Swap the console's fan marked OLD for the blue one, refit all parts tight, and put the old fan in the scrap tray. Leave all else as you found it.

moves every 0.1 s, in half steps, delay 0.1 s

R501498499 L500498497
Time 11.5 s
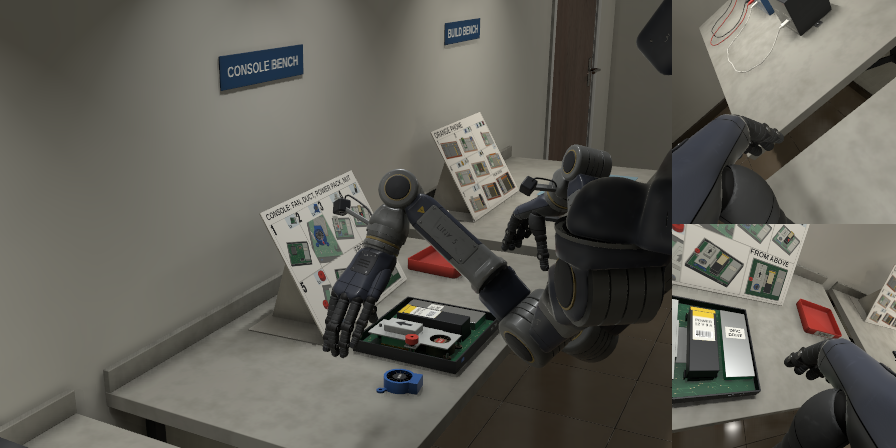C517 R588635640493600502458495590096t515488623i521606624m504606625r487607622l472604602e597644568 L502641563498599510560493580096t515512623i521394624m504394625r487393622l472396602e572630541

R500494497 L500494497
R500480497e500482500 L501480499e499480501
R501462499e500464500 L501464499e499464501
R501450499e497454503 L503452497e499454501
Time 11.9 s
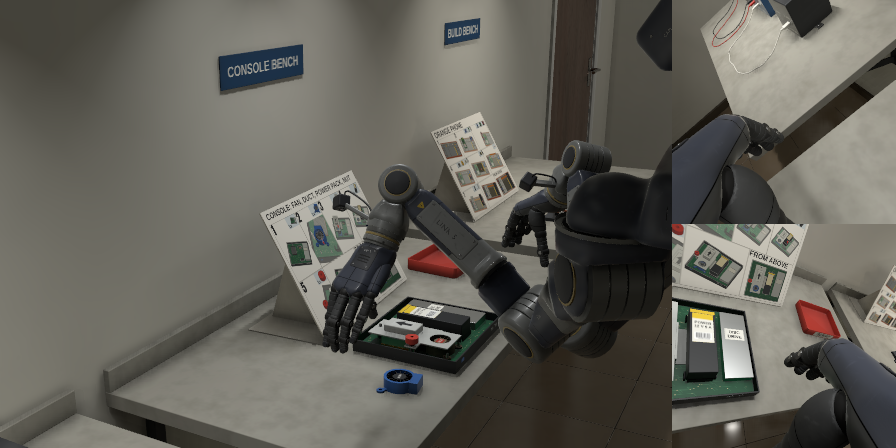C517 R588632640493600502458495590096t515488623i521606624m504606625r487607622l472604602e596642569 L502637563499599510560493580096t515512623i521394624m504394625r487393622l472396602e572629541

R501450496e496454504 L501450496e497454503
R500454497e497458503 L500454497e497456503
R501460499e500460500 L500460497e497460500
R501468499e506466494 L500468497e500464497
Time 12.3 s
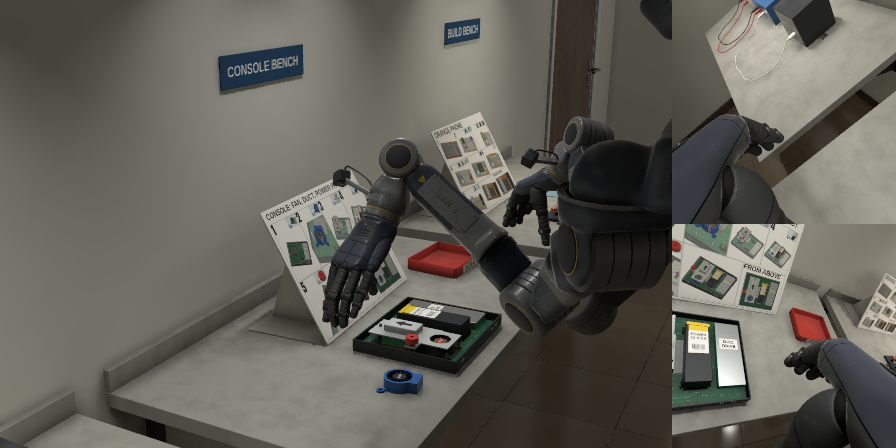C517 R588623640493600502458495590096t515488623i521606624m504606625r487607622l472604602e596632569 L502628563498599510560493580096t515512623i521394624m504394625r487393622l472396602e572619541

R501482499e509478492 L501482499e501476496
hold
hold
R500498497
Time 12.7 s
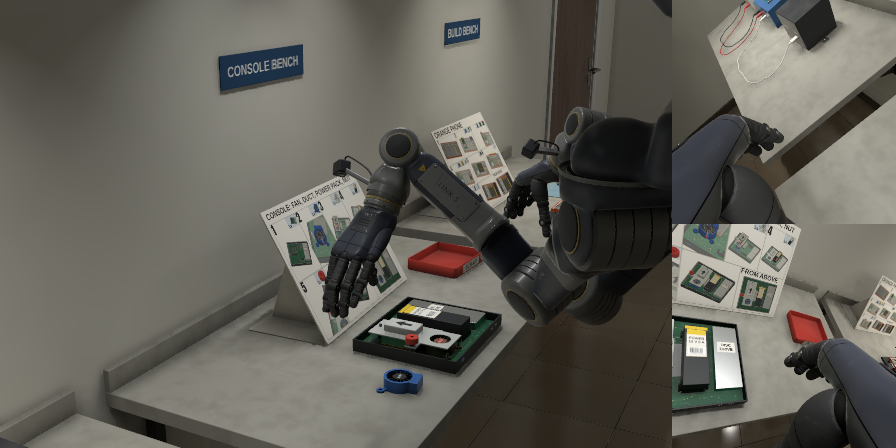C517 R588619640493600502458495590096t515488623i521606624m504606625r487607622l472604602e597627568 L502624563498599510560493580096t515512623i521394624m504394625r487393622l472396602e572614541

L500498497
hold
B501497501
B503490504
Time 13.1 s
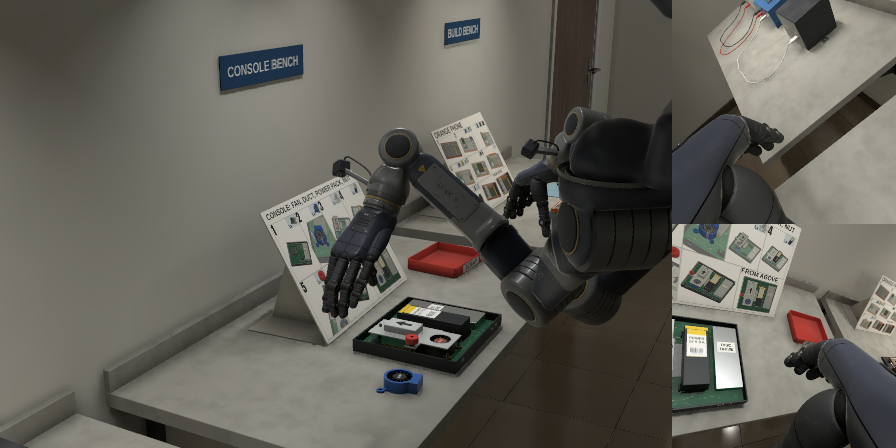C517 R588619640493600502458495590096t515488623i521606624m504606625r487607622l472604602e597627568 L502624563499599510560493580096t515512623i521394624m504394625r487393622l472396602e572614541

B506480507
B509471510
B512463512
B515455515
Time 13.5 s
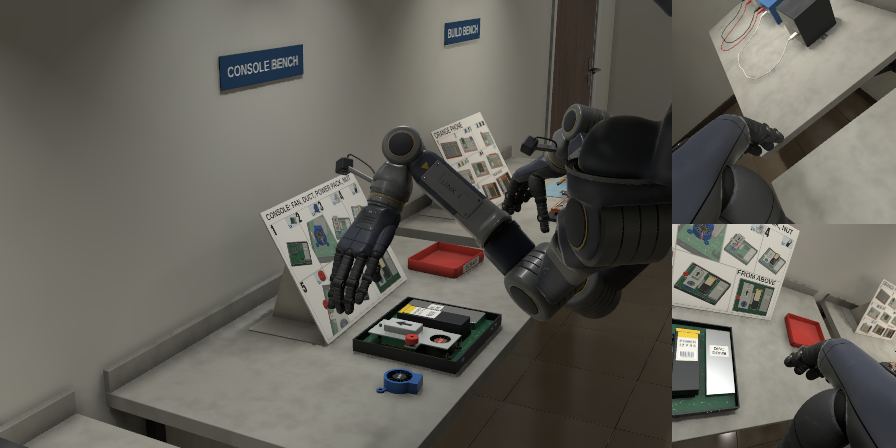C517 R589618648493600502455495589096t515488623i521606624m504606625r487607622l472604602e599627575 L505624569498599510558492581096t515512623i521394624m504394625r487393622l472396602e575614547

B517449517
B518445519
B519441520
B521439521
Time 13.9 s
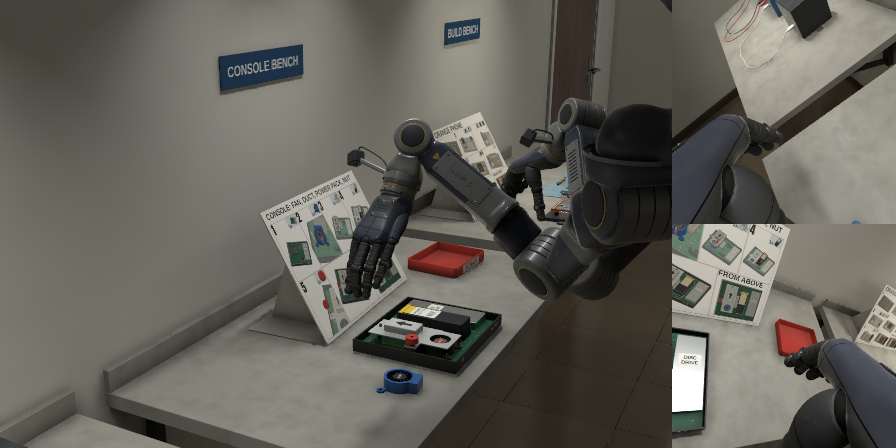C517 R591618668493600502451495587096t515488623i521606624m504606625r487607622l472604602e604627595 L511624585498599510553493584096t515512623i521394624m504394625r487393622l472396602e582614566

B521438521
B520438521
B520440521
B519444520
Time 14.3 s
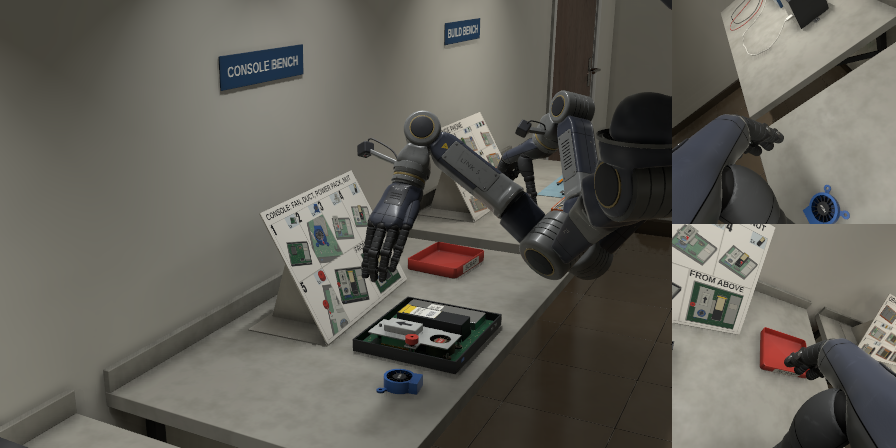C517 R591619693493600501445495583096t515488623i521606624m504606625r487607622l472604602e610627620 L517624604497599510547493588096t515512623i521394624m504394625r487393622l472396602e589614589

B517448518
B514454515
B512461513
B510469511
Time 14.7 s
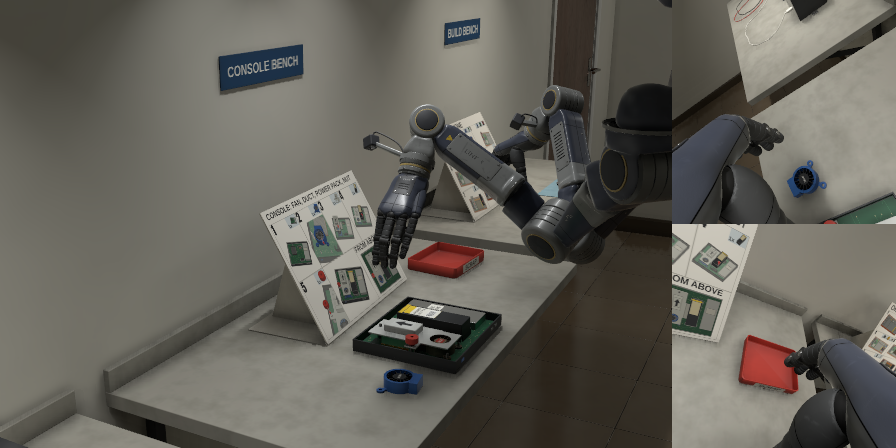C517 R591619712493600501441495580096t515488623i521606624m504606625r487607622l472604602e613627641 L521624620497599509543493590096t515512623i521394624m504394625r487393622l472396602e594614609

B508478508
B504487504
hold
hold
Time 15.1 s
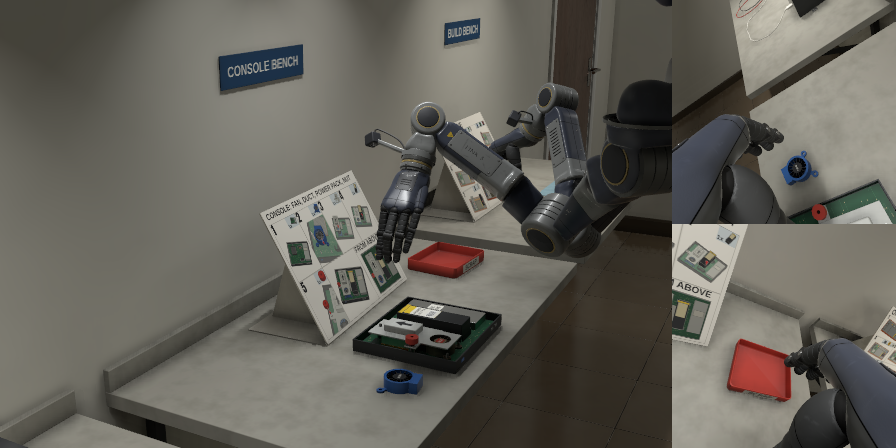C517 R590619720493600500439495579096t515488623i521606624m504606625r487607622l472604602e614627651 L523624626496599509541493591096t515512623i521394624m504394625r487393622l472396602e596614619

hold
hold
hold
hold
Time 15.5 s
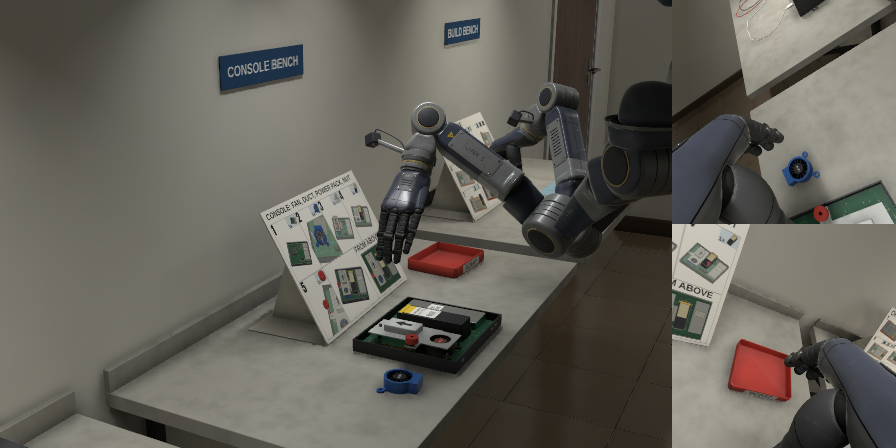C517 R590618718493600501439495579096t515488623i521606624m504606625r487607622l472604602e614627651 L523624625496599510541493591096t515512623i521394624m504394625r487393622l472396602e596614619

hold
hold
hold
hold
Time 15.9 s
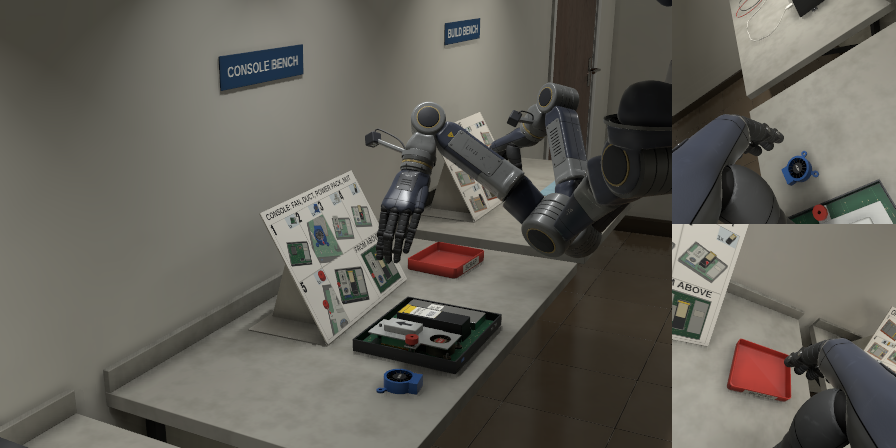C517 R590618719493600501439495579096t515488623i521606624m504606625r487607622l472604602e614627651 L523624626496599510541493591096t515512623i521394624m504394625r487393622l472396602e596614619

L499500499501504499500
L494500500501508499500
L490498499503512497500e483504491
L487498499503518494500e475508486
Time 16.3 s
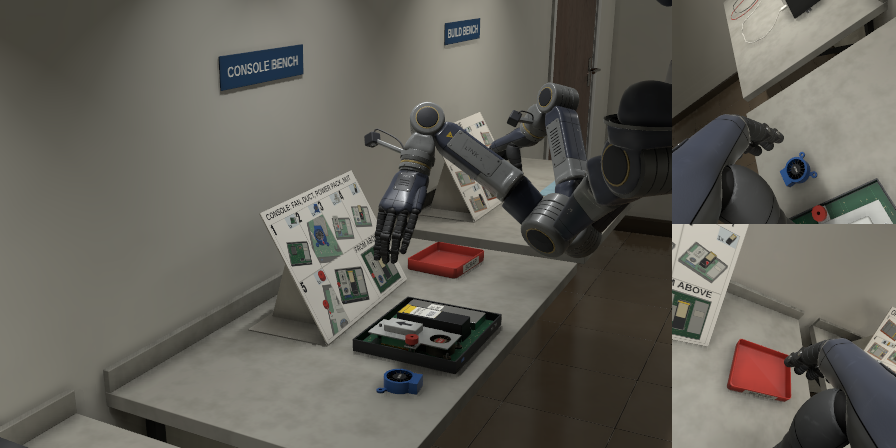C517 R590618719493600501439495579096t515488623i521606624m504606625r487607622l472604602e614627651 L522624626498599510545492589096t515512623i521394624m504394625r487393622l472396602e596614619

L484500499504524493500e473508484
L483500500504530493500e472508483
L480498500504536493500e468510479
L480500500503540492500e463512474
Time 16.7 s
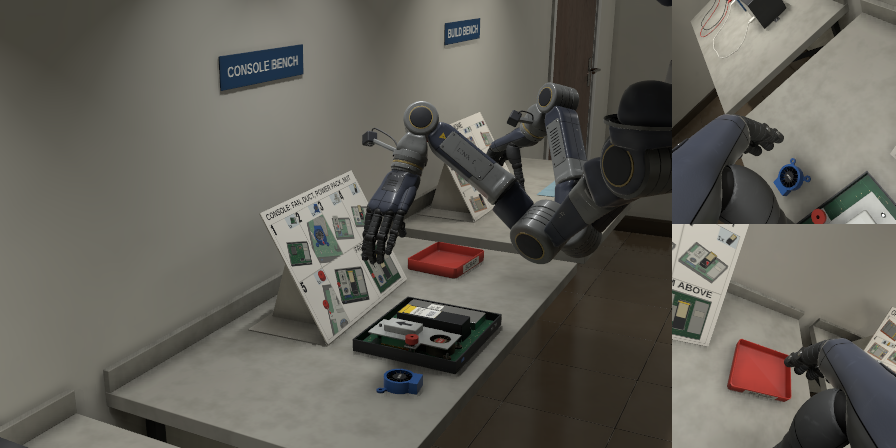C517 R590618719493600501439495579096t515488623i521606624m504606625r487607622l472604602e614627651 L518624626506599513561487578096t515512623i521394624m504394625r487393622l472396602e590616615

L479500499503546492500e461512469
L480500497501552493500e461514463
L482502496500558492500e459514459
L484506496499562493500e458516455
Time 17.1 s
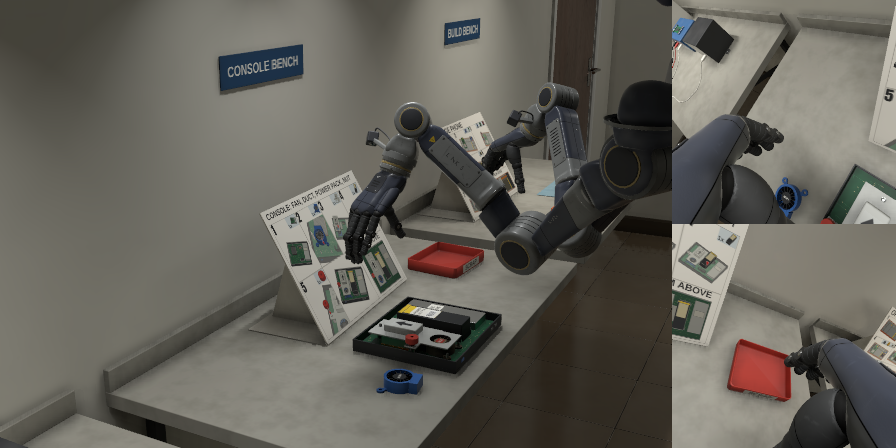C517 R590618719493600501439495579096t515488623i521606624m504606625r487607622l472604602e614627651 L514624626516598509584481550096t515512623i521394624m504394625r487393622l472396602e582619608

L487506493497568494500e461516449
L492508491494572494500e462516445
L496512490494576494500e465516442
L500516492493582496500e466516438
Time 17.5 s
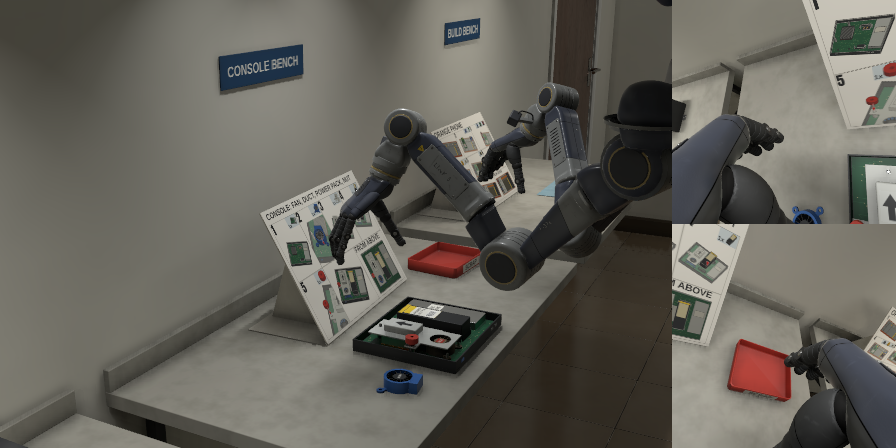C517 R590619719493600501439495579096t515488623i521606624m504606625r487607622l472604602e614627651 L511626625523597494597477501096t515512623i521394624m504394625r487393622l472396602e573622597

L501516493492586500500e471514433
L501518493494586503500e473512431
L503520497496588507500e475510426
L504522501499588510500e478506424
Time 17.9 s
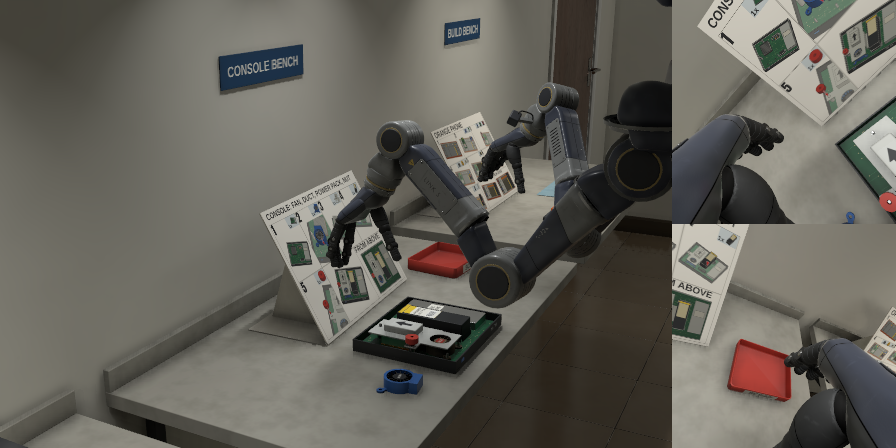C517 R590618719493600501439495579096t515488623i521606624m504606625r487607622l472604602e614627651 L511631623512596476578476443096t515512623i521394624m504394625r487393622l472396602e567626583

L506524506500586511500e480502424
L510528507503584511500e485500422
L516530507506578511500e490500422
L520532503510570510500e495498421
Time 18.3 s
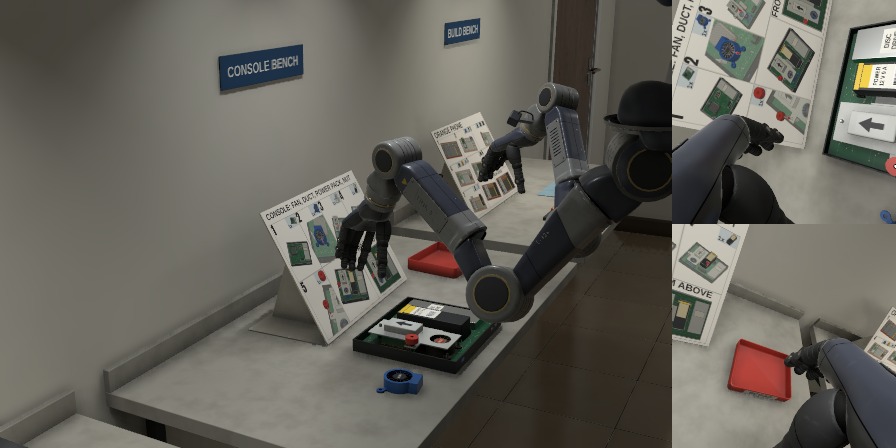C517 R590618719493600501439495579096t515488623i521606624m504606625r487607622l472604602e614627651 L511637624487596476529480406096t515512623i521394624m504394625r487393622l472396602e562627566

L524534493511562509500e499496419
L524530482513552507500e506496421
L523526472514542506500e512494424
L523520463514534503500e516494428
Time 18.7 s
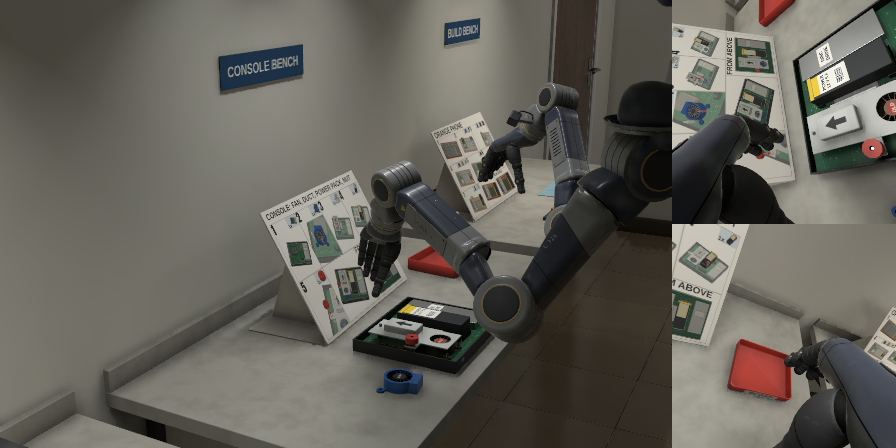C517 R590618719493600501439495579096t515488623i521606624m504606625r487607622l472604602e614627651 L516644622474596493486489402096t515512623i521394624m504394625r487393622l472396602e562626548

L521516459511526503500e519492434
L520514458510518501500e520492438
L520512460510514501500e521492445
L521510462508512500500e524492451
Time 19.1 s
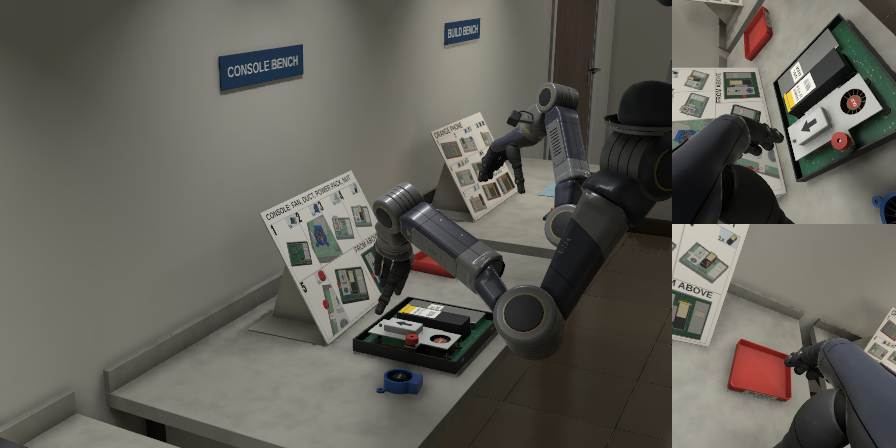C517 R590618719493600501439495579096t515488623i521606624m504606625r487607622l472604602e614627651 L520648614471596506468497405096t515512623i521394624m504394625r487393622l472396602e567625533

L521508465508512500500e524492456
L523508469508510500500e523494460
L521508473507506499500e523494466
L520506477507504499500e520494472
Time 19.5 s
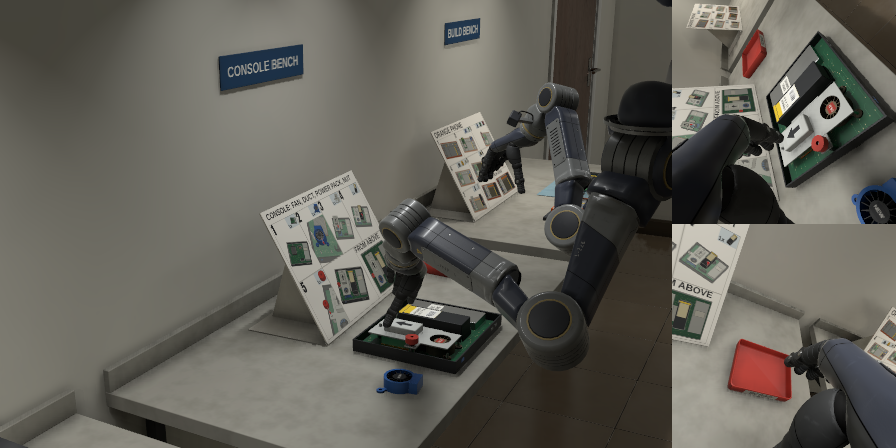C517 R590618719493600501439495579096t515488623i521606624m504606625r487607622l472604602e614627651 L525650607472595515461503408096t515512623i521394624m504394625r487393622l472396602e573624523

L518504482507504499500e517496477
L517502486504504499500e514496483
L513502490504504499500e510496487
L509502492e506498492
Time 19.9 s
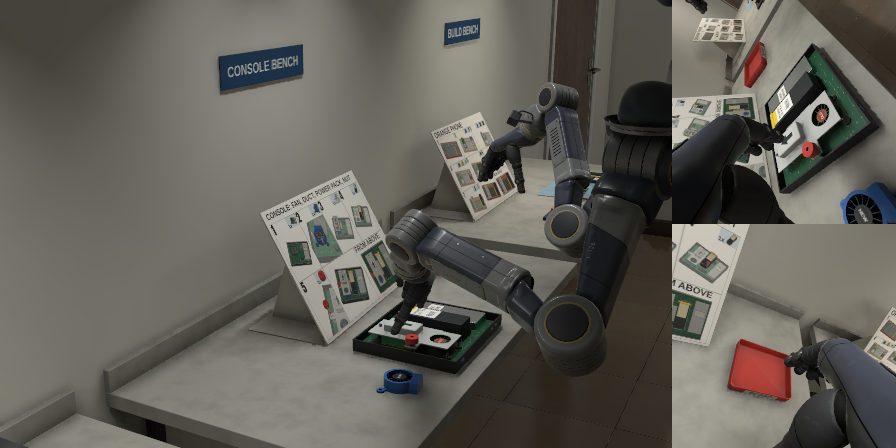C517 R590618719493600501439495579096t515488623i521606624m504606625r487607622l472604602e614627651 L528651603473594520458508410096t515512623i521394624m504394625r487393622l472396602e578623517

Le503498494
L504498499500500500500
hold
hold
hold
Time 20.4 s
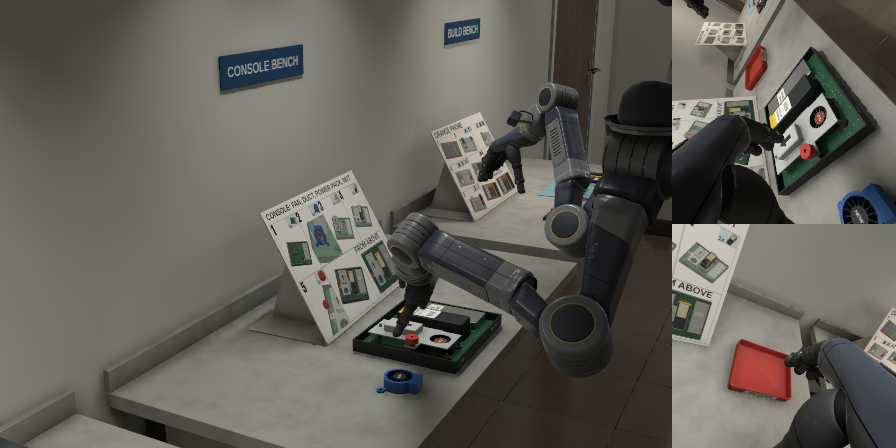C517 R590618719493600501439495579096t515488623i521606624m504606625r487607622l472604602e614627651 L529651603474594522458509410096t515512623i521394624m504394625r487393622l472396602e579622516

hold
hold
L504498501
hold
L503498500
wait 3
R499498501501498501500
R492492503504496501500
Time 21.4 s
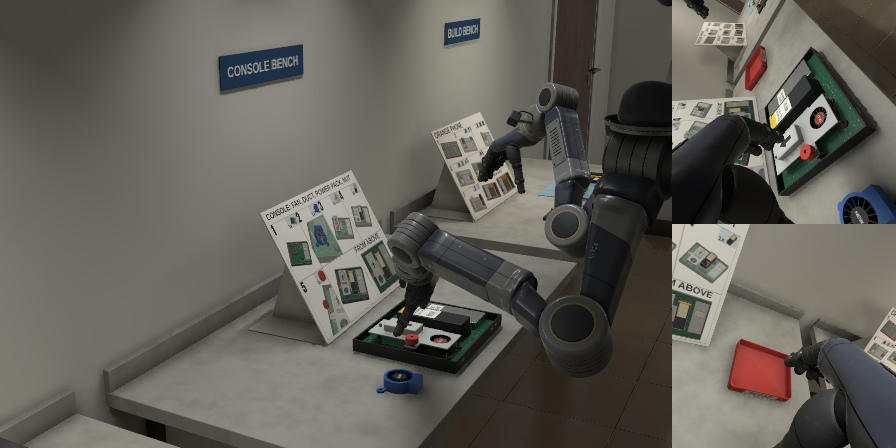C517 R590618719493600501439495579096t515488623i521606624m504606625r487607622l472604602e614627651 L529651603474594522458509410096t515512623i521394624m504394625r487393622l472396602e579623516

R487488504507494501500e504504510
R480484503508490503500e507506516
R473480504511486506500e508506517
R466478503514484506500e510506518
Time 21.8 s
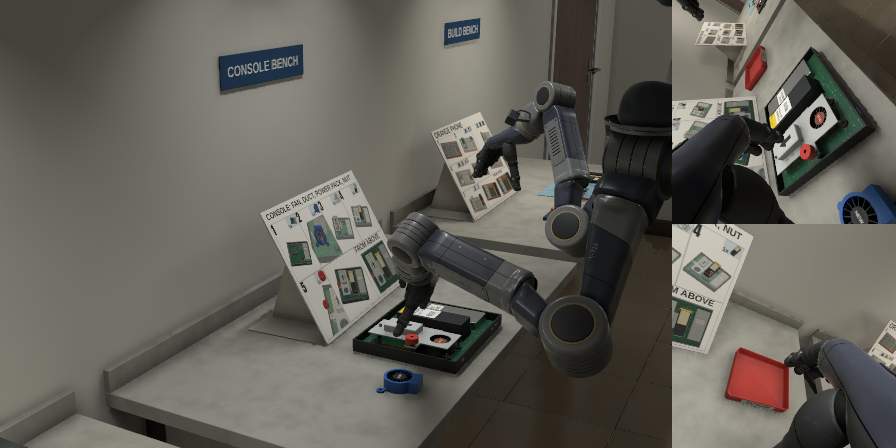C517 R587616719491600505435491576096t515488623i521606624m504606625r487607622l472604602e615628653 L529651603474594522458509410096t515512623i521394624m504394625r487393622l472396602e579623516

R462476498516480504500e510508521
R455474494517478506500e513508524
R451474490517476506500e515510527
R448476484517472506500e518510530
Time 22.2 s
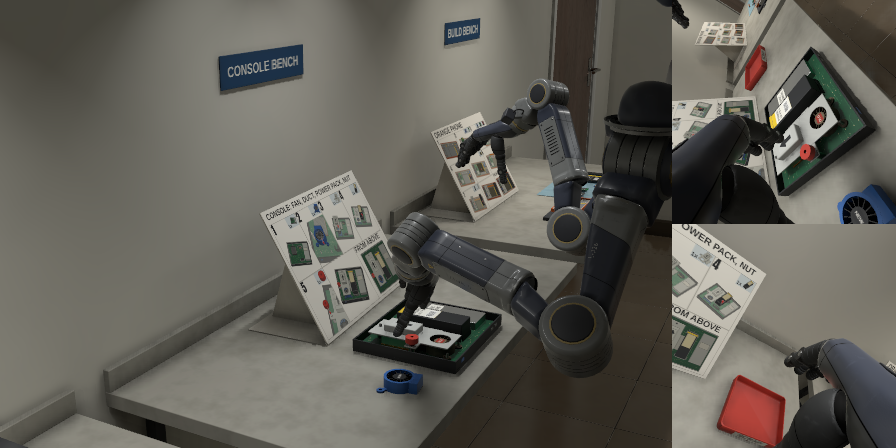C517 R579611720487598514427481566096t515488623i521606624m504606625r487607622l472604602e617629657 L529651603474594522458509410096t515512623i521394624m504394625r487393622l472396602e579623516

R446478480518468507500e520510531
R446480477520466506500e521508535
R449480474521466504500e522508540
R453480473523464503500e525506543
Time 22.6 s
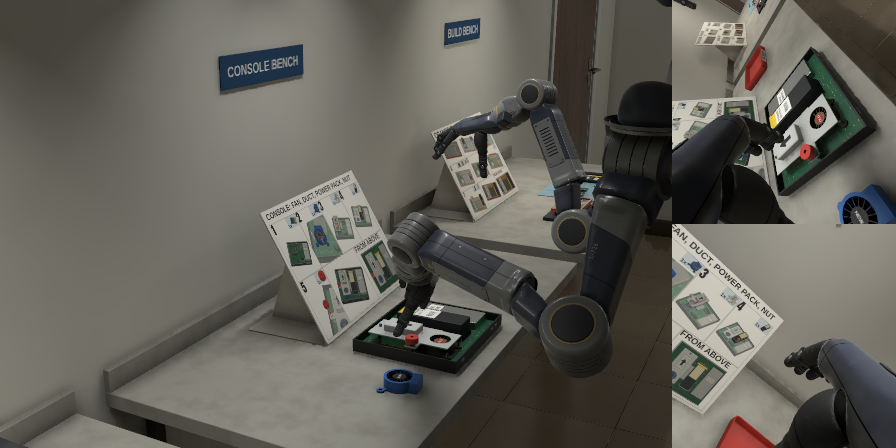C517 R564606716478594525414470541096t515488623i521606624m504606625r487607622l472604602e621631664 L529651603474594522458509410096t515512623i521394624m504394625r487393622l472396602e579623516

R460480474525462503500e527502547
R466480477528462503500e531502551
R475484480531462503500e534500554
R480486483534462500500e538496555
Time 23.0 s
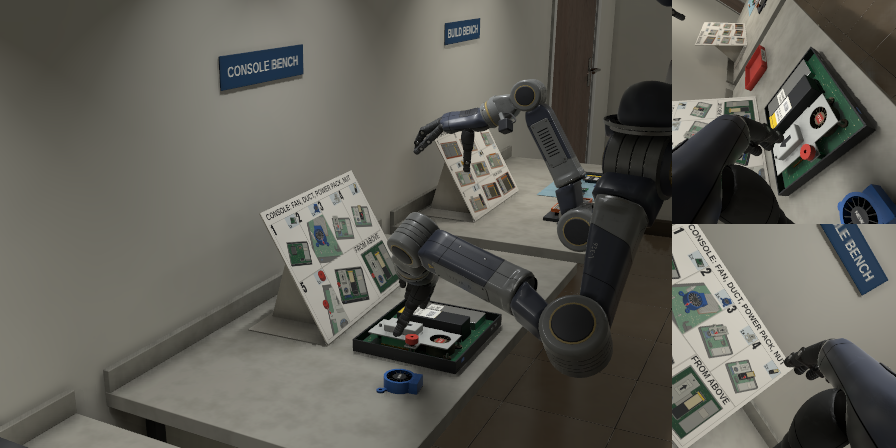C517 R554601710469588536407464509096t515488623i521606624m504606625r487607622l472604602e627632675 L529651603474594522458509410096t515512623i521394624m504394625r487393622l472396602e579623516

R486492483533462499500e542492557
R492504483531462497500e548492557
R497516483530462496500e554494554
R503528483527464493500e556492551
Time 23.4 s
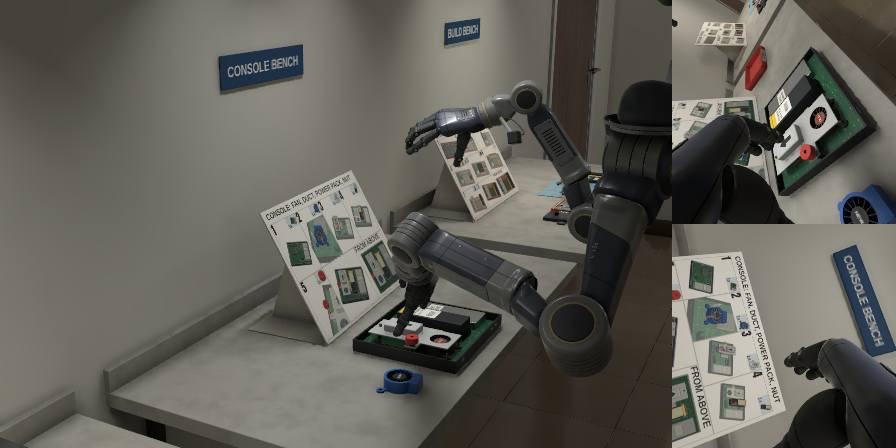C517 R550600707458578546409468473096t515488623i521606624m504606625r487607622l472604602e636630687 L529651603474594522458509410096t515512623i521394624m504394625r487393622l472396602e579622516

R509540483521466490500e559490545
R514550483516466490500e564488538
R523556483511468489500e566488533
R528562483509472489500e565488528
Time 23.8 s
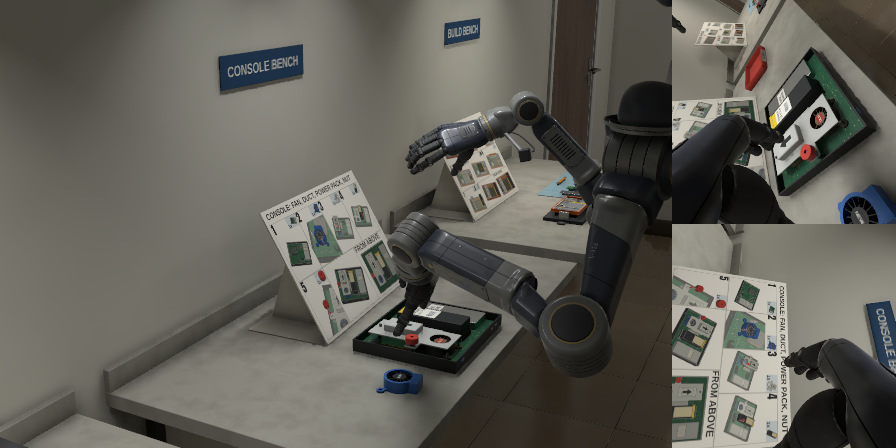C517 R550608703451573547419481445096t515488623i521606624m504606625r487607622l472604602e650628697 L529651603474594522458509410096t515512623i521394624m504394625r487393622l472396602e579622516

R531566483503474489500e566490524
R535568485500476489500e564488519
R540568486496480490500e564488513
R541564485493484490500e559488509
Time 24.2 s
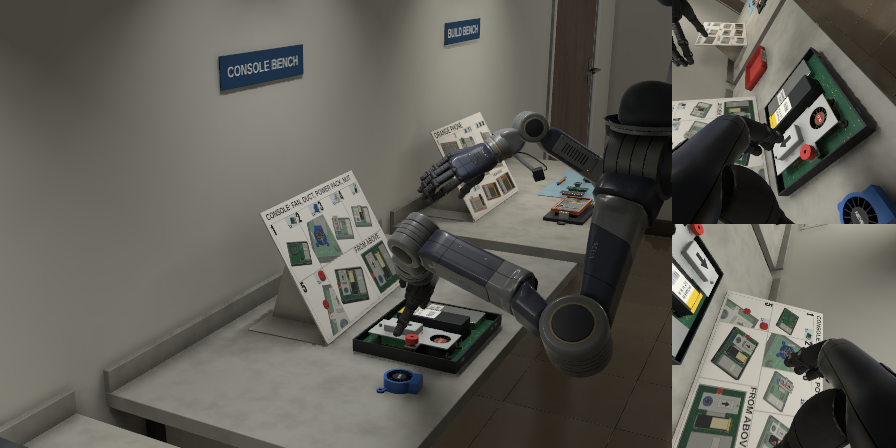C517 R557623699448576540430490429096t515488623i521606624m504606625r487607622l472604602e664626702 L529651603474594522458509410096t515512623i521394624m504394625r487393622l472396602e579623516

R542560483492486491500e555488504
R542556483490488493500e552488502
R541552485490490493500e548490500
R540546486490494493500e541490499
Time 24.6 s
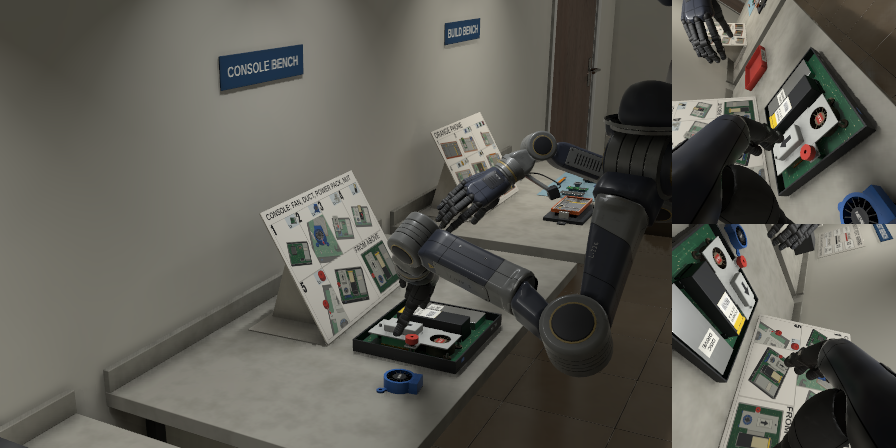C517 R565636696449580531437490423096t515488623i521606624m504606625r487607622l472604602e678624703 L529651603474594522458509410096t515512623i521394624m504394625r487393622l472396602e579622516

R535540487489496494500e537492497
R533534487490496496500e531492494
R528528489492498497500e525494494
R523522492492498497500e521494496
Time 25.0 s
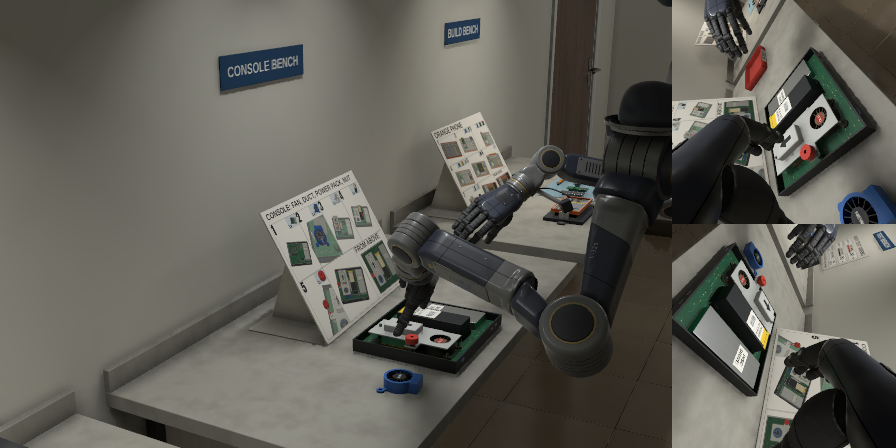C517 R573646692451585522440486421096t515488623i521606624m504606625r487607622l472604602e686622701 L529651603474594521458509410096t515512623i521394624m504394625r487393622l472396602e579622516

R518516493494498497500e514496497
R513510493496500499500e510496499
R507506496
hold
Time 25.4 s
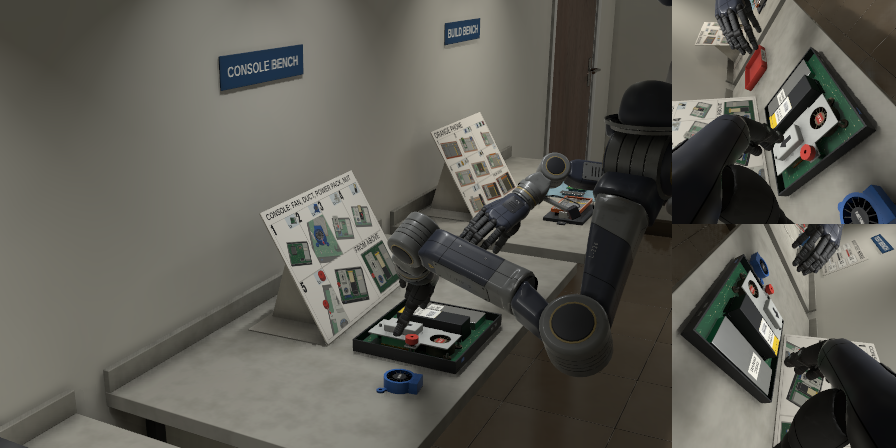C517 R577651690453586517441483421096t515488623i521606624m504606625r487607622l472604602e690621700 L529651603474594521458509410096t515512623i521394624m504394625r487393622l472396602e579622516

hold
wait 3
R503498497
hold
hold
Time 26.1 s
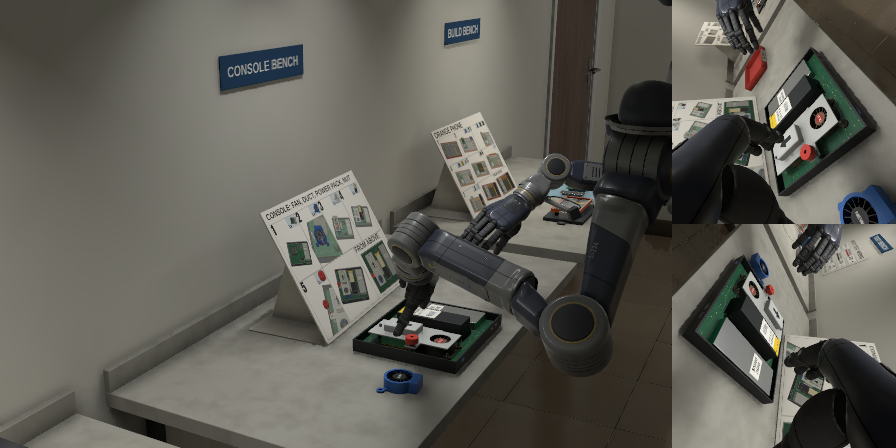C517 R578651690453587517441483421096t515488623i521606624m504606625r487607622l472604602e691621700 L529651603474594521458509410096t515512623i521394624m504394625r487393622l472396602e579622516

hold
Lm500502500
R503498500 Li498500500m500519499r500511501l500502501
Li496500500m500544485r500542494l502524507
Li495500500m502556462r502564467l506554496
Lm502542456r503552448l507562468
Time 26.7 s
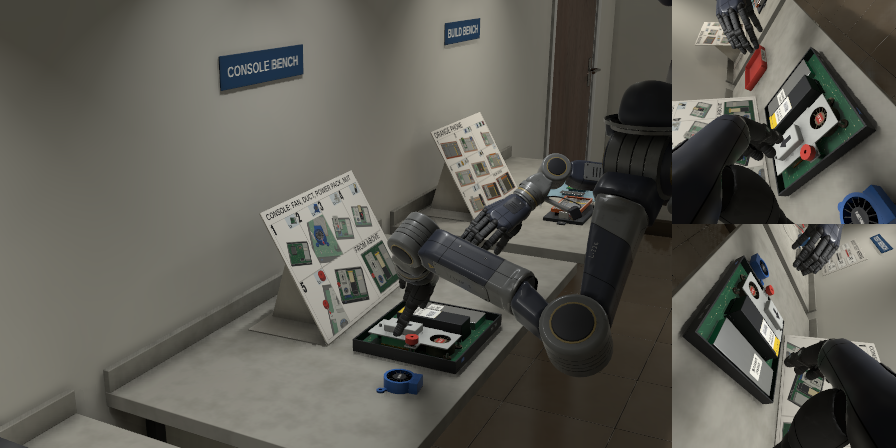C517 R578651690453587517441483421096t515488623i521606624m504606625r487607622l472604602e691621700 L529651603474594521458509410092t515512623i519394624m504415623r487409622l472402605e579622516

Li498500500m502519468r502524453l504539454
Ll502512463
Lm500501494r500500493l500499483
Lt500499500i500501500m500500495r500500497
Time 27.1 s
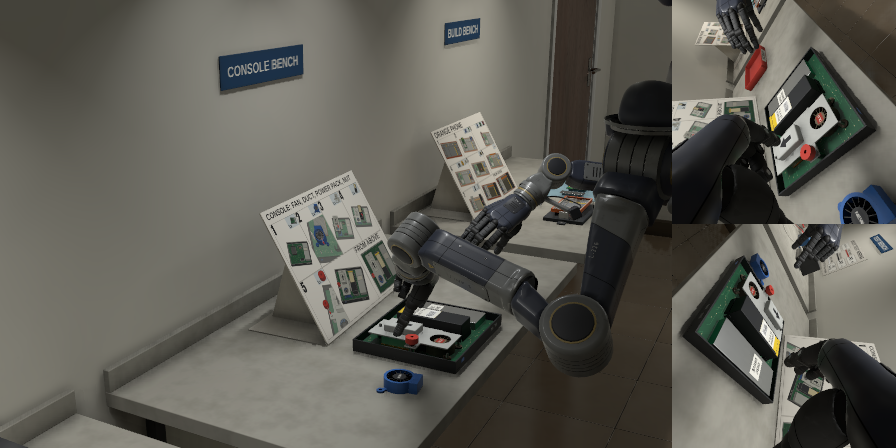C517 R578651690453587517441483421096t515488623i521606624m504606625r487607622l472604602e691621700 L529651603474594521458509410071t515512623i516395624m506457579r490460569l478462566e579622516

L503500506497514500500t500491501i500509501
L504504518492534500500t500487501i500512501l501500499
L503508531487552499500t500485501i500515501
L504510541483568497500t500487500i500514500
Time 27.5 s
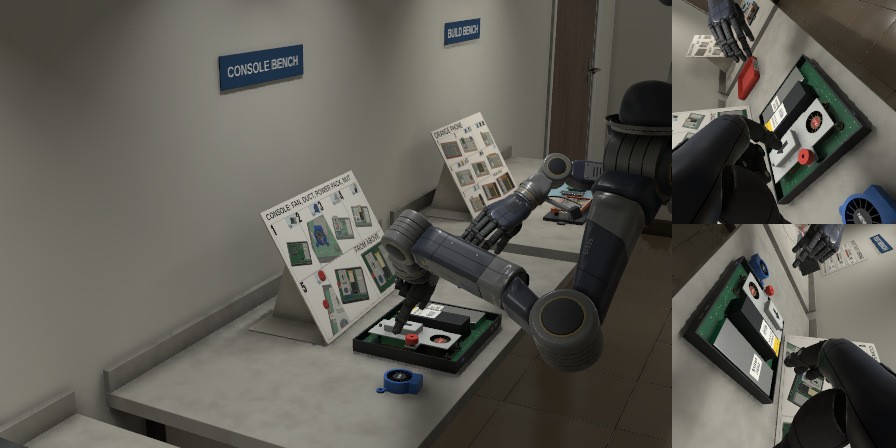C517 R578651690453587517441483421096t515488623i521606624m504606625r487607622l472604602e691621700 L529652605476595522447506415060t515504624i516403625m506457574r490460566l478461560e574620518

L504510544480576497500t500487500i500513500e397440580
L504512544480580497500t500486500i500512500e405440600
L504516541482580499500t500487500i500512500e423446613
L507522538482580499500t500490500i500510500e442452623
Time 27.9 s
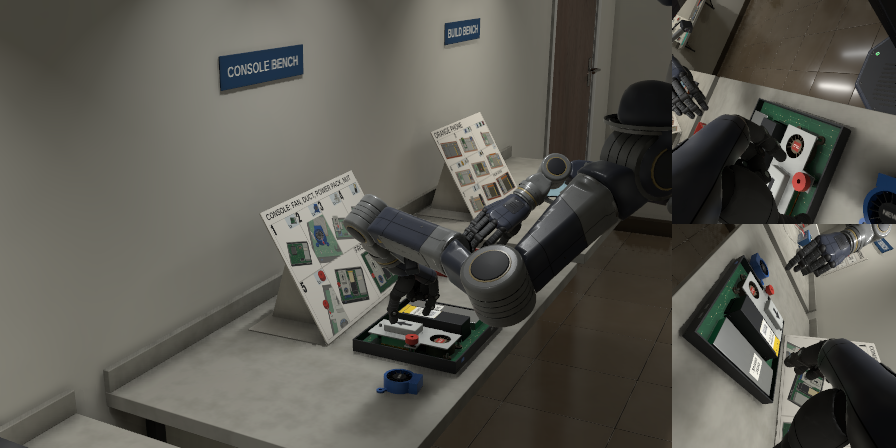C517 R578651690453587517441483421096t515488623i521606624m504606625r487607622l472604602e691621700 L530655614490598518410499457035t515488624i516420625m506457574r490460566l479461560e552608534

L506526534482578499500t500493500i500505500e460458627
L504528530480574500500t500499500i500503500
L504524524483562500500t500501500i499500500
L504520516487548499500t500494499i500509499m500500499r500500499l500500499
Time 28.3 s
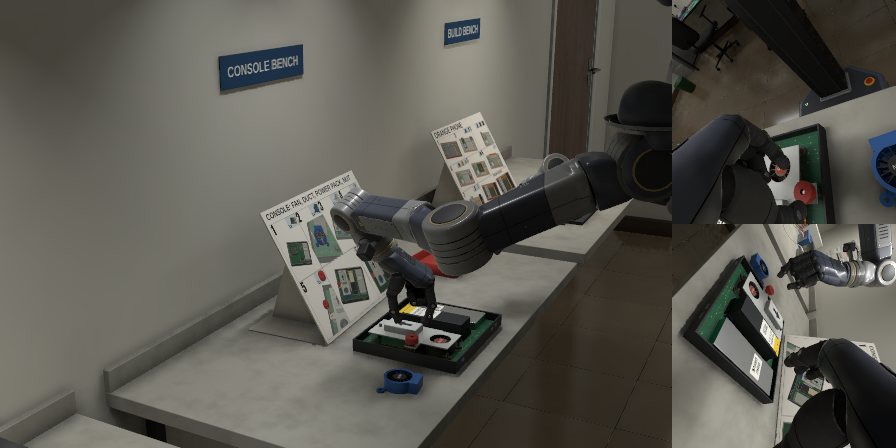C517 R578651690453587517441483421096t515488623i521606624m504606625r487607622l472604602e691621700 L531660621499600506401498515021t515478624i516429625m506457574r490460566l479461560e543599561

L501514507494528500500t500498500i499501500m500500501r500499500
L501506501499510501500t501492499i501508499m500500499r500500499
Lt500501500i500497500m500500501r500500501
L501498496500500500500l500500501
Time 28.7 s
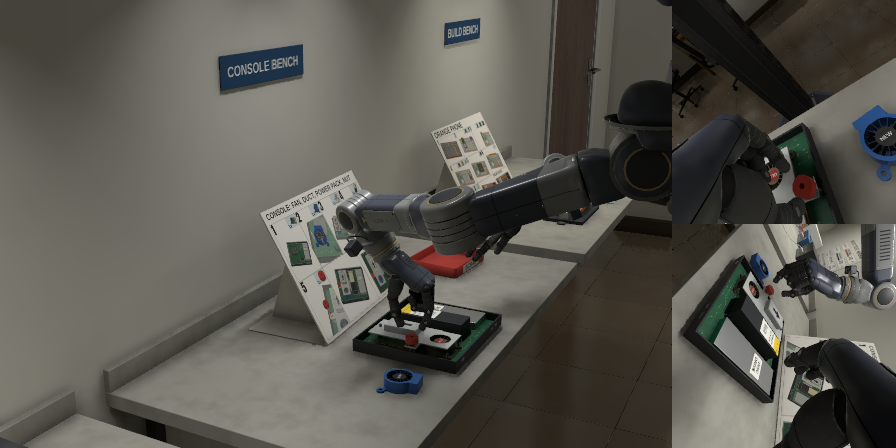C517 R578651690453587516441483421096t515488623i521606624m504606625r487607622l472604602e691621700 L531664624501600501407500538016t515476624i515432625m506457574r490460566l479461559e544598573

hold
hold
hold
hold
L501500496
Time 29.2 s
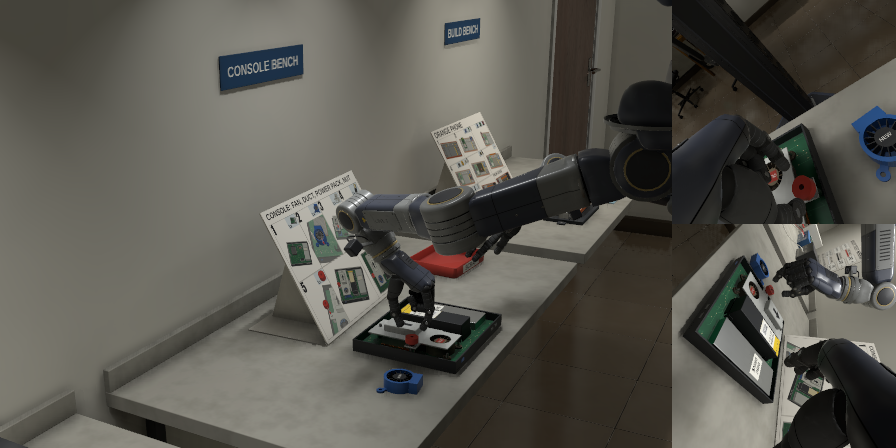C517 R578651690453587516441483421096t515488623i521606624m504606625r487607622l472604602e691621700 L531663623500600500408500538018t515476624i516430625m506457574r490460566l478461560e544597573

hold
hold
L501502499
L501514499
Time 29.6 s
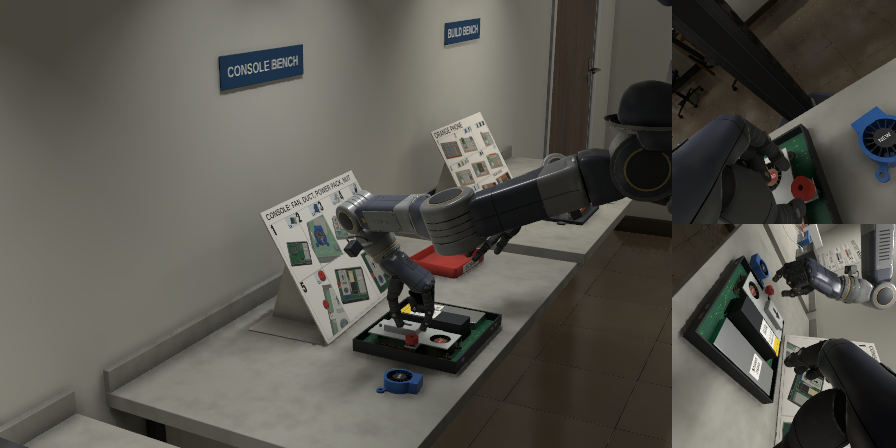C517 R578651690453587517441483421096t515488623i521606624m504606625r487607622l472604602e691621700 L531664623500600500408500538018t515476624i516430625m506457574r490460566l478461560e544598573

L503526497
L500530497499500501500
L500528497
L503516497
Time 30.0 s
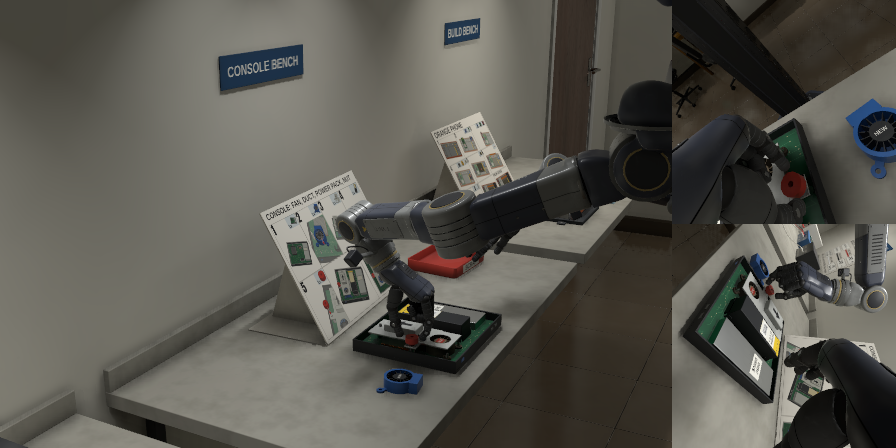C517 R578651690453587517441483421096t515488623i521606624m504606625r487607622l472604602e691621700 L531669623500600500407500538018t515476624i516430625m506457574r490460566l478461560e545599574

hold
hold
Lt500497500i499502500
Lt500496500i499503500
hold
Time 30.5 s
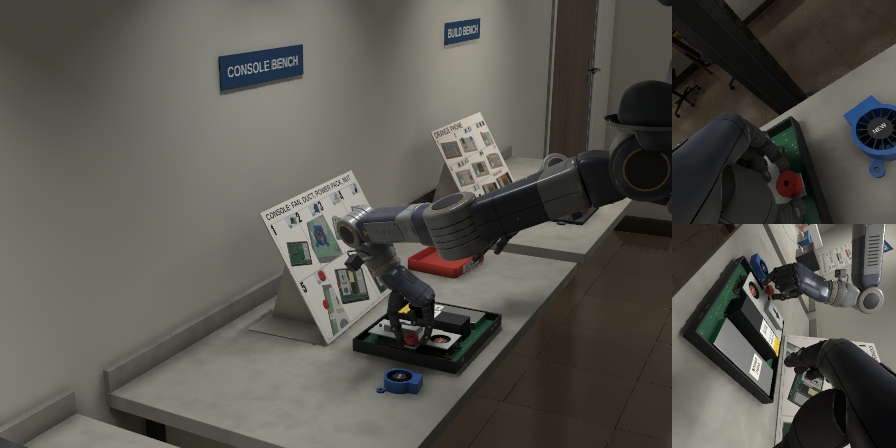C517 R578651690453587517441483421096t515488623i521606624m504606625r487607622l472604602e691621700 L531671623500600500408500538017t515476624i515431625m506457574r490460566l478461560e546600575

Lt500497500i500504500
Lt500497500i500504500
Li500504500
Lr500500499l501500499
Lt501489497i502512497m500500498r500500497l501500498
Lt501481494i503519493m500500497l501500497
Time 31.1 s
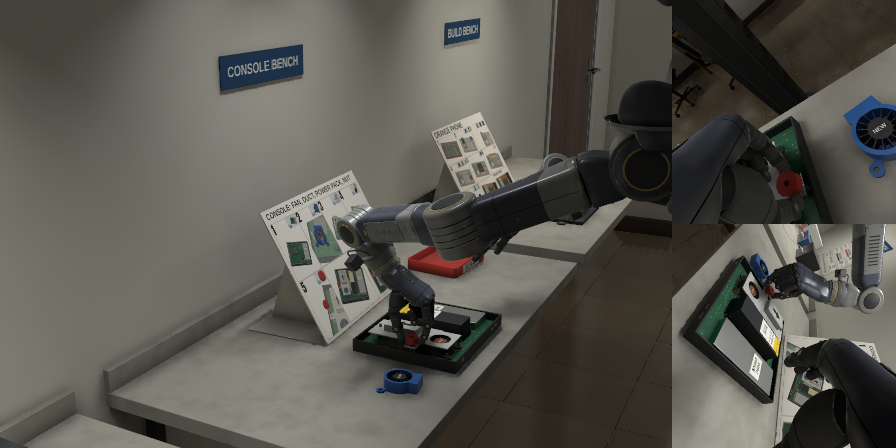C517 R578651690453587517441483421096t515488623i521606624m504606625r487607622l472604602e691621700 L531671623500600500408500538011t515472624i515434626m506457574r490460566l479461560e545600575

Lt502479493i504521492m500500497r500500497
L500500497501498501500t502478493i504522492m500500497r500500497l501500497
L500498497501488501500m500500497r500500497
L500498497501472501500m500500497r500500497l500500498e496502482
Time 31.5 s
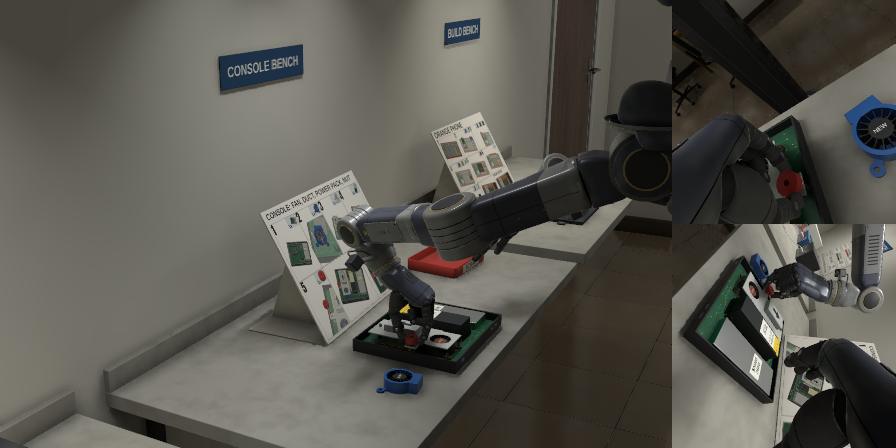C517 R578651690453587516441483421096t515488623i521606624m504606625r487607622l472604602e691621700 L531671623500600500407500536009t515470624i516436625m506457570r490460562l479461556e545601575

L500498497500436500500m500500497r500500497l500500498
L500498497500400500500e505528414
L500500497501384501500t504479493m500500497r500499497l500499498
L500500497501382501500
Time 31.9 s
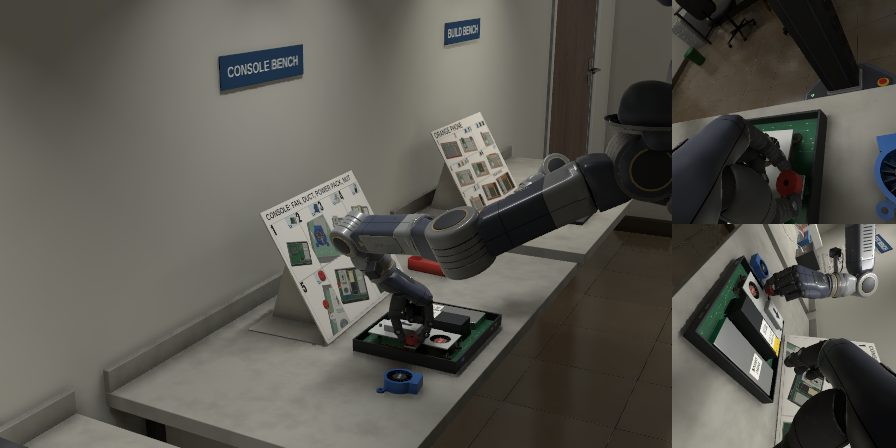C517 R578651690453587516441483421096t515488623i521606624m504606625r487607622l472604602e691621700 L531671623499600499400499492009t514470624i517436625m506457567r490460559l479461554e545604563

L499500499501382501500t505479493m500500497l500499498e546548390
L499500499501382501500
L499500496503386500500t505479493m500499498r500499499l500499499e563546413
L499500496503390500500
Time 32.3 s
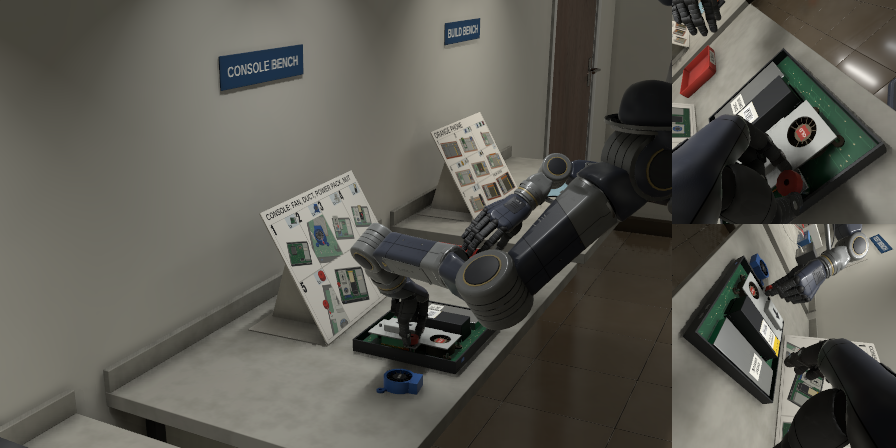C517 R578651690453587516441483421096t515488623i521606624m504606625r487607622l472604602e691621700 L531671623499600499453498412009t515470624i517436625m506457564r490459557l478459552e555614540

L499500496500396500500
L500500497499400501500m500499499r499499499l500499499
L500500497500400503500
L500500497501400501500
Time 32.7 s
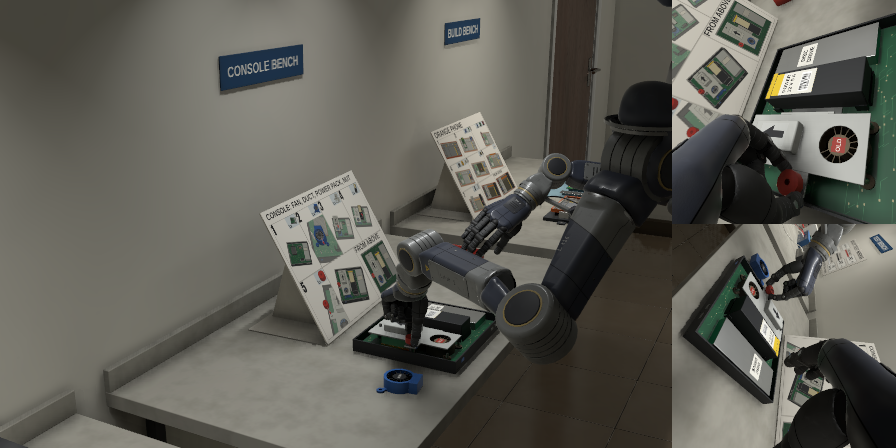C517 R578651690453587516441483421096t515488623i521606624m504606625r487607622l472604602e691621700 L531671623501600499528498404009t516470624i517435625m506455563r490458556l478458551e568623528

L499500499501398501500
L499500499499390501500
L499500499499384501500e531540585
L499500499499382501500
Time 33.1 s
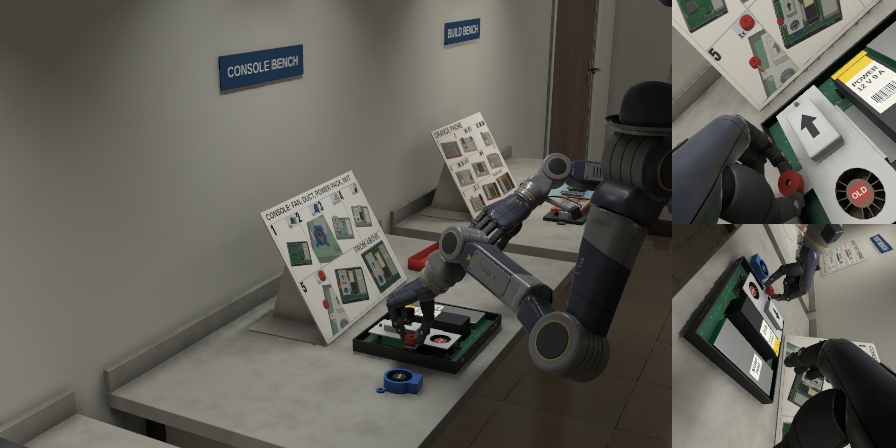C517 R578651690453587517441483421096t515488623i521606624m504606625r487607622l472604602e691621700 L531670623501600500589499454010t516470624i517436625m506455562r490458556l478458551e583637538

L499500499499382501500e463498590
R500500497 L499500499499382501500
L499500499499394501500t504477492i502520493r500499500
L500498500499436501500
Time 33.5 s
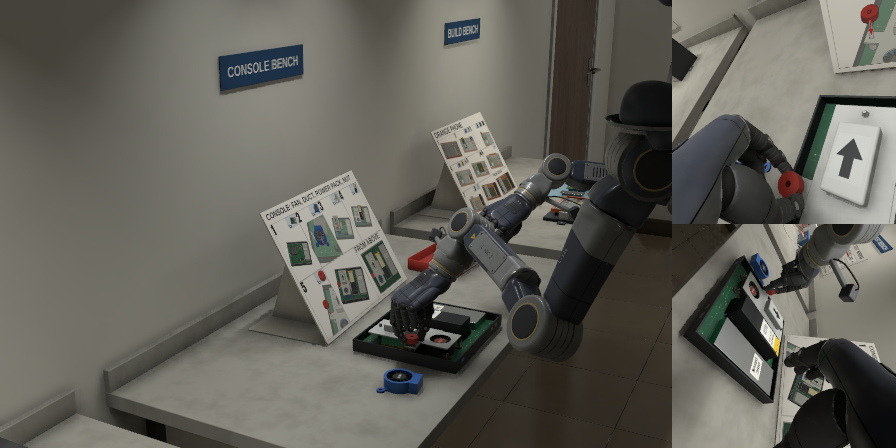C517 R578651690453587517441483421096t515488623i521606624m504606625r487607622l472604602e691621700 L531670623501600501592499540010t515471624i517437625m506455562r490458556l478458551e578638557

hold
hold
Lt505478492i502518493
L501500499499512499500t502489497i501509497e494498491
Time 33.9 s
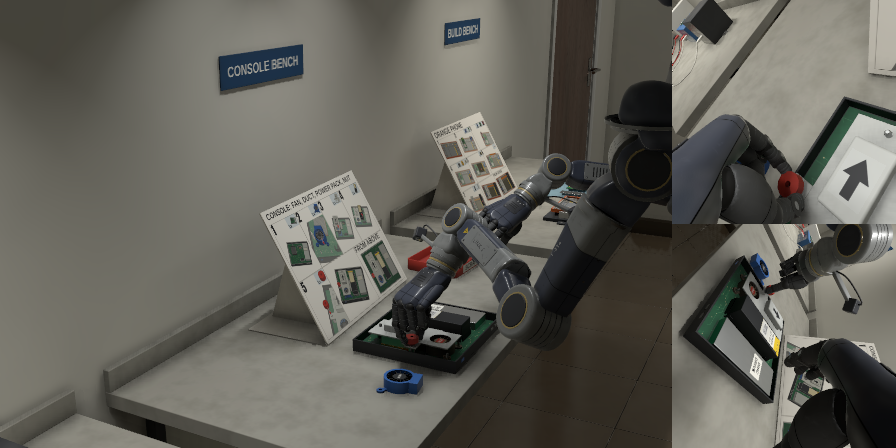C517 R578651690453587517441483421096t515488623i521606624m504606625r487607622l472604602e691621700 L531670623500600500583500556010t516471624i516437625m506455562r490457556l478458551e576636564

L503500500499530499500t499500500i501500500
L500500500501566499500t499502500i501499500
L501500499501600499500t498503500i500498500e541518417
L503500497500614500500t499503500i500498500
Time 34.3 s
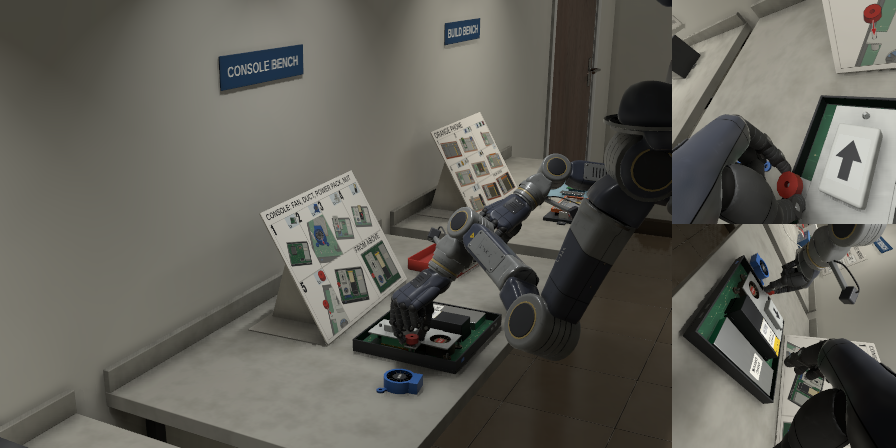C517 R578651690453587516441483421096t515488623i521606624m504606625r487607622l472604602e691621700 L531670623501600500595499532013t516473624i516435625m506455562r490457556l478458551e578638558

L501500499500618500500i500498500e536502417
L503500500500616500500m500500501r500501501l500500501e503482418
L501500499500614500500i500499500m500501503r500501502l500501502
L501500499501610499500m500502507r500501504l500501503
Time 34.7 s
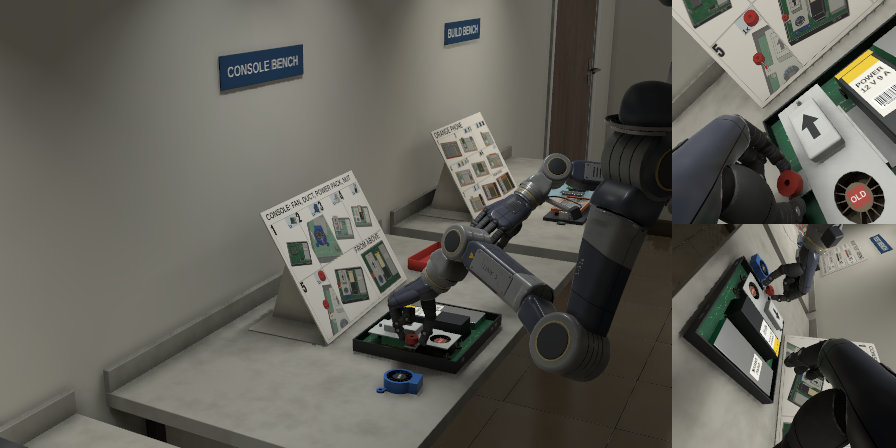C517 R578651690453587516441483421096t515488623i521606624m504606625r487607622l472604602e691621700 L532671623500600498580499440017t515476624i516433625m506455563r490458556l478458551e584638540

L500500497501604499500m500502507r500501503l501502505
L500498497501602499500m500500506r500501506
L500496497501600499500i500499500m500500505l500500503
L500496500501600499500m500500502r500501504l500500502
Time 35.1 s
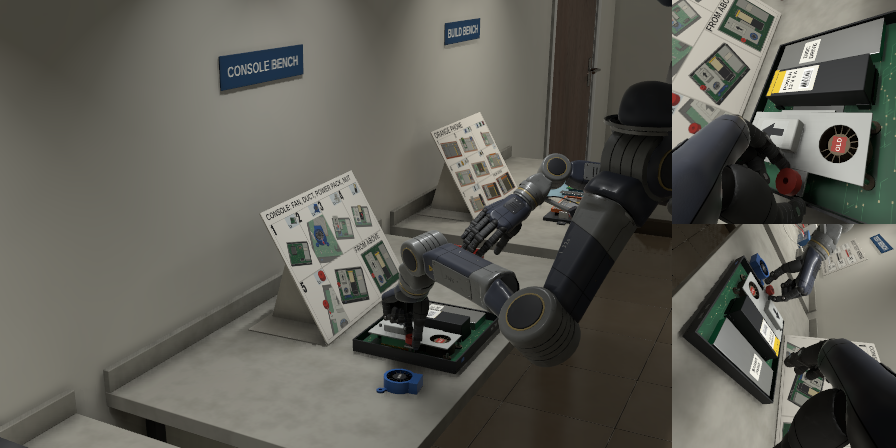C517 R578651690453587517441483421096t515488623i521606624m504606625r487607622l472604602e691621700 L531671623500600498522498403016t515476624i516432625m506457570r490459561l478460556e569625529

L500496500503604497500i499500500m500500502r500500502
L501496501503610497500r500500502
L501496501501614499500r500500501l501500501
L501496501500618500500i500501500e440446607
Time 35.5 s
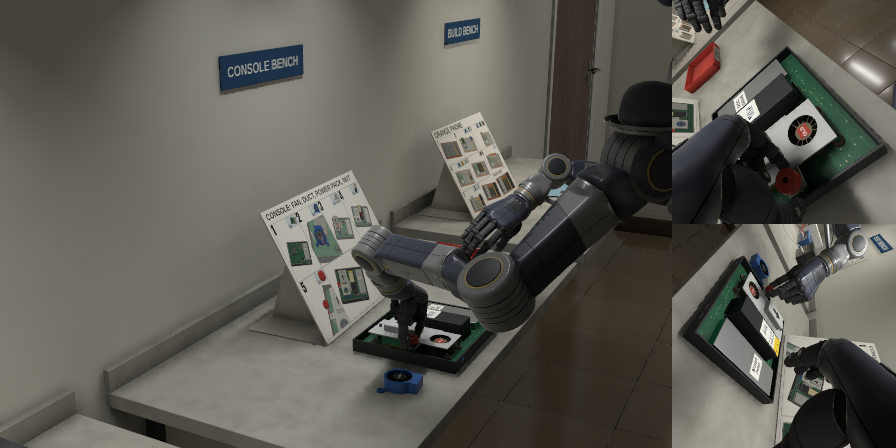C517 R578651690453587517441483421096t515488623i521606624m504606625r487607622l472604602e691621700 L531671623499600499437499422017t515476624i515431625m506457573r490460565l478460558e555615538

L501498501500618500500
L500498500500616500500t500499500m500500501l500501501
L501498499500616500500r500500501e485454616
L501498499499606501500
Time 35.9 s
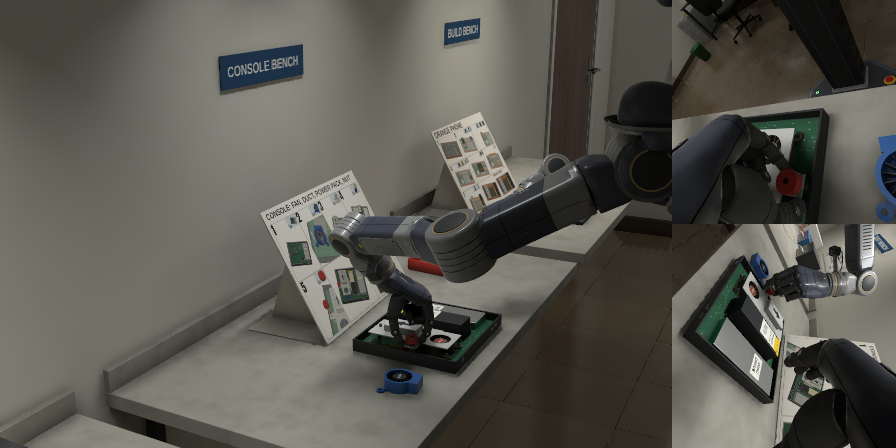C517 R578651690453587517441483421096t515488623i521606624m504606625r487607622l472604602e691621700 L531671623500600501400500499017t515475624i515431625m506457573r490460565l479461559e545604562

L500498497499564501500m500499501
hold
hold
hold
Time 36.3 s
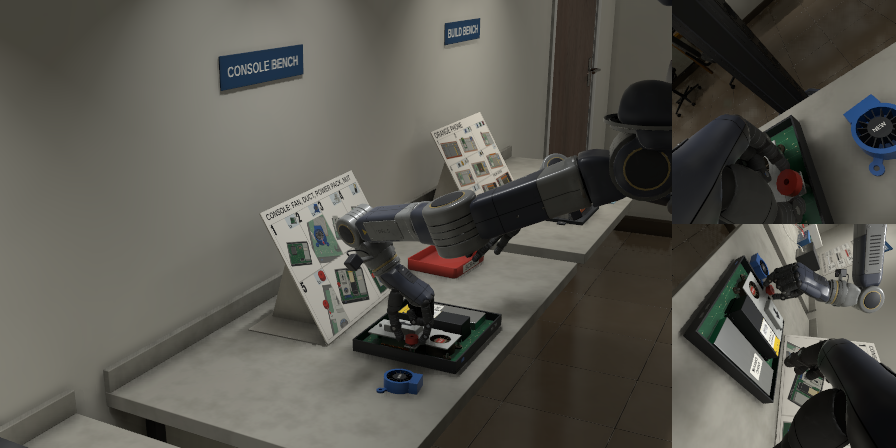C517 R578651690453587516441483421096t515488623i521606624m504606625r487607622l472604602e691621700 L531670623500600501407500538016t515475624i515431625m507456574r490460566l478461559e545599574

hold
L503498500500496500500t500495500i500505500
L504498499500492500500
L504500499500488500500t499495500i500506500
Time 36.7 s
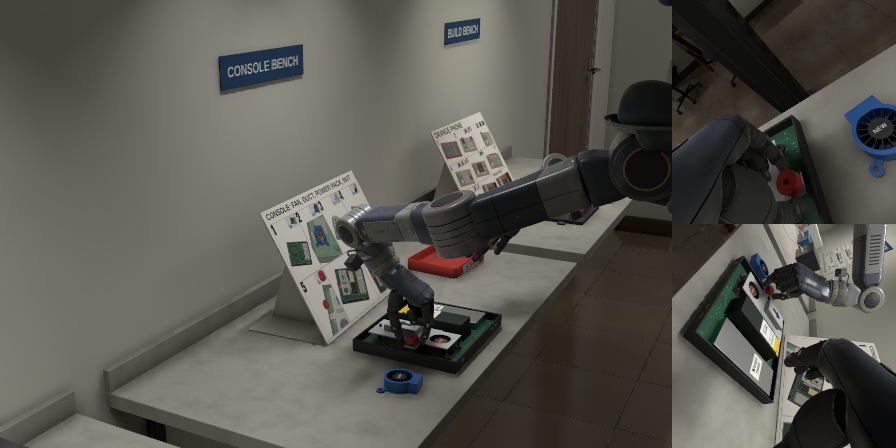C517 R578651690453587516441483421096t515488623i521606624m504606625r487607622l472604602e691621700 L531670623500600500407500536013t515473624i515433626m507456574r490460566l478461559e545600574

L501500499500476500500t499500500i500502500
L501500499500440500500t501495498i501506498m500500499r500500499
L501500499500404500500t502490497i502511497m500500497r500500497l501499498e502528419
L501500496500386500500t502486496i502514496
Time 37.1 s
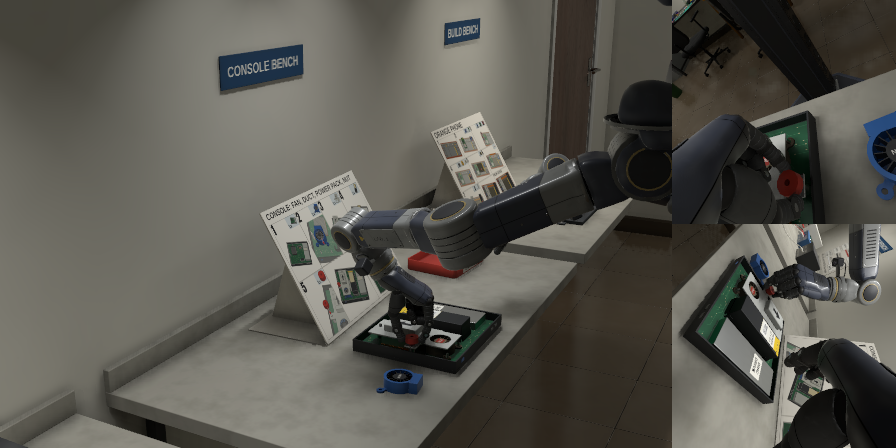C517 R578651690453587516441483421096t515488623i521606624m504606625r487607622l472604602e691621700 L531671623500600500400500503011t514472624i515435626m507456574r490460566l478461559e545602569

L501498496501382501500m500500497r500500497l501499497e527544383
L501498496501382501500t503487497m500500497r500500497
L501500496501384501500m500500497l500500498e555548397
L500500497500388500500m500500497r500500497l500500498
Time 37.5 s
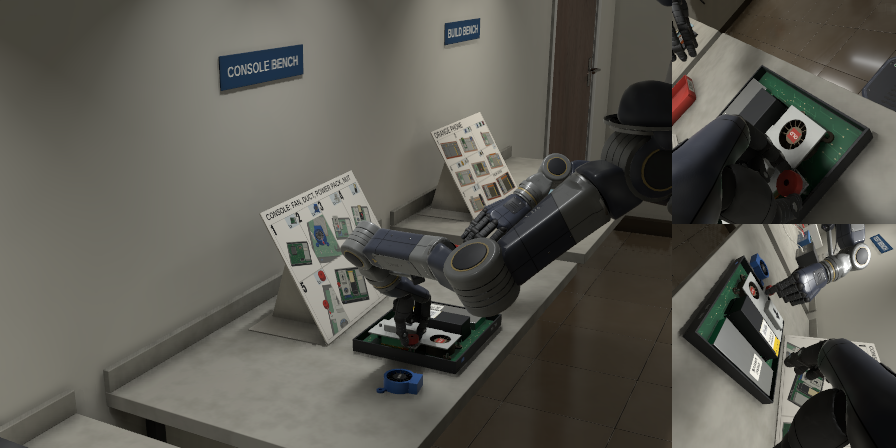C517 R578651690453587516441483421096t515488623i521606624m504606625r487607622l472604602e691621700 L531671623500600499435499424010t514470624i516435626m507456570r490460562l479460556e551611545

L501500499500392500500t504488497m500500497l500500498
L503500497501398501500m500500497r500499497l500499498
L503500497501404501500
L504500499499406501500m500500497r500499497l500499498
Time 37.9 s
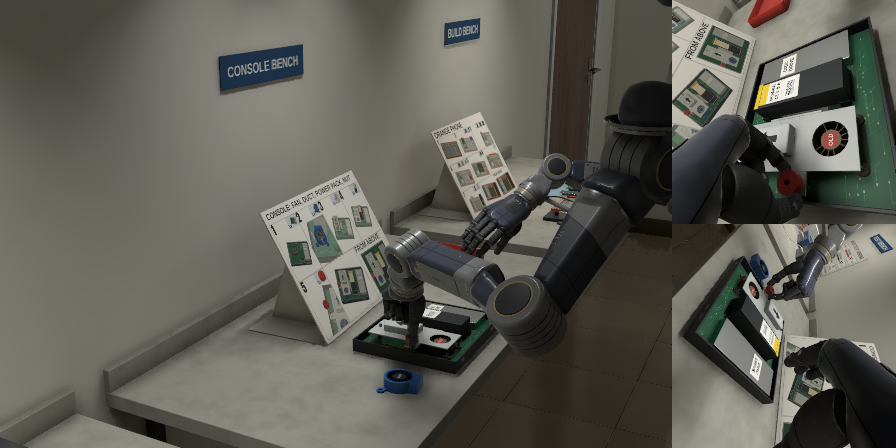C517 R578651690453587516441483421096t515488623i521606624m504606625r487607622l472604602e691621700 L531670623501600499510499400010t514470624i515435626m507456566r490459559l478459553e565621529

L503500500499404501500
L503500500500402503500
L503500500500394503500m500499498r500499499l500499499e559560565
L503500500499386501500
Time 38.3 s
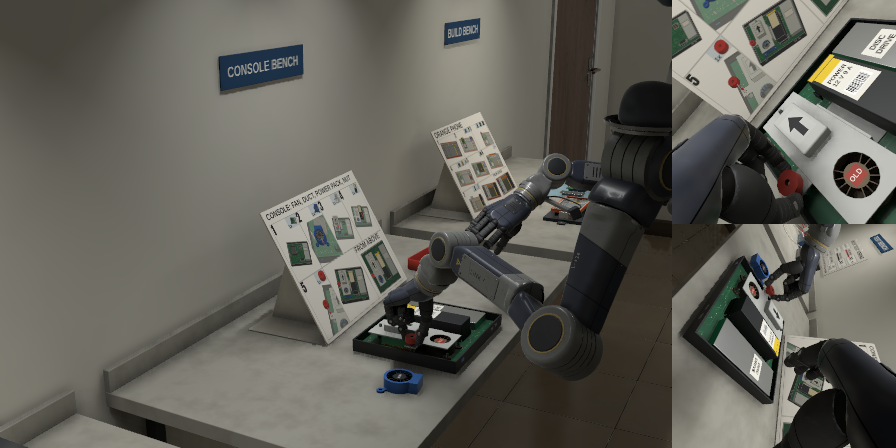C517 R578651690453587517441483421096t515488623i521606624m504606625r487607622l472604602e691621700 L531670623501600501574500433010t515470624i515435626m507456564r490459557l478459552e579633532

L503500500497384500500e503526591
L501500499497384500500t504487496r499499499
L501500499497382503500e450486597
L503500500497388503500
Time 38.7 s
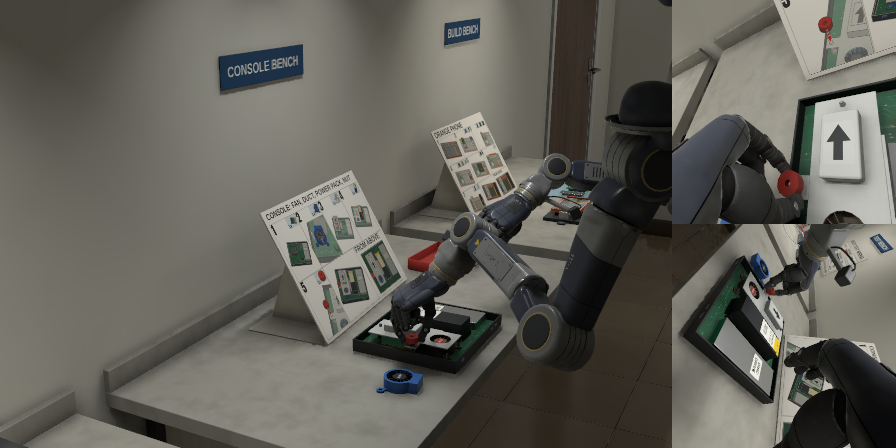C517 R578651690453587517441483421096t515488623i521606624m504606625r487607622l472604602e691621700 L531670623501600501599498515011t515471624i515436625m507455562r490458556l478458551e581639550

L503498500499428501500
L503498500497472500500
hold
hold
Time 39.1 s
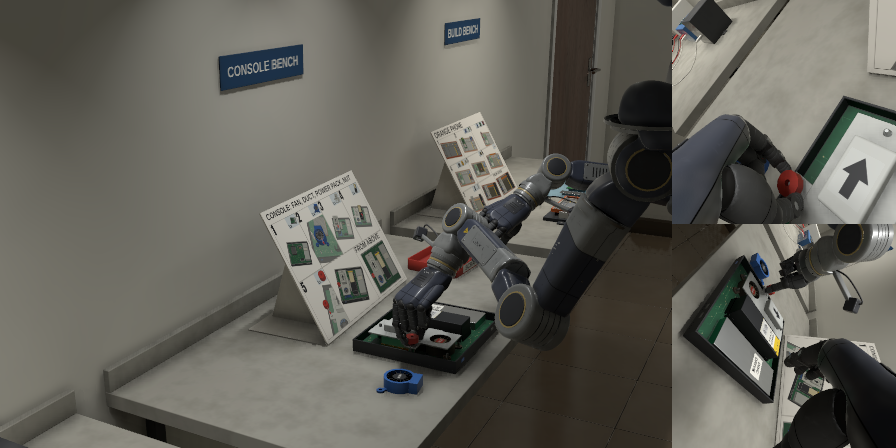C517 R578651690453587517441483421096t515488623i521606624m504606625r487607622l472604602e691621700 L532670623500600500583500556010t515471624i515436625m507455562r490457556l478458551e575636564

L503498500500512500500t503490497i501510497
L501500499500530500500t501496499i501504499
L501500499500566500500t499501500i501500500e521512442
L500500500500600500500t499502500i501498500
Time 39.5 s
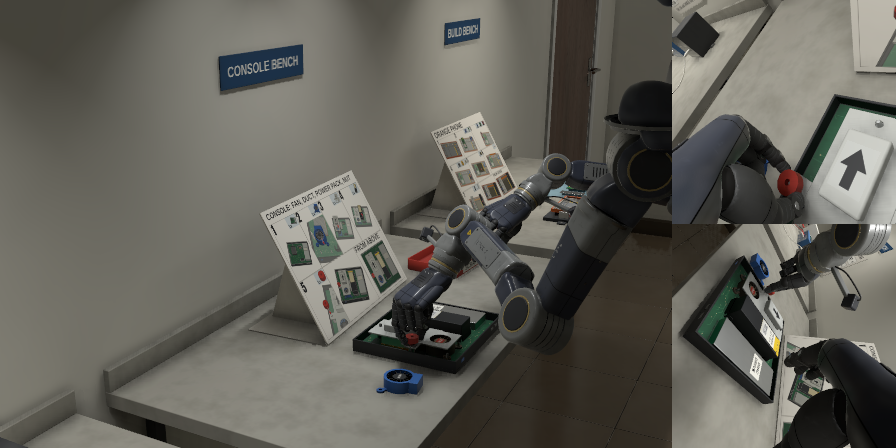C517 R578651690453587516441483421096t515488623i521606624m504606625r487607622l472604602e691621700 L532670623500600500591500541011t516471624i515435626m507455562r490457556l478458551e576637562

L501500499500614500500t499503500i500497500e547514411
L500500497500616500500
L500498497500616500500m500500501r500500501e502480417
L501498499500612500500m500501503r500501502l500501502
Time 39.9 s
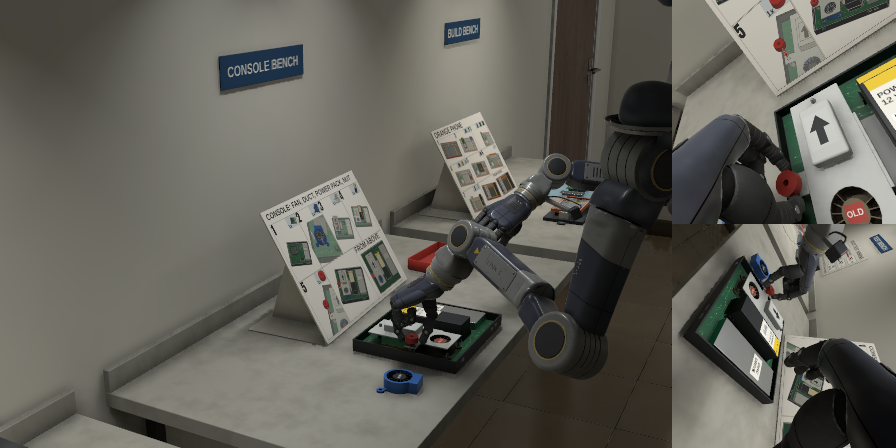C517 R578651690453587516441483421096t515488623i521606624m504606625r487607622l472604602e691621700 L532671623501600499591499458016t515474624i515432626m507455562r490457556l478458551e584639544

L501500496501606499500t500501500m500502507r500501504
L500502494501600499500m500502507r501503505l501502505
L499500496501598499500m499501507r500501506l501501503
L499498499500598497500m500500502l501502505
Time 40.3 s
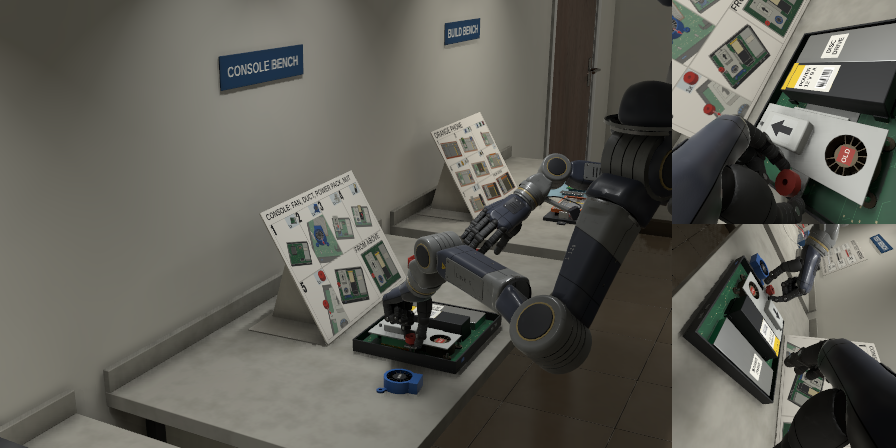C517 R578651690453587517441483421096t515488623i521606624m504606625r487607622l472604602e691621700 L532671623500600499541499409016t515475624i515431626m507457568r490459559l478459553e573628529

L499496499501598499500m500500502r500499503
L500496500501602499500m500500502r500500502
L500496500501606499500r500500502l500500502
L501496501501610499500
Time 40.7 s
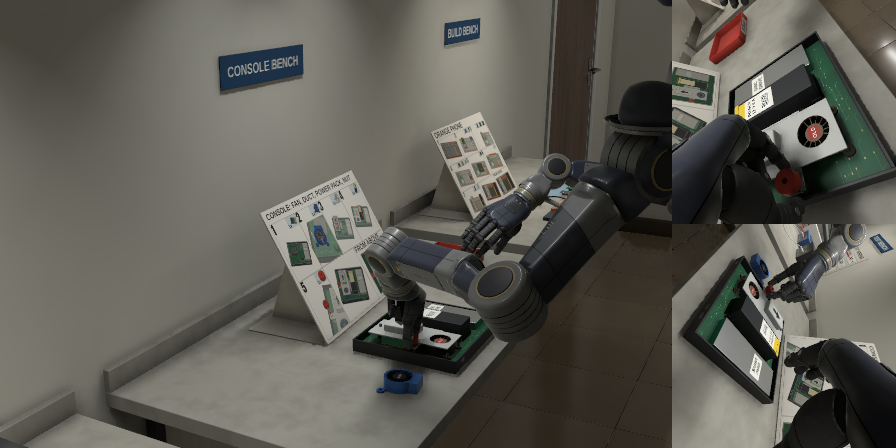C517 R578651690453587517441483421096t515488623i521606624m504606625r487607622l472604602e691621700 L531671623500600499458499409016t515475624i515431626m507457572r490460565l479461558e559616533

L501498501500614500500m500499501e439448606
L501498501500618500500m500499501
L500496500500618500500
L501496499500616500500e484456617
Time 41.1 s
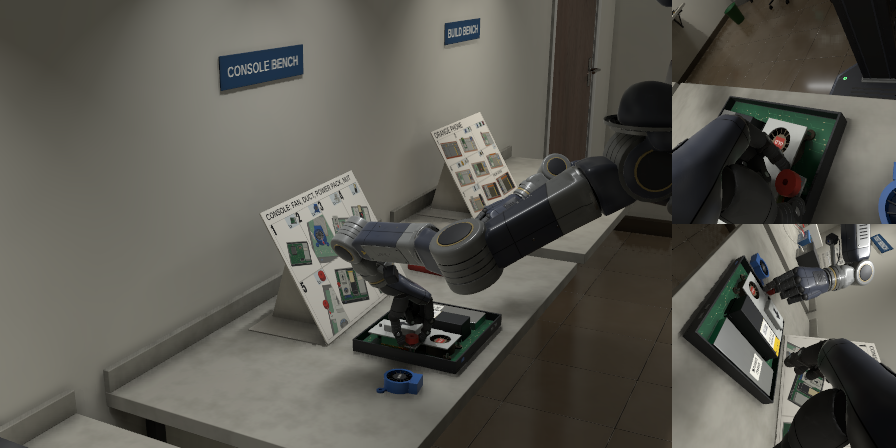C517 R578651690453587517441483421096t515488623i521606624m504606625r487607622l472604602e691621700 L531671623500600500404500474016t515475624i515431626m506457574r490460566l478461560e547606555

L501498499499612501500
L501498499499572501500
L500498497499526501500
L500500494
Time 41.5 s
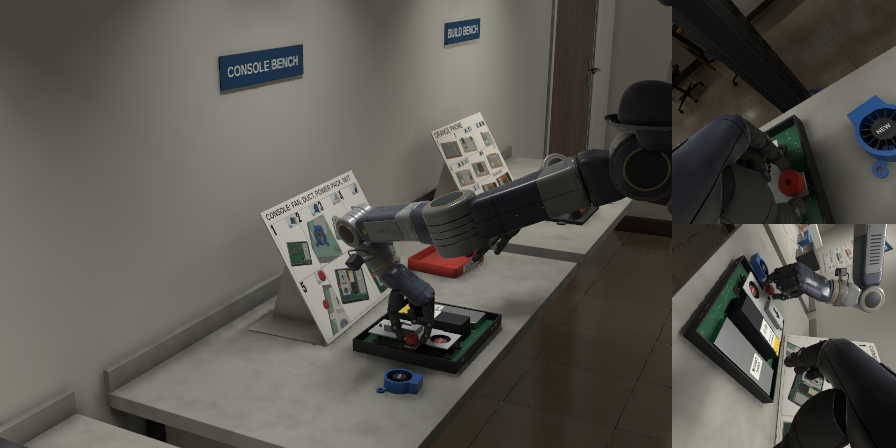C517 R578651690453587516441483421096t515488623i521606624m504606625r487607622l472604602e691621700 L531670623500600500407500537016t515475624i515431626m506457574r490460566l478461560e545599574

hold
L501500499500500500500
hold
L501500499500498500500t500496501i500506500
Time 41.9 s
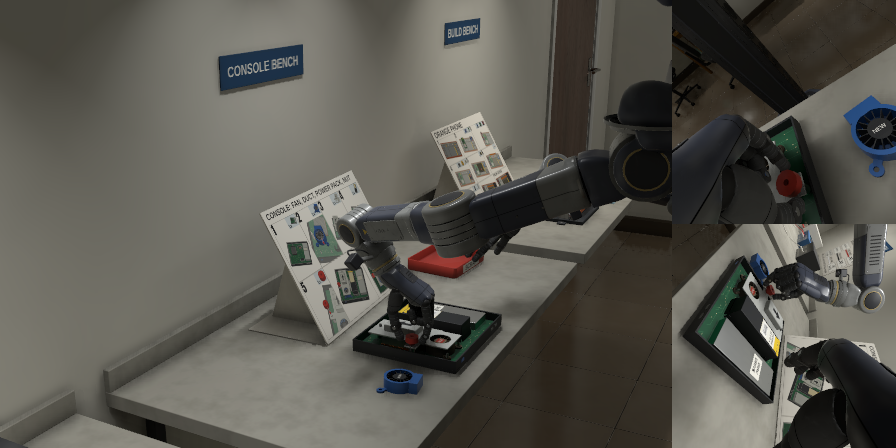C517 R578651690453587517441483421096t515488623i521606624m504606625r487607622l472604602e691621700 L531670623500600500407500538016t515475624i515431626m506457574r490460566l478461560e545599575

L503500497500494500500
L501500496500490500500t500496500i500506500
L500498497500486500500i500501499
L501500499500464500500t501494498i501507498
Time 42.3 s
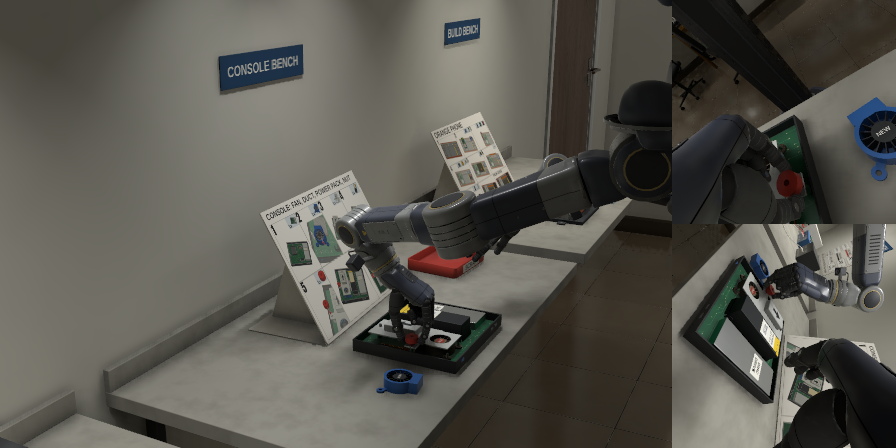C517 R578651690453587517441483421096t515488623i521606624m504606625r487607622l472604602e691621700 L531670623500600500405500533012t515472625i515434626m506457574r490460566l478461560e545600574

L501500499500424500500t501490497i501512496m500500497r500500497l501500498e499518439
L500500497501394501500t502486496i502515496
L501498496501384501500m500500497r500500497l501499497e517540384
L501498496503382500500m500500497r500500497l501500497
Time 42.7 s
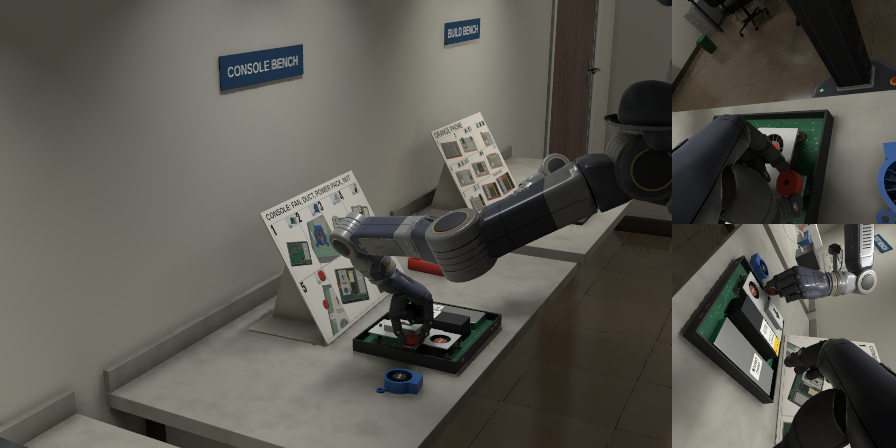C517 R578651690453587516441483421096t515488623i521606624m504606625r487607622l472604602e691621700 L531671623500600499404499472010t514471624i515435625m507456571r490460563l479461558e545604561

L500500497503382500500m500500497e550548388
L500498497500386500500m500500497r500500497l500500498
L501498499500392500500
L501500499501396501500m500500497r500499497l500500498e557534435
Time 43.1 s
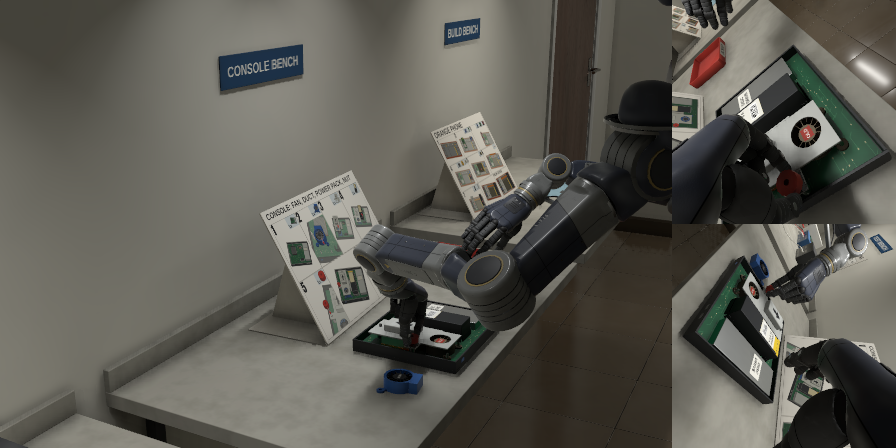C517 R578651690453587517441483421096t515488623i521606624m504606625r487607622l472604602e691621700 L531670623500600499459499409010t514470624i516435626m507456568r490460560l479460555e555614537

L503500497501402501500
L503500497501408501500t503488497m500500497r500499497l500499498
L501500499499410501500
L503500500499406501500m500499498r500499498l500499498
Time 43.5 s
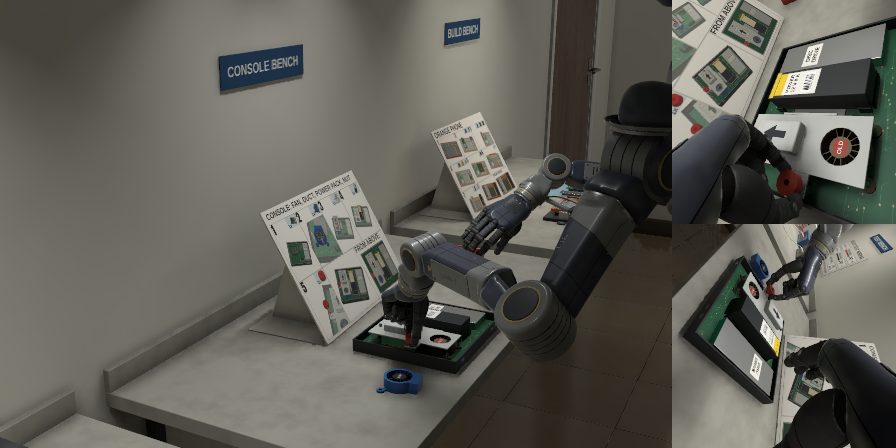C517 R578651690453587516441483421096t515488623i521606624m504606625r487607622l472604602e691621700 L531670623501600500531500405010t514470624i516435626m507456565r490459557l478460553e567621527

L503500500500400500500
L503498500499392501500
L503500500499386501500t504487497m500499499r499499499l500499499
L501500499499384501500e503524593
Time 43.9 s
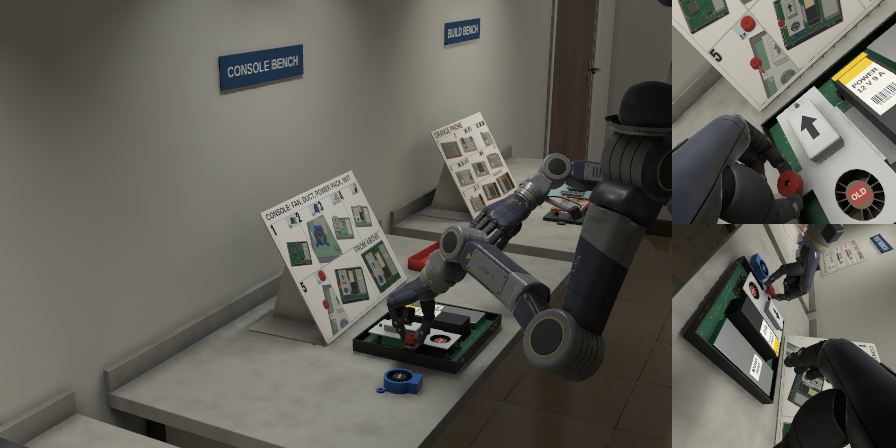C517 R578651690453587517441483421096t515488623i521606624m504606625r487607622l472604602e691621700 L531670623501600501589499454010t514471624i516436626m507455563r490458556l478459551e581635536

L501500499499382501500
L503500500499382501500e452486602
L503500500497394500500
L504498501497436500500
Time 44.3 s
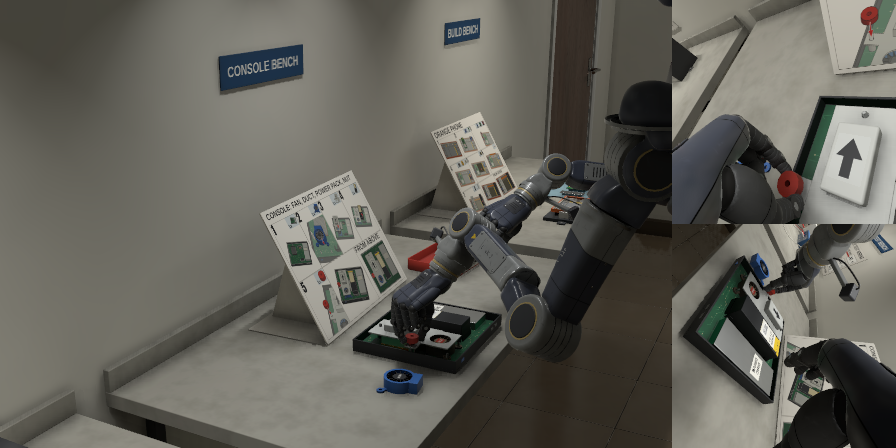C517 R578651690453587517441483421096t515488623i521606624m504606625r487607622l472604602e691621700 L531670623500600501592500539011t515472624i516437625m507455563r490457555l478458550e577638556

hold
hold
Li502513496
L503500500499512499500t502494499i501506499
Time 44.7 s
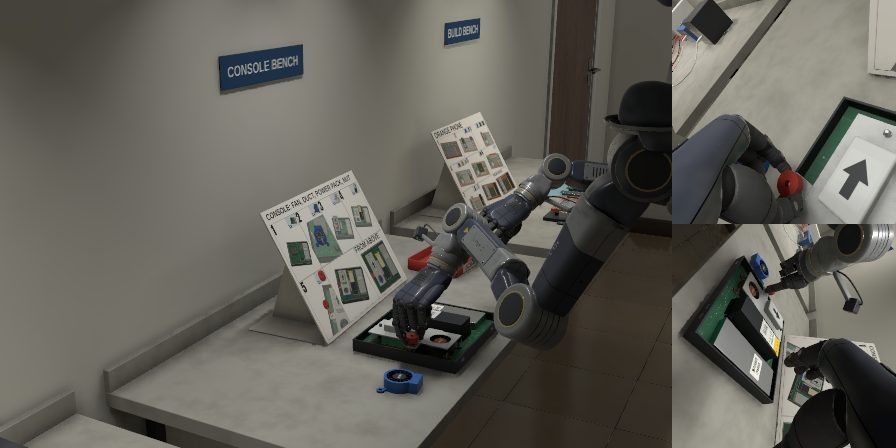C517 R578651690453587517441483421096t515488623i521606624m504606625r487607622l472604602e691621700 L531670623500600501583500556011t515471624i515436626m507455563r490457555l478458550e575636564

L503500500499530499500t499500500i499500500
L501500499500566500500t500502500i500499500e520512443
L500502497500600500500t499503500i500498500
L501500496500614500500t500504500i501497500e547512408
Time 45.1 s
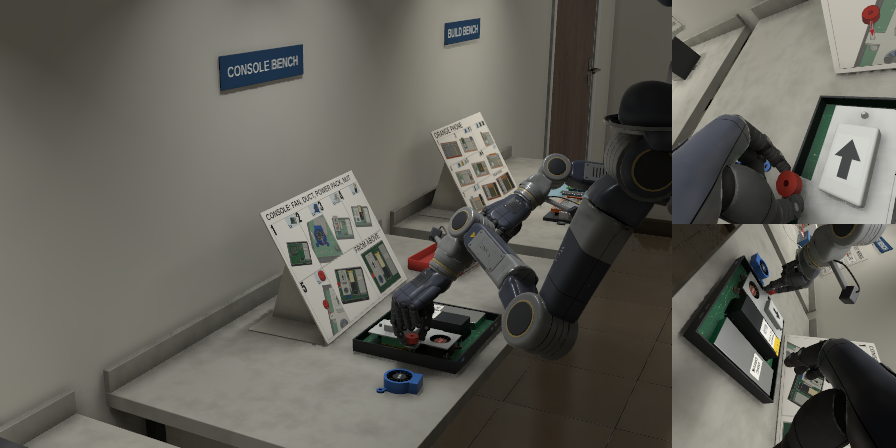C517 R578651690453587516441483421096t515488623i521606624m504606625r487607622l472604602e691621700 L531670623500600500598500522014t515473625i515434626m507455563r490457555l478458550e577637558

L503498497500616500500e530498411
L501498499500612500500m500501502r500501502l500501501
L501500499501608501500m500502506r500502506l500501503e468458419
L500500497503604500500t500499500m500502507r500501505l501502506
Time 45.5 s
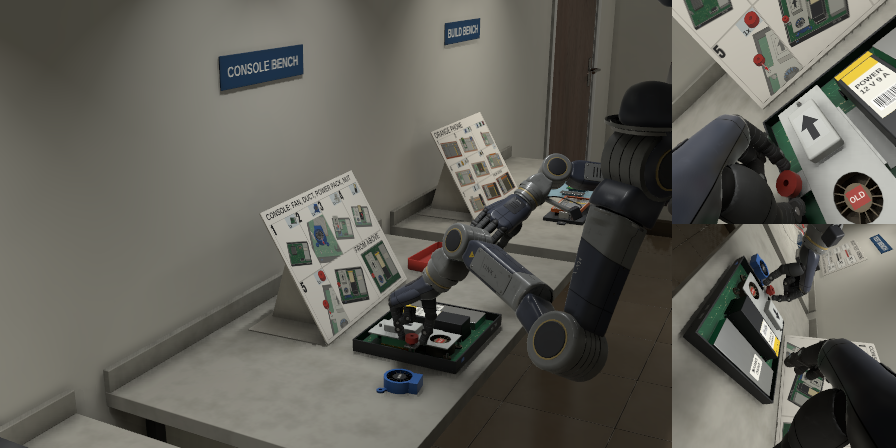C517 R578651690453587516441483421096t515488623i521606624m504606625r487607622l472604602e691622700 L532670623500600499580500440018t515476625i516431626m507455564r490458556l478459551e582637539

L500502494500600497500m500501507r500501503l501501504
L499500496500598497500m500500506r500501505
L497498497501594499500m500500502l500500502
L499496499501594499500m499500502r500500504
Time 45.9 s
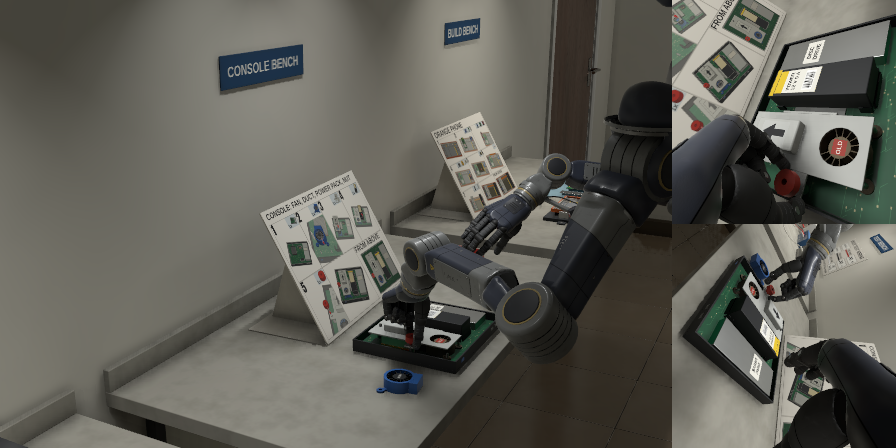C517 R578651690453587517441483421096t515488623i521606624m504606625r487607622l472604602e691622700 L532671623500600499526499403016t515475625i516431626m507457572r490460561l478460556e568622527

L500496500501600499500
L500496500501604499500m500500502r500500501l501500502
L500496500501608499500
L501498501500614500500
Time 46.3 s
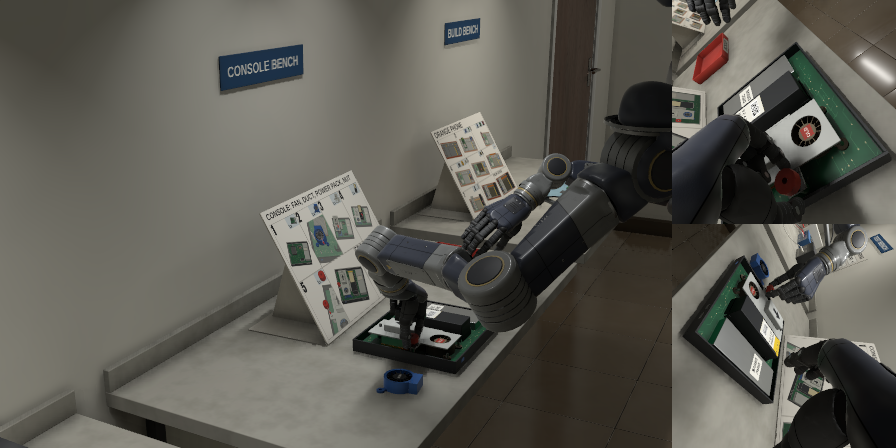C517 R578651690453587517441483421096t515488623i521606624m504606625r487607622l472604602e691622700 L531671623500600499444500417016t515475625i516431626m506457574r490460565l478460558e555613536

L501498501500618500500i499501499l500501501e452450619
L501496501500618500500
L500496500500616500500
L501498499499616501500e495460612
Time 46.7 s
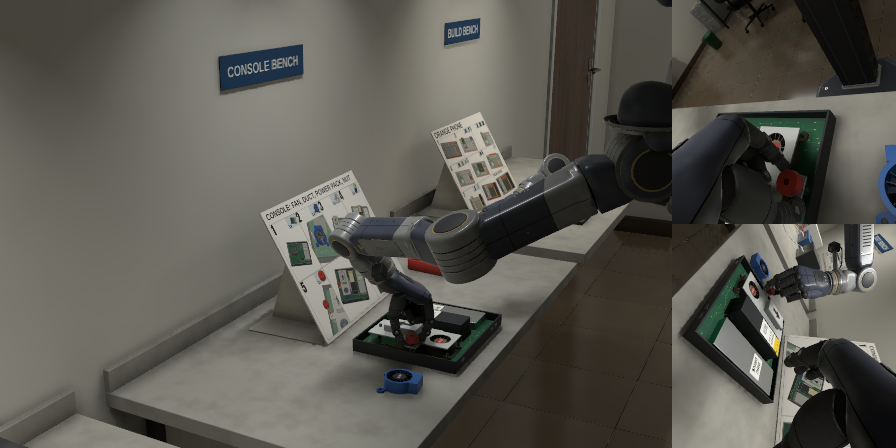C517 R578651690453587517441483421096t515488623i521606624m504606625r487607622l472604602e691621700 L531670623500600501400500491016t515475625i515432625m507457574r490460566l478461559e545604560

L501498499499582501500
L500498497499534501500
hold
hold
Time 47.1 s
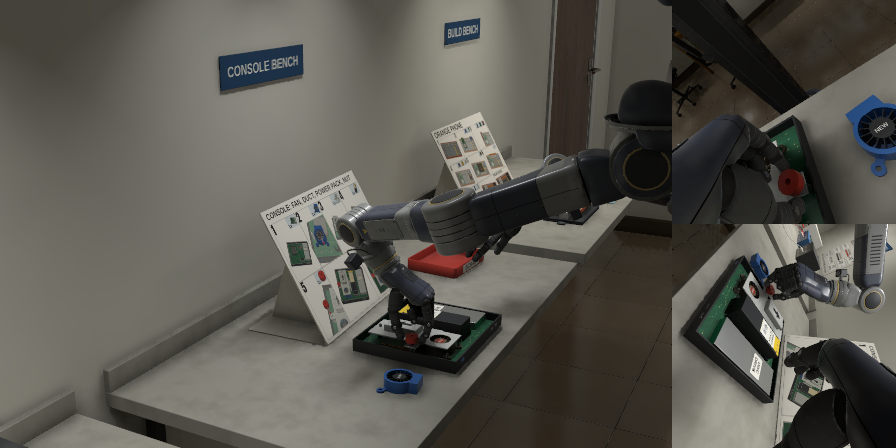C517 R578651690453587516441483421096t515488623i521606624m504606625r487607622l472604602e691621700 L531670623500600500407500538016t515475625i515432625m507457574r490460566l478461559e545599575

L501500496500500500500
hold
Lt500494500i500504500
L501500499500496500500
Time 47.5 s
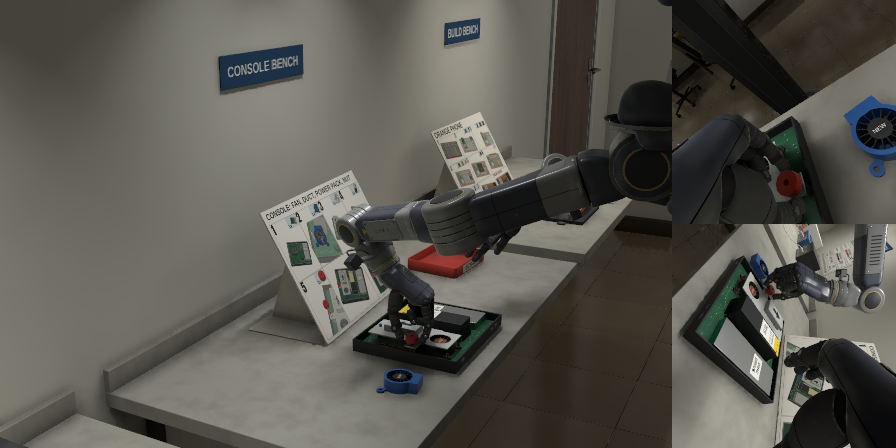C517 R578651690453587516441483421096t515488623i521606624m504606625r487607622l472604602e691621700 L531670623500600500408500538016t515475625i515432625m507457574r490460566l478461559e545599575

L503500497500490500500t500494500i500504500
L503500497500484500500t500498499i500501499
L503500497500470500500t501493498i501506499m500500499r500499499l501500499
L501500499500432500500t502488496i501510497m500500497r500500497l501500497e499518448
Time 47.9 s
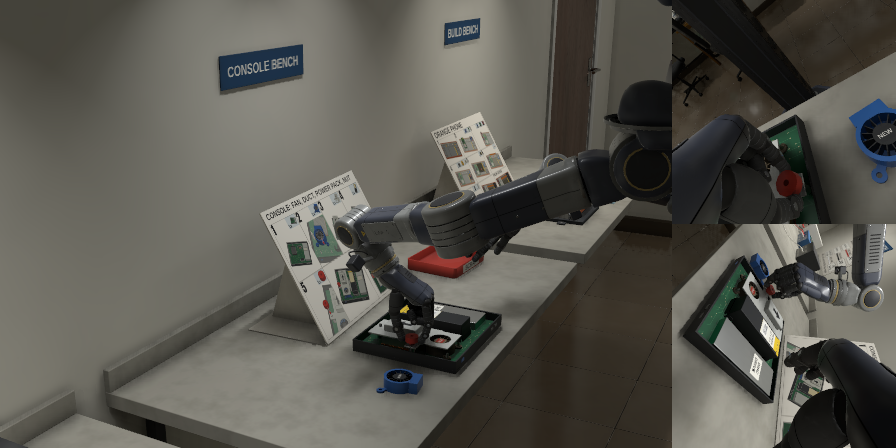C517 R578651690453587516441483421096t515488623i521606624m504606625r487607622l472604602e691621700 L531670623500600500405500531011t514472625i515434625m507457574r490460566l478461559e545599574

L501500499501398501500t503486496i502512497
L501500496501386501500m500500497r500500497e515538387
L501498496500384500500m500500497r500500497l501499497
L503500497500384500500i501512497m500500497e544544388
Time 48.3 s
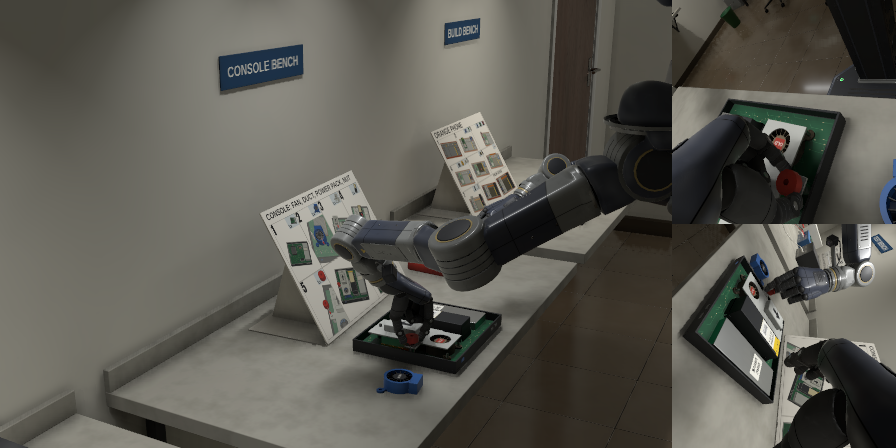C517 R578651690453587516441483421096t515488623i521606624m504606625r487607622l472604602e691621700 L531670623500600500410499455009t514470624i516435625m507457571r490460562l479461557e546605555

L501500499501386501500m500500497r500500497
L503500497501392501500m500500497r500499497l500500498
L503500497500398500500e555530434
L501500499500404500500m500500497r500499498l500500498
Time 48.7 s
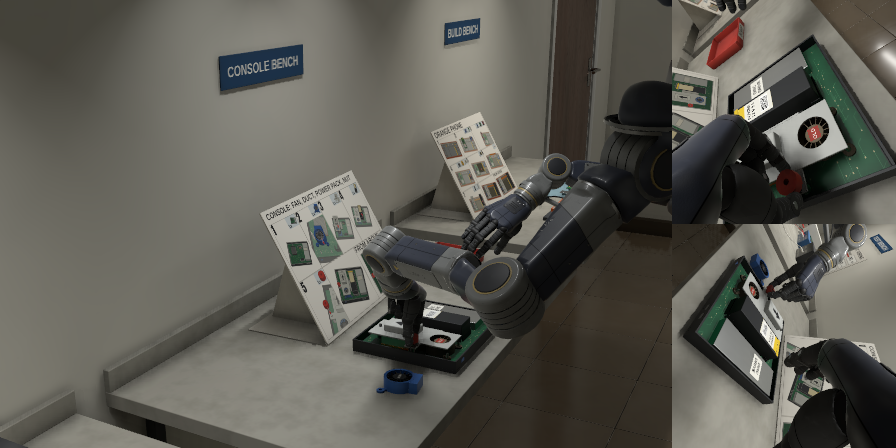C517 R578651690453587516441483421096t515488623i521606624m504606625r487607622l472604602e691621700 L531670623500600500474500403009t515470624i515434625m507457567r490460559l479460553e557615533

L501502499500410500500
L504502499500410500500
L503500500500406500500t501488497m500499498r500499499l500499499
L503500500500402500500
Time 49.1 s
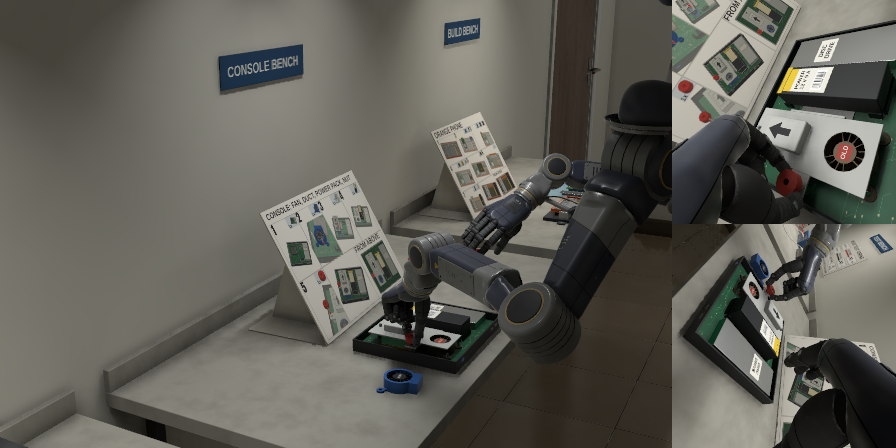C517 R578651690453587517441483421096t515488623i521606624m504606625r487607622l472604602e691621700 L532670623501600500542500409009t515470624i515435625m507457565r490459558l479460552e569622526

L503500500499396501500
L500500500499388501500m500499499r499499499l500499499
L501500499499382501500e510536595
L503502497497382500500
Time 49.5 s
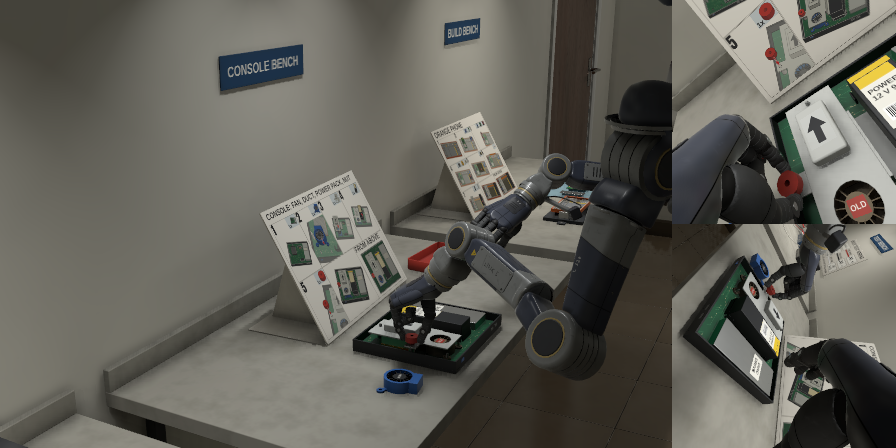C517 R578651690453587517441483421096t515488623i521606624m504606625r487607622l472604602e691621700 L532670623501600501595500469011t514471624i515436625m507455563r490458556l478459551e582637539

L501502499497382500500e456490603
L503500500497386500500
L503500500497422500500
L504500499497468500500
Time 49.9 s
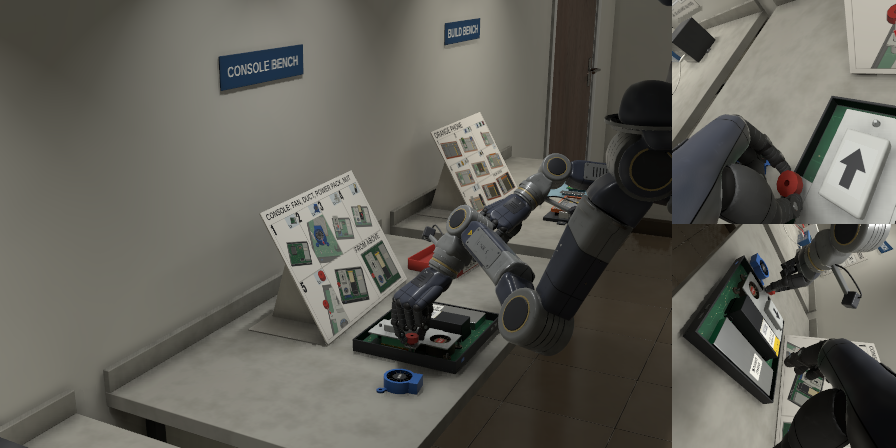C517 R578651690453587517441483421096t515488623i521606624m504606625r487607622l472604602e691621700 L531670623499600501587500550011t514471624i515435625m507455563r490458556l478458551e576636560

Lt504486496r500499500
hold
hold
hold
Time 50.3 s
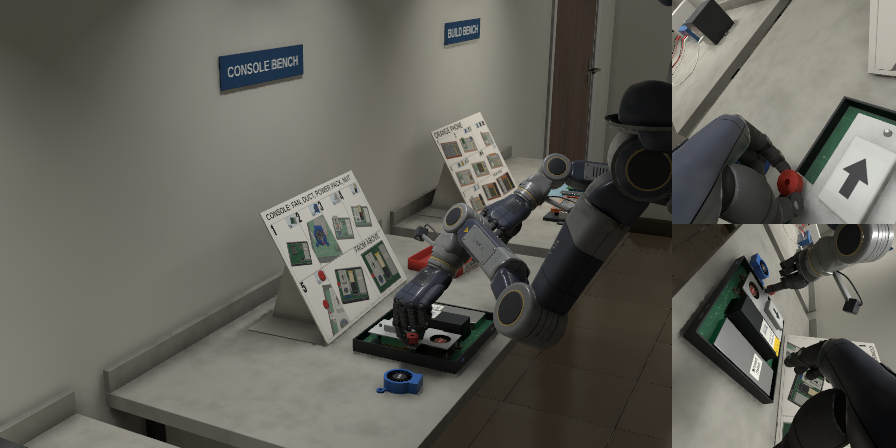C517 R578651690453587517441483421096t515488623i521606624m504606625r487607622l472604602e691621700 L532670623499600500583501556010t515470624i515435625m507455563r490457556l478458551e574636564

L501500499500512500500t501492498i501507498
L501500499501530499500t500499500i500501500
L500500497501566499500t500502500i500499500e517510441
L500500497500600500500t499503500i500498500
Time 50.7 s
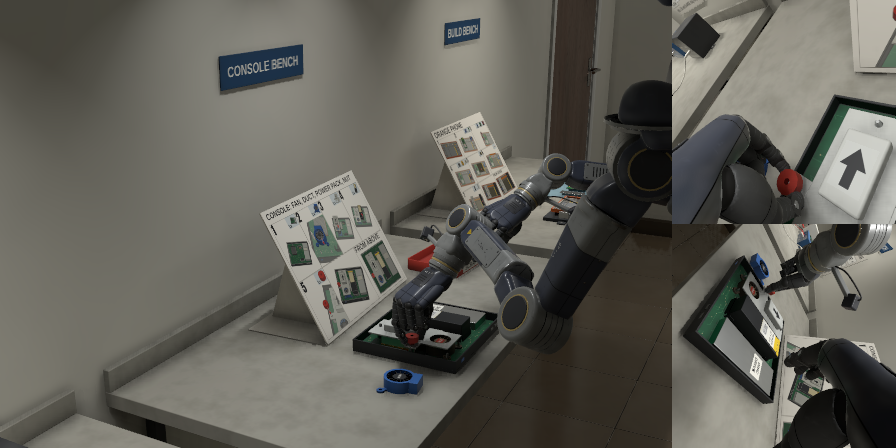C517 R578651690453587516441483421096t515488623i521606624m504606625r487607622l472604602e691621700 L532670623500600500588500547011t516470624i515434625m507455563r490457556l478458551e575636561

L501500496500614500500t499503500i500497500e543512407
L501500499500616500500i500498500e526496410
L501498499501614501500t500502500m500501502r500501502l500501501
L501498499501612501500m500501506r500502503l500501503e464450415
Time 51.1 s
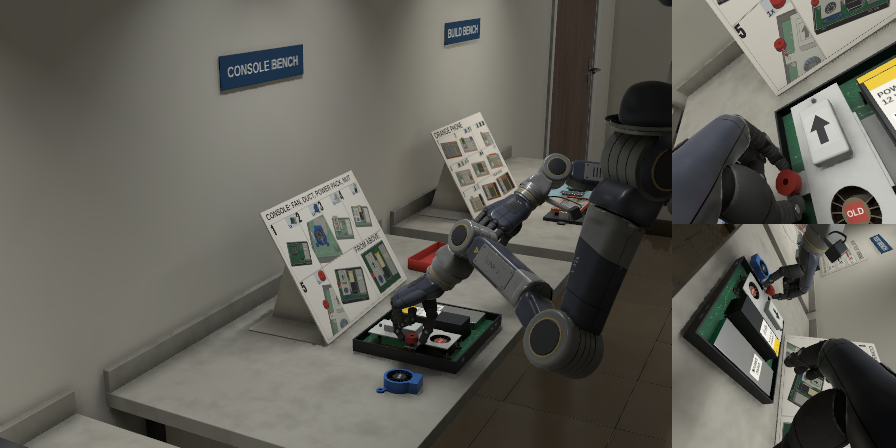C517 R578651690453587516441483421096t515488623i521606624m504606625r487607622l472604602e691621700 L532670623500600499591499458016t515474624i515431625m507455563r490457556l478458551e582638542

L500500497500606500500m500502507r501503505l501502506
L499500496500598497500m499501507r500501506
L499498496501594499500m499502504r500501505l501500502
L499498499501592499500m500501503r500500504l500500502
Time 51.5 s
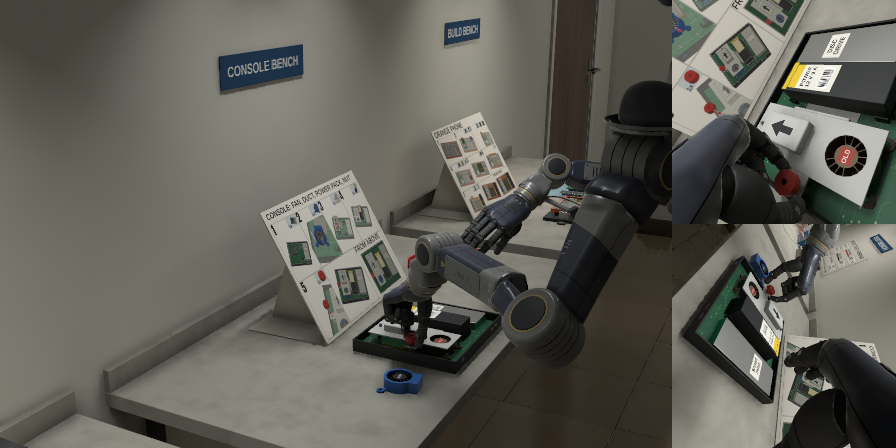C517 R578651690453587517441483421096t515488623i521606624m504606625r487607622l472604602e691621700 L532671623500600499534499406016t515475624i515431625m506457570r490460562l479461556e570625527

L499496499501590499500m500500502
L500496500501594499500r500500502
L500496500501602499500m500499501l500500502
L500496500501610499500m500499501
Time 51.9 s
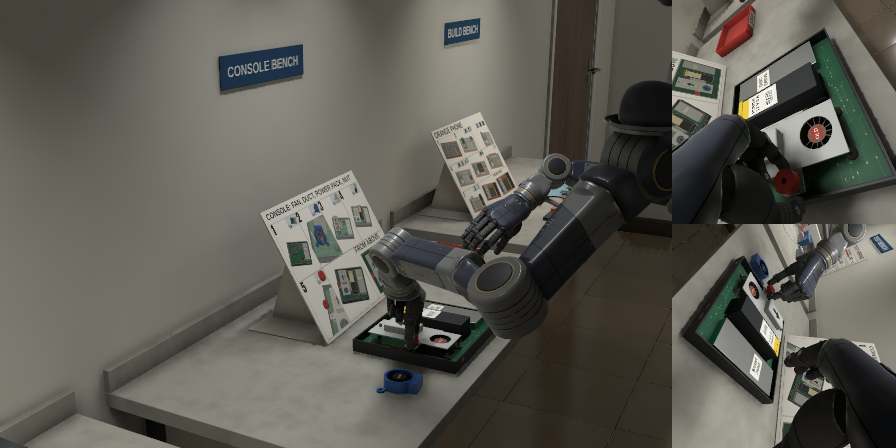C517 R578651690453587517441483421096t515488623i521606624m504606625r487607622l472604602e691621700 L532671622500600499465499406016t515475624i515431626m506458573r490460566l478461558e558614531

L501498501501614499500m500499501
L501498501500616500500m500499501e452454619
L500498500500618500500
L500498500500618500500
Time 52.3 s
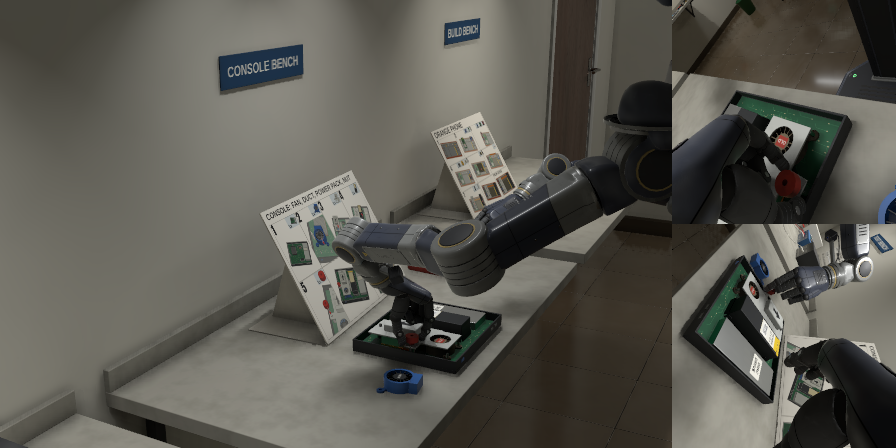C517 R578651690453587517441483421096t515488623i521606624m504606625r487607622l472604602e691621700 L531670623500600500406500467016t515475624i515431626m506457574r490460566l478460559e547606552

L503498500499616501500e493460615
L501496499499586501500
L500496497499540501500
hold
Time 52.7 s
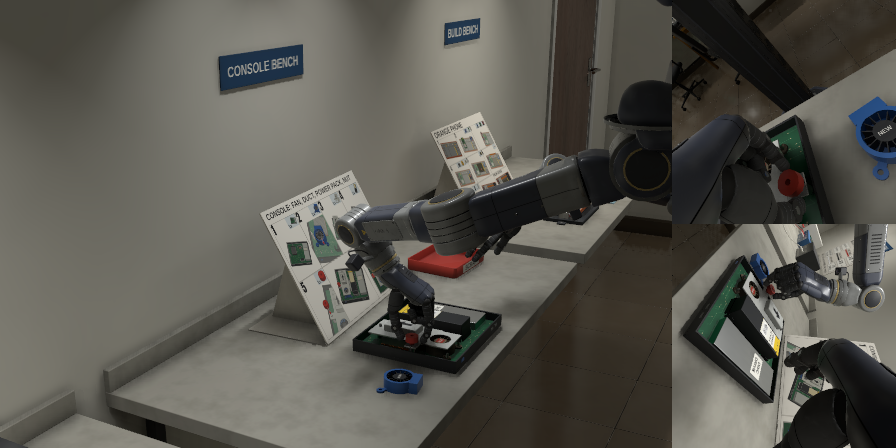C517 R578651690453587516441483421096t515488623i521606624m504606625r487607622l472604602e691621700 L531670623501600500407500537016t515475624i515431626m507457574r490460566l478460559e544598574

hold
hold
hold
L501500499500494500500t499495500i500506500
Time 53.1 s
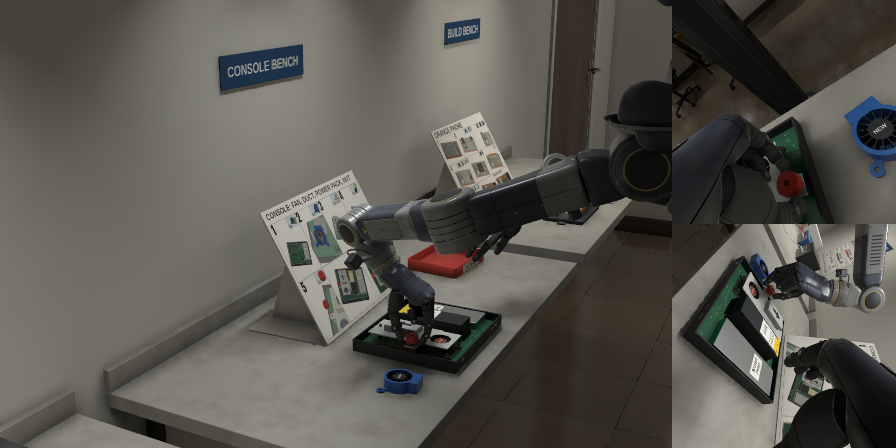C517 R578651690453587517441483421096t515488623i521606624m504606625r487607622l472604602e691621700 L531670623500600500408500538016t515475624i515431626m507457574r490460566l478460559e544598575

L500500497500490500500
L500500497500486500500t500495500i501506500
L500500497500476500500t501499499i501503499
L501500499501440501500t501494498i501508497m500500499r500500499l501500499
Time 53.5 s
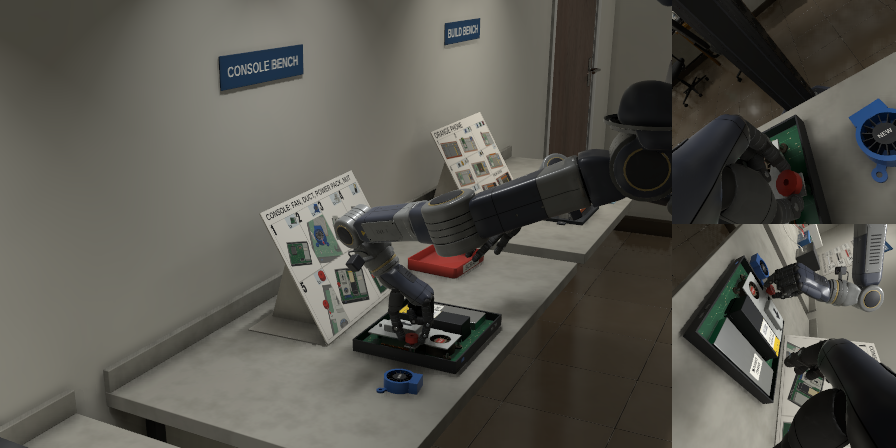C517 R578651690453587517441483421096t515488623i521606624m504606625r487607622l472604602e691621700 L531670623500600500404500530012t515472625i515434626m507457574r490460566l478460559e544599574

L503500497501404501500t501490497i501513496m500500497r500500497l501500497e500526412
L501500496500386500500t502488497i502513496
L500498497500382500500m500500497r500500497
L500498497500382500500t503488497i502512497m500500497r500500497l501500498e540544384
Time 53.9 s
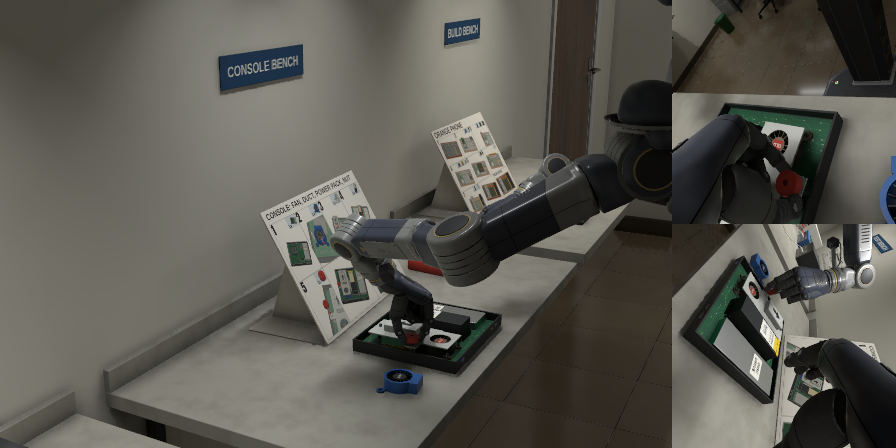C517 R578651690453587516441483421096t515488623i521606624m504606625r487607622l472604602e691621700 L531670623500600499405500470010t514471624i515436625m507456572r490460564l479460557e545604557

L500500497501384501500m500500497l501499498
L500498497501392501500m500500497r500500497l500499498e555534408
L501498496501398501500
L503500497501404501500m500500497r500499497l500500498
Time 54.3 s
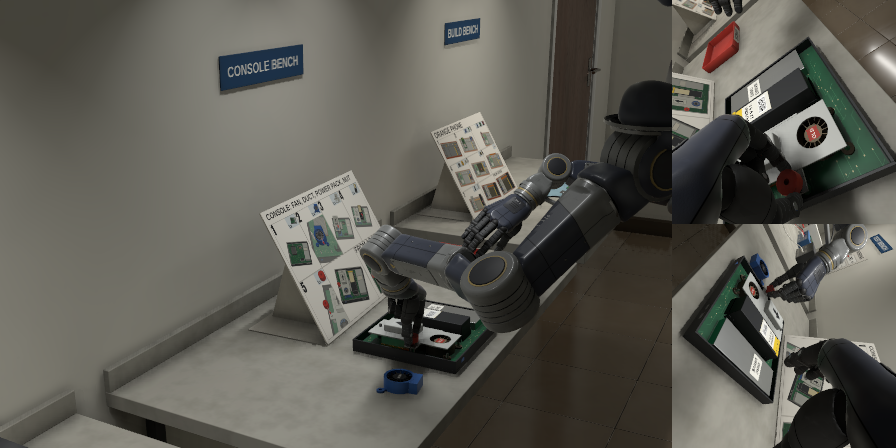C517 R578651690453587517441483421096t515488623i521606624m504606625r487607622l472604602e691621700 L531670623500600499470499405009t515470624i516435625m507456568r490460560l479460554e556613534

L501500499501410501500
L501500499500412500500i501513496m500500497r500499498l500499498
L503500500500412500500
L503500500500408500500m500499498r499499498l500499499
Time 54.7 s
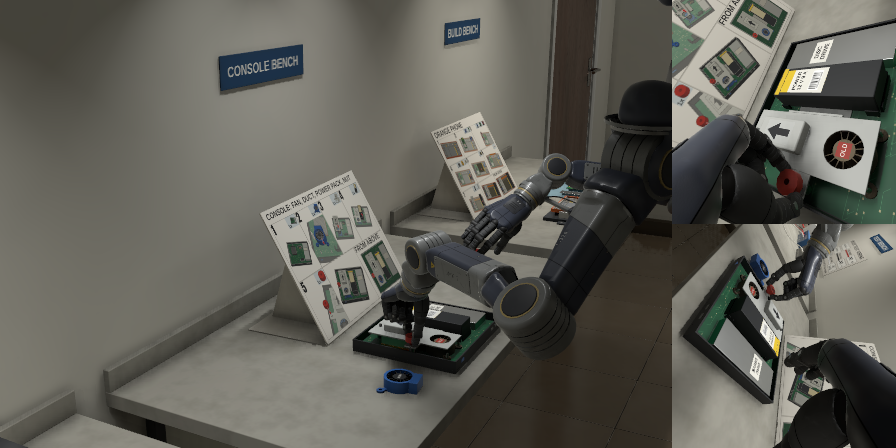C517 R578651690453587517441483421096t515488623i521606624m504606625r487607622l472604602e691621700 L531670623501600500538499408009t515470624i515435625m507456564r490459558l479459552e567620526

L501500499500402500500
L500498500499392501500e548564577
L500498500499384501500r500498499l500500499
L501500499499382501500e494524599
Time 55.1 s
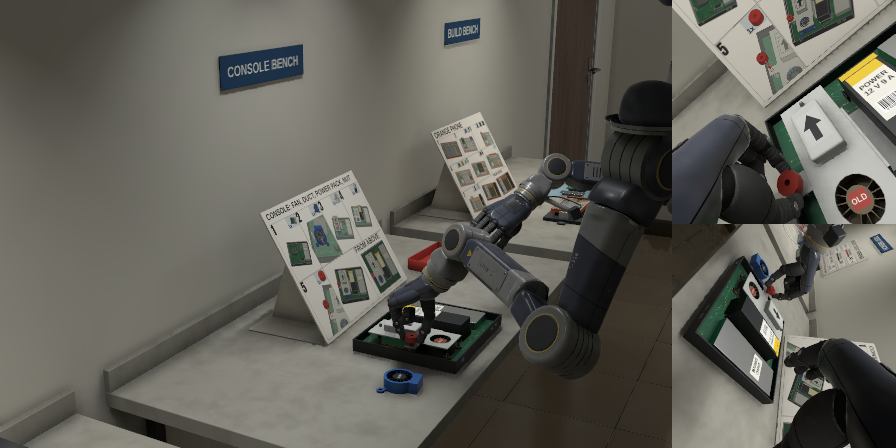C517 R578651690453587517441483421096t515488623i521606624m504606625r487607622l472604602e691621700 L531670623501600501592499461010t515471624i515436625m507455563r490458556l478458551e579634536

L501500499499382501500
L501500499499382501500e457484607
L503498500497404500500
L503498500497452500500
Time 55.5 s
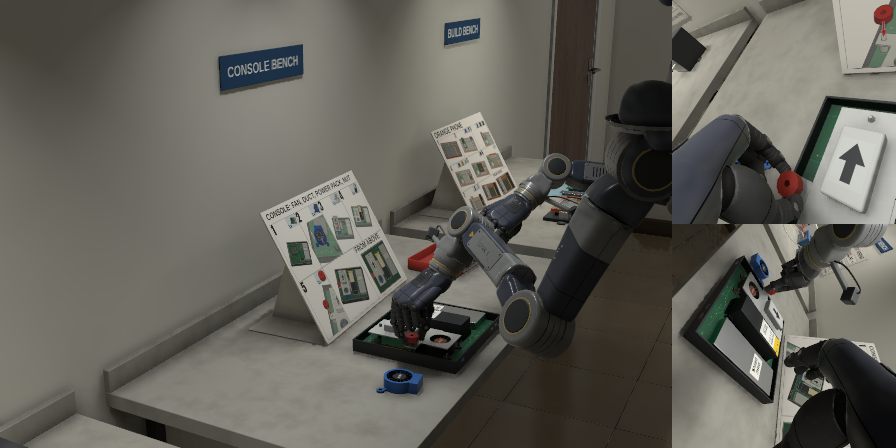C517 R578651690453587517441483421096t515488623i521606624m504606625r487607622l472604602e691621700 L531670623500600501589500545011t514471624i515436625m507455563r490457556l478458551e575636558

hold
hold
L501498499500510500500t503490498i501509498
L501500499500528500500t501496499i501503499
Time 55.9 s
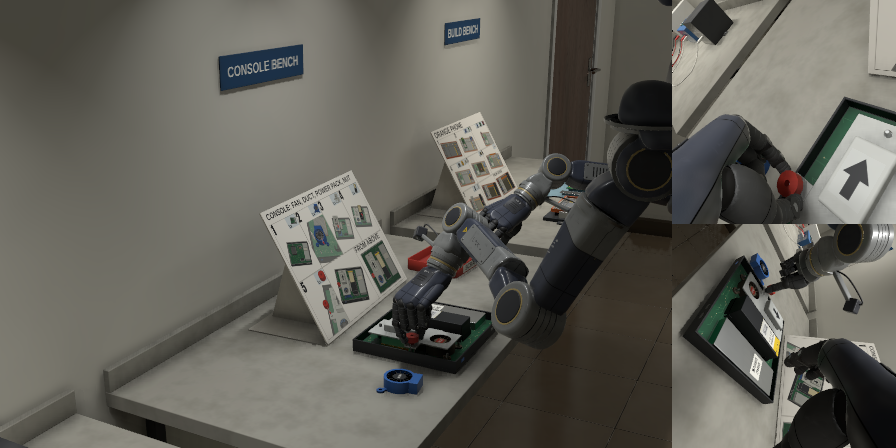C517 R578651690453587517441483421096t515488623i521606624m504606625r487607622l472604602e691621700 L531670623500600500583500556011t514471624i515436625m507455563r490457556l478458551e573635564

L501500499499566499500t499501500i500499500e517512443
L501500499499600499500t499502500i500498500
L500500497500614500500t499503500i500498500e539508403
L501500499500616500500e522492402
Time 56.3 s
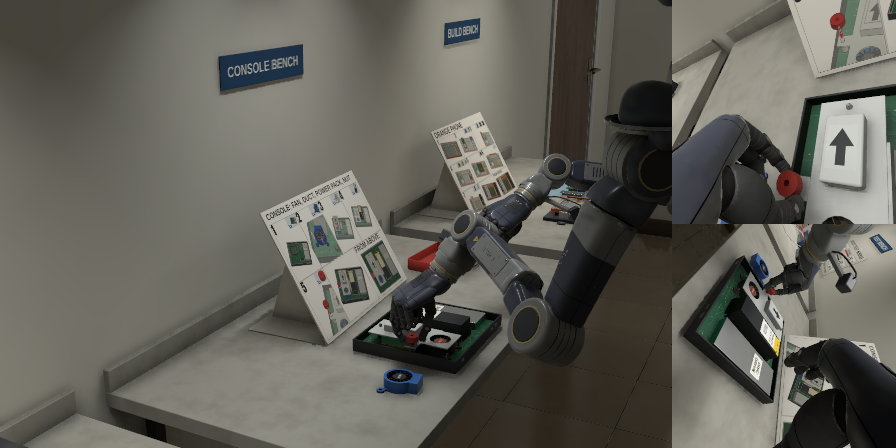C517 R578651690453587516441483421096t515488623i521606624m504606625r487607622l472604602e691621700 L531670623501600499600499501014t515473624i515434625m507455563r490457556l478458551e578638552

L501500499501616499500
L501500499501612499500m500501504r500502504l500501503e465448414
L501498496501604499500i500499500m500501506
L501500496501598499500t501500500m500500506r500503504l501503504
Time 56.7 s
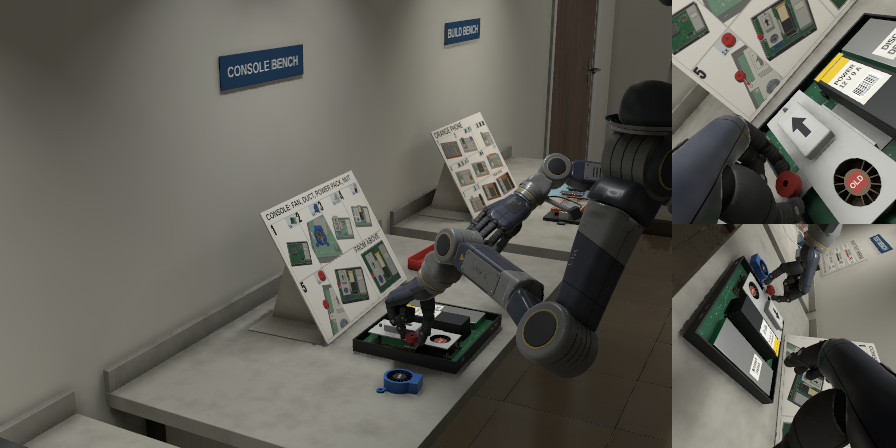C517 R578651690453587517441483421096t515488623i521606624m504606625r487607622l472604602e691621700 L532670623500600499566499425015t514475624i515433625m507456565r490458557l478459552e577632533

L500500497501594499500m500500502r500501505l501501505
L499498499501590499500m500500502l501501504
L499496499501590499500m499500502r500499503
L500496500501594499500r500500502l500500501
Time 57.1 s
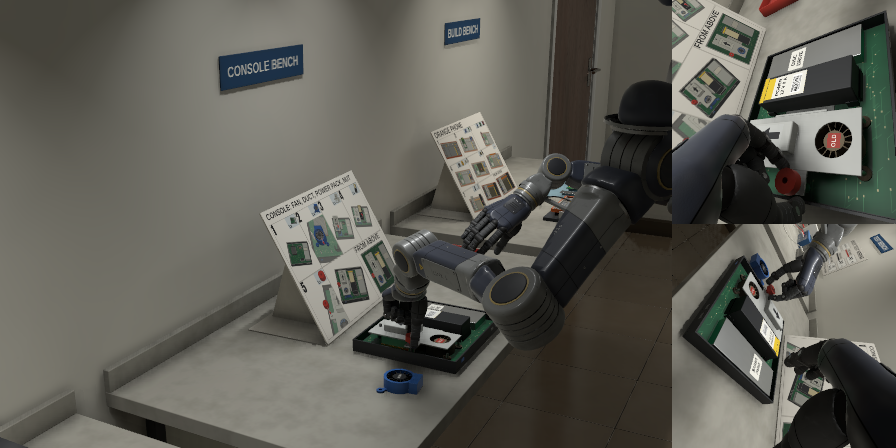C517 R578651690453587517441483421096t515488623i521606624m504606625r487607622l472604602e691621700 L531671623500600499510499400016t515475624i515431625m507456569r490460563l479461557e563616526

L501496501501598499500m500500502
L501498501501606499500m500500502
L500498500500612500500
L500498500500616500500m500500502r500500501l501500501e450454617
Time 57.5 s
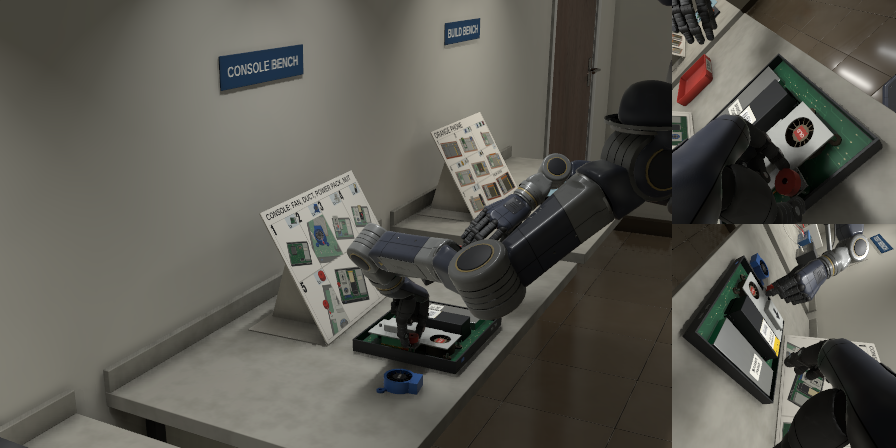C517 R578651690453587517441483421096t515488623i521606624m504606625r487607622l472604602e691621700 L531670623500600500431500428016t515475624i515431625m506457572r490460564l478461558e552610539

L503498500500618500500
L503498500500618500500
L501498499499616501500m500500501r500500501l500500501e494462616
L500498497499590501500
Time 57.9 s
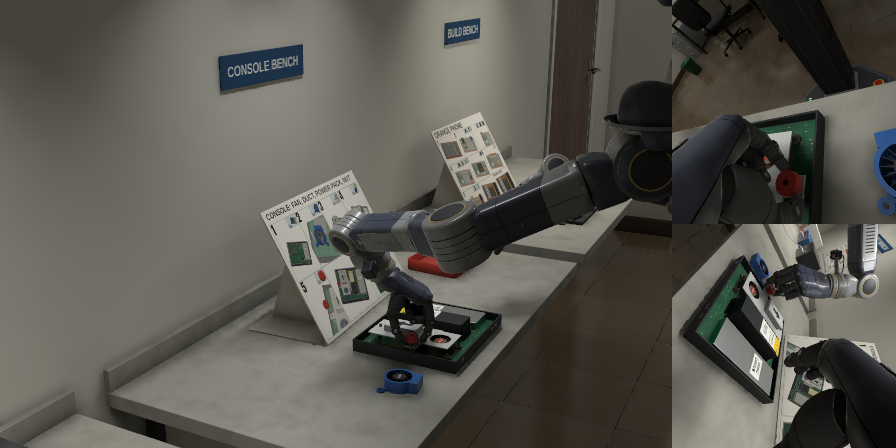C517 R578651690453587517441483421096t515488623i521606624m504606625r487607622l472604602e691621700 L531670623501600501400501508016t515475624i515431625m506457573r490460565l479461559e544602564

L500498497499544501500
hold
hold
hold
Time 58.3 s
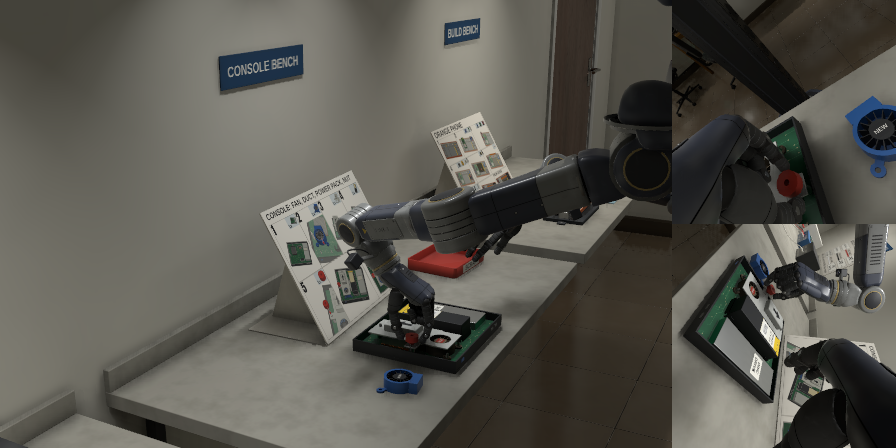C517 R578651690453587517441483421096t515488623i521606624m504606625r487607622l472604602e691621700 L531670623500600500407500537016t515475624i515431625m506457574r490460566l479461560e544598575

hold
L501498499500496500500t500496500i500503500
L501498499500492500500i500504500
L501498499500488500500t500496500i500504500
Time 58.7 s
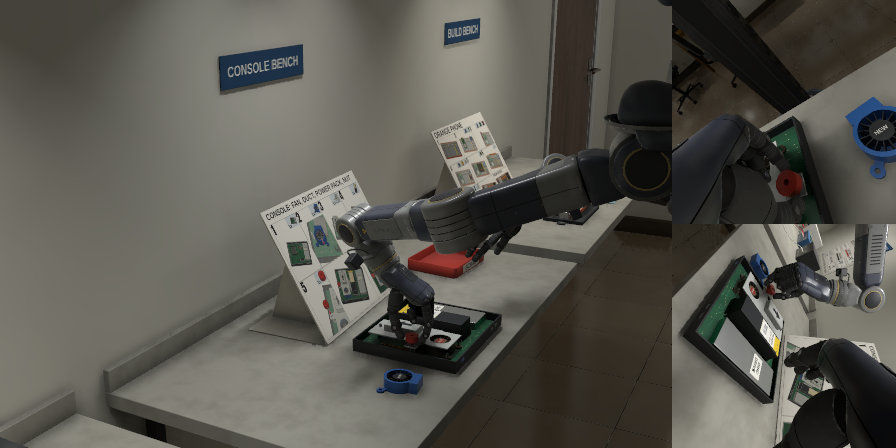C517 R578651690453587516441483421096t515488623i521606624m504606625r487607622l472604602e691621700 L531670623500600500407500536015t515474624i515432625m506457574r490460566l479461560e544598575

L501498499501476501500t500496500i500499500
L501500499501440501500t500498499i500503499e496512450
L501500496500404500500t500494498i501508498m500500498r500500498l500500498
L501500496500386500500t501489497i501513497m500500497r500500497l501500497
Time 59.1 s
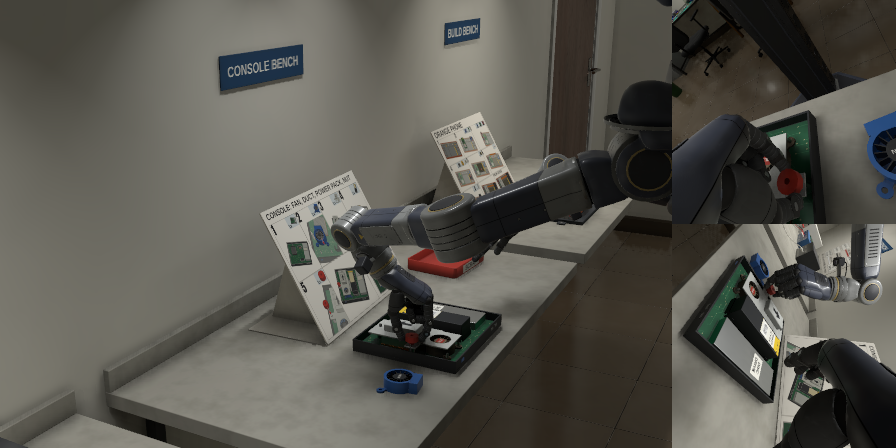C517 R578651690453587516441483421096t515488623i521606624m504606625r487607622l472604602e691621700 L531670623499600500400499502011t514471624i515433625m506457574r490460566l479461560e544599569

L501500496500382500500t502488497m500500497e526540381
L500498497501382501500m500500497r500500497l501499497
L501498499501382501500i502512497m500500497r500500497e550540391
L501500499503388500500m500500497l500500498
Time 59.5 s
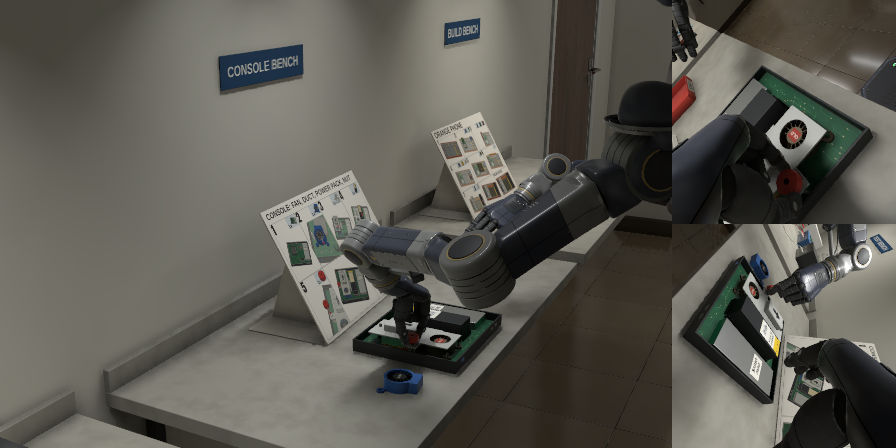C517 R578651690453587516441483421096t515488623i521606624m504606625r487607622l472604602e691621700 L531670623499600499435499424009t514470624i515434625m507457570r490460562l479460556e549608544

L501500499503396500500m500500497r500500497l500500498
L503500497500402500500e561544451
L501500499500406500500m500500497r500499497l500499498
L503500500500408500500e558550490
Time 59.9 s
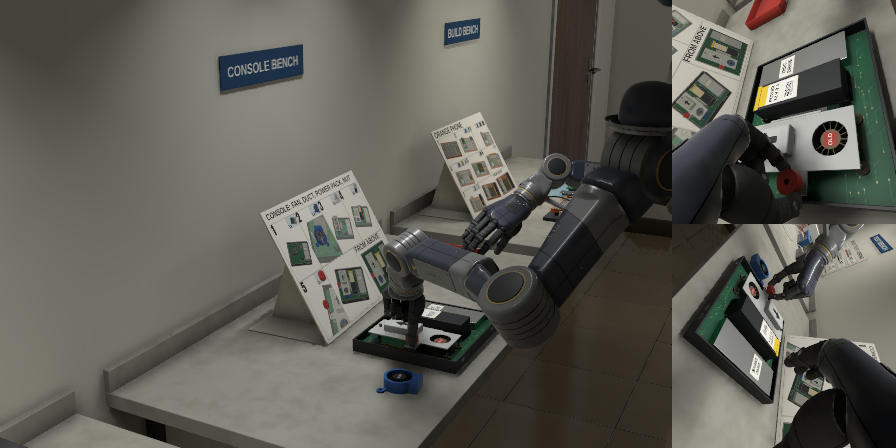C517 R578651690453587516441483421096t515488623i521606624m504606625r487607622l472604602e691621700 L531670623501600499507499400009t514470624i515434625m507457567r490460559l479460554e561617528

L503500500501406501500
L503500500501404501500m500499498r500499498l500499498
L501500501499396501500
L501500501497388500500e541558586
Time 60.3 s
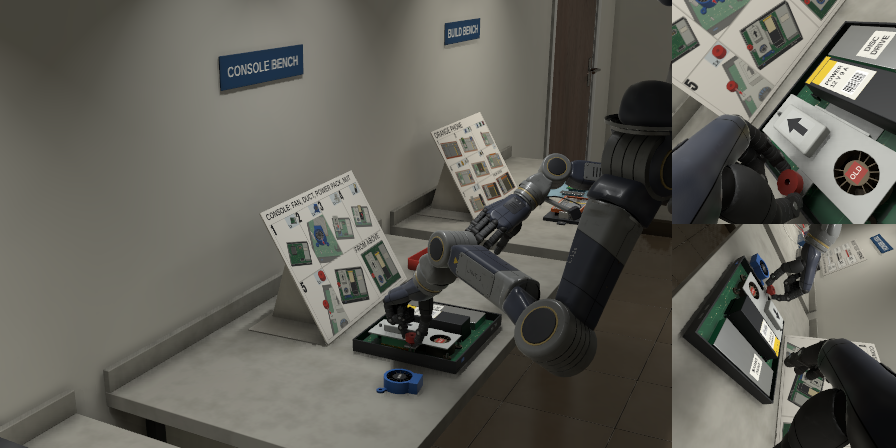C517 R578651690453587517441483421096t515488623i521606624m504606625r487607622l472604602e691621700 L531670623501600501571500430010t514470624i515435625m507456564r490459557l478459552e575629530

L501500499500382500500t503488497i501510497m500499499r499499499e511534593
L501500499499382501500
L501500499497382500500e461494603
L501500501497384500500
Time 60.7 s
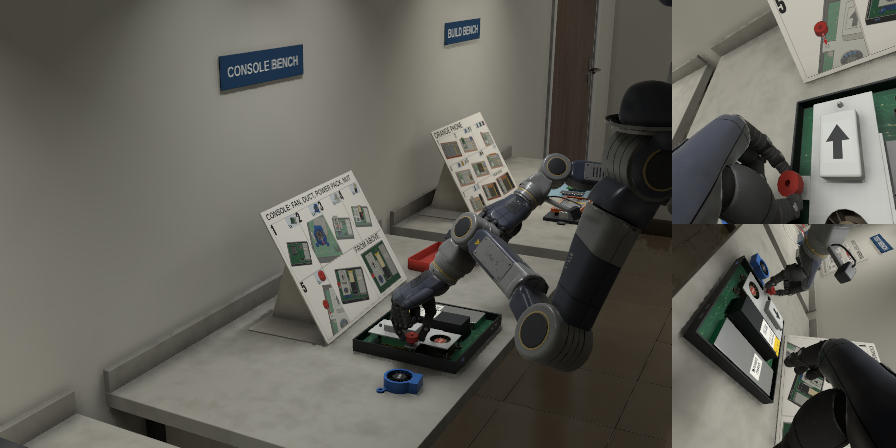C517 R578651690453587517441483421096t515488623i521606624m504606625r487607622l472604602e691621700 L531670623501600501599499510011t514471624i515436625m507455563r490458556l478459551e580638549

L503498500499418501500
L503498500499464501500
L501500499499492499500
hold
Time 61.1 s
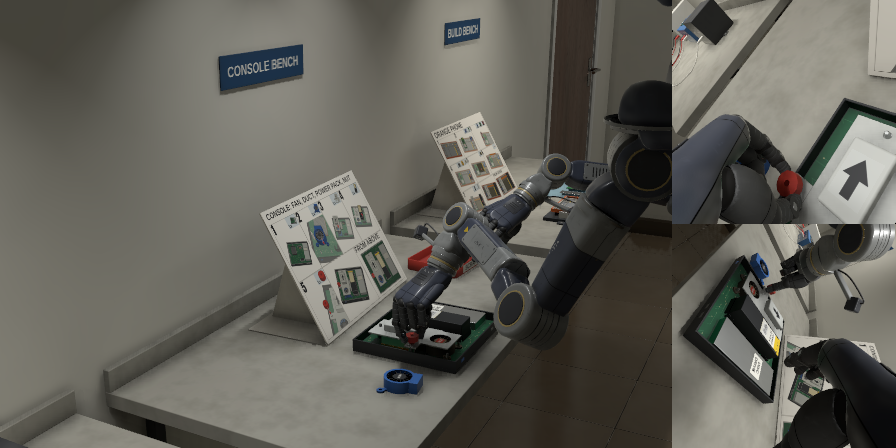C517 R578651690453587517441483421096t515488623i521606624m504606625r487607622l472604602e691621700 L531670623499600501583500556011t514471624i515436625m507455563r490458556l478459551e574636564

Lt504489497i501509498r500499500
L501500499499508499500t502495499i501504499
L501500499500520500500t499500500i500499500r500501500e499500482
L501500499500554500500t499502500i500498500r500501500
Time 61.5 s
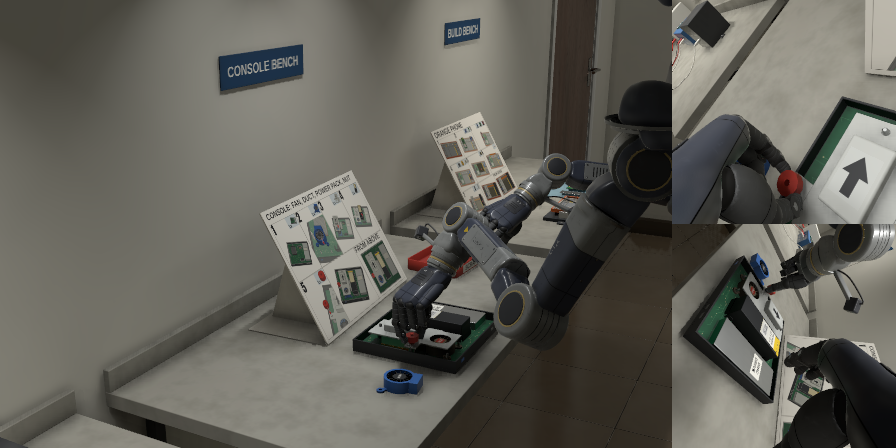C517 R578651690453587516441483421096t515488623i521606624m504606625r487607622l472604602e691621700 L532670623500600500585500552011t514471624i515435625m507455563r490457556l478459551e574636564

L500500497500592500500t499503500i500498500
L501500496500612500500e541514408
L503498497500616500500
L501498499500616500500t500501500m500501503r500501502l500501501e506480412
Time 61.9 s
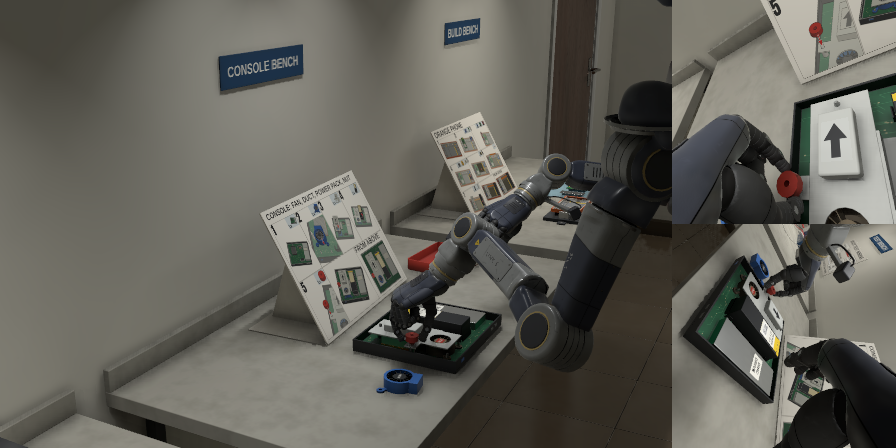C517 R578651690453587516441483421096t515488623i521606624m504606625r487607622l472604602e691621700 L531670623501600500599499485015t514474624i515433625m507455563r490458556l478459551e580638549

L500500500500614500500t501501500i500499500m500502507r500501503l500501503
L500500497501608499500m500502507r500501503l501503504
L501500496501600499500m500502505r500501506l501501505e431428442
L501500496501594499500m500501503
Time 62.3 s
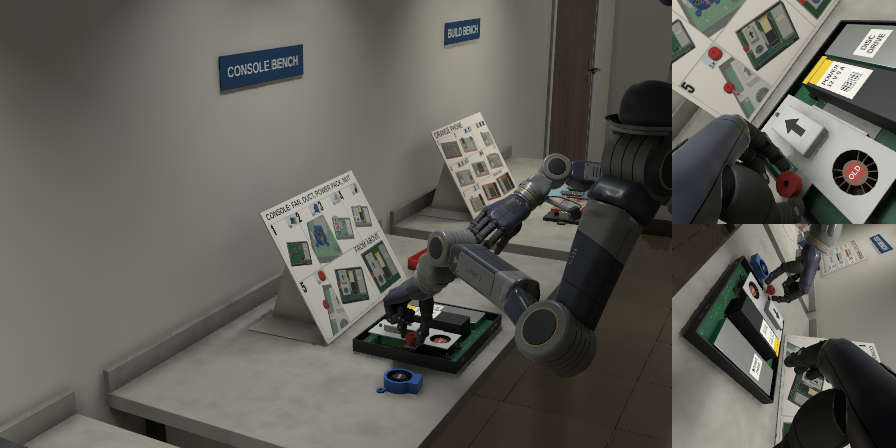C517 R578651690453587517441483421096t515488623i521606624m504606625r487607622l472604602e691621700 L532670623500600499555499417016t514475624i515431625m507457569r490459559l478461554e576631531

L500498497501592499500m500500502r500500504l500500503
L499496499501594499500m500500502r500499503
L500496500501598499500r500500502l500500502
L501496501501602499500m499499502r500500502
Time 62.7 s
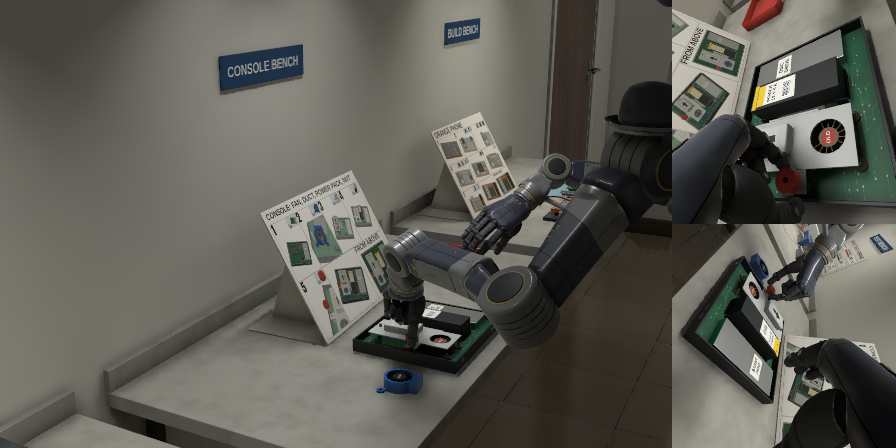C517 R578651690453587517441483421096t515488623i521606624m504606625r487607622l472604602e691621700 L531670623499600499487499401016t514475624i515431625m507458572r490459565l478461558e561617528

L501498501500608497500
L500498500500614497500
L500498500500616500500m500499501l501500501e450452614
L501498501501616501500
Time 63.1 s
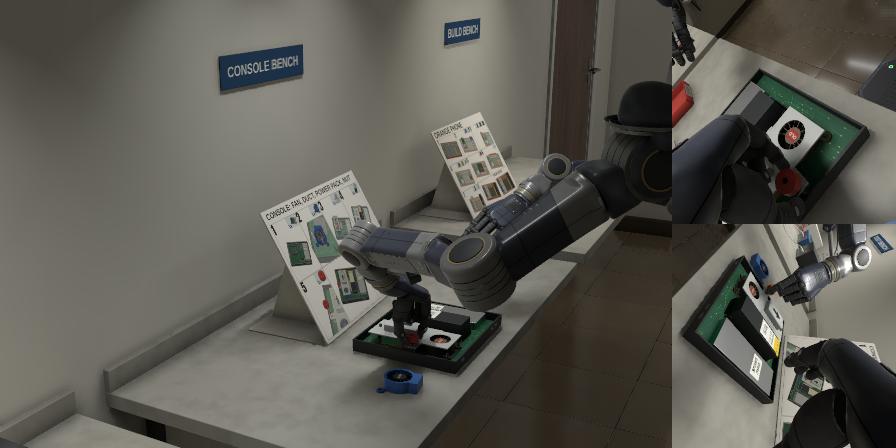C517 R578651690453587517441483421096t515488623i521606624m504606625r487607622l472604602e691621700 L531670623500600499418500443016t514475624i515431625m506457573r490460566l478461559e549609545

L503498500500618500500
L503498497499618501500m500500501e490460615
L501496499499594501500
L499498499499548501500
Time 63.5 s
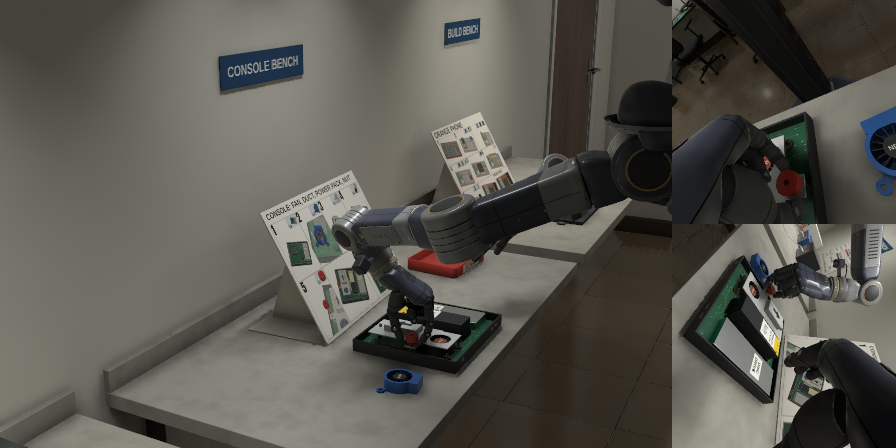C517 R578651690453587517441483421096t515488623i521606624m504606625r487607622l472604602e691621700 L531670623500600500403500526016t514475624i515431625m506457574r490460566l479461560e544600569

L500500497
hold
L501498496500500500500
L503498497500498500500t501495500i500505500
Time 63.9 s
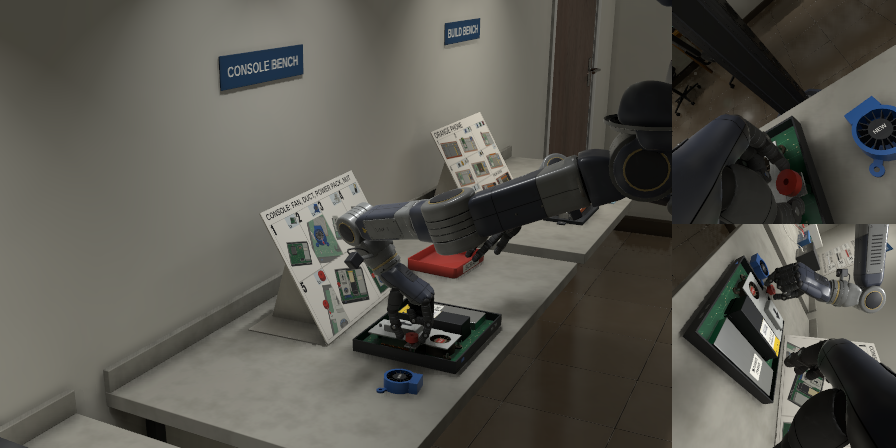C517 R578651690453587517441483421096t515488623i521606624m504606625r487607622l472604602e691621700 L531670623500600500407500538016t514475624i515431625m506457574r490460566l479461560e544598575

L503500497500494500500
L503500497500490500500i500505500
L501498496500486500500t500499500i500502500
L501500496501464499500t501495498i501506498m500500499r500500499l500500499
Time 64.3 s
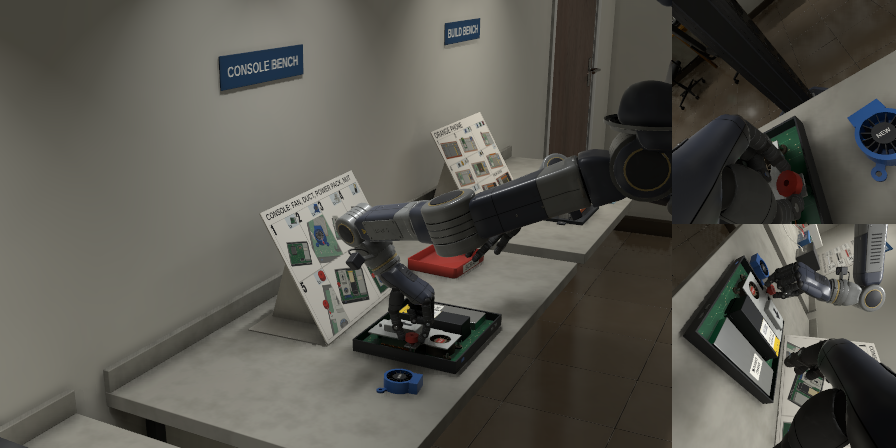C517 R578651690453587516441483421096t515488623i521606624m504606625r487607622l472604602e691621700 L531670623500600500405500533012t515472625i515434626m506457574r490460566l479461560e544599574

L501500499500424500500t501489497i501511497m500500497r500500497l500500497e500520441
L501500499500394500500t502487496i502513496
L500500497501384501500t502488497m500500497r500500497e519538386
L500498497501382501500m500500497r500500497l501499498
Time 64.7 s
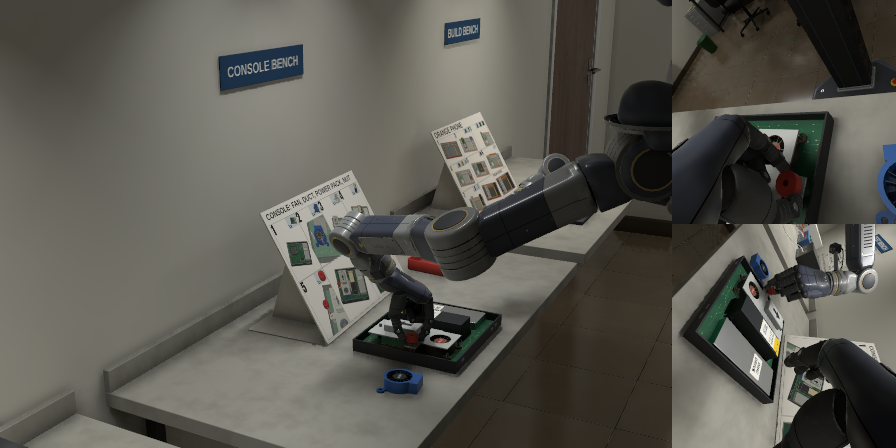C517 R578651690453587516441483421096t515488623i521606624m504606625r487607622l472604602e691621700 L531670623500600499401500483010t514471624i515435625m506457572r490460564l479461557e545603561

L501498496500382500500m500500497l501499498e546544387
L500500497501386501500m500500497r500500497l501499498
L500500497501396501500m500500497r500500497l500500498e555534417
L500500497501402501500
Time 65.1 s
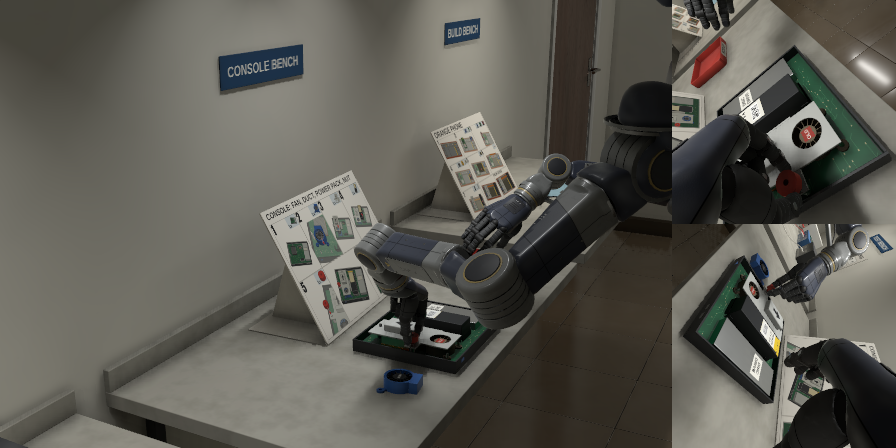C517 R578651690453587516441483421096t515488623i521606624m504606625r487607622l472604602e691622700 L532670623500600499460499408009t514470624i516435625m506457568r490460560l479460555e554613536

L500500497500406500500m500500497r500499497l500500498
L500500497500412500500
L503500497500412500500
L503500497499410501500m500499498r499499499l500499499
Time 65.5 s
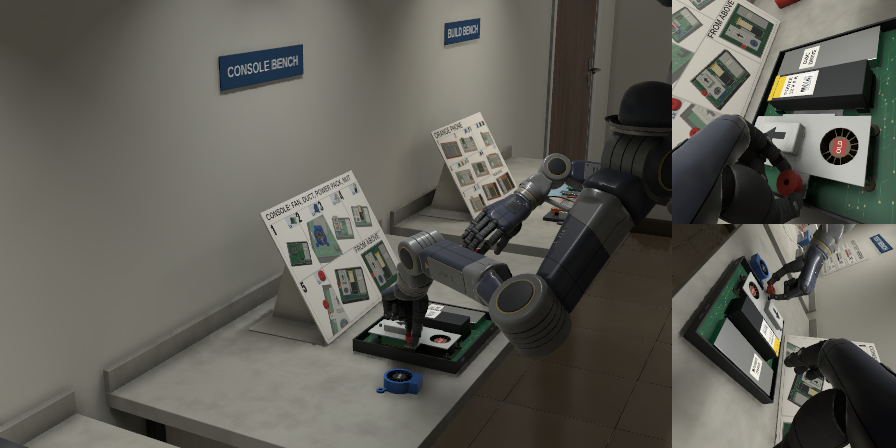C517 R578651690453587516441483421096t515488623i521606624m504606625r487607622l472604602e691622700 L532670623501600500528500404009t515470624i516435625m506457565r490459557l479460552e565619526

L501500499499406501500
L501500499499398501500
L500500497499388501500m500499499r500499499l500499499
L501500499499382501500e515536598
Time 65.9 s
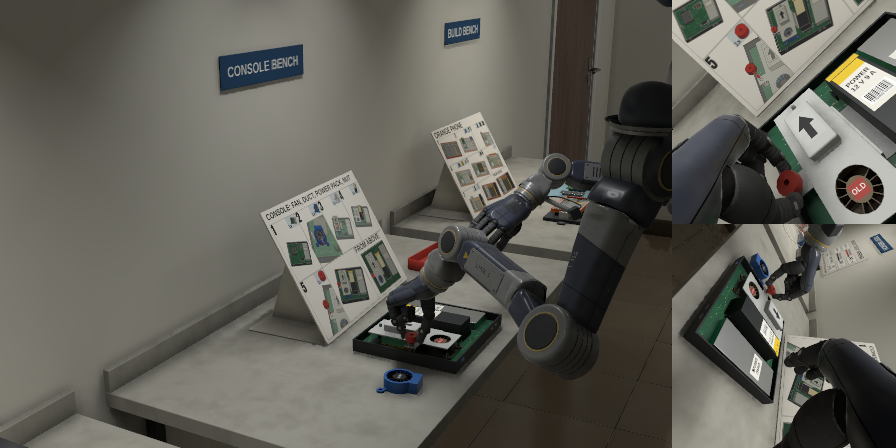C517 R578651690453587517441483421096t515488623i521606624m504606625r487607622l472604602e691622700 L532669623501600500586500448010t515470624i516435625m506456563r490458557l478459552e578633533

L501502499499382501500
L501500499499382501500e461492603
L503498497497386500500
L503496500497424500500
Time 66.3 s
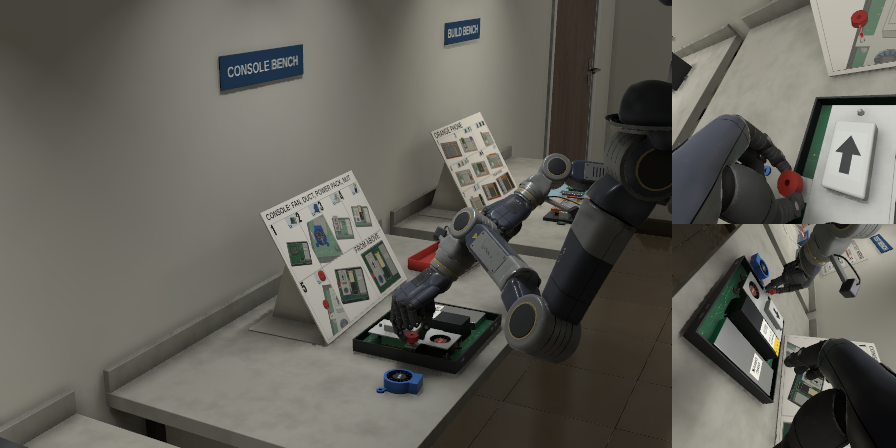C517 R578651690453587517441483421096t515488623i521606624m504606625r487607622l472604602e691621700 L531670623500600501597500524011t516471624i516436625m506455563r490458556l478458551e577637555

L503496500500470500500
L503496497500494500500t501490498i500509498r500499500
Lt501494499i500506499
Lt501495499i500504499m500500501r500500501l500501501
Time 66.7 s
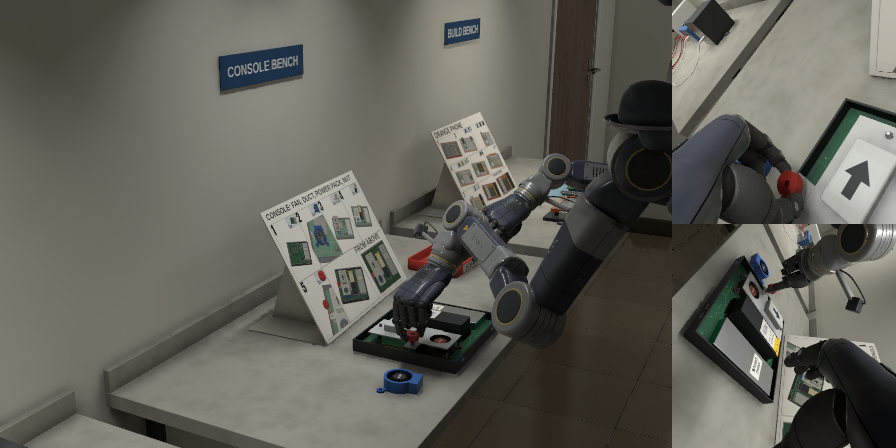C517 R578651690453587517441483421096t515488623i521606624m504606625r487607622l472604602e691621700 L532669623500600500583500556011t515471624i515435625m506455563r490457556l478458551e574635564

Lm500501502l501501501
Lm500501503r500501502l501501502
L500500497i501506499
Ri501500500m501500500r500484501l500495502
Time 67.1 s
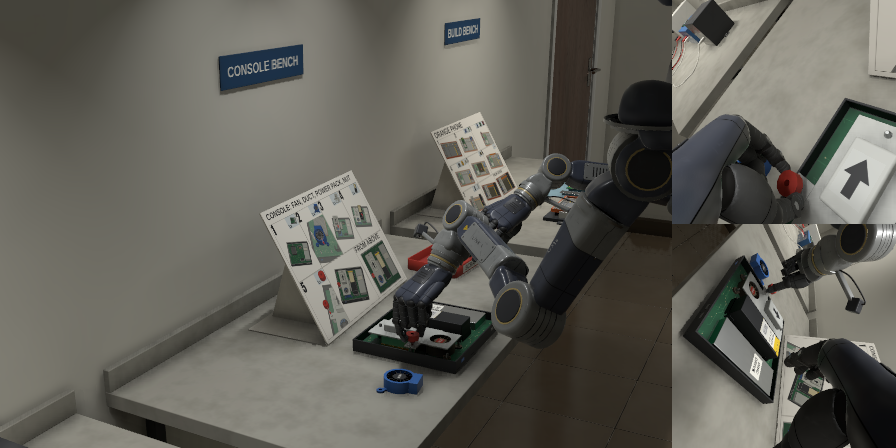C517 R578651690453587516441483421096t515488623i521606624m504606625r487607622l472604602e691621700 L532669623500600500583500556011t516471624i515434625m506456565r490458558l479459552e573635564

Ri502500500r500456492l502471507
Rm502500500r502438465l506442491
Ri502500500r503451448l507441464
Rr503477457l505466455
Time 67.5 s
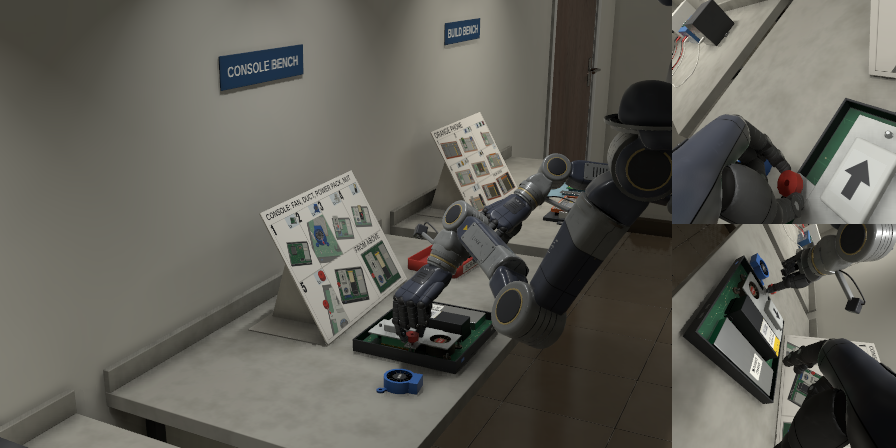C517 R578651690453587516441483421096t515488623i523606624m505606625r488550602l475559604e691621700 L532669623500600500583500556011t516471624i515434626m506456565r490458558l479459553e573635564

Rr501496479l501493468 Lt500496499m500500501
Rl500501486
R500498497t500502501i500496501m500498500r500501496l500500494 L501498499
R489500483501498499500t500511501i500486501m500489500 L501480499
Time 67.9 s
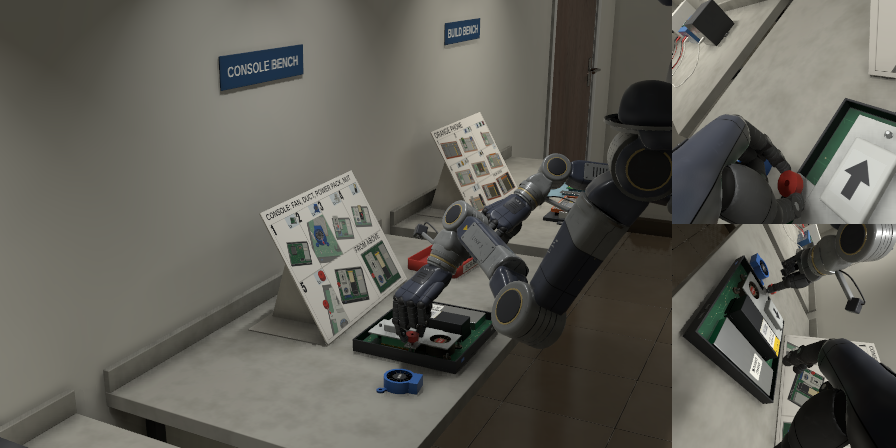C517 R578651690453587516441483421096t515488623i524605624m506606625r490539569l479539562e691621700 L532669623500600500583500556011t516471624i515435626m507456566r490458558l479459553e573635564

R473502465504496499500t500511501i500486501m500488500 L500456497500502500500
R455506446507496496500t500513501i500489500m500488500 L489450494500522500500e479488484
R442508431510494496500t500512500i500490500m500488500 L473456487500546500500e482490459
R435506421510492496500t500512500i500496500m500488500 L460472483500566500500e496498436
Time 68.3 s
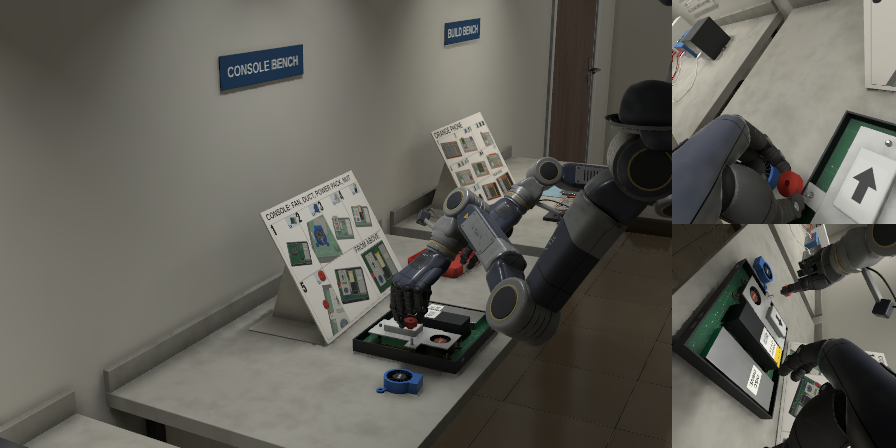C517 R570652682455587518443487419075t515501625i524590626m506593625r490540567l478539560e684622703 L530661623500600500589501545011t516472624i515435626m507456566r490458558l479459553e571633563

R434506416508492497500t500505500i500496500m500495500 L456488481501578499500t500494498e507500425
R434508416510492499500t500504500i500496500m500495500 L456498481500582500500t499493498i501507498m500500499e512498421
R435510418511492497500t500507500r500500499 L455500483500584500500t499492498i501509497r500499499l500500499
R441516426508492497500t500501500i500499500m500498500 L455500483500584500500t500491498i501510497m500499498r500499498
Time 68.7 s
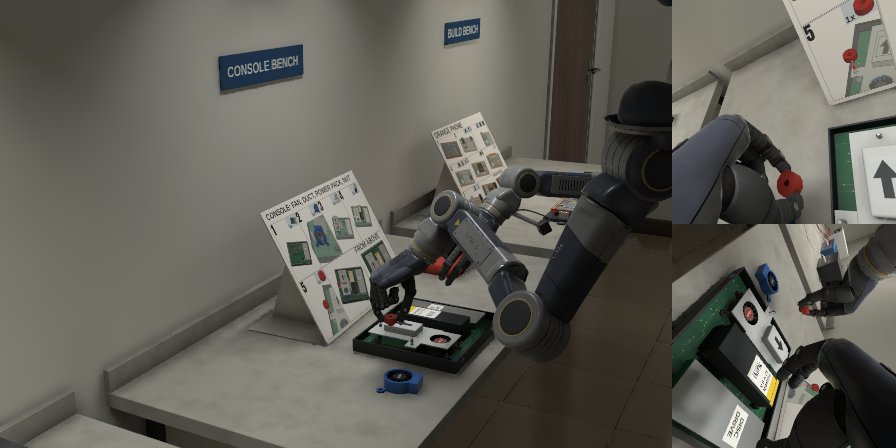C517 R555654664456587522448495415059t515510625i524583626m506583625r490540567l478539560e662622706 L520658619500600499599500488011t515471624i515435625m507456566r490458558l479459553e571633548

R451524439507494499500t500507499i500496499m500496499 L455500483503584500500t501489498i501511497m500499498l500499499
R468532462506496500500t500499500i500500499m501500500 L456508484503580500500t502487497i502511497l500499499e480464446
R487536482t500499500 L460518486503572500500m500500499
R499524496i500502500m500502500 L470530490503552500500t502488497
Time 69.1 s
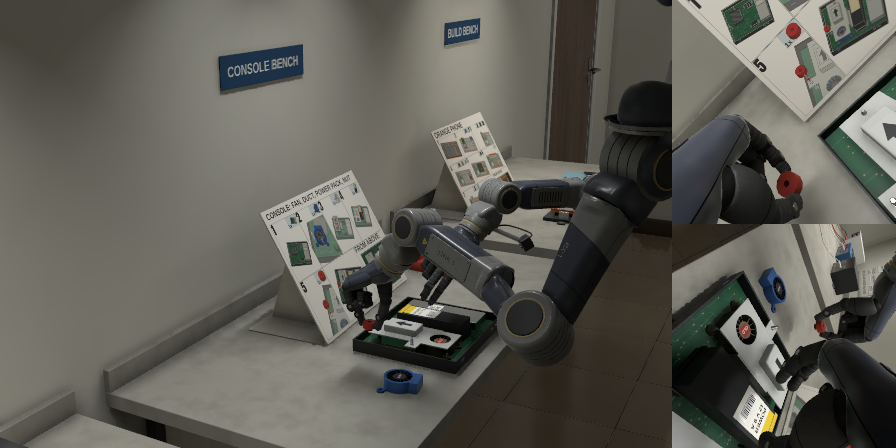C517 R546660653457587525451500413051t515514624i524581625m506581625r490540566l478539559e646622702 L510660615500600499574499433011t514471624i515436625m507455563r490457557l478458551e570628534

R503510500 L483540494501530501500
L494544497500514500500
L500542500
R503498500 L503540500t502492498i501508498
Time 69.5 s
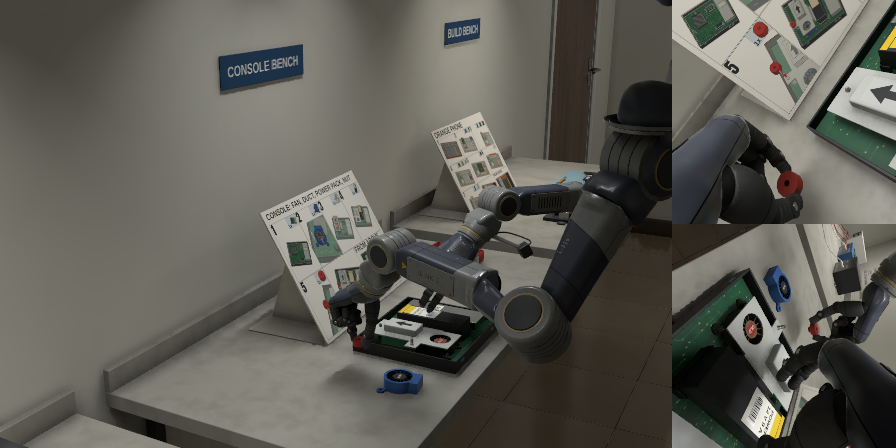C517 R545663653456587524451500413055t515512624i524582625m506582625r490540566l478539559e646624701 L506669614500600500559499419010t514471624i516435625m507455563r490457556l478458551e568625532

L503540500501500501500t501496499i500504499
L503538500m500500501r500500501l501501501
L501536499m500500502
L503522500r500501502
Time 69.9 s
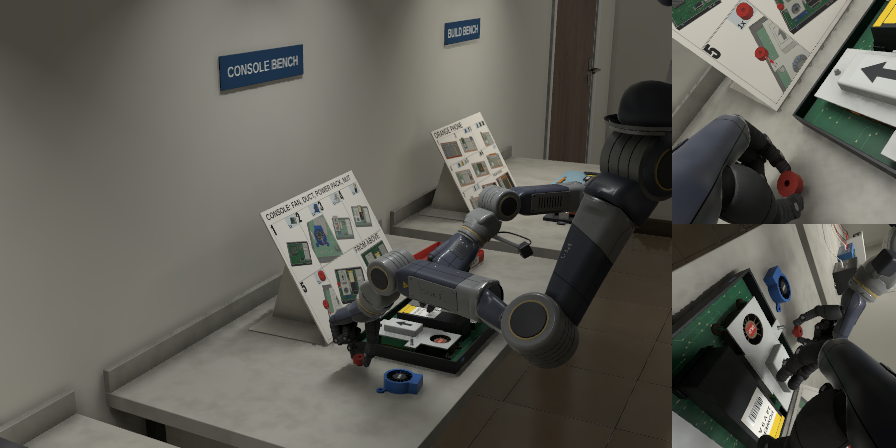C517 R545663653456587524451500413055t515512624i524582625m506582625r490540566l478539559e646624701 L506677614500600500558500419011t515471624i515435625m507455564r490457557l478459552e571628534

L503508500
hold
Lt501494499i501506499m500500501l500500501
R503500500 Lt501495499
R503518500 Lt500498500i500502500l501500500
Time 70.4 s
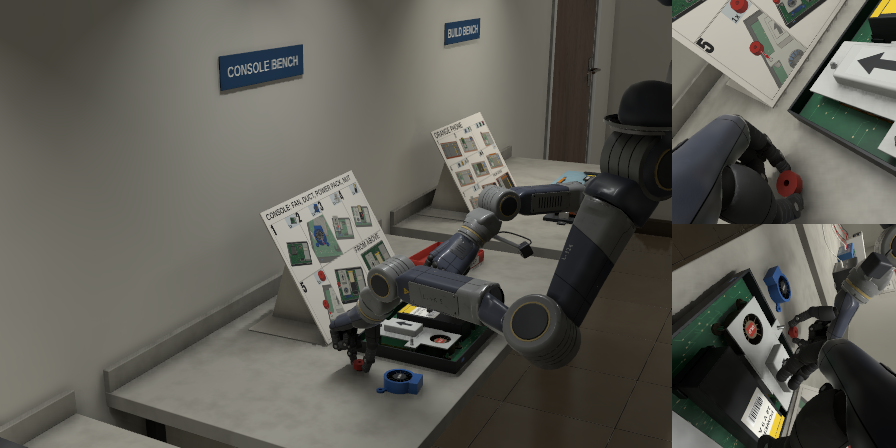C517 R546663653456587524451500413055t515512624i524582625m506582625r490540566l478539559e646624701 L506679614500600500558500419011t515471624i515435625m507455565r490458558l479459553e572629534

R504538501 L503500500t500501500i500499500m500500499l500500499
R503546503 Lt500502500i500498500
R501540501 Lt500503500i500497500
R503524500 Lt500504500i500496500
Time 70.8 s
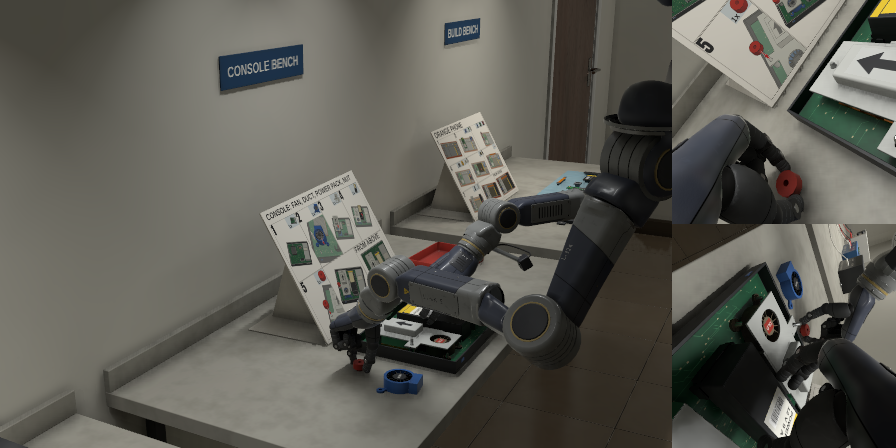C517 R546671653456587524451500413055t515512624i524582625m506582625r490540566l478539559e647626699 L506680614500600500559500419014t515473624i515433625m507455565r490458559l478459552e572629534

R503508500500502500500 L501496499t500507500i500494500m500501504r500500502l501501502e492492497
L503474500i500495500m500500506r500501505l500501504
Ri500500501 L503446500i500496500m500501507l500501503
L510428493499514507500t500502500m500500505r500501505
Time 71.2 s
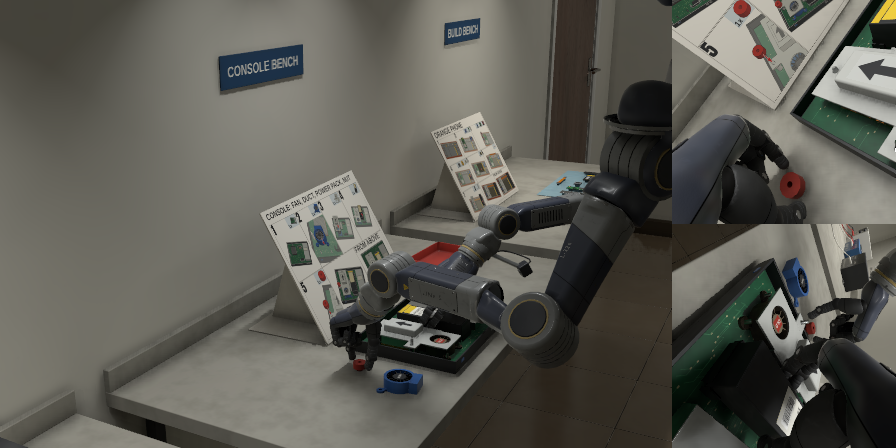C517 R546673653457587525451500413055t515512624i524582625m506582625r490540566l478539559e648627698 L506676615500600500558500419023t515479624i515427626m507456569r490459562l478460555e571628533

L523420483497534514500m499500504r500501503l500500502
L534436475496552521500r500500502
L541458468494564528500e513480451
L545472463496570530500m500500501l500500502
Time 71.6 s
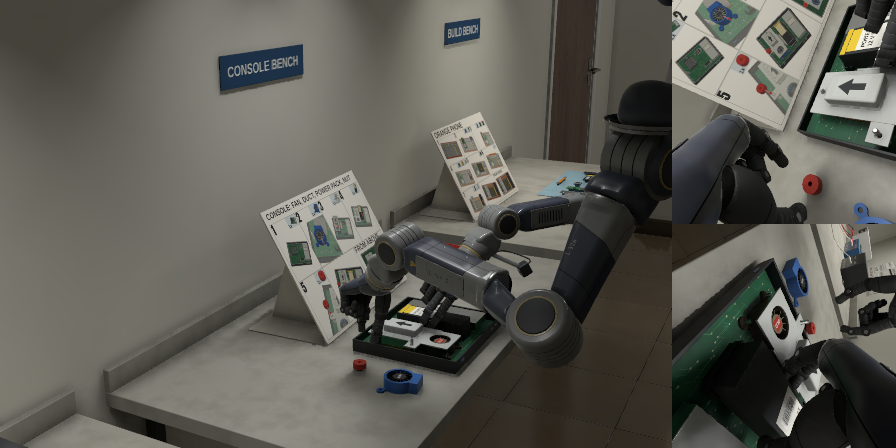C517 R546673653456587525451500413055t515512624i524582626m506582625r490540566l478539559e648627698 L511661610487599500532504405025t515480624i515425626m506456574r490460565l478460557e571624527

R503498500 L545474461500572528500
L544476462506572528500
L541478465506568528500l501500501
L534482472506556523500
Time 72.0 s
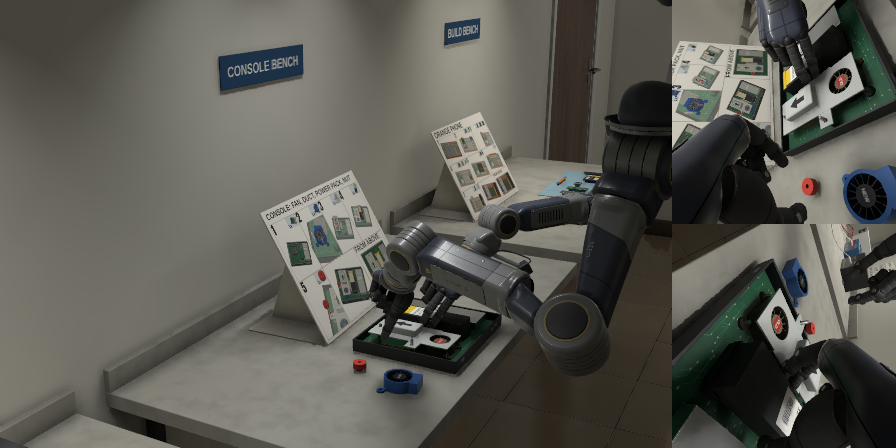C517 R546673653456587525451500413055t515512624i524582626m506582625r490540566l478539559e648627698 L520656602467593514478507403025t515480624i515425626m506456574r490459566l478460559e578622516

L524486479504542516500
L513492487503524508500
hold
hold
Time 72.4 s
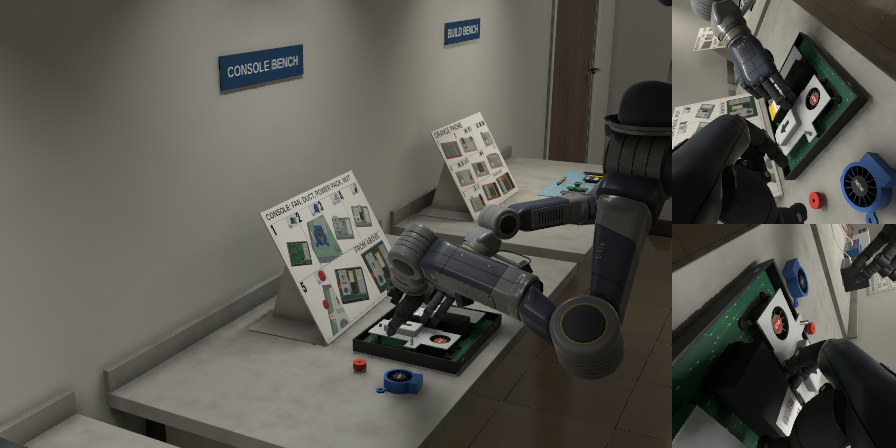C517 R546673653457587525451500413055t515512624i524582626m506582625r490540566l478539559e648627698 L524653599462589526453505412025t515480624i515425626m506456574r490459566l479460559e582622513

L503500500
Rt500503500i500498499m500498500
Rt500505500i500495499m500495500
hold
Rt500504500i500495500m500495500
Rt500501500i500499500m500499500
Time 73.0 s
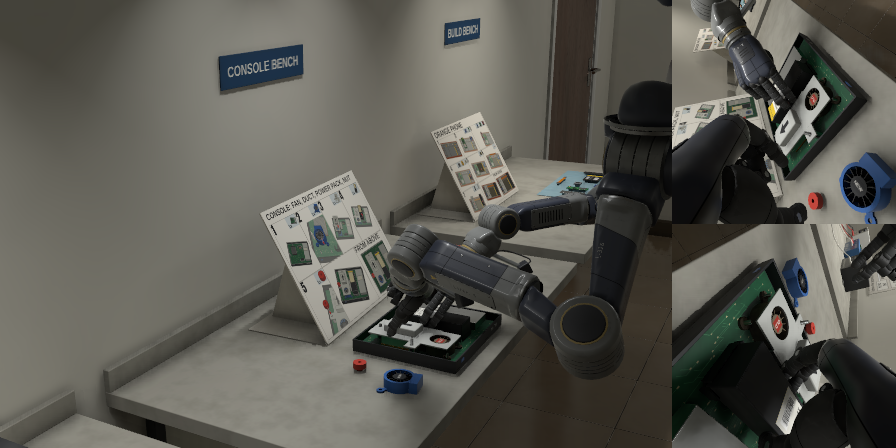C517 R546673653456587525451500413048t515515625i524578625m506578625r490540566l478539559e648627698 L524653599463589525453506412025t515480624i515425626m506456574r490459566l479460559e582622513

Rt500511498i500495499m500496499r500500499l501500499
Rt501521496i499491499m500492498r500500497l501500497
Rt502525494i499488498m500489497
Rt502523495r500500497l501500497
Rt502524495i499486498m500487497r500500497l501501497
R501490499e494492508
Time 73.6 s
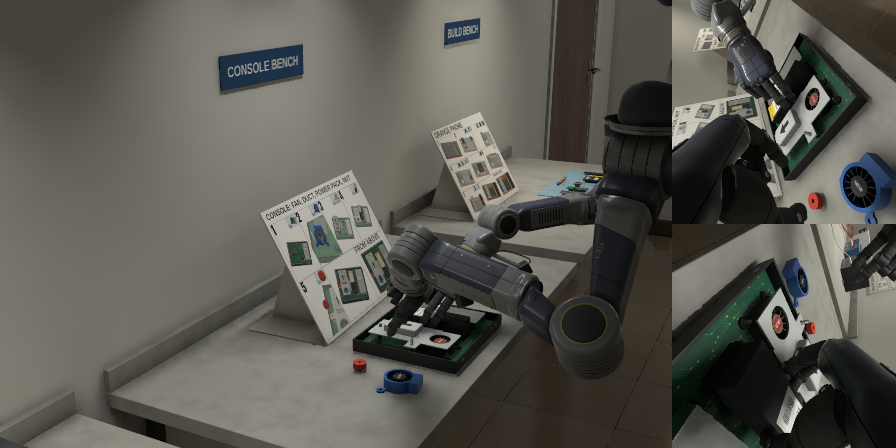C517 R546673653457587525451500413045t515518624i524578625m506578625r490540563l479539557e648627698 L524653599463589525453506412025t515480624i515425626m506456574r490459566l479460559e582622513

R503480500r500500497l500500498
R503462500r500500497l500500498
R503446500
R504446499
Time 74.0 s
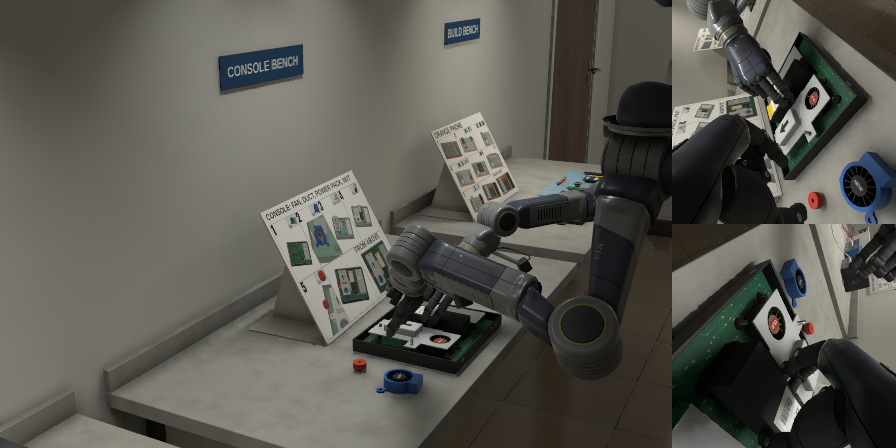C517 R545670653457587524451500413044t517518625i524577625m507577625r491540559l479539554e647626700 L523653599463589525453506412025t515480624i515425626m506456574r490459566l479460559e582622513

R504456499m499488497r499501498l500501499
R503470500
hold
Rr500501499l500501499
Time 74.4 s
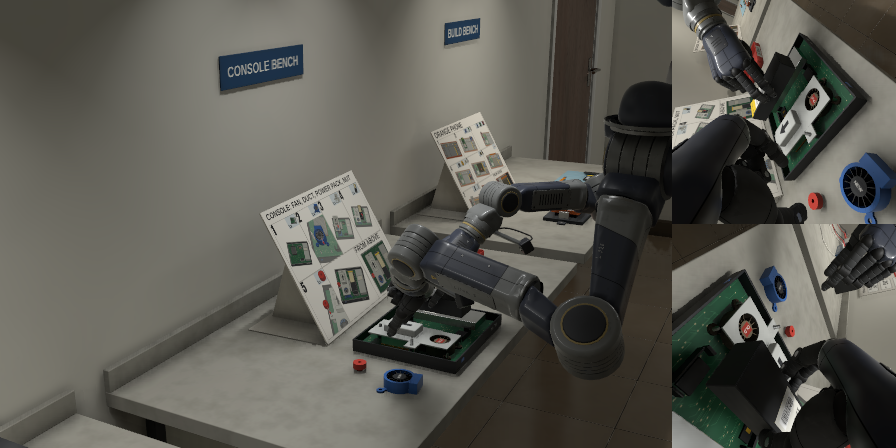C517 R546660653456587525451500413044t516518624i524577625m507577625r490541557l479540552e646623702 L524653599463589525453506412025t515480624i515425626m506456574r490459566l479460559e582622513

hold
hold
Rt500524494r500502499 Lt500502500i500497500m500500502
Lt500511502i501488502m499497518
Lt500522501i502478501m498478541
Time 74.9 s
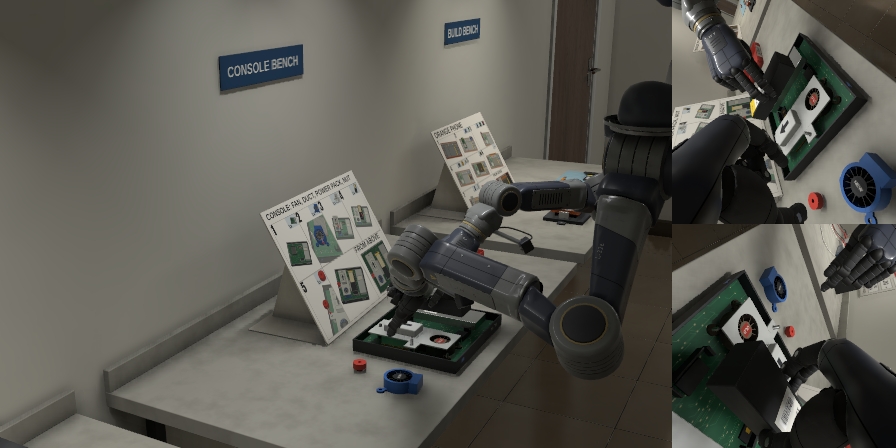C517 R546660653457587525451500413044t516518624i524577625m507577625r490542556l478541551e646623702 L524653599463589525453506412025t515481624i515425626m506456575r490459566l479460559e582622513

Lt500527499i506475499m498456545
Lt501521497i506483497m500446532
Li506491497m502457511
Lm502476502
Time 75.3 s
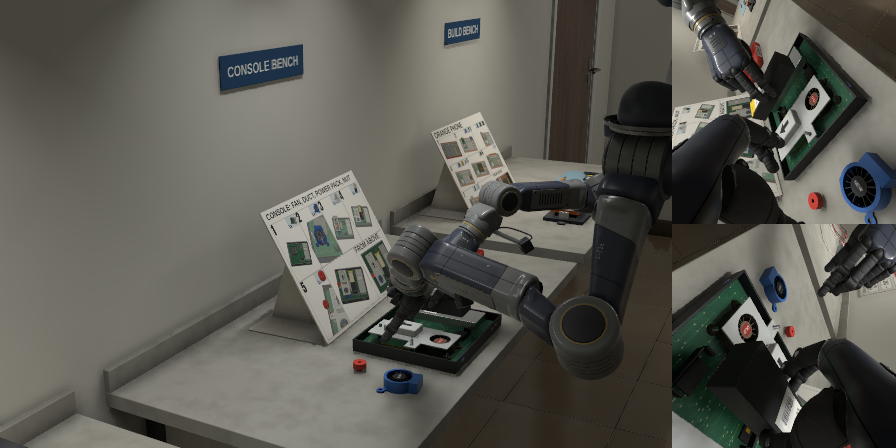C517 R546660653457587525451500413044t516518624i524577625m507577625r490543556l478541551e646623702 L524653599463589525453506412084t515508624i520399626m504418624r490459566l479460559e582622513

hold
hold
R517496523 L508502528499500499500t500490502i501503500m500506500e480494508
R532496547 L514506559497502497500t500483502i500509500m500512500
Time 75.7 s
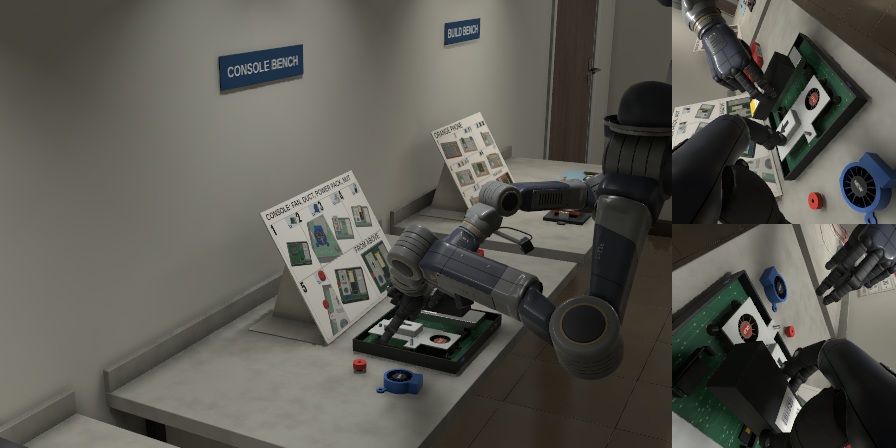C517 R546660653457587525451500413044t516518624i524577625m507577625r490543556l478541551e646623702 L524653599463589525453506412096t515512623i523399626m506394626r490459566l479460559e582622513

R545496568500498500500 L521508584493502496500t500485501
R552496578 L524510598492502494500t500490499m500511499
R555496584e572482524 L524510603492502494500t499491500i500506499m500511500e432488562
R558496584 L521512600493502496500t499494500i500509500m500511500e436486566
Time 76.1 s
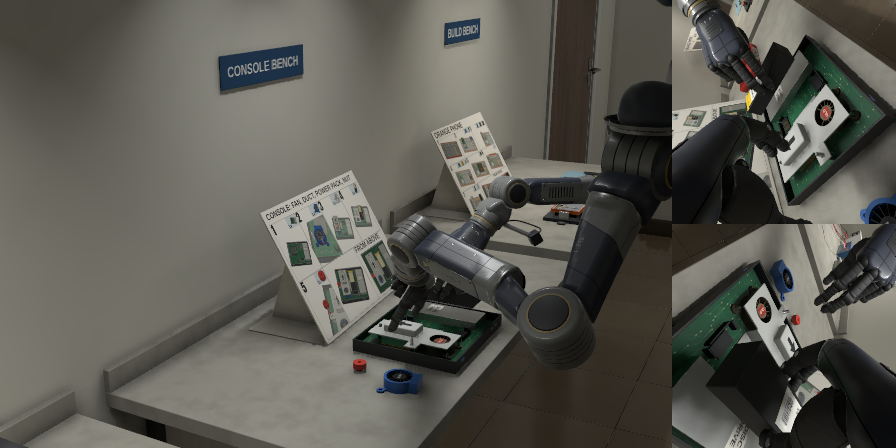C517 R553660664456587524451500413044t516518624i524577625m507577625r490543556l478541551e659622706 L527655613466591522452504412075t516496625i523408626m506405626r490459566l479460559e571621521

R556496582501498499500 L520520588494502497500t500495500i501500500m501500500e452494565
R553500579 L517530568496502496500t501491499i501500500m500501499r500500499l500500499e469500556
R542514562 L511538540t500499500i500503500m500502500r500501500l500501500
R530528544 L506542517500500500500i500503499
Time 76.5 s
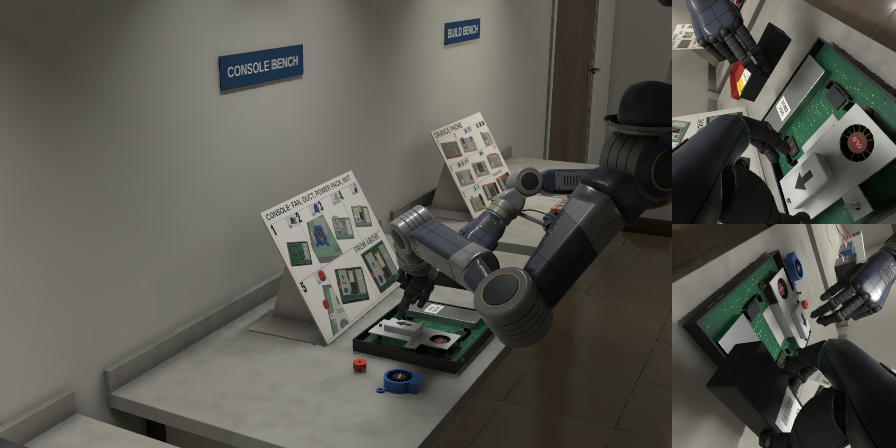C517 R566660685456587524452500412044t516518624i524577625m507577625r490543556l478541551e675618708 L531661635471594517451500413060t515487624i524412626m506413625r490459566l479460559e560619534

R517534520 L503542503i500503499m500503500r500500501l500500501
R507536504 L501536499i500502500
R503534500 L500522497
R501532501
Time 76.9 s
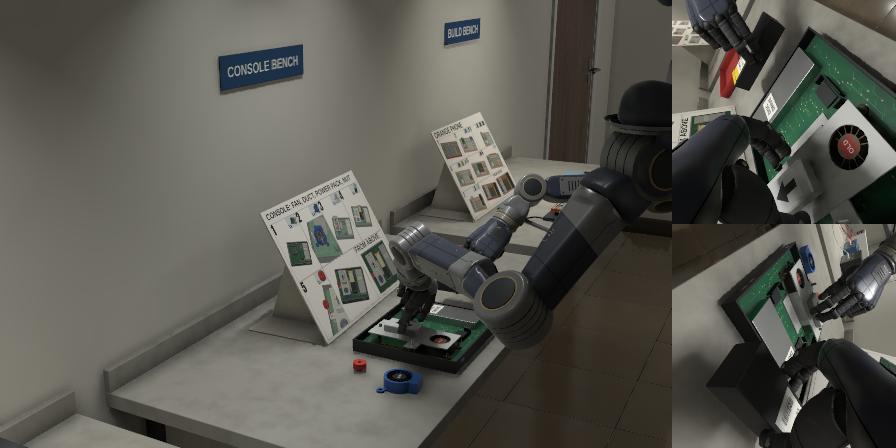C517 R570668691456587524452500412044t516518624i524577625m507577625r490543556l478541551e679620706 L532670638471594517451500413056t515488625i524416625m506417625r490460566l479461560e562622537

R501532499
R501530496 Li500502500
R503516497
hold
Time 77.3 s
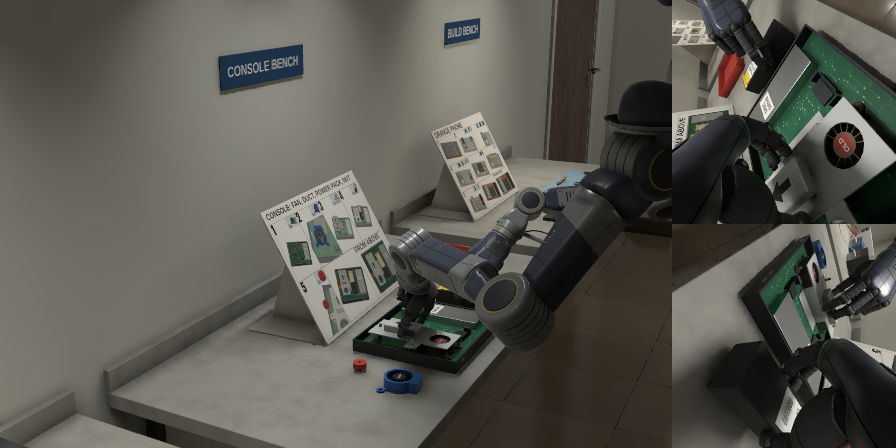C517 R570675691457587524452501412044t516518624i524577625m507577625r490543556l478541551e679623703 L532671638471594517451500413056t515488625i524416626m506418625r490460566l479461560e562622537

hold
Li500503499
R500498497t501518497i499490499m500491498 Lt500497500i500500499m500504501
Rt500506499i500497499m500497499 Lt500496500m500505500
R501496499t500499500i500501500m500501500 Lt500496500m500505500
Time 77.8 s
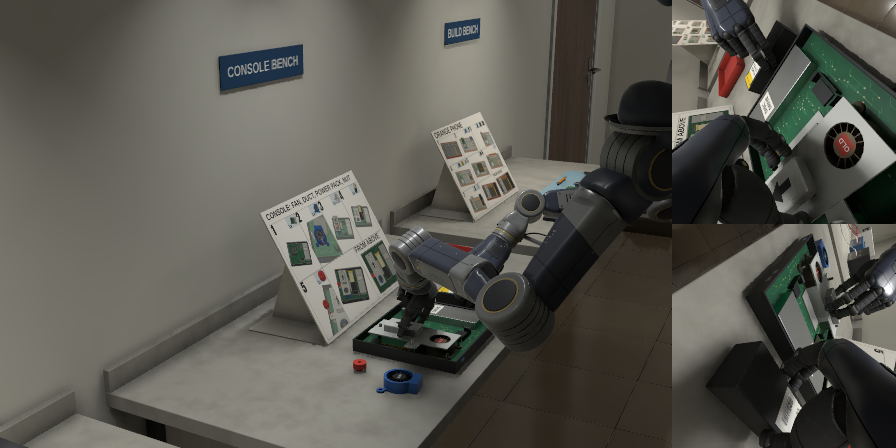C517 R571676691457587524452501412044t516518624i524577625m507577625r490543556l478541551e679623703 L532671638471594517451500413056t515488625i524417625m506418625r490460566l479461560e562622537

R501494499t500498500i500502500m500502500 Lt500496500i500500501m500505500
R501490499t500497500i500503500m500503500 Lt500496500m500505500
R501476499t500497500i500504500m500504500 Lt500496500m500505500
R503462500t499488500i500511500m500511500r500498504l500500503 Lt500496500m500505500
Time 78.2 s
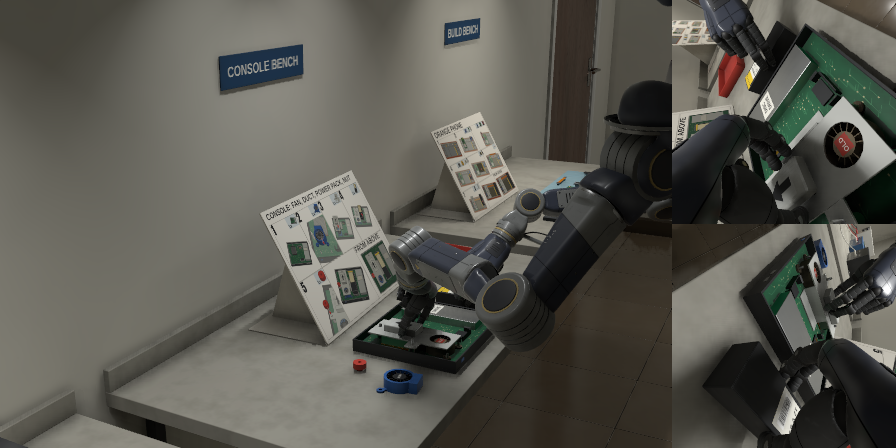C517 R570675691456587524452501412050t516514625i524579625m507579625r490543556l478541551e679623703 L532671637471594517451500413047t515483625i524417625m506425625r490460566l479461560e562622537

R501452499r500499504l500499503e499478521 Lt500496500m500502500
R501448499t499492500i499507500r500498507l501498506 Lt500496500m500500499
R501456499l500499503 Lt500497499i500501500m500503499
R501466499r500500504l500500503 Lt501489497i500506499m500507498r500500498l500500498
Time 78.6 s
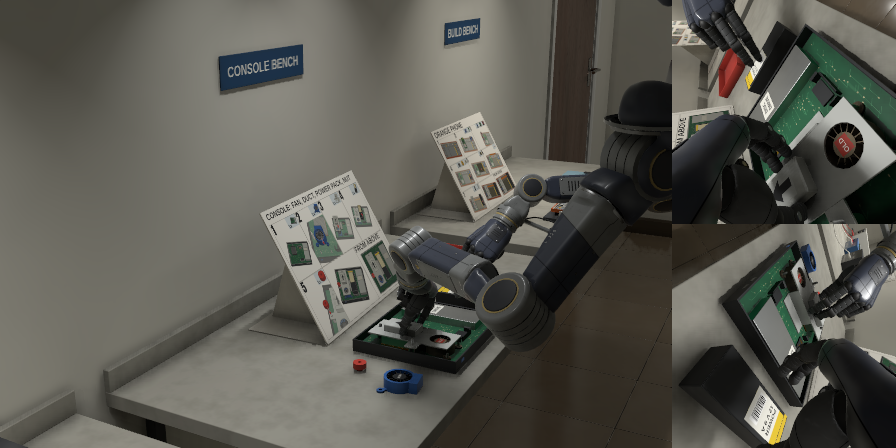C517 R570665691456587524452501412071t515504625i524590625m507590625r490541560l478540554e679619707 L532671637471594517451500413043t515480625i524417626m506427626r490460566l479461560e562622537

R501482499r500500502l500500502 Lt501482495i499510499m500511497r500500497
Rr500500502 Lt501480495i499510499m500512497l501500497
R501498499 Lt501480495m500515496r500500497
Rr500500502l500500501 Li500505500r500500497l501499497
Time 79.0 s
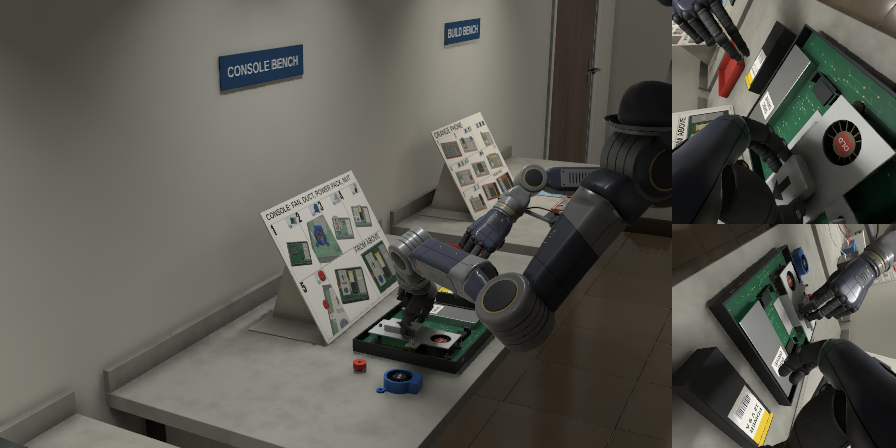C517 R570661691457587524452501412072t515503625i523590625m507590625r490541564l478540558e679618708 L532671637471594517451500413036t516477624i523425625m506427625r490460564l479461558e562622537

L501494499t500487498i500501500m499512497
L501474499r500500497l500500498
R500498494l501499501 L501452499l500500498
R493488476 L501438496t500486497r499500497l500500498e479474493
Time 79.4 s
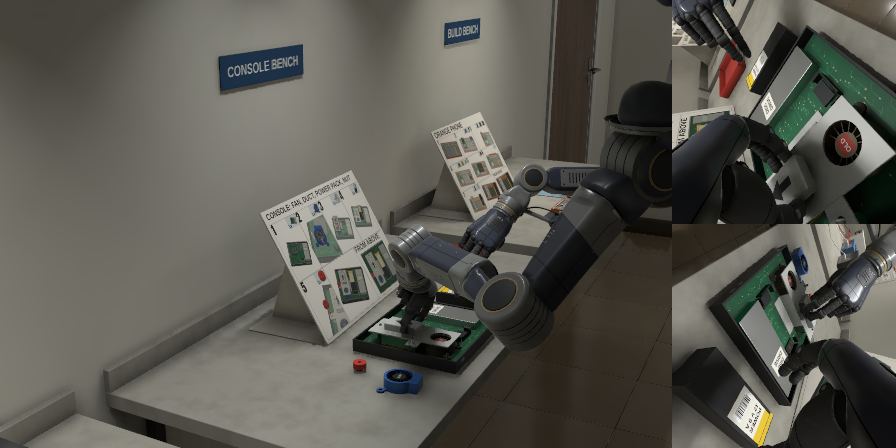C517 R570661691457587524452501412072t515503625i523590625m507590625r490541566l478540559e679618708 L532669637471594517451500413036t515477624i523426625m506427626r491460561l479460555e562622537

R485480453 L499434490
R473484425 L487436470t500484496i500503499m500513496r500499498l500499498
R464494401 L476444448t500482495i500504499m500514495r500499498
R459498391 L463464421t500480494i500505499m500515495
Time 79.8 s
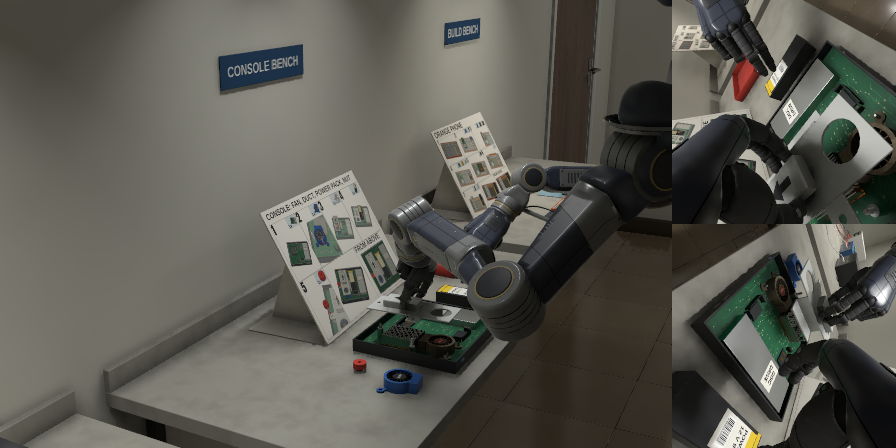C517 R567658681457587524452501412072t515503625i523590625m507590625r490541566l479539560e674618708 L530655635470594517451500413036t516477624i523425625m506427626r490460558l479460552e558617534

R458498387 L454484402t500480495r500499499l500499499e523490446
R458498387499502501500 L452494395e526490446
R459498388 L451496394r500498499e526490455
R461500390 L451496394t499483496i500503500m500514496e523490460
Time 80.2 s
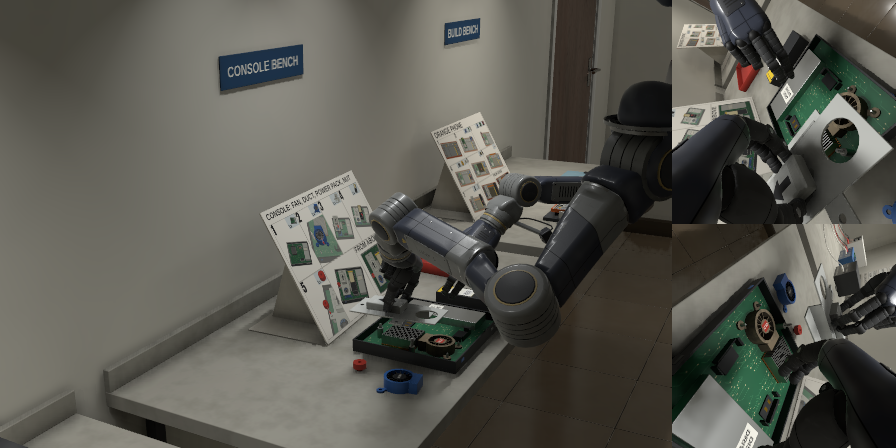C517 R557658657457587524452500412072t515503625i523590625m507590625r490541566l479539560e657624704 L521650615470594517451501413035t516476624i523426625m506427626r490458556l478458551e563614523

R462502394 L452496395t499481495i500504500m500515495e517488466
R469516409 L452496395t499487497i500501500m500512496e511484472
R476532431500500503500 L452496395t499486497i500502500m500513496e507480476
R487540462 L454496397t499487497i500501500m500512496e501478482
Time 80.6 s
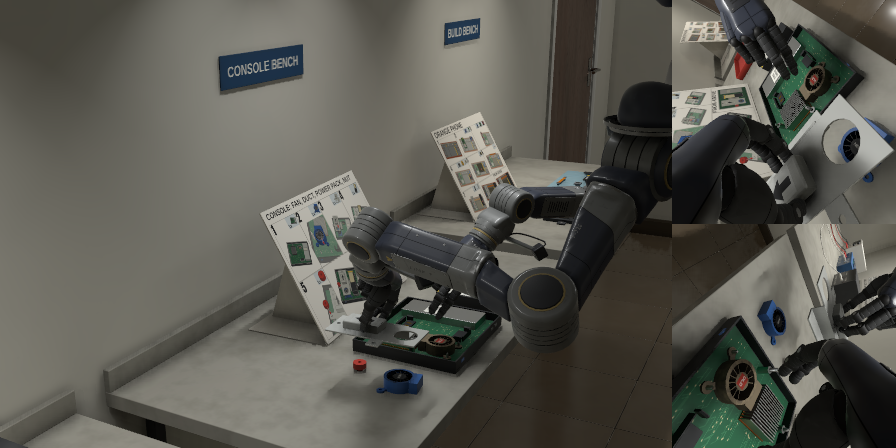C517 R548660634457587524451501413072t515503625i523590625m507590625r490541566l479539560e639627694 L509649591471594518451501413035t516477624i523426625m506427626r490457556l478458551e568612515

R497544486 L452494398e494476486
R501544499 L452494398e489472489
R503542503 L452496398e483470494
R503540503 L454496402e477468500
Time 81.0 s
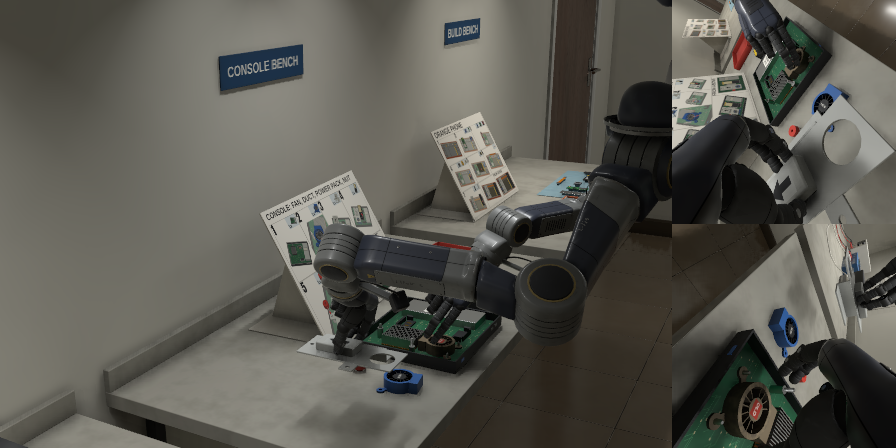C517 R546669628456587524451500413072t515503625i523590625m507590625r490541566l479539560e638630689 L498649568471594518451501413036t516477624i523425625m506427626r490457556l478458551e567607511

R501536501 L461494412t499486496i500502499m499513496e476468504
R503520500 L471494431t499487497m500512496e476472507
L480496455t499485496m500513496e480478508
R503500503 L492496477t499482496i500503500m500514496
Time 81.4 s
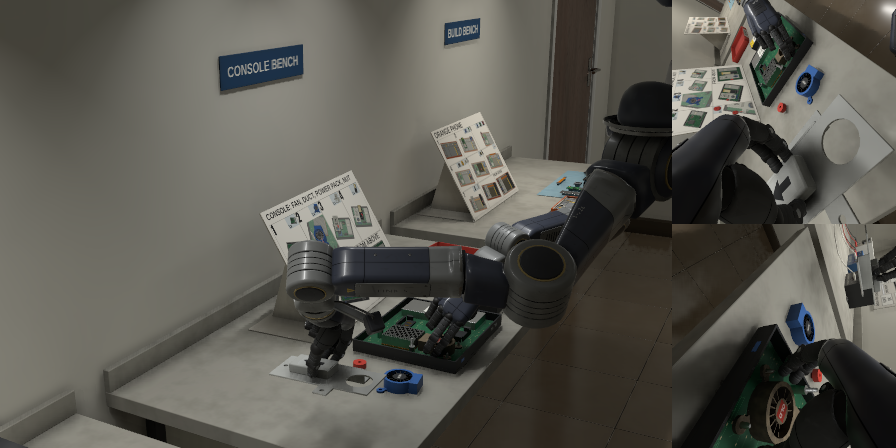C517 R546676628456587524451500413072t515503625i523590625m507590625r490541566l479539560e640632688 L489648548471594518451501413036t516477624i523426625m506427626r490457556l478458551e563600511

Lt499487497i500501500m499512496r499500500
L503498500
hold
hold
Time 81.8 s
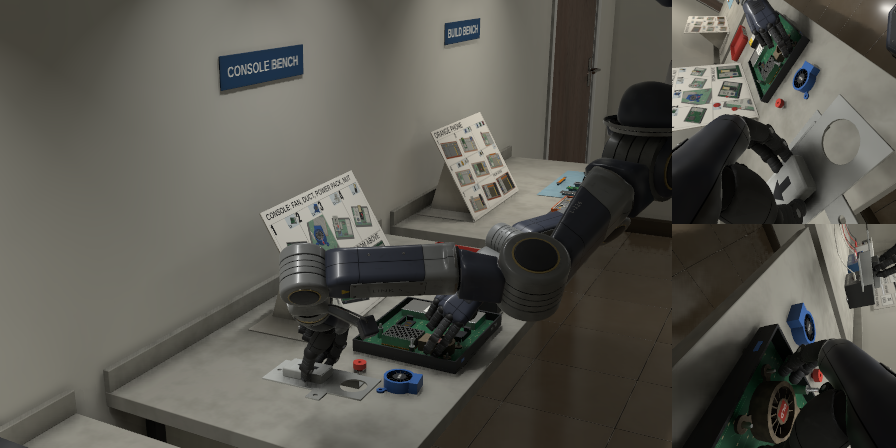C517 R546677629456587524451500413072t515503625i523590625m507590625r490541566l479539560e640632688 L487648545471594517451501413036t515477624i524425625m506427626r490457556l478458551e561599512

hold
L503498503
R503498503 L504498504
hold
hold
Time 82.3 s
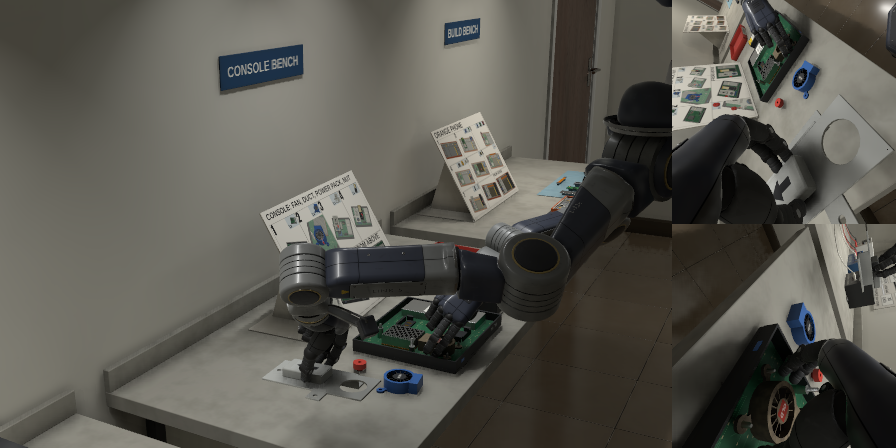C517 R546677629456587524451500413072t515503625i523590625m507590625r490541566l479539560e640632688 L487648546471594517451500413036t515477624i524425625m506427626r490457556l478458551e561599512

hold
Rt500504500i500496500m500495500
hold
Ri500496500m500495500
Rt500503500i500495500m500495500
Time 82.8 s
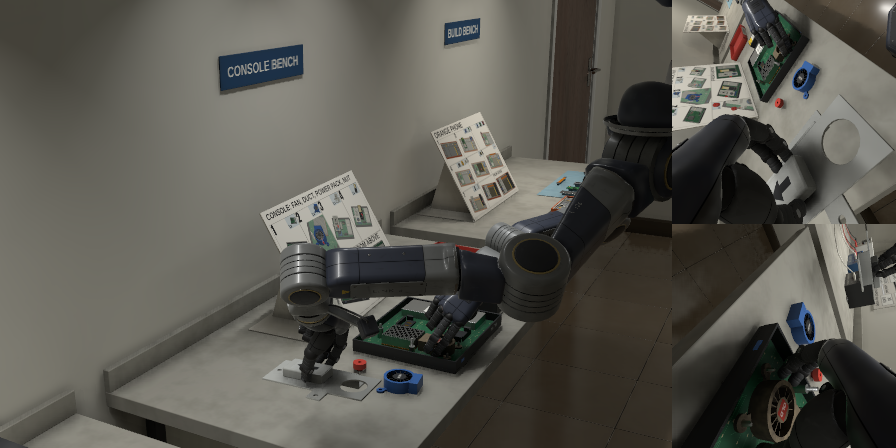C517 R546677629456587524451500413066t515506625i523587625m507587625r490541566l479539560e640632688 L487648546471594517451500413036t515477624i524425625m506427626r490457556l478458551e561599512

Rt500503500m500495500
Rt500504500i500495500m500495500
Ri500495500m500495500
Rt500504500i500495500m500495500
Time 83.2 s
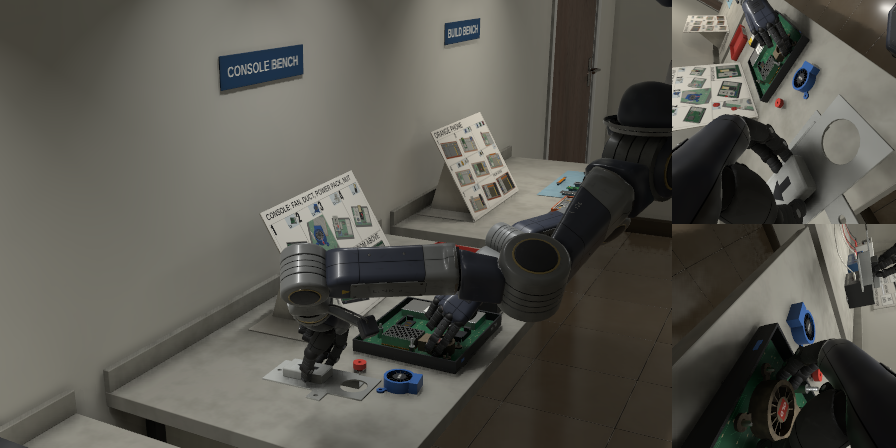C517 R546677629456587524451500413057t515509625i523582625m507580625r490541566l479539560e640632688 L487648546471594517451500413036t515477624i524425625m506427626r490457556l478458551e561599512

Rt500499500i500495500m500499500
Rt500501500i500499500m500499500
Rt501509500i500497500m499496499r500500498l500500499
Rt501519498i500493499m499492498r500500497l500500497
Rt501523496i499490498m499490497l501500497
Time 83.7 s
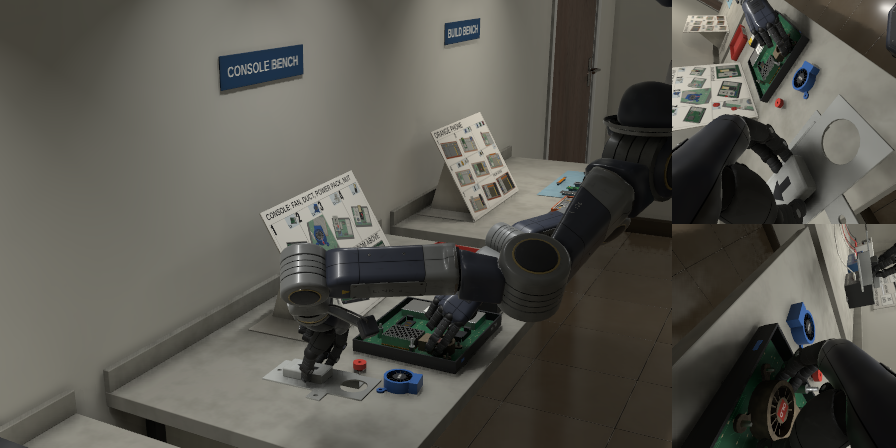C517 R546677629456587524451500413053t515510625i523579626m506578625r490541565l479539559e640632688 L487648546471594517451500413036t515477624i524425625m506427626r490457556l478458551e561599512

Rt501522497m500490497r500500497
Rt501523496i499488498m500487497r500500497l501501497
hold
Rr500500497
Rm500488497r499500497l500500498
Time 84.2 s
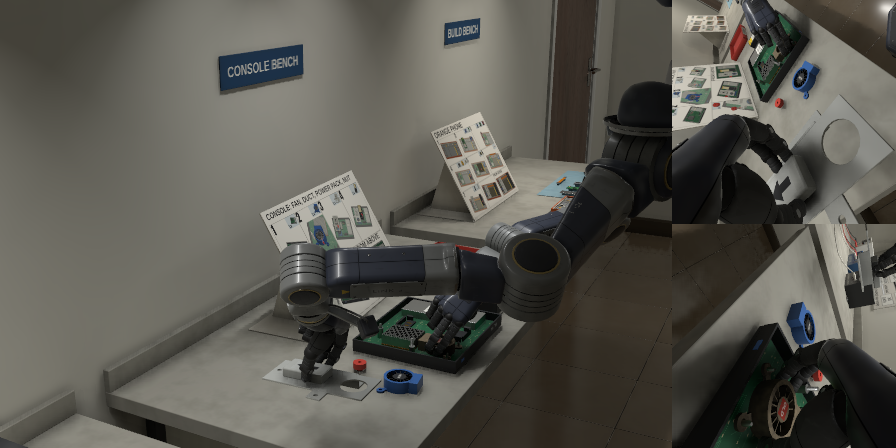C517 R546677629456587524451500413051t515512624i524578625m506577625r491541561l480540555e640632688 L487648546471594517451500413036t515477624i524425625m506427626r490457556l478458551e561599512

hold
R503482500r500501497l500500498
R503456500
R504432507500502500500
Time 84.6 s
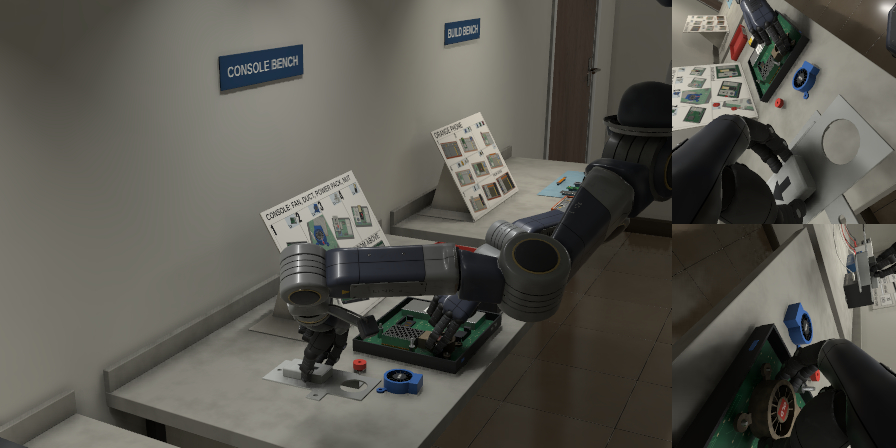C517 R546675629456587524451500413051t515512624i524578625m506577625r490541558l479540553e640631688 L487648546471594517451500413036t515477624i524425625m506427626r490457556l478458551e562599512

R507420518r499501499l500501499
R510430547500506500500
R514460585500510500500e532484538
R517484610500512500500r500501499l500501499e555488541
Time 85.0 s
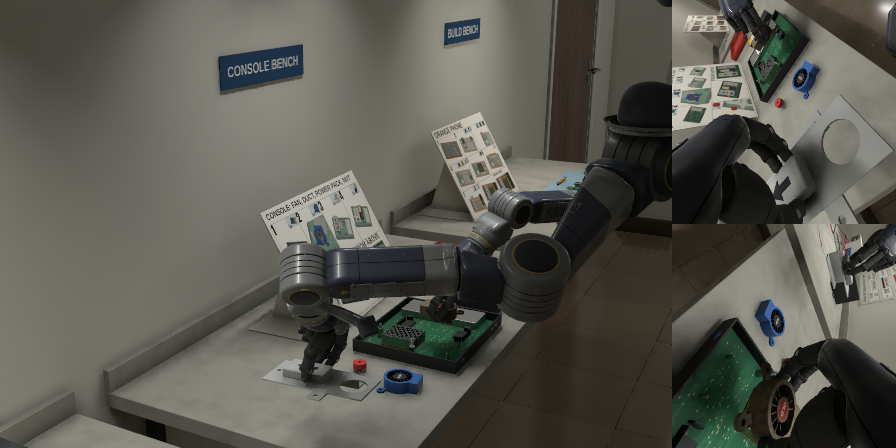C517 R547659636457587526448500414051t515512624i524578625m506577625r490542557l479541551e639628693 L487648546471594517451501413036t515477624i524425625m506427626r490457556l478458551e562599512

R519494619500514500500e562490537
R519498619500514500500
R519500619501514499500
R519500619501514499500
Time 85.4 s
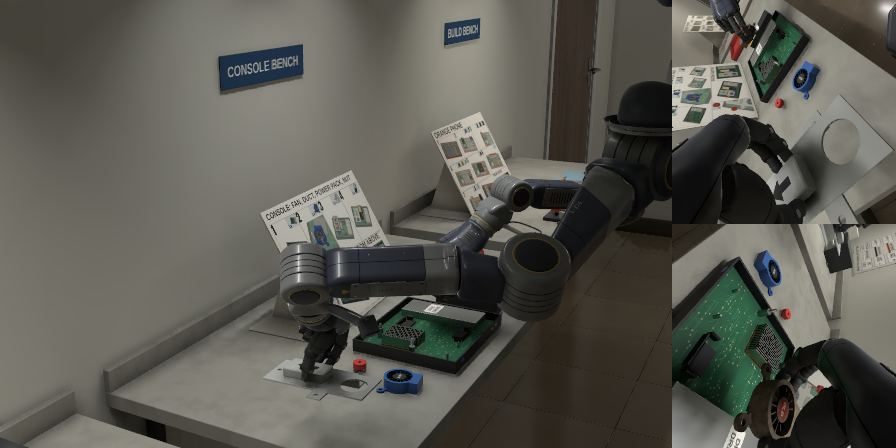C517 R551658663460586530440500420051t515512624i524578625m506577625r490543556l478542551e653626701 L488648546471594517451500413036t515477624i524425625m506427626r490457556l478458551e562599512

R519498619500514500500
R519498619500514500500
R519498622500514500500e535476521
R521500620500514500500
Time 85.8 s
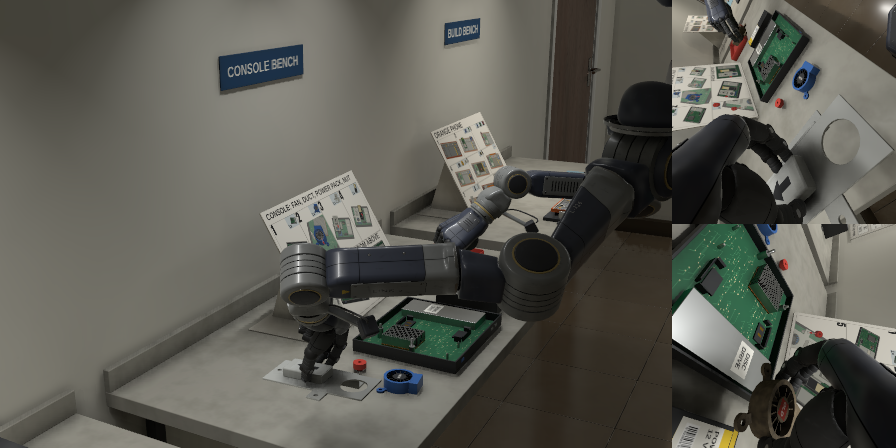C517 R555658689463587534432500427051t515512624i524578625m506577625r490543556l478542551e664623705 L487648546471594517451500413036t515477624i524425625m506427626r490457556l478458551e561599512

R519500619500514500500
R519498619501514499500
R519498619501514499500
R518498620500514500500e504480516
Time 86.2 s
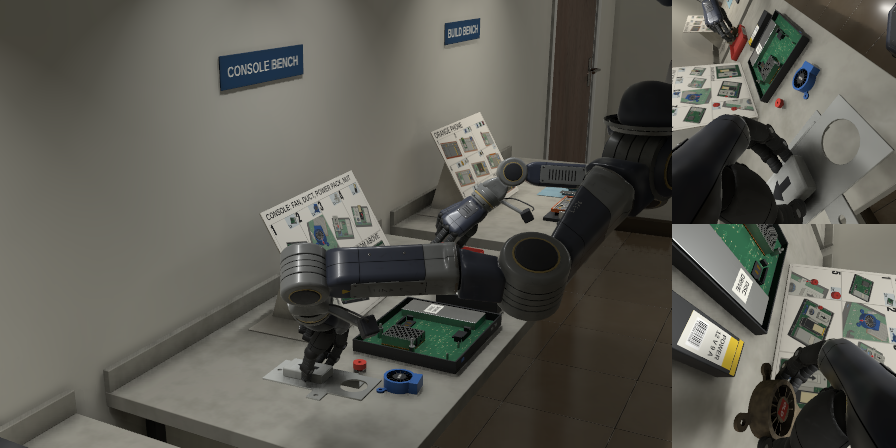C517 R559658716468587538424500434051t515512624i524578625m506577625r490543556l478542551e670618709 L487648546471594517451500413036t515477624i524425625m506427626r490457556l478458551e561599512

R519500619501514501500e499480516
R519498619501514501500e491480514
R519498619500514500500e482478515
R517506610500512500500e474482514
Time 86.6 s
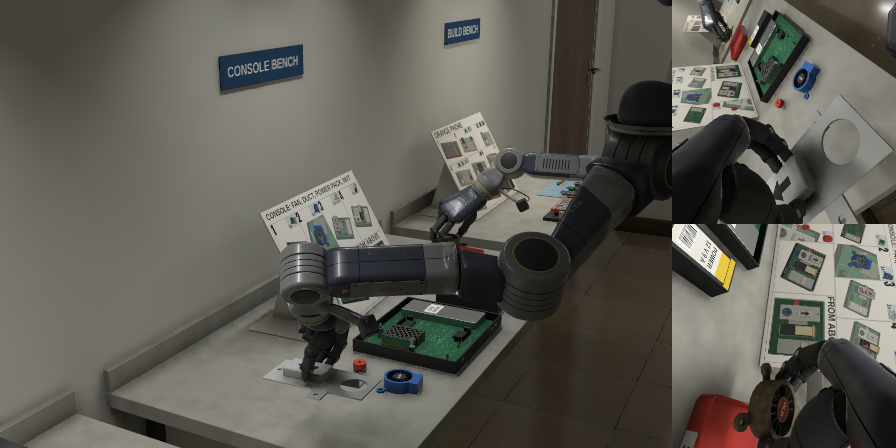C517 R563658739471587541419500442051t515512624i524578625m506577625r490543556l478542551e670614712 L487648546470594517451500413036t515477624i524425625m506427626r490457556l478458551e561599512

R515518598501510501500e470488510
R513530569501508501500
R508538534
R506534509501502499500 Li499502500m500513496
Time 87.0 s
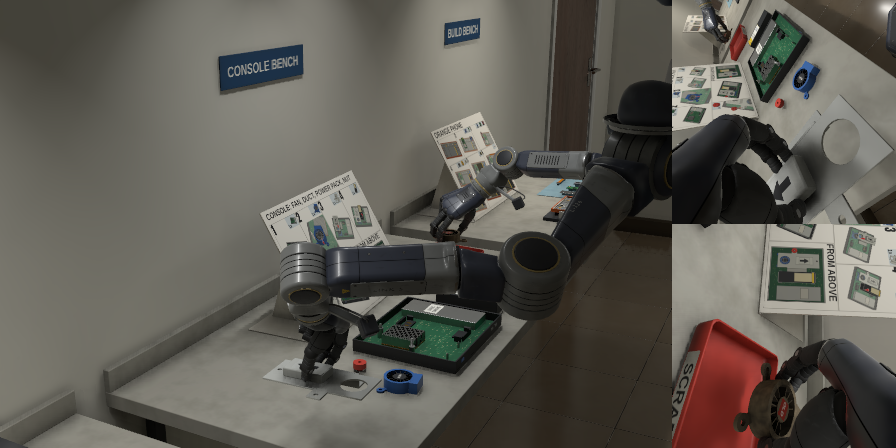C517 R566663761474587543414499449051t515512624i524578625m506577625r490543556l478542551e665612714 L487648546471594517451500413036t515477624i524425625m506427626r490457556l478458551e561599512

R503514500
hold
Rt502523496
hold
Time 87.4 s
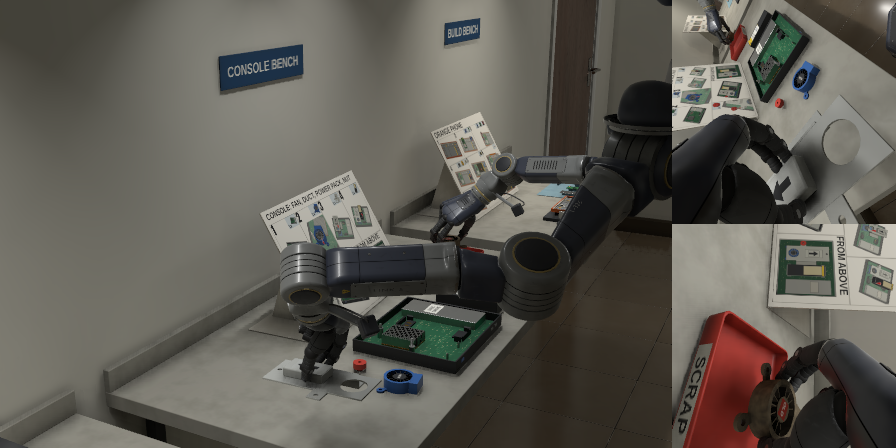C517 R566667762475587543414500449051t515512624i524578625m506577625r490543556l478542551e664613713 L488648546470594517451500413036t515477624i523426625m506427626r490457556l478458551e562599512

hold
R501514499
R501528499
R501534499
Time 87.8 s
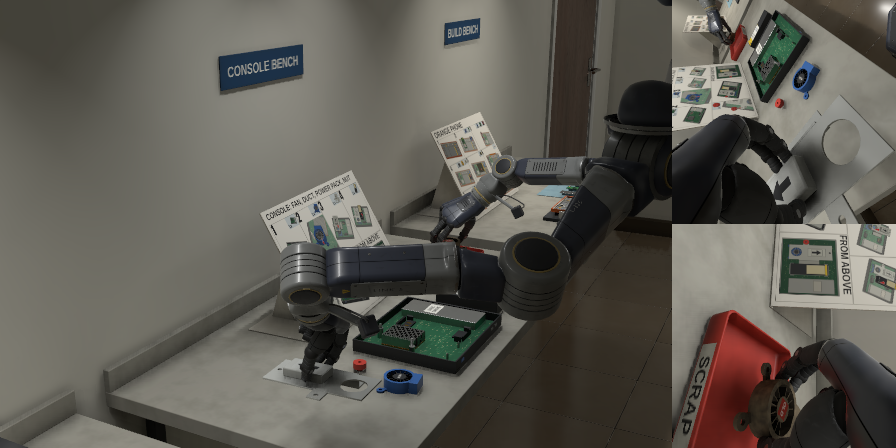C517 R566669762475587543414500449051t515512624i524578625m506577625r490543556l478542551e663613713 L488648546471594517451500413036t515477624i523426625m506427626r490457556l478458551e561599512

R503534500
R503534500
R501528499
R501514499
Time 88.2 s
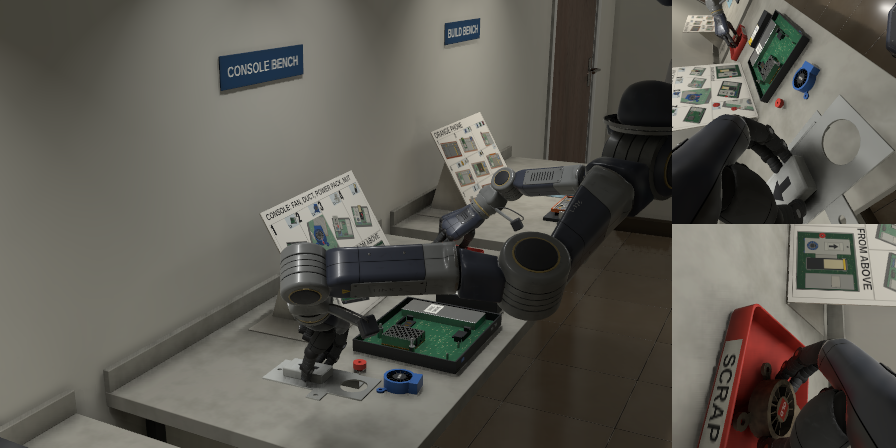C517 R566677762475587543414500449051t515512624i524578625m506577625r490543556l478542551e661616710 L487648546471594517451500413036t515477624i523426625m506427626r490457556l478458551e562599512

R503504500
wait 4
Rt501512499i499494499m500494499
R501496499t500501500i500500501m500499500
R501494499t500499500i500502500m500502500
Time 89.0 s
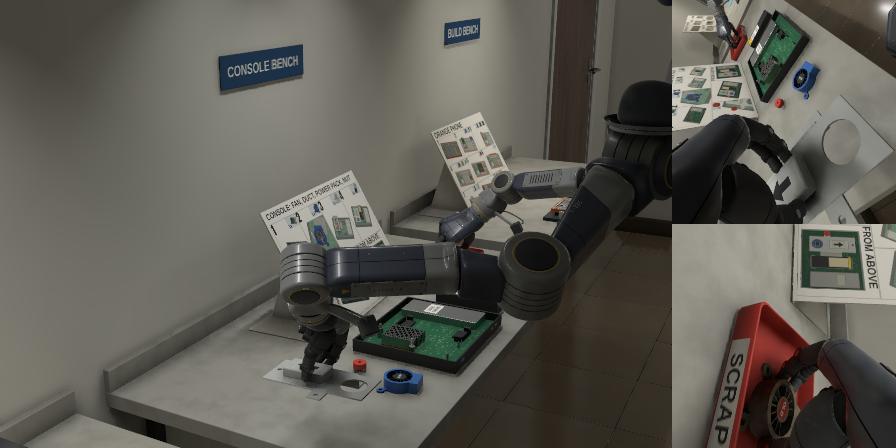C517 R566678762475587543414500449051t515511624i524578625m506577625r490543556l478542551e660617710 L488648546471594517451500413036t515477624i523426625m506427626r490457556l478458551e562599512

R503490500t500498500i500503500m500503500
R503468500t500497500i500504500m500504500
R503442497t500493500i500508500m500509500r500499502l500499501e518478518
R500424492t500492500i500510500m500511500r500497503l501498505e523470523
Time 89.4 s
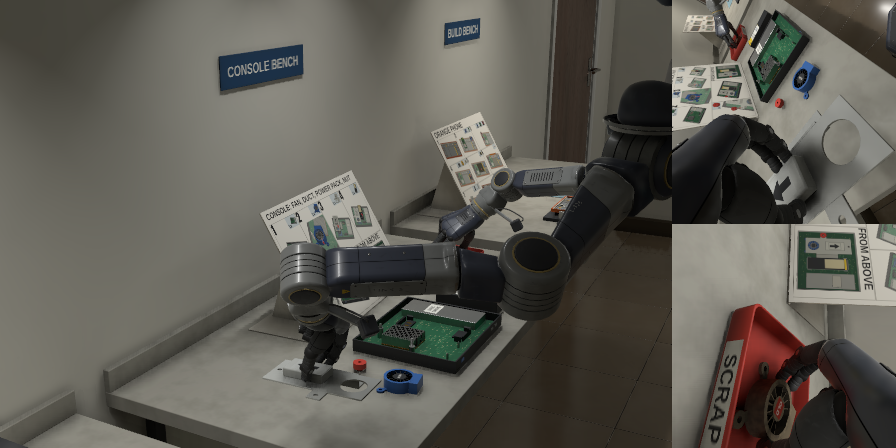C517 R566675762475586543414500449057t515509624i524582625m507581625r490543556l478542551e661616711 L487648546471594517451500413036t515477624i523426625m506427626r490457556l478458551e562599512

R499420479497498500500t500495500r500498506l500499504
R487442445494492497500r500499504l501498504
R478468409493488496500r500500503l500499504
R473486391493488493500r500500502l501499504e499498501
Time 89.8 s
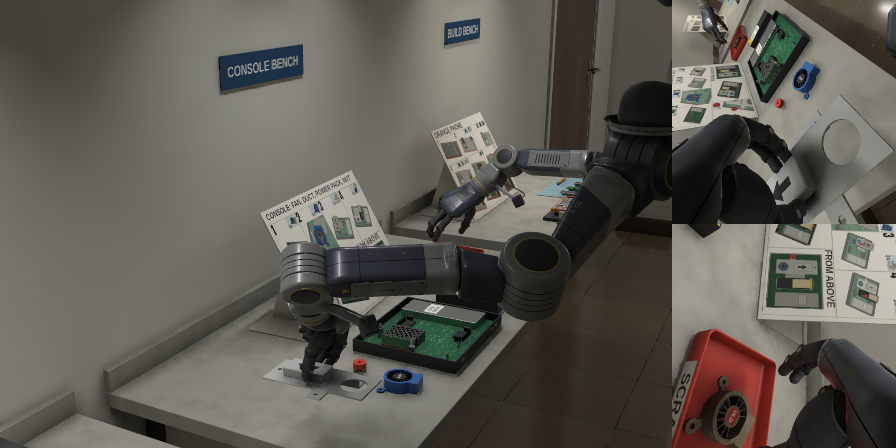C517 R565661758474587542415500448074t515502624i524591625m507591625r490540560l478540555e666611714 L488648546470594517451500413036t515477624i523426625m506427626r490457556l478458551e561599512

R473496388492488491500r500500502l500501503e490496501
R472498387490486493500r500500502l500500502e482500499
R472500384492486494500r500500502l500500501e476504499
R474498385492486494500r500500502e470502498
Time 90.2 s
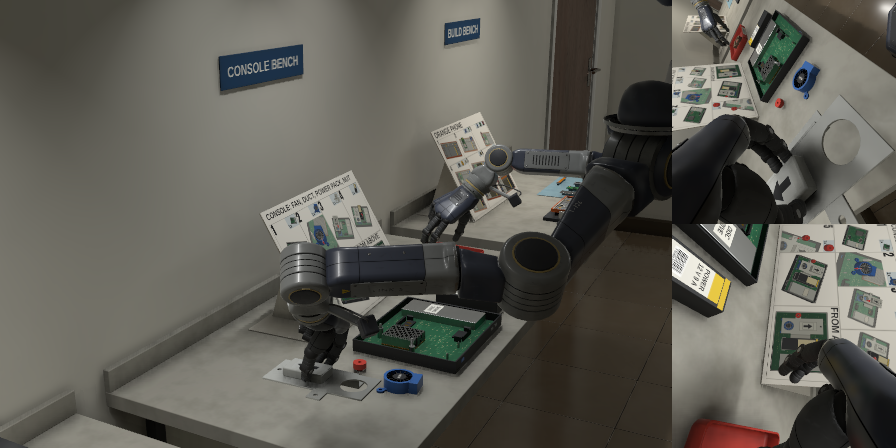C517 R558658731476591533421501439074t515502624i524591625m507591625r490540564l478539559e664611714 L487648546471594517451500413036t515477624i523426625m506427626r490457556l478458551e561599512

R474498385490486493500r500500502e463500497
R474498385490486493500e456500496
R472498387493486493500e451500493
R472498387493488493500e445498490
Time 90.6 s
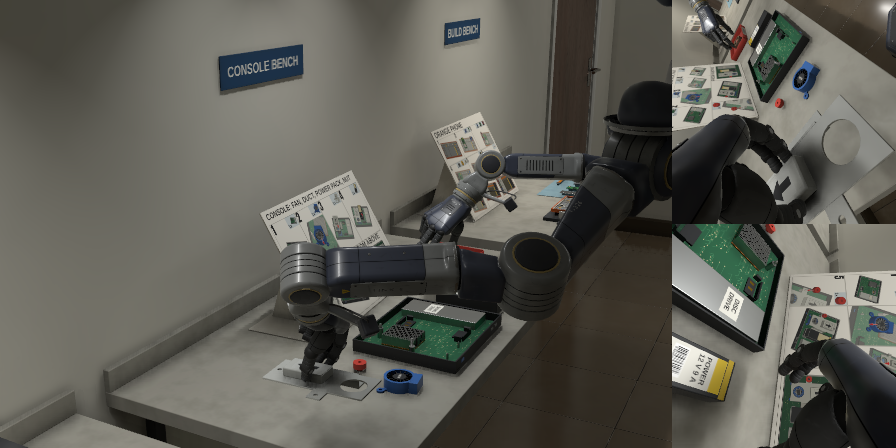C517 R553658708477594526427501432074t515502624i524591625m507591625r490540566l478539559e657612713 L487648546470594517451500413036t515477624i523426625m506427626r490457556l478458551e561599512

R472498387492488494500e441498488
R474498385493486493500e436496484
R474498385493486493500e431494479
R472498387493486493500e428494473
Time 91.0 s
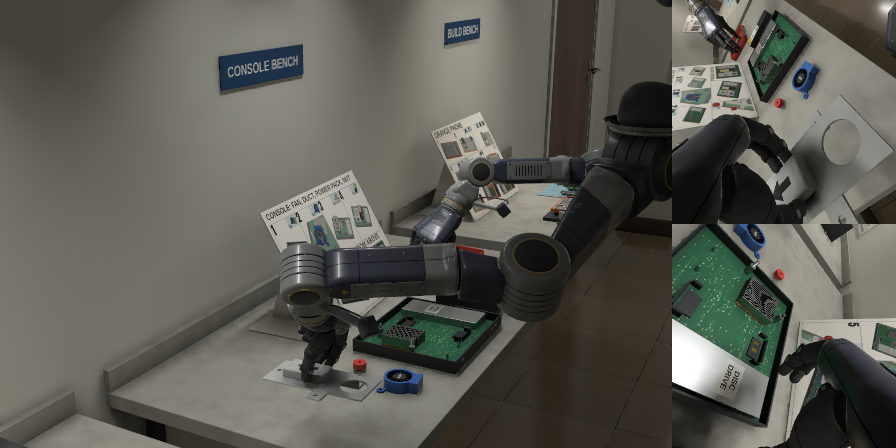C517 R545658679481597518435501424074t515502624i524591625m507591625r490540566l478539559e644611711 L487648546471594517451500413036t515477624i523426625m506427626r490457556l478458551e561599512

R472498387493486493500e425492467
R472498387494488491500e424490460
R473498388494488491500e422490453
R472498387493486493500e424488446
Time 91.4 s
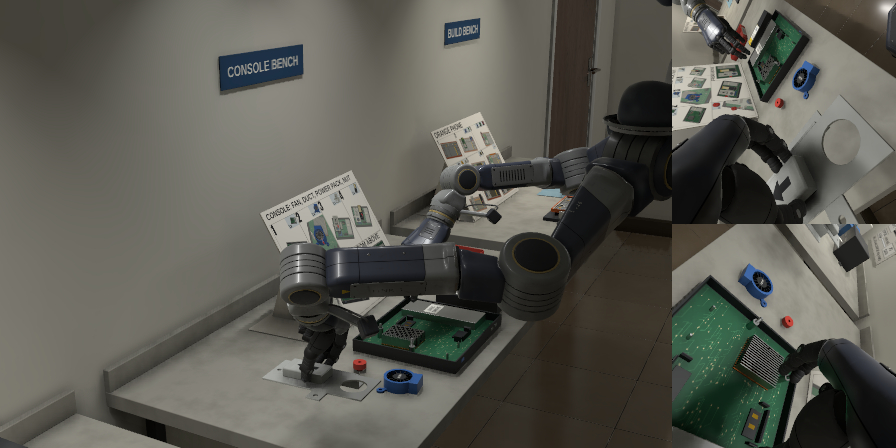C517 R538658654486598512443502418074t515502624i524591625m507591625r490540566l478539559e628609704 L487648546471594517451500413036t515477624i523426625m506427626r490457556l478458551e562599512

R472498387493486493500
R472498387494486491500
R474498385494488491500
R474498385493488493500e437480411
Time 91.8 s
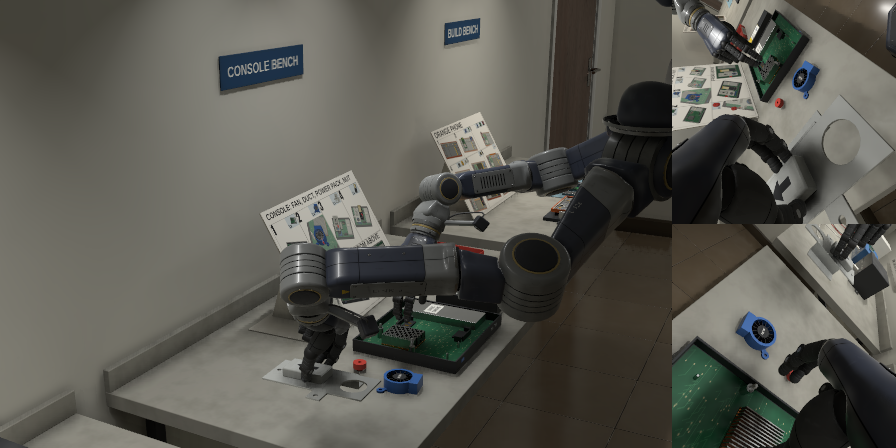C517 R532658628493600506453502412074t515502624i524591625m507591625r490540566l478539559e611606690 L487648546470594517451500413036t515477624i523426625m506427626r490457556l478458551e562599512

R475498390493486493500e444478404
R478508401494488494500e454484399
R482522417496490496500
R489534452
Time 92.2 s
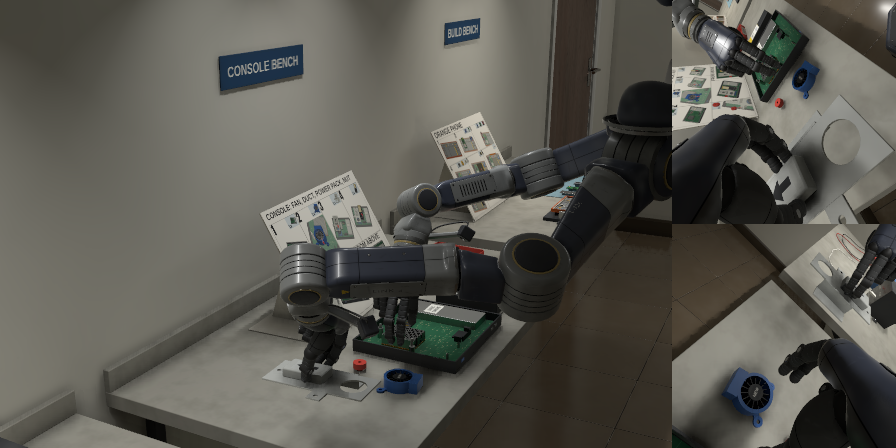C517 R526659606498600502461501408074t515502624i524591625m507591625r490540566l478539559e599602669 L487648546470594517451500413036t515477624i523426625m506427626r490457556l478458551e562599512

R497538483500498500500
R503526500
R504508501
hold
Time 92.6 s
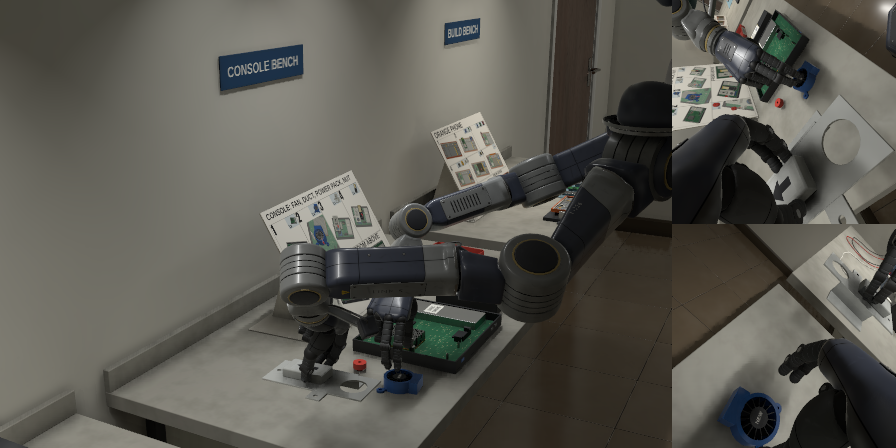C517 R524666597501600501464501407074t515502624i524591625m507591625r490540566l478539559e597603658 L487648546471594517451500413036t515477624i523426625m506428626r490457556l478458551e562599512

hold
hold
hold
R503518503
R503536503497498500500
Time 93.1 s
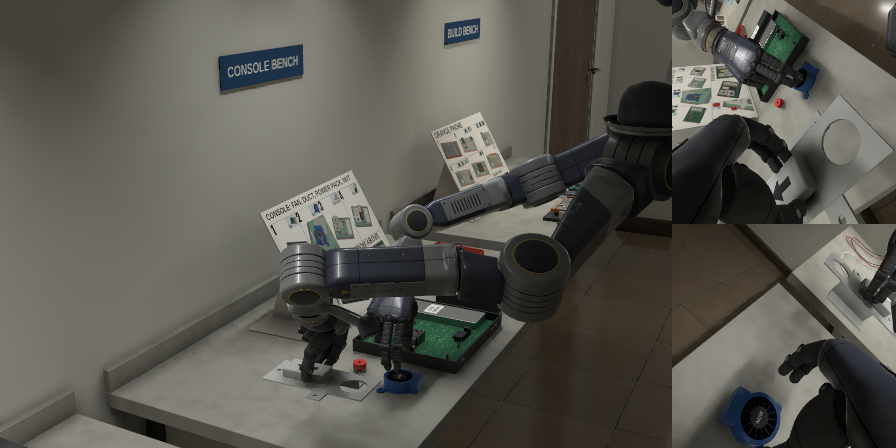C517 R524667597500600501464501407074t515502624i524591625m507591625r490540566l478539559e597603659 L487648546471594517451500413036t515477624i523426625m506428626r490457556l478458551e562599512

R503540503497496500500
R501536501
R503532500
R504526501
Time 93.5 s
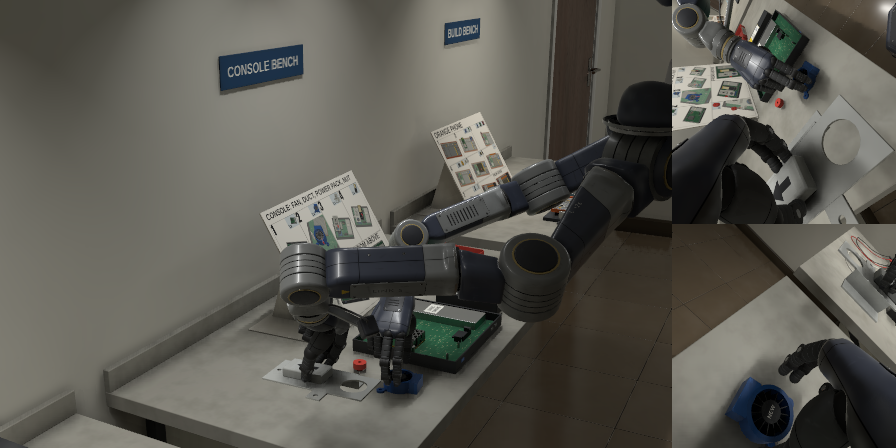C517 R523674597500600499466500406074t515502624i524591625m507591625r490540566l478539559e598605653 L487648546471594517451500413036t515477624i523426625m506428626r490457556l478458551e562599512

R504514501
hold
hold
hold
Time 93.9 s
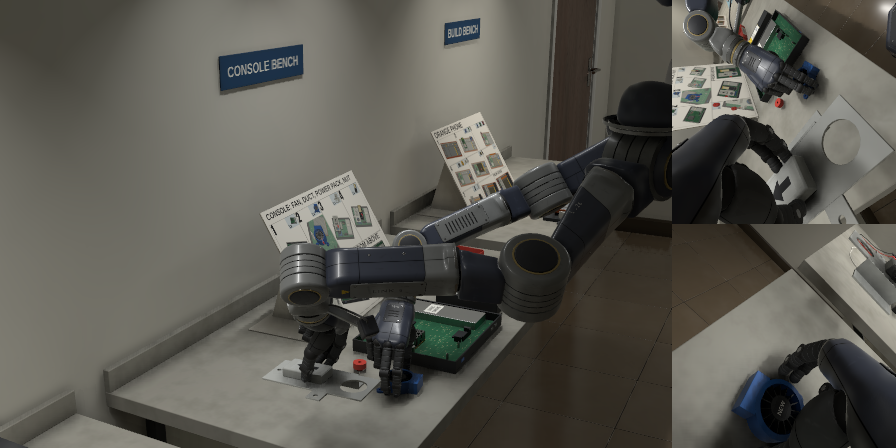C517 R523679597500600499466500406074t515502624i524591625m507591625r490540566l478539559e598606650 L487648546471594517451500413036t515477624i523426625m506428626r490457556l478458551e562599512

hold
hold
R507496501
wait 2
R504496501
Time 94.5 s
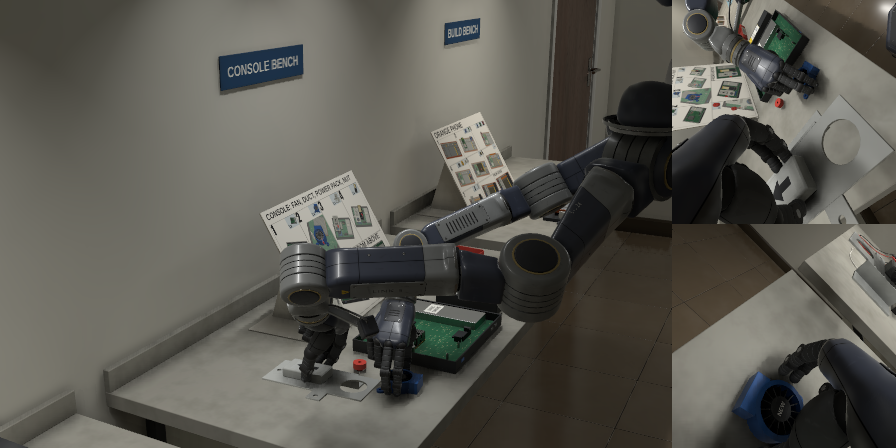C517 R523679597500600500466500406074t515502624i524591625m507591625r490540566l478539559e598606650 L487648546471594517451500413036t515477624i523426625m506428626r490457556l478458551e562599512

hold
Rt500505500i500496500m500496500
Rt500506500i500495500m500495500
Ri500495500m500495500
Rt500505500i500495500m500495500
Rt500505500i500495500m500495500
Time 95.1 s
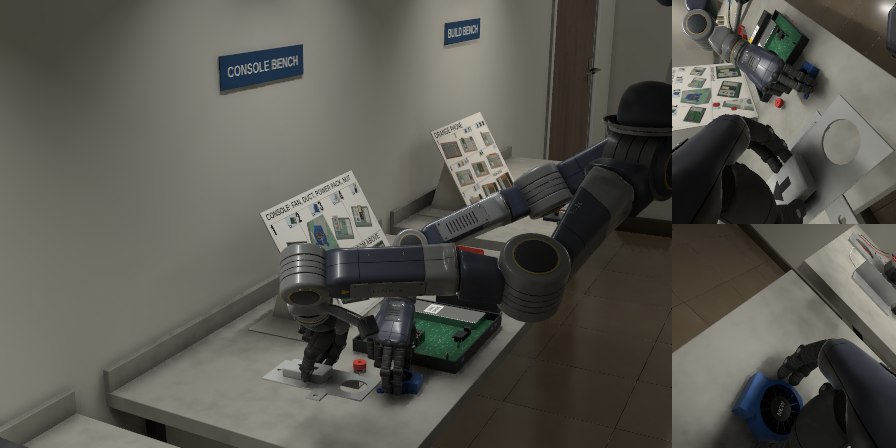C517 R523679597500600500466500406065t515507624i524587625m507587625r490540566l478539559e598606650 L487648546471594517451500413036t515477624i523426625m506428626r490457556l478458551e562599512

Rt499505500i500495500m500495500
Rt499505500i500495500m500495500
Rt500504500i500495500m500495500
Rt500501500i500499500m500499500
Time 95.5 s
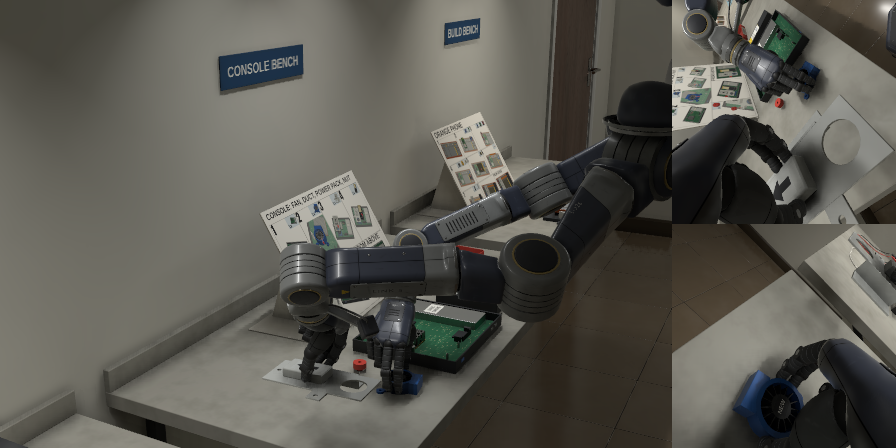C517 R523679597500600500466500406055t515511624i524581625m506582625r490540566l478539559e598606650 L487648546471594517451500413036t515477624i523426625m506428626r490457556l478458551e562599512

Rt501509500i500497500m500497499r500500499l501500499
Rt501518498i499493499m500493498r500500497l501500497
Rt502523497i499490499m500490498
Rr500500497
R504492501t501523496i499488498m499488497r500500497l501501497
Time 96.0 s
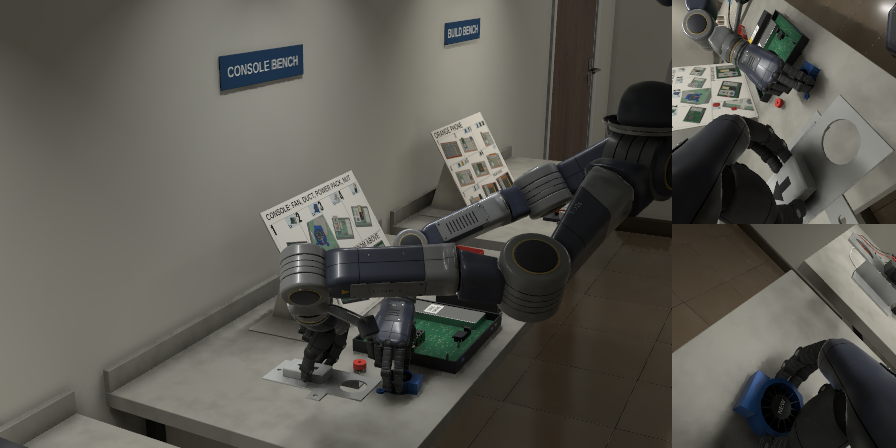C517 R523679597500600500466500406052t515513624i524580625m507580625r490540564l479539557e598606650 L487648546471594517451500413036t515477624i523426625m506428626r490457556l478458551e562599512

R504470501
R504442501500502500500r500500497
R507424504500510500500r500500497l500500498e496482555
R510422510500520500500e498480566
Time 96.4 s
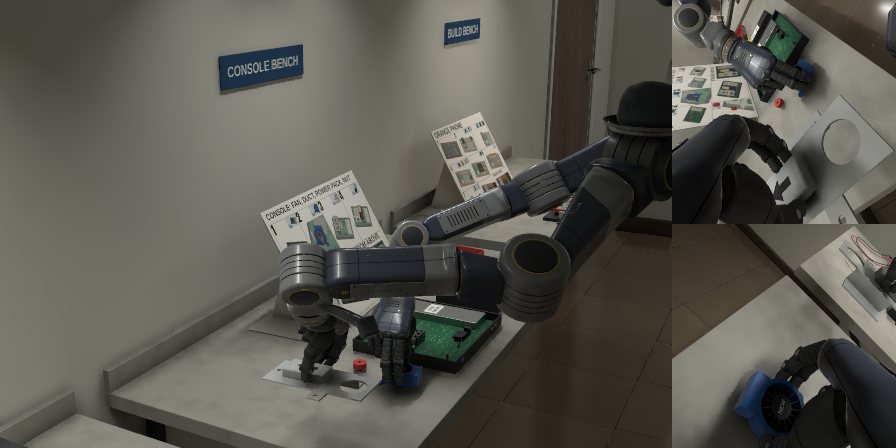C517 R523673597500600500465500406051t515514624i524580625m506580625r490540561l479540554e598605655 L487648546471594517451500413036t515477624i523426625m506428626r490457556l478458551e562599512

R514442517500540500500
R520466520500558500500t502523496i499489499m500489498r500501498l500501498e522512562
R523484520499568499500e532536541
R520490523499574499500e528536526
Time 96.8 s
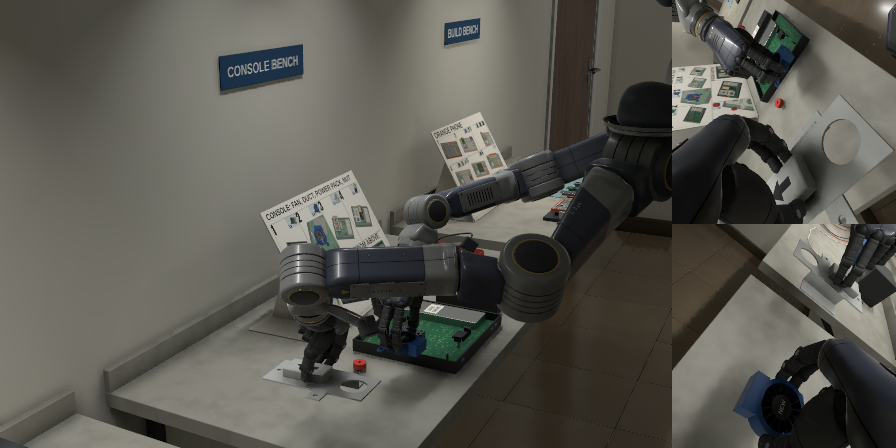C517 R526660600500600500440500420051t515514624i524579625m506580625r490540558l479540553e600604671 L487648546471594517451500413036t515477624i523426625m506428626r490457556l478458551e562599512

R518494524500574500500r499501499l500501499
R518496524501574501500
R520500526500576500500
R520500526500576500500r500502499
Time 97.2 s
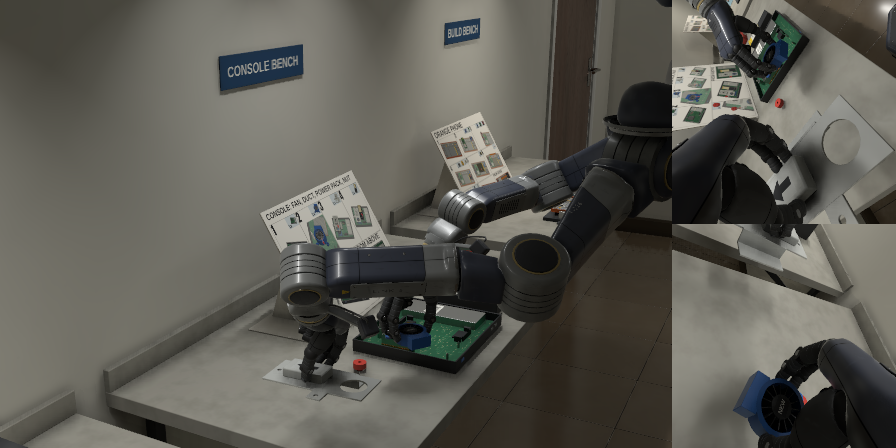C517 R529659605500600500410500457051t515514624i524580625m506580625r490541557l479541551e606611675 L487648546471594517451500413036t515477624i523426625m506428626r490457556l478458551e562599512

R520500526501574499500
R520500526501574499500e492504466
R521500524501574499500e487498462
R521500524501574499500e487500456
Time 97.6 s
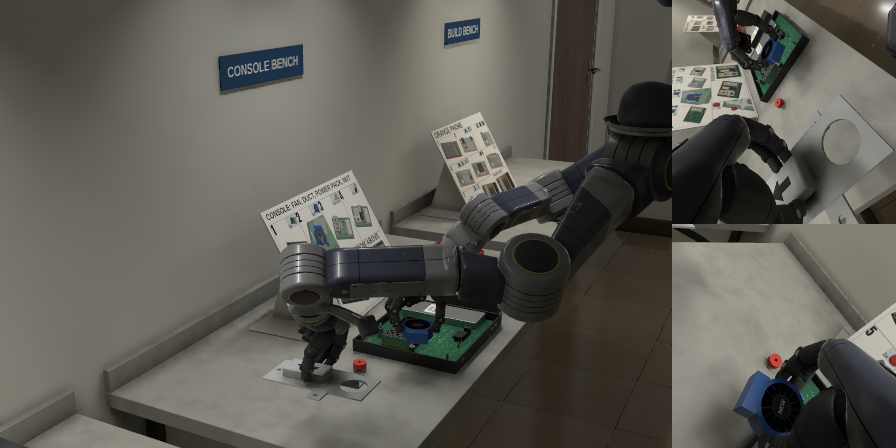C517 R533659611499600499402499520051t515514624i524580625m506580625r490543556l478542551e606614670 L487648546471594517451500413036t515477624i523426625m506428626r490457556l478458551e562599512

R523500526501574499500e486500452
R523500526501574499500e483490452
R521500527501576499500e482484453
R520500526501576499500e485486450
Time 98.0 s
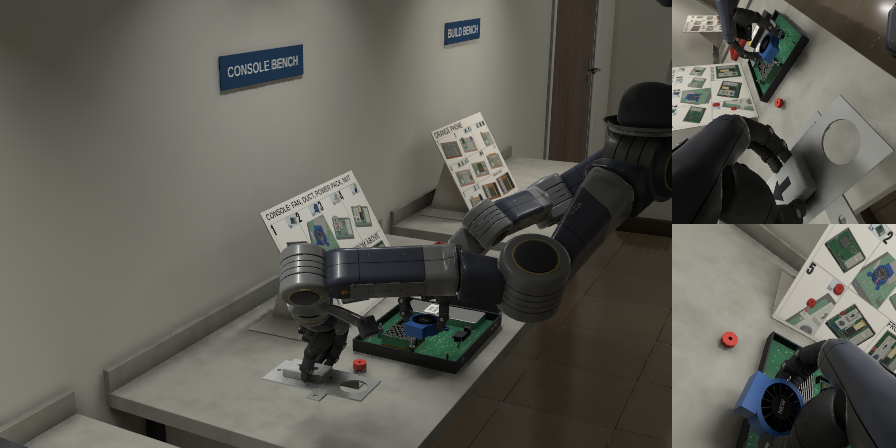C517 R537659616499600499423499564051t515514624i524580625m506580625r490543556l478542551e604614662 L487648546471594517451500413036t515477624i523426625m506428626r490457556l478458551e562599512

R521500524500574497500e487490450
R521498524500572497500e489488455
R521498527501572499500e490486459
R523500526500574500500e490482462
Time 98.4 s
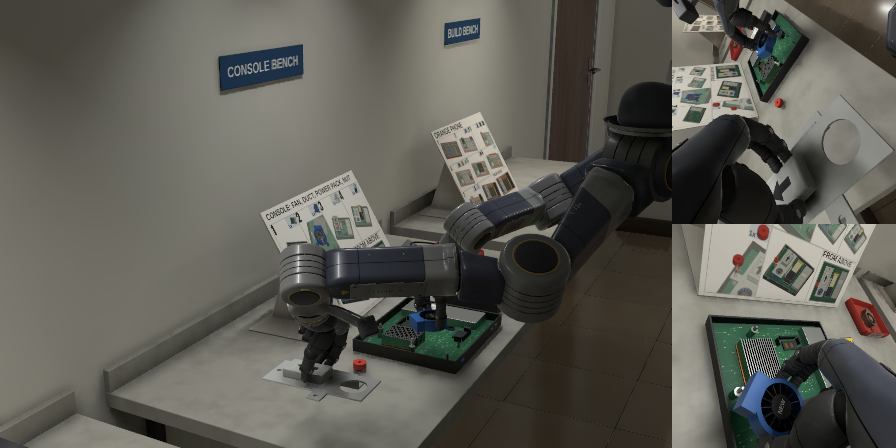C517 R541659622500600500476500597051t515514624i524580625m506580625r490543556l478542551e601612652 L487648546471594517451500413036t515477624i523426625m506428626r490457556l478458551e562599512

R521502524500574500500e480462477
R520506526500570500500e472448491
R515516524500558500500e480464491
R511530517500544500500
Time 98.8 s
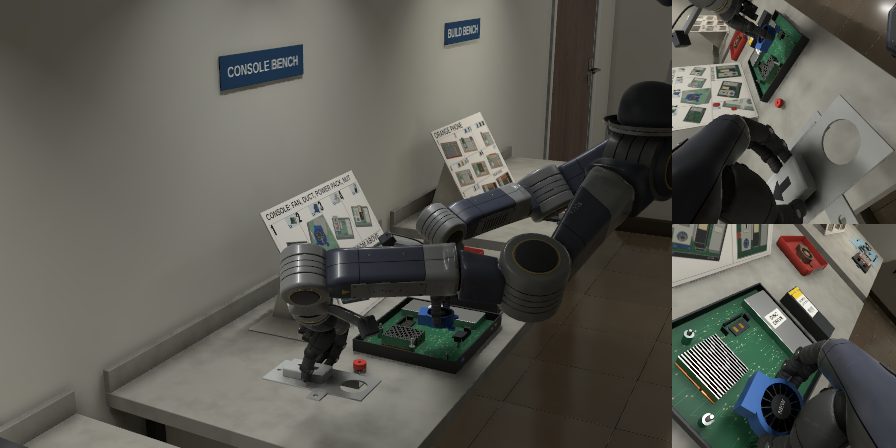C517 R545660627500600500531500595051t515514624i524580625m506580625r490543556l478542551e598605648 L487648546471594517451500413036t515477624i523426625m506428626r490457556l478458551e562599512

R508538509500524500500
R507540501500508500500
R506526500
R504508501
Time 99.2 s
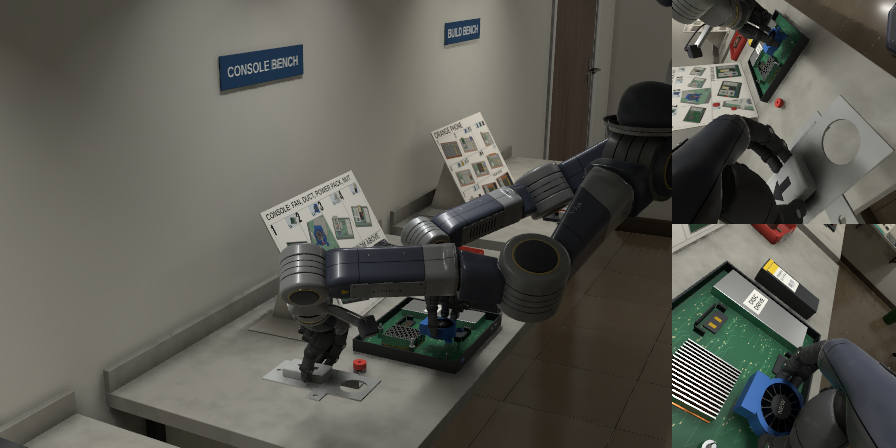C517 R546668629500600501551499586051t515514624i524580625m506580625r490543556l478542551e598604644 L487648546471594517451500413036t515477624i523426625m506428626r490457556l478458551e562599512

hold
R503498503
hold
hold
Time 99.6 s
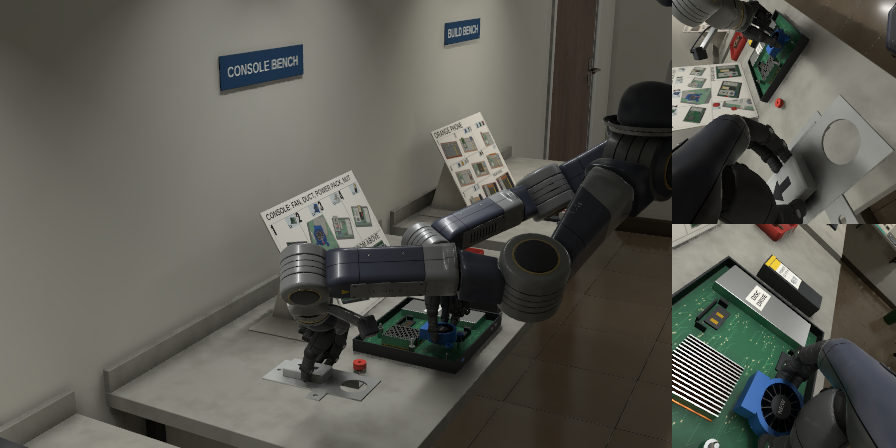C517 R546670629500600501551499586051t515514624i524580625m506580625r490543556l478542551e598605644 L487648546471594517451500413036t515477624i523426625m506428626r490457556l478458551e562599512

R503508500
R501518501499502501500
R501522501
R504520501
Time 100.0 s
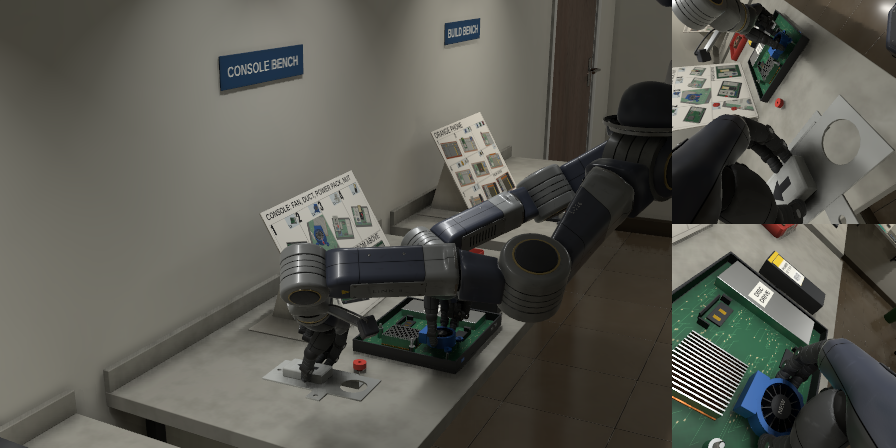C517 R546672629500600500551500586051t515514624i524580625m506580625r490543556l478542551e598605643 L487648546471594517451500413036t515477624i523426625m506428626r490457556l478458551e562599512

R504518501
R504516501
R504508501
Lt499487498i501501500m500513495
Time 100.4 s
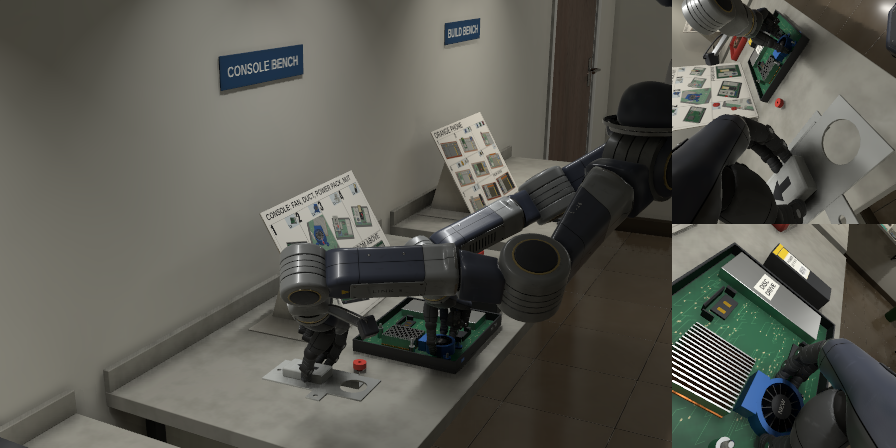C517 R546676630500600500551500586051t515514624i524580625m506580625r490543556l478542551e599605640 L487648546471594517451500413036t515477624i523426625m506428626r490457556l478458551e562599512

hold
hold
Rt501511498i499494499m500494499
R506500500t501500500i500500501m500499500 L504498504
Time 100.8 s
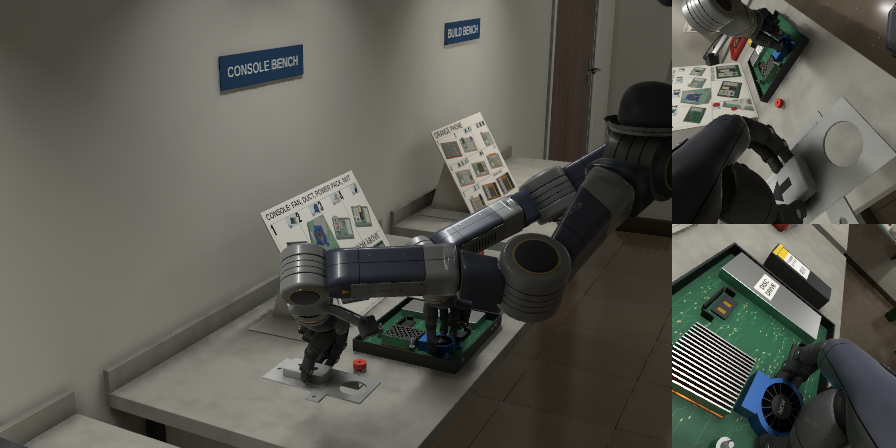C517 R546676630500600500552500586051t515514624i524580625m506580625r490543556l478542551e599605639 L487648546471594517451500413036t515478625i524426625m507428625r490457556l478458551e562599512

R506498500t500499500i500502500m500501500 L514498526
R504492501t500498500i500503500m500503500 L528500551
R504468501t500497500i500504500m500504500 L541502575
R504440501t500493500i500507500m500507500r500499502l500499501 L546504589e520528500
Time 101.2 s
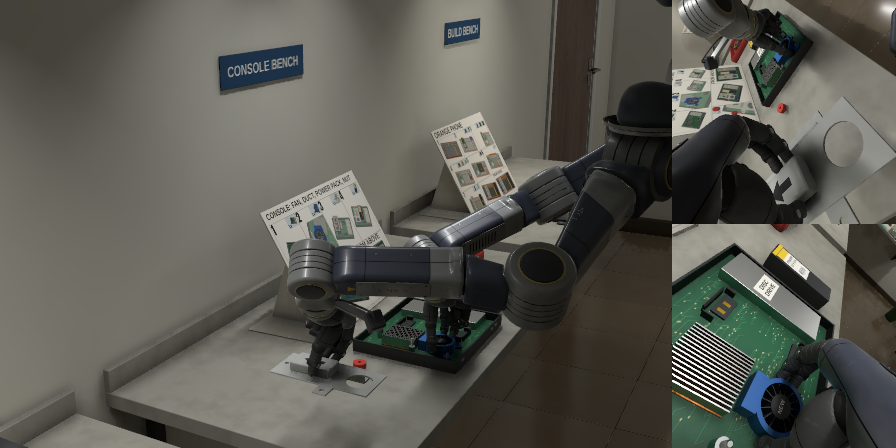C517 R546675629500600500551500586056t515511624i524583625m506583625r490543556l478542551e599605640 L491649553471594517451500413036t515478625i524426625m507428625r490457556l478458551e564602511

R507430507499492501500t500494500i500505500r500497503l500498505 L545504591501502501500t499484496i500502499m499513495e514522503
R507430513499484501500m500503500r500498506l500499504e486476559 L542504582t500482495i500503499m499514495
R508440520501472501500t500499500r500499504l500499503e480452573 L542504582t500479494i500504499m499515494
R515458535501450499500l501499504e493466589 L545504588501502499500t500480495
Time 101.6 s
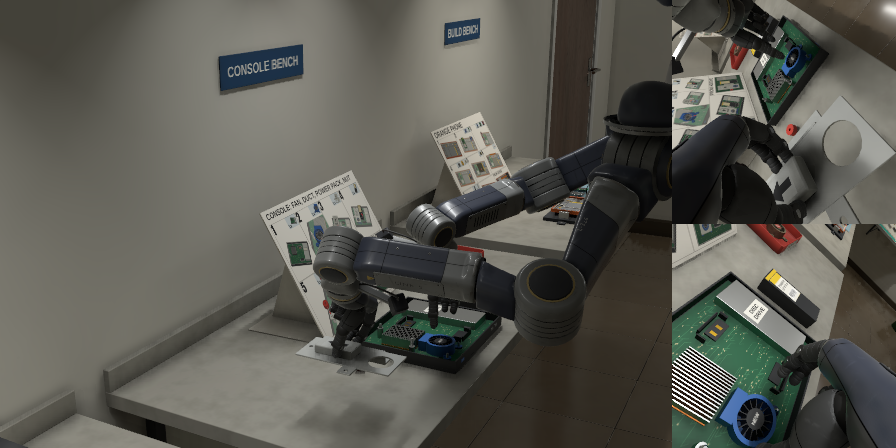C517 R546660631498600499544501590068t515505624i524588626m506588625r490540560l478540555e597603651 L500650573470594517450500413035t515478624i524427624m506428625r490457556l478458551e568608511

R522476548500432497500r500501504l501499504e512492600 L548504593t499486497i500501500m500513496
R525486554501424499500l501500504e525496605 L551504599t499487497m500512496
R525494554500422500500r500500502e534494605 L553504605501502501500t499484497m500513496
R524500552500420500500r500500502e541484606 L553504605t500482496i499503500m500514495
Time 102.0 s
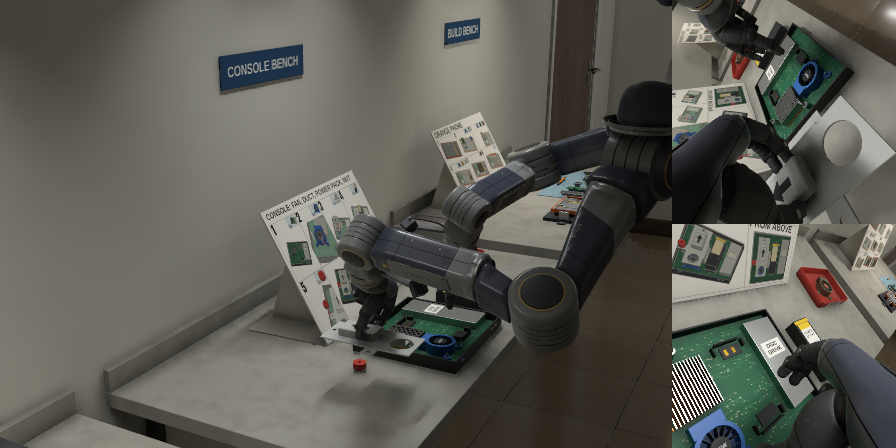C517 R551656641499600500493500600068t515505624i524588626m506588625r490541564l479539559e599599673 L510652594471594518449501414036t515478624i524426624m506428625r490457556l478458551e567612515

R524500552500420500500r500499501 L552506603t500480495i499504500m499515495
R524498552500420500500 L552504603
R524498552500420500500e573466602 L553506605503502500500i500504499e473508549
R525498554501422499500e585456596 L552506603e470502552
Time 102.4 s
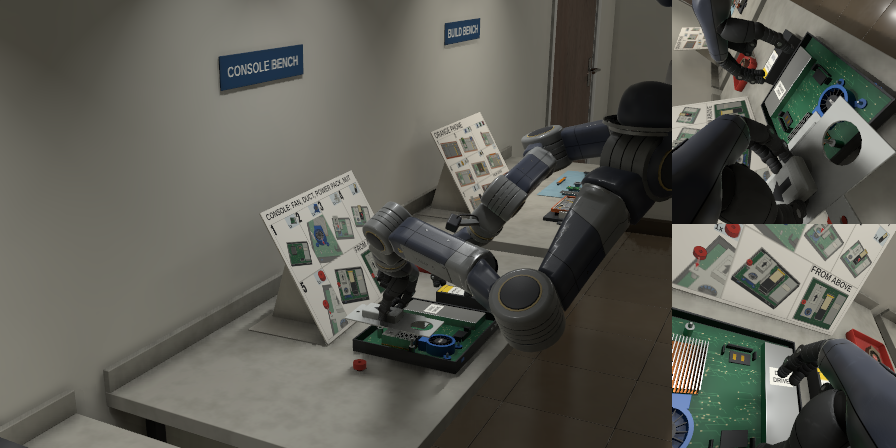C517 R555656653499600499437500577068t515505624i524588626m506588625r490540566l479539560e610595697 L522653617471594518449501414035t515477625i523427625m506428625r490457556l478458551e564616523

R525498554501422499500e594452589 L549510595500502500500
R524498552500420500500e603452578 L538526572
R524498552497420500500e599438563 L524542547501502501500
R522500551499420499500e583418547 L513544521
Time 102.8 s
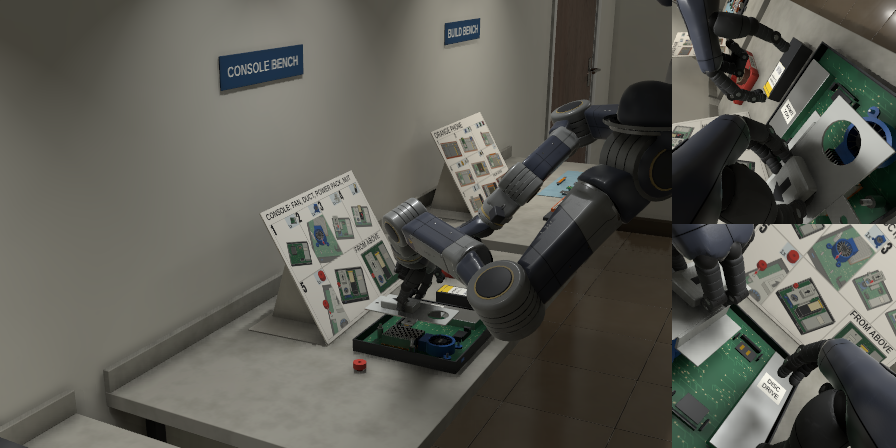C517 R560656664500600500406500534068t515505624i524588626m506588625r490540566l479539560e631585716 L530657635472594519448501415035t515477625i524427624m506428625r490457556l478458551e558617534

R521498547500424500500e555406524 L504538504
R513496535499446501500 L501520499t500483496i500502500m500514496
R506496525499466501500 Lt499487497i500501500m500512496
R507498518497472500500e489440489
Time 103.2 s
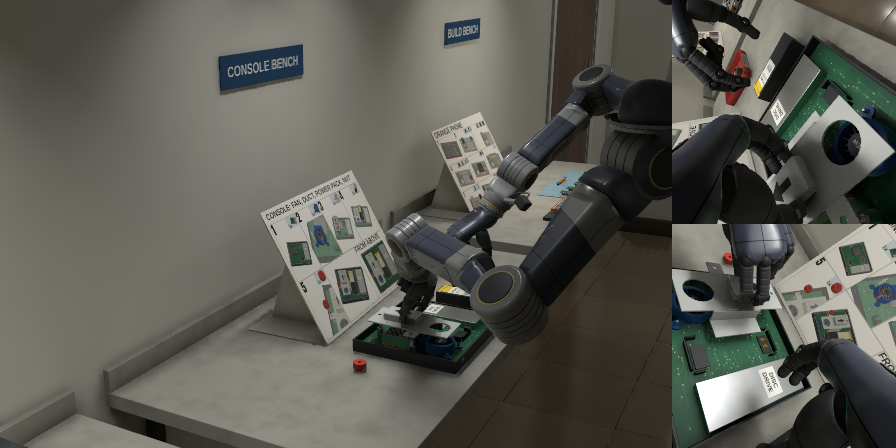C517 R565656674501600500402501479068t515505624i524588626m506588625r490540566l479539560e643567722 L532665638471594519447501415035t515478625i524426625m506428625r490457556l478458551e560619537

R506496517500474500500e489454489 L501498499i500501500
R506498517501476501500e504484499
R507500518500474500500e527532513
R510500521500466500500e559590526
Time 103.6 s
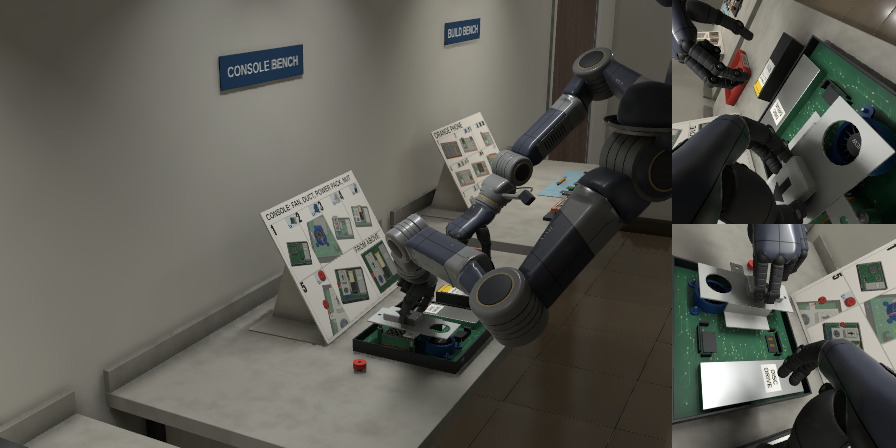C517 R566656678501600501408501460068t515505624i524588626m506588625r490540566l479539560e643558721 L532665638471594520447501415036t515478625i524426625m506428625r490457556l478458551e560620537

R513498524500458500500e566616521
R515498527500454500500e552610507
R517506531500448500500e530592496
R517520537500440500500e500572489
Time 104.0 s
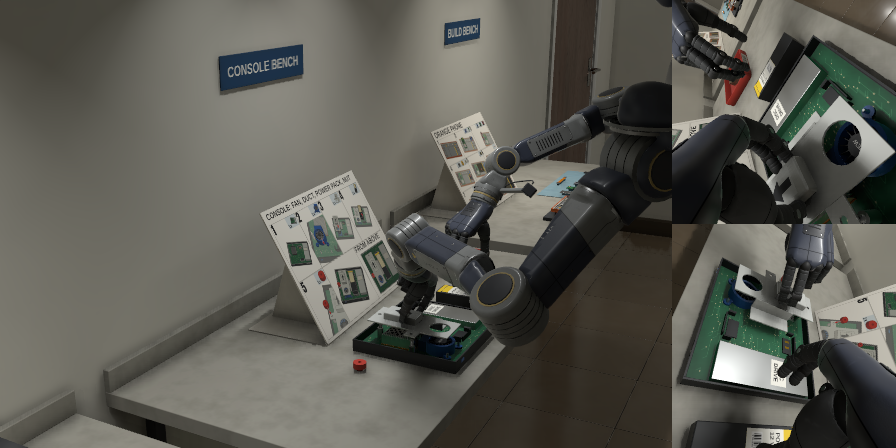C517 R568656684501600500425501434068t515505624i524588626m506588625r490540566l479539560e655578725 L532664638471594519447501415036t515478625i524426625m506428625r490457556l478458551e560620537

R514532534500446500500e482552487
R510540518500466500500e480534489
R506536506501486501500e484520493
R504518501e492510497
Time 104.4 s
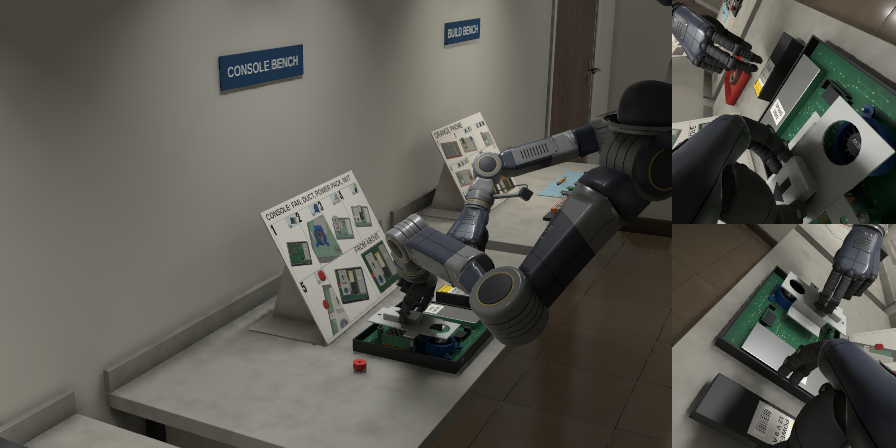C517 R571663690500600500450500413068t515505624i524588626m506588625r490540566l479539560e655591722 L531665638471594519447501415036t515478625i524426625m506428625r490457556l478458551e560620537

L503498497
R501496499500500500500
hold
hold
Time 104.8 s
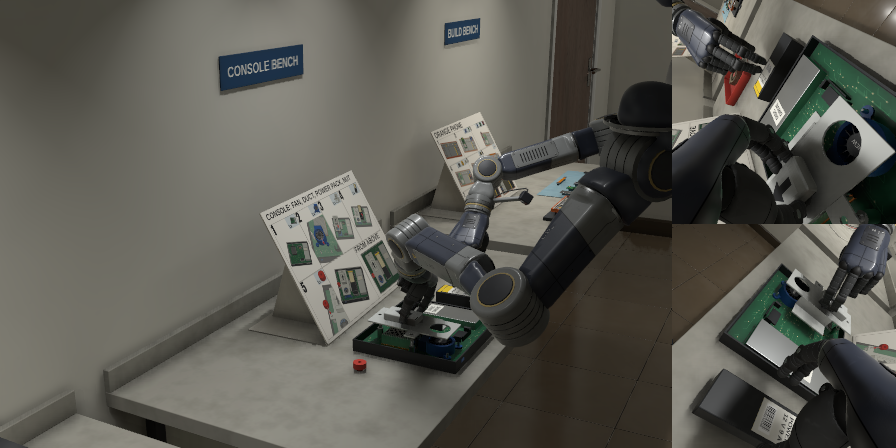C517 R571664690500600500451500413068t515505624i524588626m506588625r490540566l479539560e654592722 L532665638471594519447501415036t515478625i524426625m506428625r490457556l478458551e560620537

R501500499
hold
R500502497 L500498497
hold
R500500497
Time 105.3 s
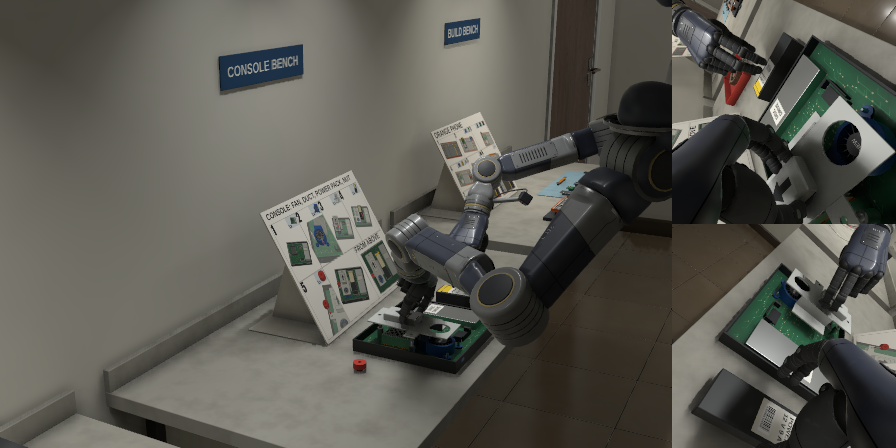C517 R571665690500600500451500413068t515505624i524588626m506588625r490540566l479539560e654592722 L531665637471594519447501415036t515478625i524426625m506428625r490457556l478458551e560620537

hold
hold
L504506499497500500500
L507516499496498499500
L504518499
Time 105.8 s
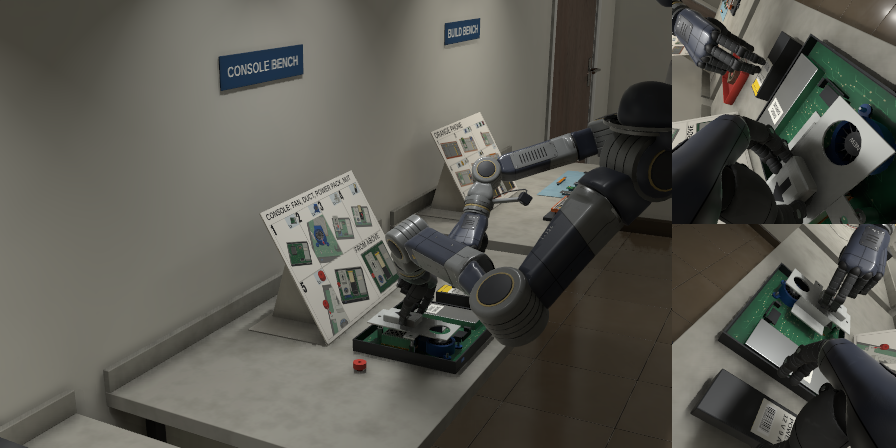C517 R570665690500600500451500413068t515505624i524588626m506588625r490540566l479539560e654592722 L532666637471594518447500415036t515478625i524426625m506428625r490457556l478458551e560620537

L503516500
L501514499
L501514499
L501508499
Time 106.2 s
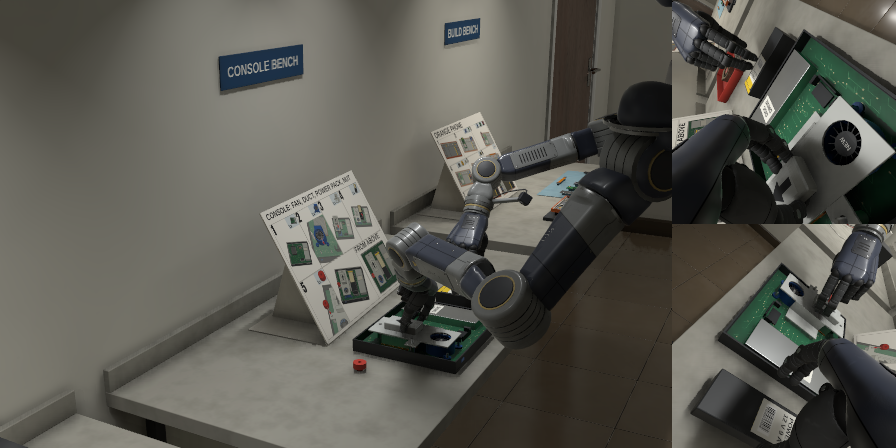C517 R570665690500600500451500413068t515505624i524588626m506588625r490540566l479539560e654592722 L532670637472594517448500415036t515478625i524426625m506428625r490457556l478458551e561621538

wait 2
Ri500501500 Lt500486497i499502499
Rt500496500i499505500m500503500r500499505l500499501
Rt500490500i498512500m499509500r499501525l501497513 Lm501511497
Rt500485499i498514499m498515500r496526550l499509537
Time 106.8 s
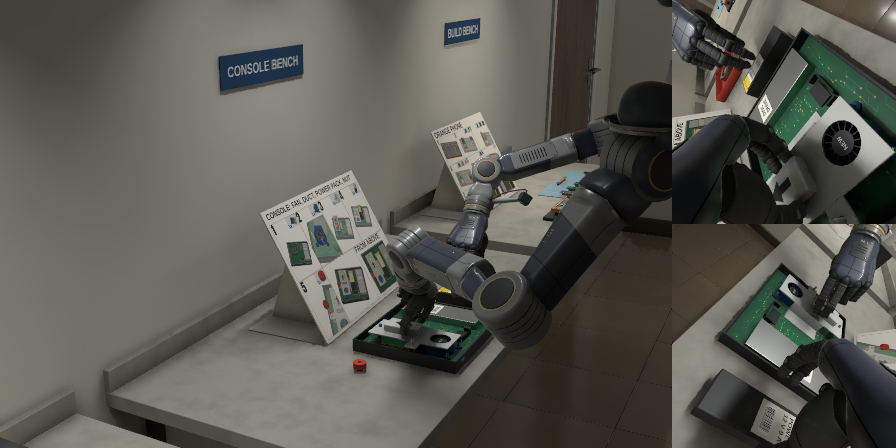C517 R570665690500600500451500413069t515505624i524590626m506589625r490540567l479539560e654592722 L532670637472594517448500415036t515478624i523426624m506428625r490457556l478458551e561622538

Rt500486499i498509500m498515500r497557550l495541547
Ri499506499r498559530l492567528
Rr501537508l491556506
Rt500499500r501517498l498529493
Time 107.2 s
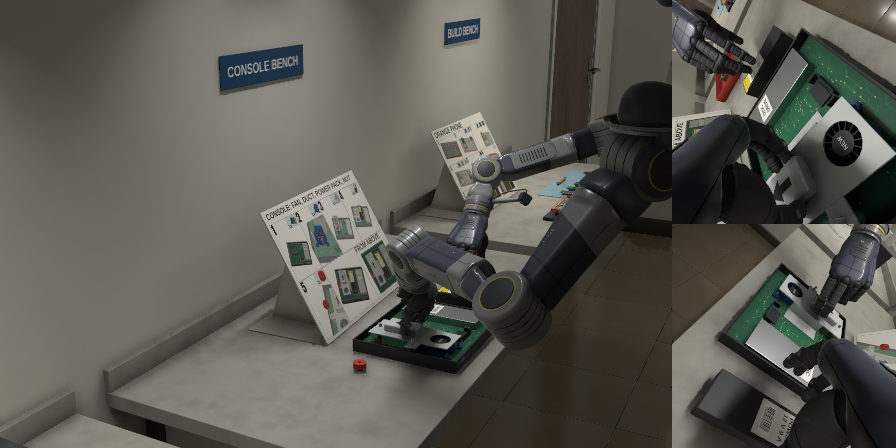C517 R570665690500600500451500413096t515490623i522604625m504604626r487576622l476560606e654592722 L532670637472594517448500415036t515478624i523426624m507428625r490457556l478458551e561622538

Rr500510498l500508496
hold
R501500499t500510502i500496501m500496500r500497500l501497502 Lt500489498i500501500m499509497
R504516499500498500500t500517502i500488501m500488500r500488500l501491504 Lt500496499m500503499
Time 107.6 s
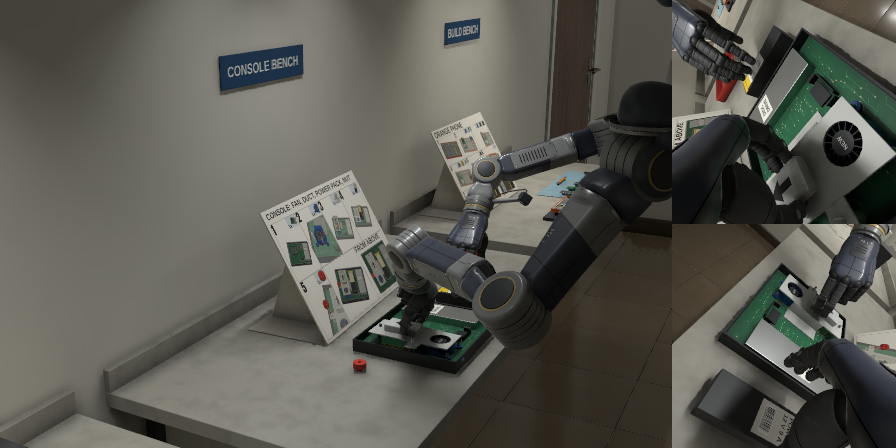C517 R570665690500600500451500413096t515488623i521605624m504606625r488606621l472604603e654592722 L532670637472594517448500415036t515478624i523426624m507428625r490457556l478458551e561622538

R506532500t500515501i500488501r500488500 L501498499t500501500i500499500m500499500
R506536500t500509500i500492499m500488500r500489500l500493503 L501496499t500502500i500498500m500498500
R504532499t500502499i500499499m500495500r500495500l500495503 L501490499t500503500i500496500m500497500
R501528499t500501500i500497500m500495500r500496500 L500468497500498500500t500504500i500495500m500496500
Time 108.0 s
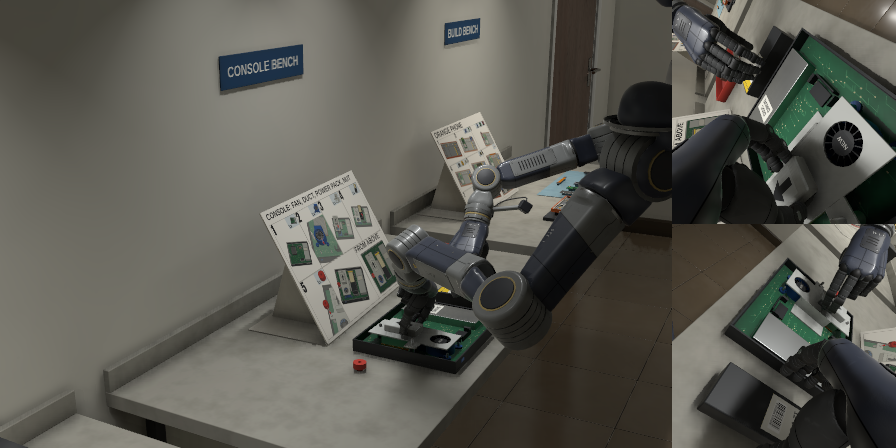C517 R571671690500600500452500413074t515504625i521592626m504594625r488593622l473595607e653596721 L532670637472594517448500415039t515480625i523425624m507426626r490457556l478458551e561622538

R501524499t500504500i500498500m500499500e489510494 L496448493499492499500t500509500i500492501m500492500r500502504l500502504
R501512499t500510500i500496500m500498500 L479446482497470492500i500495501r500501504l500501503
Rt500502500i499500500 L463456469497446486500t500505500i501498501r500502507l501502506
Rt500497500i500499500m500498500 L455474460497434483500l501500503e504494479
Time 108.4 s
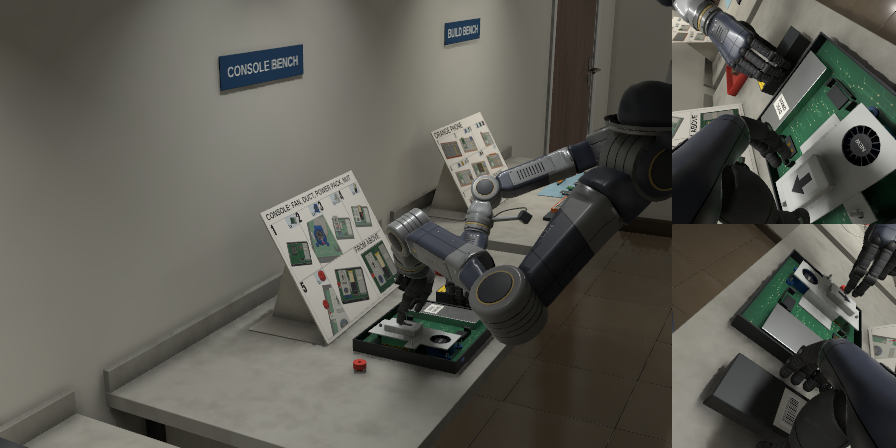C517 R571676690500600500452500413066t515509625i521589626m504590625r488589622l473589609e653598720 L530661635473595513457500410054t515487625i523418625m507419626r490459559l478460553e560619536

L451490459497430480500r500500504l500500503e506498483
L448496456500430480500m499500500r500500502l500500502e511506489
L449498457501430482500r500500502e517512492
L451500456504430482500e516514496
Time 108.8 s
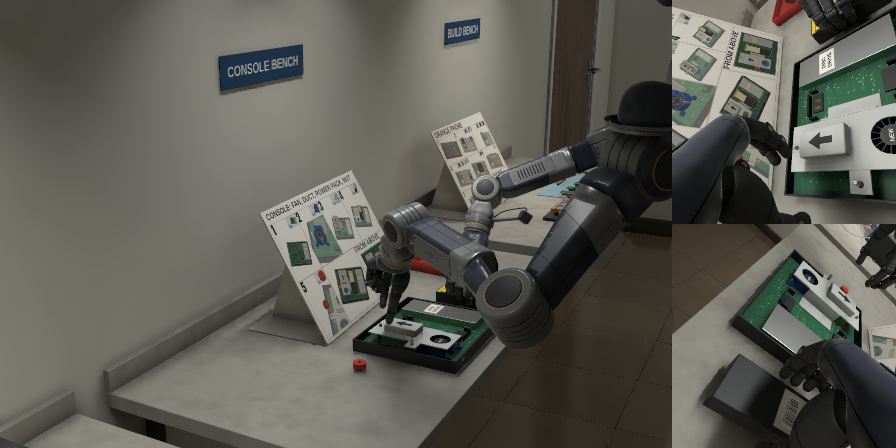C517 R571676690500600500452500413067t515506625i521588626m504588625r488589622l473589609e653598720 L519658626484599500508501400056t515489625i524418626m507418626r490459564l478460557e562619532

L451504456506430483500r500500502l501500501e517516497
L459520462506440486500e517518503
L469536472504454490500e517520506
L483542483503474494500l500501501e516518507
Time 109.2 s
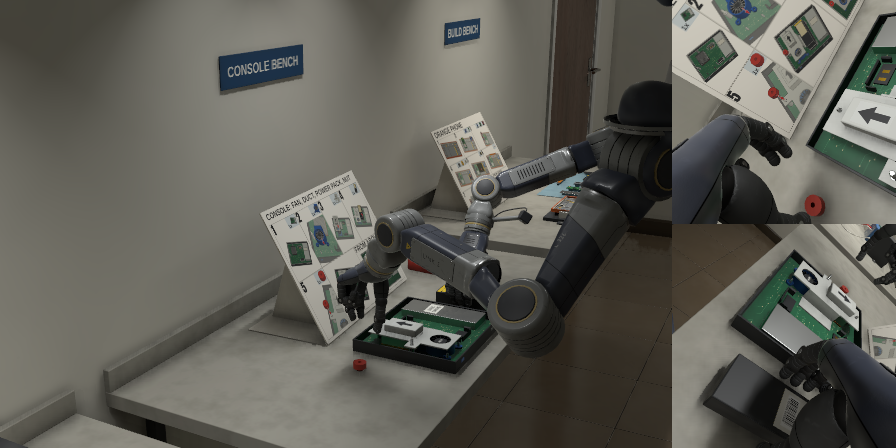C517 R571676690500600500452500413067t515506625i521588626m504588625r488589622l473589609e653598720 L509660617497600499555501417056t515489625i524418626m506418626r490460566l479460559e566623531

R503500500500498500500 L494538491501490499500
L500522497
hold
R501498499
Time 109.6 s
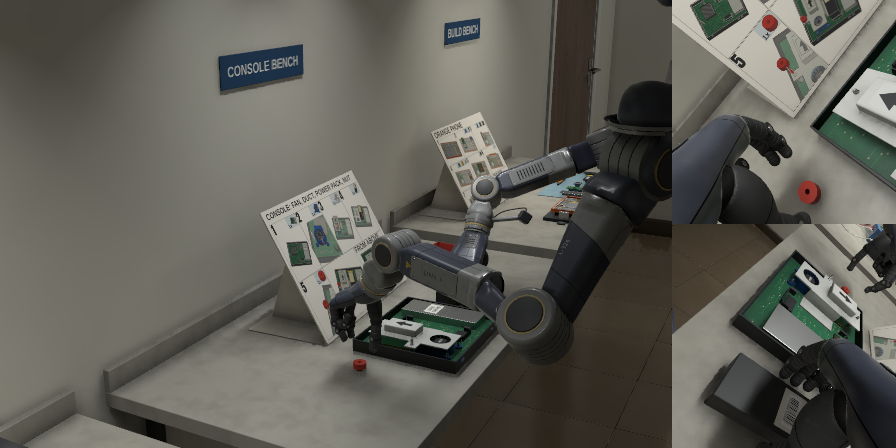C517 R571676690500600500452500412067t515506625i521588626m504588625r488589622l473589609e653598720 L506668615500600500565500424056t515489625i524418626m506418626r490460566l478461560e569626532

L503498500
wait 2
Rt500504500i500496500m500495500r500495500l500497500
hold
Ri500496500m500495500r500495500
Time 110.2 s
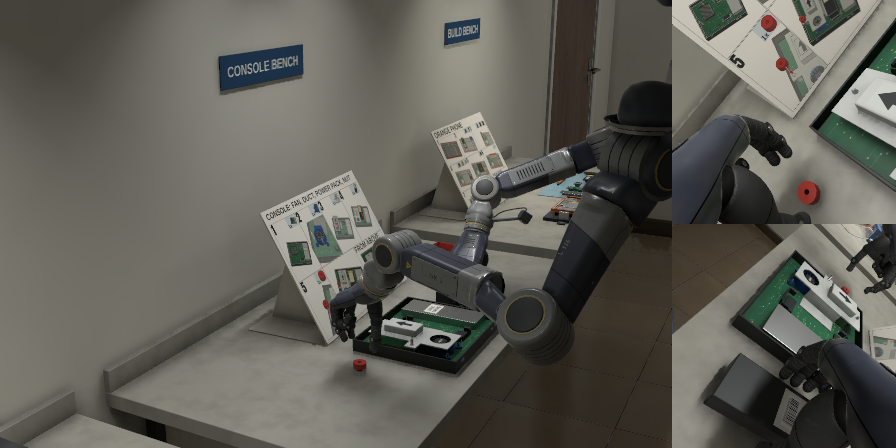C517 R571676690500600500452500412066t515506625i521588626m504587625r488588622l473588609e652598720 L506668615500600500565500424056t515489625i524418626m506418626r490460566l478461560e569626532

Rt500504500i500495500m500495500r500495500l499501499
Rt500504500m500495500r500495500l499503498
Ri500495500m500495500r500495500l499505498
Rt500504500i500495500m500495500r500495500l499508498
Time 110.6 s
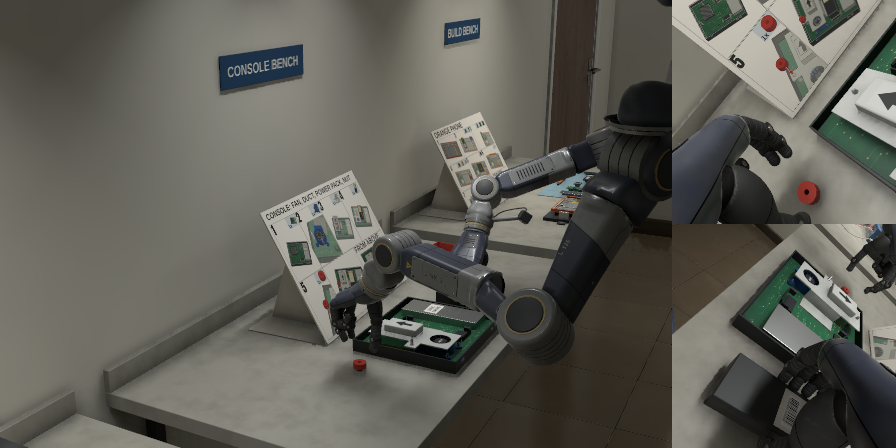C517 R571676690500600500452500412053t515512625i521581626m504580626r488581622l474582611e652598720 L506668615500600500565500424056t515489625i524418626m506418626r490460566l478461560e569626532

Rt500504500i500495500m500495500r500495500
Rt500504500i500495500m500500499r500495500
Rt500500499i500499500m500499500r500494500
Rt500510499i500496499m500497499r500499500
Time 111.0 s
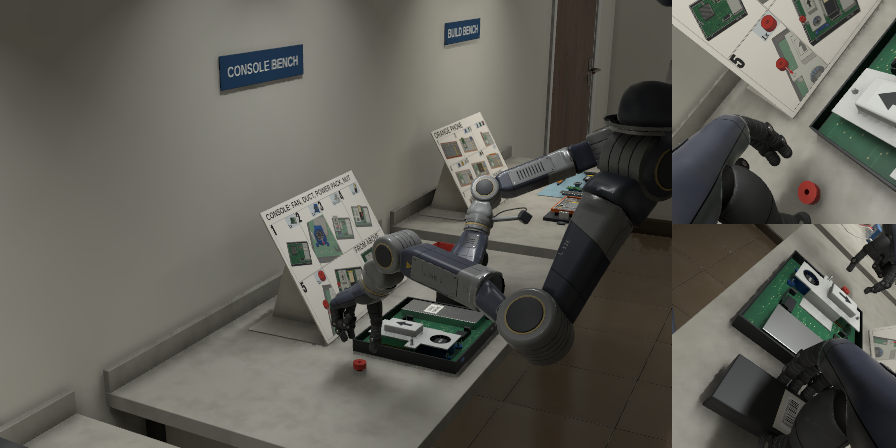C517 R571676690500600500452500412048t515514625i521576626m504577625r488576622l473590609e652598720 L506668615500600500565500424056t515489625i524418626m506418626r490460566l478461560e569626532

Rt501520496i500491498m500494499r500498499
Rt502528494i500487497m500493498r500497499l500499500
Rm500493498
Ri499486497m500491498
Rl500498501
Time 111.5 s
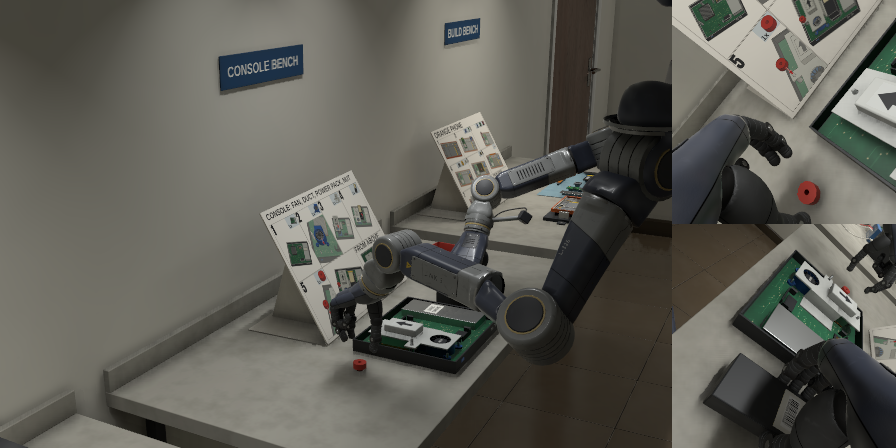C517 R571676691500600500452500412045t516516624i521576625m504576625r487576621l473589609e652598720 L506668615500600500565500424056t515489625i524418626m506418626r490460566l478461560e569626532

hold
Rt501526494i500486498
Rl500501500
hold
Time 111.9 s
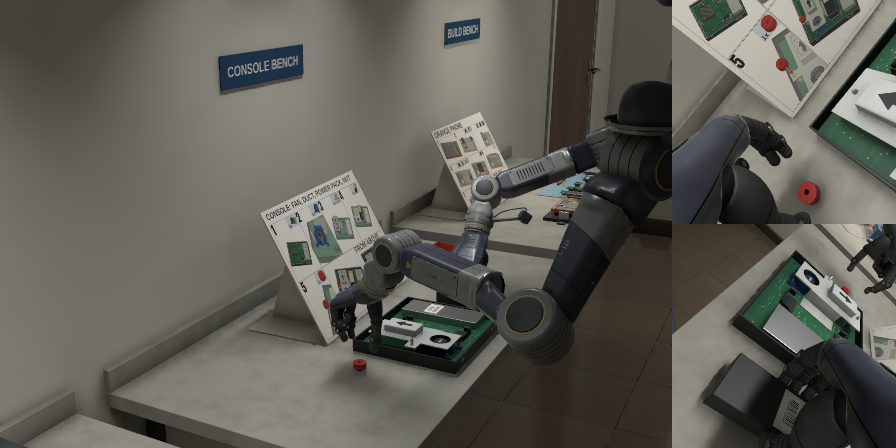C517 R571676690500600500452500412044t516516624i521576625m504576625r487576621l472588610e652598720 L506668615500600500565500424056t515489625i524418626m506418626r490460566l478461560e569626532

hold
R501498499
R500496500
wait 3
R503468497
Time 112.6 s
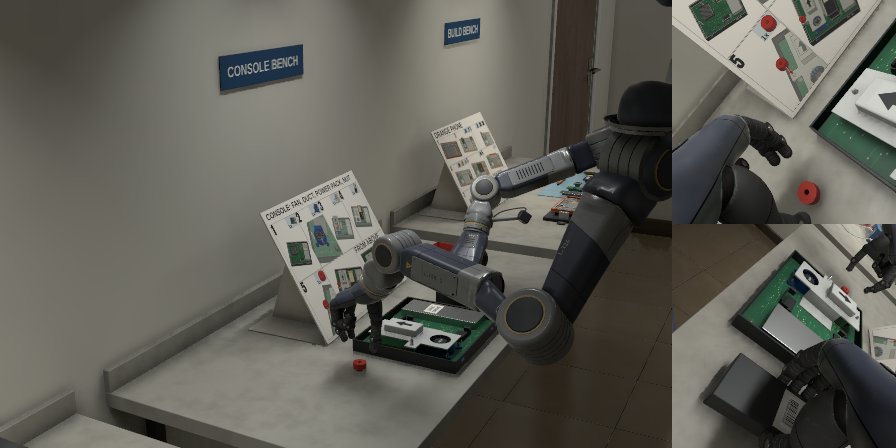C517 R571676691500600500452500412044t516516624i521576625m504576625r487576621l472588610e652598720 L506668615500600500565500424056t515489625i524418626m506418626r490460566l478461560e569626532

R500440494
R490426482e493456513
R478428460
R456454431
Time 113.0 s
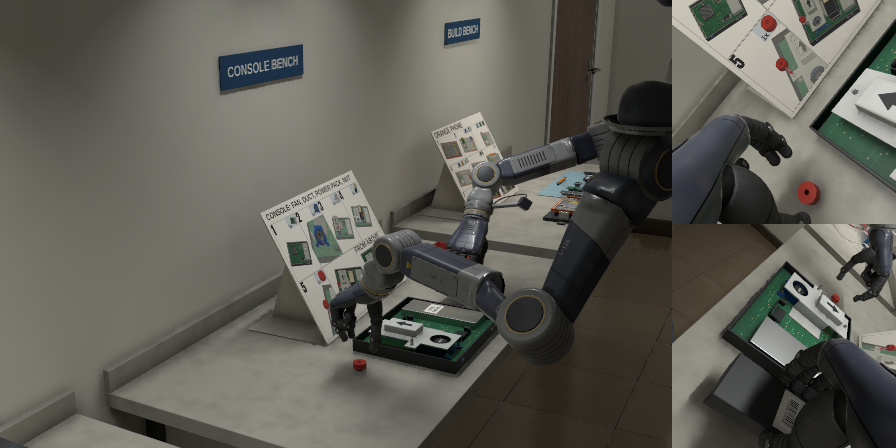C517 R571668690500600500452500412044t516516624i521576625m504576625r487576621l472588610e653592722 L506668615500600500565500424056t515489625i524418626m506418626r490460566l478461560e569626532

R441482406e422492481
R437496397e414496473
R437498399501498501500t500526494e411498464
R441500404e417502459
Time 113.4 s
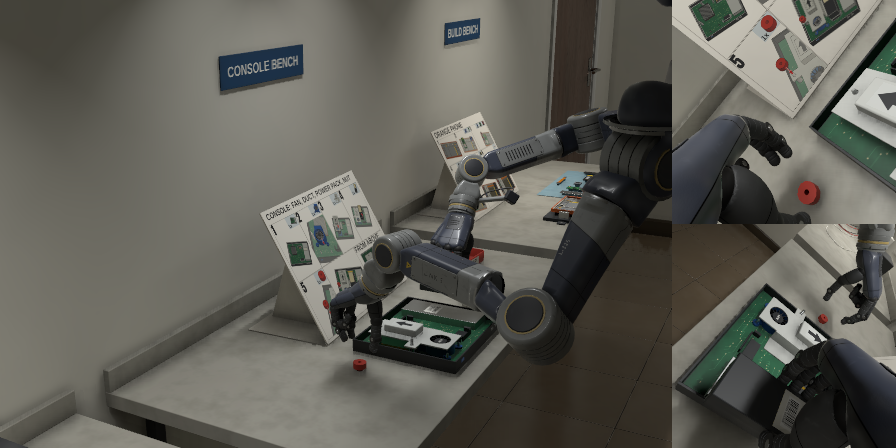C517 R558660671501600500452500412044t516516624i521576625m504576625r487576621l472588610e638589718 L506668615500600500565500424056t515489625i524418626m506418626r490460566l478461560e569626532

R448504414e425504456
R466518443e451514464
R486530474e477522477
R499522493e492518489
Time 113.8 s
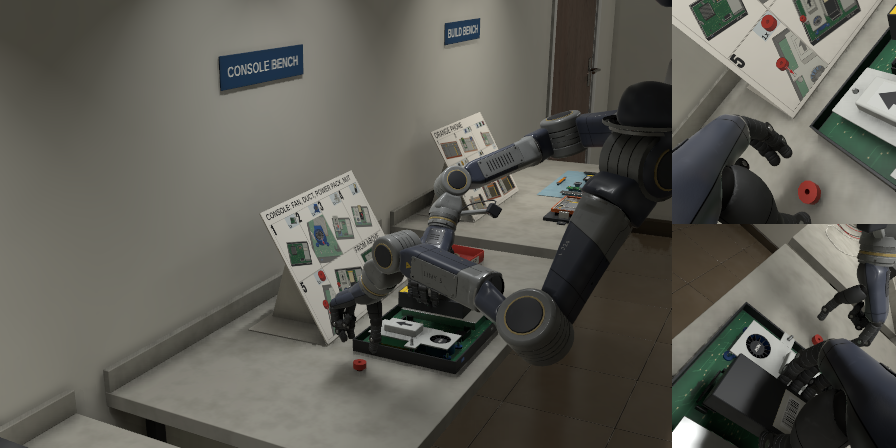C517 R547662653501600501453501412044t515516624i521576625m504576625r487576621l472588610e623590710 L506668615500600500565500424056t515489625i524418626m506418626r490460566l478461560e569626532

R503506500e499508496
Re499502499
hold
R503498500
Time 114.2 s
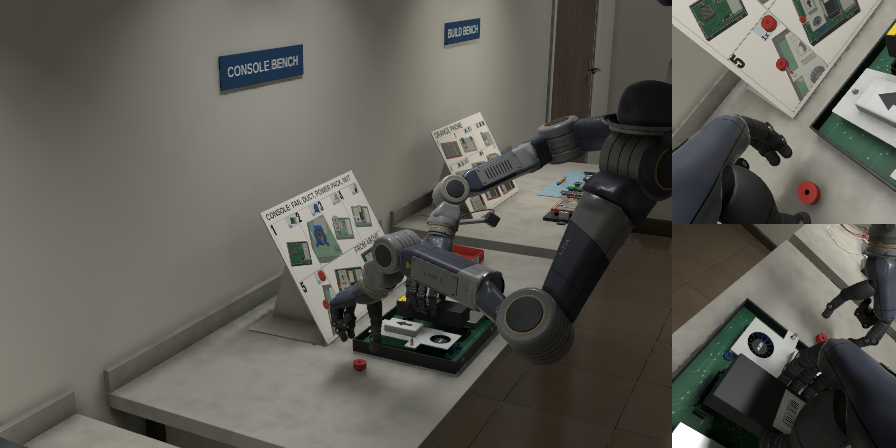C517 R546666652500600500453501412044t515516624i521576625m504576625r487576621l472588610e622592709 L506668615500600500565500424056t515489625i524418626m506418626r490460566l478461560e569626532

R501502501499500499500
R501506501497500497500
R503508500496500496500
R504508501
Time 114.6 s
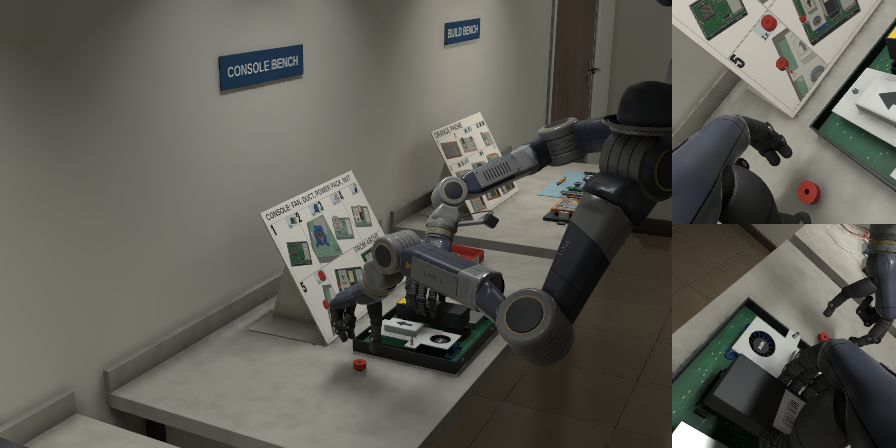C517 R546667652502600499453500412044t515516624i521576625m504576625r487576621l472588610e622593708 L506668615500600500565500424056t515489625i524418626m506418626r490460566l478461560e569626532

R504508501499500499500
R501508501
R501508499
R503508500t499526494
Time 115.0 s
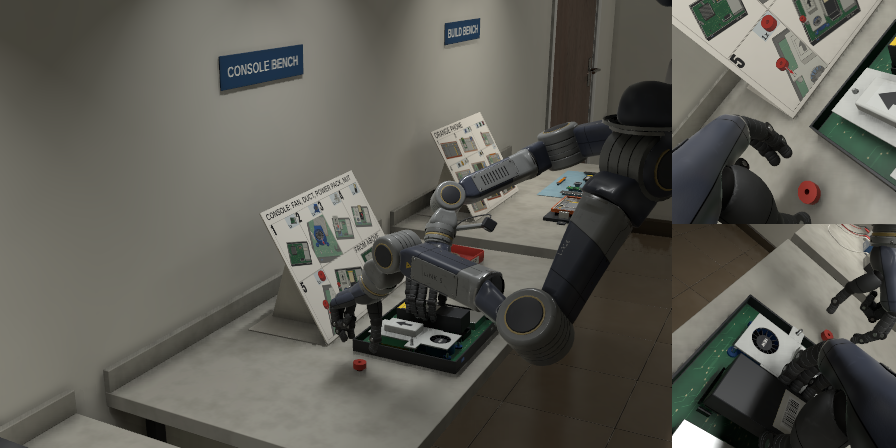C517 R546670652503600498453500412044t515516624i521576625m504576625r487576621l472588610e622595707 L506668615500600500565500424056t515489625i524418626m506418626r490460566l478461560e569626532

R504506501
R503506500
R503508500501500501500
R504508501501500504500
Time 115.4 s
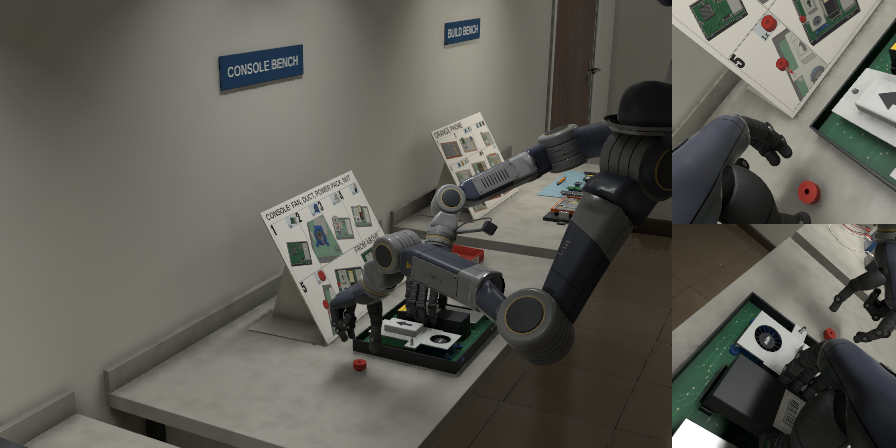C517 R546671652503600498453499412044t515516624i521576625m504576625r487576621l472588610e622596707 L506668615500600500565500424056t515489625i524418626m506418626r490460566l478461560e569626532

R503512503501500504500
R503514503503498503500
R503516503503498503500
R503516503503500503500e499504499
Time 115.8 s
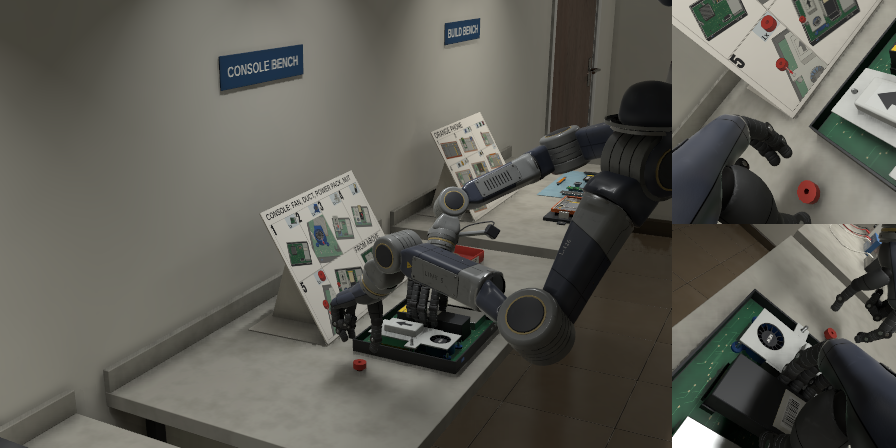C517 R546672652500600499454499411044t515516624i521576625m504576625r487575621l472588610e623597707 L506668615500600500565500424056t515489625i524418626m506418626r490460566l478461560e569626532

R503516503e497502497
R503520503501500501500e499508496
hold
Rt502526494
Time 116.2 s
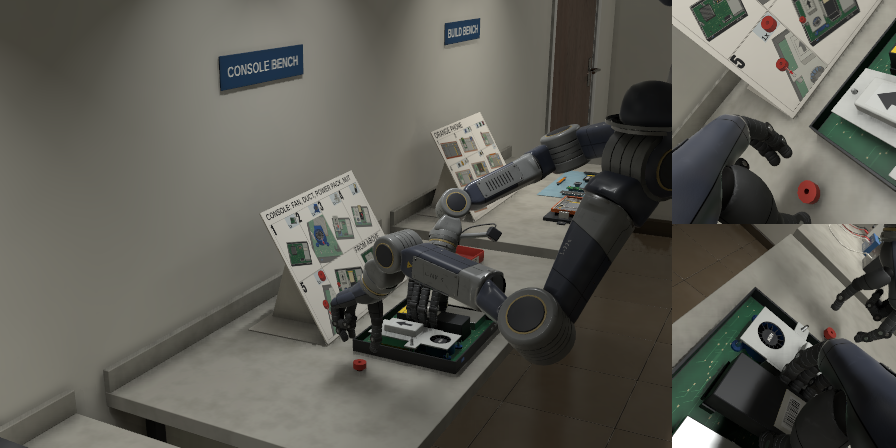C517 R546673652498600500453499412044t515516624i521575625m504575625r487575621l472588610e623597707 L507668615500600500565500424056t515489625i524418626m506418626r490460566l478461560e569626532

R503514503500498497500
R503508503
R501502501500500497500
R501500501
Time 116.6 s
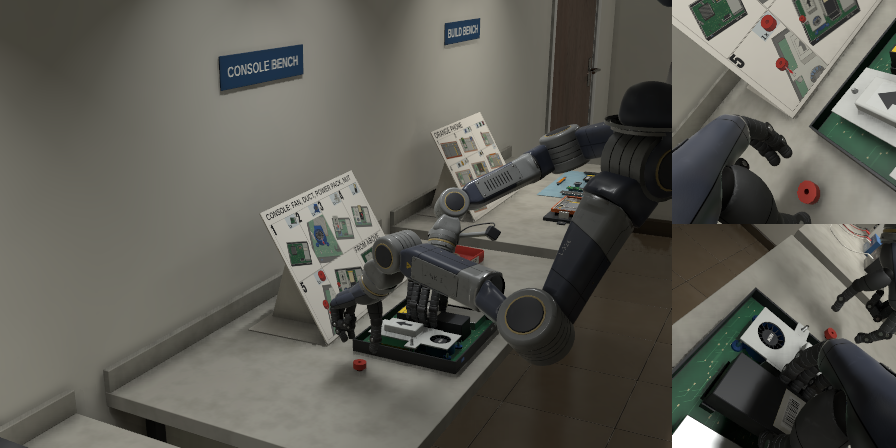C517 R546673652499600499454499411044t516516624i521575625m504575625r487575621l472588610e623597707 L506668615500600500565500424056t515489625i524418626m506418626r490460566l478461560e569626532

R501500501
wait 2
Li500499500
Lt500503500i499496500m500505498
Lt500510501i496488501m499519489
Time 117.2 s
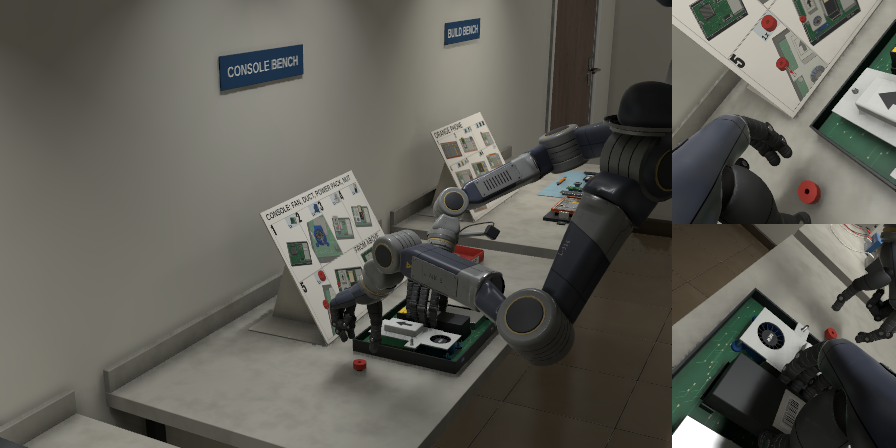C517 R546673652500600499454499411044t516516624i521576625m504576625r487575621l472588610e622597707 L506668615500600500565500424056t515489625i524418626m506418626r490460566l478461560e569626532

Lt500518500i494482500m499532471
Lt500520498i494481498m500532458
Li495489497m501518464
Li498495498m501507478
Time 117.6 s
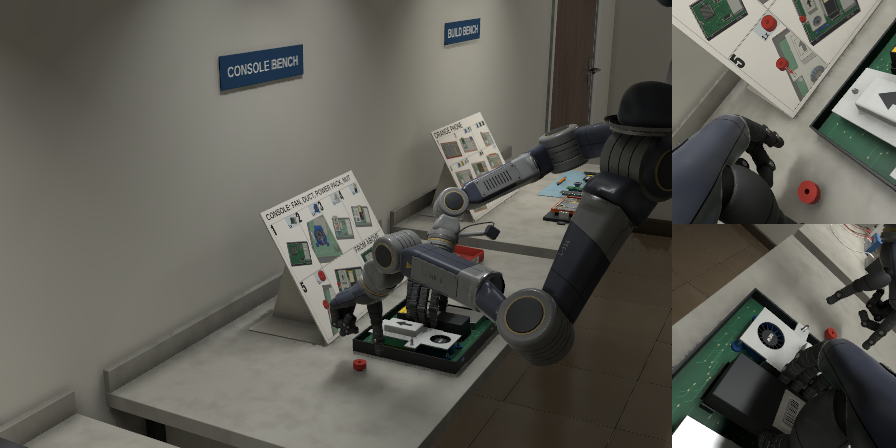C517 R546673652500600499454499411044t516516624i521576625m504576625r487575621l472588610e622597707 L506668615500600500565500424068t515508624i518397625m505453590r490460566l478461560e569626532

Li498498499
Lm500501496
Li499500500
Rt500522496i499488498m500493499r500497500 Lt500494502i500507502
Rt500509499i500495499m500497499r500499500 L501514499t500484502i500517502
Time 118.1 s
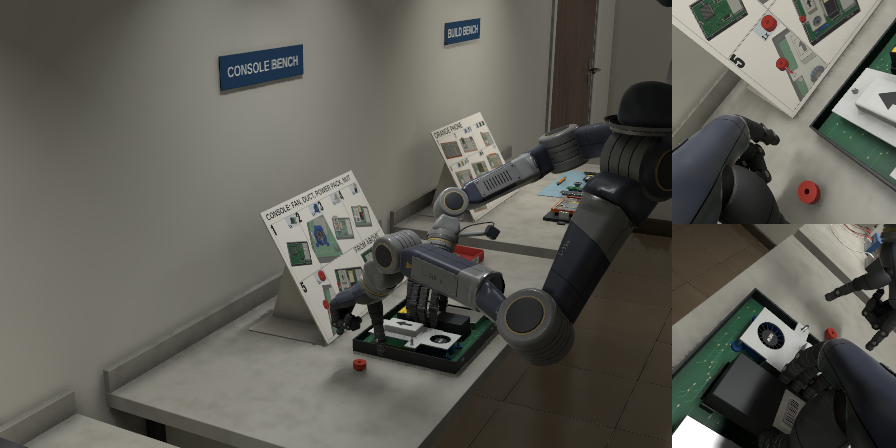C517 R546673652500600499454499411044t516516624i521576625m504576625r487575621l472588610e622597707 L506668615500600500565500424072t515512623i515394623m506457575r490460566l478461560e569626532

Rt500499500i500501500m500501500r500501500 L501530499t500484501i500517501
R501498501t500498500i500502500m500502500r500502500l500502499 L501538499i500512500
R503494500t500497500i500503500m500503500r500503500l500503499 L501536499t500493499i500511500
R503476500t500496500i500504500m500504500r500504500l500505498 L501530499t500488500i500513500
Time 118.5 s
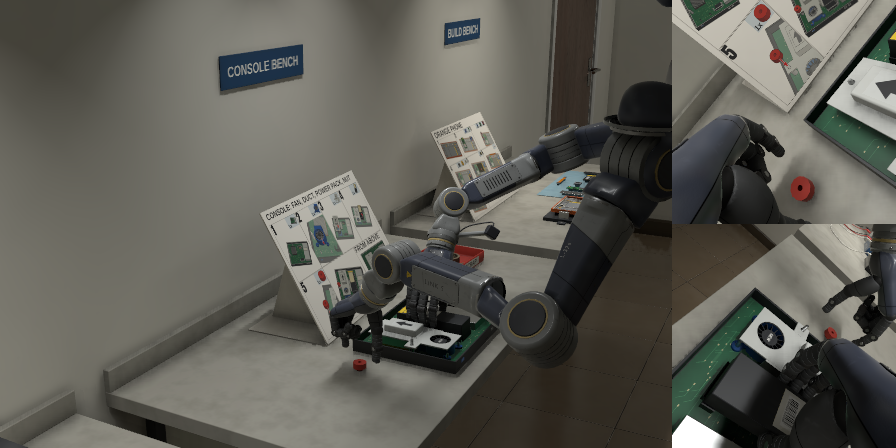C517 R546672652500600499454499411048t516514624i521578626m504577625r487577622l473588610e622597707 L506674614500600500565500424046t515496625i515412625m506457575r490460566l478461560e571628533

R504454501t500495500i500507500m500506500r500507500l499508497 L503524500t500486500i500511500
R517440514501502504500t499496500i500505500l500505498e523462528 L503516500t500494500i500503500m500500499r500500499
R535436533503504511500t499498500l500503499e547456544 Lt500502500i500501500m500499500
R554450557506508520500l500499500e583466555 Lt500498500i500502500m500499500
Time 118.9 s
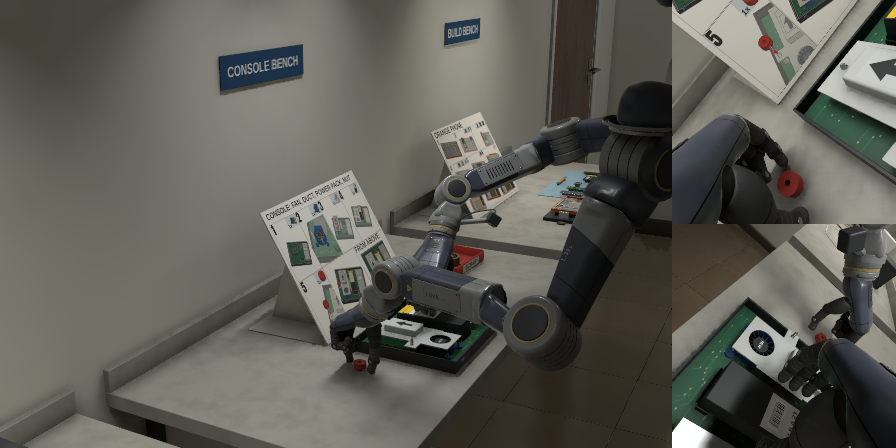C517 R547664654498600500453499412059t516510624i521584626m504583625r487583622l473592608e625591711 L506679614500600500565500424028t515483624i515424625m506457574r490460566l478461560e572629534

R569472572508510525500l500498501e612478556 Lm500500501
R576482579508510528500l500497501e626490544
R576484579507510527500l500497501e634498530 Lt500494499i500507499m500500499l501500499
R575484578510510527500l499499500e640502516 Lt500499500i499500500m500500499l501500500
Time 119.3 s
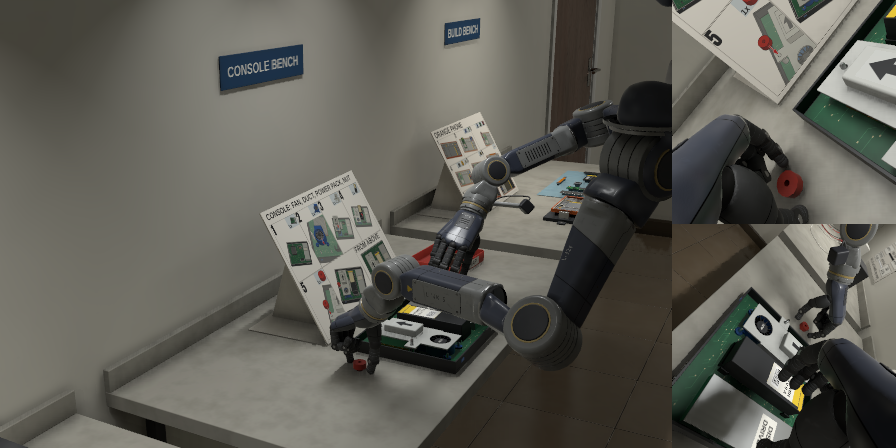C517 R560656669480598506447495415060t515509624i521584626m504584625r487584622l473591609e648585722 L506679614500600500565500424026t515482625i515426626m506456575r490460566l478461560e572629534

R573486577510510527500l499500500e640510499 L501500499499500499500
R569486572510510524500l500499500e633518483 Li500497500m500500501r500500501
R562488565508510523500l500498500e620524471 Li500499500
R549490552507508518500
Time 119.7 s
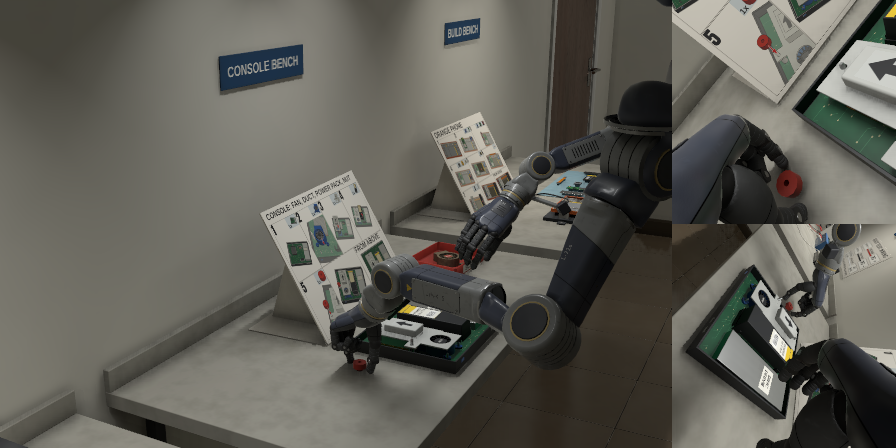C517 R575652686462591515443489419060t515509624i521584626m504584625r487584622l472589609e679587722 L506679614501600500565499424025t515481624i515426625m506456574r490460566l479461560e572629534

R535492538506504511500l500499500
R520496520503502506500
R507498507
hold
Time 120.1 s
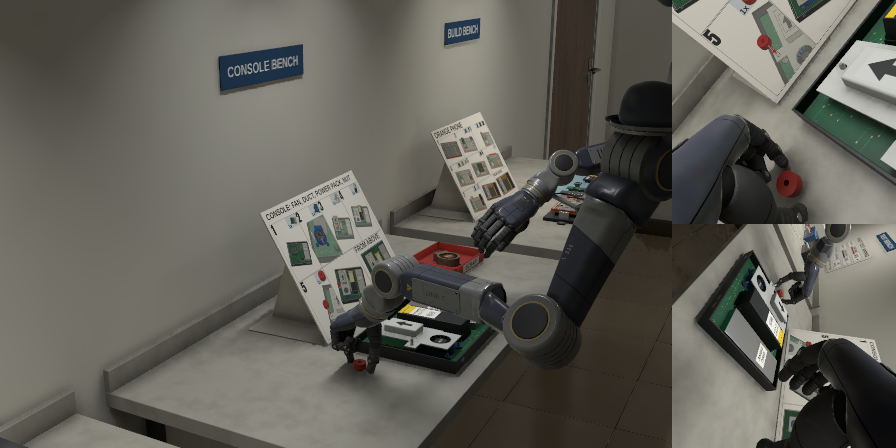C517 R583651695453586520441486421060t515509624i521584626m504584625r487584622l472587609e695592716 L506679614501600500565499424025t515481625i515426625m506456575r490460566l479461560e572629534

hold
Lt500497500i500503500
Lt500494500i500505500
Li500505500
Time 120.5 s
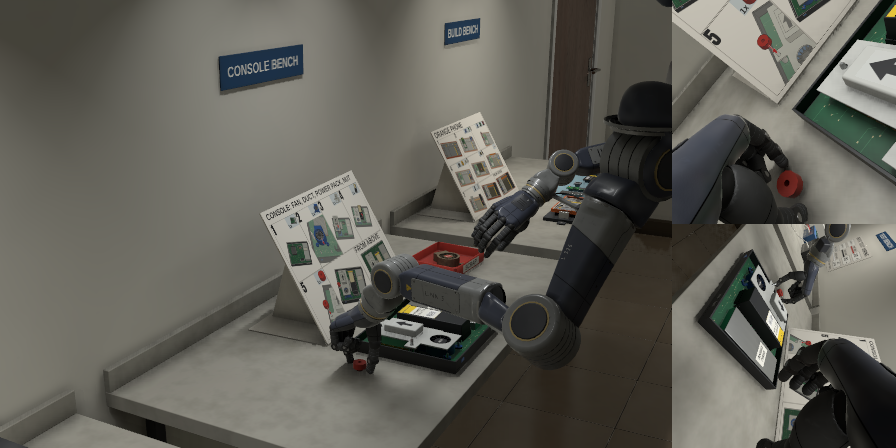C517 R583651696453586520440486421060t515509624i521584626m504584625r487584622l472587609e696592716 L506679614501600500565499424025t515481625i515426625m506456575r490460566l479461560e572629534

Lt500495500i500505500
Lt500496500i500505500
Lt500496500i500505500
Lt500495500i500505500
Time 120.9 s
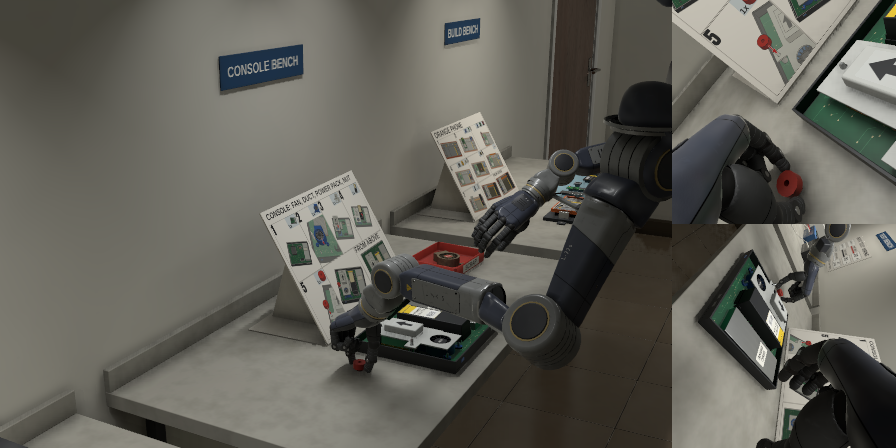C517 R583651696453586520440486421060t515509624i521584626m504584625r487584622l472587609e696592716 L506679614501600500565499424015t515474625i515432626m506456575r490460566l479461560e572629534

Lt500495500i500505500
Lt500498499i500503499
Lt501493498i501508498m500500498r500500498l500499498
Lt501488496i502512496m500500497r500500497l500500497
Lt501487496i502512496
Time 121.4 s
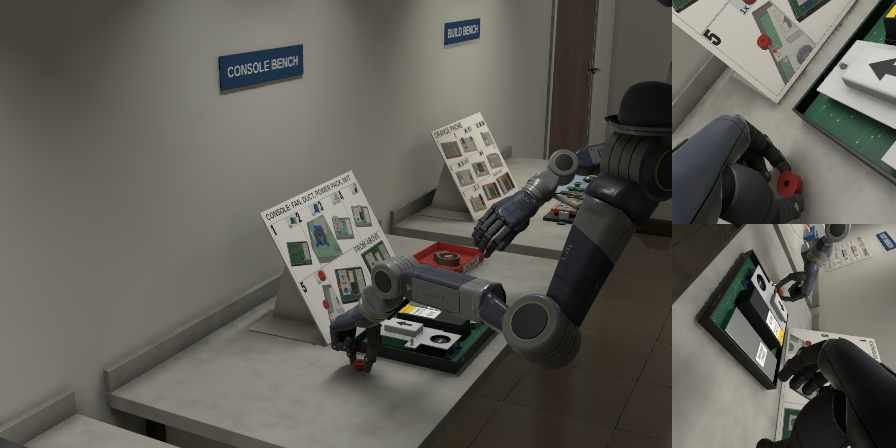C517 R583651696453586521440486421060t515509624i521584626m504584625r487584622l472587609e696592716 L506679614501600500565499424011t515472625i515435626m506456574r490460566l479461559e572629534

Lt501486496i502513496m500500497r500500497l501500497
Lm500500497r500500497
Lm500500497l501499497
Lm500500497r500500497
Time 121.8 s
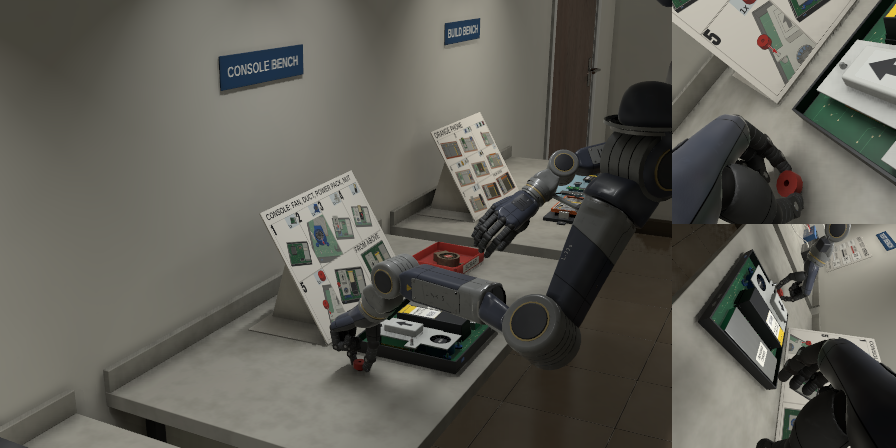C517 R583651696453586520440486421060t515509624i521584626m504584625r487584622l472587609e696592716 L506679614501600500565499424010t515471624i516436625m506456570r490460562l479461556e572629534

hold
L501496499m500500497r500499497l500500498
L501478499
L501454499m500500497r500499498l500499498e486484491
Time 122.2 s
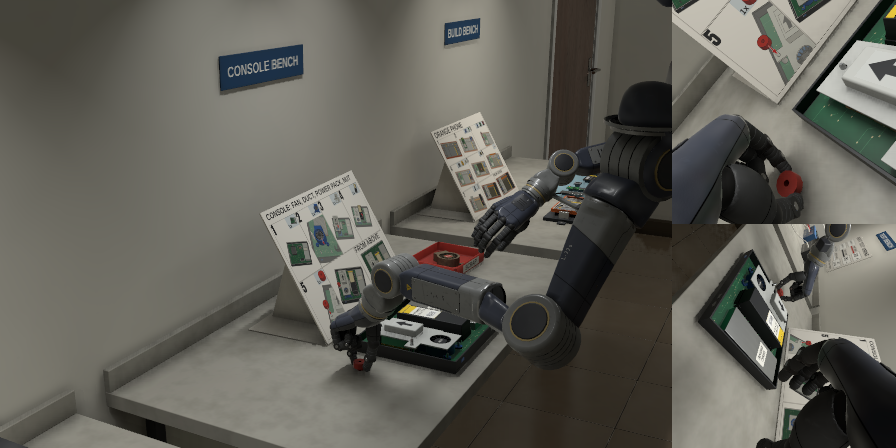C517 R583651696453586520440486421060t515509624i521584626m504584625r487584622l472587609e696592716 L506679614501600500565499424010t515471624i516436625m506456567r490459559l479460553e572629534

L506434500500492500500e486484491
L514426503500484500500m500499497r500499498l500499499e489490497
L530442510500466500500e501506510
L545466514499444501500
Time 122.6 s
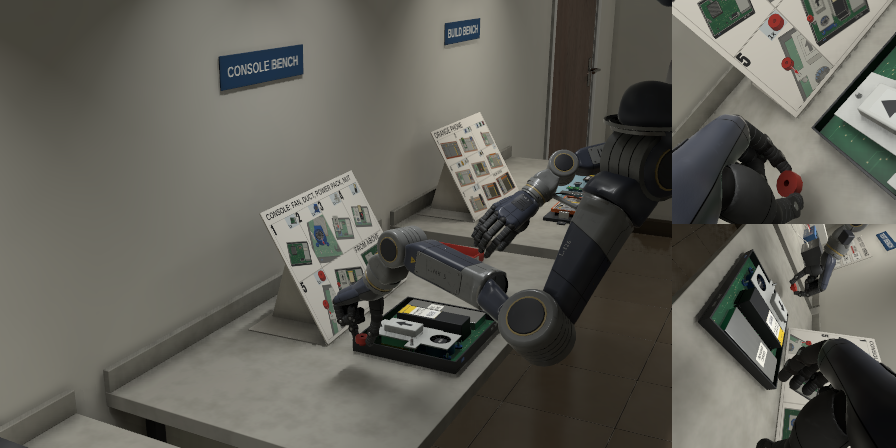C517 R583651695453586521440486421060t515509624i521584626m504584625r487584622l472587609e696592716 L507666615500600500570500428010t515471624i516436625m506456564r490459557l479459552e569627532

L554484517500432500500r499499499l500499500
R501500499 L554494520500428500500
L554500520499428501500e507522561
L555502519499428501500e496512564
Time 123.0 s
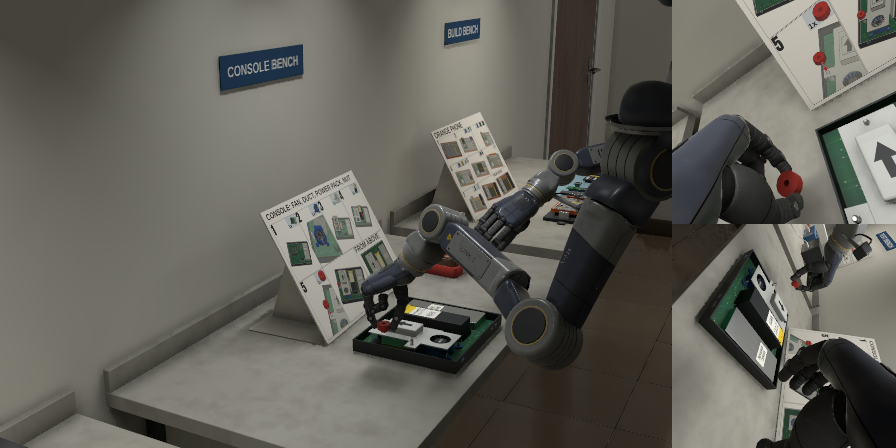C517 R583651696453586521440486421060t515509624i521584626m504584625r487584622l472587609e695592716 L518661618500600500595500468010t515471624i516436625m506455563r490458556l478458551e574633541

L554502517500432500500e491506565
L549504516500436500500e490502566
L535516510497454500500
L521528504497476500500
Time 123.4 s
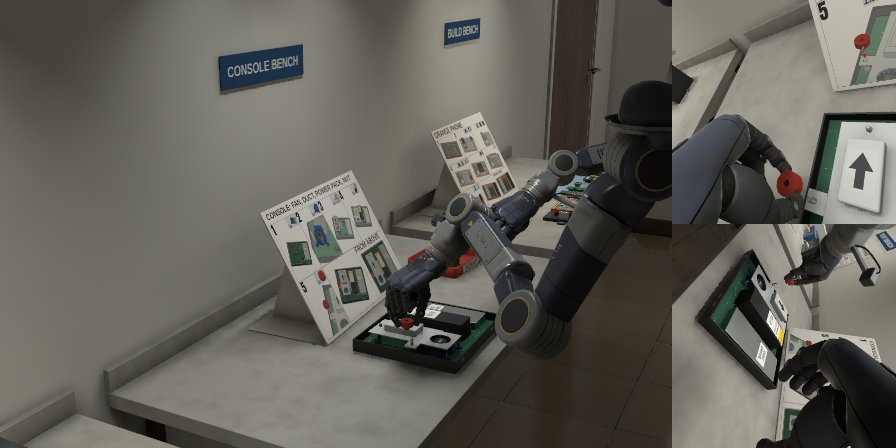C517 R583651696453586520440486421060t515509624i521584626m504584625r487584622l472587609e695592716 L530662623499600500597500524010t515471624i516436625m506455563r490458556l478458551e573635554

L510522501500490500500
L504508499
hold
L500500497499500499500
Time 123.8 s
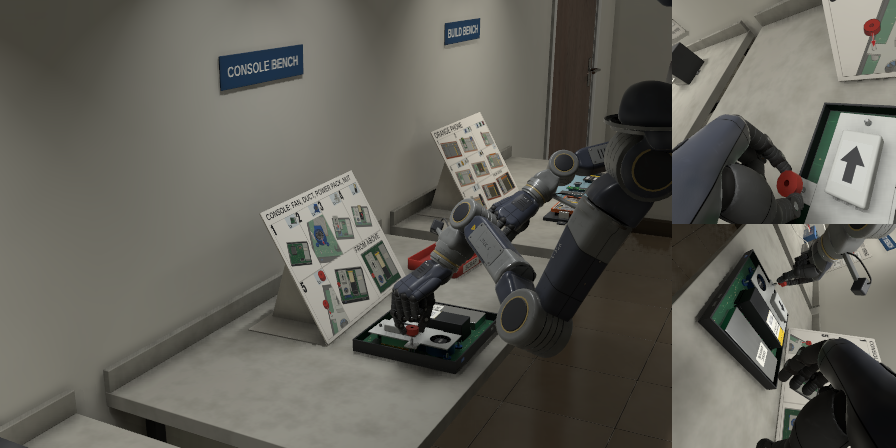C517 R583651696453586520440486421060t515509624i521584626m504584625r487584622l472587609e695592716 L531666623499600500595501531010t515471624i516436625m506455563r490458556l478458551e574636558

hold
hold
L503504497503492500500
L501508496503482500500
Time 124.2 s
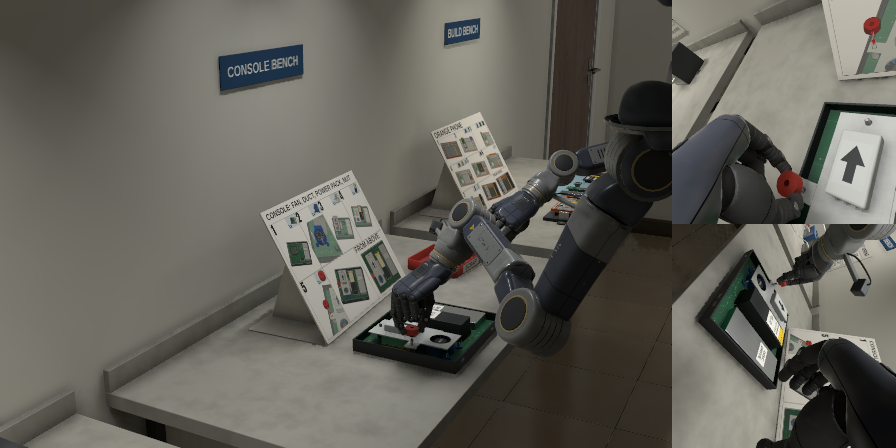C517 R583651696453586520440486421060t515509624i521584626m504584625r487584622l472587609e695592716 L531666623500600499595500532010t515471624i516436625m506455563r490458556l478458551e574636558

L501508496501476501500t502487497r500499500
L501504499501474501500
L501504499500474500500
L501504499500478500500
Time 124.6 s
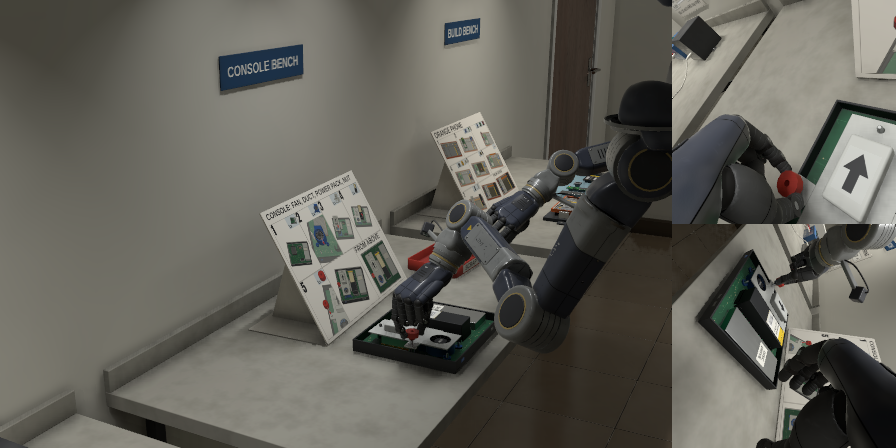C517 R583651696453586520440486421060t515509624i521584626m504584625r487584622l472587609e695592716 L532668623499600501587500549010t515471624i516436625m506455563r490457556l478458551e574636561

L501502499500488500500
hold
hold
L500502497
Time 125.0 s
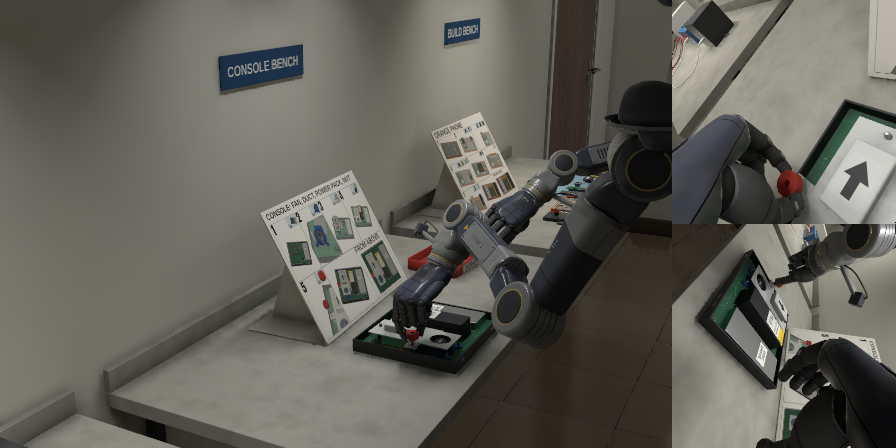C517 R583651696453586520440486421060t515509624i521584626m504584625r487584622l472587609e695592716 L532668623500600500583500555010t516471624i516436625m506455563r490457556l478458551e574635564

L500504497
L500506497
L500506497500506500500
L500504497500544500500e510508459
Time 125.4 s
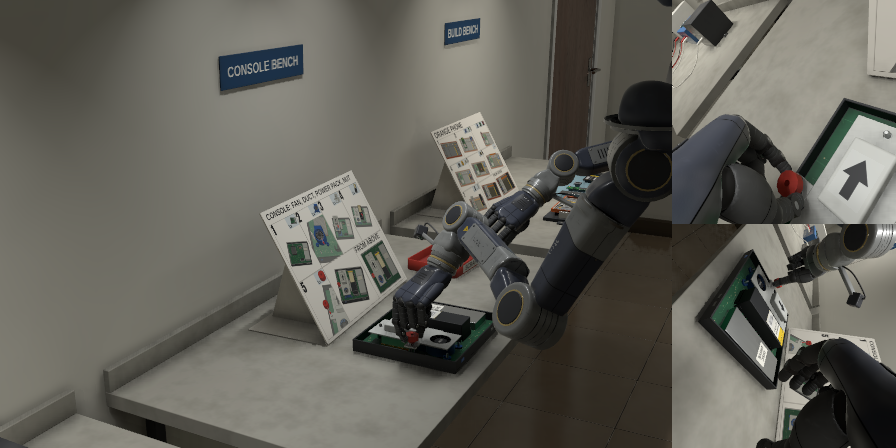C517 R583651696453586520440486421060t515509624i521584626m504584625r487584622l472587609e695592716 L531670623500600500584500555010t516471624i516436625m506455563r490457556l478458551e574636564

L501500499500586500500
L501500496501606499500e541516408
L503502497501610499500
L501500499500608500500e520492415
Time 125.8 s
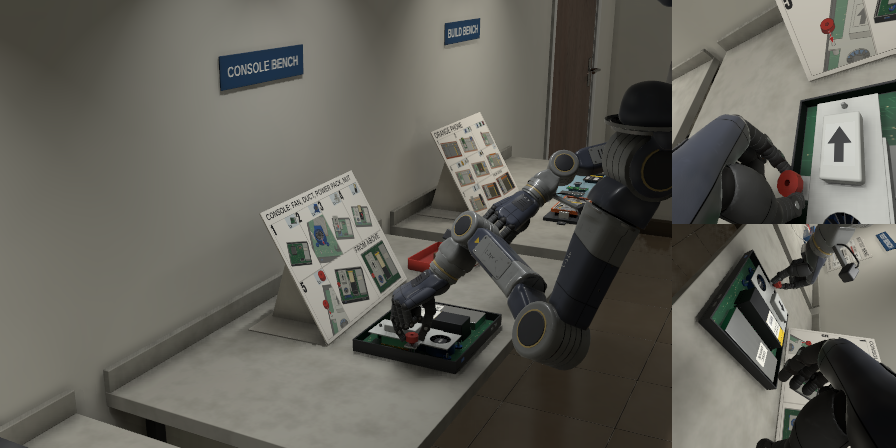C517 R583651695453586520440486421060t515509624i521584626m504584625r487584622l472587609e695592716 L531670623501600500600499494010t517471624i516436625m506455563r490457556l478458551e579638550

L503500500500608500500
L501502499501604501500e461450421
L503502497501600499500
L503502497500598497500
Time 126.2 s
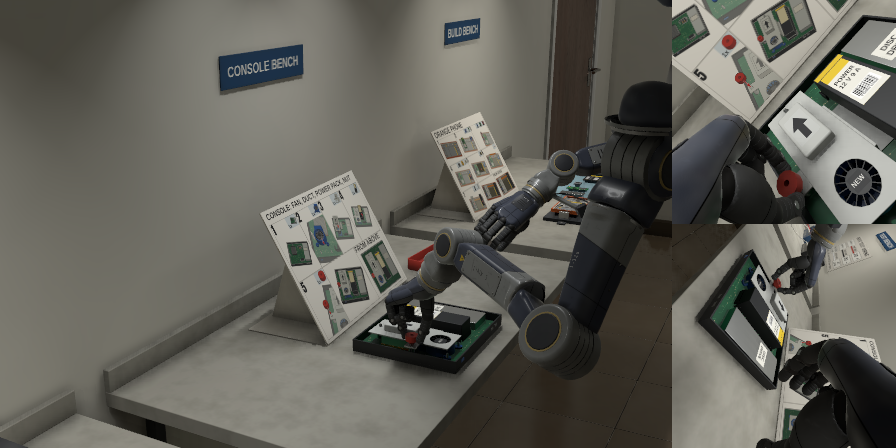C517 R583651695453586520440486421060t515509624i521584626m504584625r487584622l472587609e695592716 L532670623500600500565500424010t516471624i516436625m506455563r490457556l478458551e578633533

L503502497500596497500
L503502497501594499500
L501502499501594499500
L501500499500596497500
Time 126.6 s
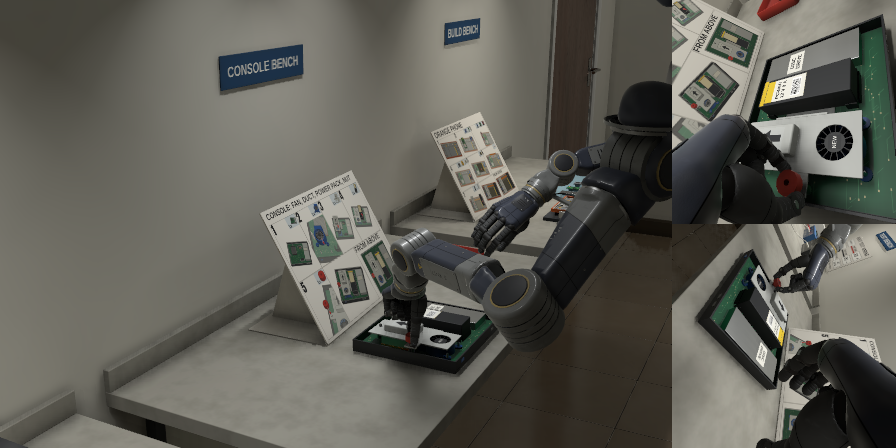C517 R583651695453586520440486421060t515509624i521584626m504584625r487584622l472587609e695592716 L531670623500600499499499400010t516470624i515435625m506455563r490457556l478458551e563617527

L501500499500602497500
L503502500501608499500
L504500499500608500500t499488496
L504500499499608499500e454454610
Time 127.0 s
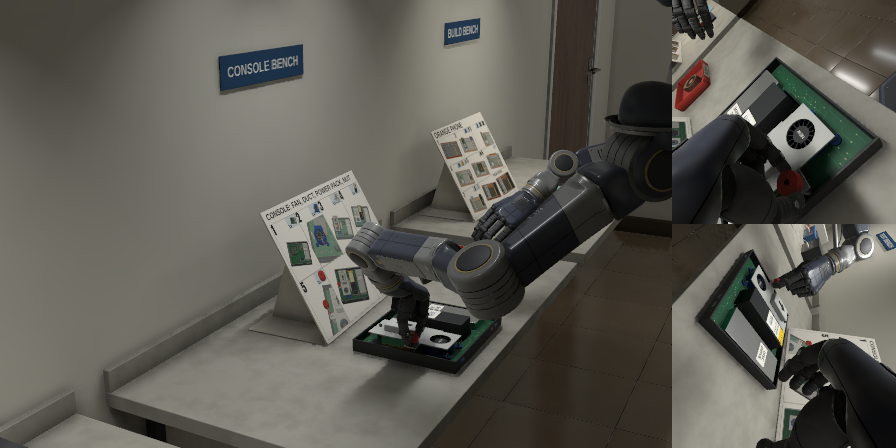C517 R583651695453586521440486421060t515509624i521584626m504584625r487584622l472587609e695592716 L531670623500600500429500430010t517470624i516435625m506455563r490457556l478458551e552611540

L503500500499610499500
L503500500497610500500
L504500499497610500500e493464612
L504498499497596500500
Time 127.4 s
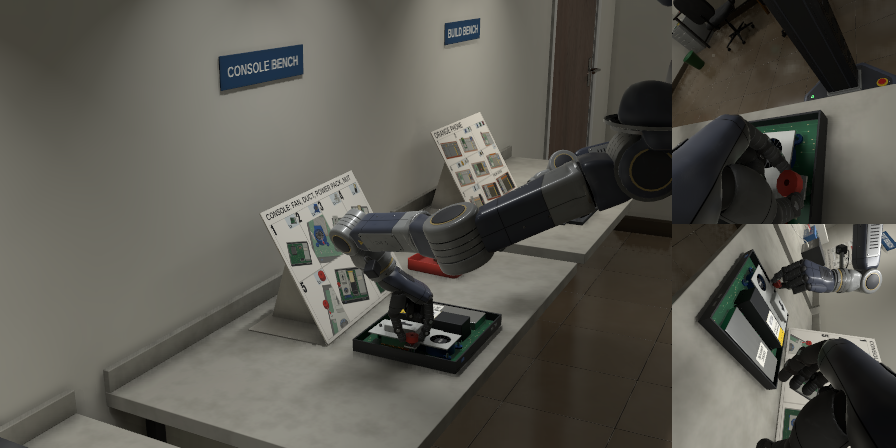C517 R583651695453586521440486421060t515509624i521584626m504584625r487584622l472587609e695592716 L531670623500600500400500504010t516470624i516436625m506455563r490457556l478458551e544602563

L503498500497554500500
L503500500499518499500
hold
hold
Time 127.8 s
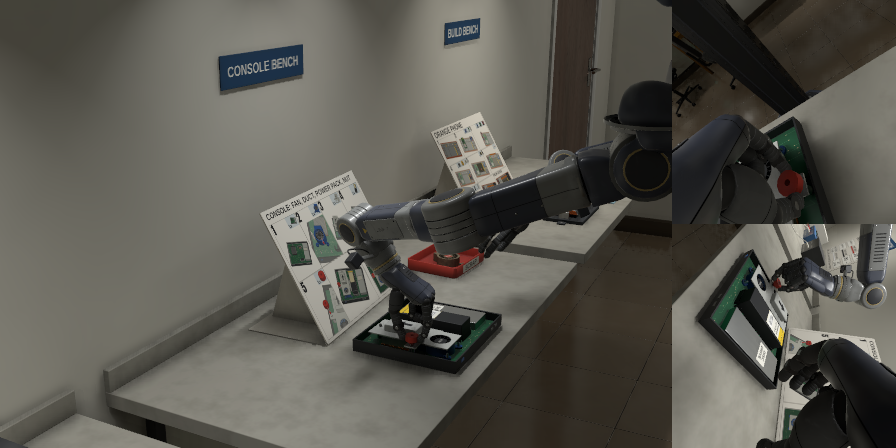C517 R583651695453586520440486421060t515509624i521584626m504584625r487584622l472587609e696592716 L532670623500600500407500538010t516471624i516436625m506455563r490457556l478458551e545598575

L503500497499488501500t500492498i501509498
L501500496499470501500t500498500i500502500
L500500497500436500500t500501500i500499500e499514450
L501500499501402501500t501502500i500497500
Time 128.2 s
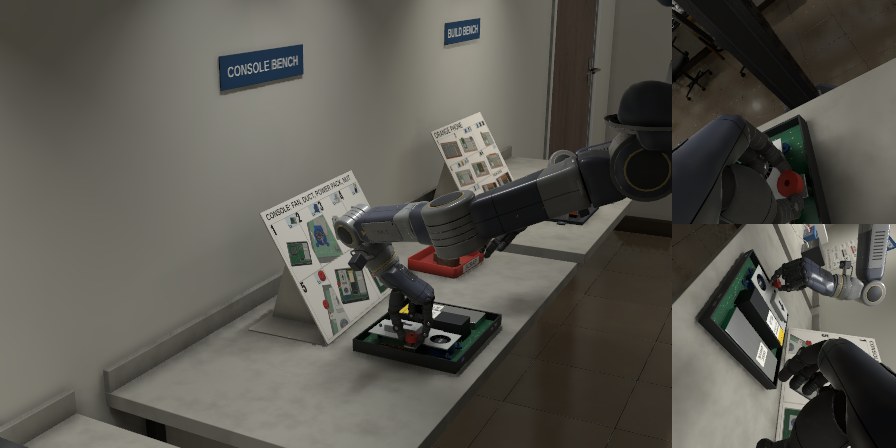C517 R583651696453586520440486421060t515509624i521584626m504584625r487584622l472587609e696592716 L532670623500600499402500522012t515472624i516435626m506455563r490457556l478458551e544599573

L501500496501386501500t501502500e512536387
L501500496501382499500
L501498496501382499500t500501500i500499500m500501502r500501501l500501501e541546386
L501498499501384501500m500501505r500500503l500500502
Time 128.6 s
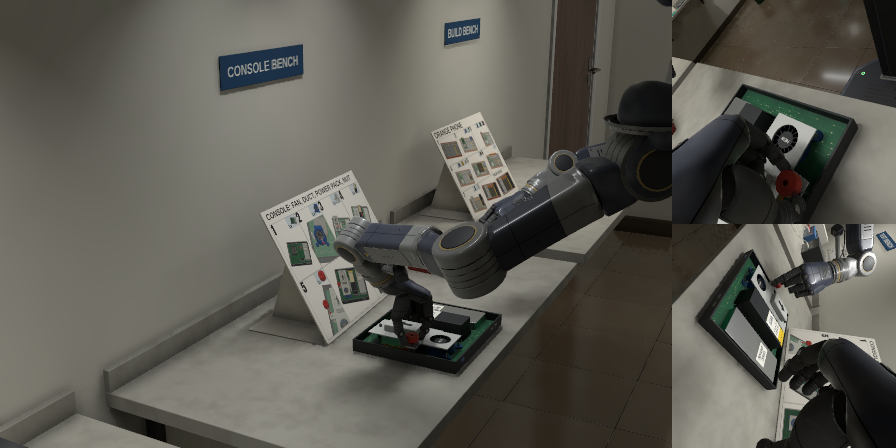C517 R583651695453586520440486421060t515509624i521584626m504584625r487584622l472587609e696592716 L532670623500600499414500450015t516474624i516433625m506455563r490457556l478458551e547606551

L501498499501392501500m500501506l500500503e554534410
L501498499501398501500r500500503
L501500499500404500500m500501503l501502503
L504500499501410499500m500500502r500500502l501502503
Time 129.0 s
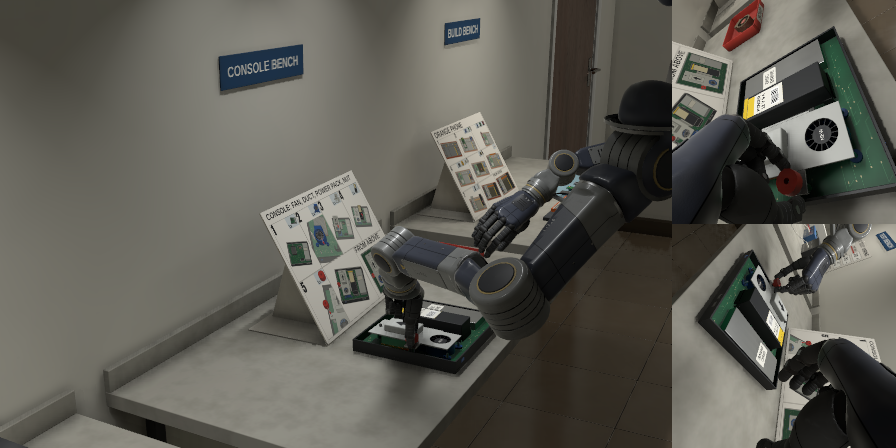C517 R583651695453586520440486421060t515509624i521584626m504584625r487584622l472587609e696592716 L531670623500600499488499401015t516474624i516432626m506456568r490457560l478458554e558614530

L506500500500414500500t500501500m500500502r500500502
L503498500500412500500i499500500m500500502l500501502
L500498500501408501500m500500502r500500502
L500500500500402503500m500500502l500500502
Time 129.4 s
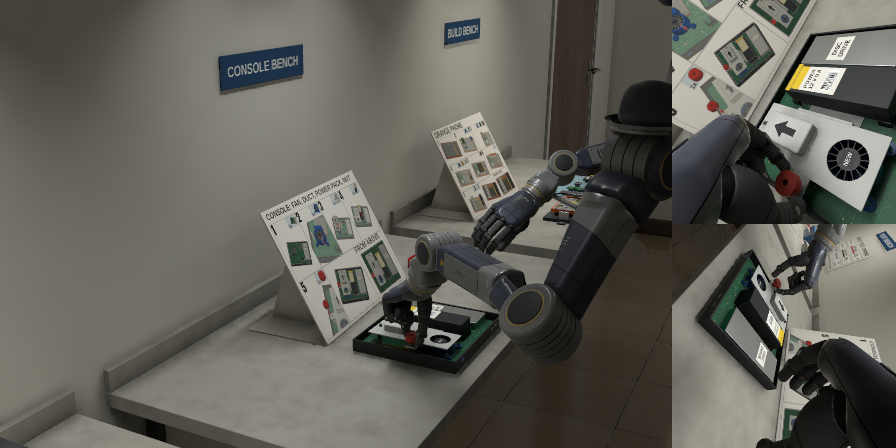C517 R583651695453586520440486421060t515509624i521584626m504584625r487584622l472587609e695592716 L532670623501600500553500415016t516475624i515432626m506457571r490458562l478461557e569623526

L501500499499392501500m500500502r500500502
L501500499497384500500m500500502r500501501e527550595
L503502497497382500500r500501501l501500501e491522599
L501502496497380500500m500499501r500501501
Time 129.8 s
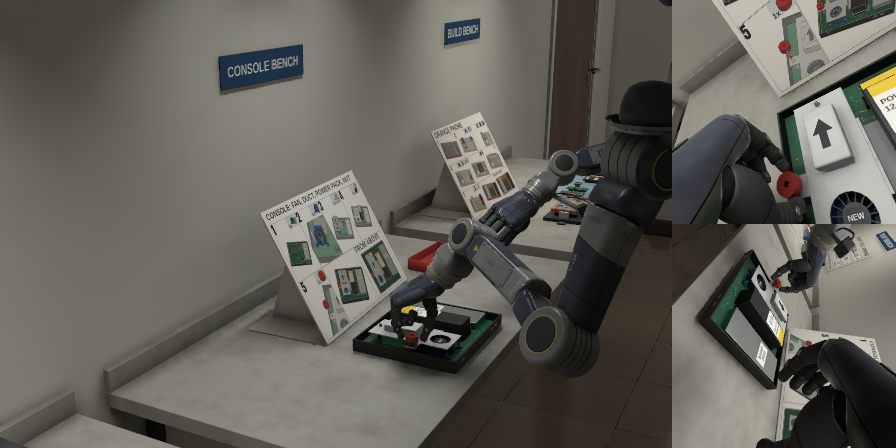C517 R583651695453586521440486421060t515509624i521584626m504584625r487584622l472587609e695592716 L532669623501600501595500470016t516475624i515431626m507457573r490458564l478460559e580637541

L501502496499380499500e460488607
L504502499497404500500r500501501
L504500499497452500500
Lr500501501
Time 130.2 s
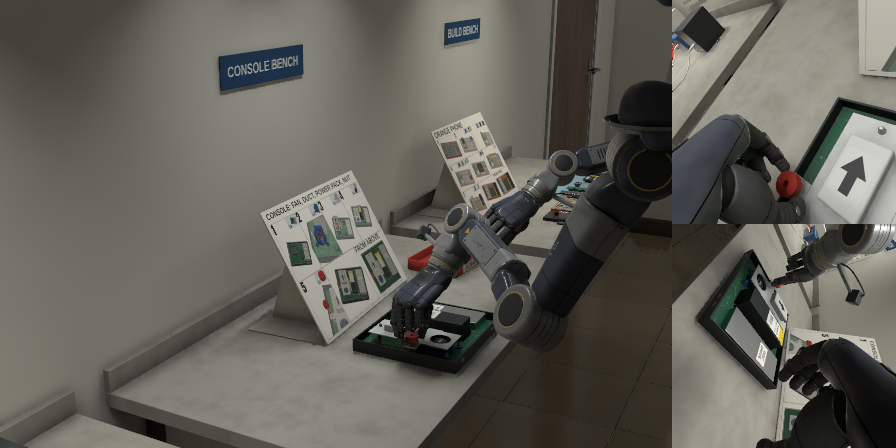C517 R583651696453586520440486421060t515509624i521584626m504584625r487584622l472587609e695592716 L532670623499600501584500554016t516475624i515431626m507456574r490459565l479461559e574636562

hold
L503498497
Lt499495500i500506500
L500500497499504499500
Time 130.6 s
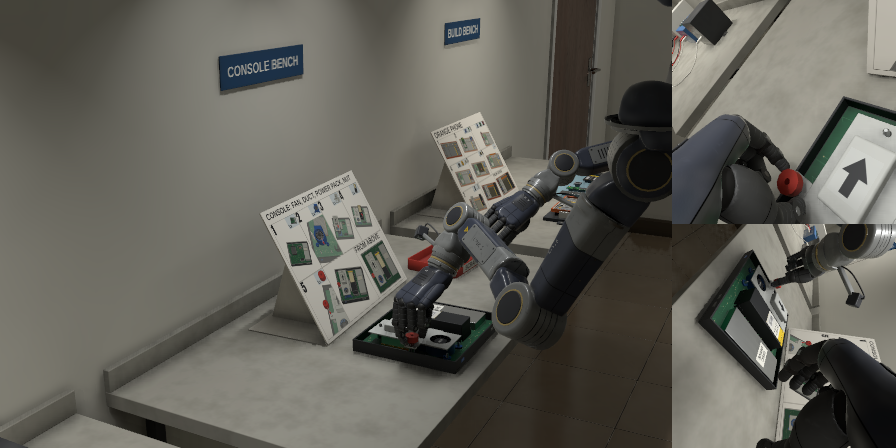C517 R583651695453586521440486421060t515509624i521584625m504584625r487584622l472587609e696592716 L532670623500600501583500555016t516475624i515431626m507456574r490460566l479461559e573635564

L500500497499510499500i500501500
L503500497499516499500t501500500i500503499
L503500497500536500500t500495499i501508498r500500499
L500500497500576500500t501491498i502514497m500500497r500500497l500500497e521512431
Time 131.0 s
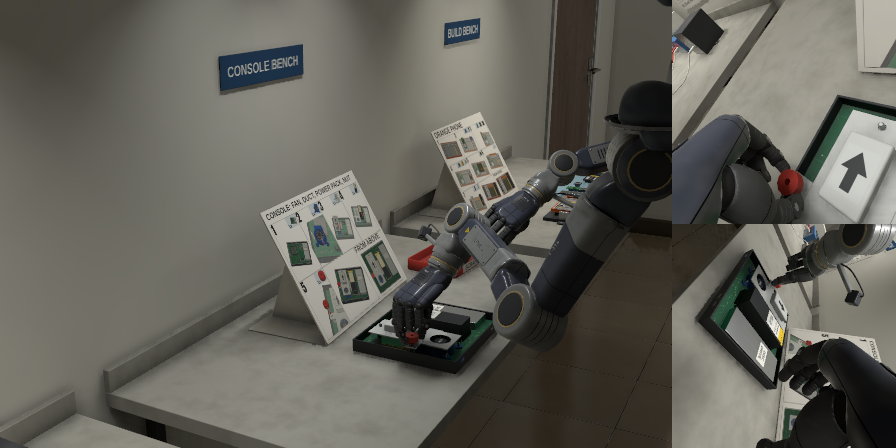C517 R583651696453586520440486421060t515509624i521584626m504584625r487584622l472587609e695592716 L532670623500600499589500546012t515472624i515433626m507456574r490460566l479461559e574636562

L501500496500606500500t501488497i503515496
L503500497500616500500t501488496i502514496m500500497r500500497l501500497e534502401
L503500500500616500500t500487496i502514496m500500497r500500497l501499498e510482405
L503500500500614500500m500500497l501499498
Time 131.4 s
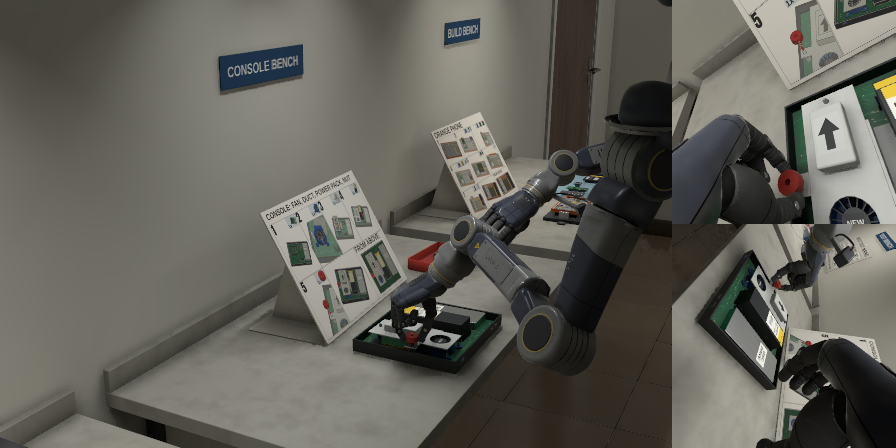C517 R583651695453586520440486421060t515509624i521584626m504584625r487584622l472587609e696592716 L532670623500600499595500470010t516470624i515436626m507456571r490460562l479460556e580637544

L504500499501610499500m500500497r500500497l500500498e454440419
L504500499501602499500t500488497m500500497l500500498
L503500497500596497500m500500497r500499497l500500498
L503500497500594497500
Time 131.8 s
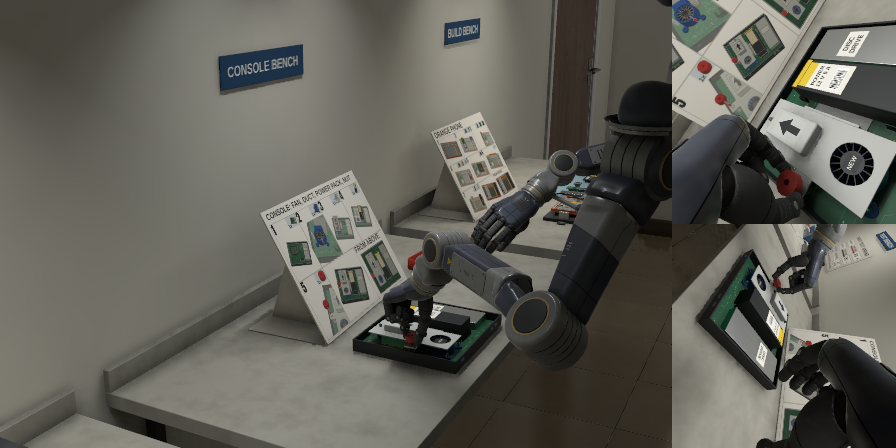C517 R583651695453586520440486421060t515509624i521584626m504584625r487584622l472587609e695592716 L532670623499600499544500410010t515470624i515435626m507456567r490460559l479460554e572626527

L503500497500592497500m500500497r500499498l500499498
L503500497500592497500
L503500497500596497500
L503500497500600497500m500499499r500499499l500499499
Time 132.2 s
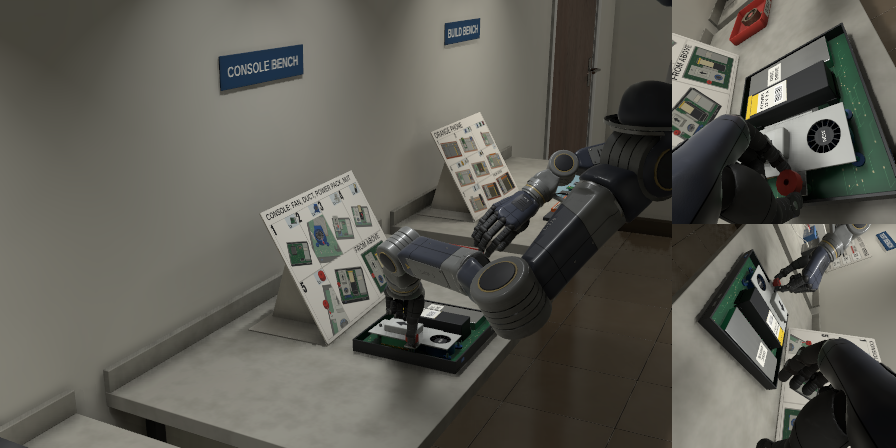C517 R583651696453586520440486421060t515509624i521584626m504584625r487584622l472587609e696592716 L532670623499600500476499403009t515470624i515435626m507456564r490459557l478459552e559613528

L501500499499608499500
L501500499499616499500e447458612
L503500497499618499500t502489497r499499499
L503500497499618499500
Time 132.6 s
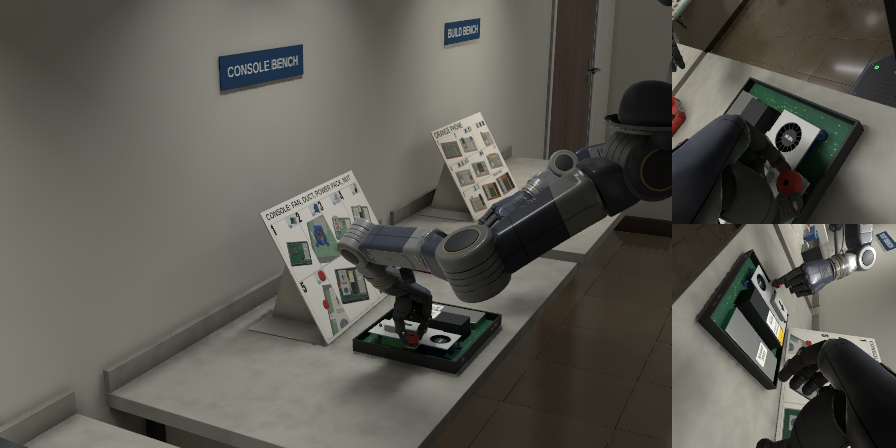C517 R583651696453586521440486421060t515509624i521584626m504584625r487584622l472587609e696592716 L531670623499600501412499452010t515470624i515435626m507455563r490458556l478458551e548607547

L503500497497618500500e483458624
L503498497497614500500
L501498499497574500500
L501498499497528500500
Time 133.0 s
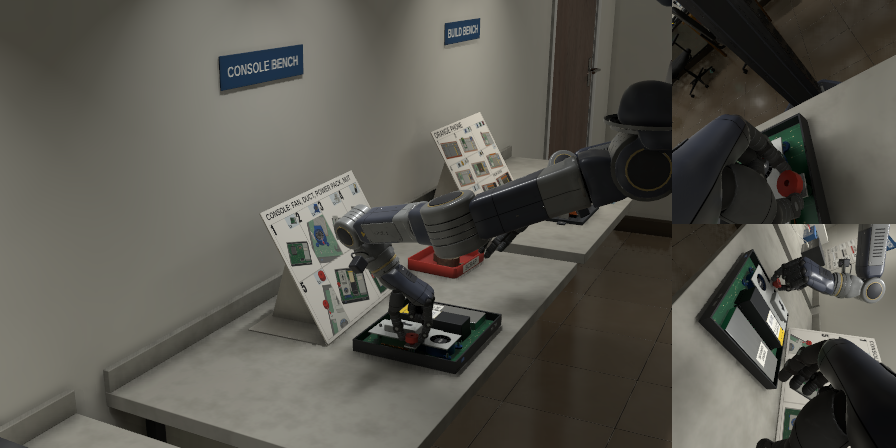C517 R583651696453586520440486421060t515509624i521584626m504584625r487584622l472587609e696592716 L532670623500600502406499533010t516471624i515436626m507455563r490457556l478458551e544598571

L501498496
hold
L500500497497498500500t501490498i502511497
L500500497499488499500t501496499i501504499
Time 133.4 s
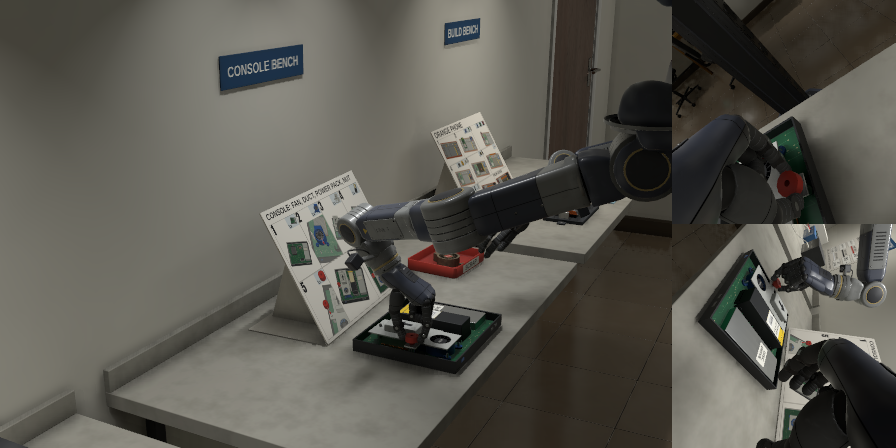C517 R583651696453586520440486421060t515509624i521584626m504584625r487584622l472587609e696592716 L532670623500600501408500538011t515471624i515436626m507455563r490457556l478458551e544598574

L501498496500474500500t500501500i500499500
L501500496499440501500t501502500i500498500e497512455
L503500497500402500500t501503500i500497500
L503498497500384500500t501503500i500497500e512538393
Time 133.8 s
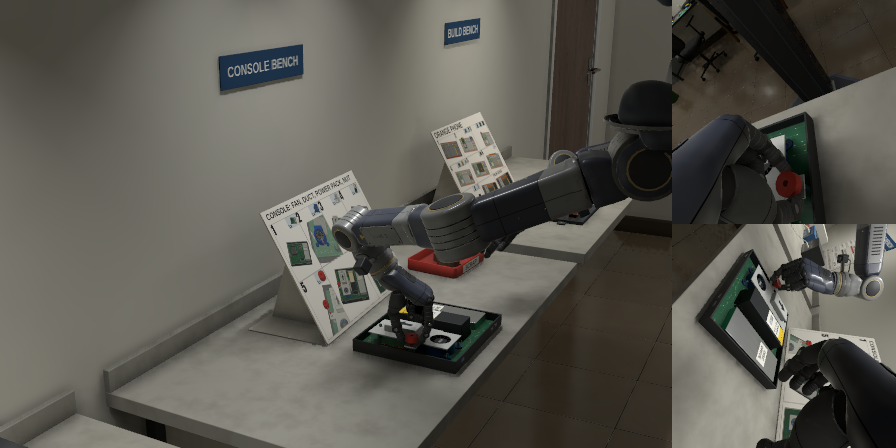C517 R583651696453586520440486421060t515509624i521584626m504584625r487584622l472587609e696592716 L531670623500600500401499516013t515473624i515434626m507455563r490457556l478458551e544599569

L501496499500382500500t500501500i500497500r500500501
L503496500501382499500m500501505r500502503l500500502e539540386
L503496500503382500500l500500503
L501496501503390500500m500501507r500501506l501502504e551532410
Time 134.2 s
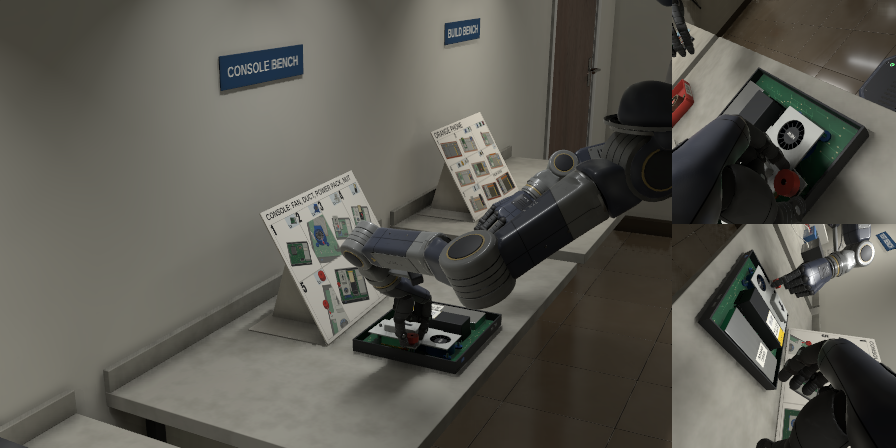C517 R583651695453586520440486421060t515509624i521584626m504584625r487584622l472587609e696592716 L531670622499600499433499426017t516475624i515431626m507456565r490459558l478458552e549608544

L501496501503400500500t500501500i500501500m499500506l500501503
L503498500500408500500m499500502r500500503l501503504
L503500500500414500500m500500502r500500502l501501504
L503498500500416500500m500500502r500500502l501501503
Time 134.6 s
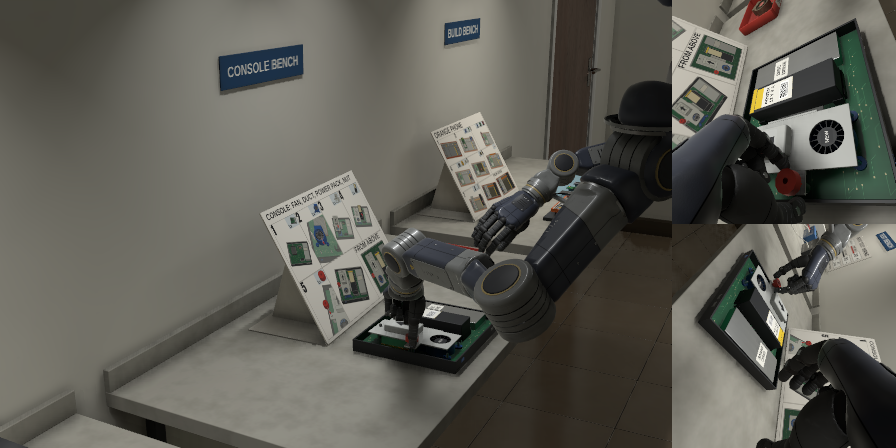C517 R583651695453586520440486421060t515509624i521584626m504584625r487584622l472587609e696592716 L532670623499600499501499400017t516475624i515431626m506456571r490459562l478460557e560614527

L503498500500414500500r500500502
L501498501501410501500m500500502r500500502l500500501
L500498500501404501500
L499500499499394501500m500500501
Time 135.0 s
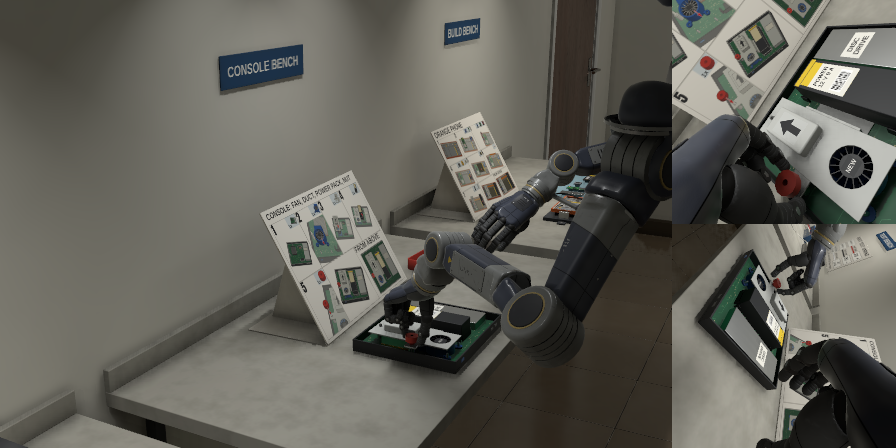C517 R583651695453586521440486421060t515509624i521584626m504584625r487584622l472587609e695592716 L532670623500600500563500422017t516475624i515431626m506457573r490459565l479461559e570624526

L500500497497386500500e536560593
L501502496497382500500e507534600
L501502496497380500500
L503502497497382500500e466494610
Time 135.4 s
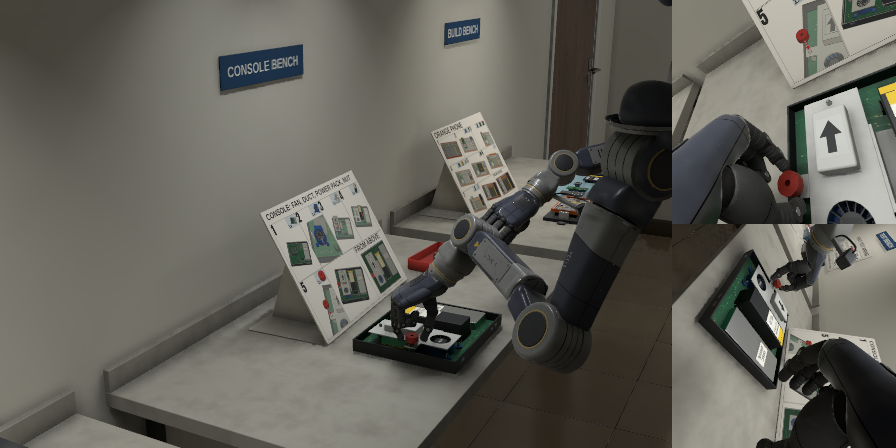C517 R583651696453586521440486421060t515509624i521584626m504584625r487584622l472587609e695592716 L532670623500600500600500497017t516475624i515431626m506457574r490459565l478461559e578636544

L504502499497394500500
L504500499497436500500
L504500499499478499500
hold
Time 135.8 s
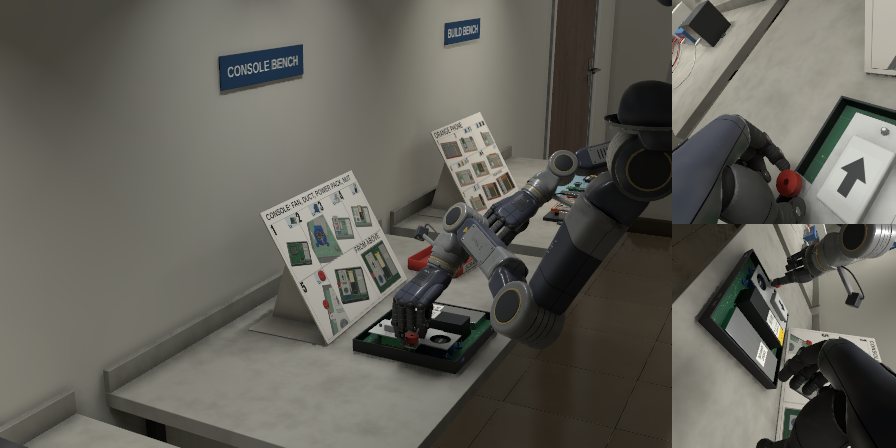C517 R583651696453586520440486421060t515509624i521584626m504584625r487584622l472587609e695592716 L532670623500600500583500555017t516475624i515431626m506457574r490459565l478461559e573635563

hold
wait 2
L500500497
hold
hold
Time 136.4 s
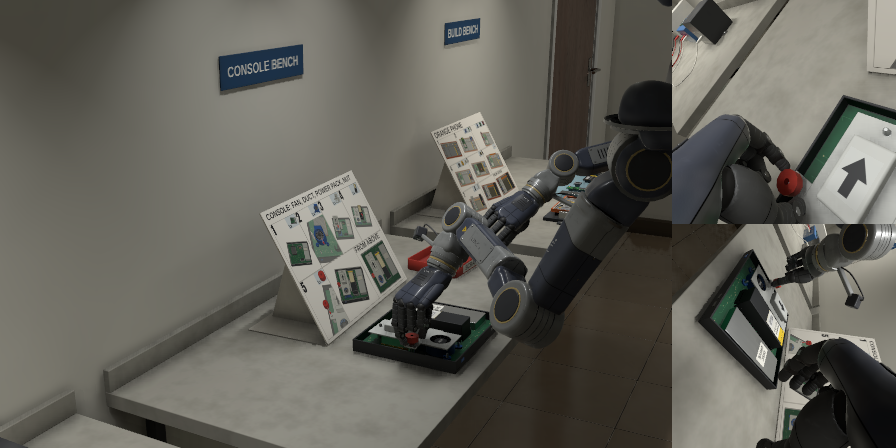C517 R583651696453586520440486421060t515509624i521584626m504584625r487584622l472587609e695592716 L532670623501600500583500556017t516475624i515431626m506457574r490459565l478461559e573635564

Li500502500
L501500499501504501500t499495500i500506500
L501498499500508503500i500506500
L501498499499514501500
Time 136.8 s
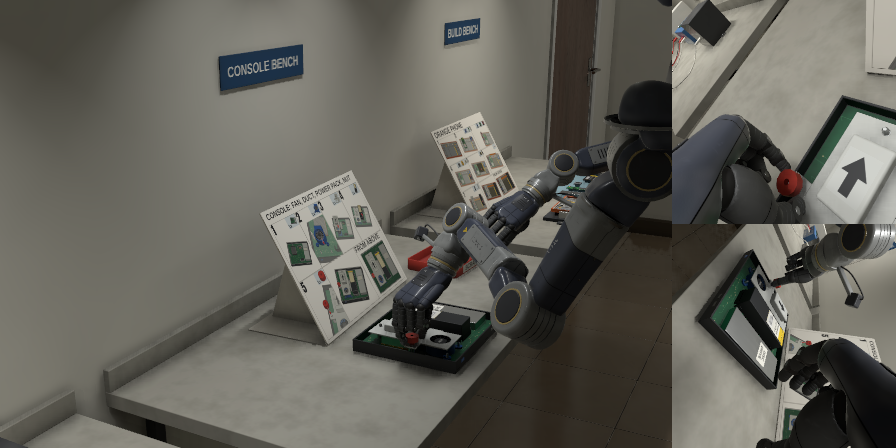C517 R583651696453586520440486421060t515509624i521584626m504584625r487584622l472587609e696592716 L532670623500600500584500554013t515473624i515433626m506457574r490459565l478461559e573635563

L501500499500524500500t500496500i500501499
L500500497501560499500t500497499i501508498e514508443
L500500497501596499500t501492498i502513497m500500497r500500498l501500498
L501500496500614500500t501488496i503517495r500500497e534506398
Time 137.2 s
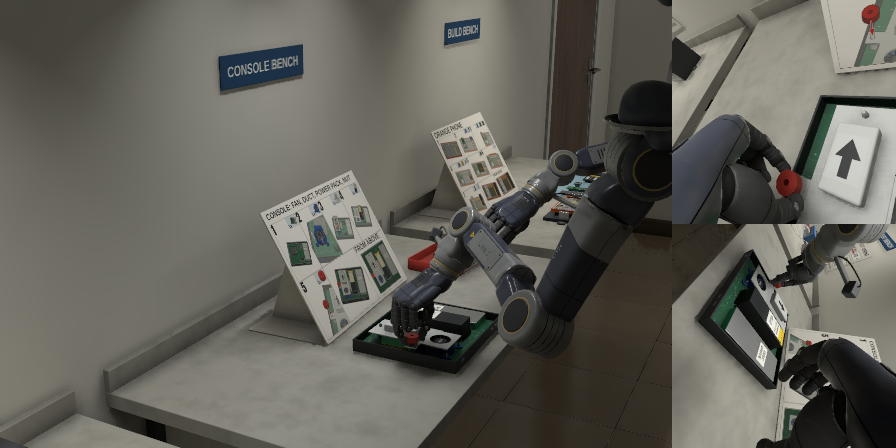C517 R583651696453586520440486421060t515509624i521584626m504584625r487584622l472587609e695592716 L532670623500600500598500522011t515472624i515435626m506457574r490459565l478461559e575636557

L503500497501618501500t501487496m500500497l501500497e517488398
L501500499501614501500m500500497r500500497
L503500500500612500500m500500497r500500497l501500498e459440414
L504500499500604497500i501514496m500500497l500500498
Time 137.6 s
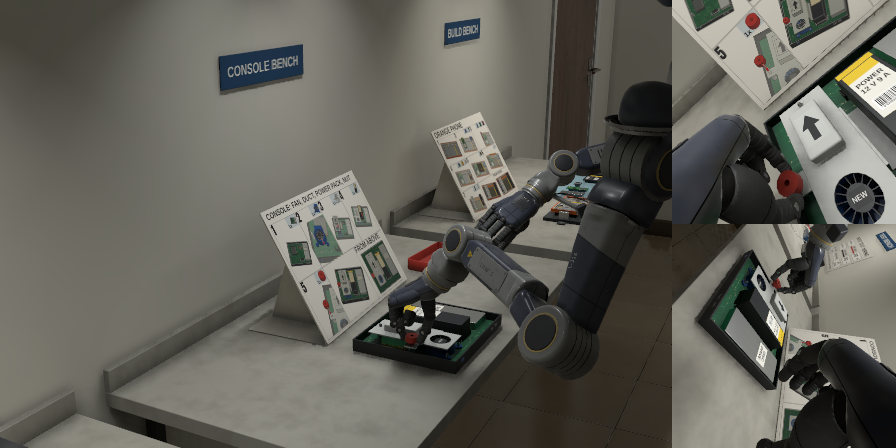C517 R583651695453586520440486421060t515509624i521584626m504584625r487584622l472587609e695592716 L531670623499600500579500439010t515471624i516436626m507456570r490460562l479461556e578634535

L503500497500594497500m500500497r500500497l500500498
L501500496501590499500
L501500496501586499500m500500497r500499497l500499498
L500500497500584497500
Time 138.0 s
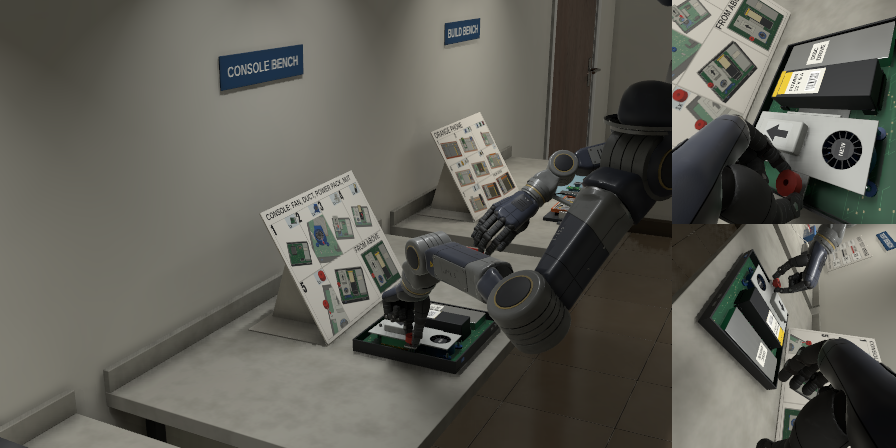C517 R583651695453586520440486421060t515509624i521584626m504584625r487584622l472587609e695592716 L532670623499600500520500402010t515470624i515435626m507456566r490460559l479461554e564617525

L500500497499588499500t501489497m500500497r500499498l500499498
L500498497499596499500
L500500497500604497500
L500500497500610497500i503516495m500499499r500499499l500499499
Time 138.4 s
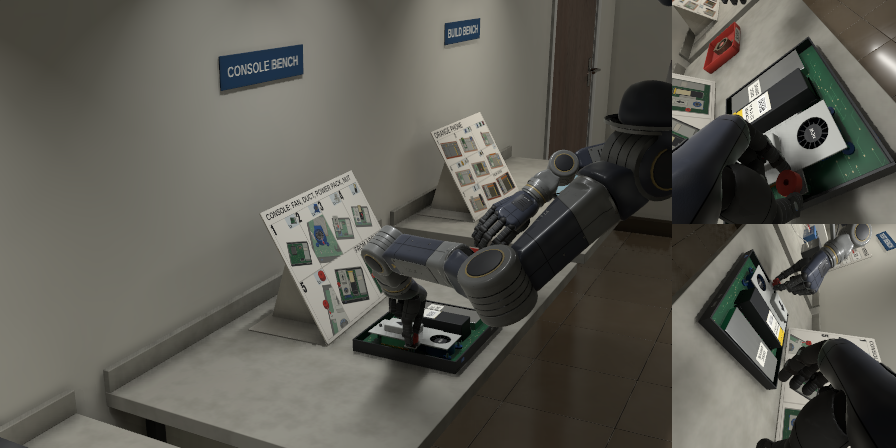C517 R583651696453586521440486421060t515509624i521584626m504584625r487584622l472587609e696592716 L531670623499600500453500412010t515470624i515435626m507456563r490459557l478459552e554610533

L501498499499616499500e452460619
L501498499497618500500
L501498499497618500500e477458630
L500498497499618499500
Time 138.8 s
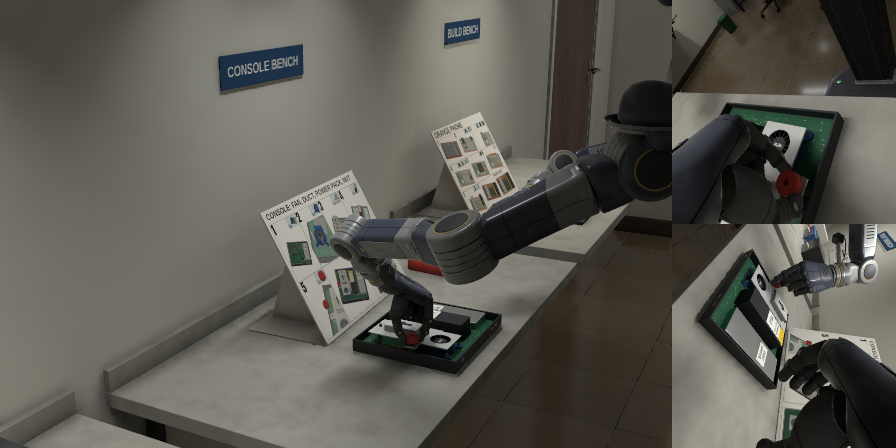C517 R583651696453586520440486421060t515509624i521584626m504584625r487584622l472587609e696592716 L532670623500600500402500479010t515471624i515436626m507455563r490458556l478458551e545603556

L500498497499604499500
L500498497497558500500
L500498497499518501500
L500498497
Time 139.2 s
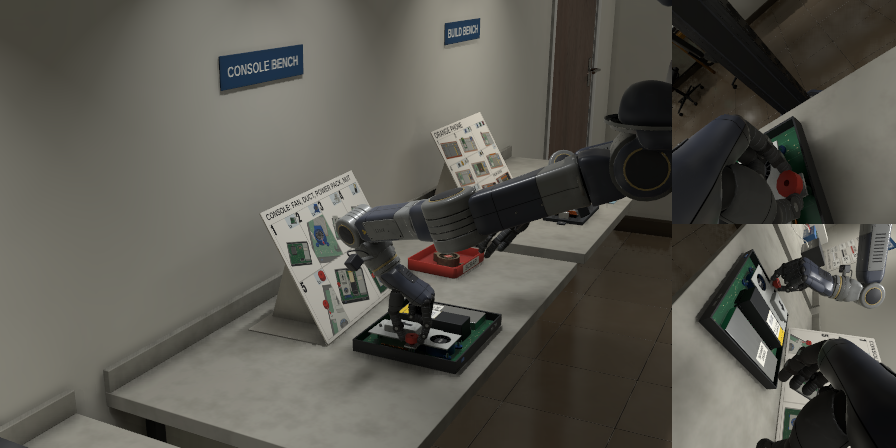C517 R583651696453586520440486421060t515509624i521584626m504584625r487584622l472587609e696592716 L532670623501600500407501538010t515471624i516436626m507455563r490458556l478458551e544598575

hold
L501498499500496500500t501492498i501509497r500499500
L501498499500486500500t500498500i500502500r500499500e497496497
L500498497500464500500t500501500i500499500r500501500
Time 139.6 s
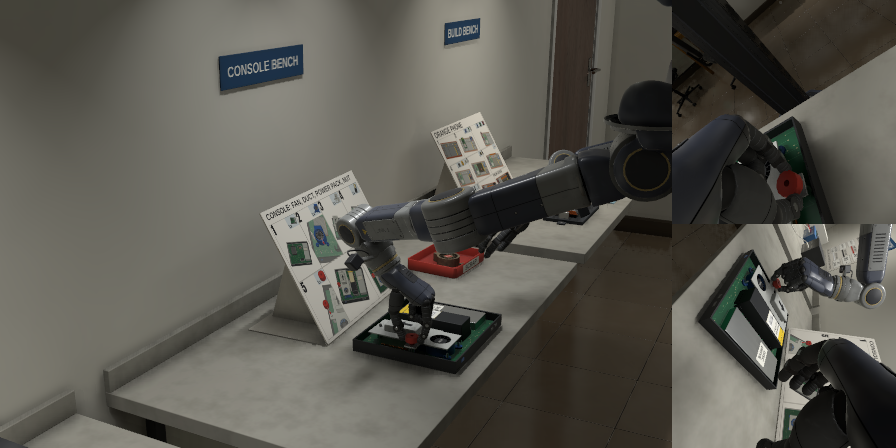C517 R583651696453586520440486421060t515509624i521584626m504584625r487584622l472587609e696592716 L532670623501600500407501536011t514471624i515436625m507455563r490457556l478458551e544598575

L500500497500426500500t501502500i500498500r500501500
L501500499500396500500t501503500i500497500e502528405
L501498499501386501500t501503500
L503498497501384501500t500501500i500499500e526538378
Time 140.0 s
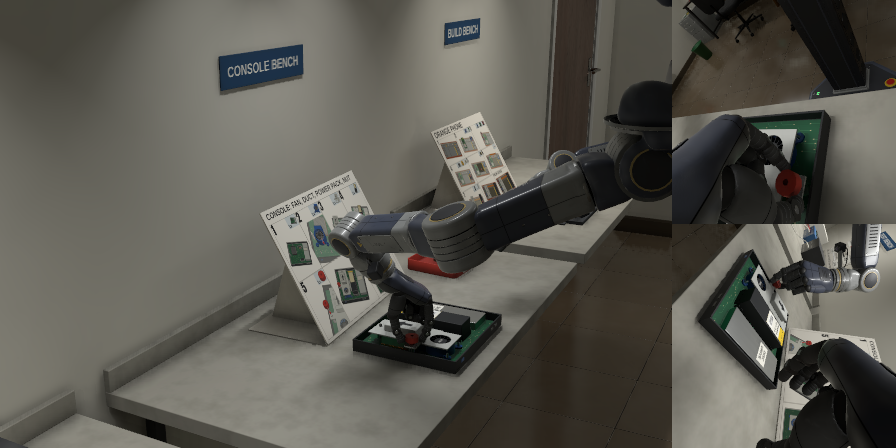C517 R583651696453586520440486421060t515509624i521584626m504584625r487584622l472587609e696592716 L531670623500600499403500476015t515474624i515432626m507455563r490458556l478458551e544601562

L503498497503382500500
L501498499503386500500t500499500e550536394
L503498500503396500500
L503498500500404500500
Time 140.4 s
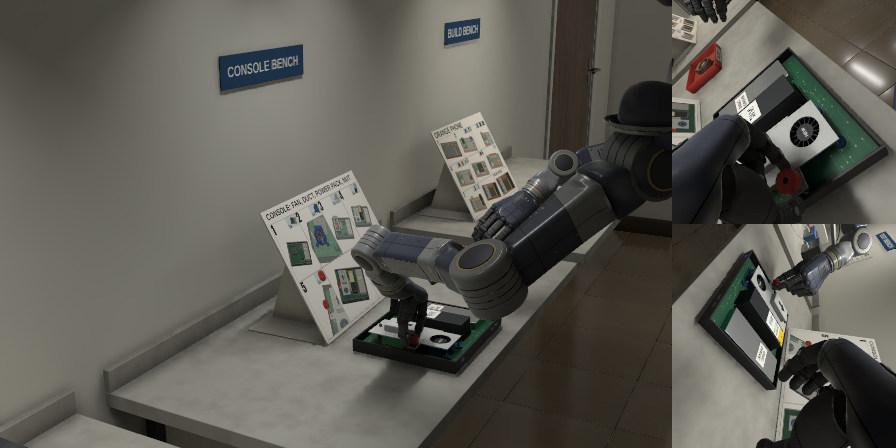C517 R583651695453586521440486421060t515509624i521584626m504584625r487584622l472587609e696592716 L531670623500600500455500411016t515474624i515431626m507455563r490458556l478458551e552609537

L503500500500410500500m500500501e536512448
L503500500501414501500i500499500m500501503r500501502l500501501
L504498499500418500500l500501502
L503498500501418499500t500501500m500501504l501502502
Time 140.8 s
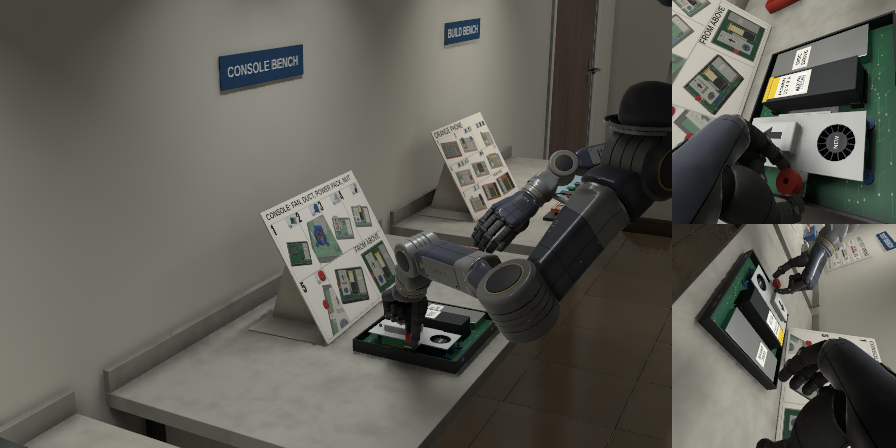C517 R583651695453586520440486421060t515509624i521584626m504584625r487584622l472587609e695592716 L531670623500600500521500402015t515474624i515431626m507456564r490459557l478459551e560613525

L500498500501412501500m500500505r500500502l501502503
L500498500499406501500m500500506r500500504l501501505
L500500500499396501500m499500506r500501504
L500500497499386501500m500501503l500500503
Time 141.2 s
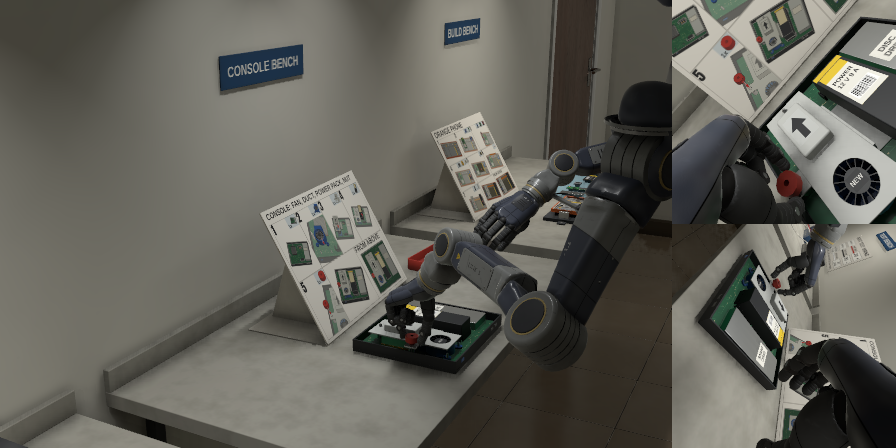C517 R583651695453586521440486421060t515509624i521584626m504584625r487584622l472587609e695592716 L532670623500600501578500437016t515475624i515430626m507457570r491459561l479461556e571626529

L501502496499380501500m500500502r500500502l500500502e512540606
L501504496499380499500i499501499m500500502r500500502l500500502
L503502497499382499500e469496613
L506502497497398500500r500500502
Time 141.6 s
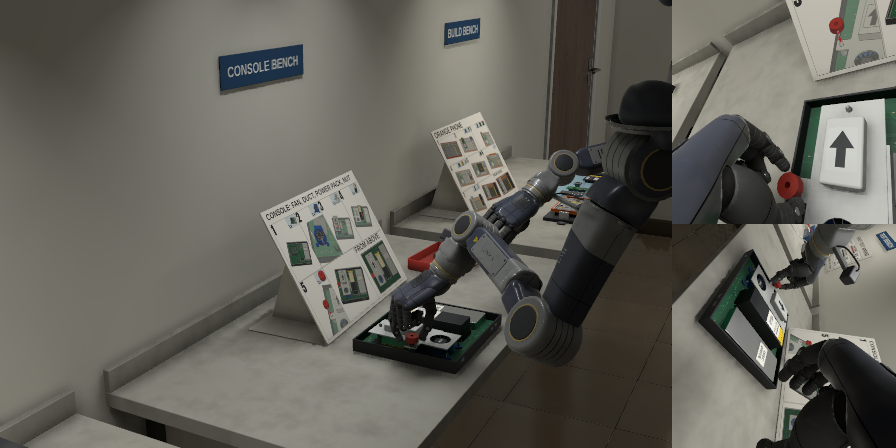C517 R583651696453586521440486421060t515509624i521584626m504584625r487584622l472587609e695592716 L531670623500600502598499521016t515475624i515431625m506457574r491460564l478461559e576636550

L504498499497442500500
L504498499497480500500r499500502
hold
L501500496499500499500r500500501
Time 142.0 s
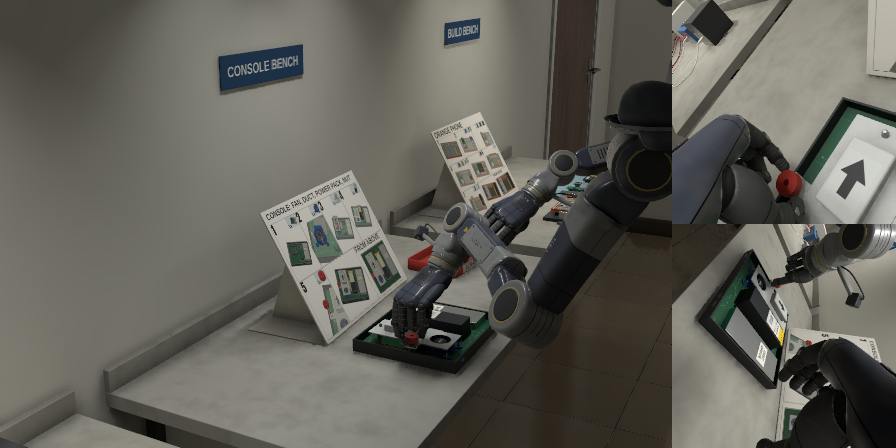C517 R583651696453586520440486421060t515509624i521584626m504584625r487584622l472587609e695592716 L532670623499600500583501556016t515475624i515431625m506457574r490460566l478461559e572635563

hold
L500500497500502500500t500497500i500504500
L500502497500506497500
L500502497500510497500t500497500i500504500
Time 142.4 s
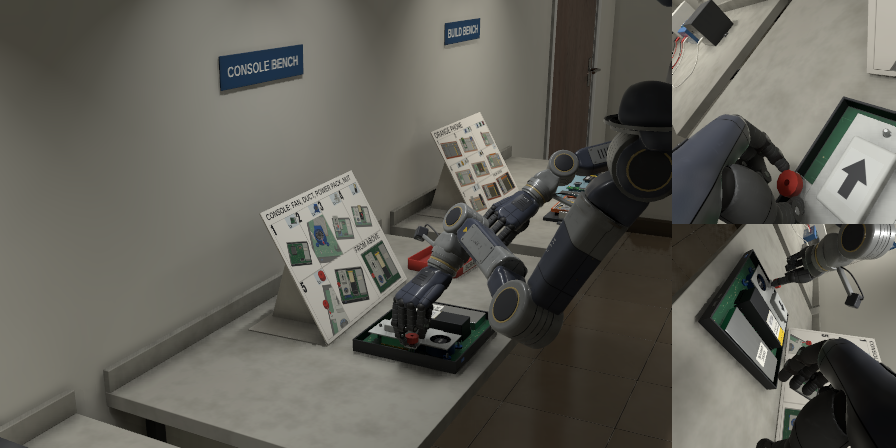C517 R583651696453586520440486421060t515509624i521584626m504584625r487584622l472587609e696592716 L532670623500600500584501555014t515474624i515433625m506457574r490460566l478461559e572635563

L501500496500514500500t500497500i500499500
L503500497500530500500t501498500i501503500
L500500497500568500500t500494498i501508498m500499498r500500498l500500498e516508436
L499500496500602500500t501490497i502513496m500500497r500500497l501500497
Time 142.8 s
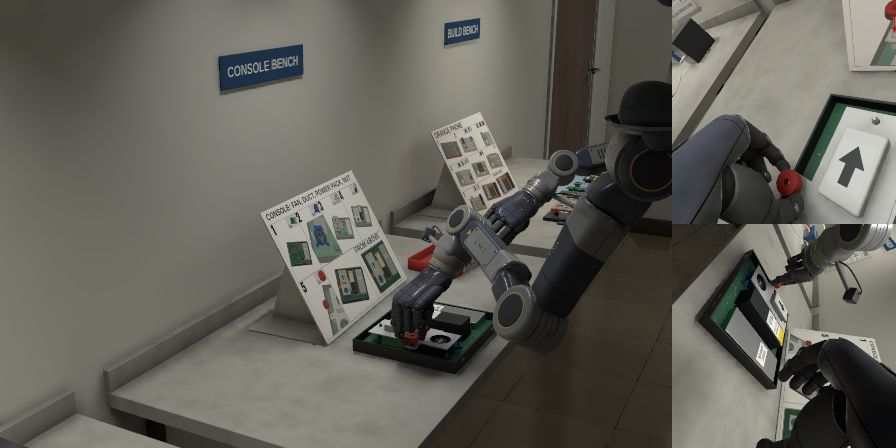C517 R583651696453586520440486421060t515509624i521584626m504584625r487584622l472587609e696592716 L532670623501600499593500537012t515472624i515433625m506457574r490460566l478461559e573635560

L501500496501616499500t500489497m500500497e527498397
L501498499500618500500t499488497m500500497r500500497l501499497
L501500499500614500500t499489497m500500497r500500497e481458407
L503500497501610499500m500500497l500500498
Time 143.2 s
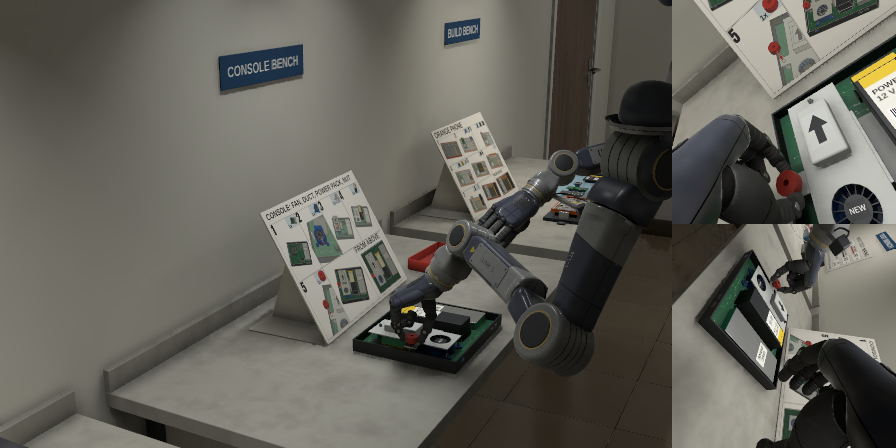C517 R583651695453586520440486421060t515509624i521584626m504584625r487584622l472587609e696592716 L532671623500600498588499453010t516471624i515436624m506457571r490460562l479460556e577635539

L501500496501600499500i501511497m500500497r500500497l500500498
L501500496501592499500
L501500496501588499500i502512497m500500497r500500497l500499498
L500500497501584499500
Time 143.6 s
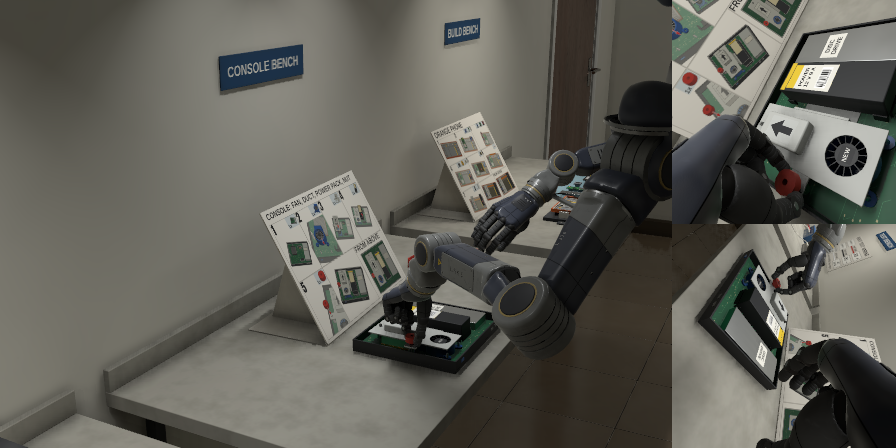C517 R583651695453586520440486421060t515509624i521584626m504584625r487584622l472587609e695592716 L532671623500600498541499409009t516470623i515435625m507456567r491460560l479460554e566620525

L499498499501582499500t499491498m500500497r499499498l500499498
L500498497500588500500
L500500497500598500500
L499500499500604497500t500491498m500499499r500498499l500499499
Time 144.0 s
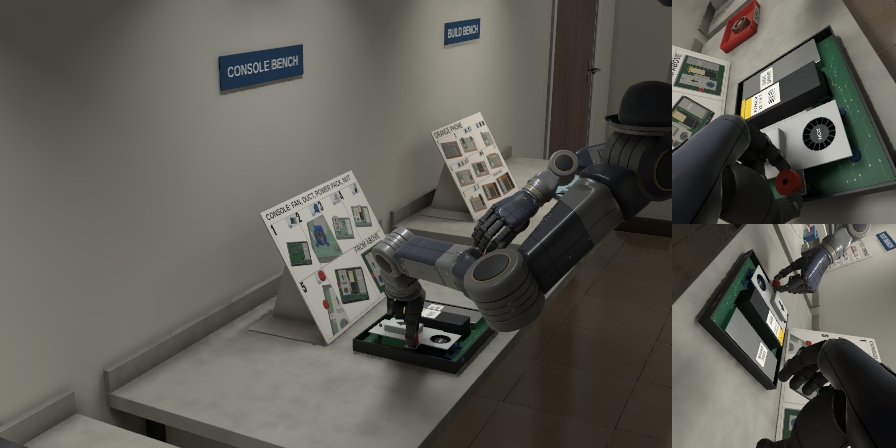C517 R583651695453586520440486421060t515509624i521584626m504584625r487584622l472587609e695592716 L532671623498600499468499405009t515470623i515435625m507456564r490459557l478459551e556611529

L499500499500612497500e447466603
L500500497499616499500
L501498499499618499500
L501498499499618499500e480460627
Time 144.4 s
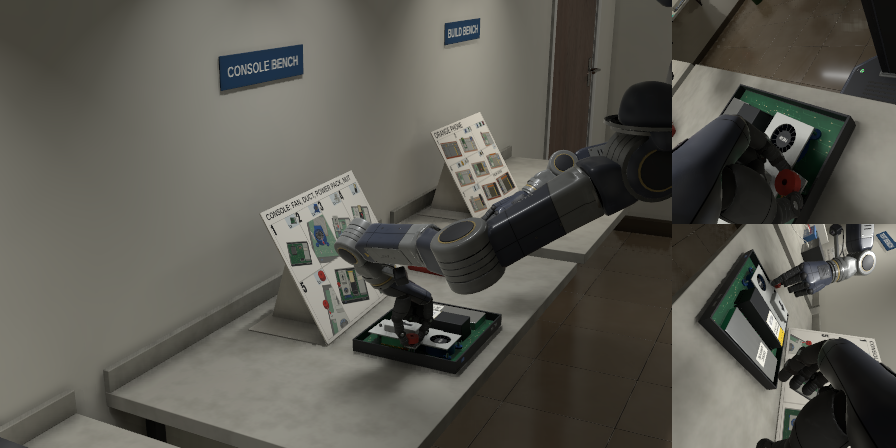C517 R583651695453586521440486421060t515509624i521584626m504584625r487584622l472587609e695592716 L531671623499600500413499451010t515470624i515435625m507456563r490458556l478458551e546604550

L501500499499618501500
L501498499499600501500
L501498499499554499500
L501498499499516499500
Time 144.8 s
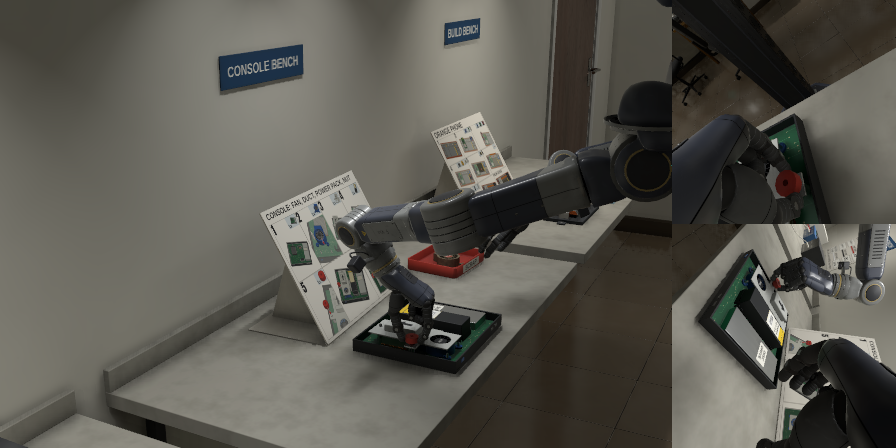C517 R583651696453586520440486421060t515509624i521584626m504584625r487584622l472587609e696592716 L531671623500600501407499536010t515471624i515435625m507456563r490458556l478458551e544598572

hold
hold
hold
hold
hold
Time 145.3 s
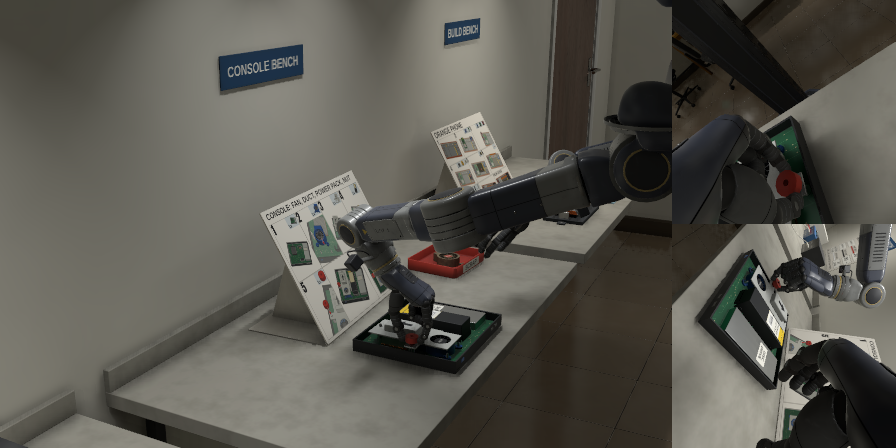C517 R583651696453586520440486421060t515509624i521584626m504584625r487584622l472587609e696592716 L531671623500600501408500538010t515471624i515435625m507456563r490458556l478458551e544597574

hold
L503498497500488500500t500494498i501507498
L503498497500470500500t500499500i500501500e496500484
L503500497500436500500t500501500i500499500
L501500496501402501500t501501500i500497500
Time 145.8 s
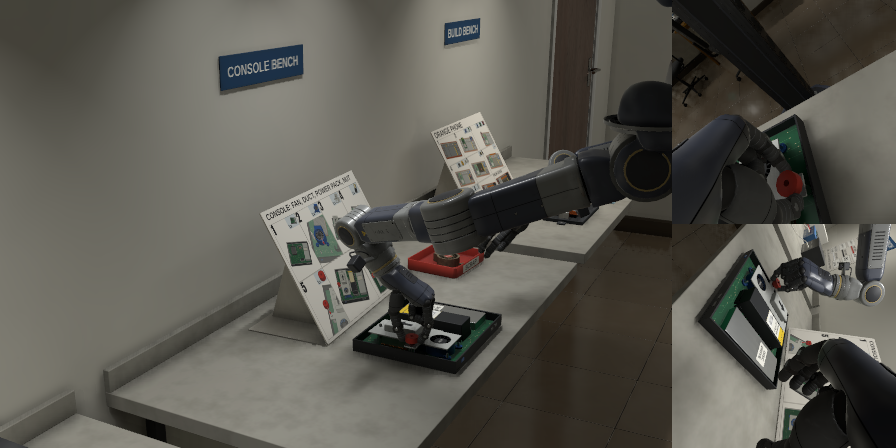C517 R583651696453586520440486421060t515509624i521584626m504584625r487584622l472587609e696592716 L532671623500600500404500528011t515472624i516435625m507456563r490458556l478458551e544598572

L501500496501386501500t501501500e510534388
L500498497500384500500
L501498499501382499500t500501500m500500501e536536386
L501498499503384500500i500501500m500501502r500501502l500501501
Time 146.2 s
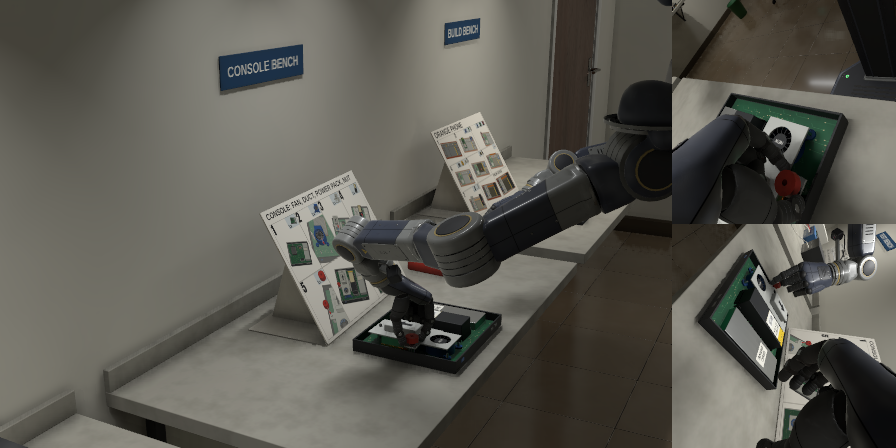C517 R583651695453586520440486421060t515509624i521584626m504584625r487584622l472587609e696592716 L531671623499600499413499450014t515473624i516432625m507456563r490458556l478458551e546604550

L501498499501392501500t500501500e548528407
L504500499501398501500m500500501
L504500499501404501500l500500501e554538449
L501498499500410500500
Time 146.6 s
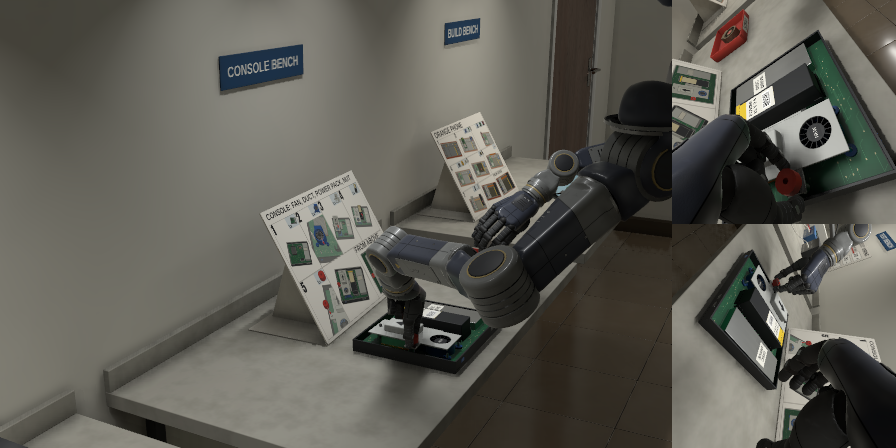C517 R583651695453586520440486421060t515509624i521584626m504584625r487584622l472587609e696592716 L532671623499600499479499402015t515474624i515432625m507456565r490459558l478459552e556610529

L500498500500412500500e547544487
L500500500501412501500i500502500
L501500499501408501500
L500498497500400500500
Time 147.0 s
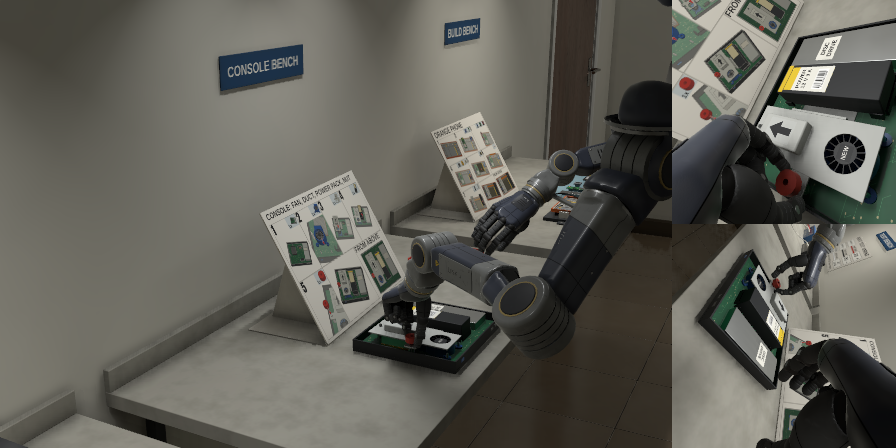C517 R583651695453586520440486421060t515509624i521584626m504584625r487584622l472587609e695592716 L532671623500600499544499410015t515474624i516433625m507456565r490459558l478459552e568621526

L500500497497392500500
L501502499497384500500e527550595
L501502499497382500500
L501502496497382500500e474504605
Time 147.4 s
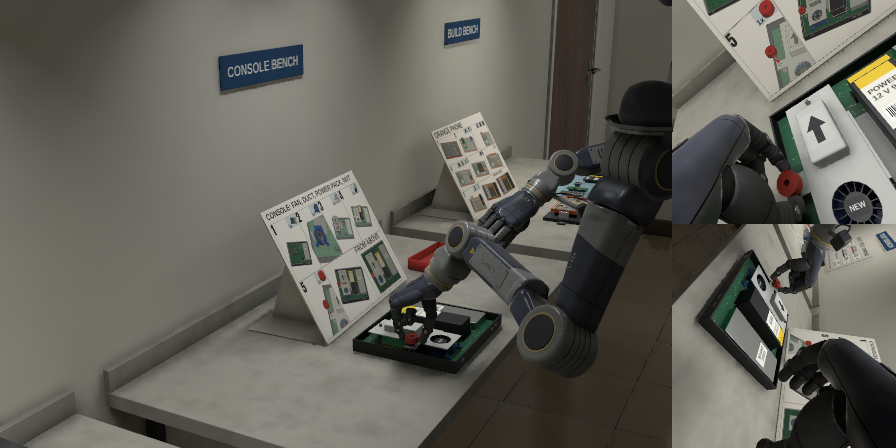C517 R583651695453586521440486421060t515509624i521584626m504584625r487584622l472587609e695592716 L532670623501600500595499470014t515474624i516433625m507456565r490459558l478459552e579636541

L503502497497382500500i500499500m500500502r500500501l501500501
L504500499499404501500
L506500500497452500500r500500501
Lt500501500i500499500m500500502r500500502l501502502
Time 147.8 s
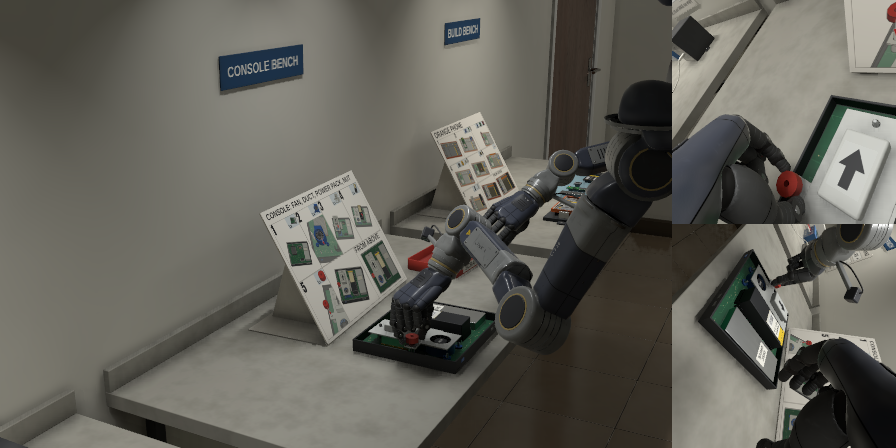C517 R583651696453586521440486421060t515509624i521584626m504584625r487584622l472587609e695592716 L531670623501600501590499544015t515474624i516433625m507456566r490459559l478459553e574636562

L501498496499498499500m500500502
Lm500500502r500500502l500501502
Lm500500502r500500502l500500502
L501500499500502500500t500496500i500504500m500500506r500501505l500500505
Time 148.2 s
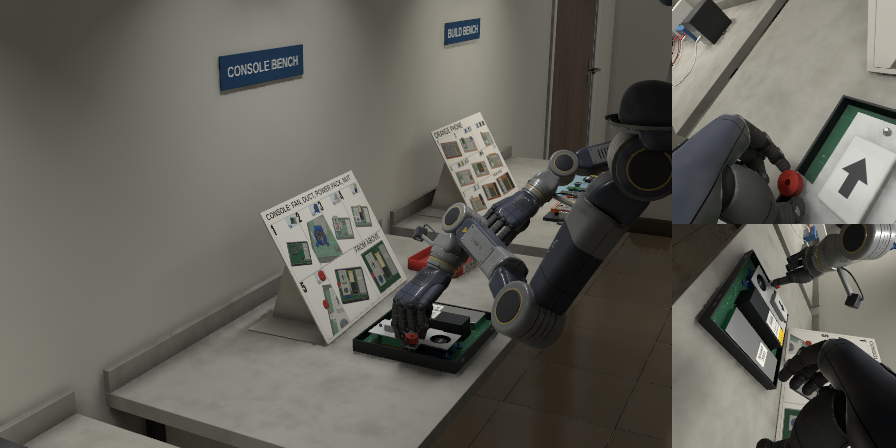C517 R583651695453586520440486421060t515509624i521584626m504584625r487584622l472587609e696592716 L532670623501600500583499555016t515475624i516432625m507456568r490459561l479461555e573635564

L501500499500506500500
L501500499500510503500t500496500
L503500497501514501500t500496500i500499500e497500486
L501500496500536500500t500497499i500504499
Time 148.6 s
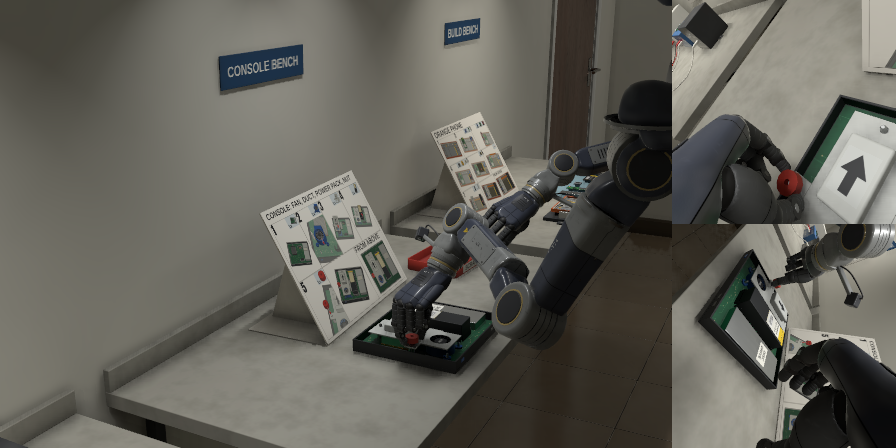C517 R583651696453586520440486421060t515509624i521584626m504584625r487584622l472587609e695592716 L532670623500600500586500552012t515472624i515433626m507456574r490460566l479461560e574635563

L500502497500576500500t500493498i501510497m500500497r500500498l500500498
L500502497500606500500t501489497i502515496r500500497l501500497e534512407
L500498497500616500500t500489497i502513497m500500497
L500498497500616500500m500500497r500500497l501499497e509480404
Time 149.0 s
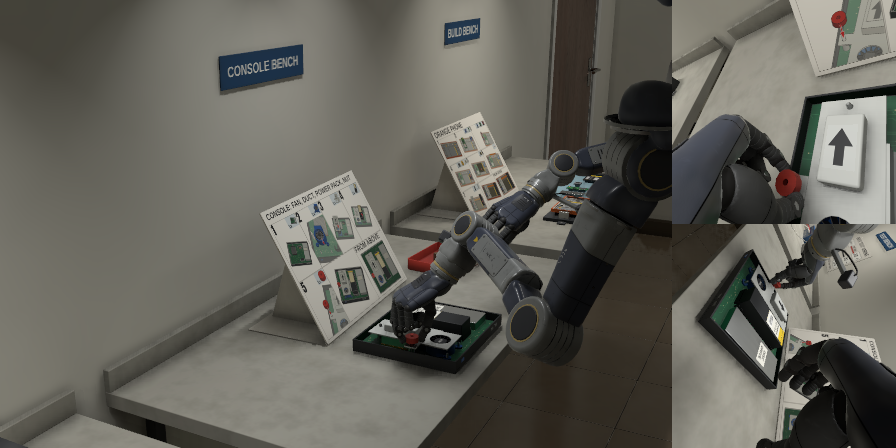C517 R583651696453586520440486421060t515509624i521584626m504584625r487584622l472587609e695592716 L532671623500600499600500503010t516471624i515435625m507456572r490460564l479461558e578637549

L501500499500614500500t499489497m500500497r500500497
L503500497501610499500m500500497l500500498e451434416
L503500497501600499500m500500497r500500497l500500498
L501500496501592499500
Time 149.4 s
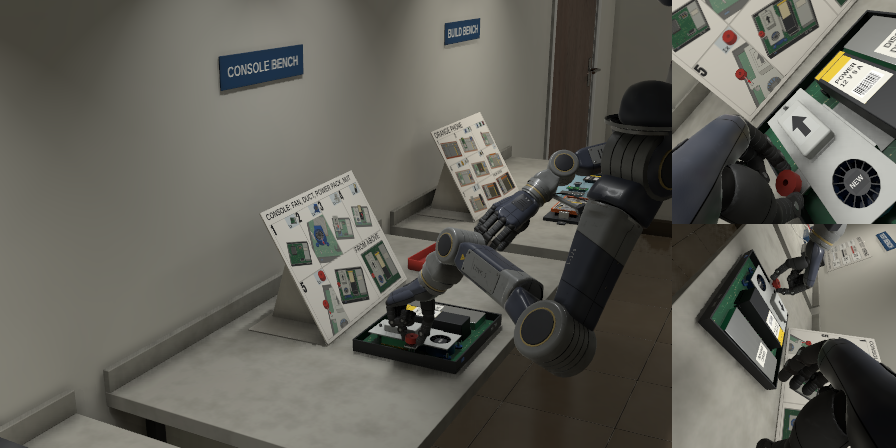C517 R583651695453586520440486421060t515509624i521584626m504584625r487584622l472587609e695592716 L532671623500600499567499426010t515470624i515435625m507456569r490460561l479460555e574629530

L501500496501590499500m500500497r500499497l500499498
L500500497500588497500
L500500497500588497500m500500497l500499498
L500500497501594499500r499499498
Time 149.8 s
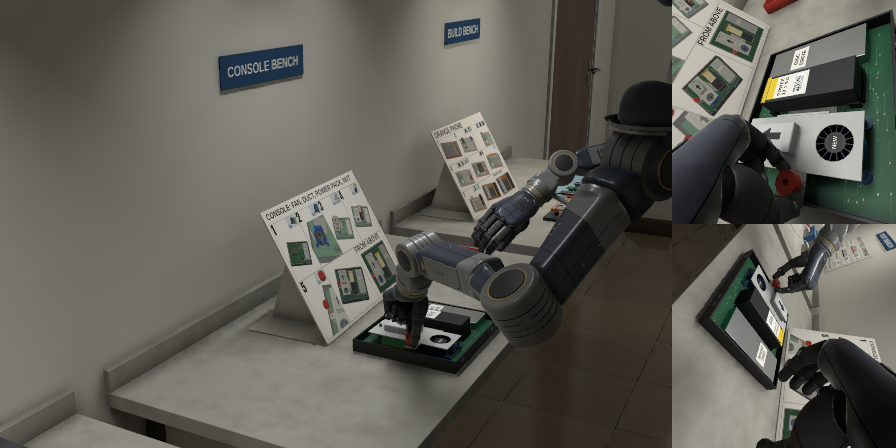C517 R583651695453586520440486421060t515509624i521584626m504584625r487584622l472587609e695592716 L532671623499600499513499401010t515470624i515435625m507456566r491459558l479460553e560613526

L500500497501600499500
L501500499499606499500m500499499r499499499l500499499
L501500499499614499500e447460609
L501500499499618499500
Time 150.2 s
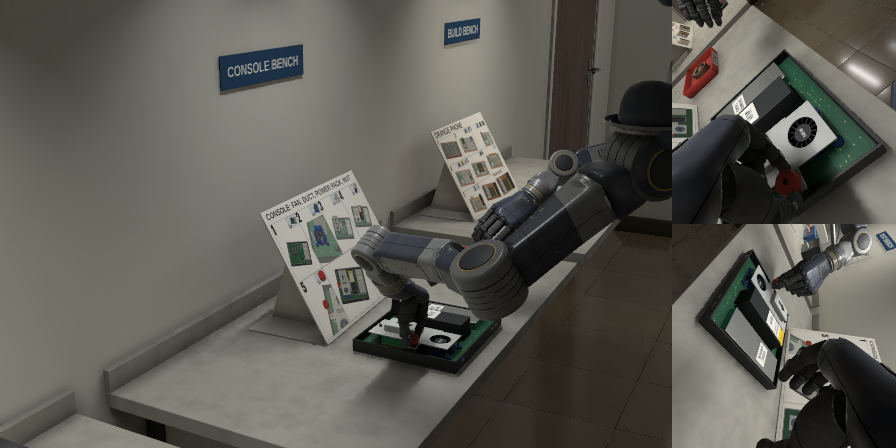C517 R583651695453586521440486421060t515509624i521584626m504584625r487584622l472587609e695592716 L532671623499600500436499423010t515470624i515435625m507456563r490458556l478459551e551609540

L501500499499618499500
L501498499499618499500e485460627
L501498499497616500500
L501498499497582500500
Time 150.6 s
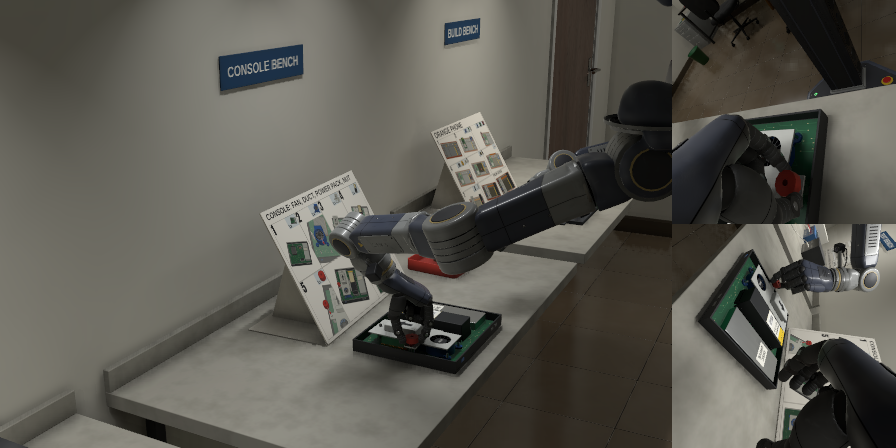C517 R583651696453586521440486421060t515509624i521584626m504584625r487584622l472587609e696592716 L531671623500600501400500502010t515470624i515435625m507455563r490458556l478458551e544600565

L501498499499534499500
L501498499500508500500
hold
Lt501490498i502511497r500499500
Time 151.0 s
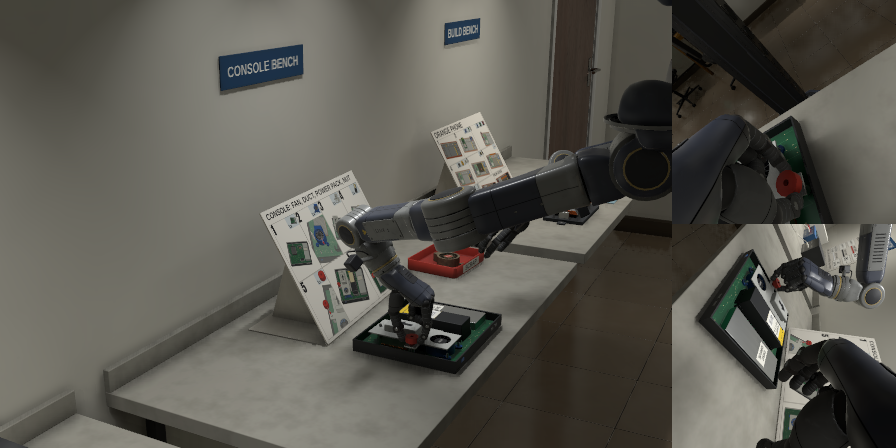C517 R583651696453586520440486421060t515509624i521584626m504584625r487584622l472587609e696592716 L531671623500600500408500538010t515470624i515435625m507455563r490458556l478458551e544598575

L501500499500492500500t500496499i500505499
L503500497500478500500t500501500i500499500r500501500
L503500497500446500500t500502500i500498500r500501500e496510459
L503500497501410501500t500503500i500497500
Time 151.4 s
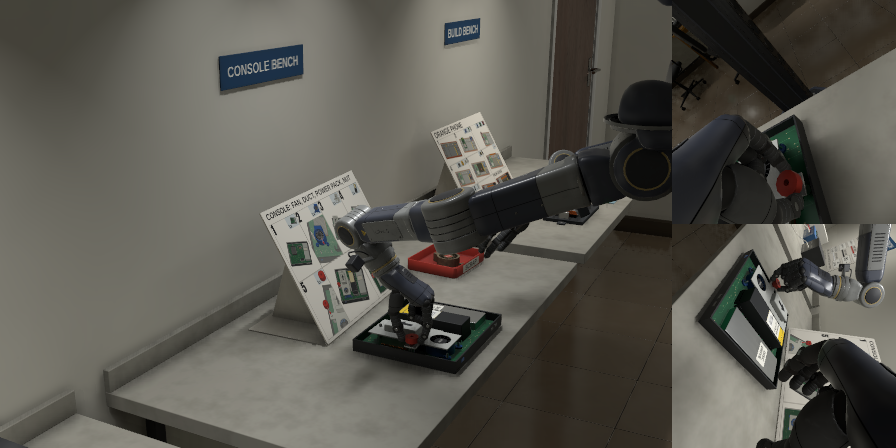C517 R583651696453586520440486421060t515509624i521584626m504584625r487584622l472587609e696592716 L531671623500600500405500531012t515472624i515435625m507455563r490458556l478458551e544598573

L501500496501390501500e506532393
L501498496500382500500
L503498497501382499500i500499500m500501504r500500503l501502502e534540381
L501498499503382500500m500501505r500500504l501502503
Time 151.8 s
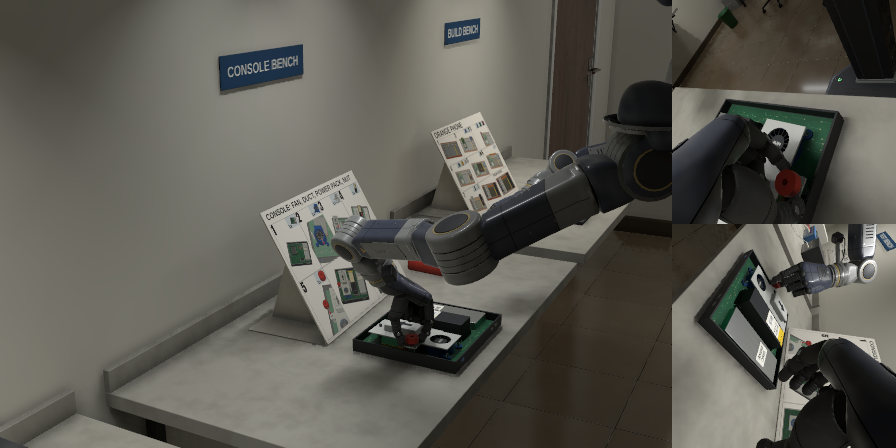C517 R583651695453586520440486421060t515509624i521584626m504584625r487584622l472587609e696592716 L531671623499600499410499456016t515474624i515432625m507455563r490459556l478458551e546604552

L501498499503390500500m499502507r500501503l501503504e550532403
L503498500503400500500m499500506r500502503
L503500500501406501500m500500502r500502503l500501502
L503498500500412500500t500501500m500500502l500500502
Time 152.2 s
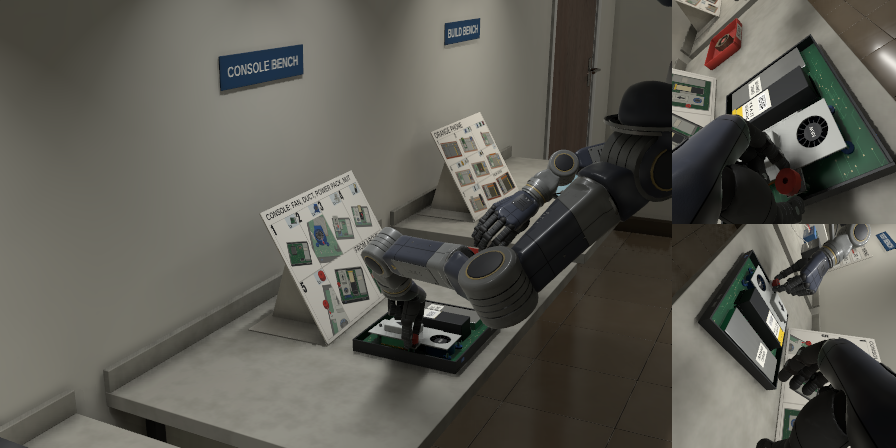C517 R583651695453586520440486421060t515509624i521584626m504584625r487584622l472587609e696592716 L531671623500600499472499404016t515474624i515431626m506457570r490460560l479461555e556611531

L503498500500418500500m500500502r500500502
L503498500500418500500r500500502l501500502
L503498500501414501500m500500502
L501500499501410501500m500500502r500500502l500500502
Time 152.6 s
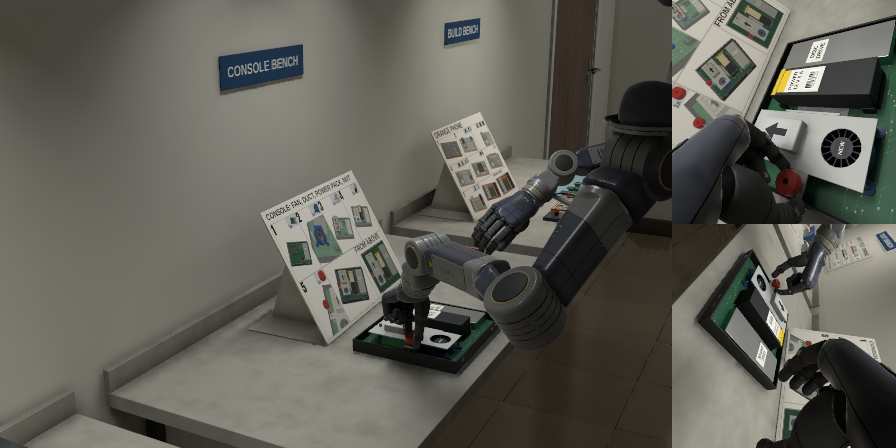C517 R583651695453586520440486421060t515509624i521584626m504584625r487584622l472587609e695592716 L532671623500600499536499407016t515475624i515431626m506457572r490461563l479461557e564617524

L499498499500402500500
L500500500497390500500r500499501e545570585
L501502499497382500500r500499501l500500501
L501502496499380501500e495526606
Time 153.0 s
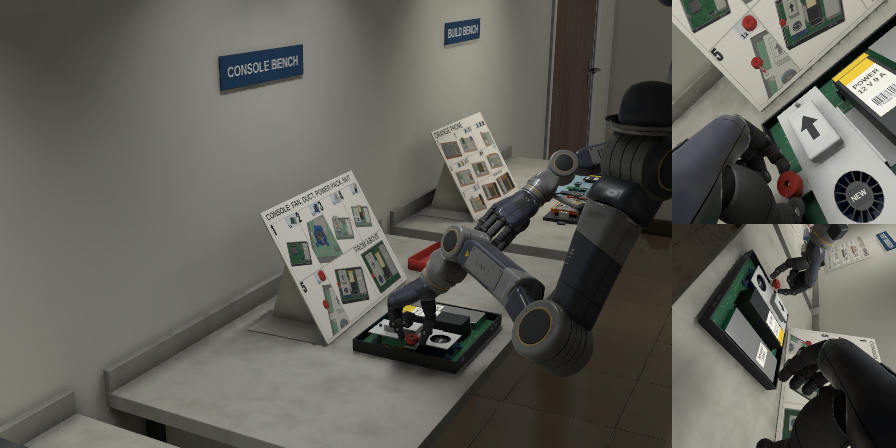C517 R583651695453586521440486421060t515509624i521584626m504584625r487584622l472587609e695592716 L532670623501600501590500455016t515475624i515431626m506457574r490461565l478461559e576633536

L501502496497382500500
L503502497497384500500e466486610
L506500497497418500500
L506498497497466500500
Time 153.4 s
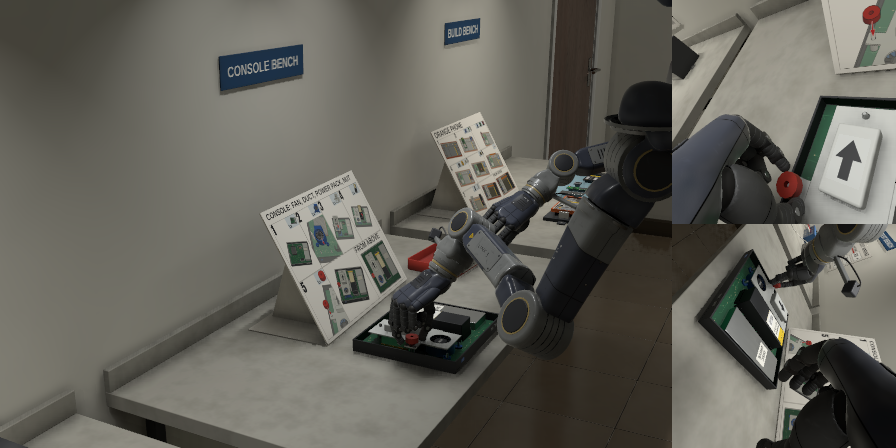C517 R583651696453586520440486421060t515509624i521584626m504584625r487584622l472587609e695592716 L531671623500600501591500542016t515475624i515431626m506457574r490460566l478461560e573635559

L503500497499492499500
L503500497
Lt500499500i499502500
L500500497499502499500t501496500i500505500
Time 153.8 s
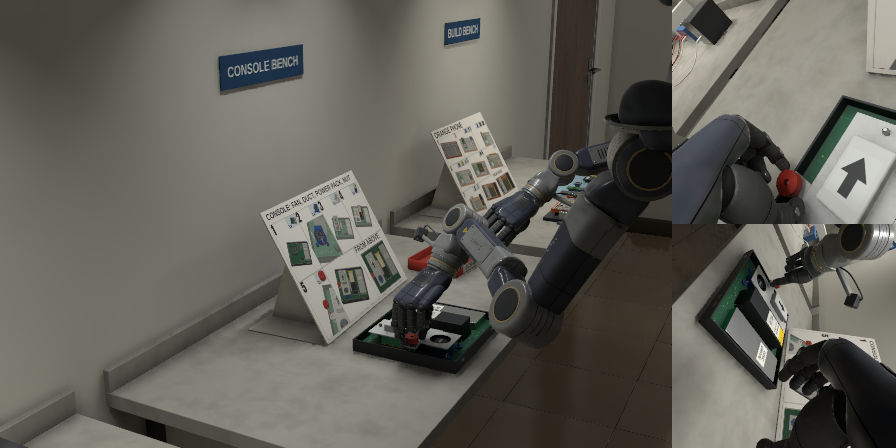C517 R583651695453586520440486421060t515509624i521584626m504584625r487584622l472587609e696592716 L532671623500600500583500555016t515475624i515431626m506457574r490460566l478461560e572634563

L500500497499506499500t500496500i500505500
L500498497500512500500t500496500i500506500
L503498497500518500500t500497500i500501499
L503500497500548500500t500497499i500505498
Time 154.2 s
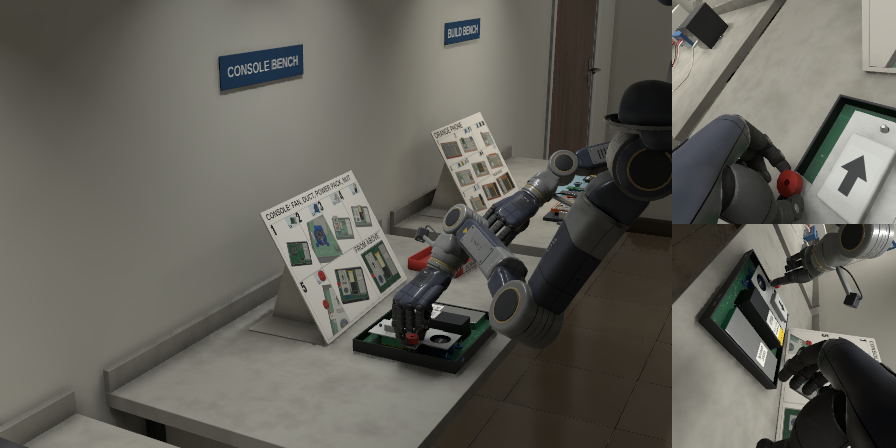C517 R583651696453586520440486421060t515509624i521584626m504584625r487584622l472587609e695592716 L532671623501600499585500553012t515472624i515434626m506457574r490460566l478461560e572634562

L500500497500588500500t500493498i501510497m500500497r500500498l501499498e524512419
L500500497500610500500t500489497i502515496r500500497e527506400
L503500497501616499500m500500497l501499497e520492398
L503498497501616499500t500488497m500500497r500500497e497470401
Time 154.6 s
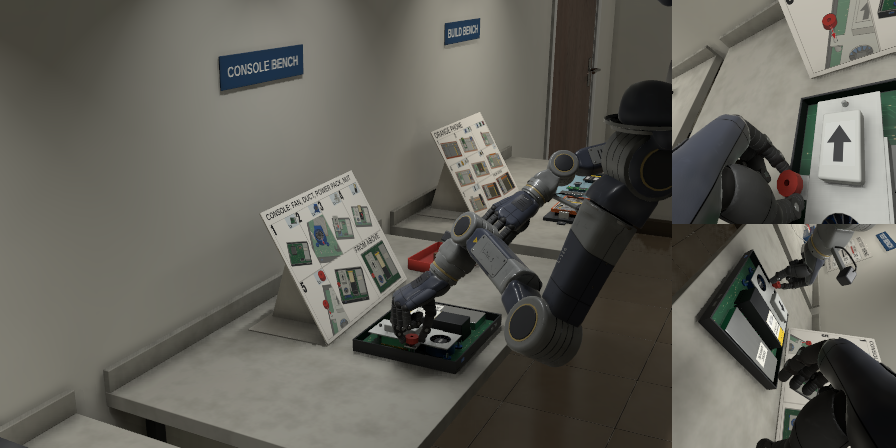C517 R583651696453586520440486421060t515509624i521584626m504584625r487584622l472587609e696592716 L531671623500600499600500496010t516472624i515436625m506457572r490460564l479461558e577636547

L503500497500614500500m500500497r500500497l500500498
L503500497500606500500m500500497l500500498
L503500497501594499500m500500497r500500497l500500498e434418447
L503500497501588499500
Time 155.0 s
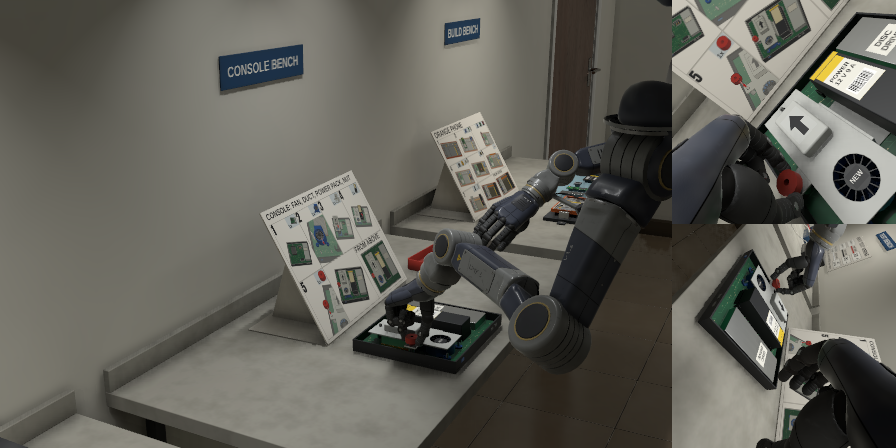C517 R583651695453586520440486421060t515509624i521584626m504584625r487584622l472587609e695592716 L532671623499600498563499422010t515471624i515435625m507456569r490460561l479460555e572626528

L501500496500586497500t501490497m500500497r500499497l500499498
L501500496500584497500
L500500497500584497500m500500497r500499498l500499498
L501500499499590499500
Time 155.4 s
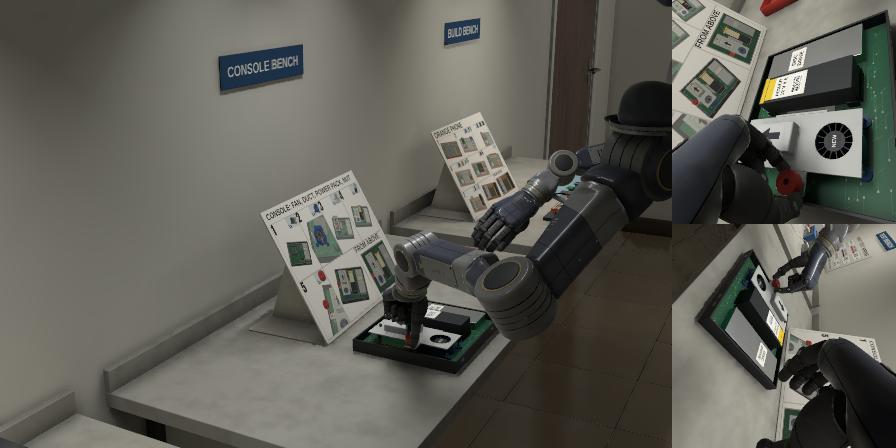C517 R583651696453586520440486421060t515509624i521584626m504584625r487584622l472587609e696592716 L532671623499600499503499400009t515470624i515435625m507456565r490459558l478459553e559611525

L501500499500596500500
L501500499500604497500m500499499r500499499l500499499
L501500499499614499500e450466612
L501498499499618499500
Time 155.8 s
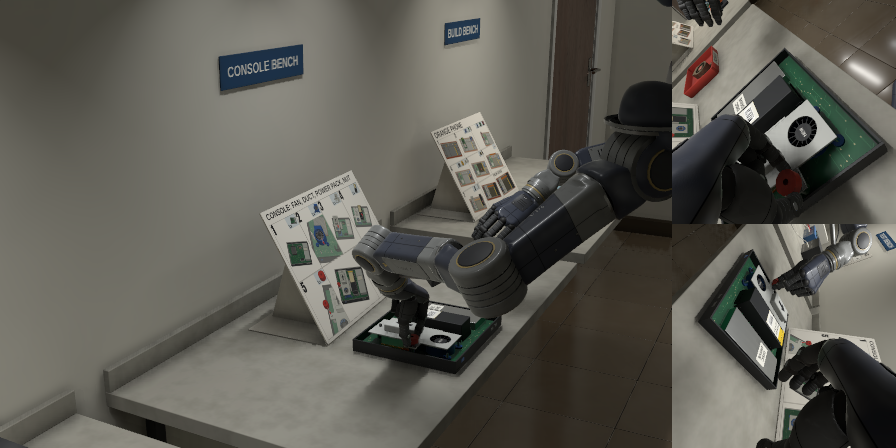C517 R583651695453586521440486421060t515509624i521584626m504584625r487584622l472587609e696592716 L531671623499600500436500423010t515470624i515435625m507456563r490459557l478459552e550608539

L501498499499618499500r499499499
L501498499497618500500e484462629
L501498499497616500500
L501498499497582500500
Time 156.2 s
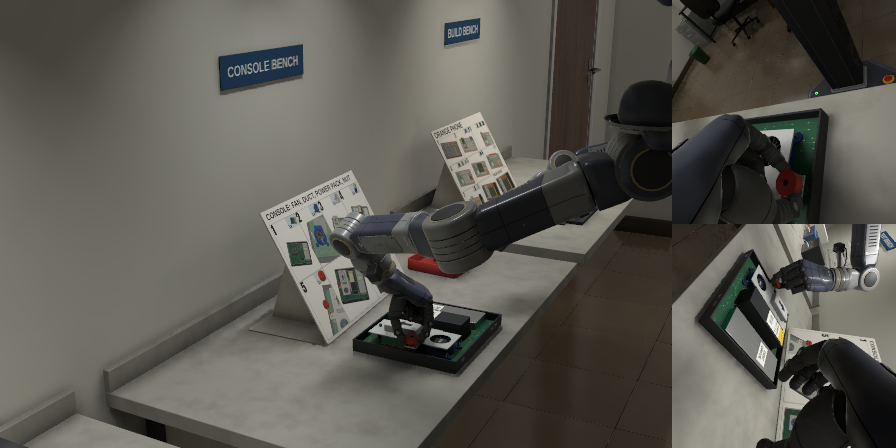C517 R583651696453586520440486421060t515509624i521584626m504584625r487584622l472587609e696592716 L531671623499600502400499501010t515471624i515435625m507455563r490458556l478458551e544600565

L501498499497536500500
hold
hold
L500498497500488500500t501490498i502512497
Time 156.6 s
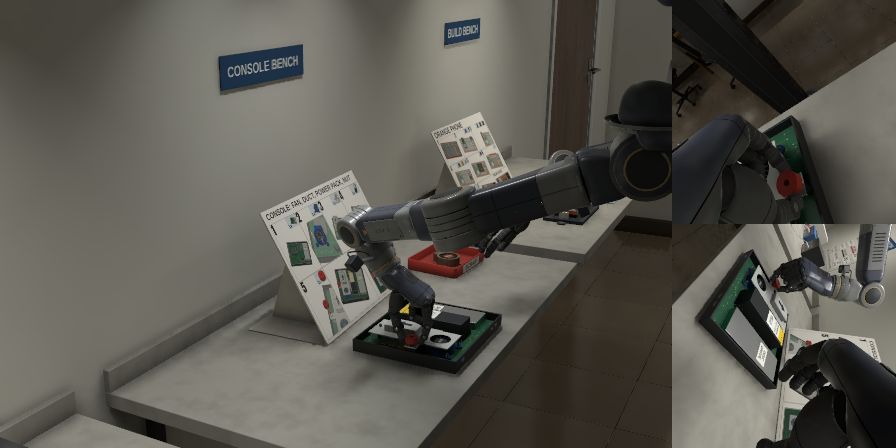C517 R583651696453586520440486421060t515509624i521584626m504584625r487584622l472587609e696592716 L531671623500600501407500538010t515471624i515436625m507455563r490457556l478458551e544597575

L500498497500470500500t501496499i501505499
L501500496500436500500t500501500i500499500e496510448
L501500496500402500500t501502500i500498500
L501500496500386500500t501503500i500498500e510532388
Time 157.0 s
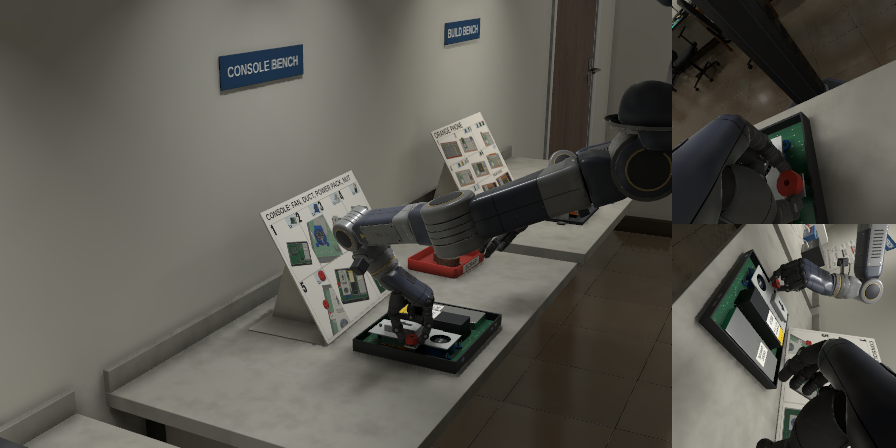C517 R583651696453586520440486421060t515509624i521584626m504584625r487584622l472587609e696592716 L531671623500600500401500513012t514472624i515435625m507455563r490457556l478458551e544599569

L501498499501382501500t501502500
L503498500501382501500t501500500e537538381
L503498500503384500500t500499500
L501498499503394500500e547526408
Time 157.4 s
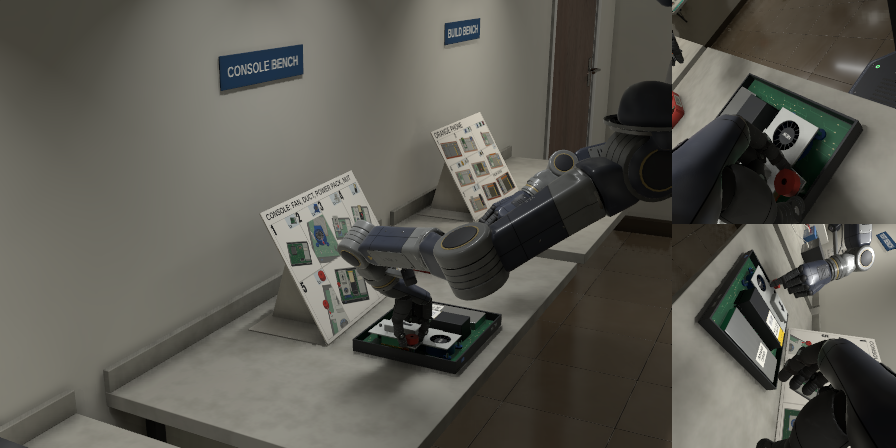C517 R583651695453586520440486421060t515509624i521584626m504584625r487584622l472587609e696592716 L531671623499600499427499432015t515474624i515432626m507455563r490457556l478458551e548606543

L500498500503404500500
L503498500500410500500e544524451
L503498500500414500500i499501499e550538468
L503498500501416501500
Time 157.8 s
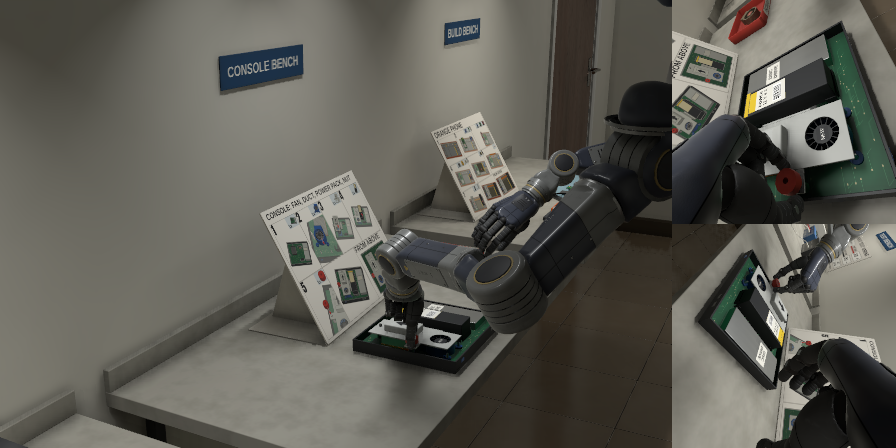C517 R583651695453586520440486421060t515509624i521584626m504584625r487584622l472587609e696592716 L531671623499600499485499401015t515473624i515432626m507455563r490457556l478458551e558612527

L501500499500414500500
L500498500500410500500i500501500
L499498499500404503500
L499498499499394501500
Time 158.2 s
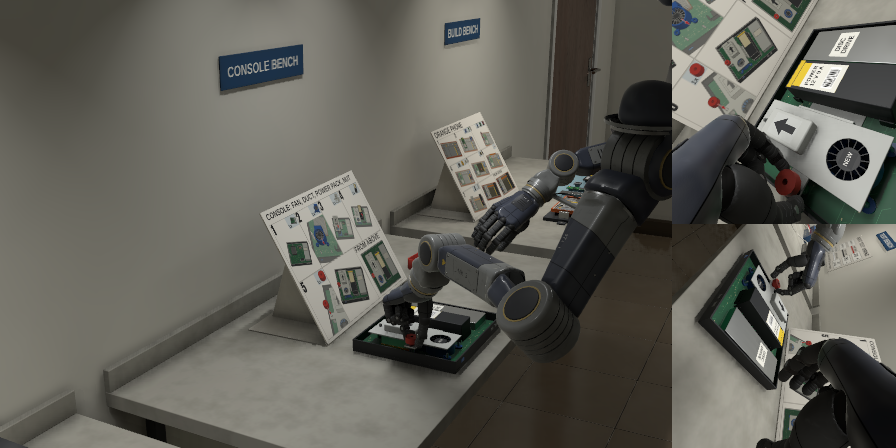C517 R583651695453586521440486421060t515509624i521584626m504584625r487584622l472587609e695592716 L532671623501600500555499417014t515473624i515432625m507455563r490457556l478458551e569623527

L500500497499386501500
L500502497499382501500t500501500i500499500m500501504r500502502l500501501e510538600
L503502497497380500500
L501502499497382500500m500501504r500502503l500500502e461492609
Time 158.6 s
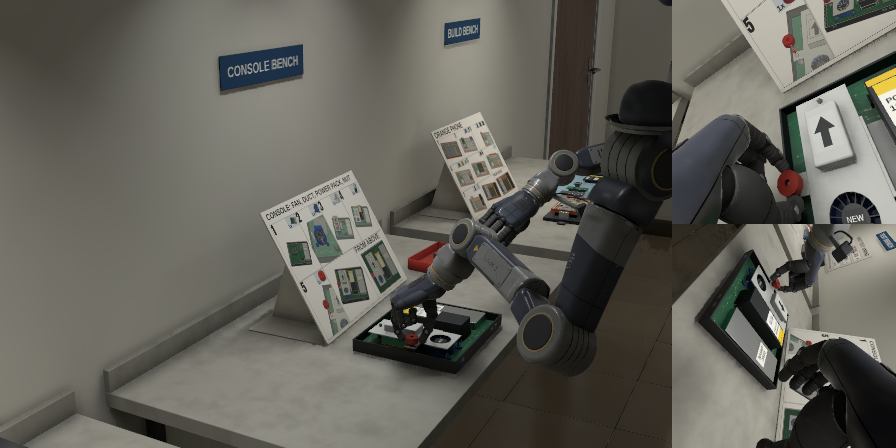C517 R583651696453586521440486421060t515509624i521584626m504584625r487584622l472587609e695592716 L531670623500600501599500486014t515473624i515433625m507456564r490458556l478458551e579637544

L504502499497394500500l500500503
L504498499497436500500t500501500m500500502r500499504l501502505
Lm500500502r500500504
Lm500500502r500501504l501501502
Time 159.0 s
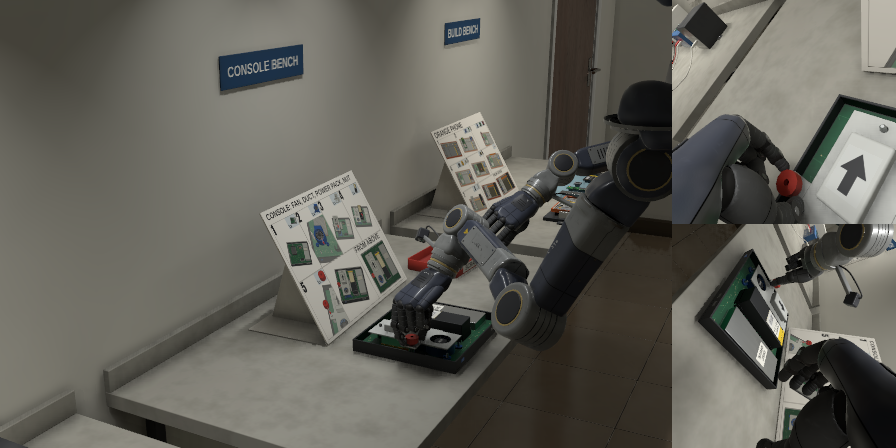C517 R583651696453586520440486421060t515509624i521584626m504584625r487584622l472587609e695592716 L532671623500600500584500555015t515474624i515432625m507457568r490460560l478459555e573635563

L501500496500500500500m500500502r500501503l500500502
Lm500500502
Lt500497500i500504500m499499505r500499503l501501502
hold
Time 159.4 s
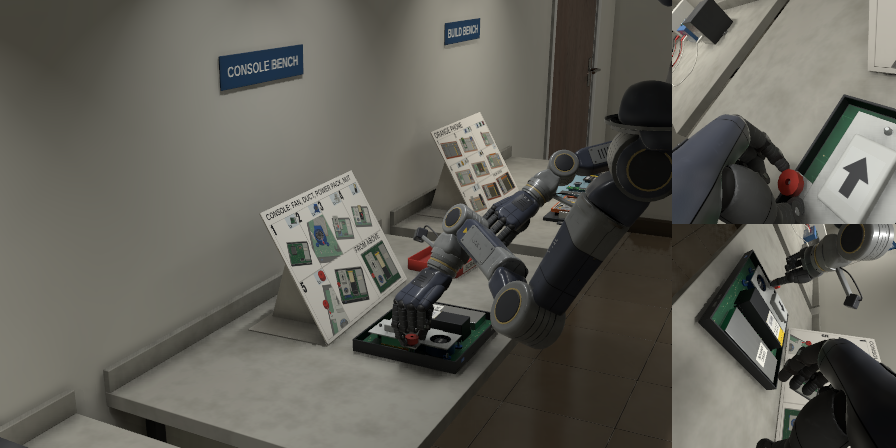C517 R583651695453586520440486421060t515509624i521584626m504584625r487584622l472587609e696592716 L532671623500600500583500556016t515475624i515431625m507457570r490460564l478460558e573635564

Li500504500
Lt500497501i500499500m500500501
L501498499500502500500
L500500500500514500500t500501500i500502500
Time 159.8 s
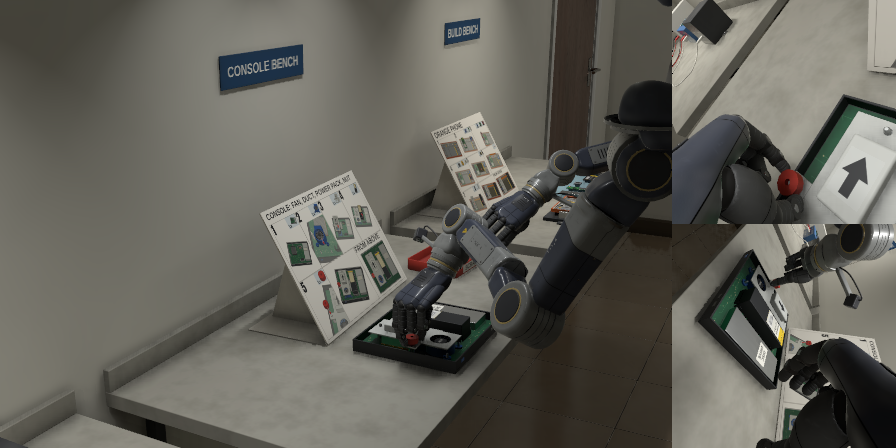C517 R583651696453586520440486421060t515509624i521584626m504584625r487584622l472587609e695592716 L532671623500600499583500555012t515472624i515433625m506456574r490460566l479461559e573635564

L500500500501532501500t501493498i501511498m500500499r500500498l500500499
L500502497501568499500t502485495i503519495m500500497r500500497l500500497e519510436
L500500497501602499500t502480493i503522492m500500497l501500497
L500500497500614500500m500500497r500500497e533504400
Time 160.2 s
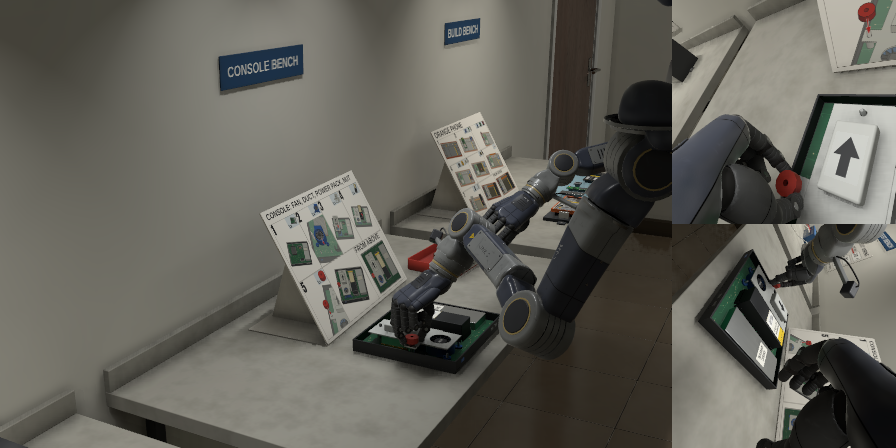C517 R583651696453586520440486421060t515509624i521584626m504584625r487584622l472587609e695592716 L531671623501600500598499520010t515471624i515436625m506456572r490460564l479461558e575636556

L501500499500616500500t501479493i503521493m500500497r500500497l501499497e513486402
L501500499500614500500m500500497e486464407
L501500499501612499500m500500497r500500497
L503500497501604499500m500500497r500499497l500500498
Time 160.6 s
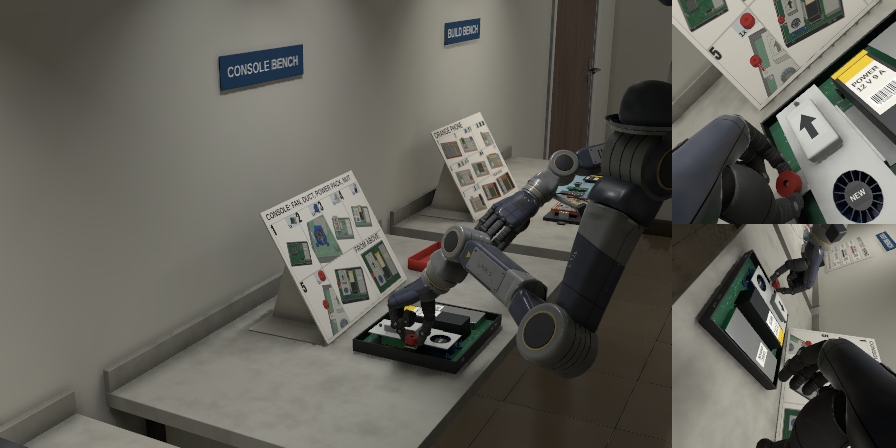C517 R583651695453586520440486421060t515509624i521584626m504584625r487584622l472587609e695592716 L532671623500600499578499438009t515470624i515436625m506456569r490460561l479460554e578633535

L501500496501594499500
L500500497501590499500i504521492m500500497r500499497l500499498
L500500497499588499500
L500500497499586499500
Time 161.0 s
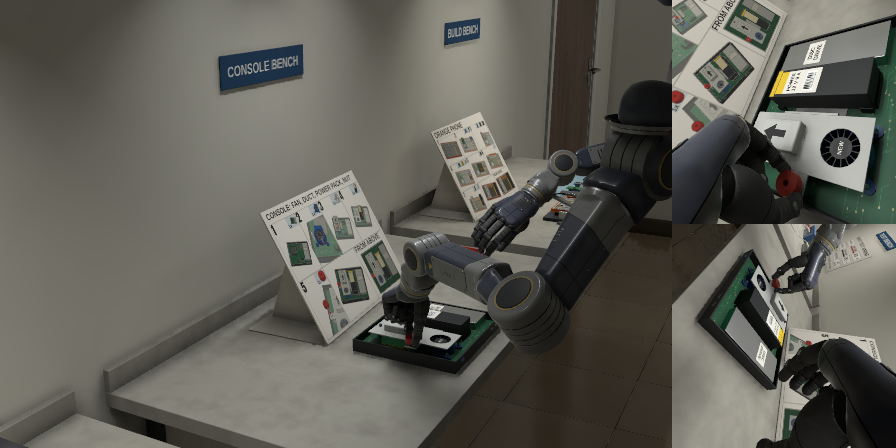C517 R583651695453586520440486421060t515509624i521584626m504584625r487584622l472587609e695592716 L532671623500600499518499402009t515470624i515436625m506456565r490459558l479460552e564618525

L500500497500590497500m500499498r500499499l500499499
L500500497500598497500
L500500497500606500500
L501500499500612500500t502481494r499499499e446464604
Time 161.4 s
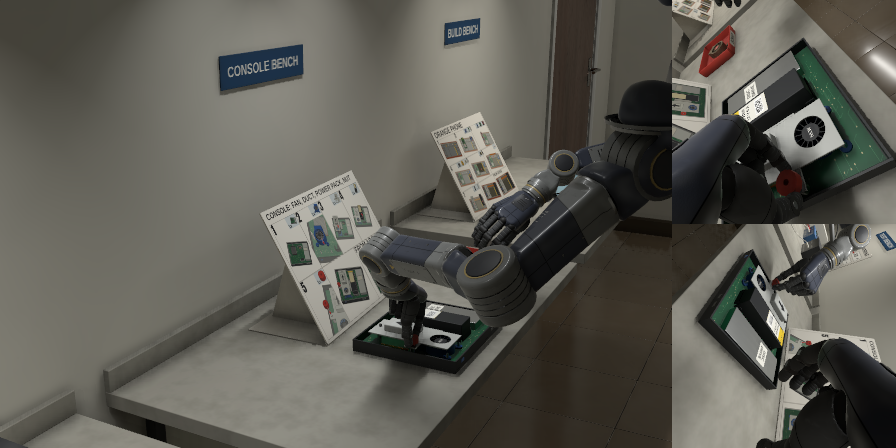C517 R583651695453586521440486421060t515509624i521584626m504584625r487584622l472587609e696592716 L531671623499600500449499414009t515470624i516436625m506455563r490458556l478459551e554611534

L501500499499616499500
L501500499497620497500
L501500499497620500500e478458631
L501500496497618500500t497481493
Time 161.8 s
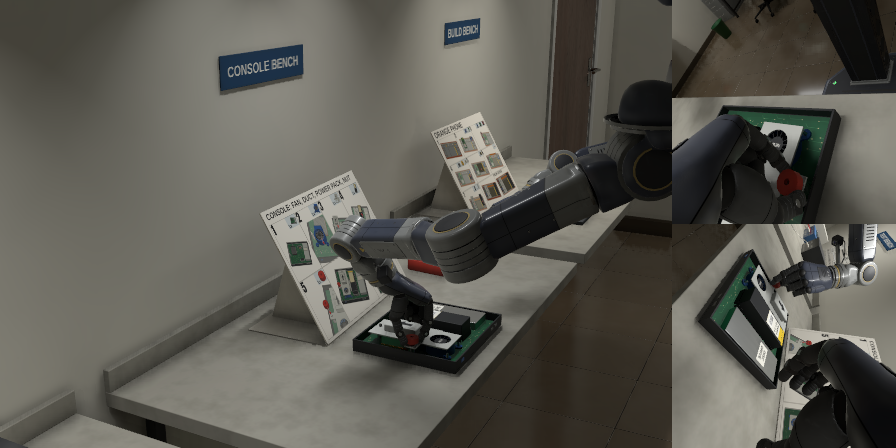C517 R583651696453586521440486421060t515509624i521584626m504584625r487584622l472587609e695592716 L531671623500600501401500484009t520470624i515436625m506455563r490457556l478458551e545603557

L501498496497596500500t494481493
L501496501499550499500t493483494
hold
Lt491485495i503521492
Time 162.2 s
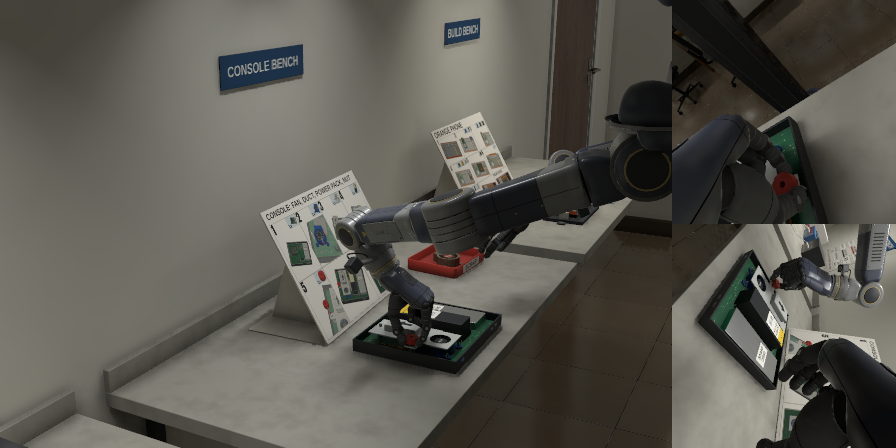C517 R583651695453586520440486421060t515509624i521584626m504584625r487584622l472587609e695592716 L531671622500600501407500536006t521467623i516437625m506455563r490457556l478458551e544598574

L504496507499502501500
L504496507t495492497i502512496
Lt500499500i501501500
L504494507t501501500i501499500
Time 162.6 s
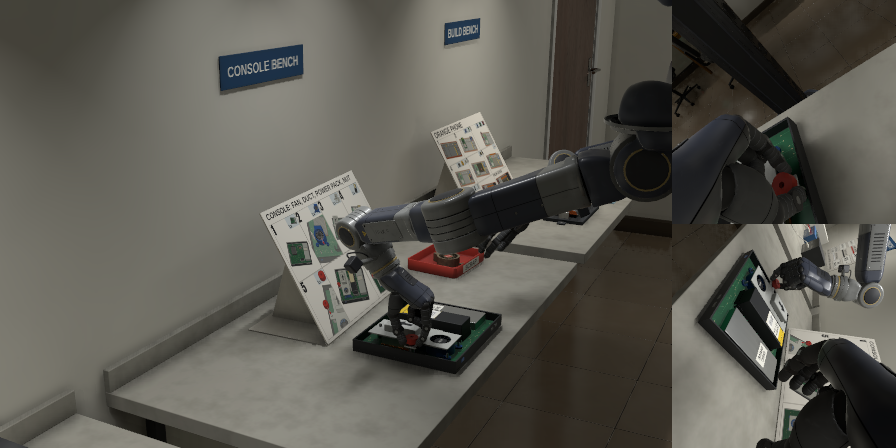C517 R583651695453586521440486421060t515509624i521584626m504584625r487584622l472587609e695592716 L531671622500600500407500538006t520467623i515437625m506455563r490457556l478458551e544598574

L504492507t500502500i500498500
L504480504500498500500t499504500i500497500
L503454500501496499500t497506500i500496500m500501502r500501502l500501501
L501438487506482497500t495507501i500496500m500501506r500501504l500501503e483476458
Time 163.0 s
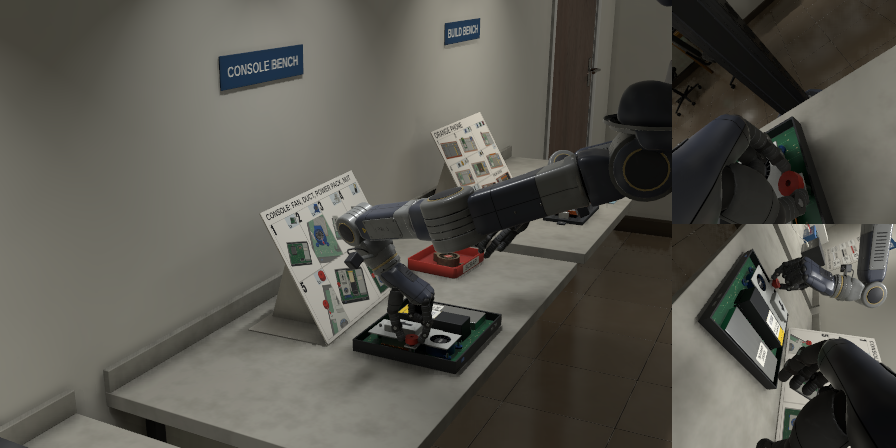C517 R583651696453586520440486421060t515509624i521584626m504584625r487584622l472587609e696592716 L531670623500600500407500537011t522470623i516433625m506455563r490457556l478458551e544597574

L503438469511456494500t495505501m500502507l500501503
L502448456516438493500t496503501i499499500m500501507r500501506l501501505
L500464452518430490500m500500506
L502476451520428492500r500501505l500500503e533534374
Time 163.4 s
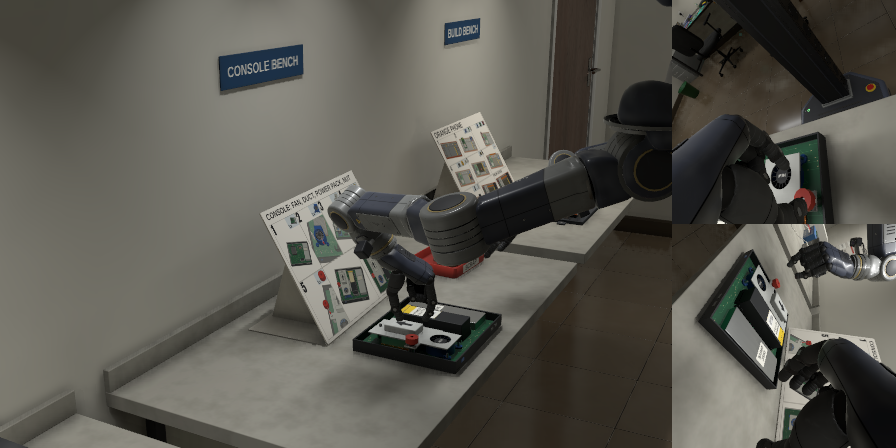C517 R583651696453586520440486421060t515509624i521584626m504584625r487584622l472587609e696592716 L531656617502599510400501503019t516477624i515429625m506457571r490459562l478460556e542596556

L503482452520428494500t499500500r500500502l500500502e550536374
L504482453520428497500r500500502l500500502e568540379
L504482453520428500500e585546390
L504482453521428501500e602550401
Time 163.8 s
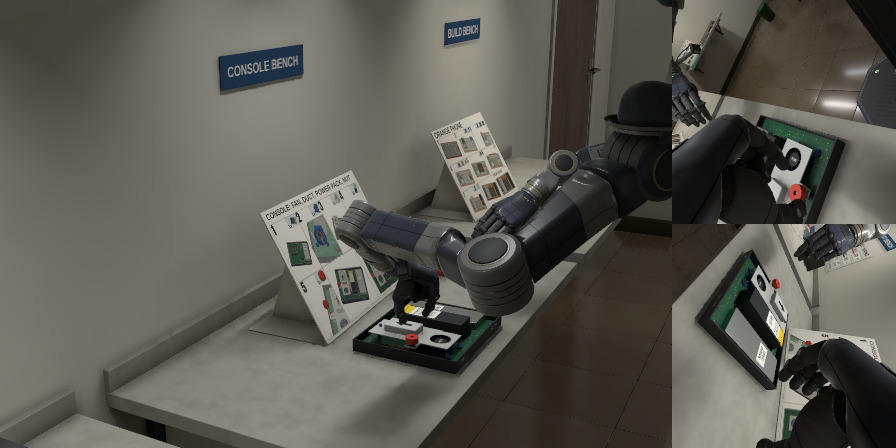C517 R583651695453586520440486421060t515509624i521584626m504584625r487584622l472587609e696592716 L531652607495597524414508450019t515477625i515429626m507457574r490460565l478460558e553604528

L504482453521428504500l501501501e615552417
L506484455520430506500e622550435
L507486459517432506500e625546455
L507486465516440504500e615540476
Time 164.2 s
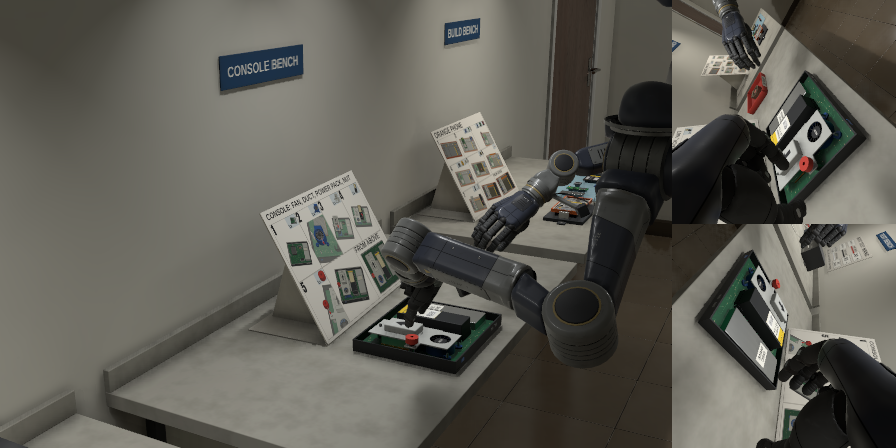C517 R583651695453586520440486421060t515509624i521584626m504584625r487584622l472587609e695592716 L531648598476592531452517414019t515477624i515429626m507457574r490460566l479461560e578615509

L504488473513454504500e592532490
L501492482507470504500e559520497
L501496490503488503500e525508500
L501500496e506502500
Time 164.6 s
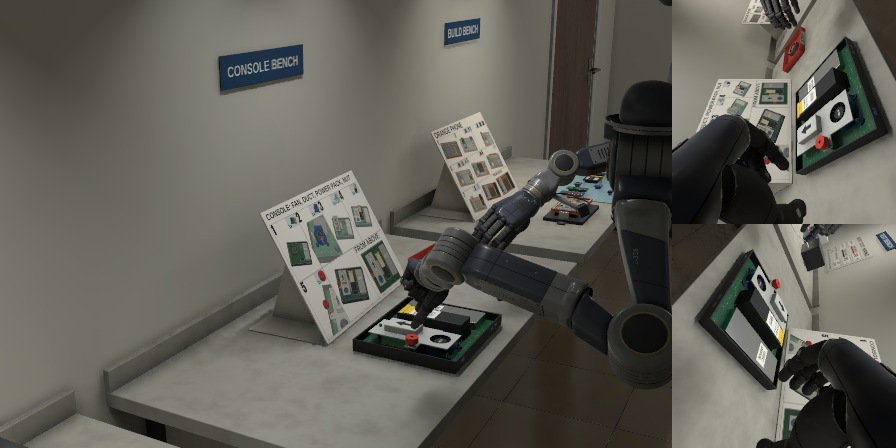C517 R583651695453586521440486421060t515509624i521584626m504584625r487584622l472587609e695592716 L531646592464588529479523405019t515477624i515429626m507457574r490460566l479461560e598622506

Le499500499
L501500499500500500500
hold
hold
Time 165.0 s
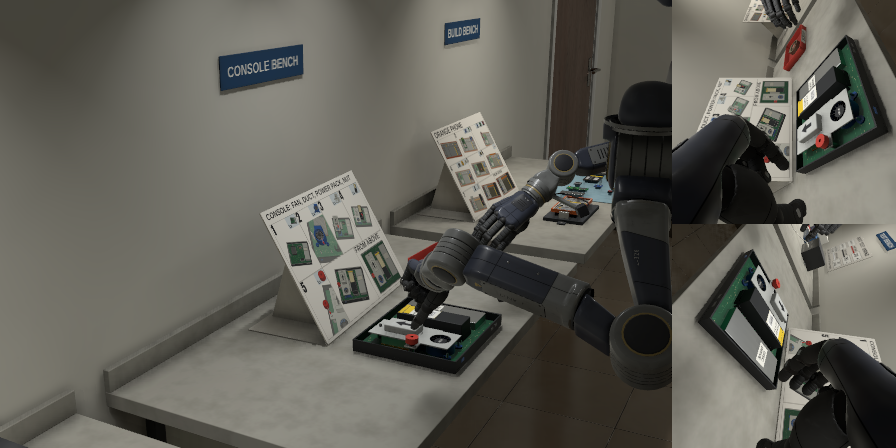C517 R583651695453586520440486421060t515509624i521584626m504584625r487584622l472587609e695592716 L531646592464588529479523405019t515477624i515429626m507457574r490460566l479461560e599622505

hold
hold
hold
hold
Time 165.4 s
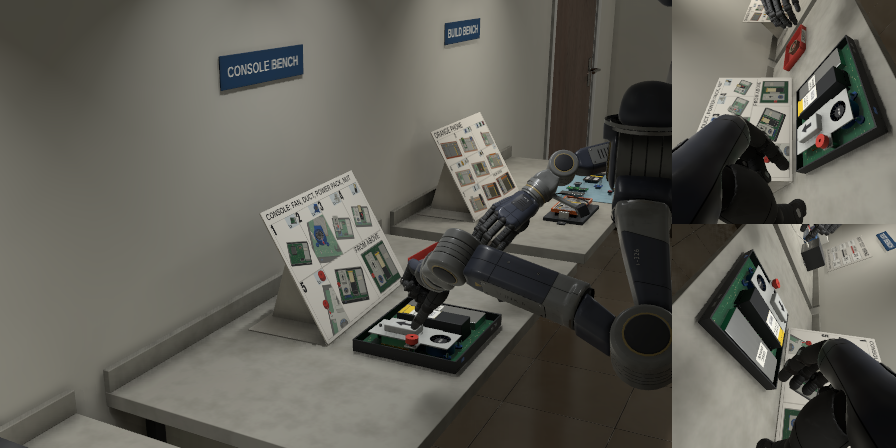C517 R583651695453586521440486421060t515509624i521584626m504584625r487584622l472587609e695592716 L531646592464588529479523405019t515477624i515429626m507457574r490460566l479461560e599622505

hold
hold
hold
hold
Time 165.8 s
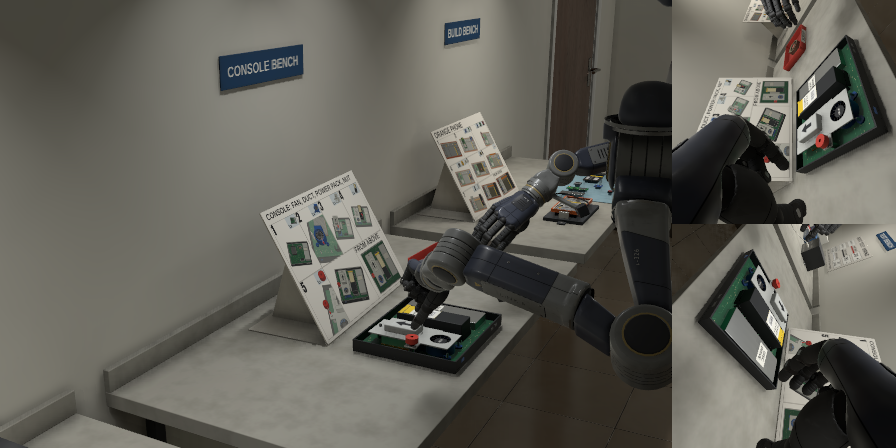C517 R583651695453586521440486421060t515509624i521584626m504584625r487584622l472587609e695592716 L531646592464588529479523405019t515477624i515429626m507457574r490460566l479461560e599622505

done
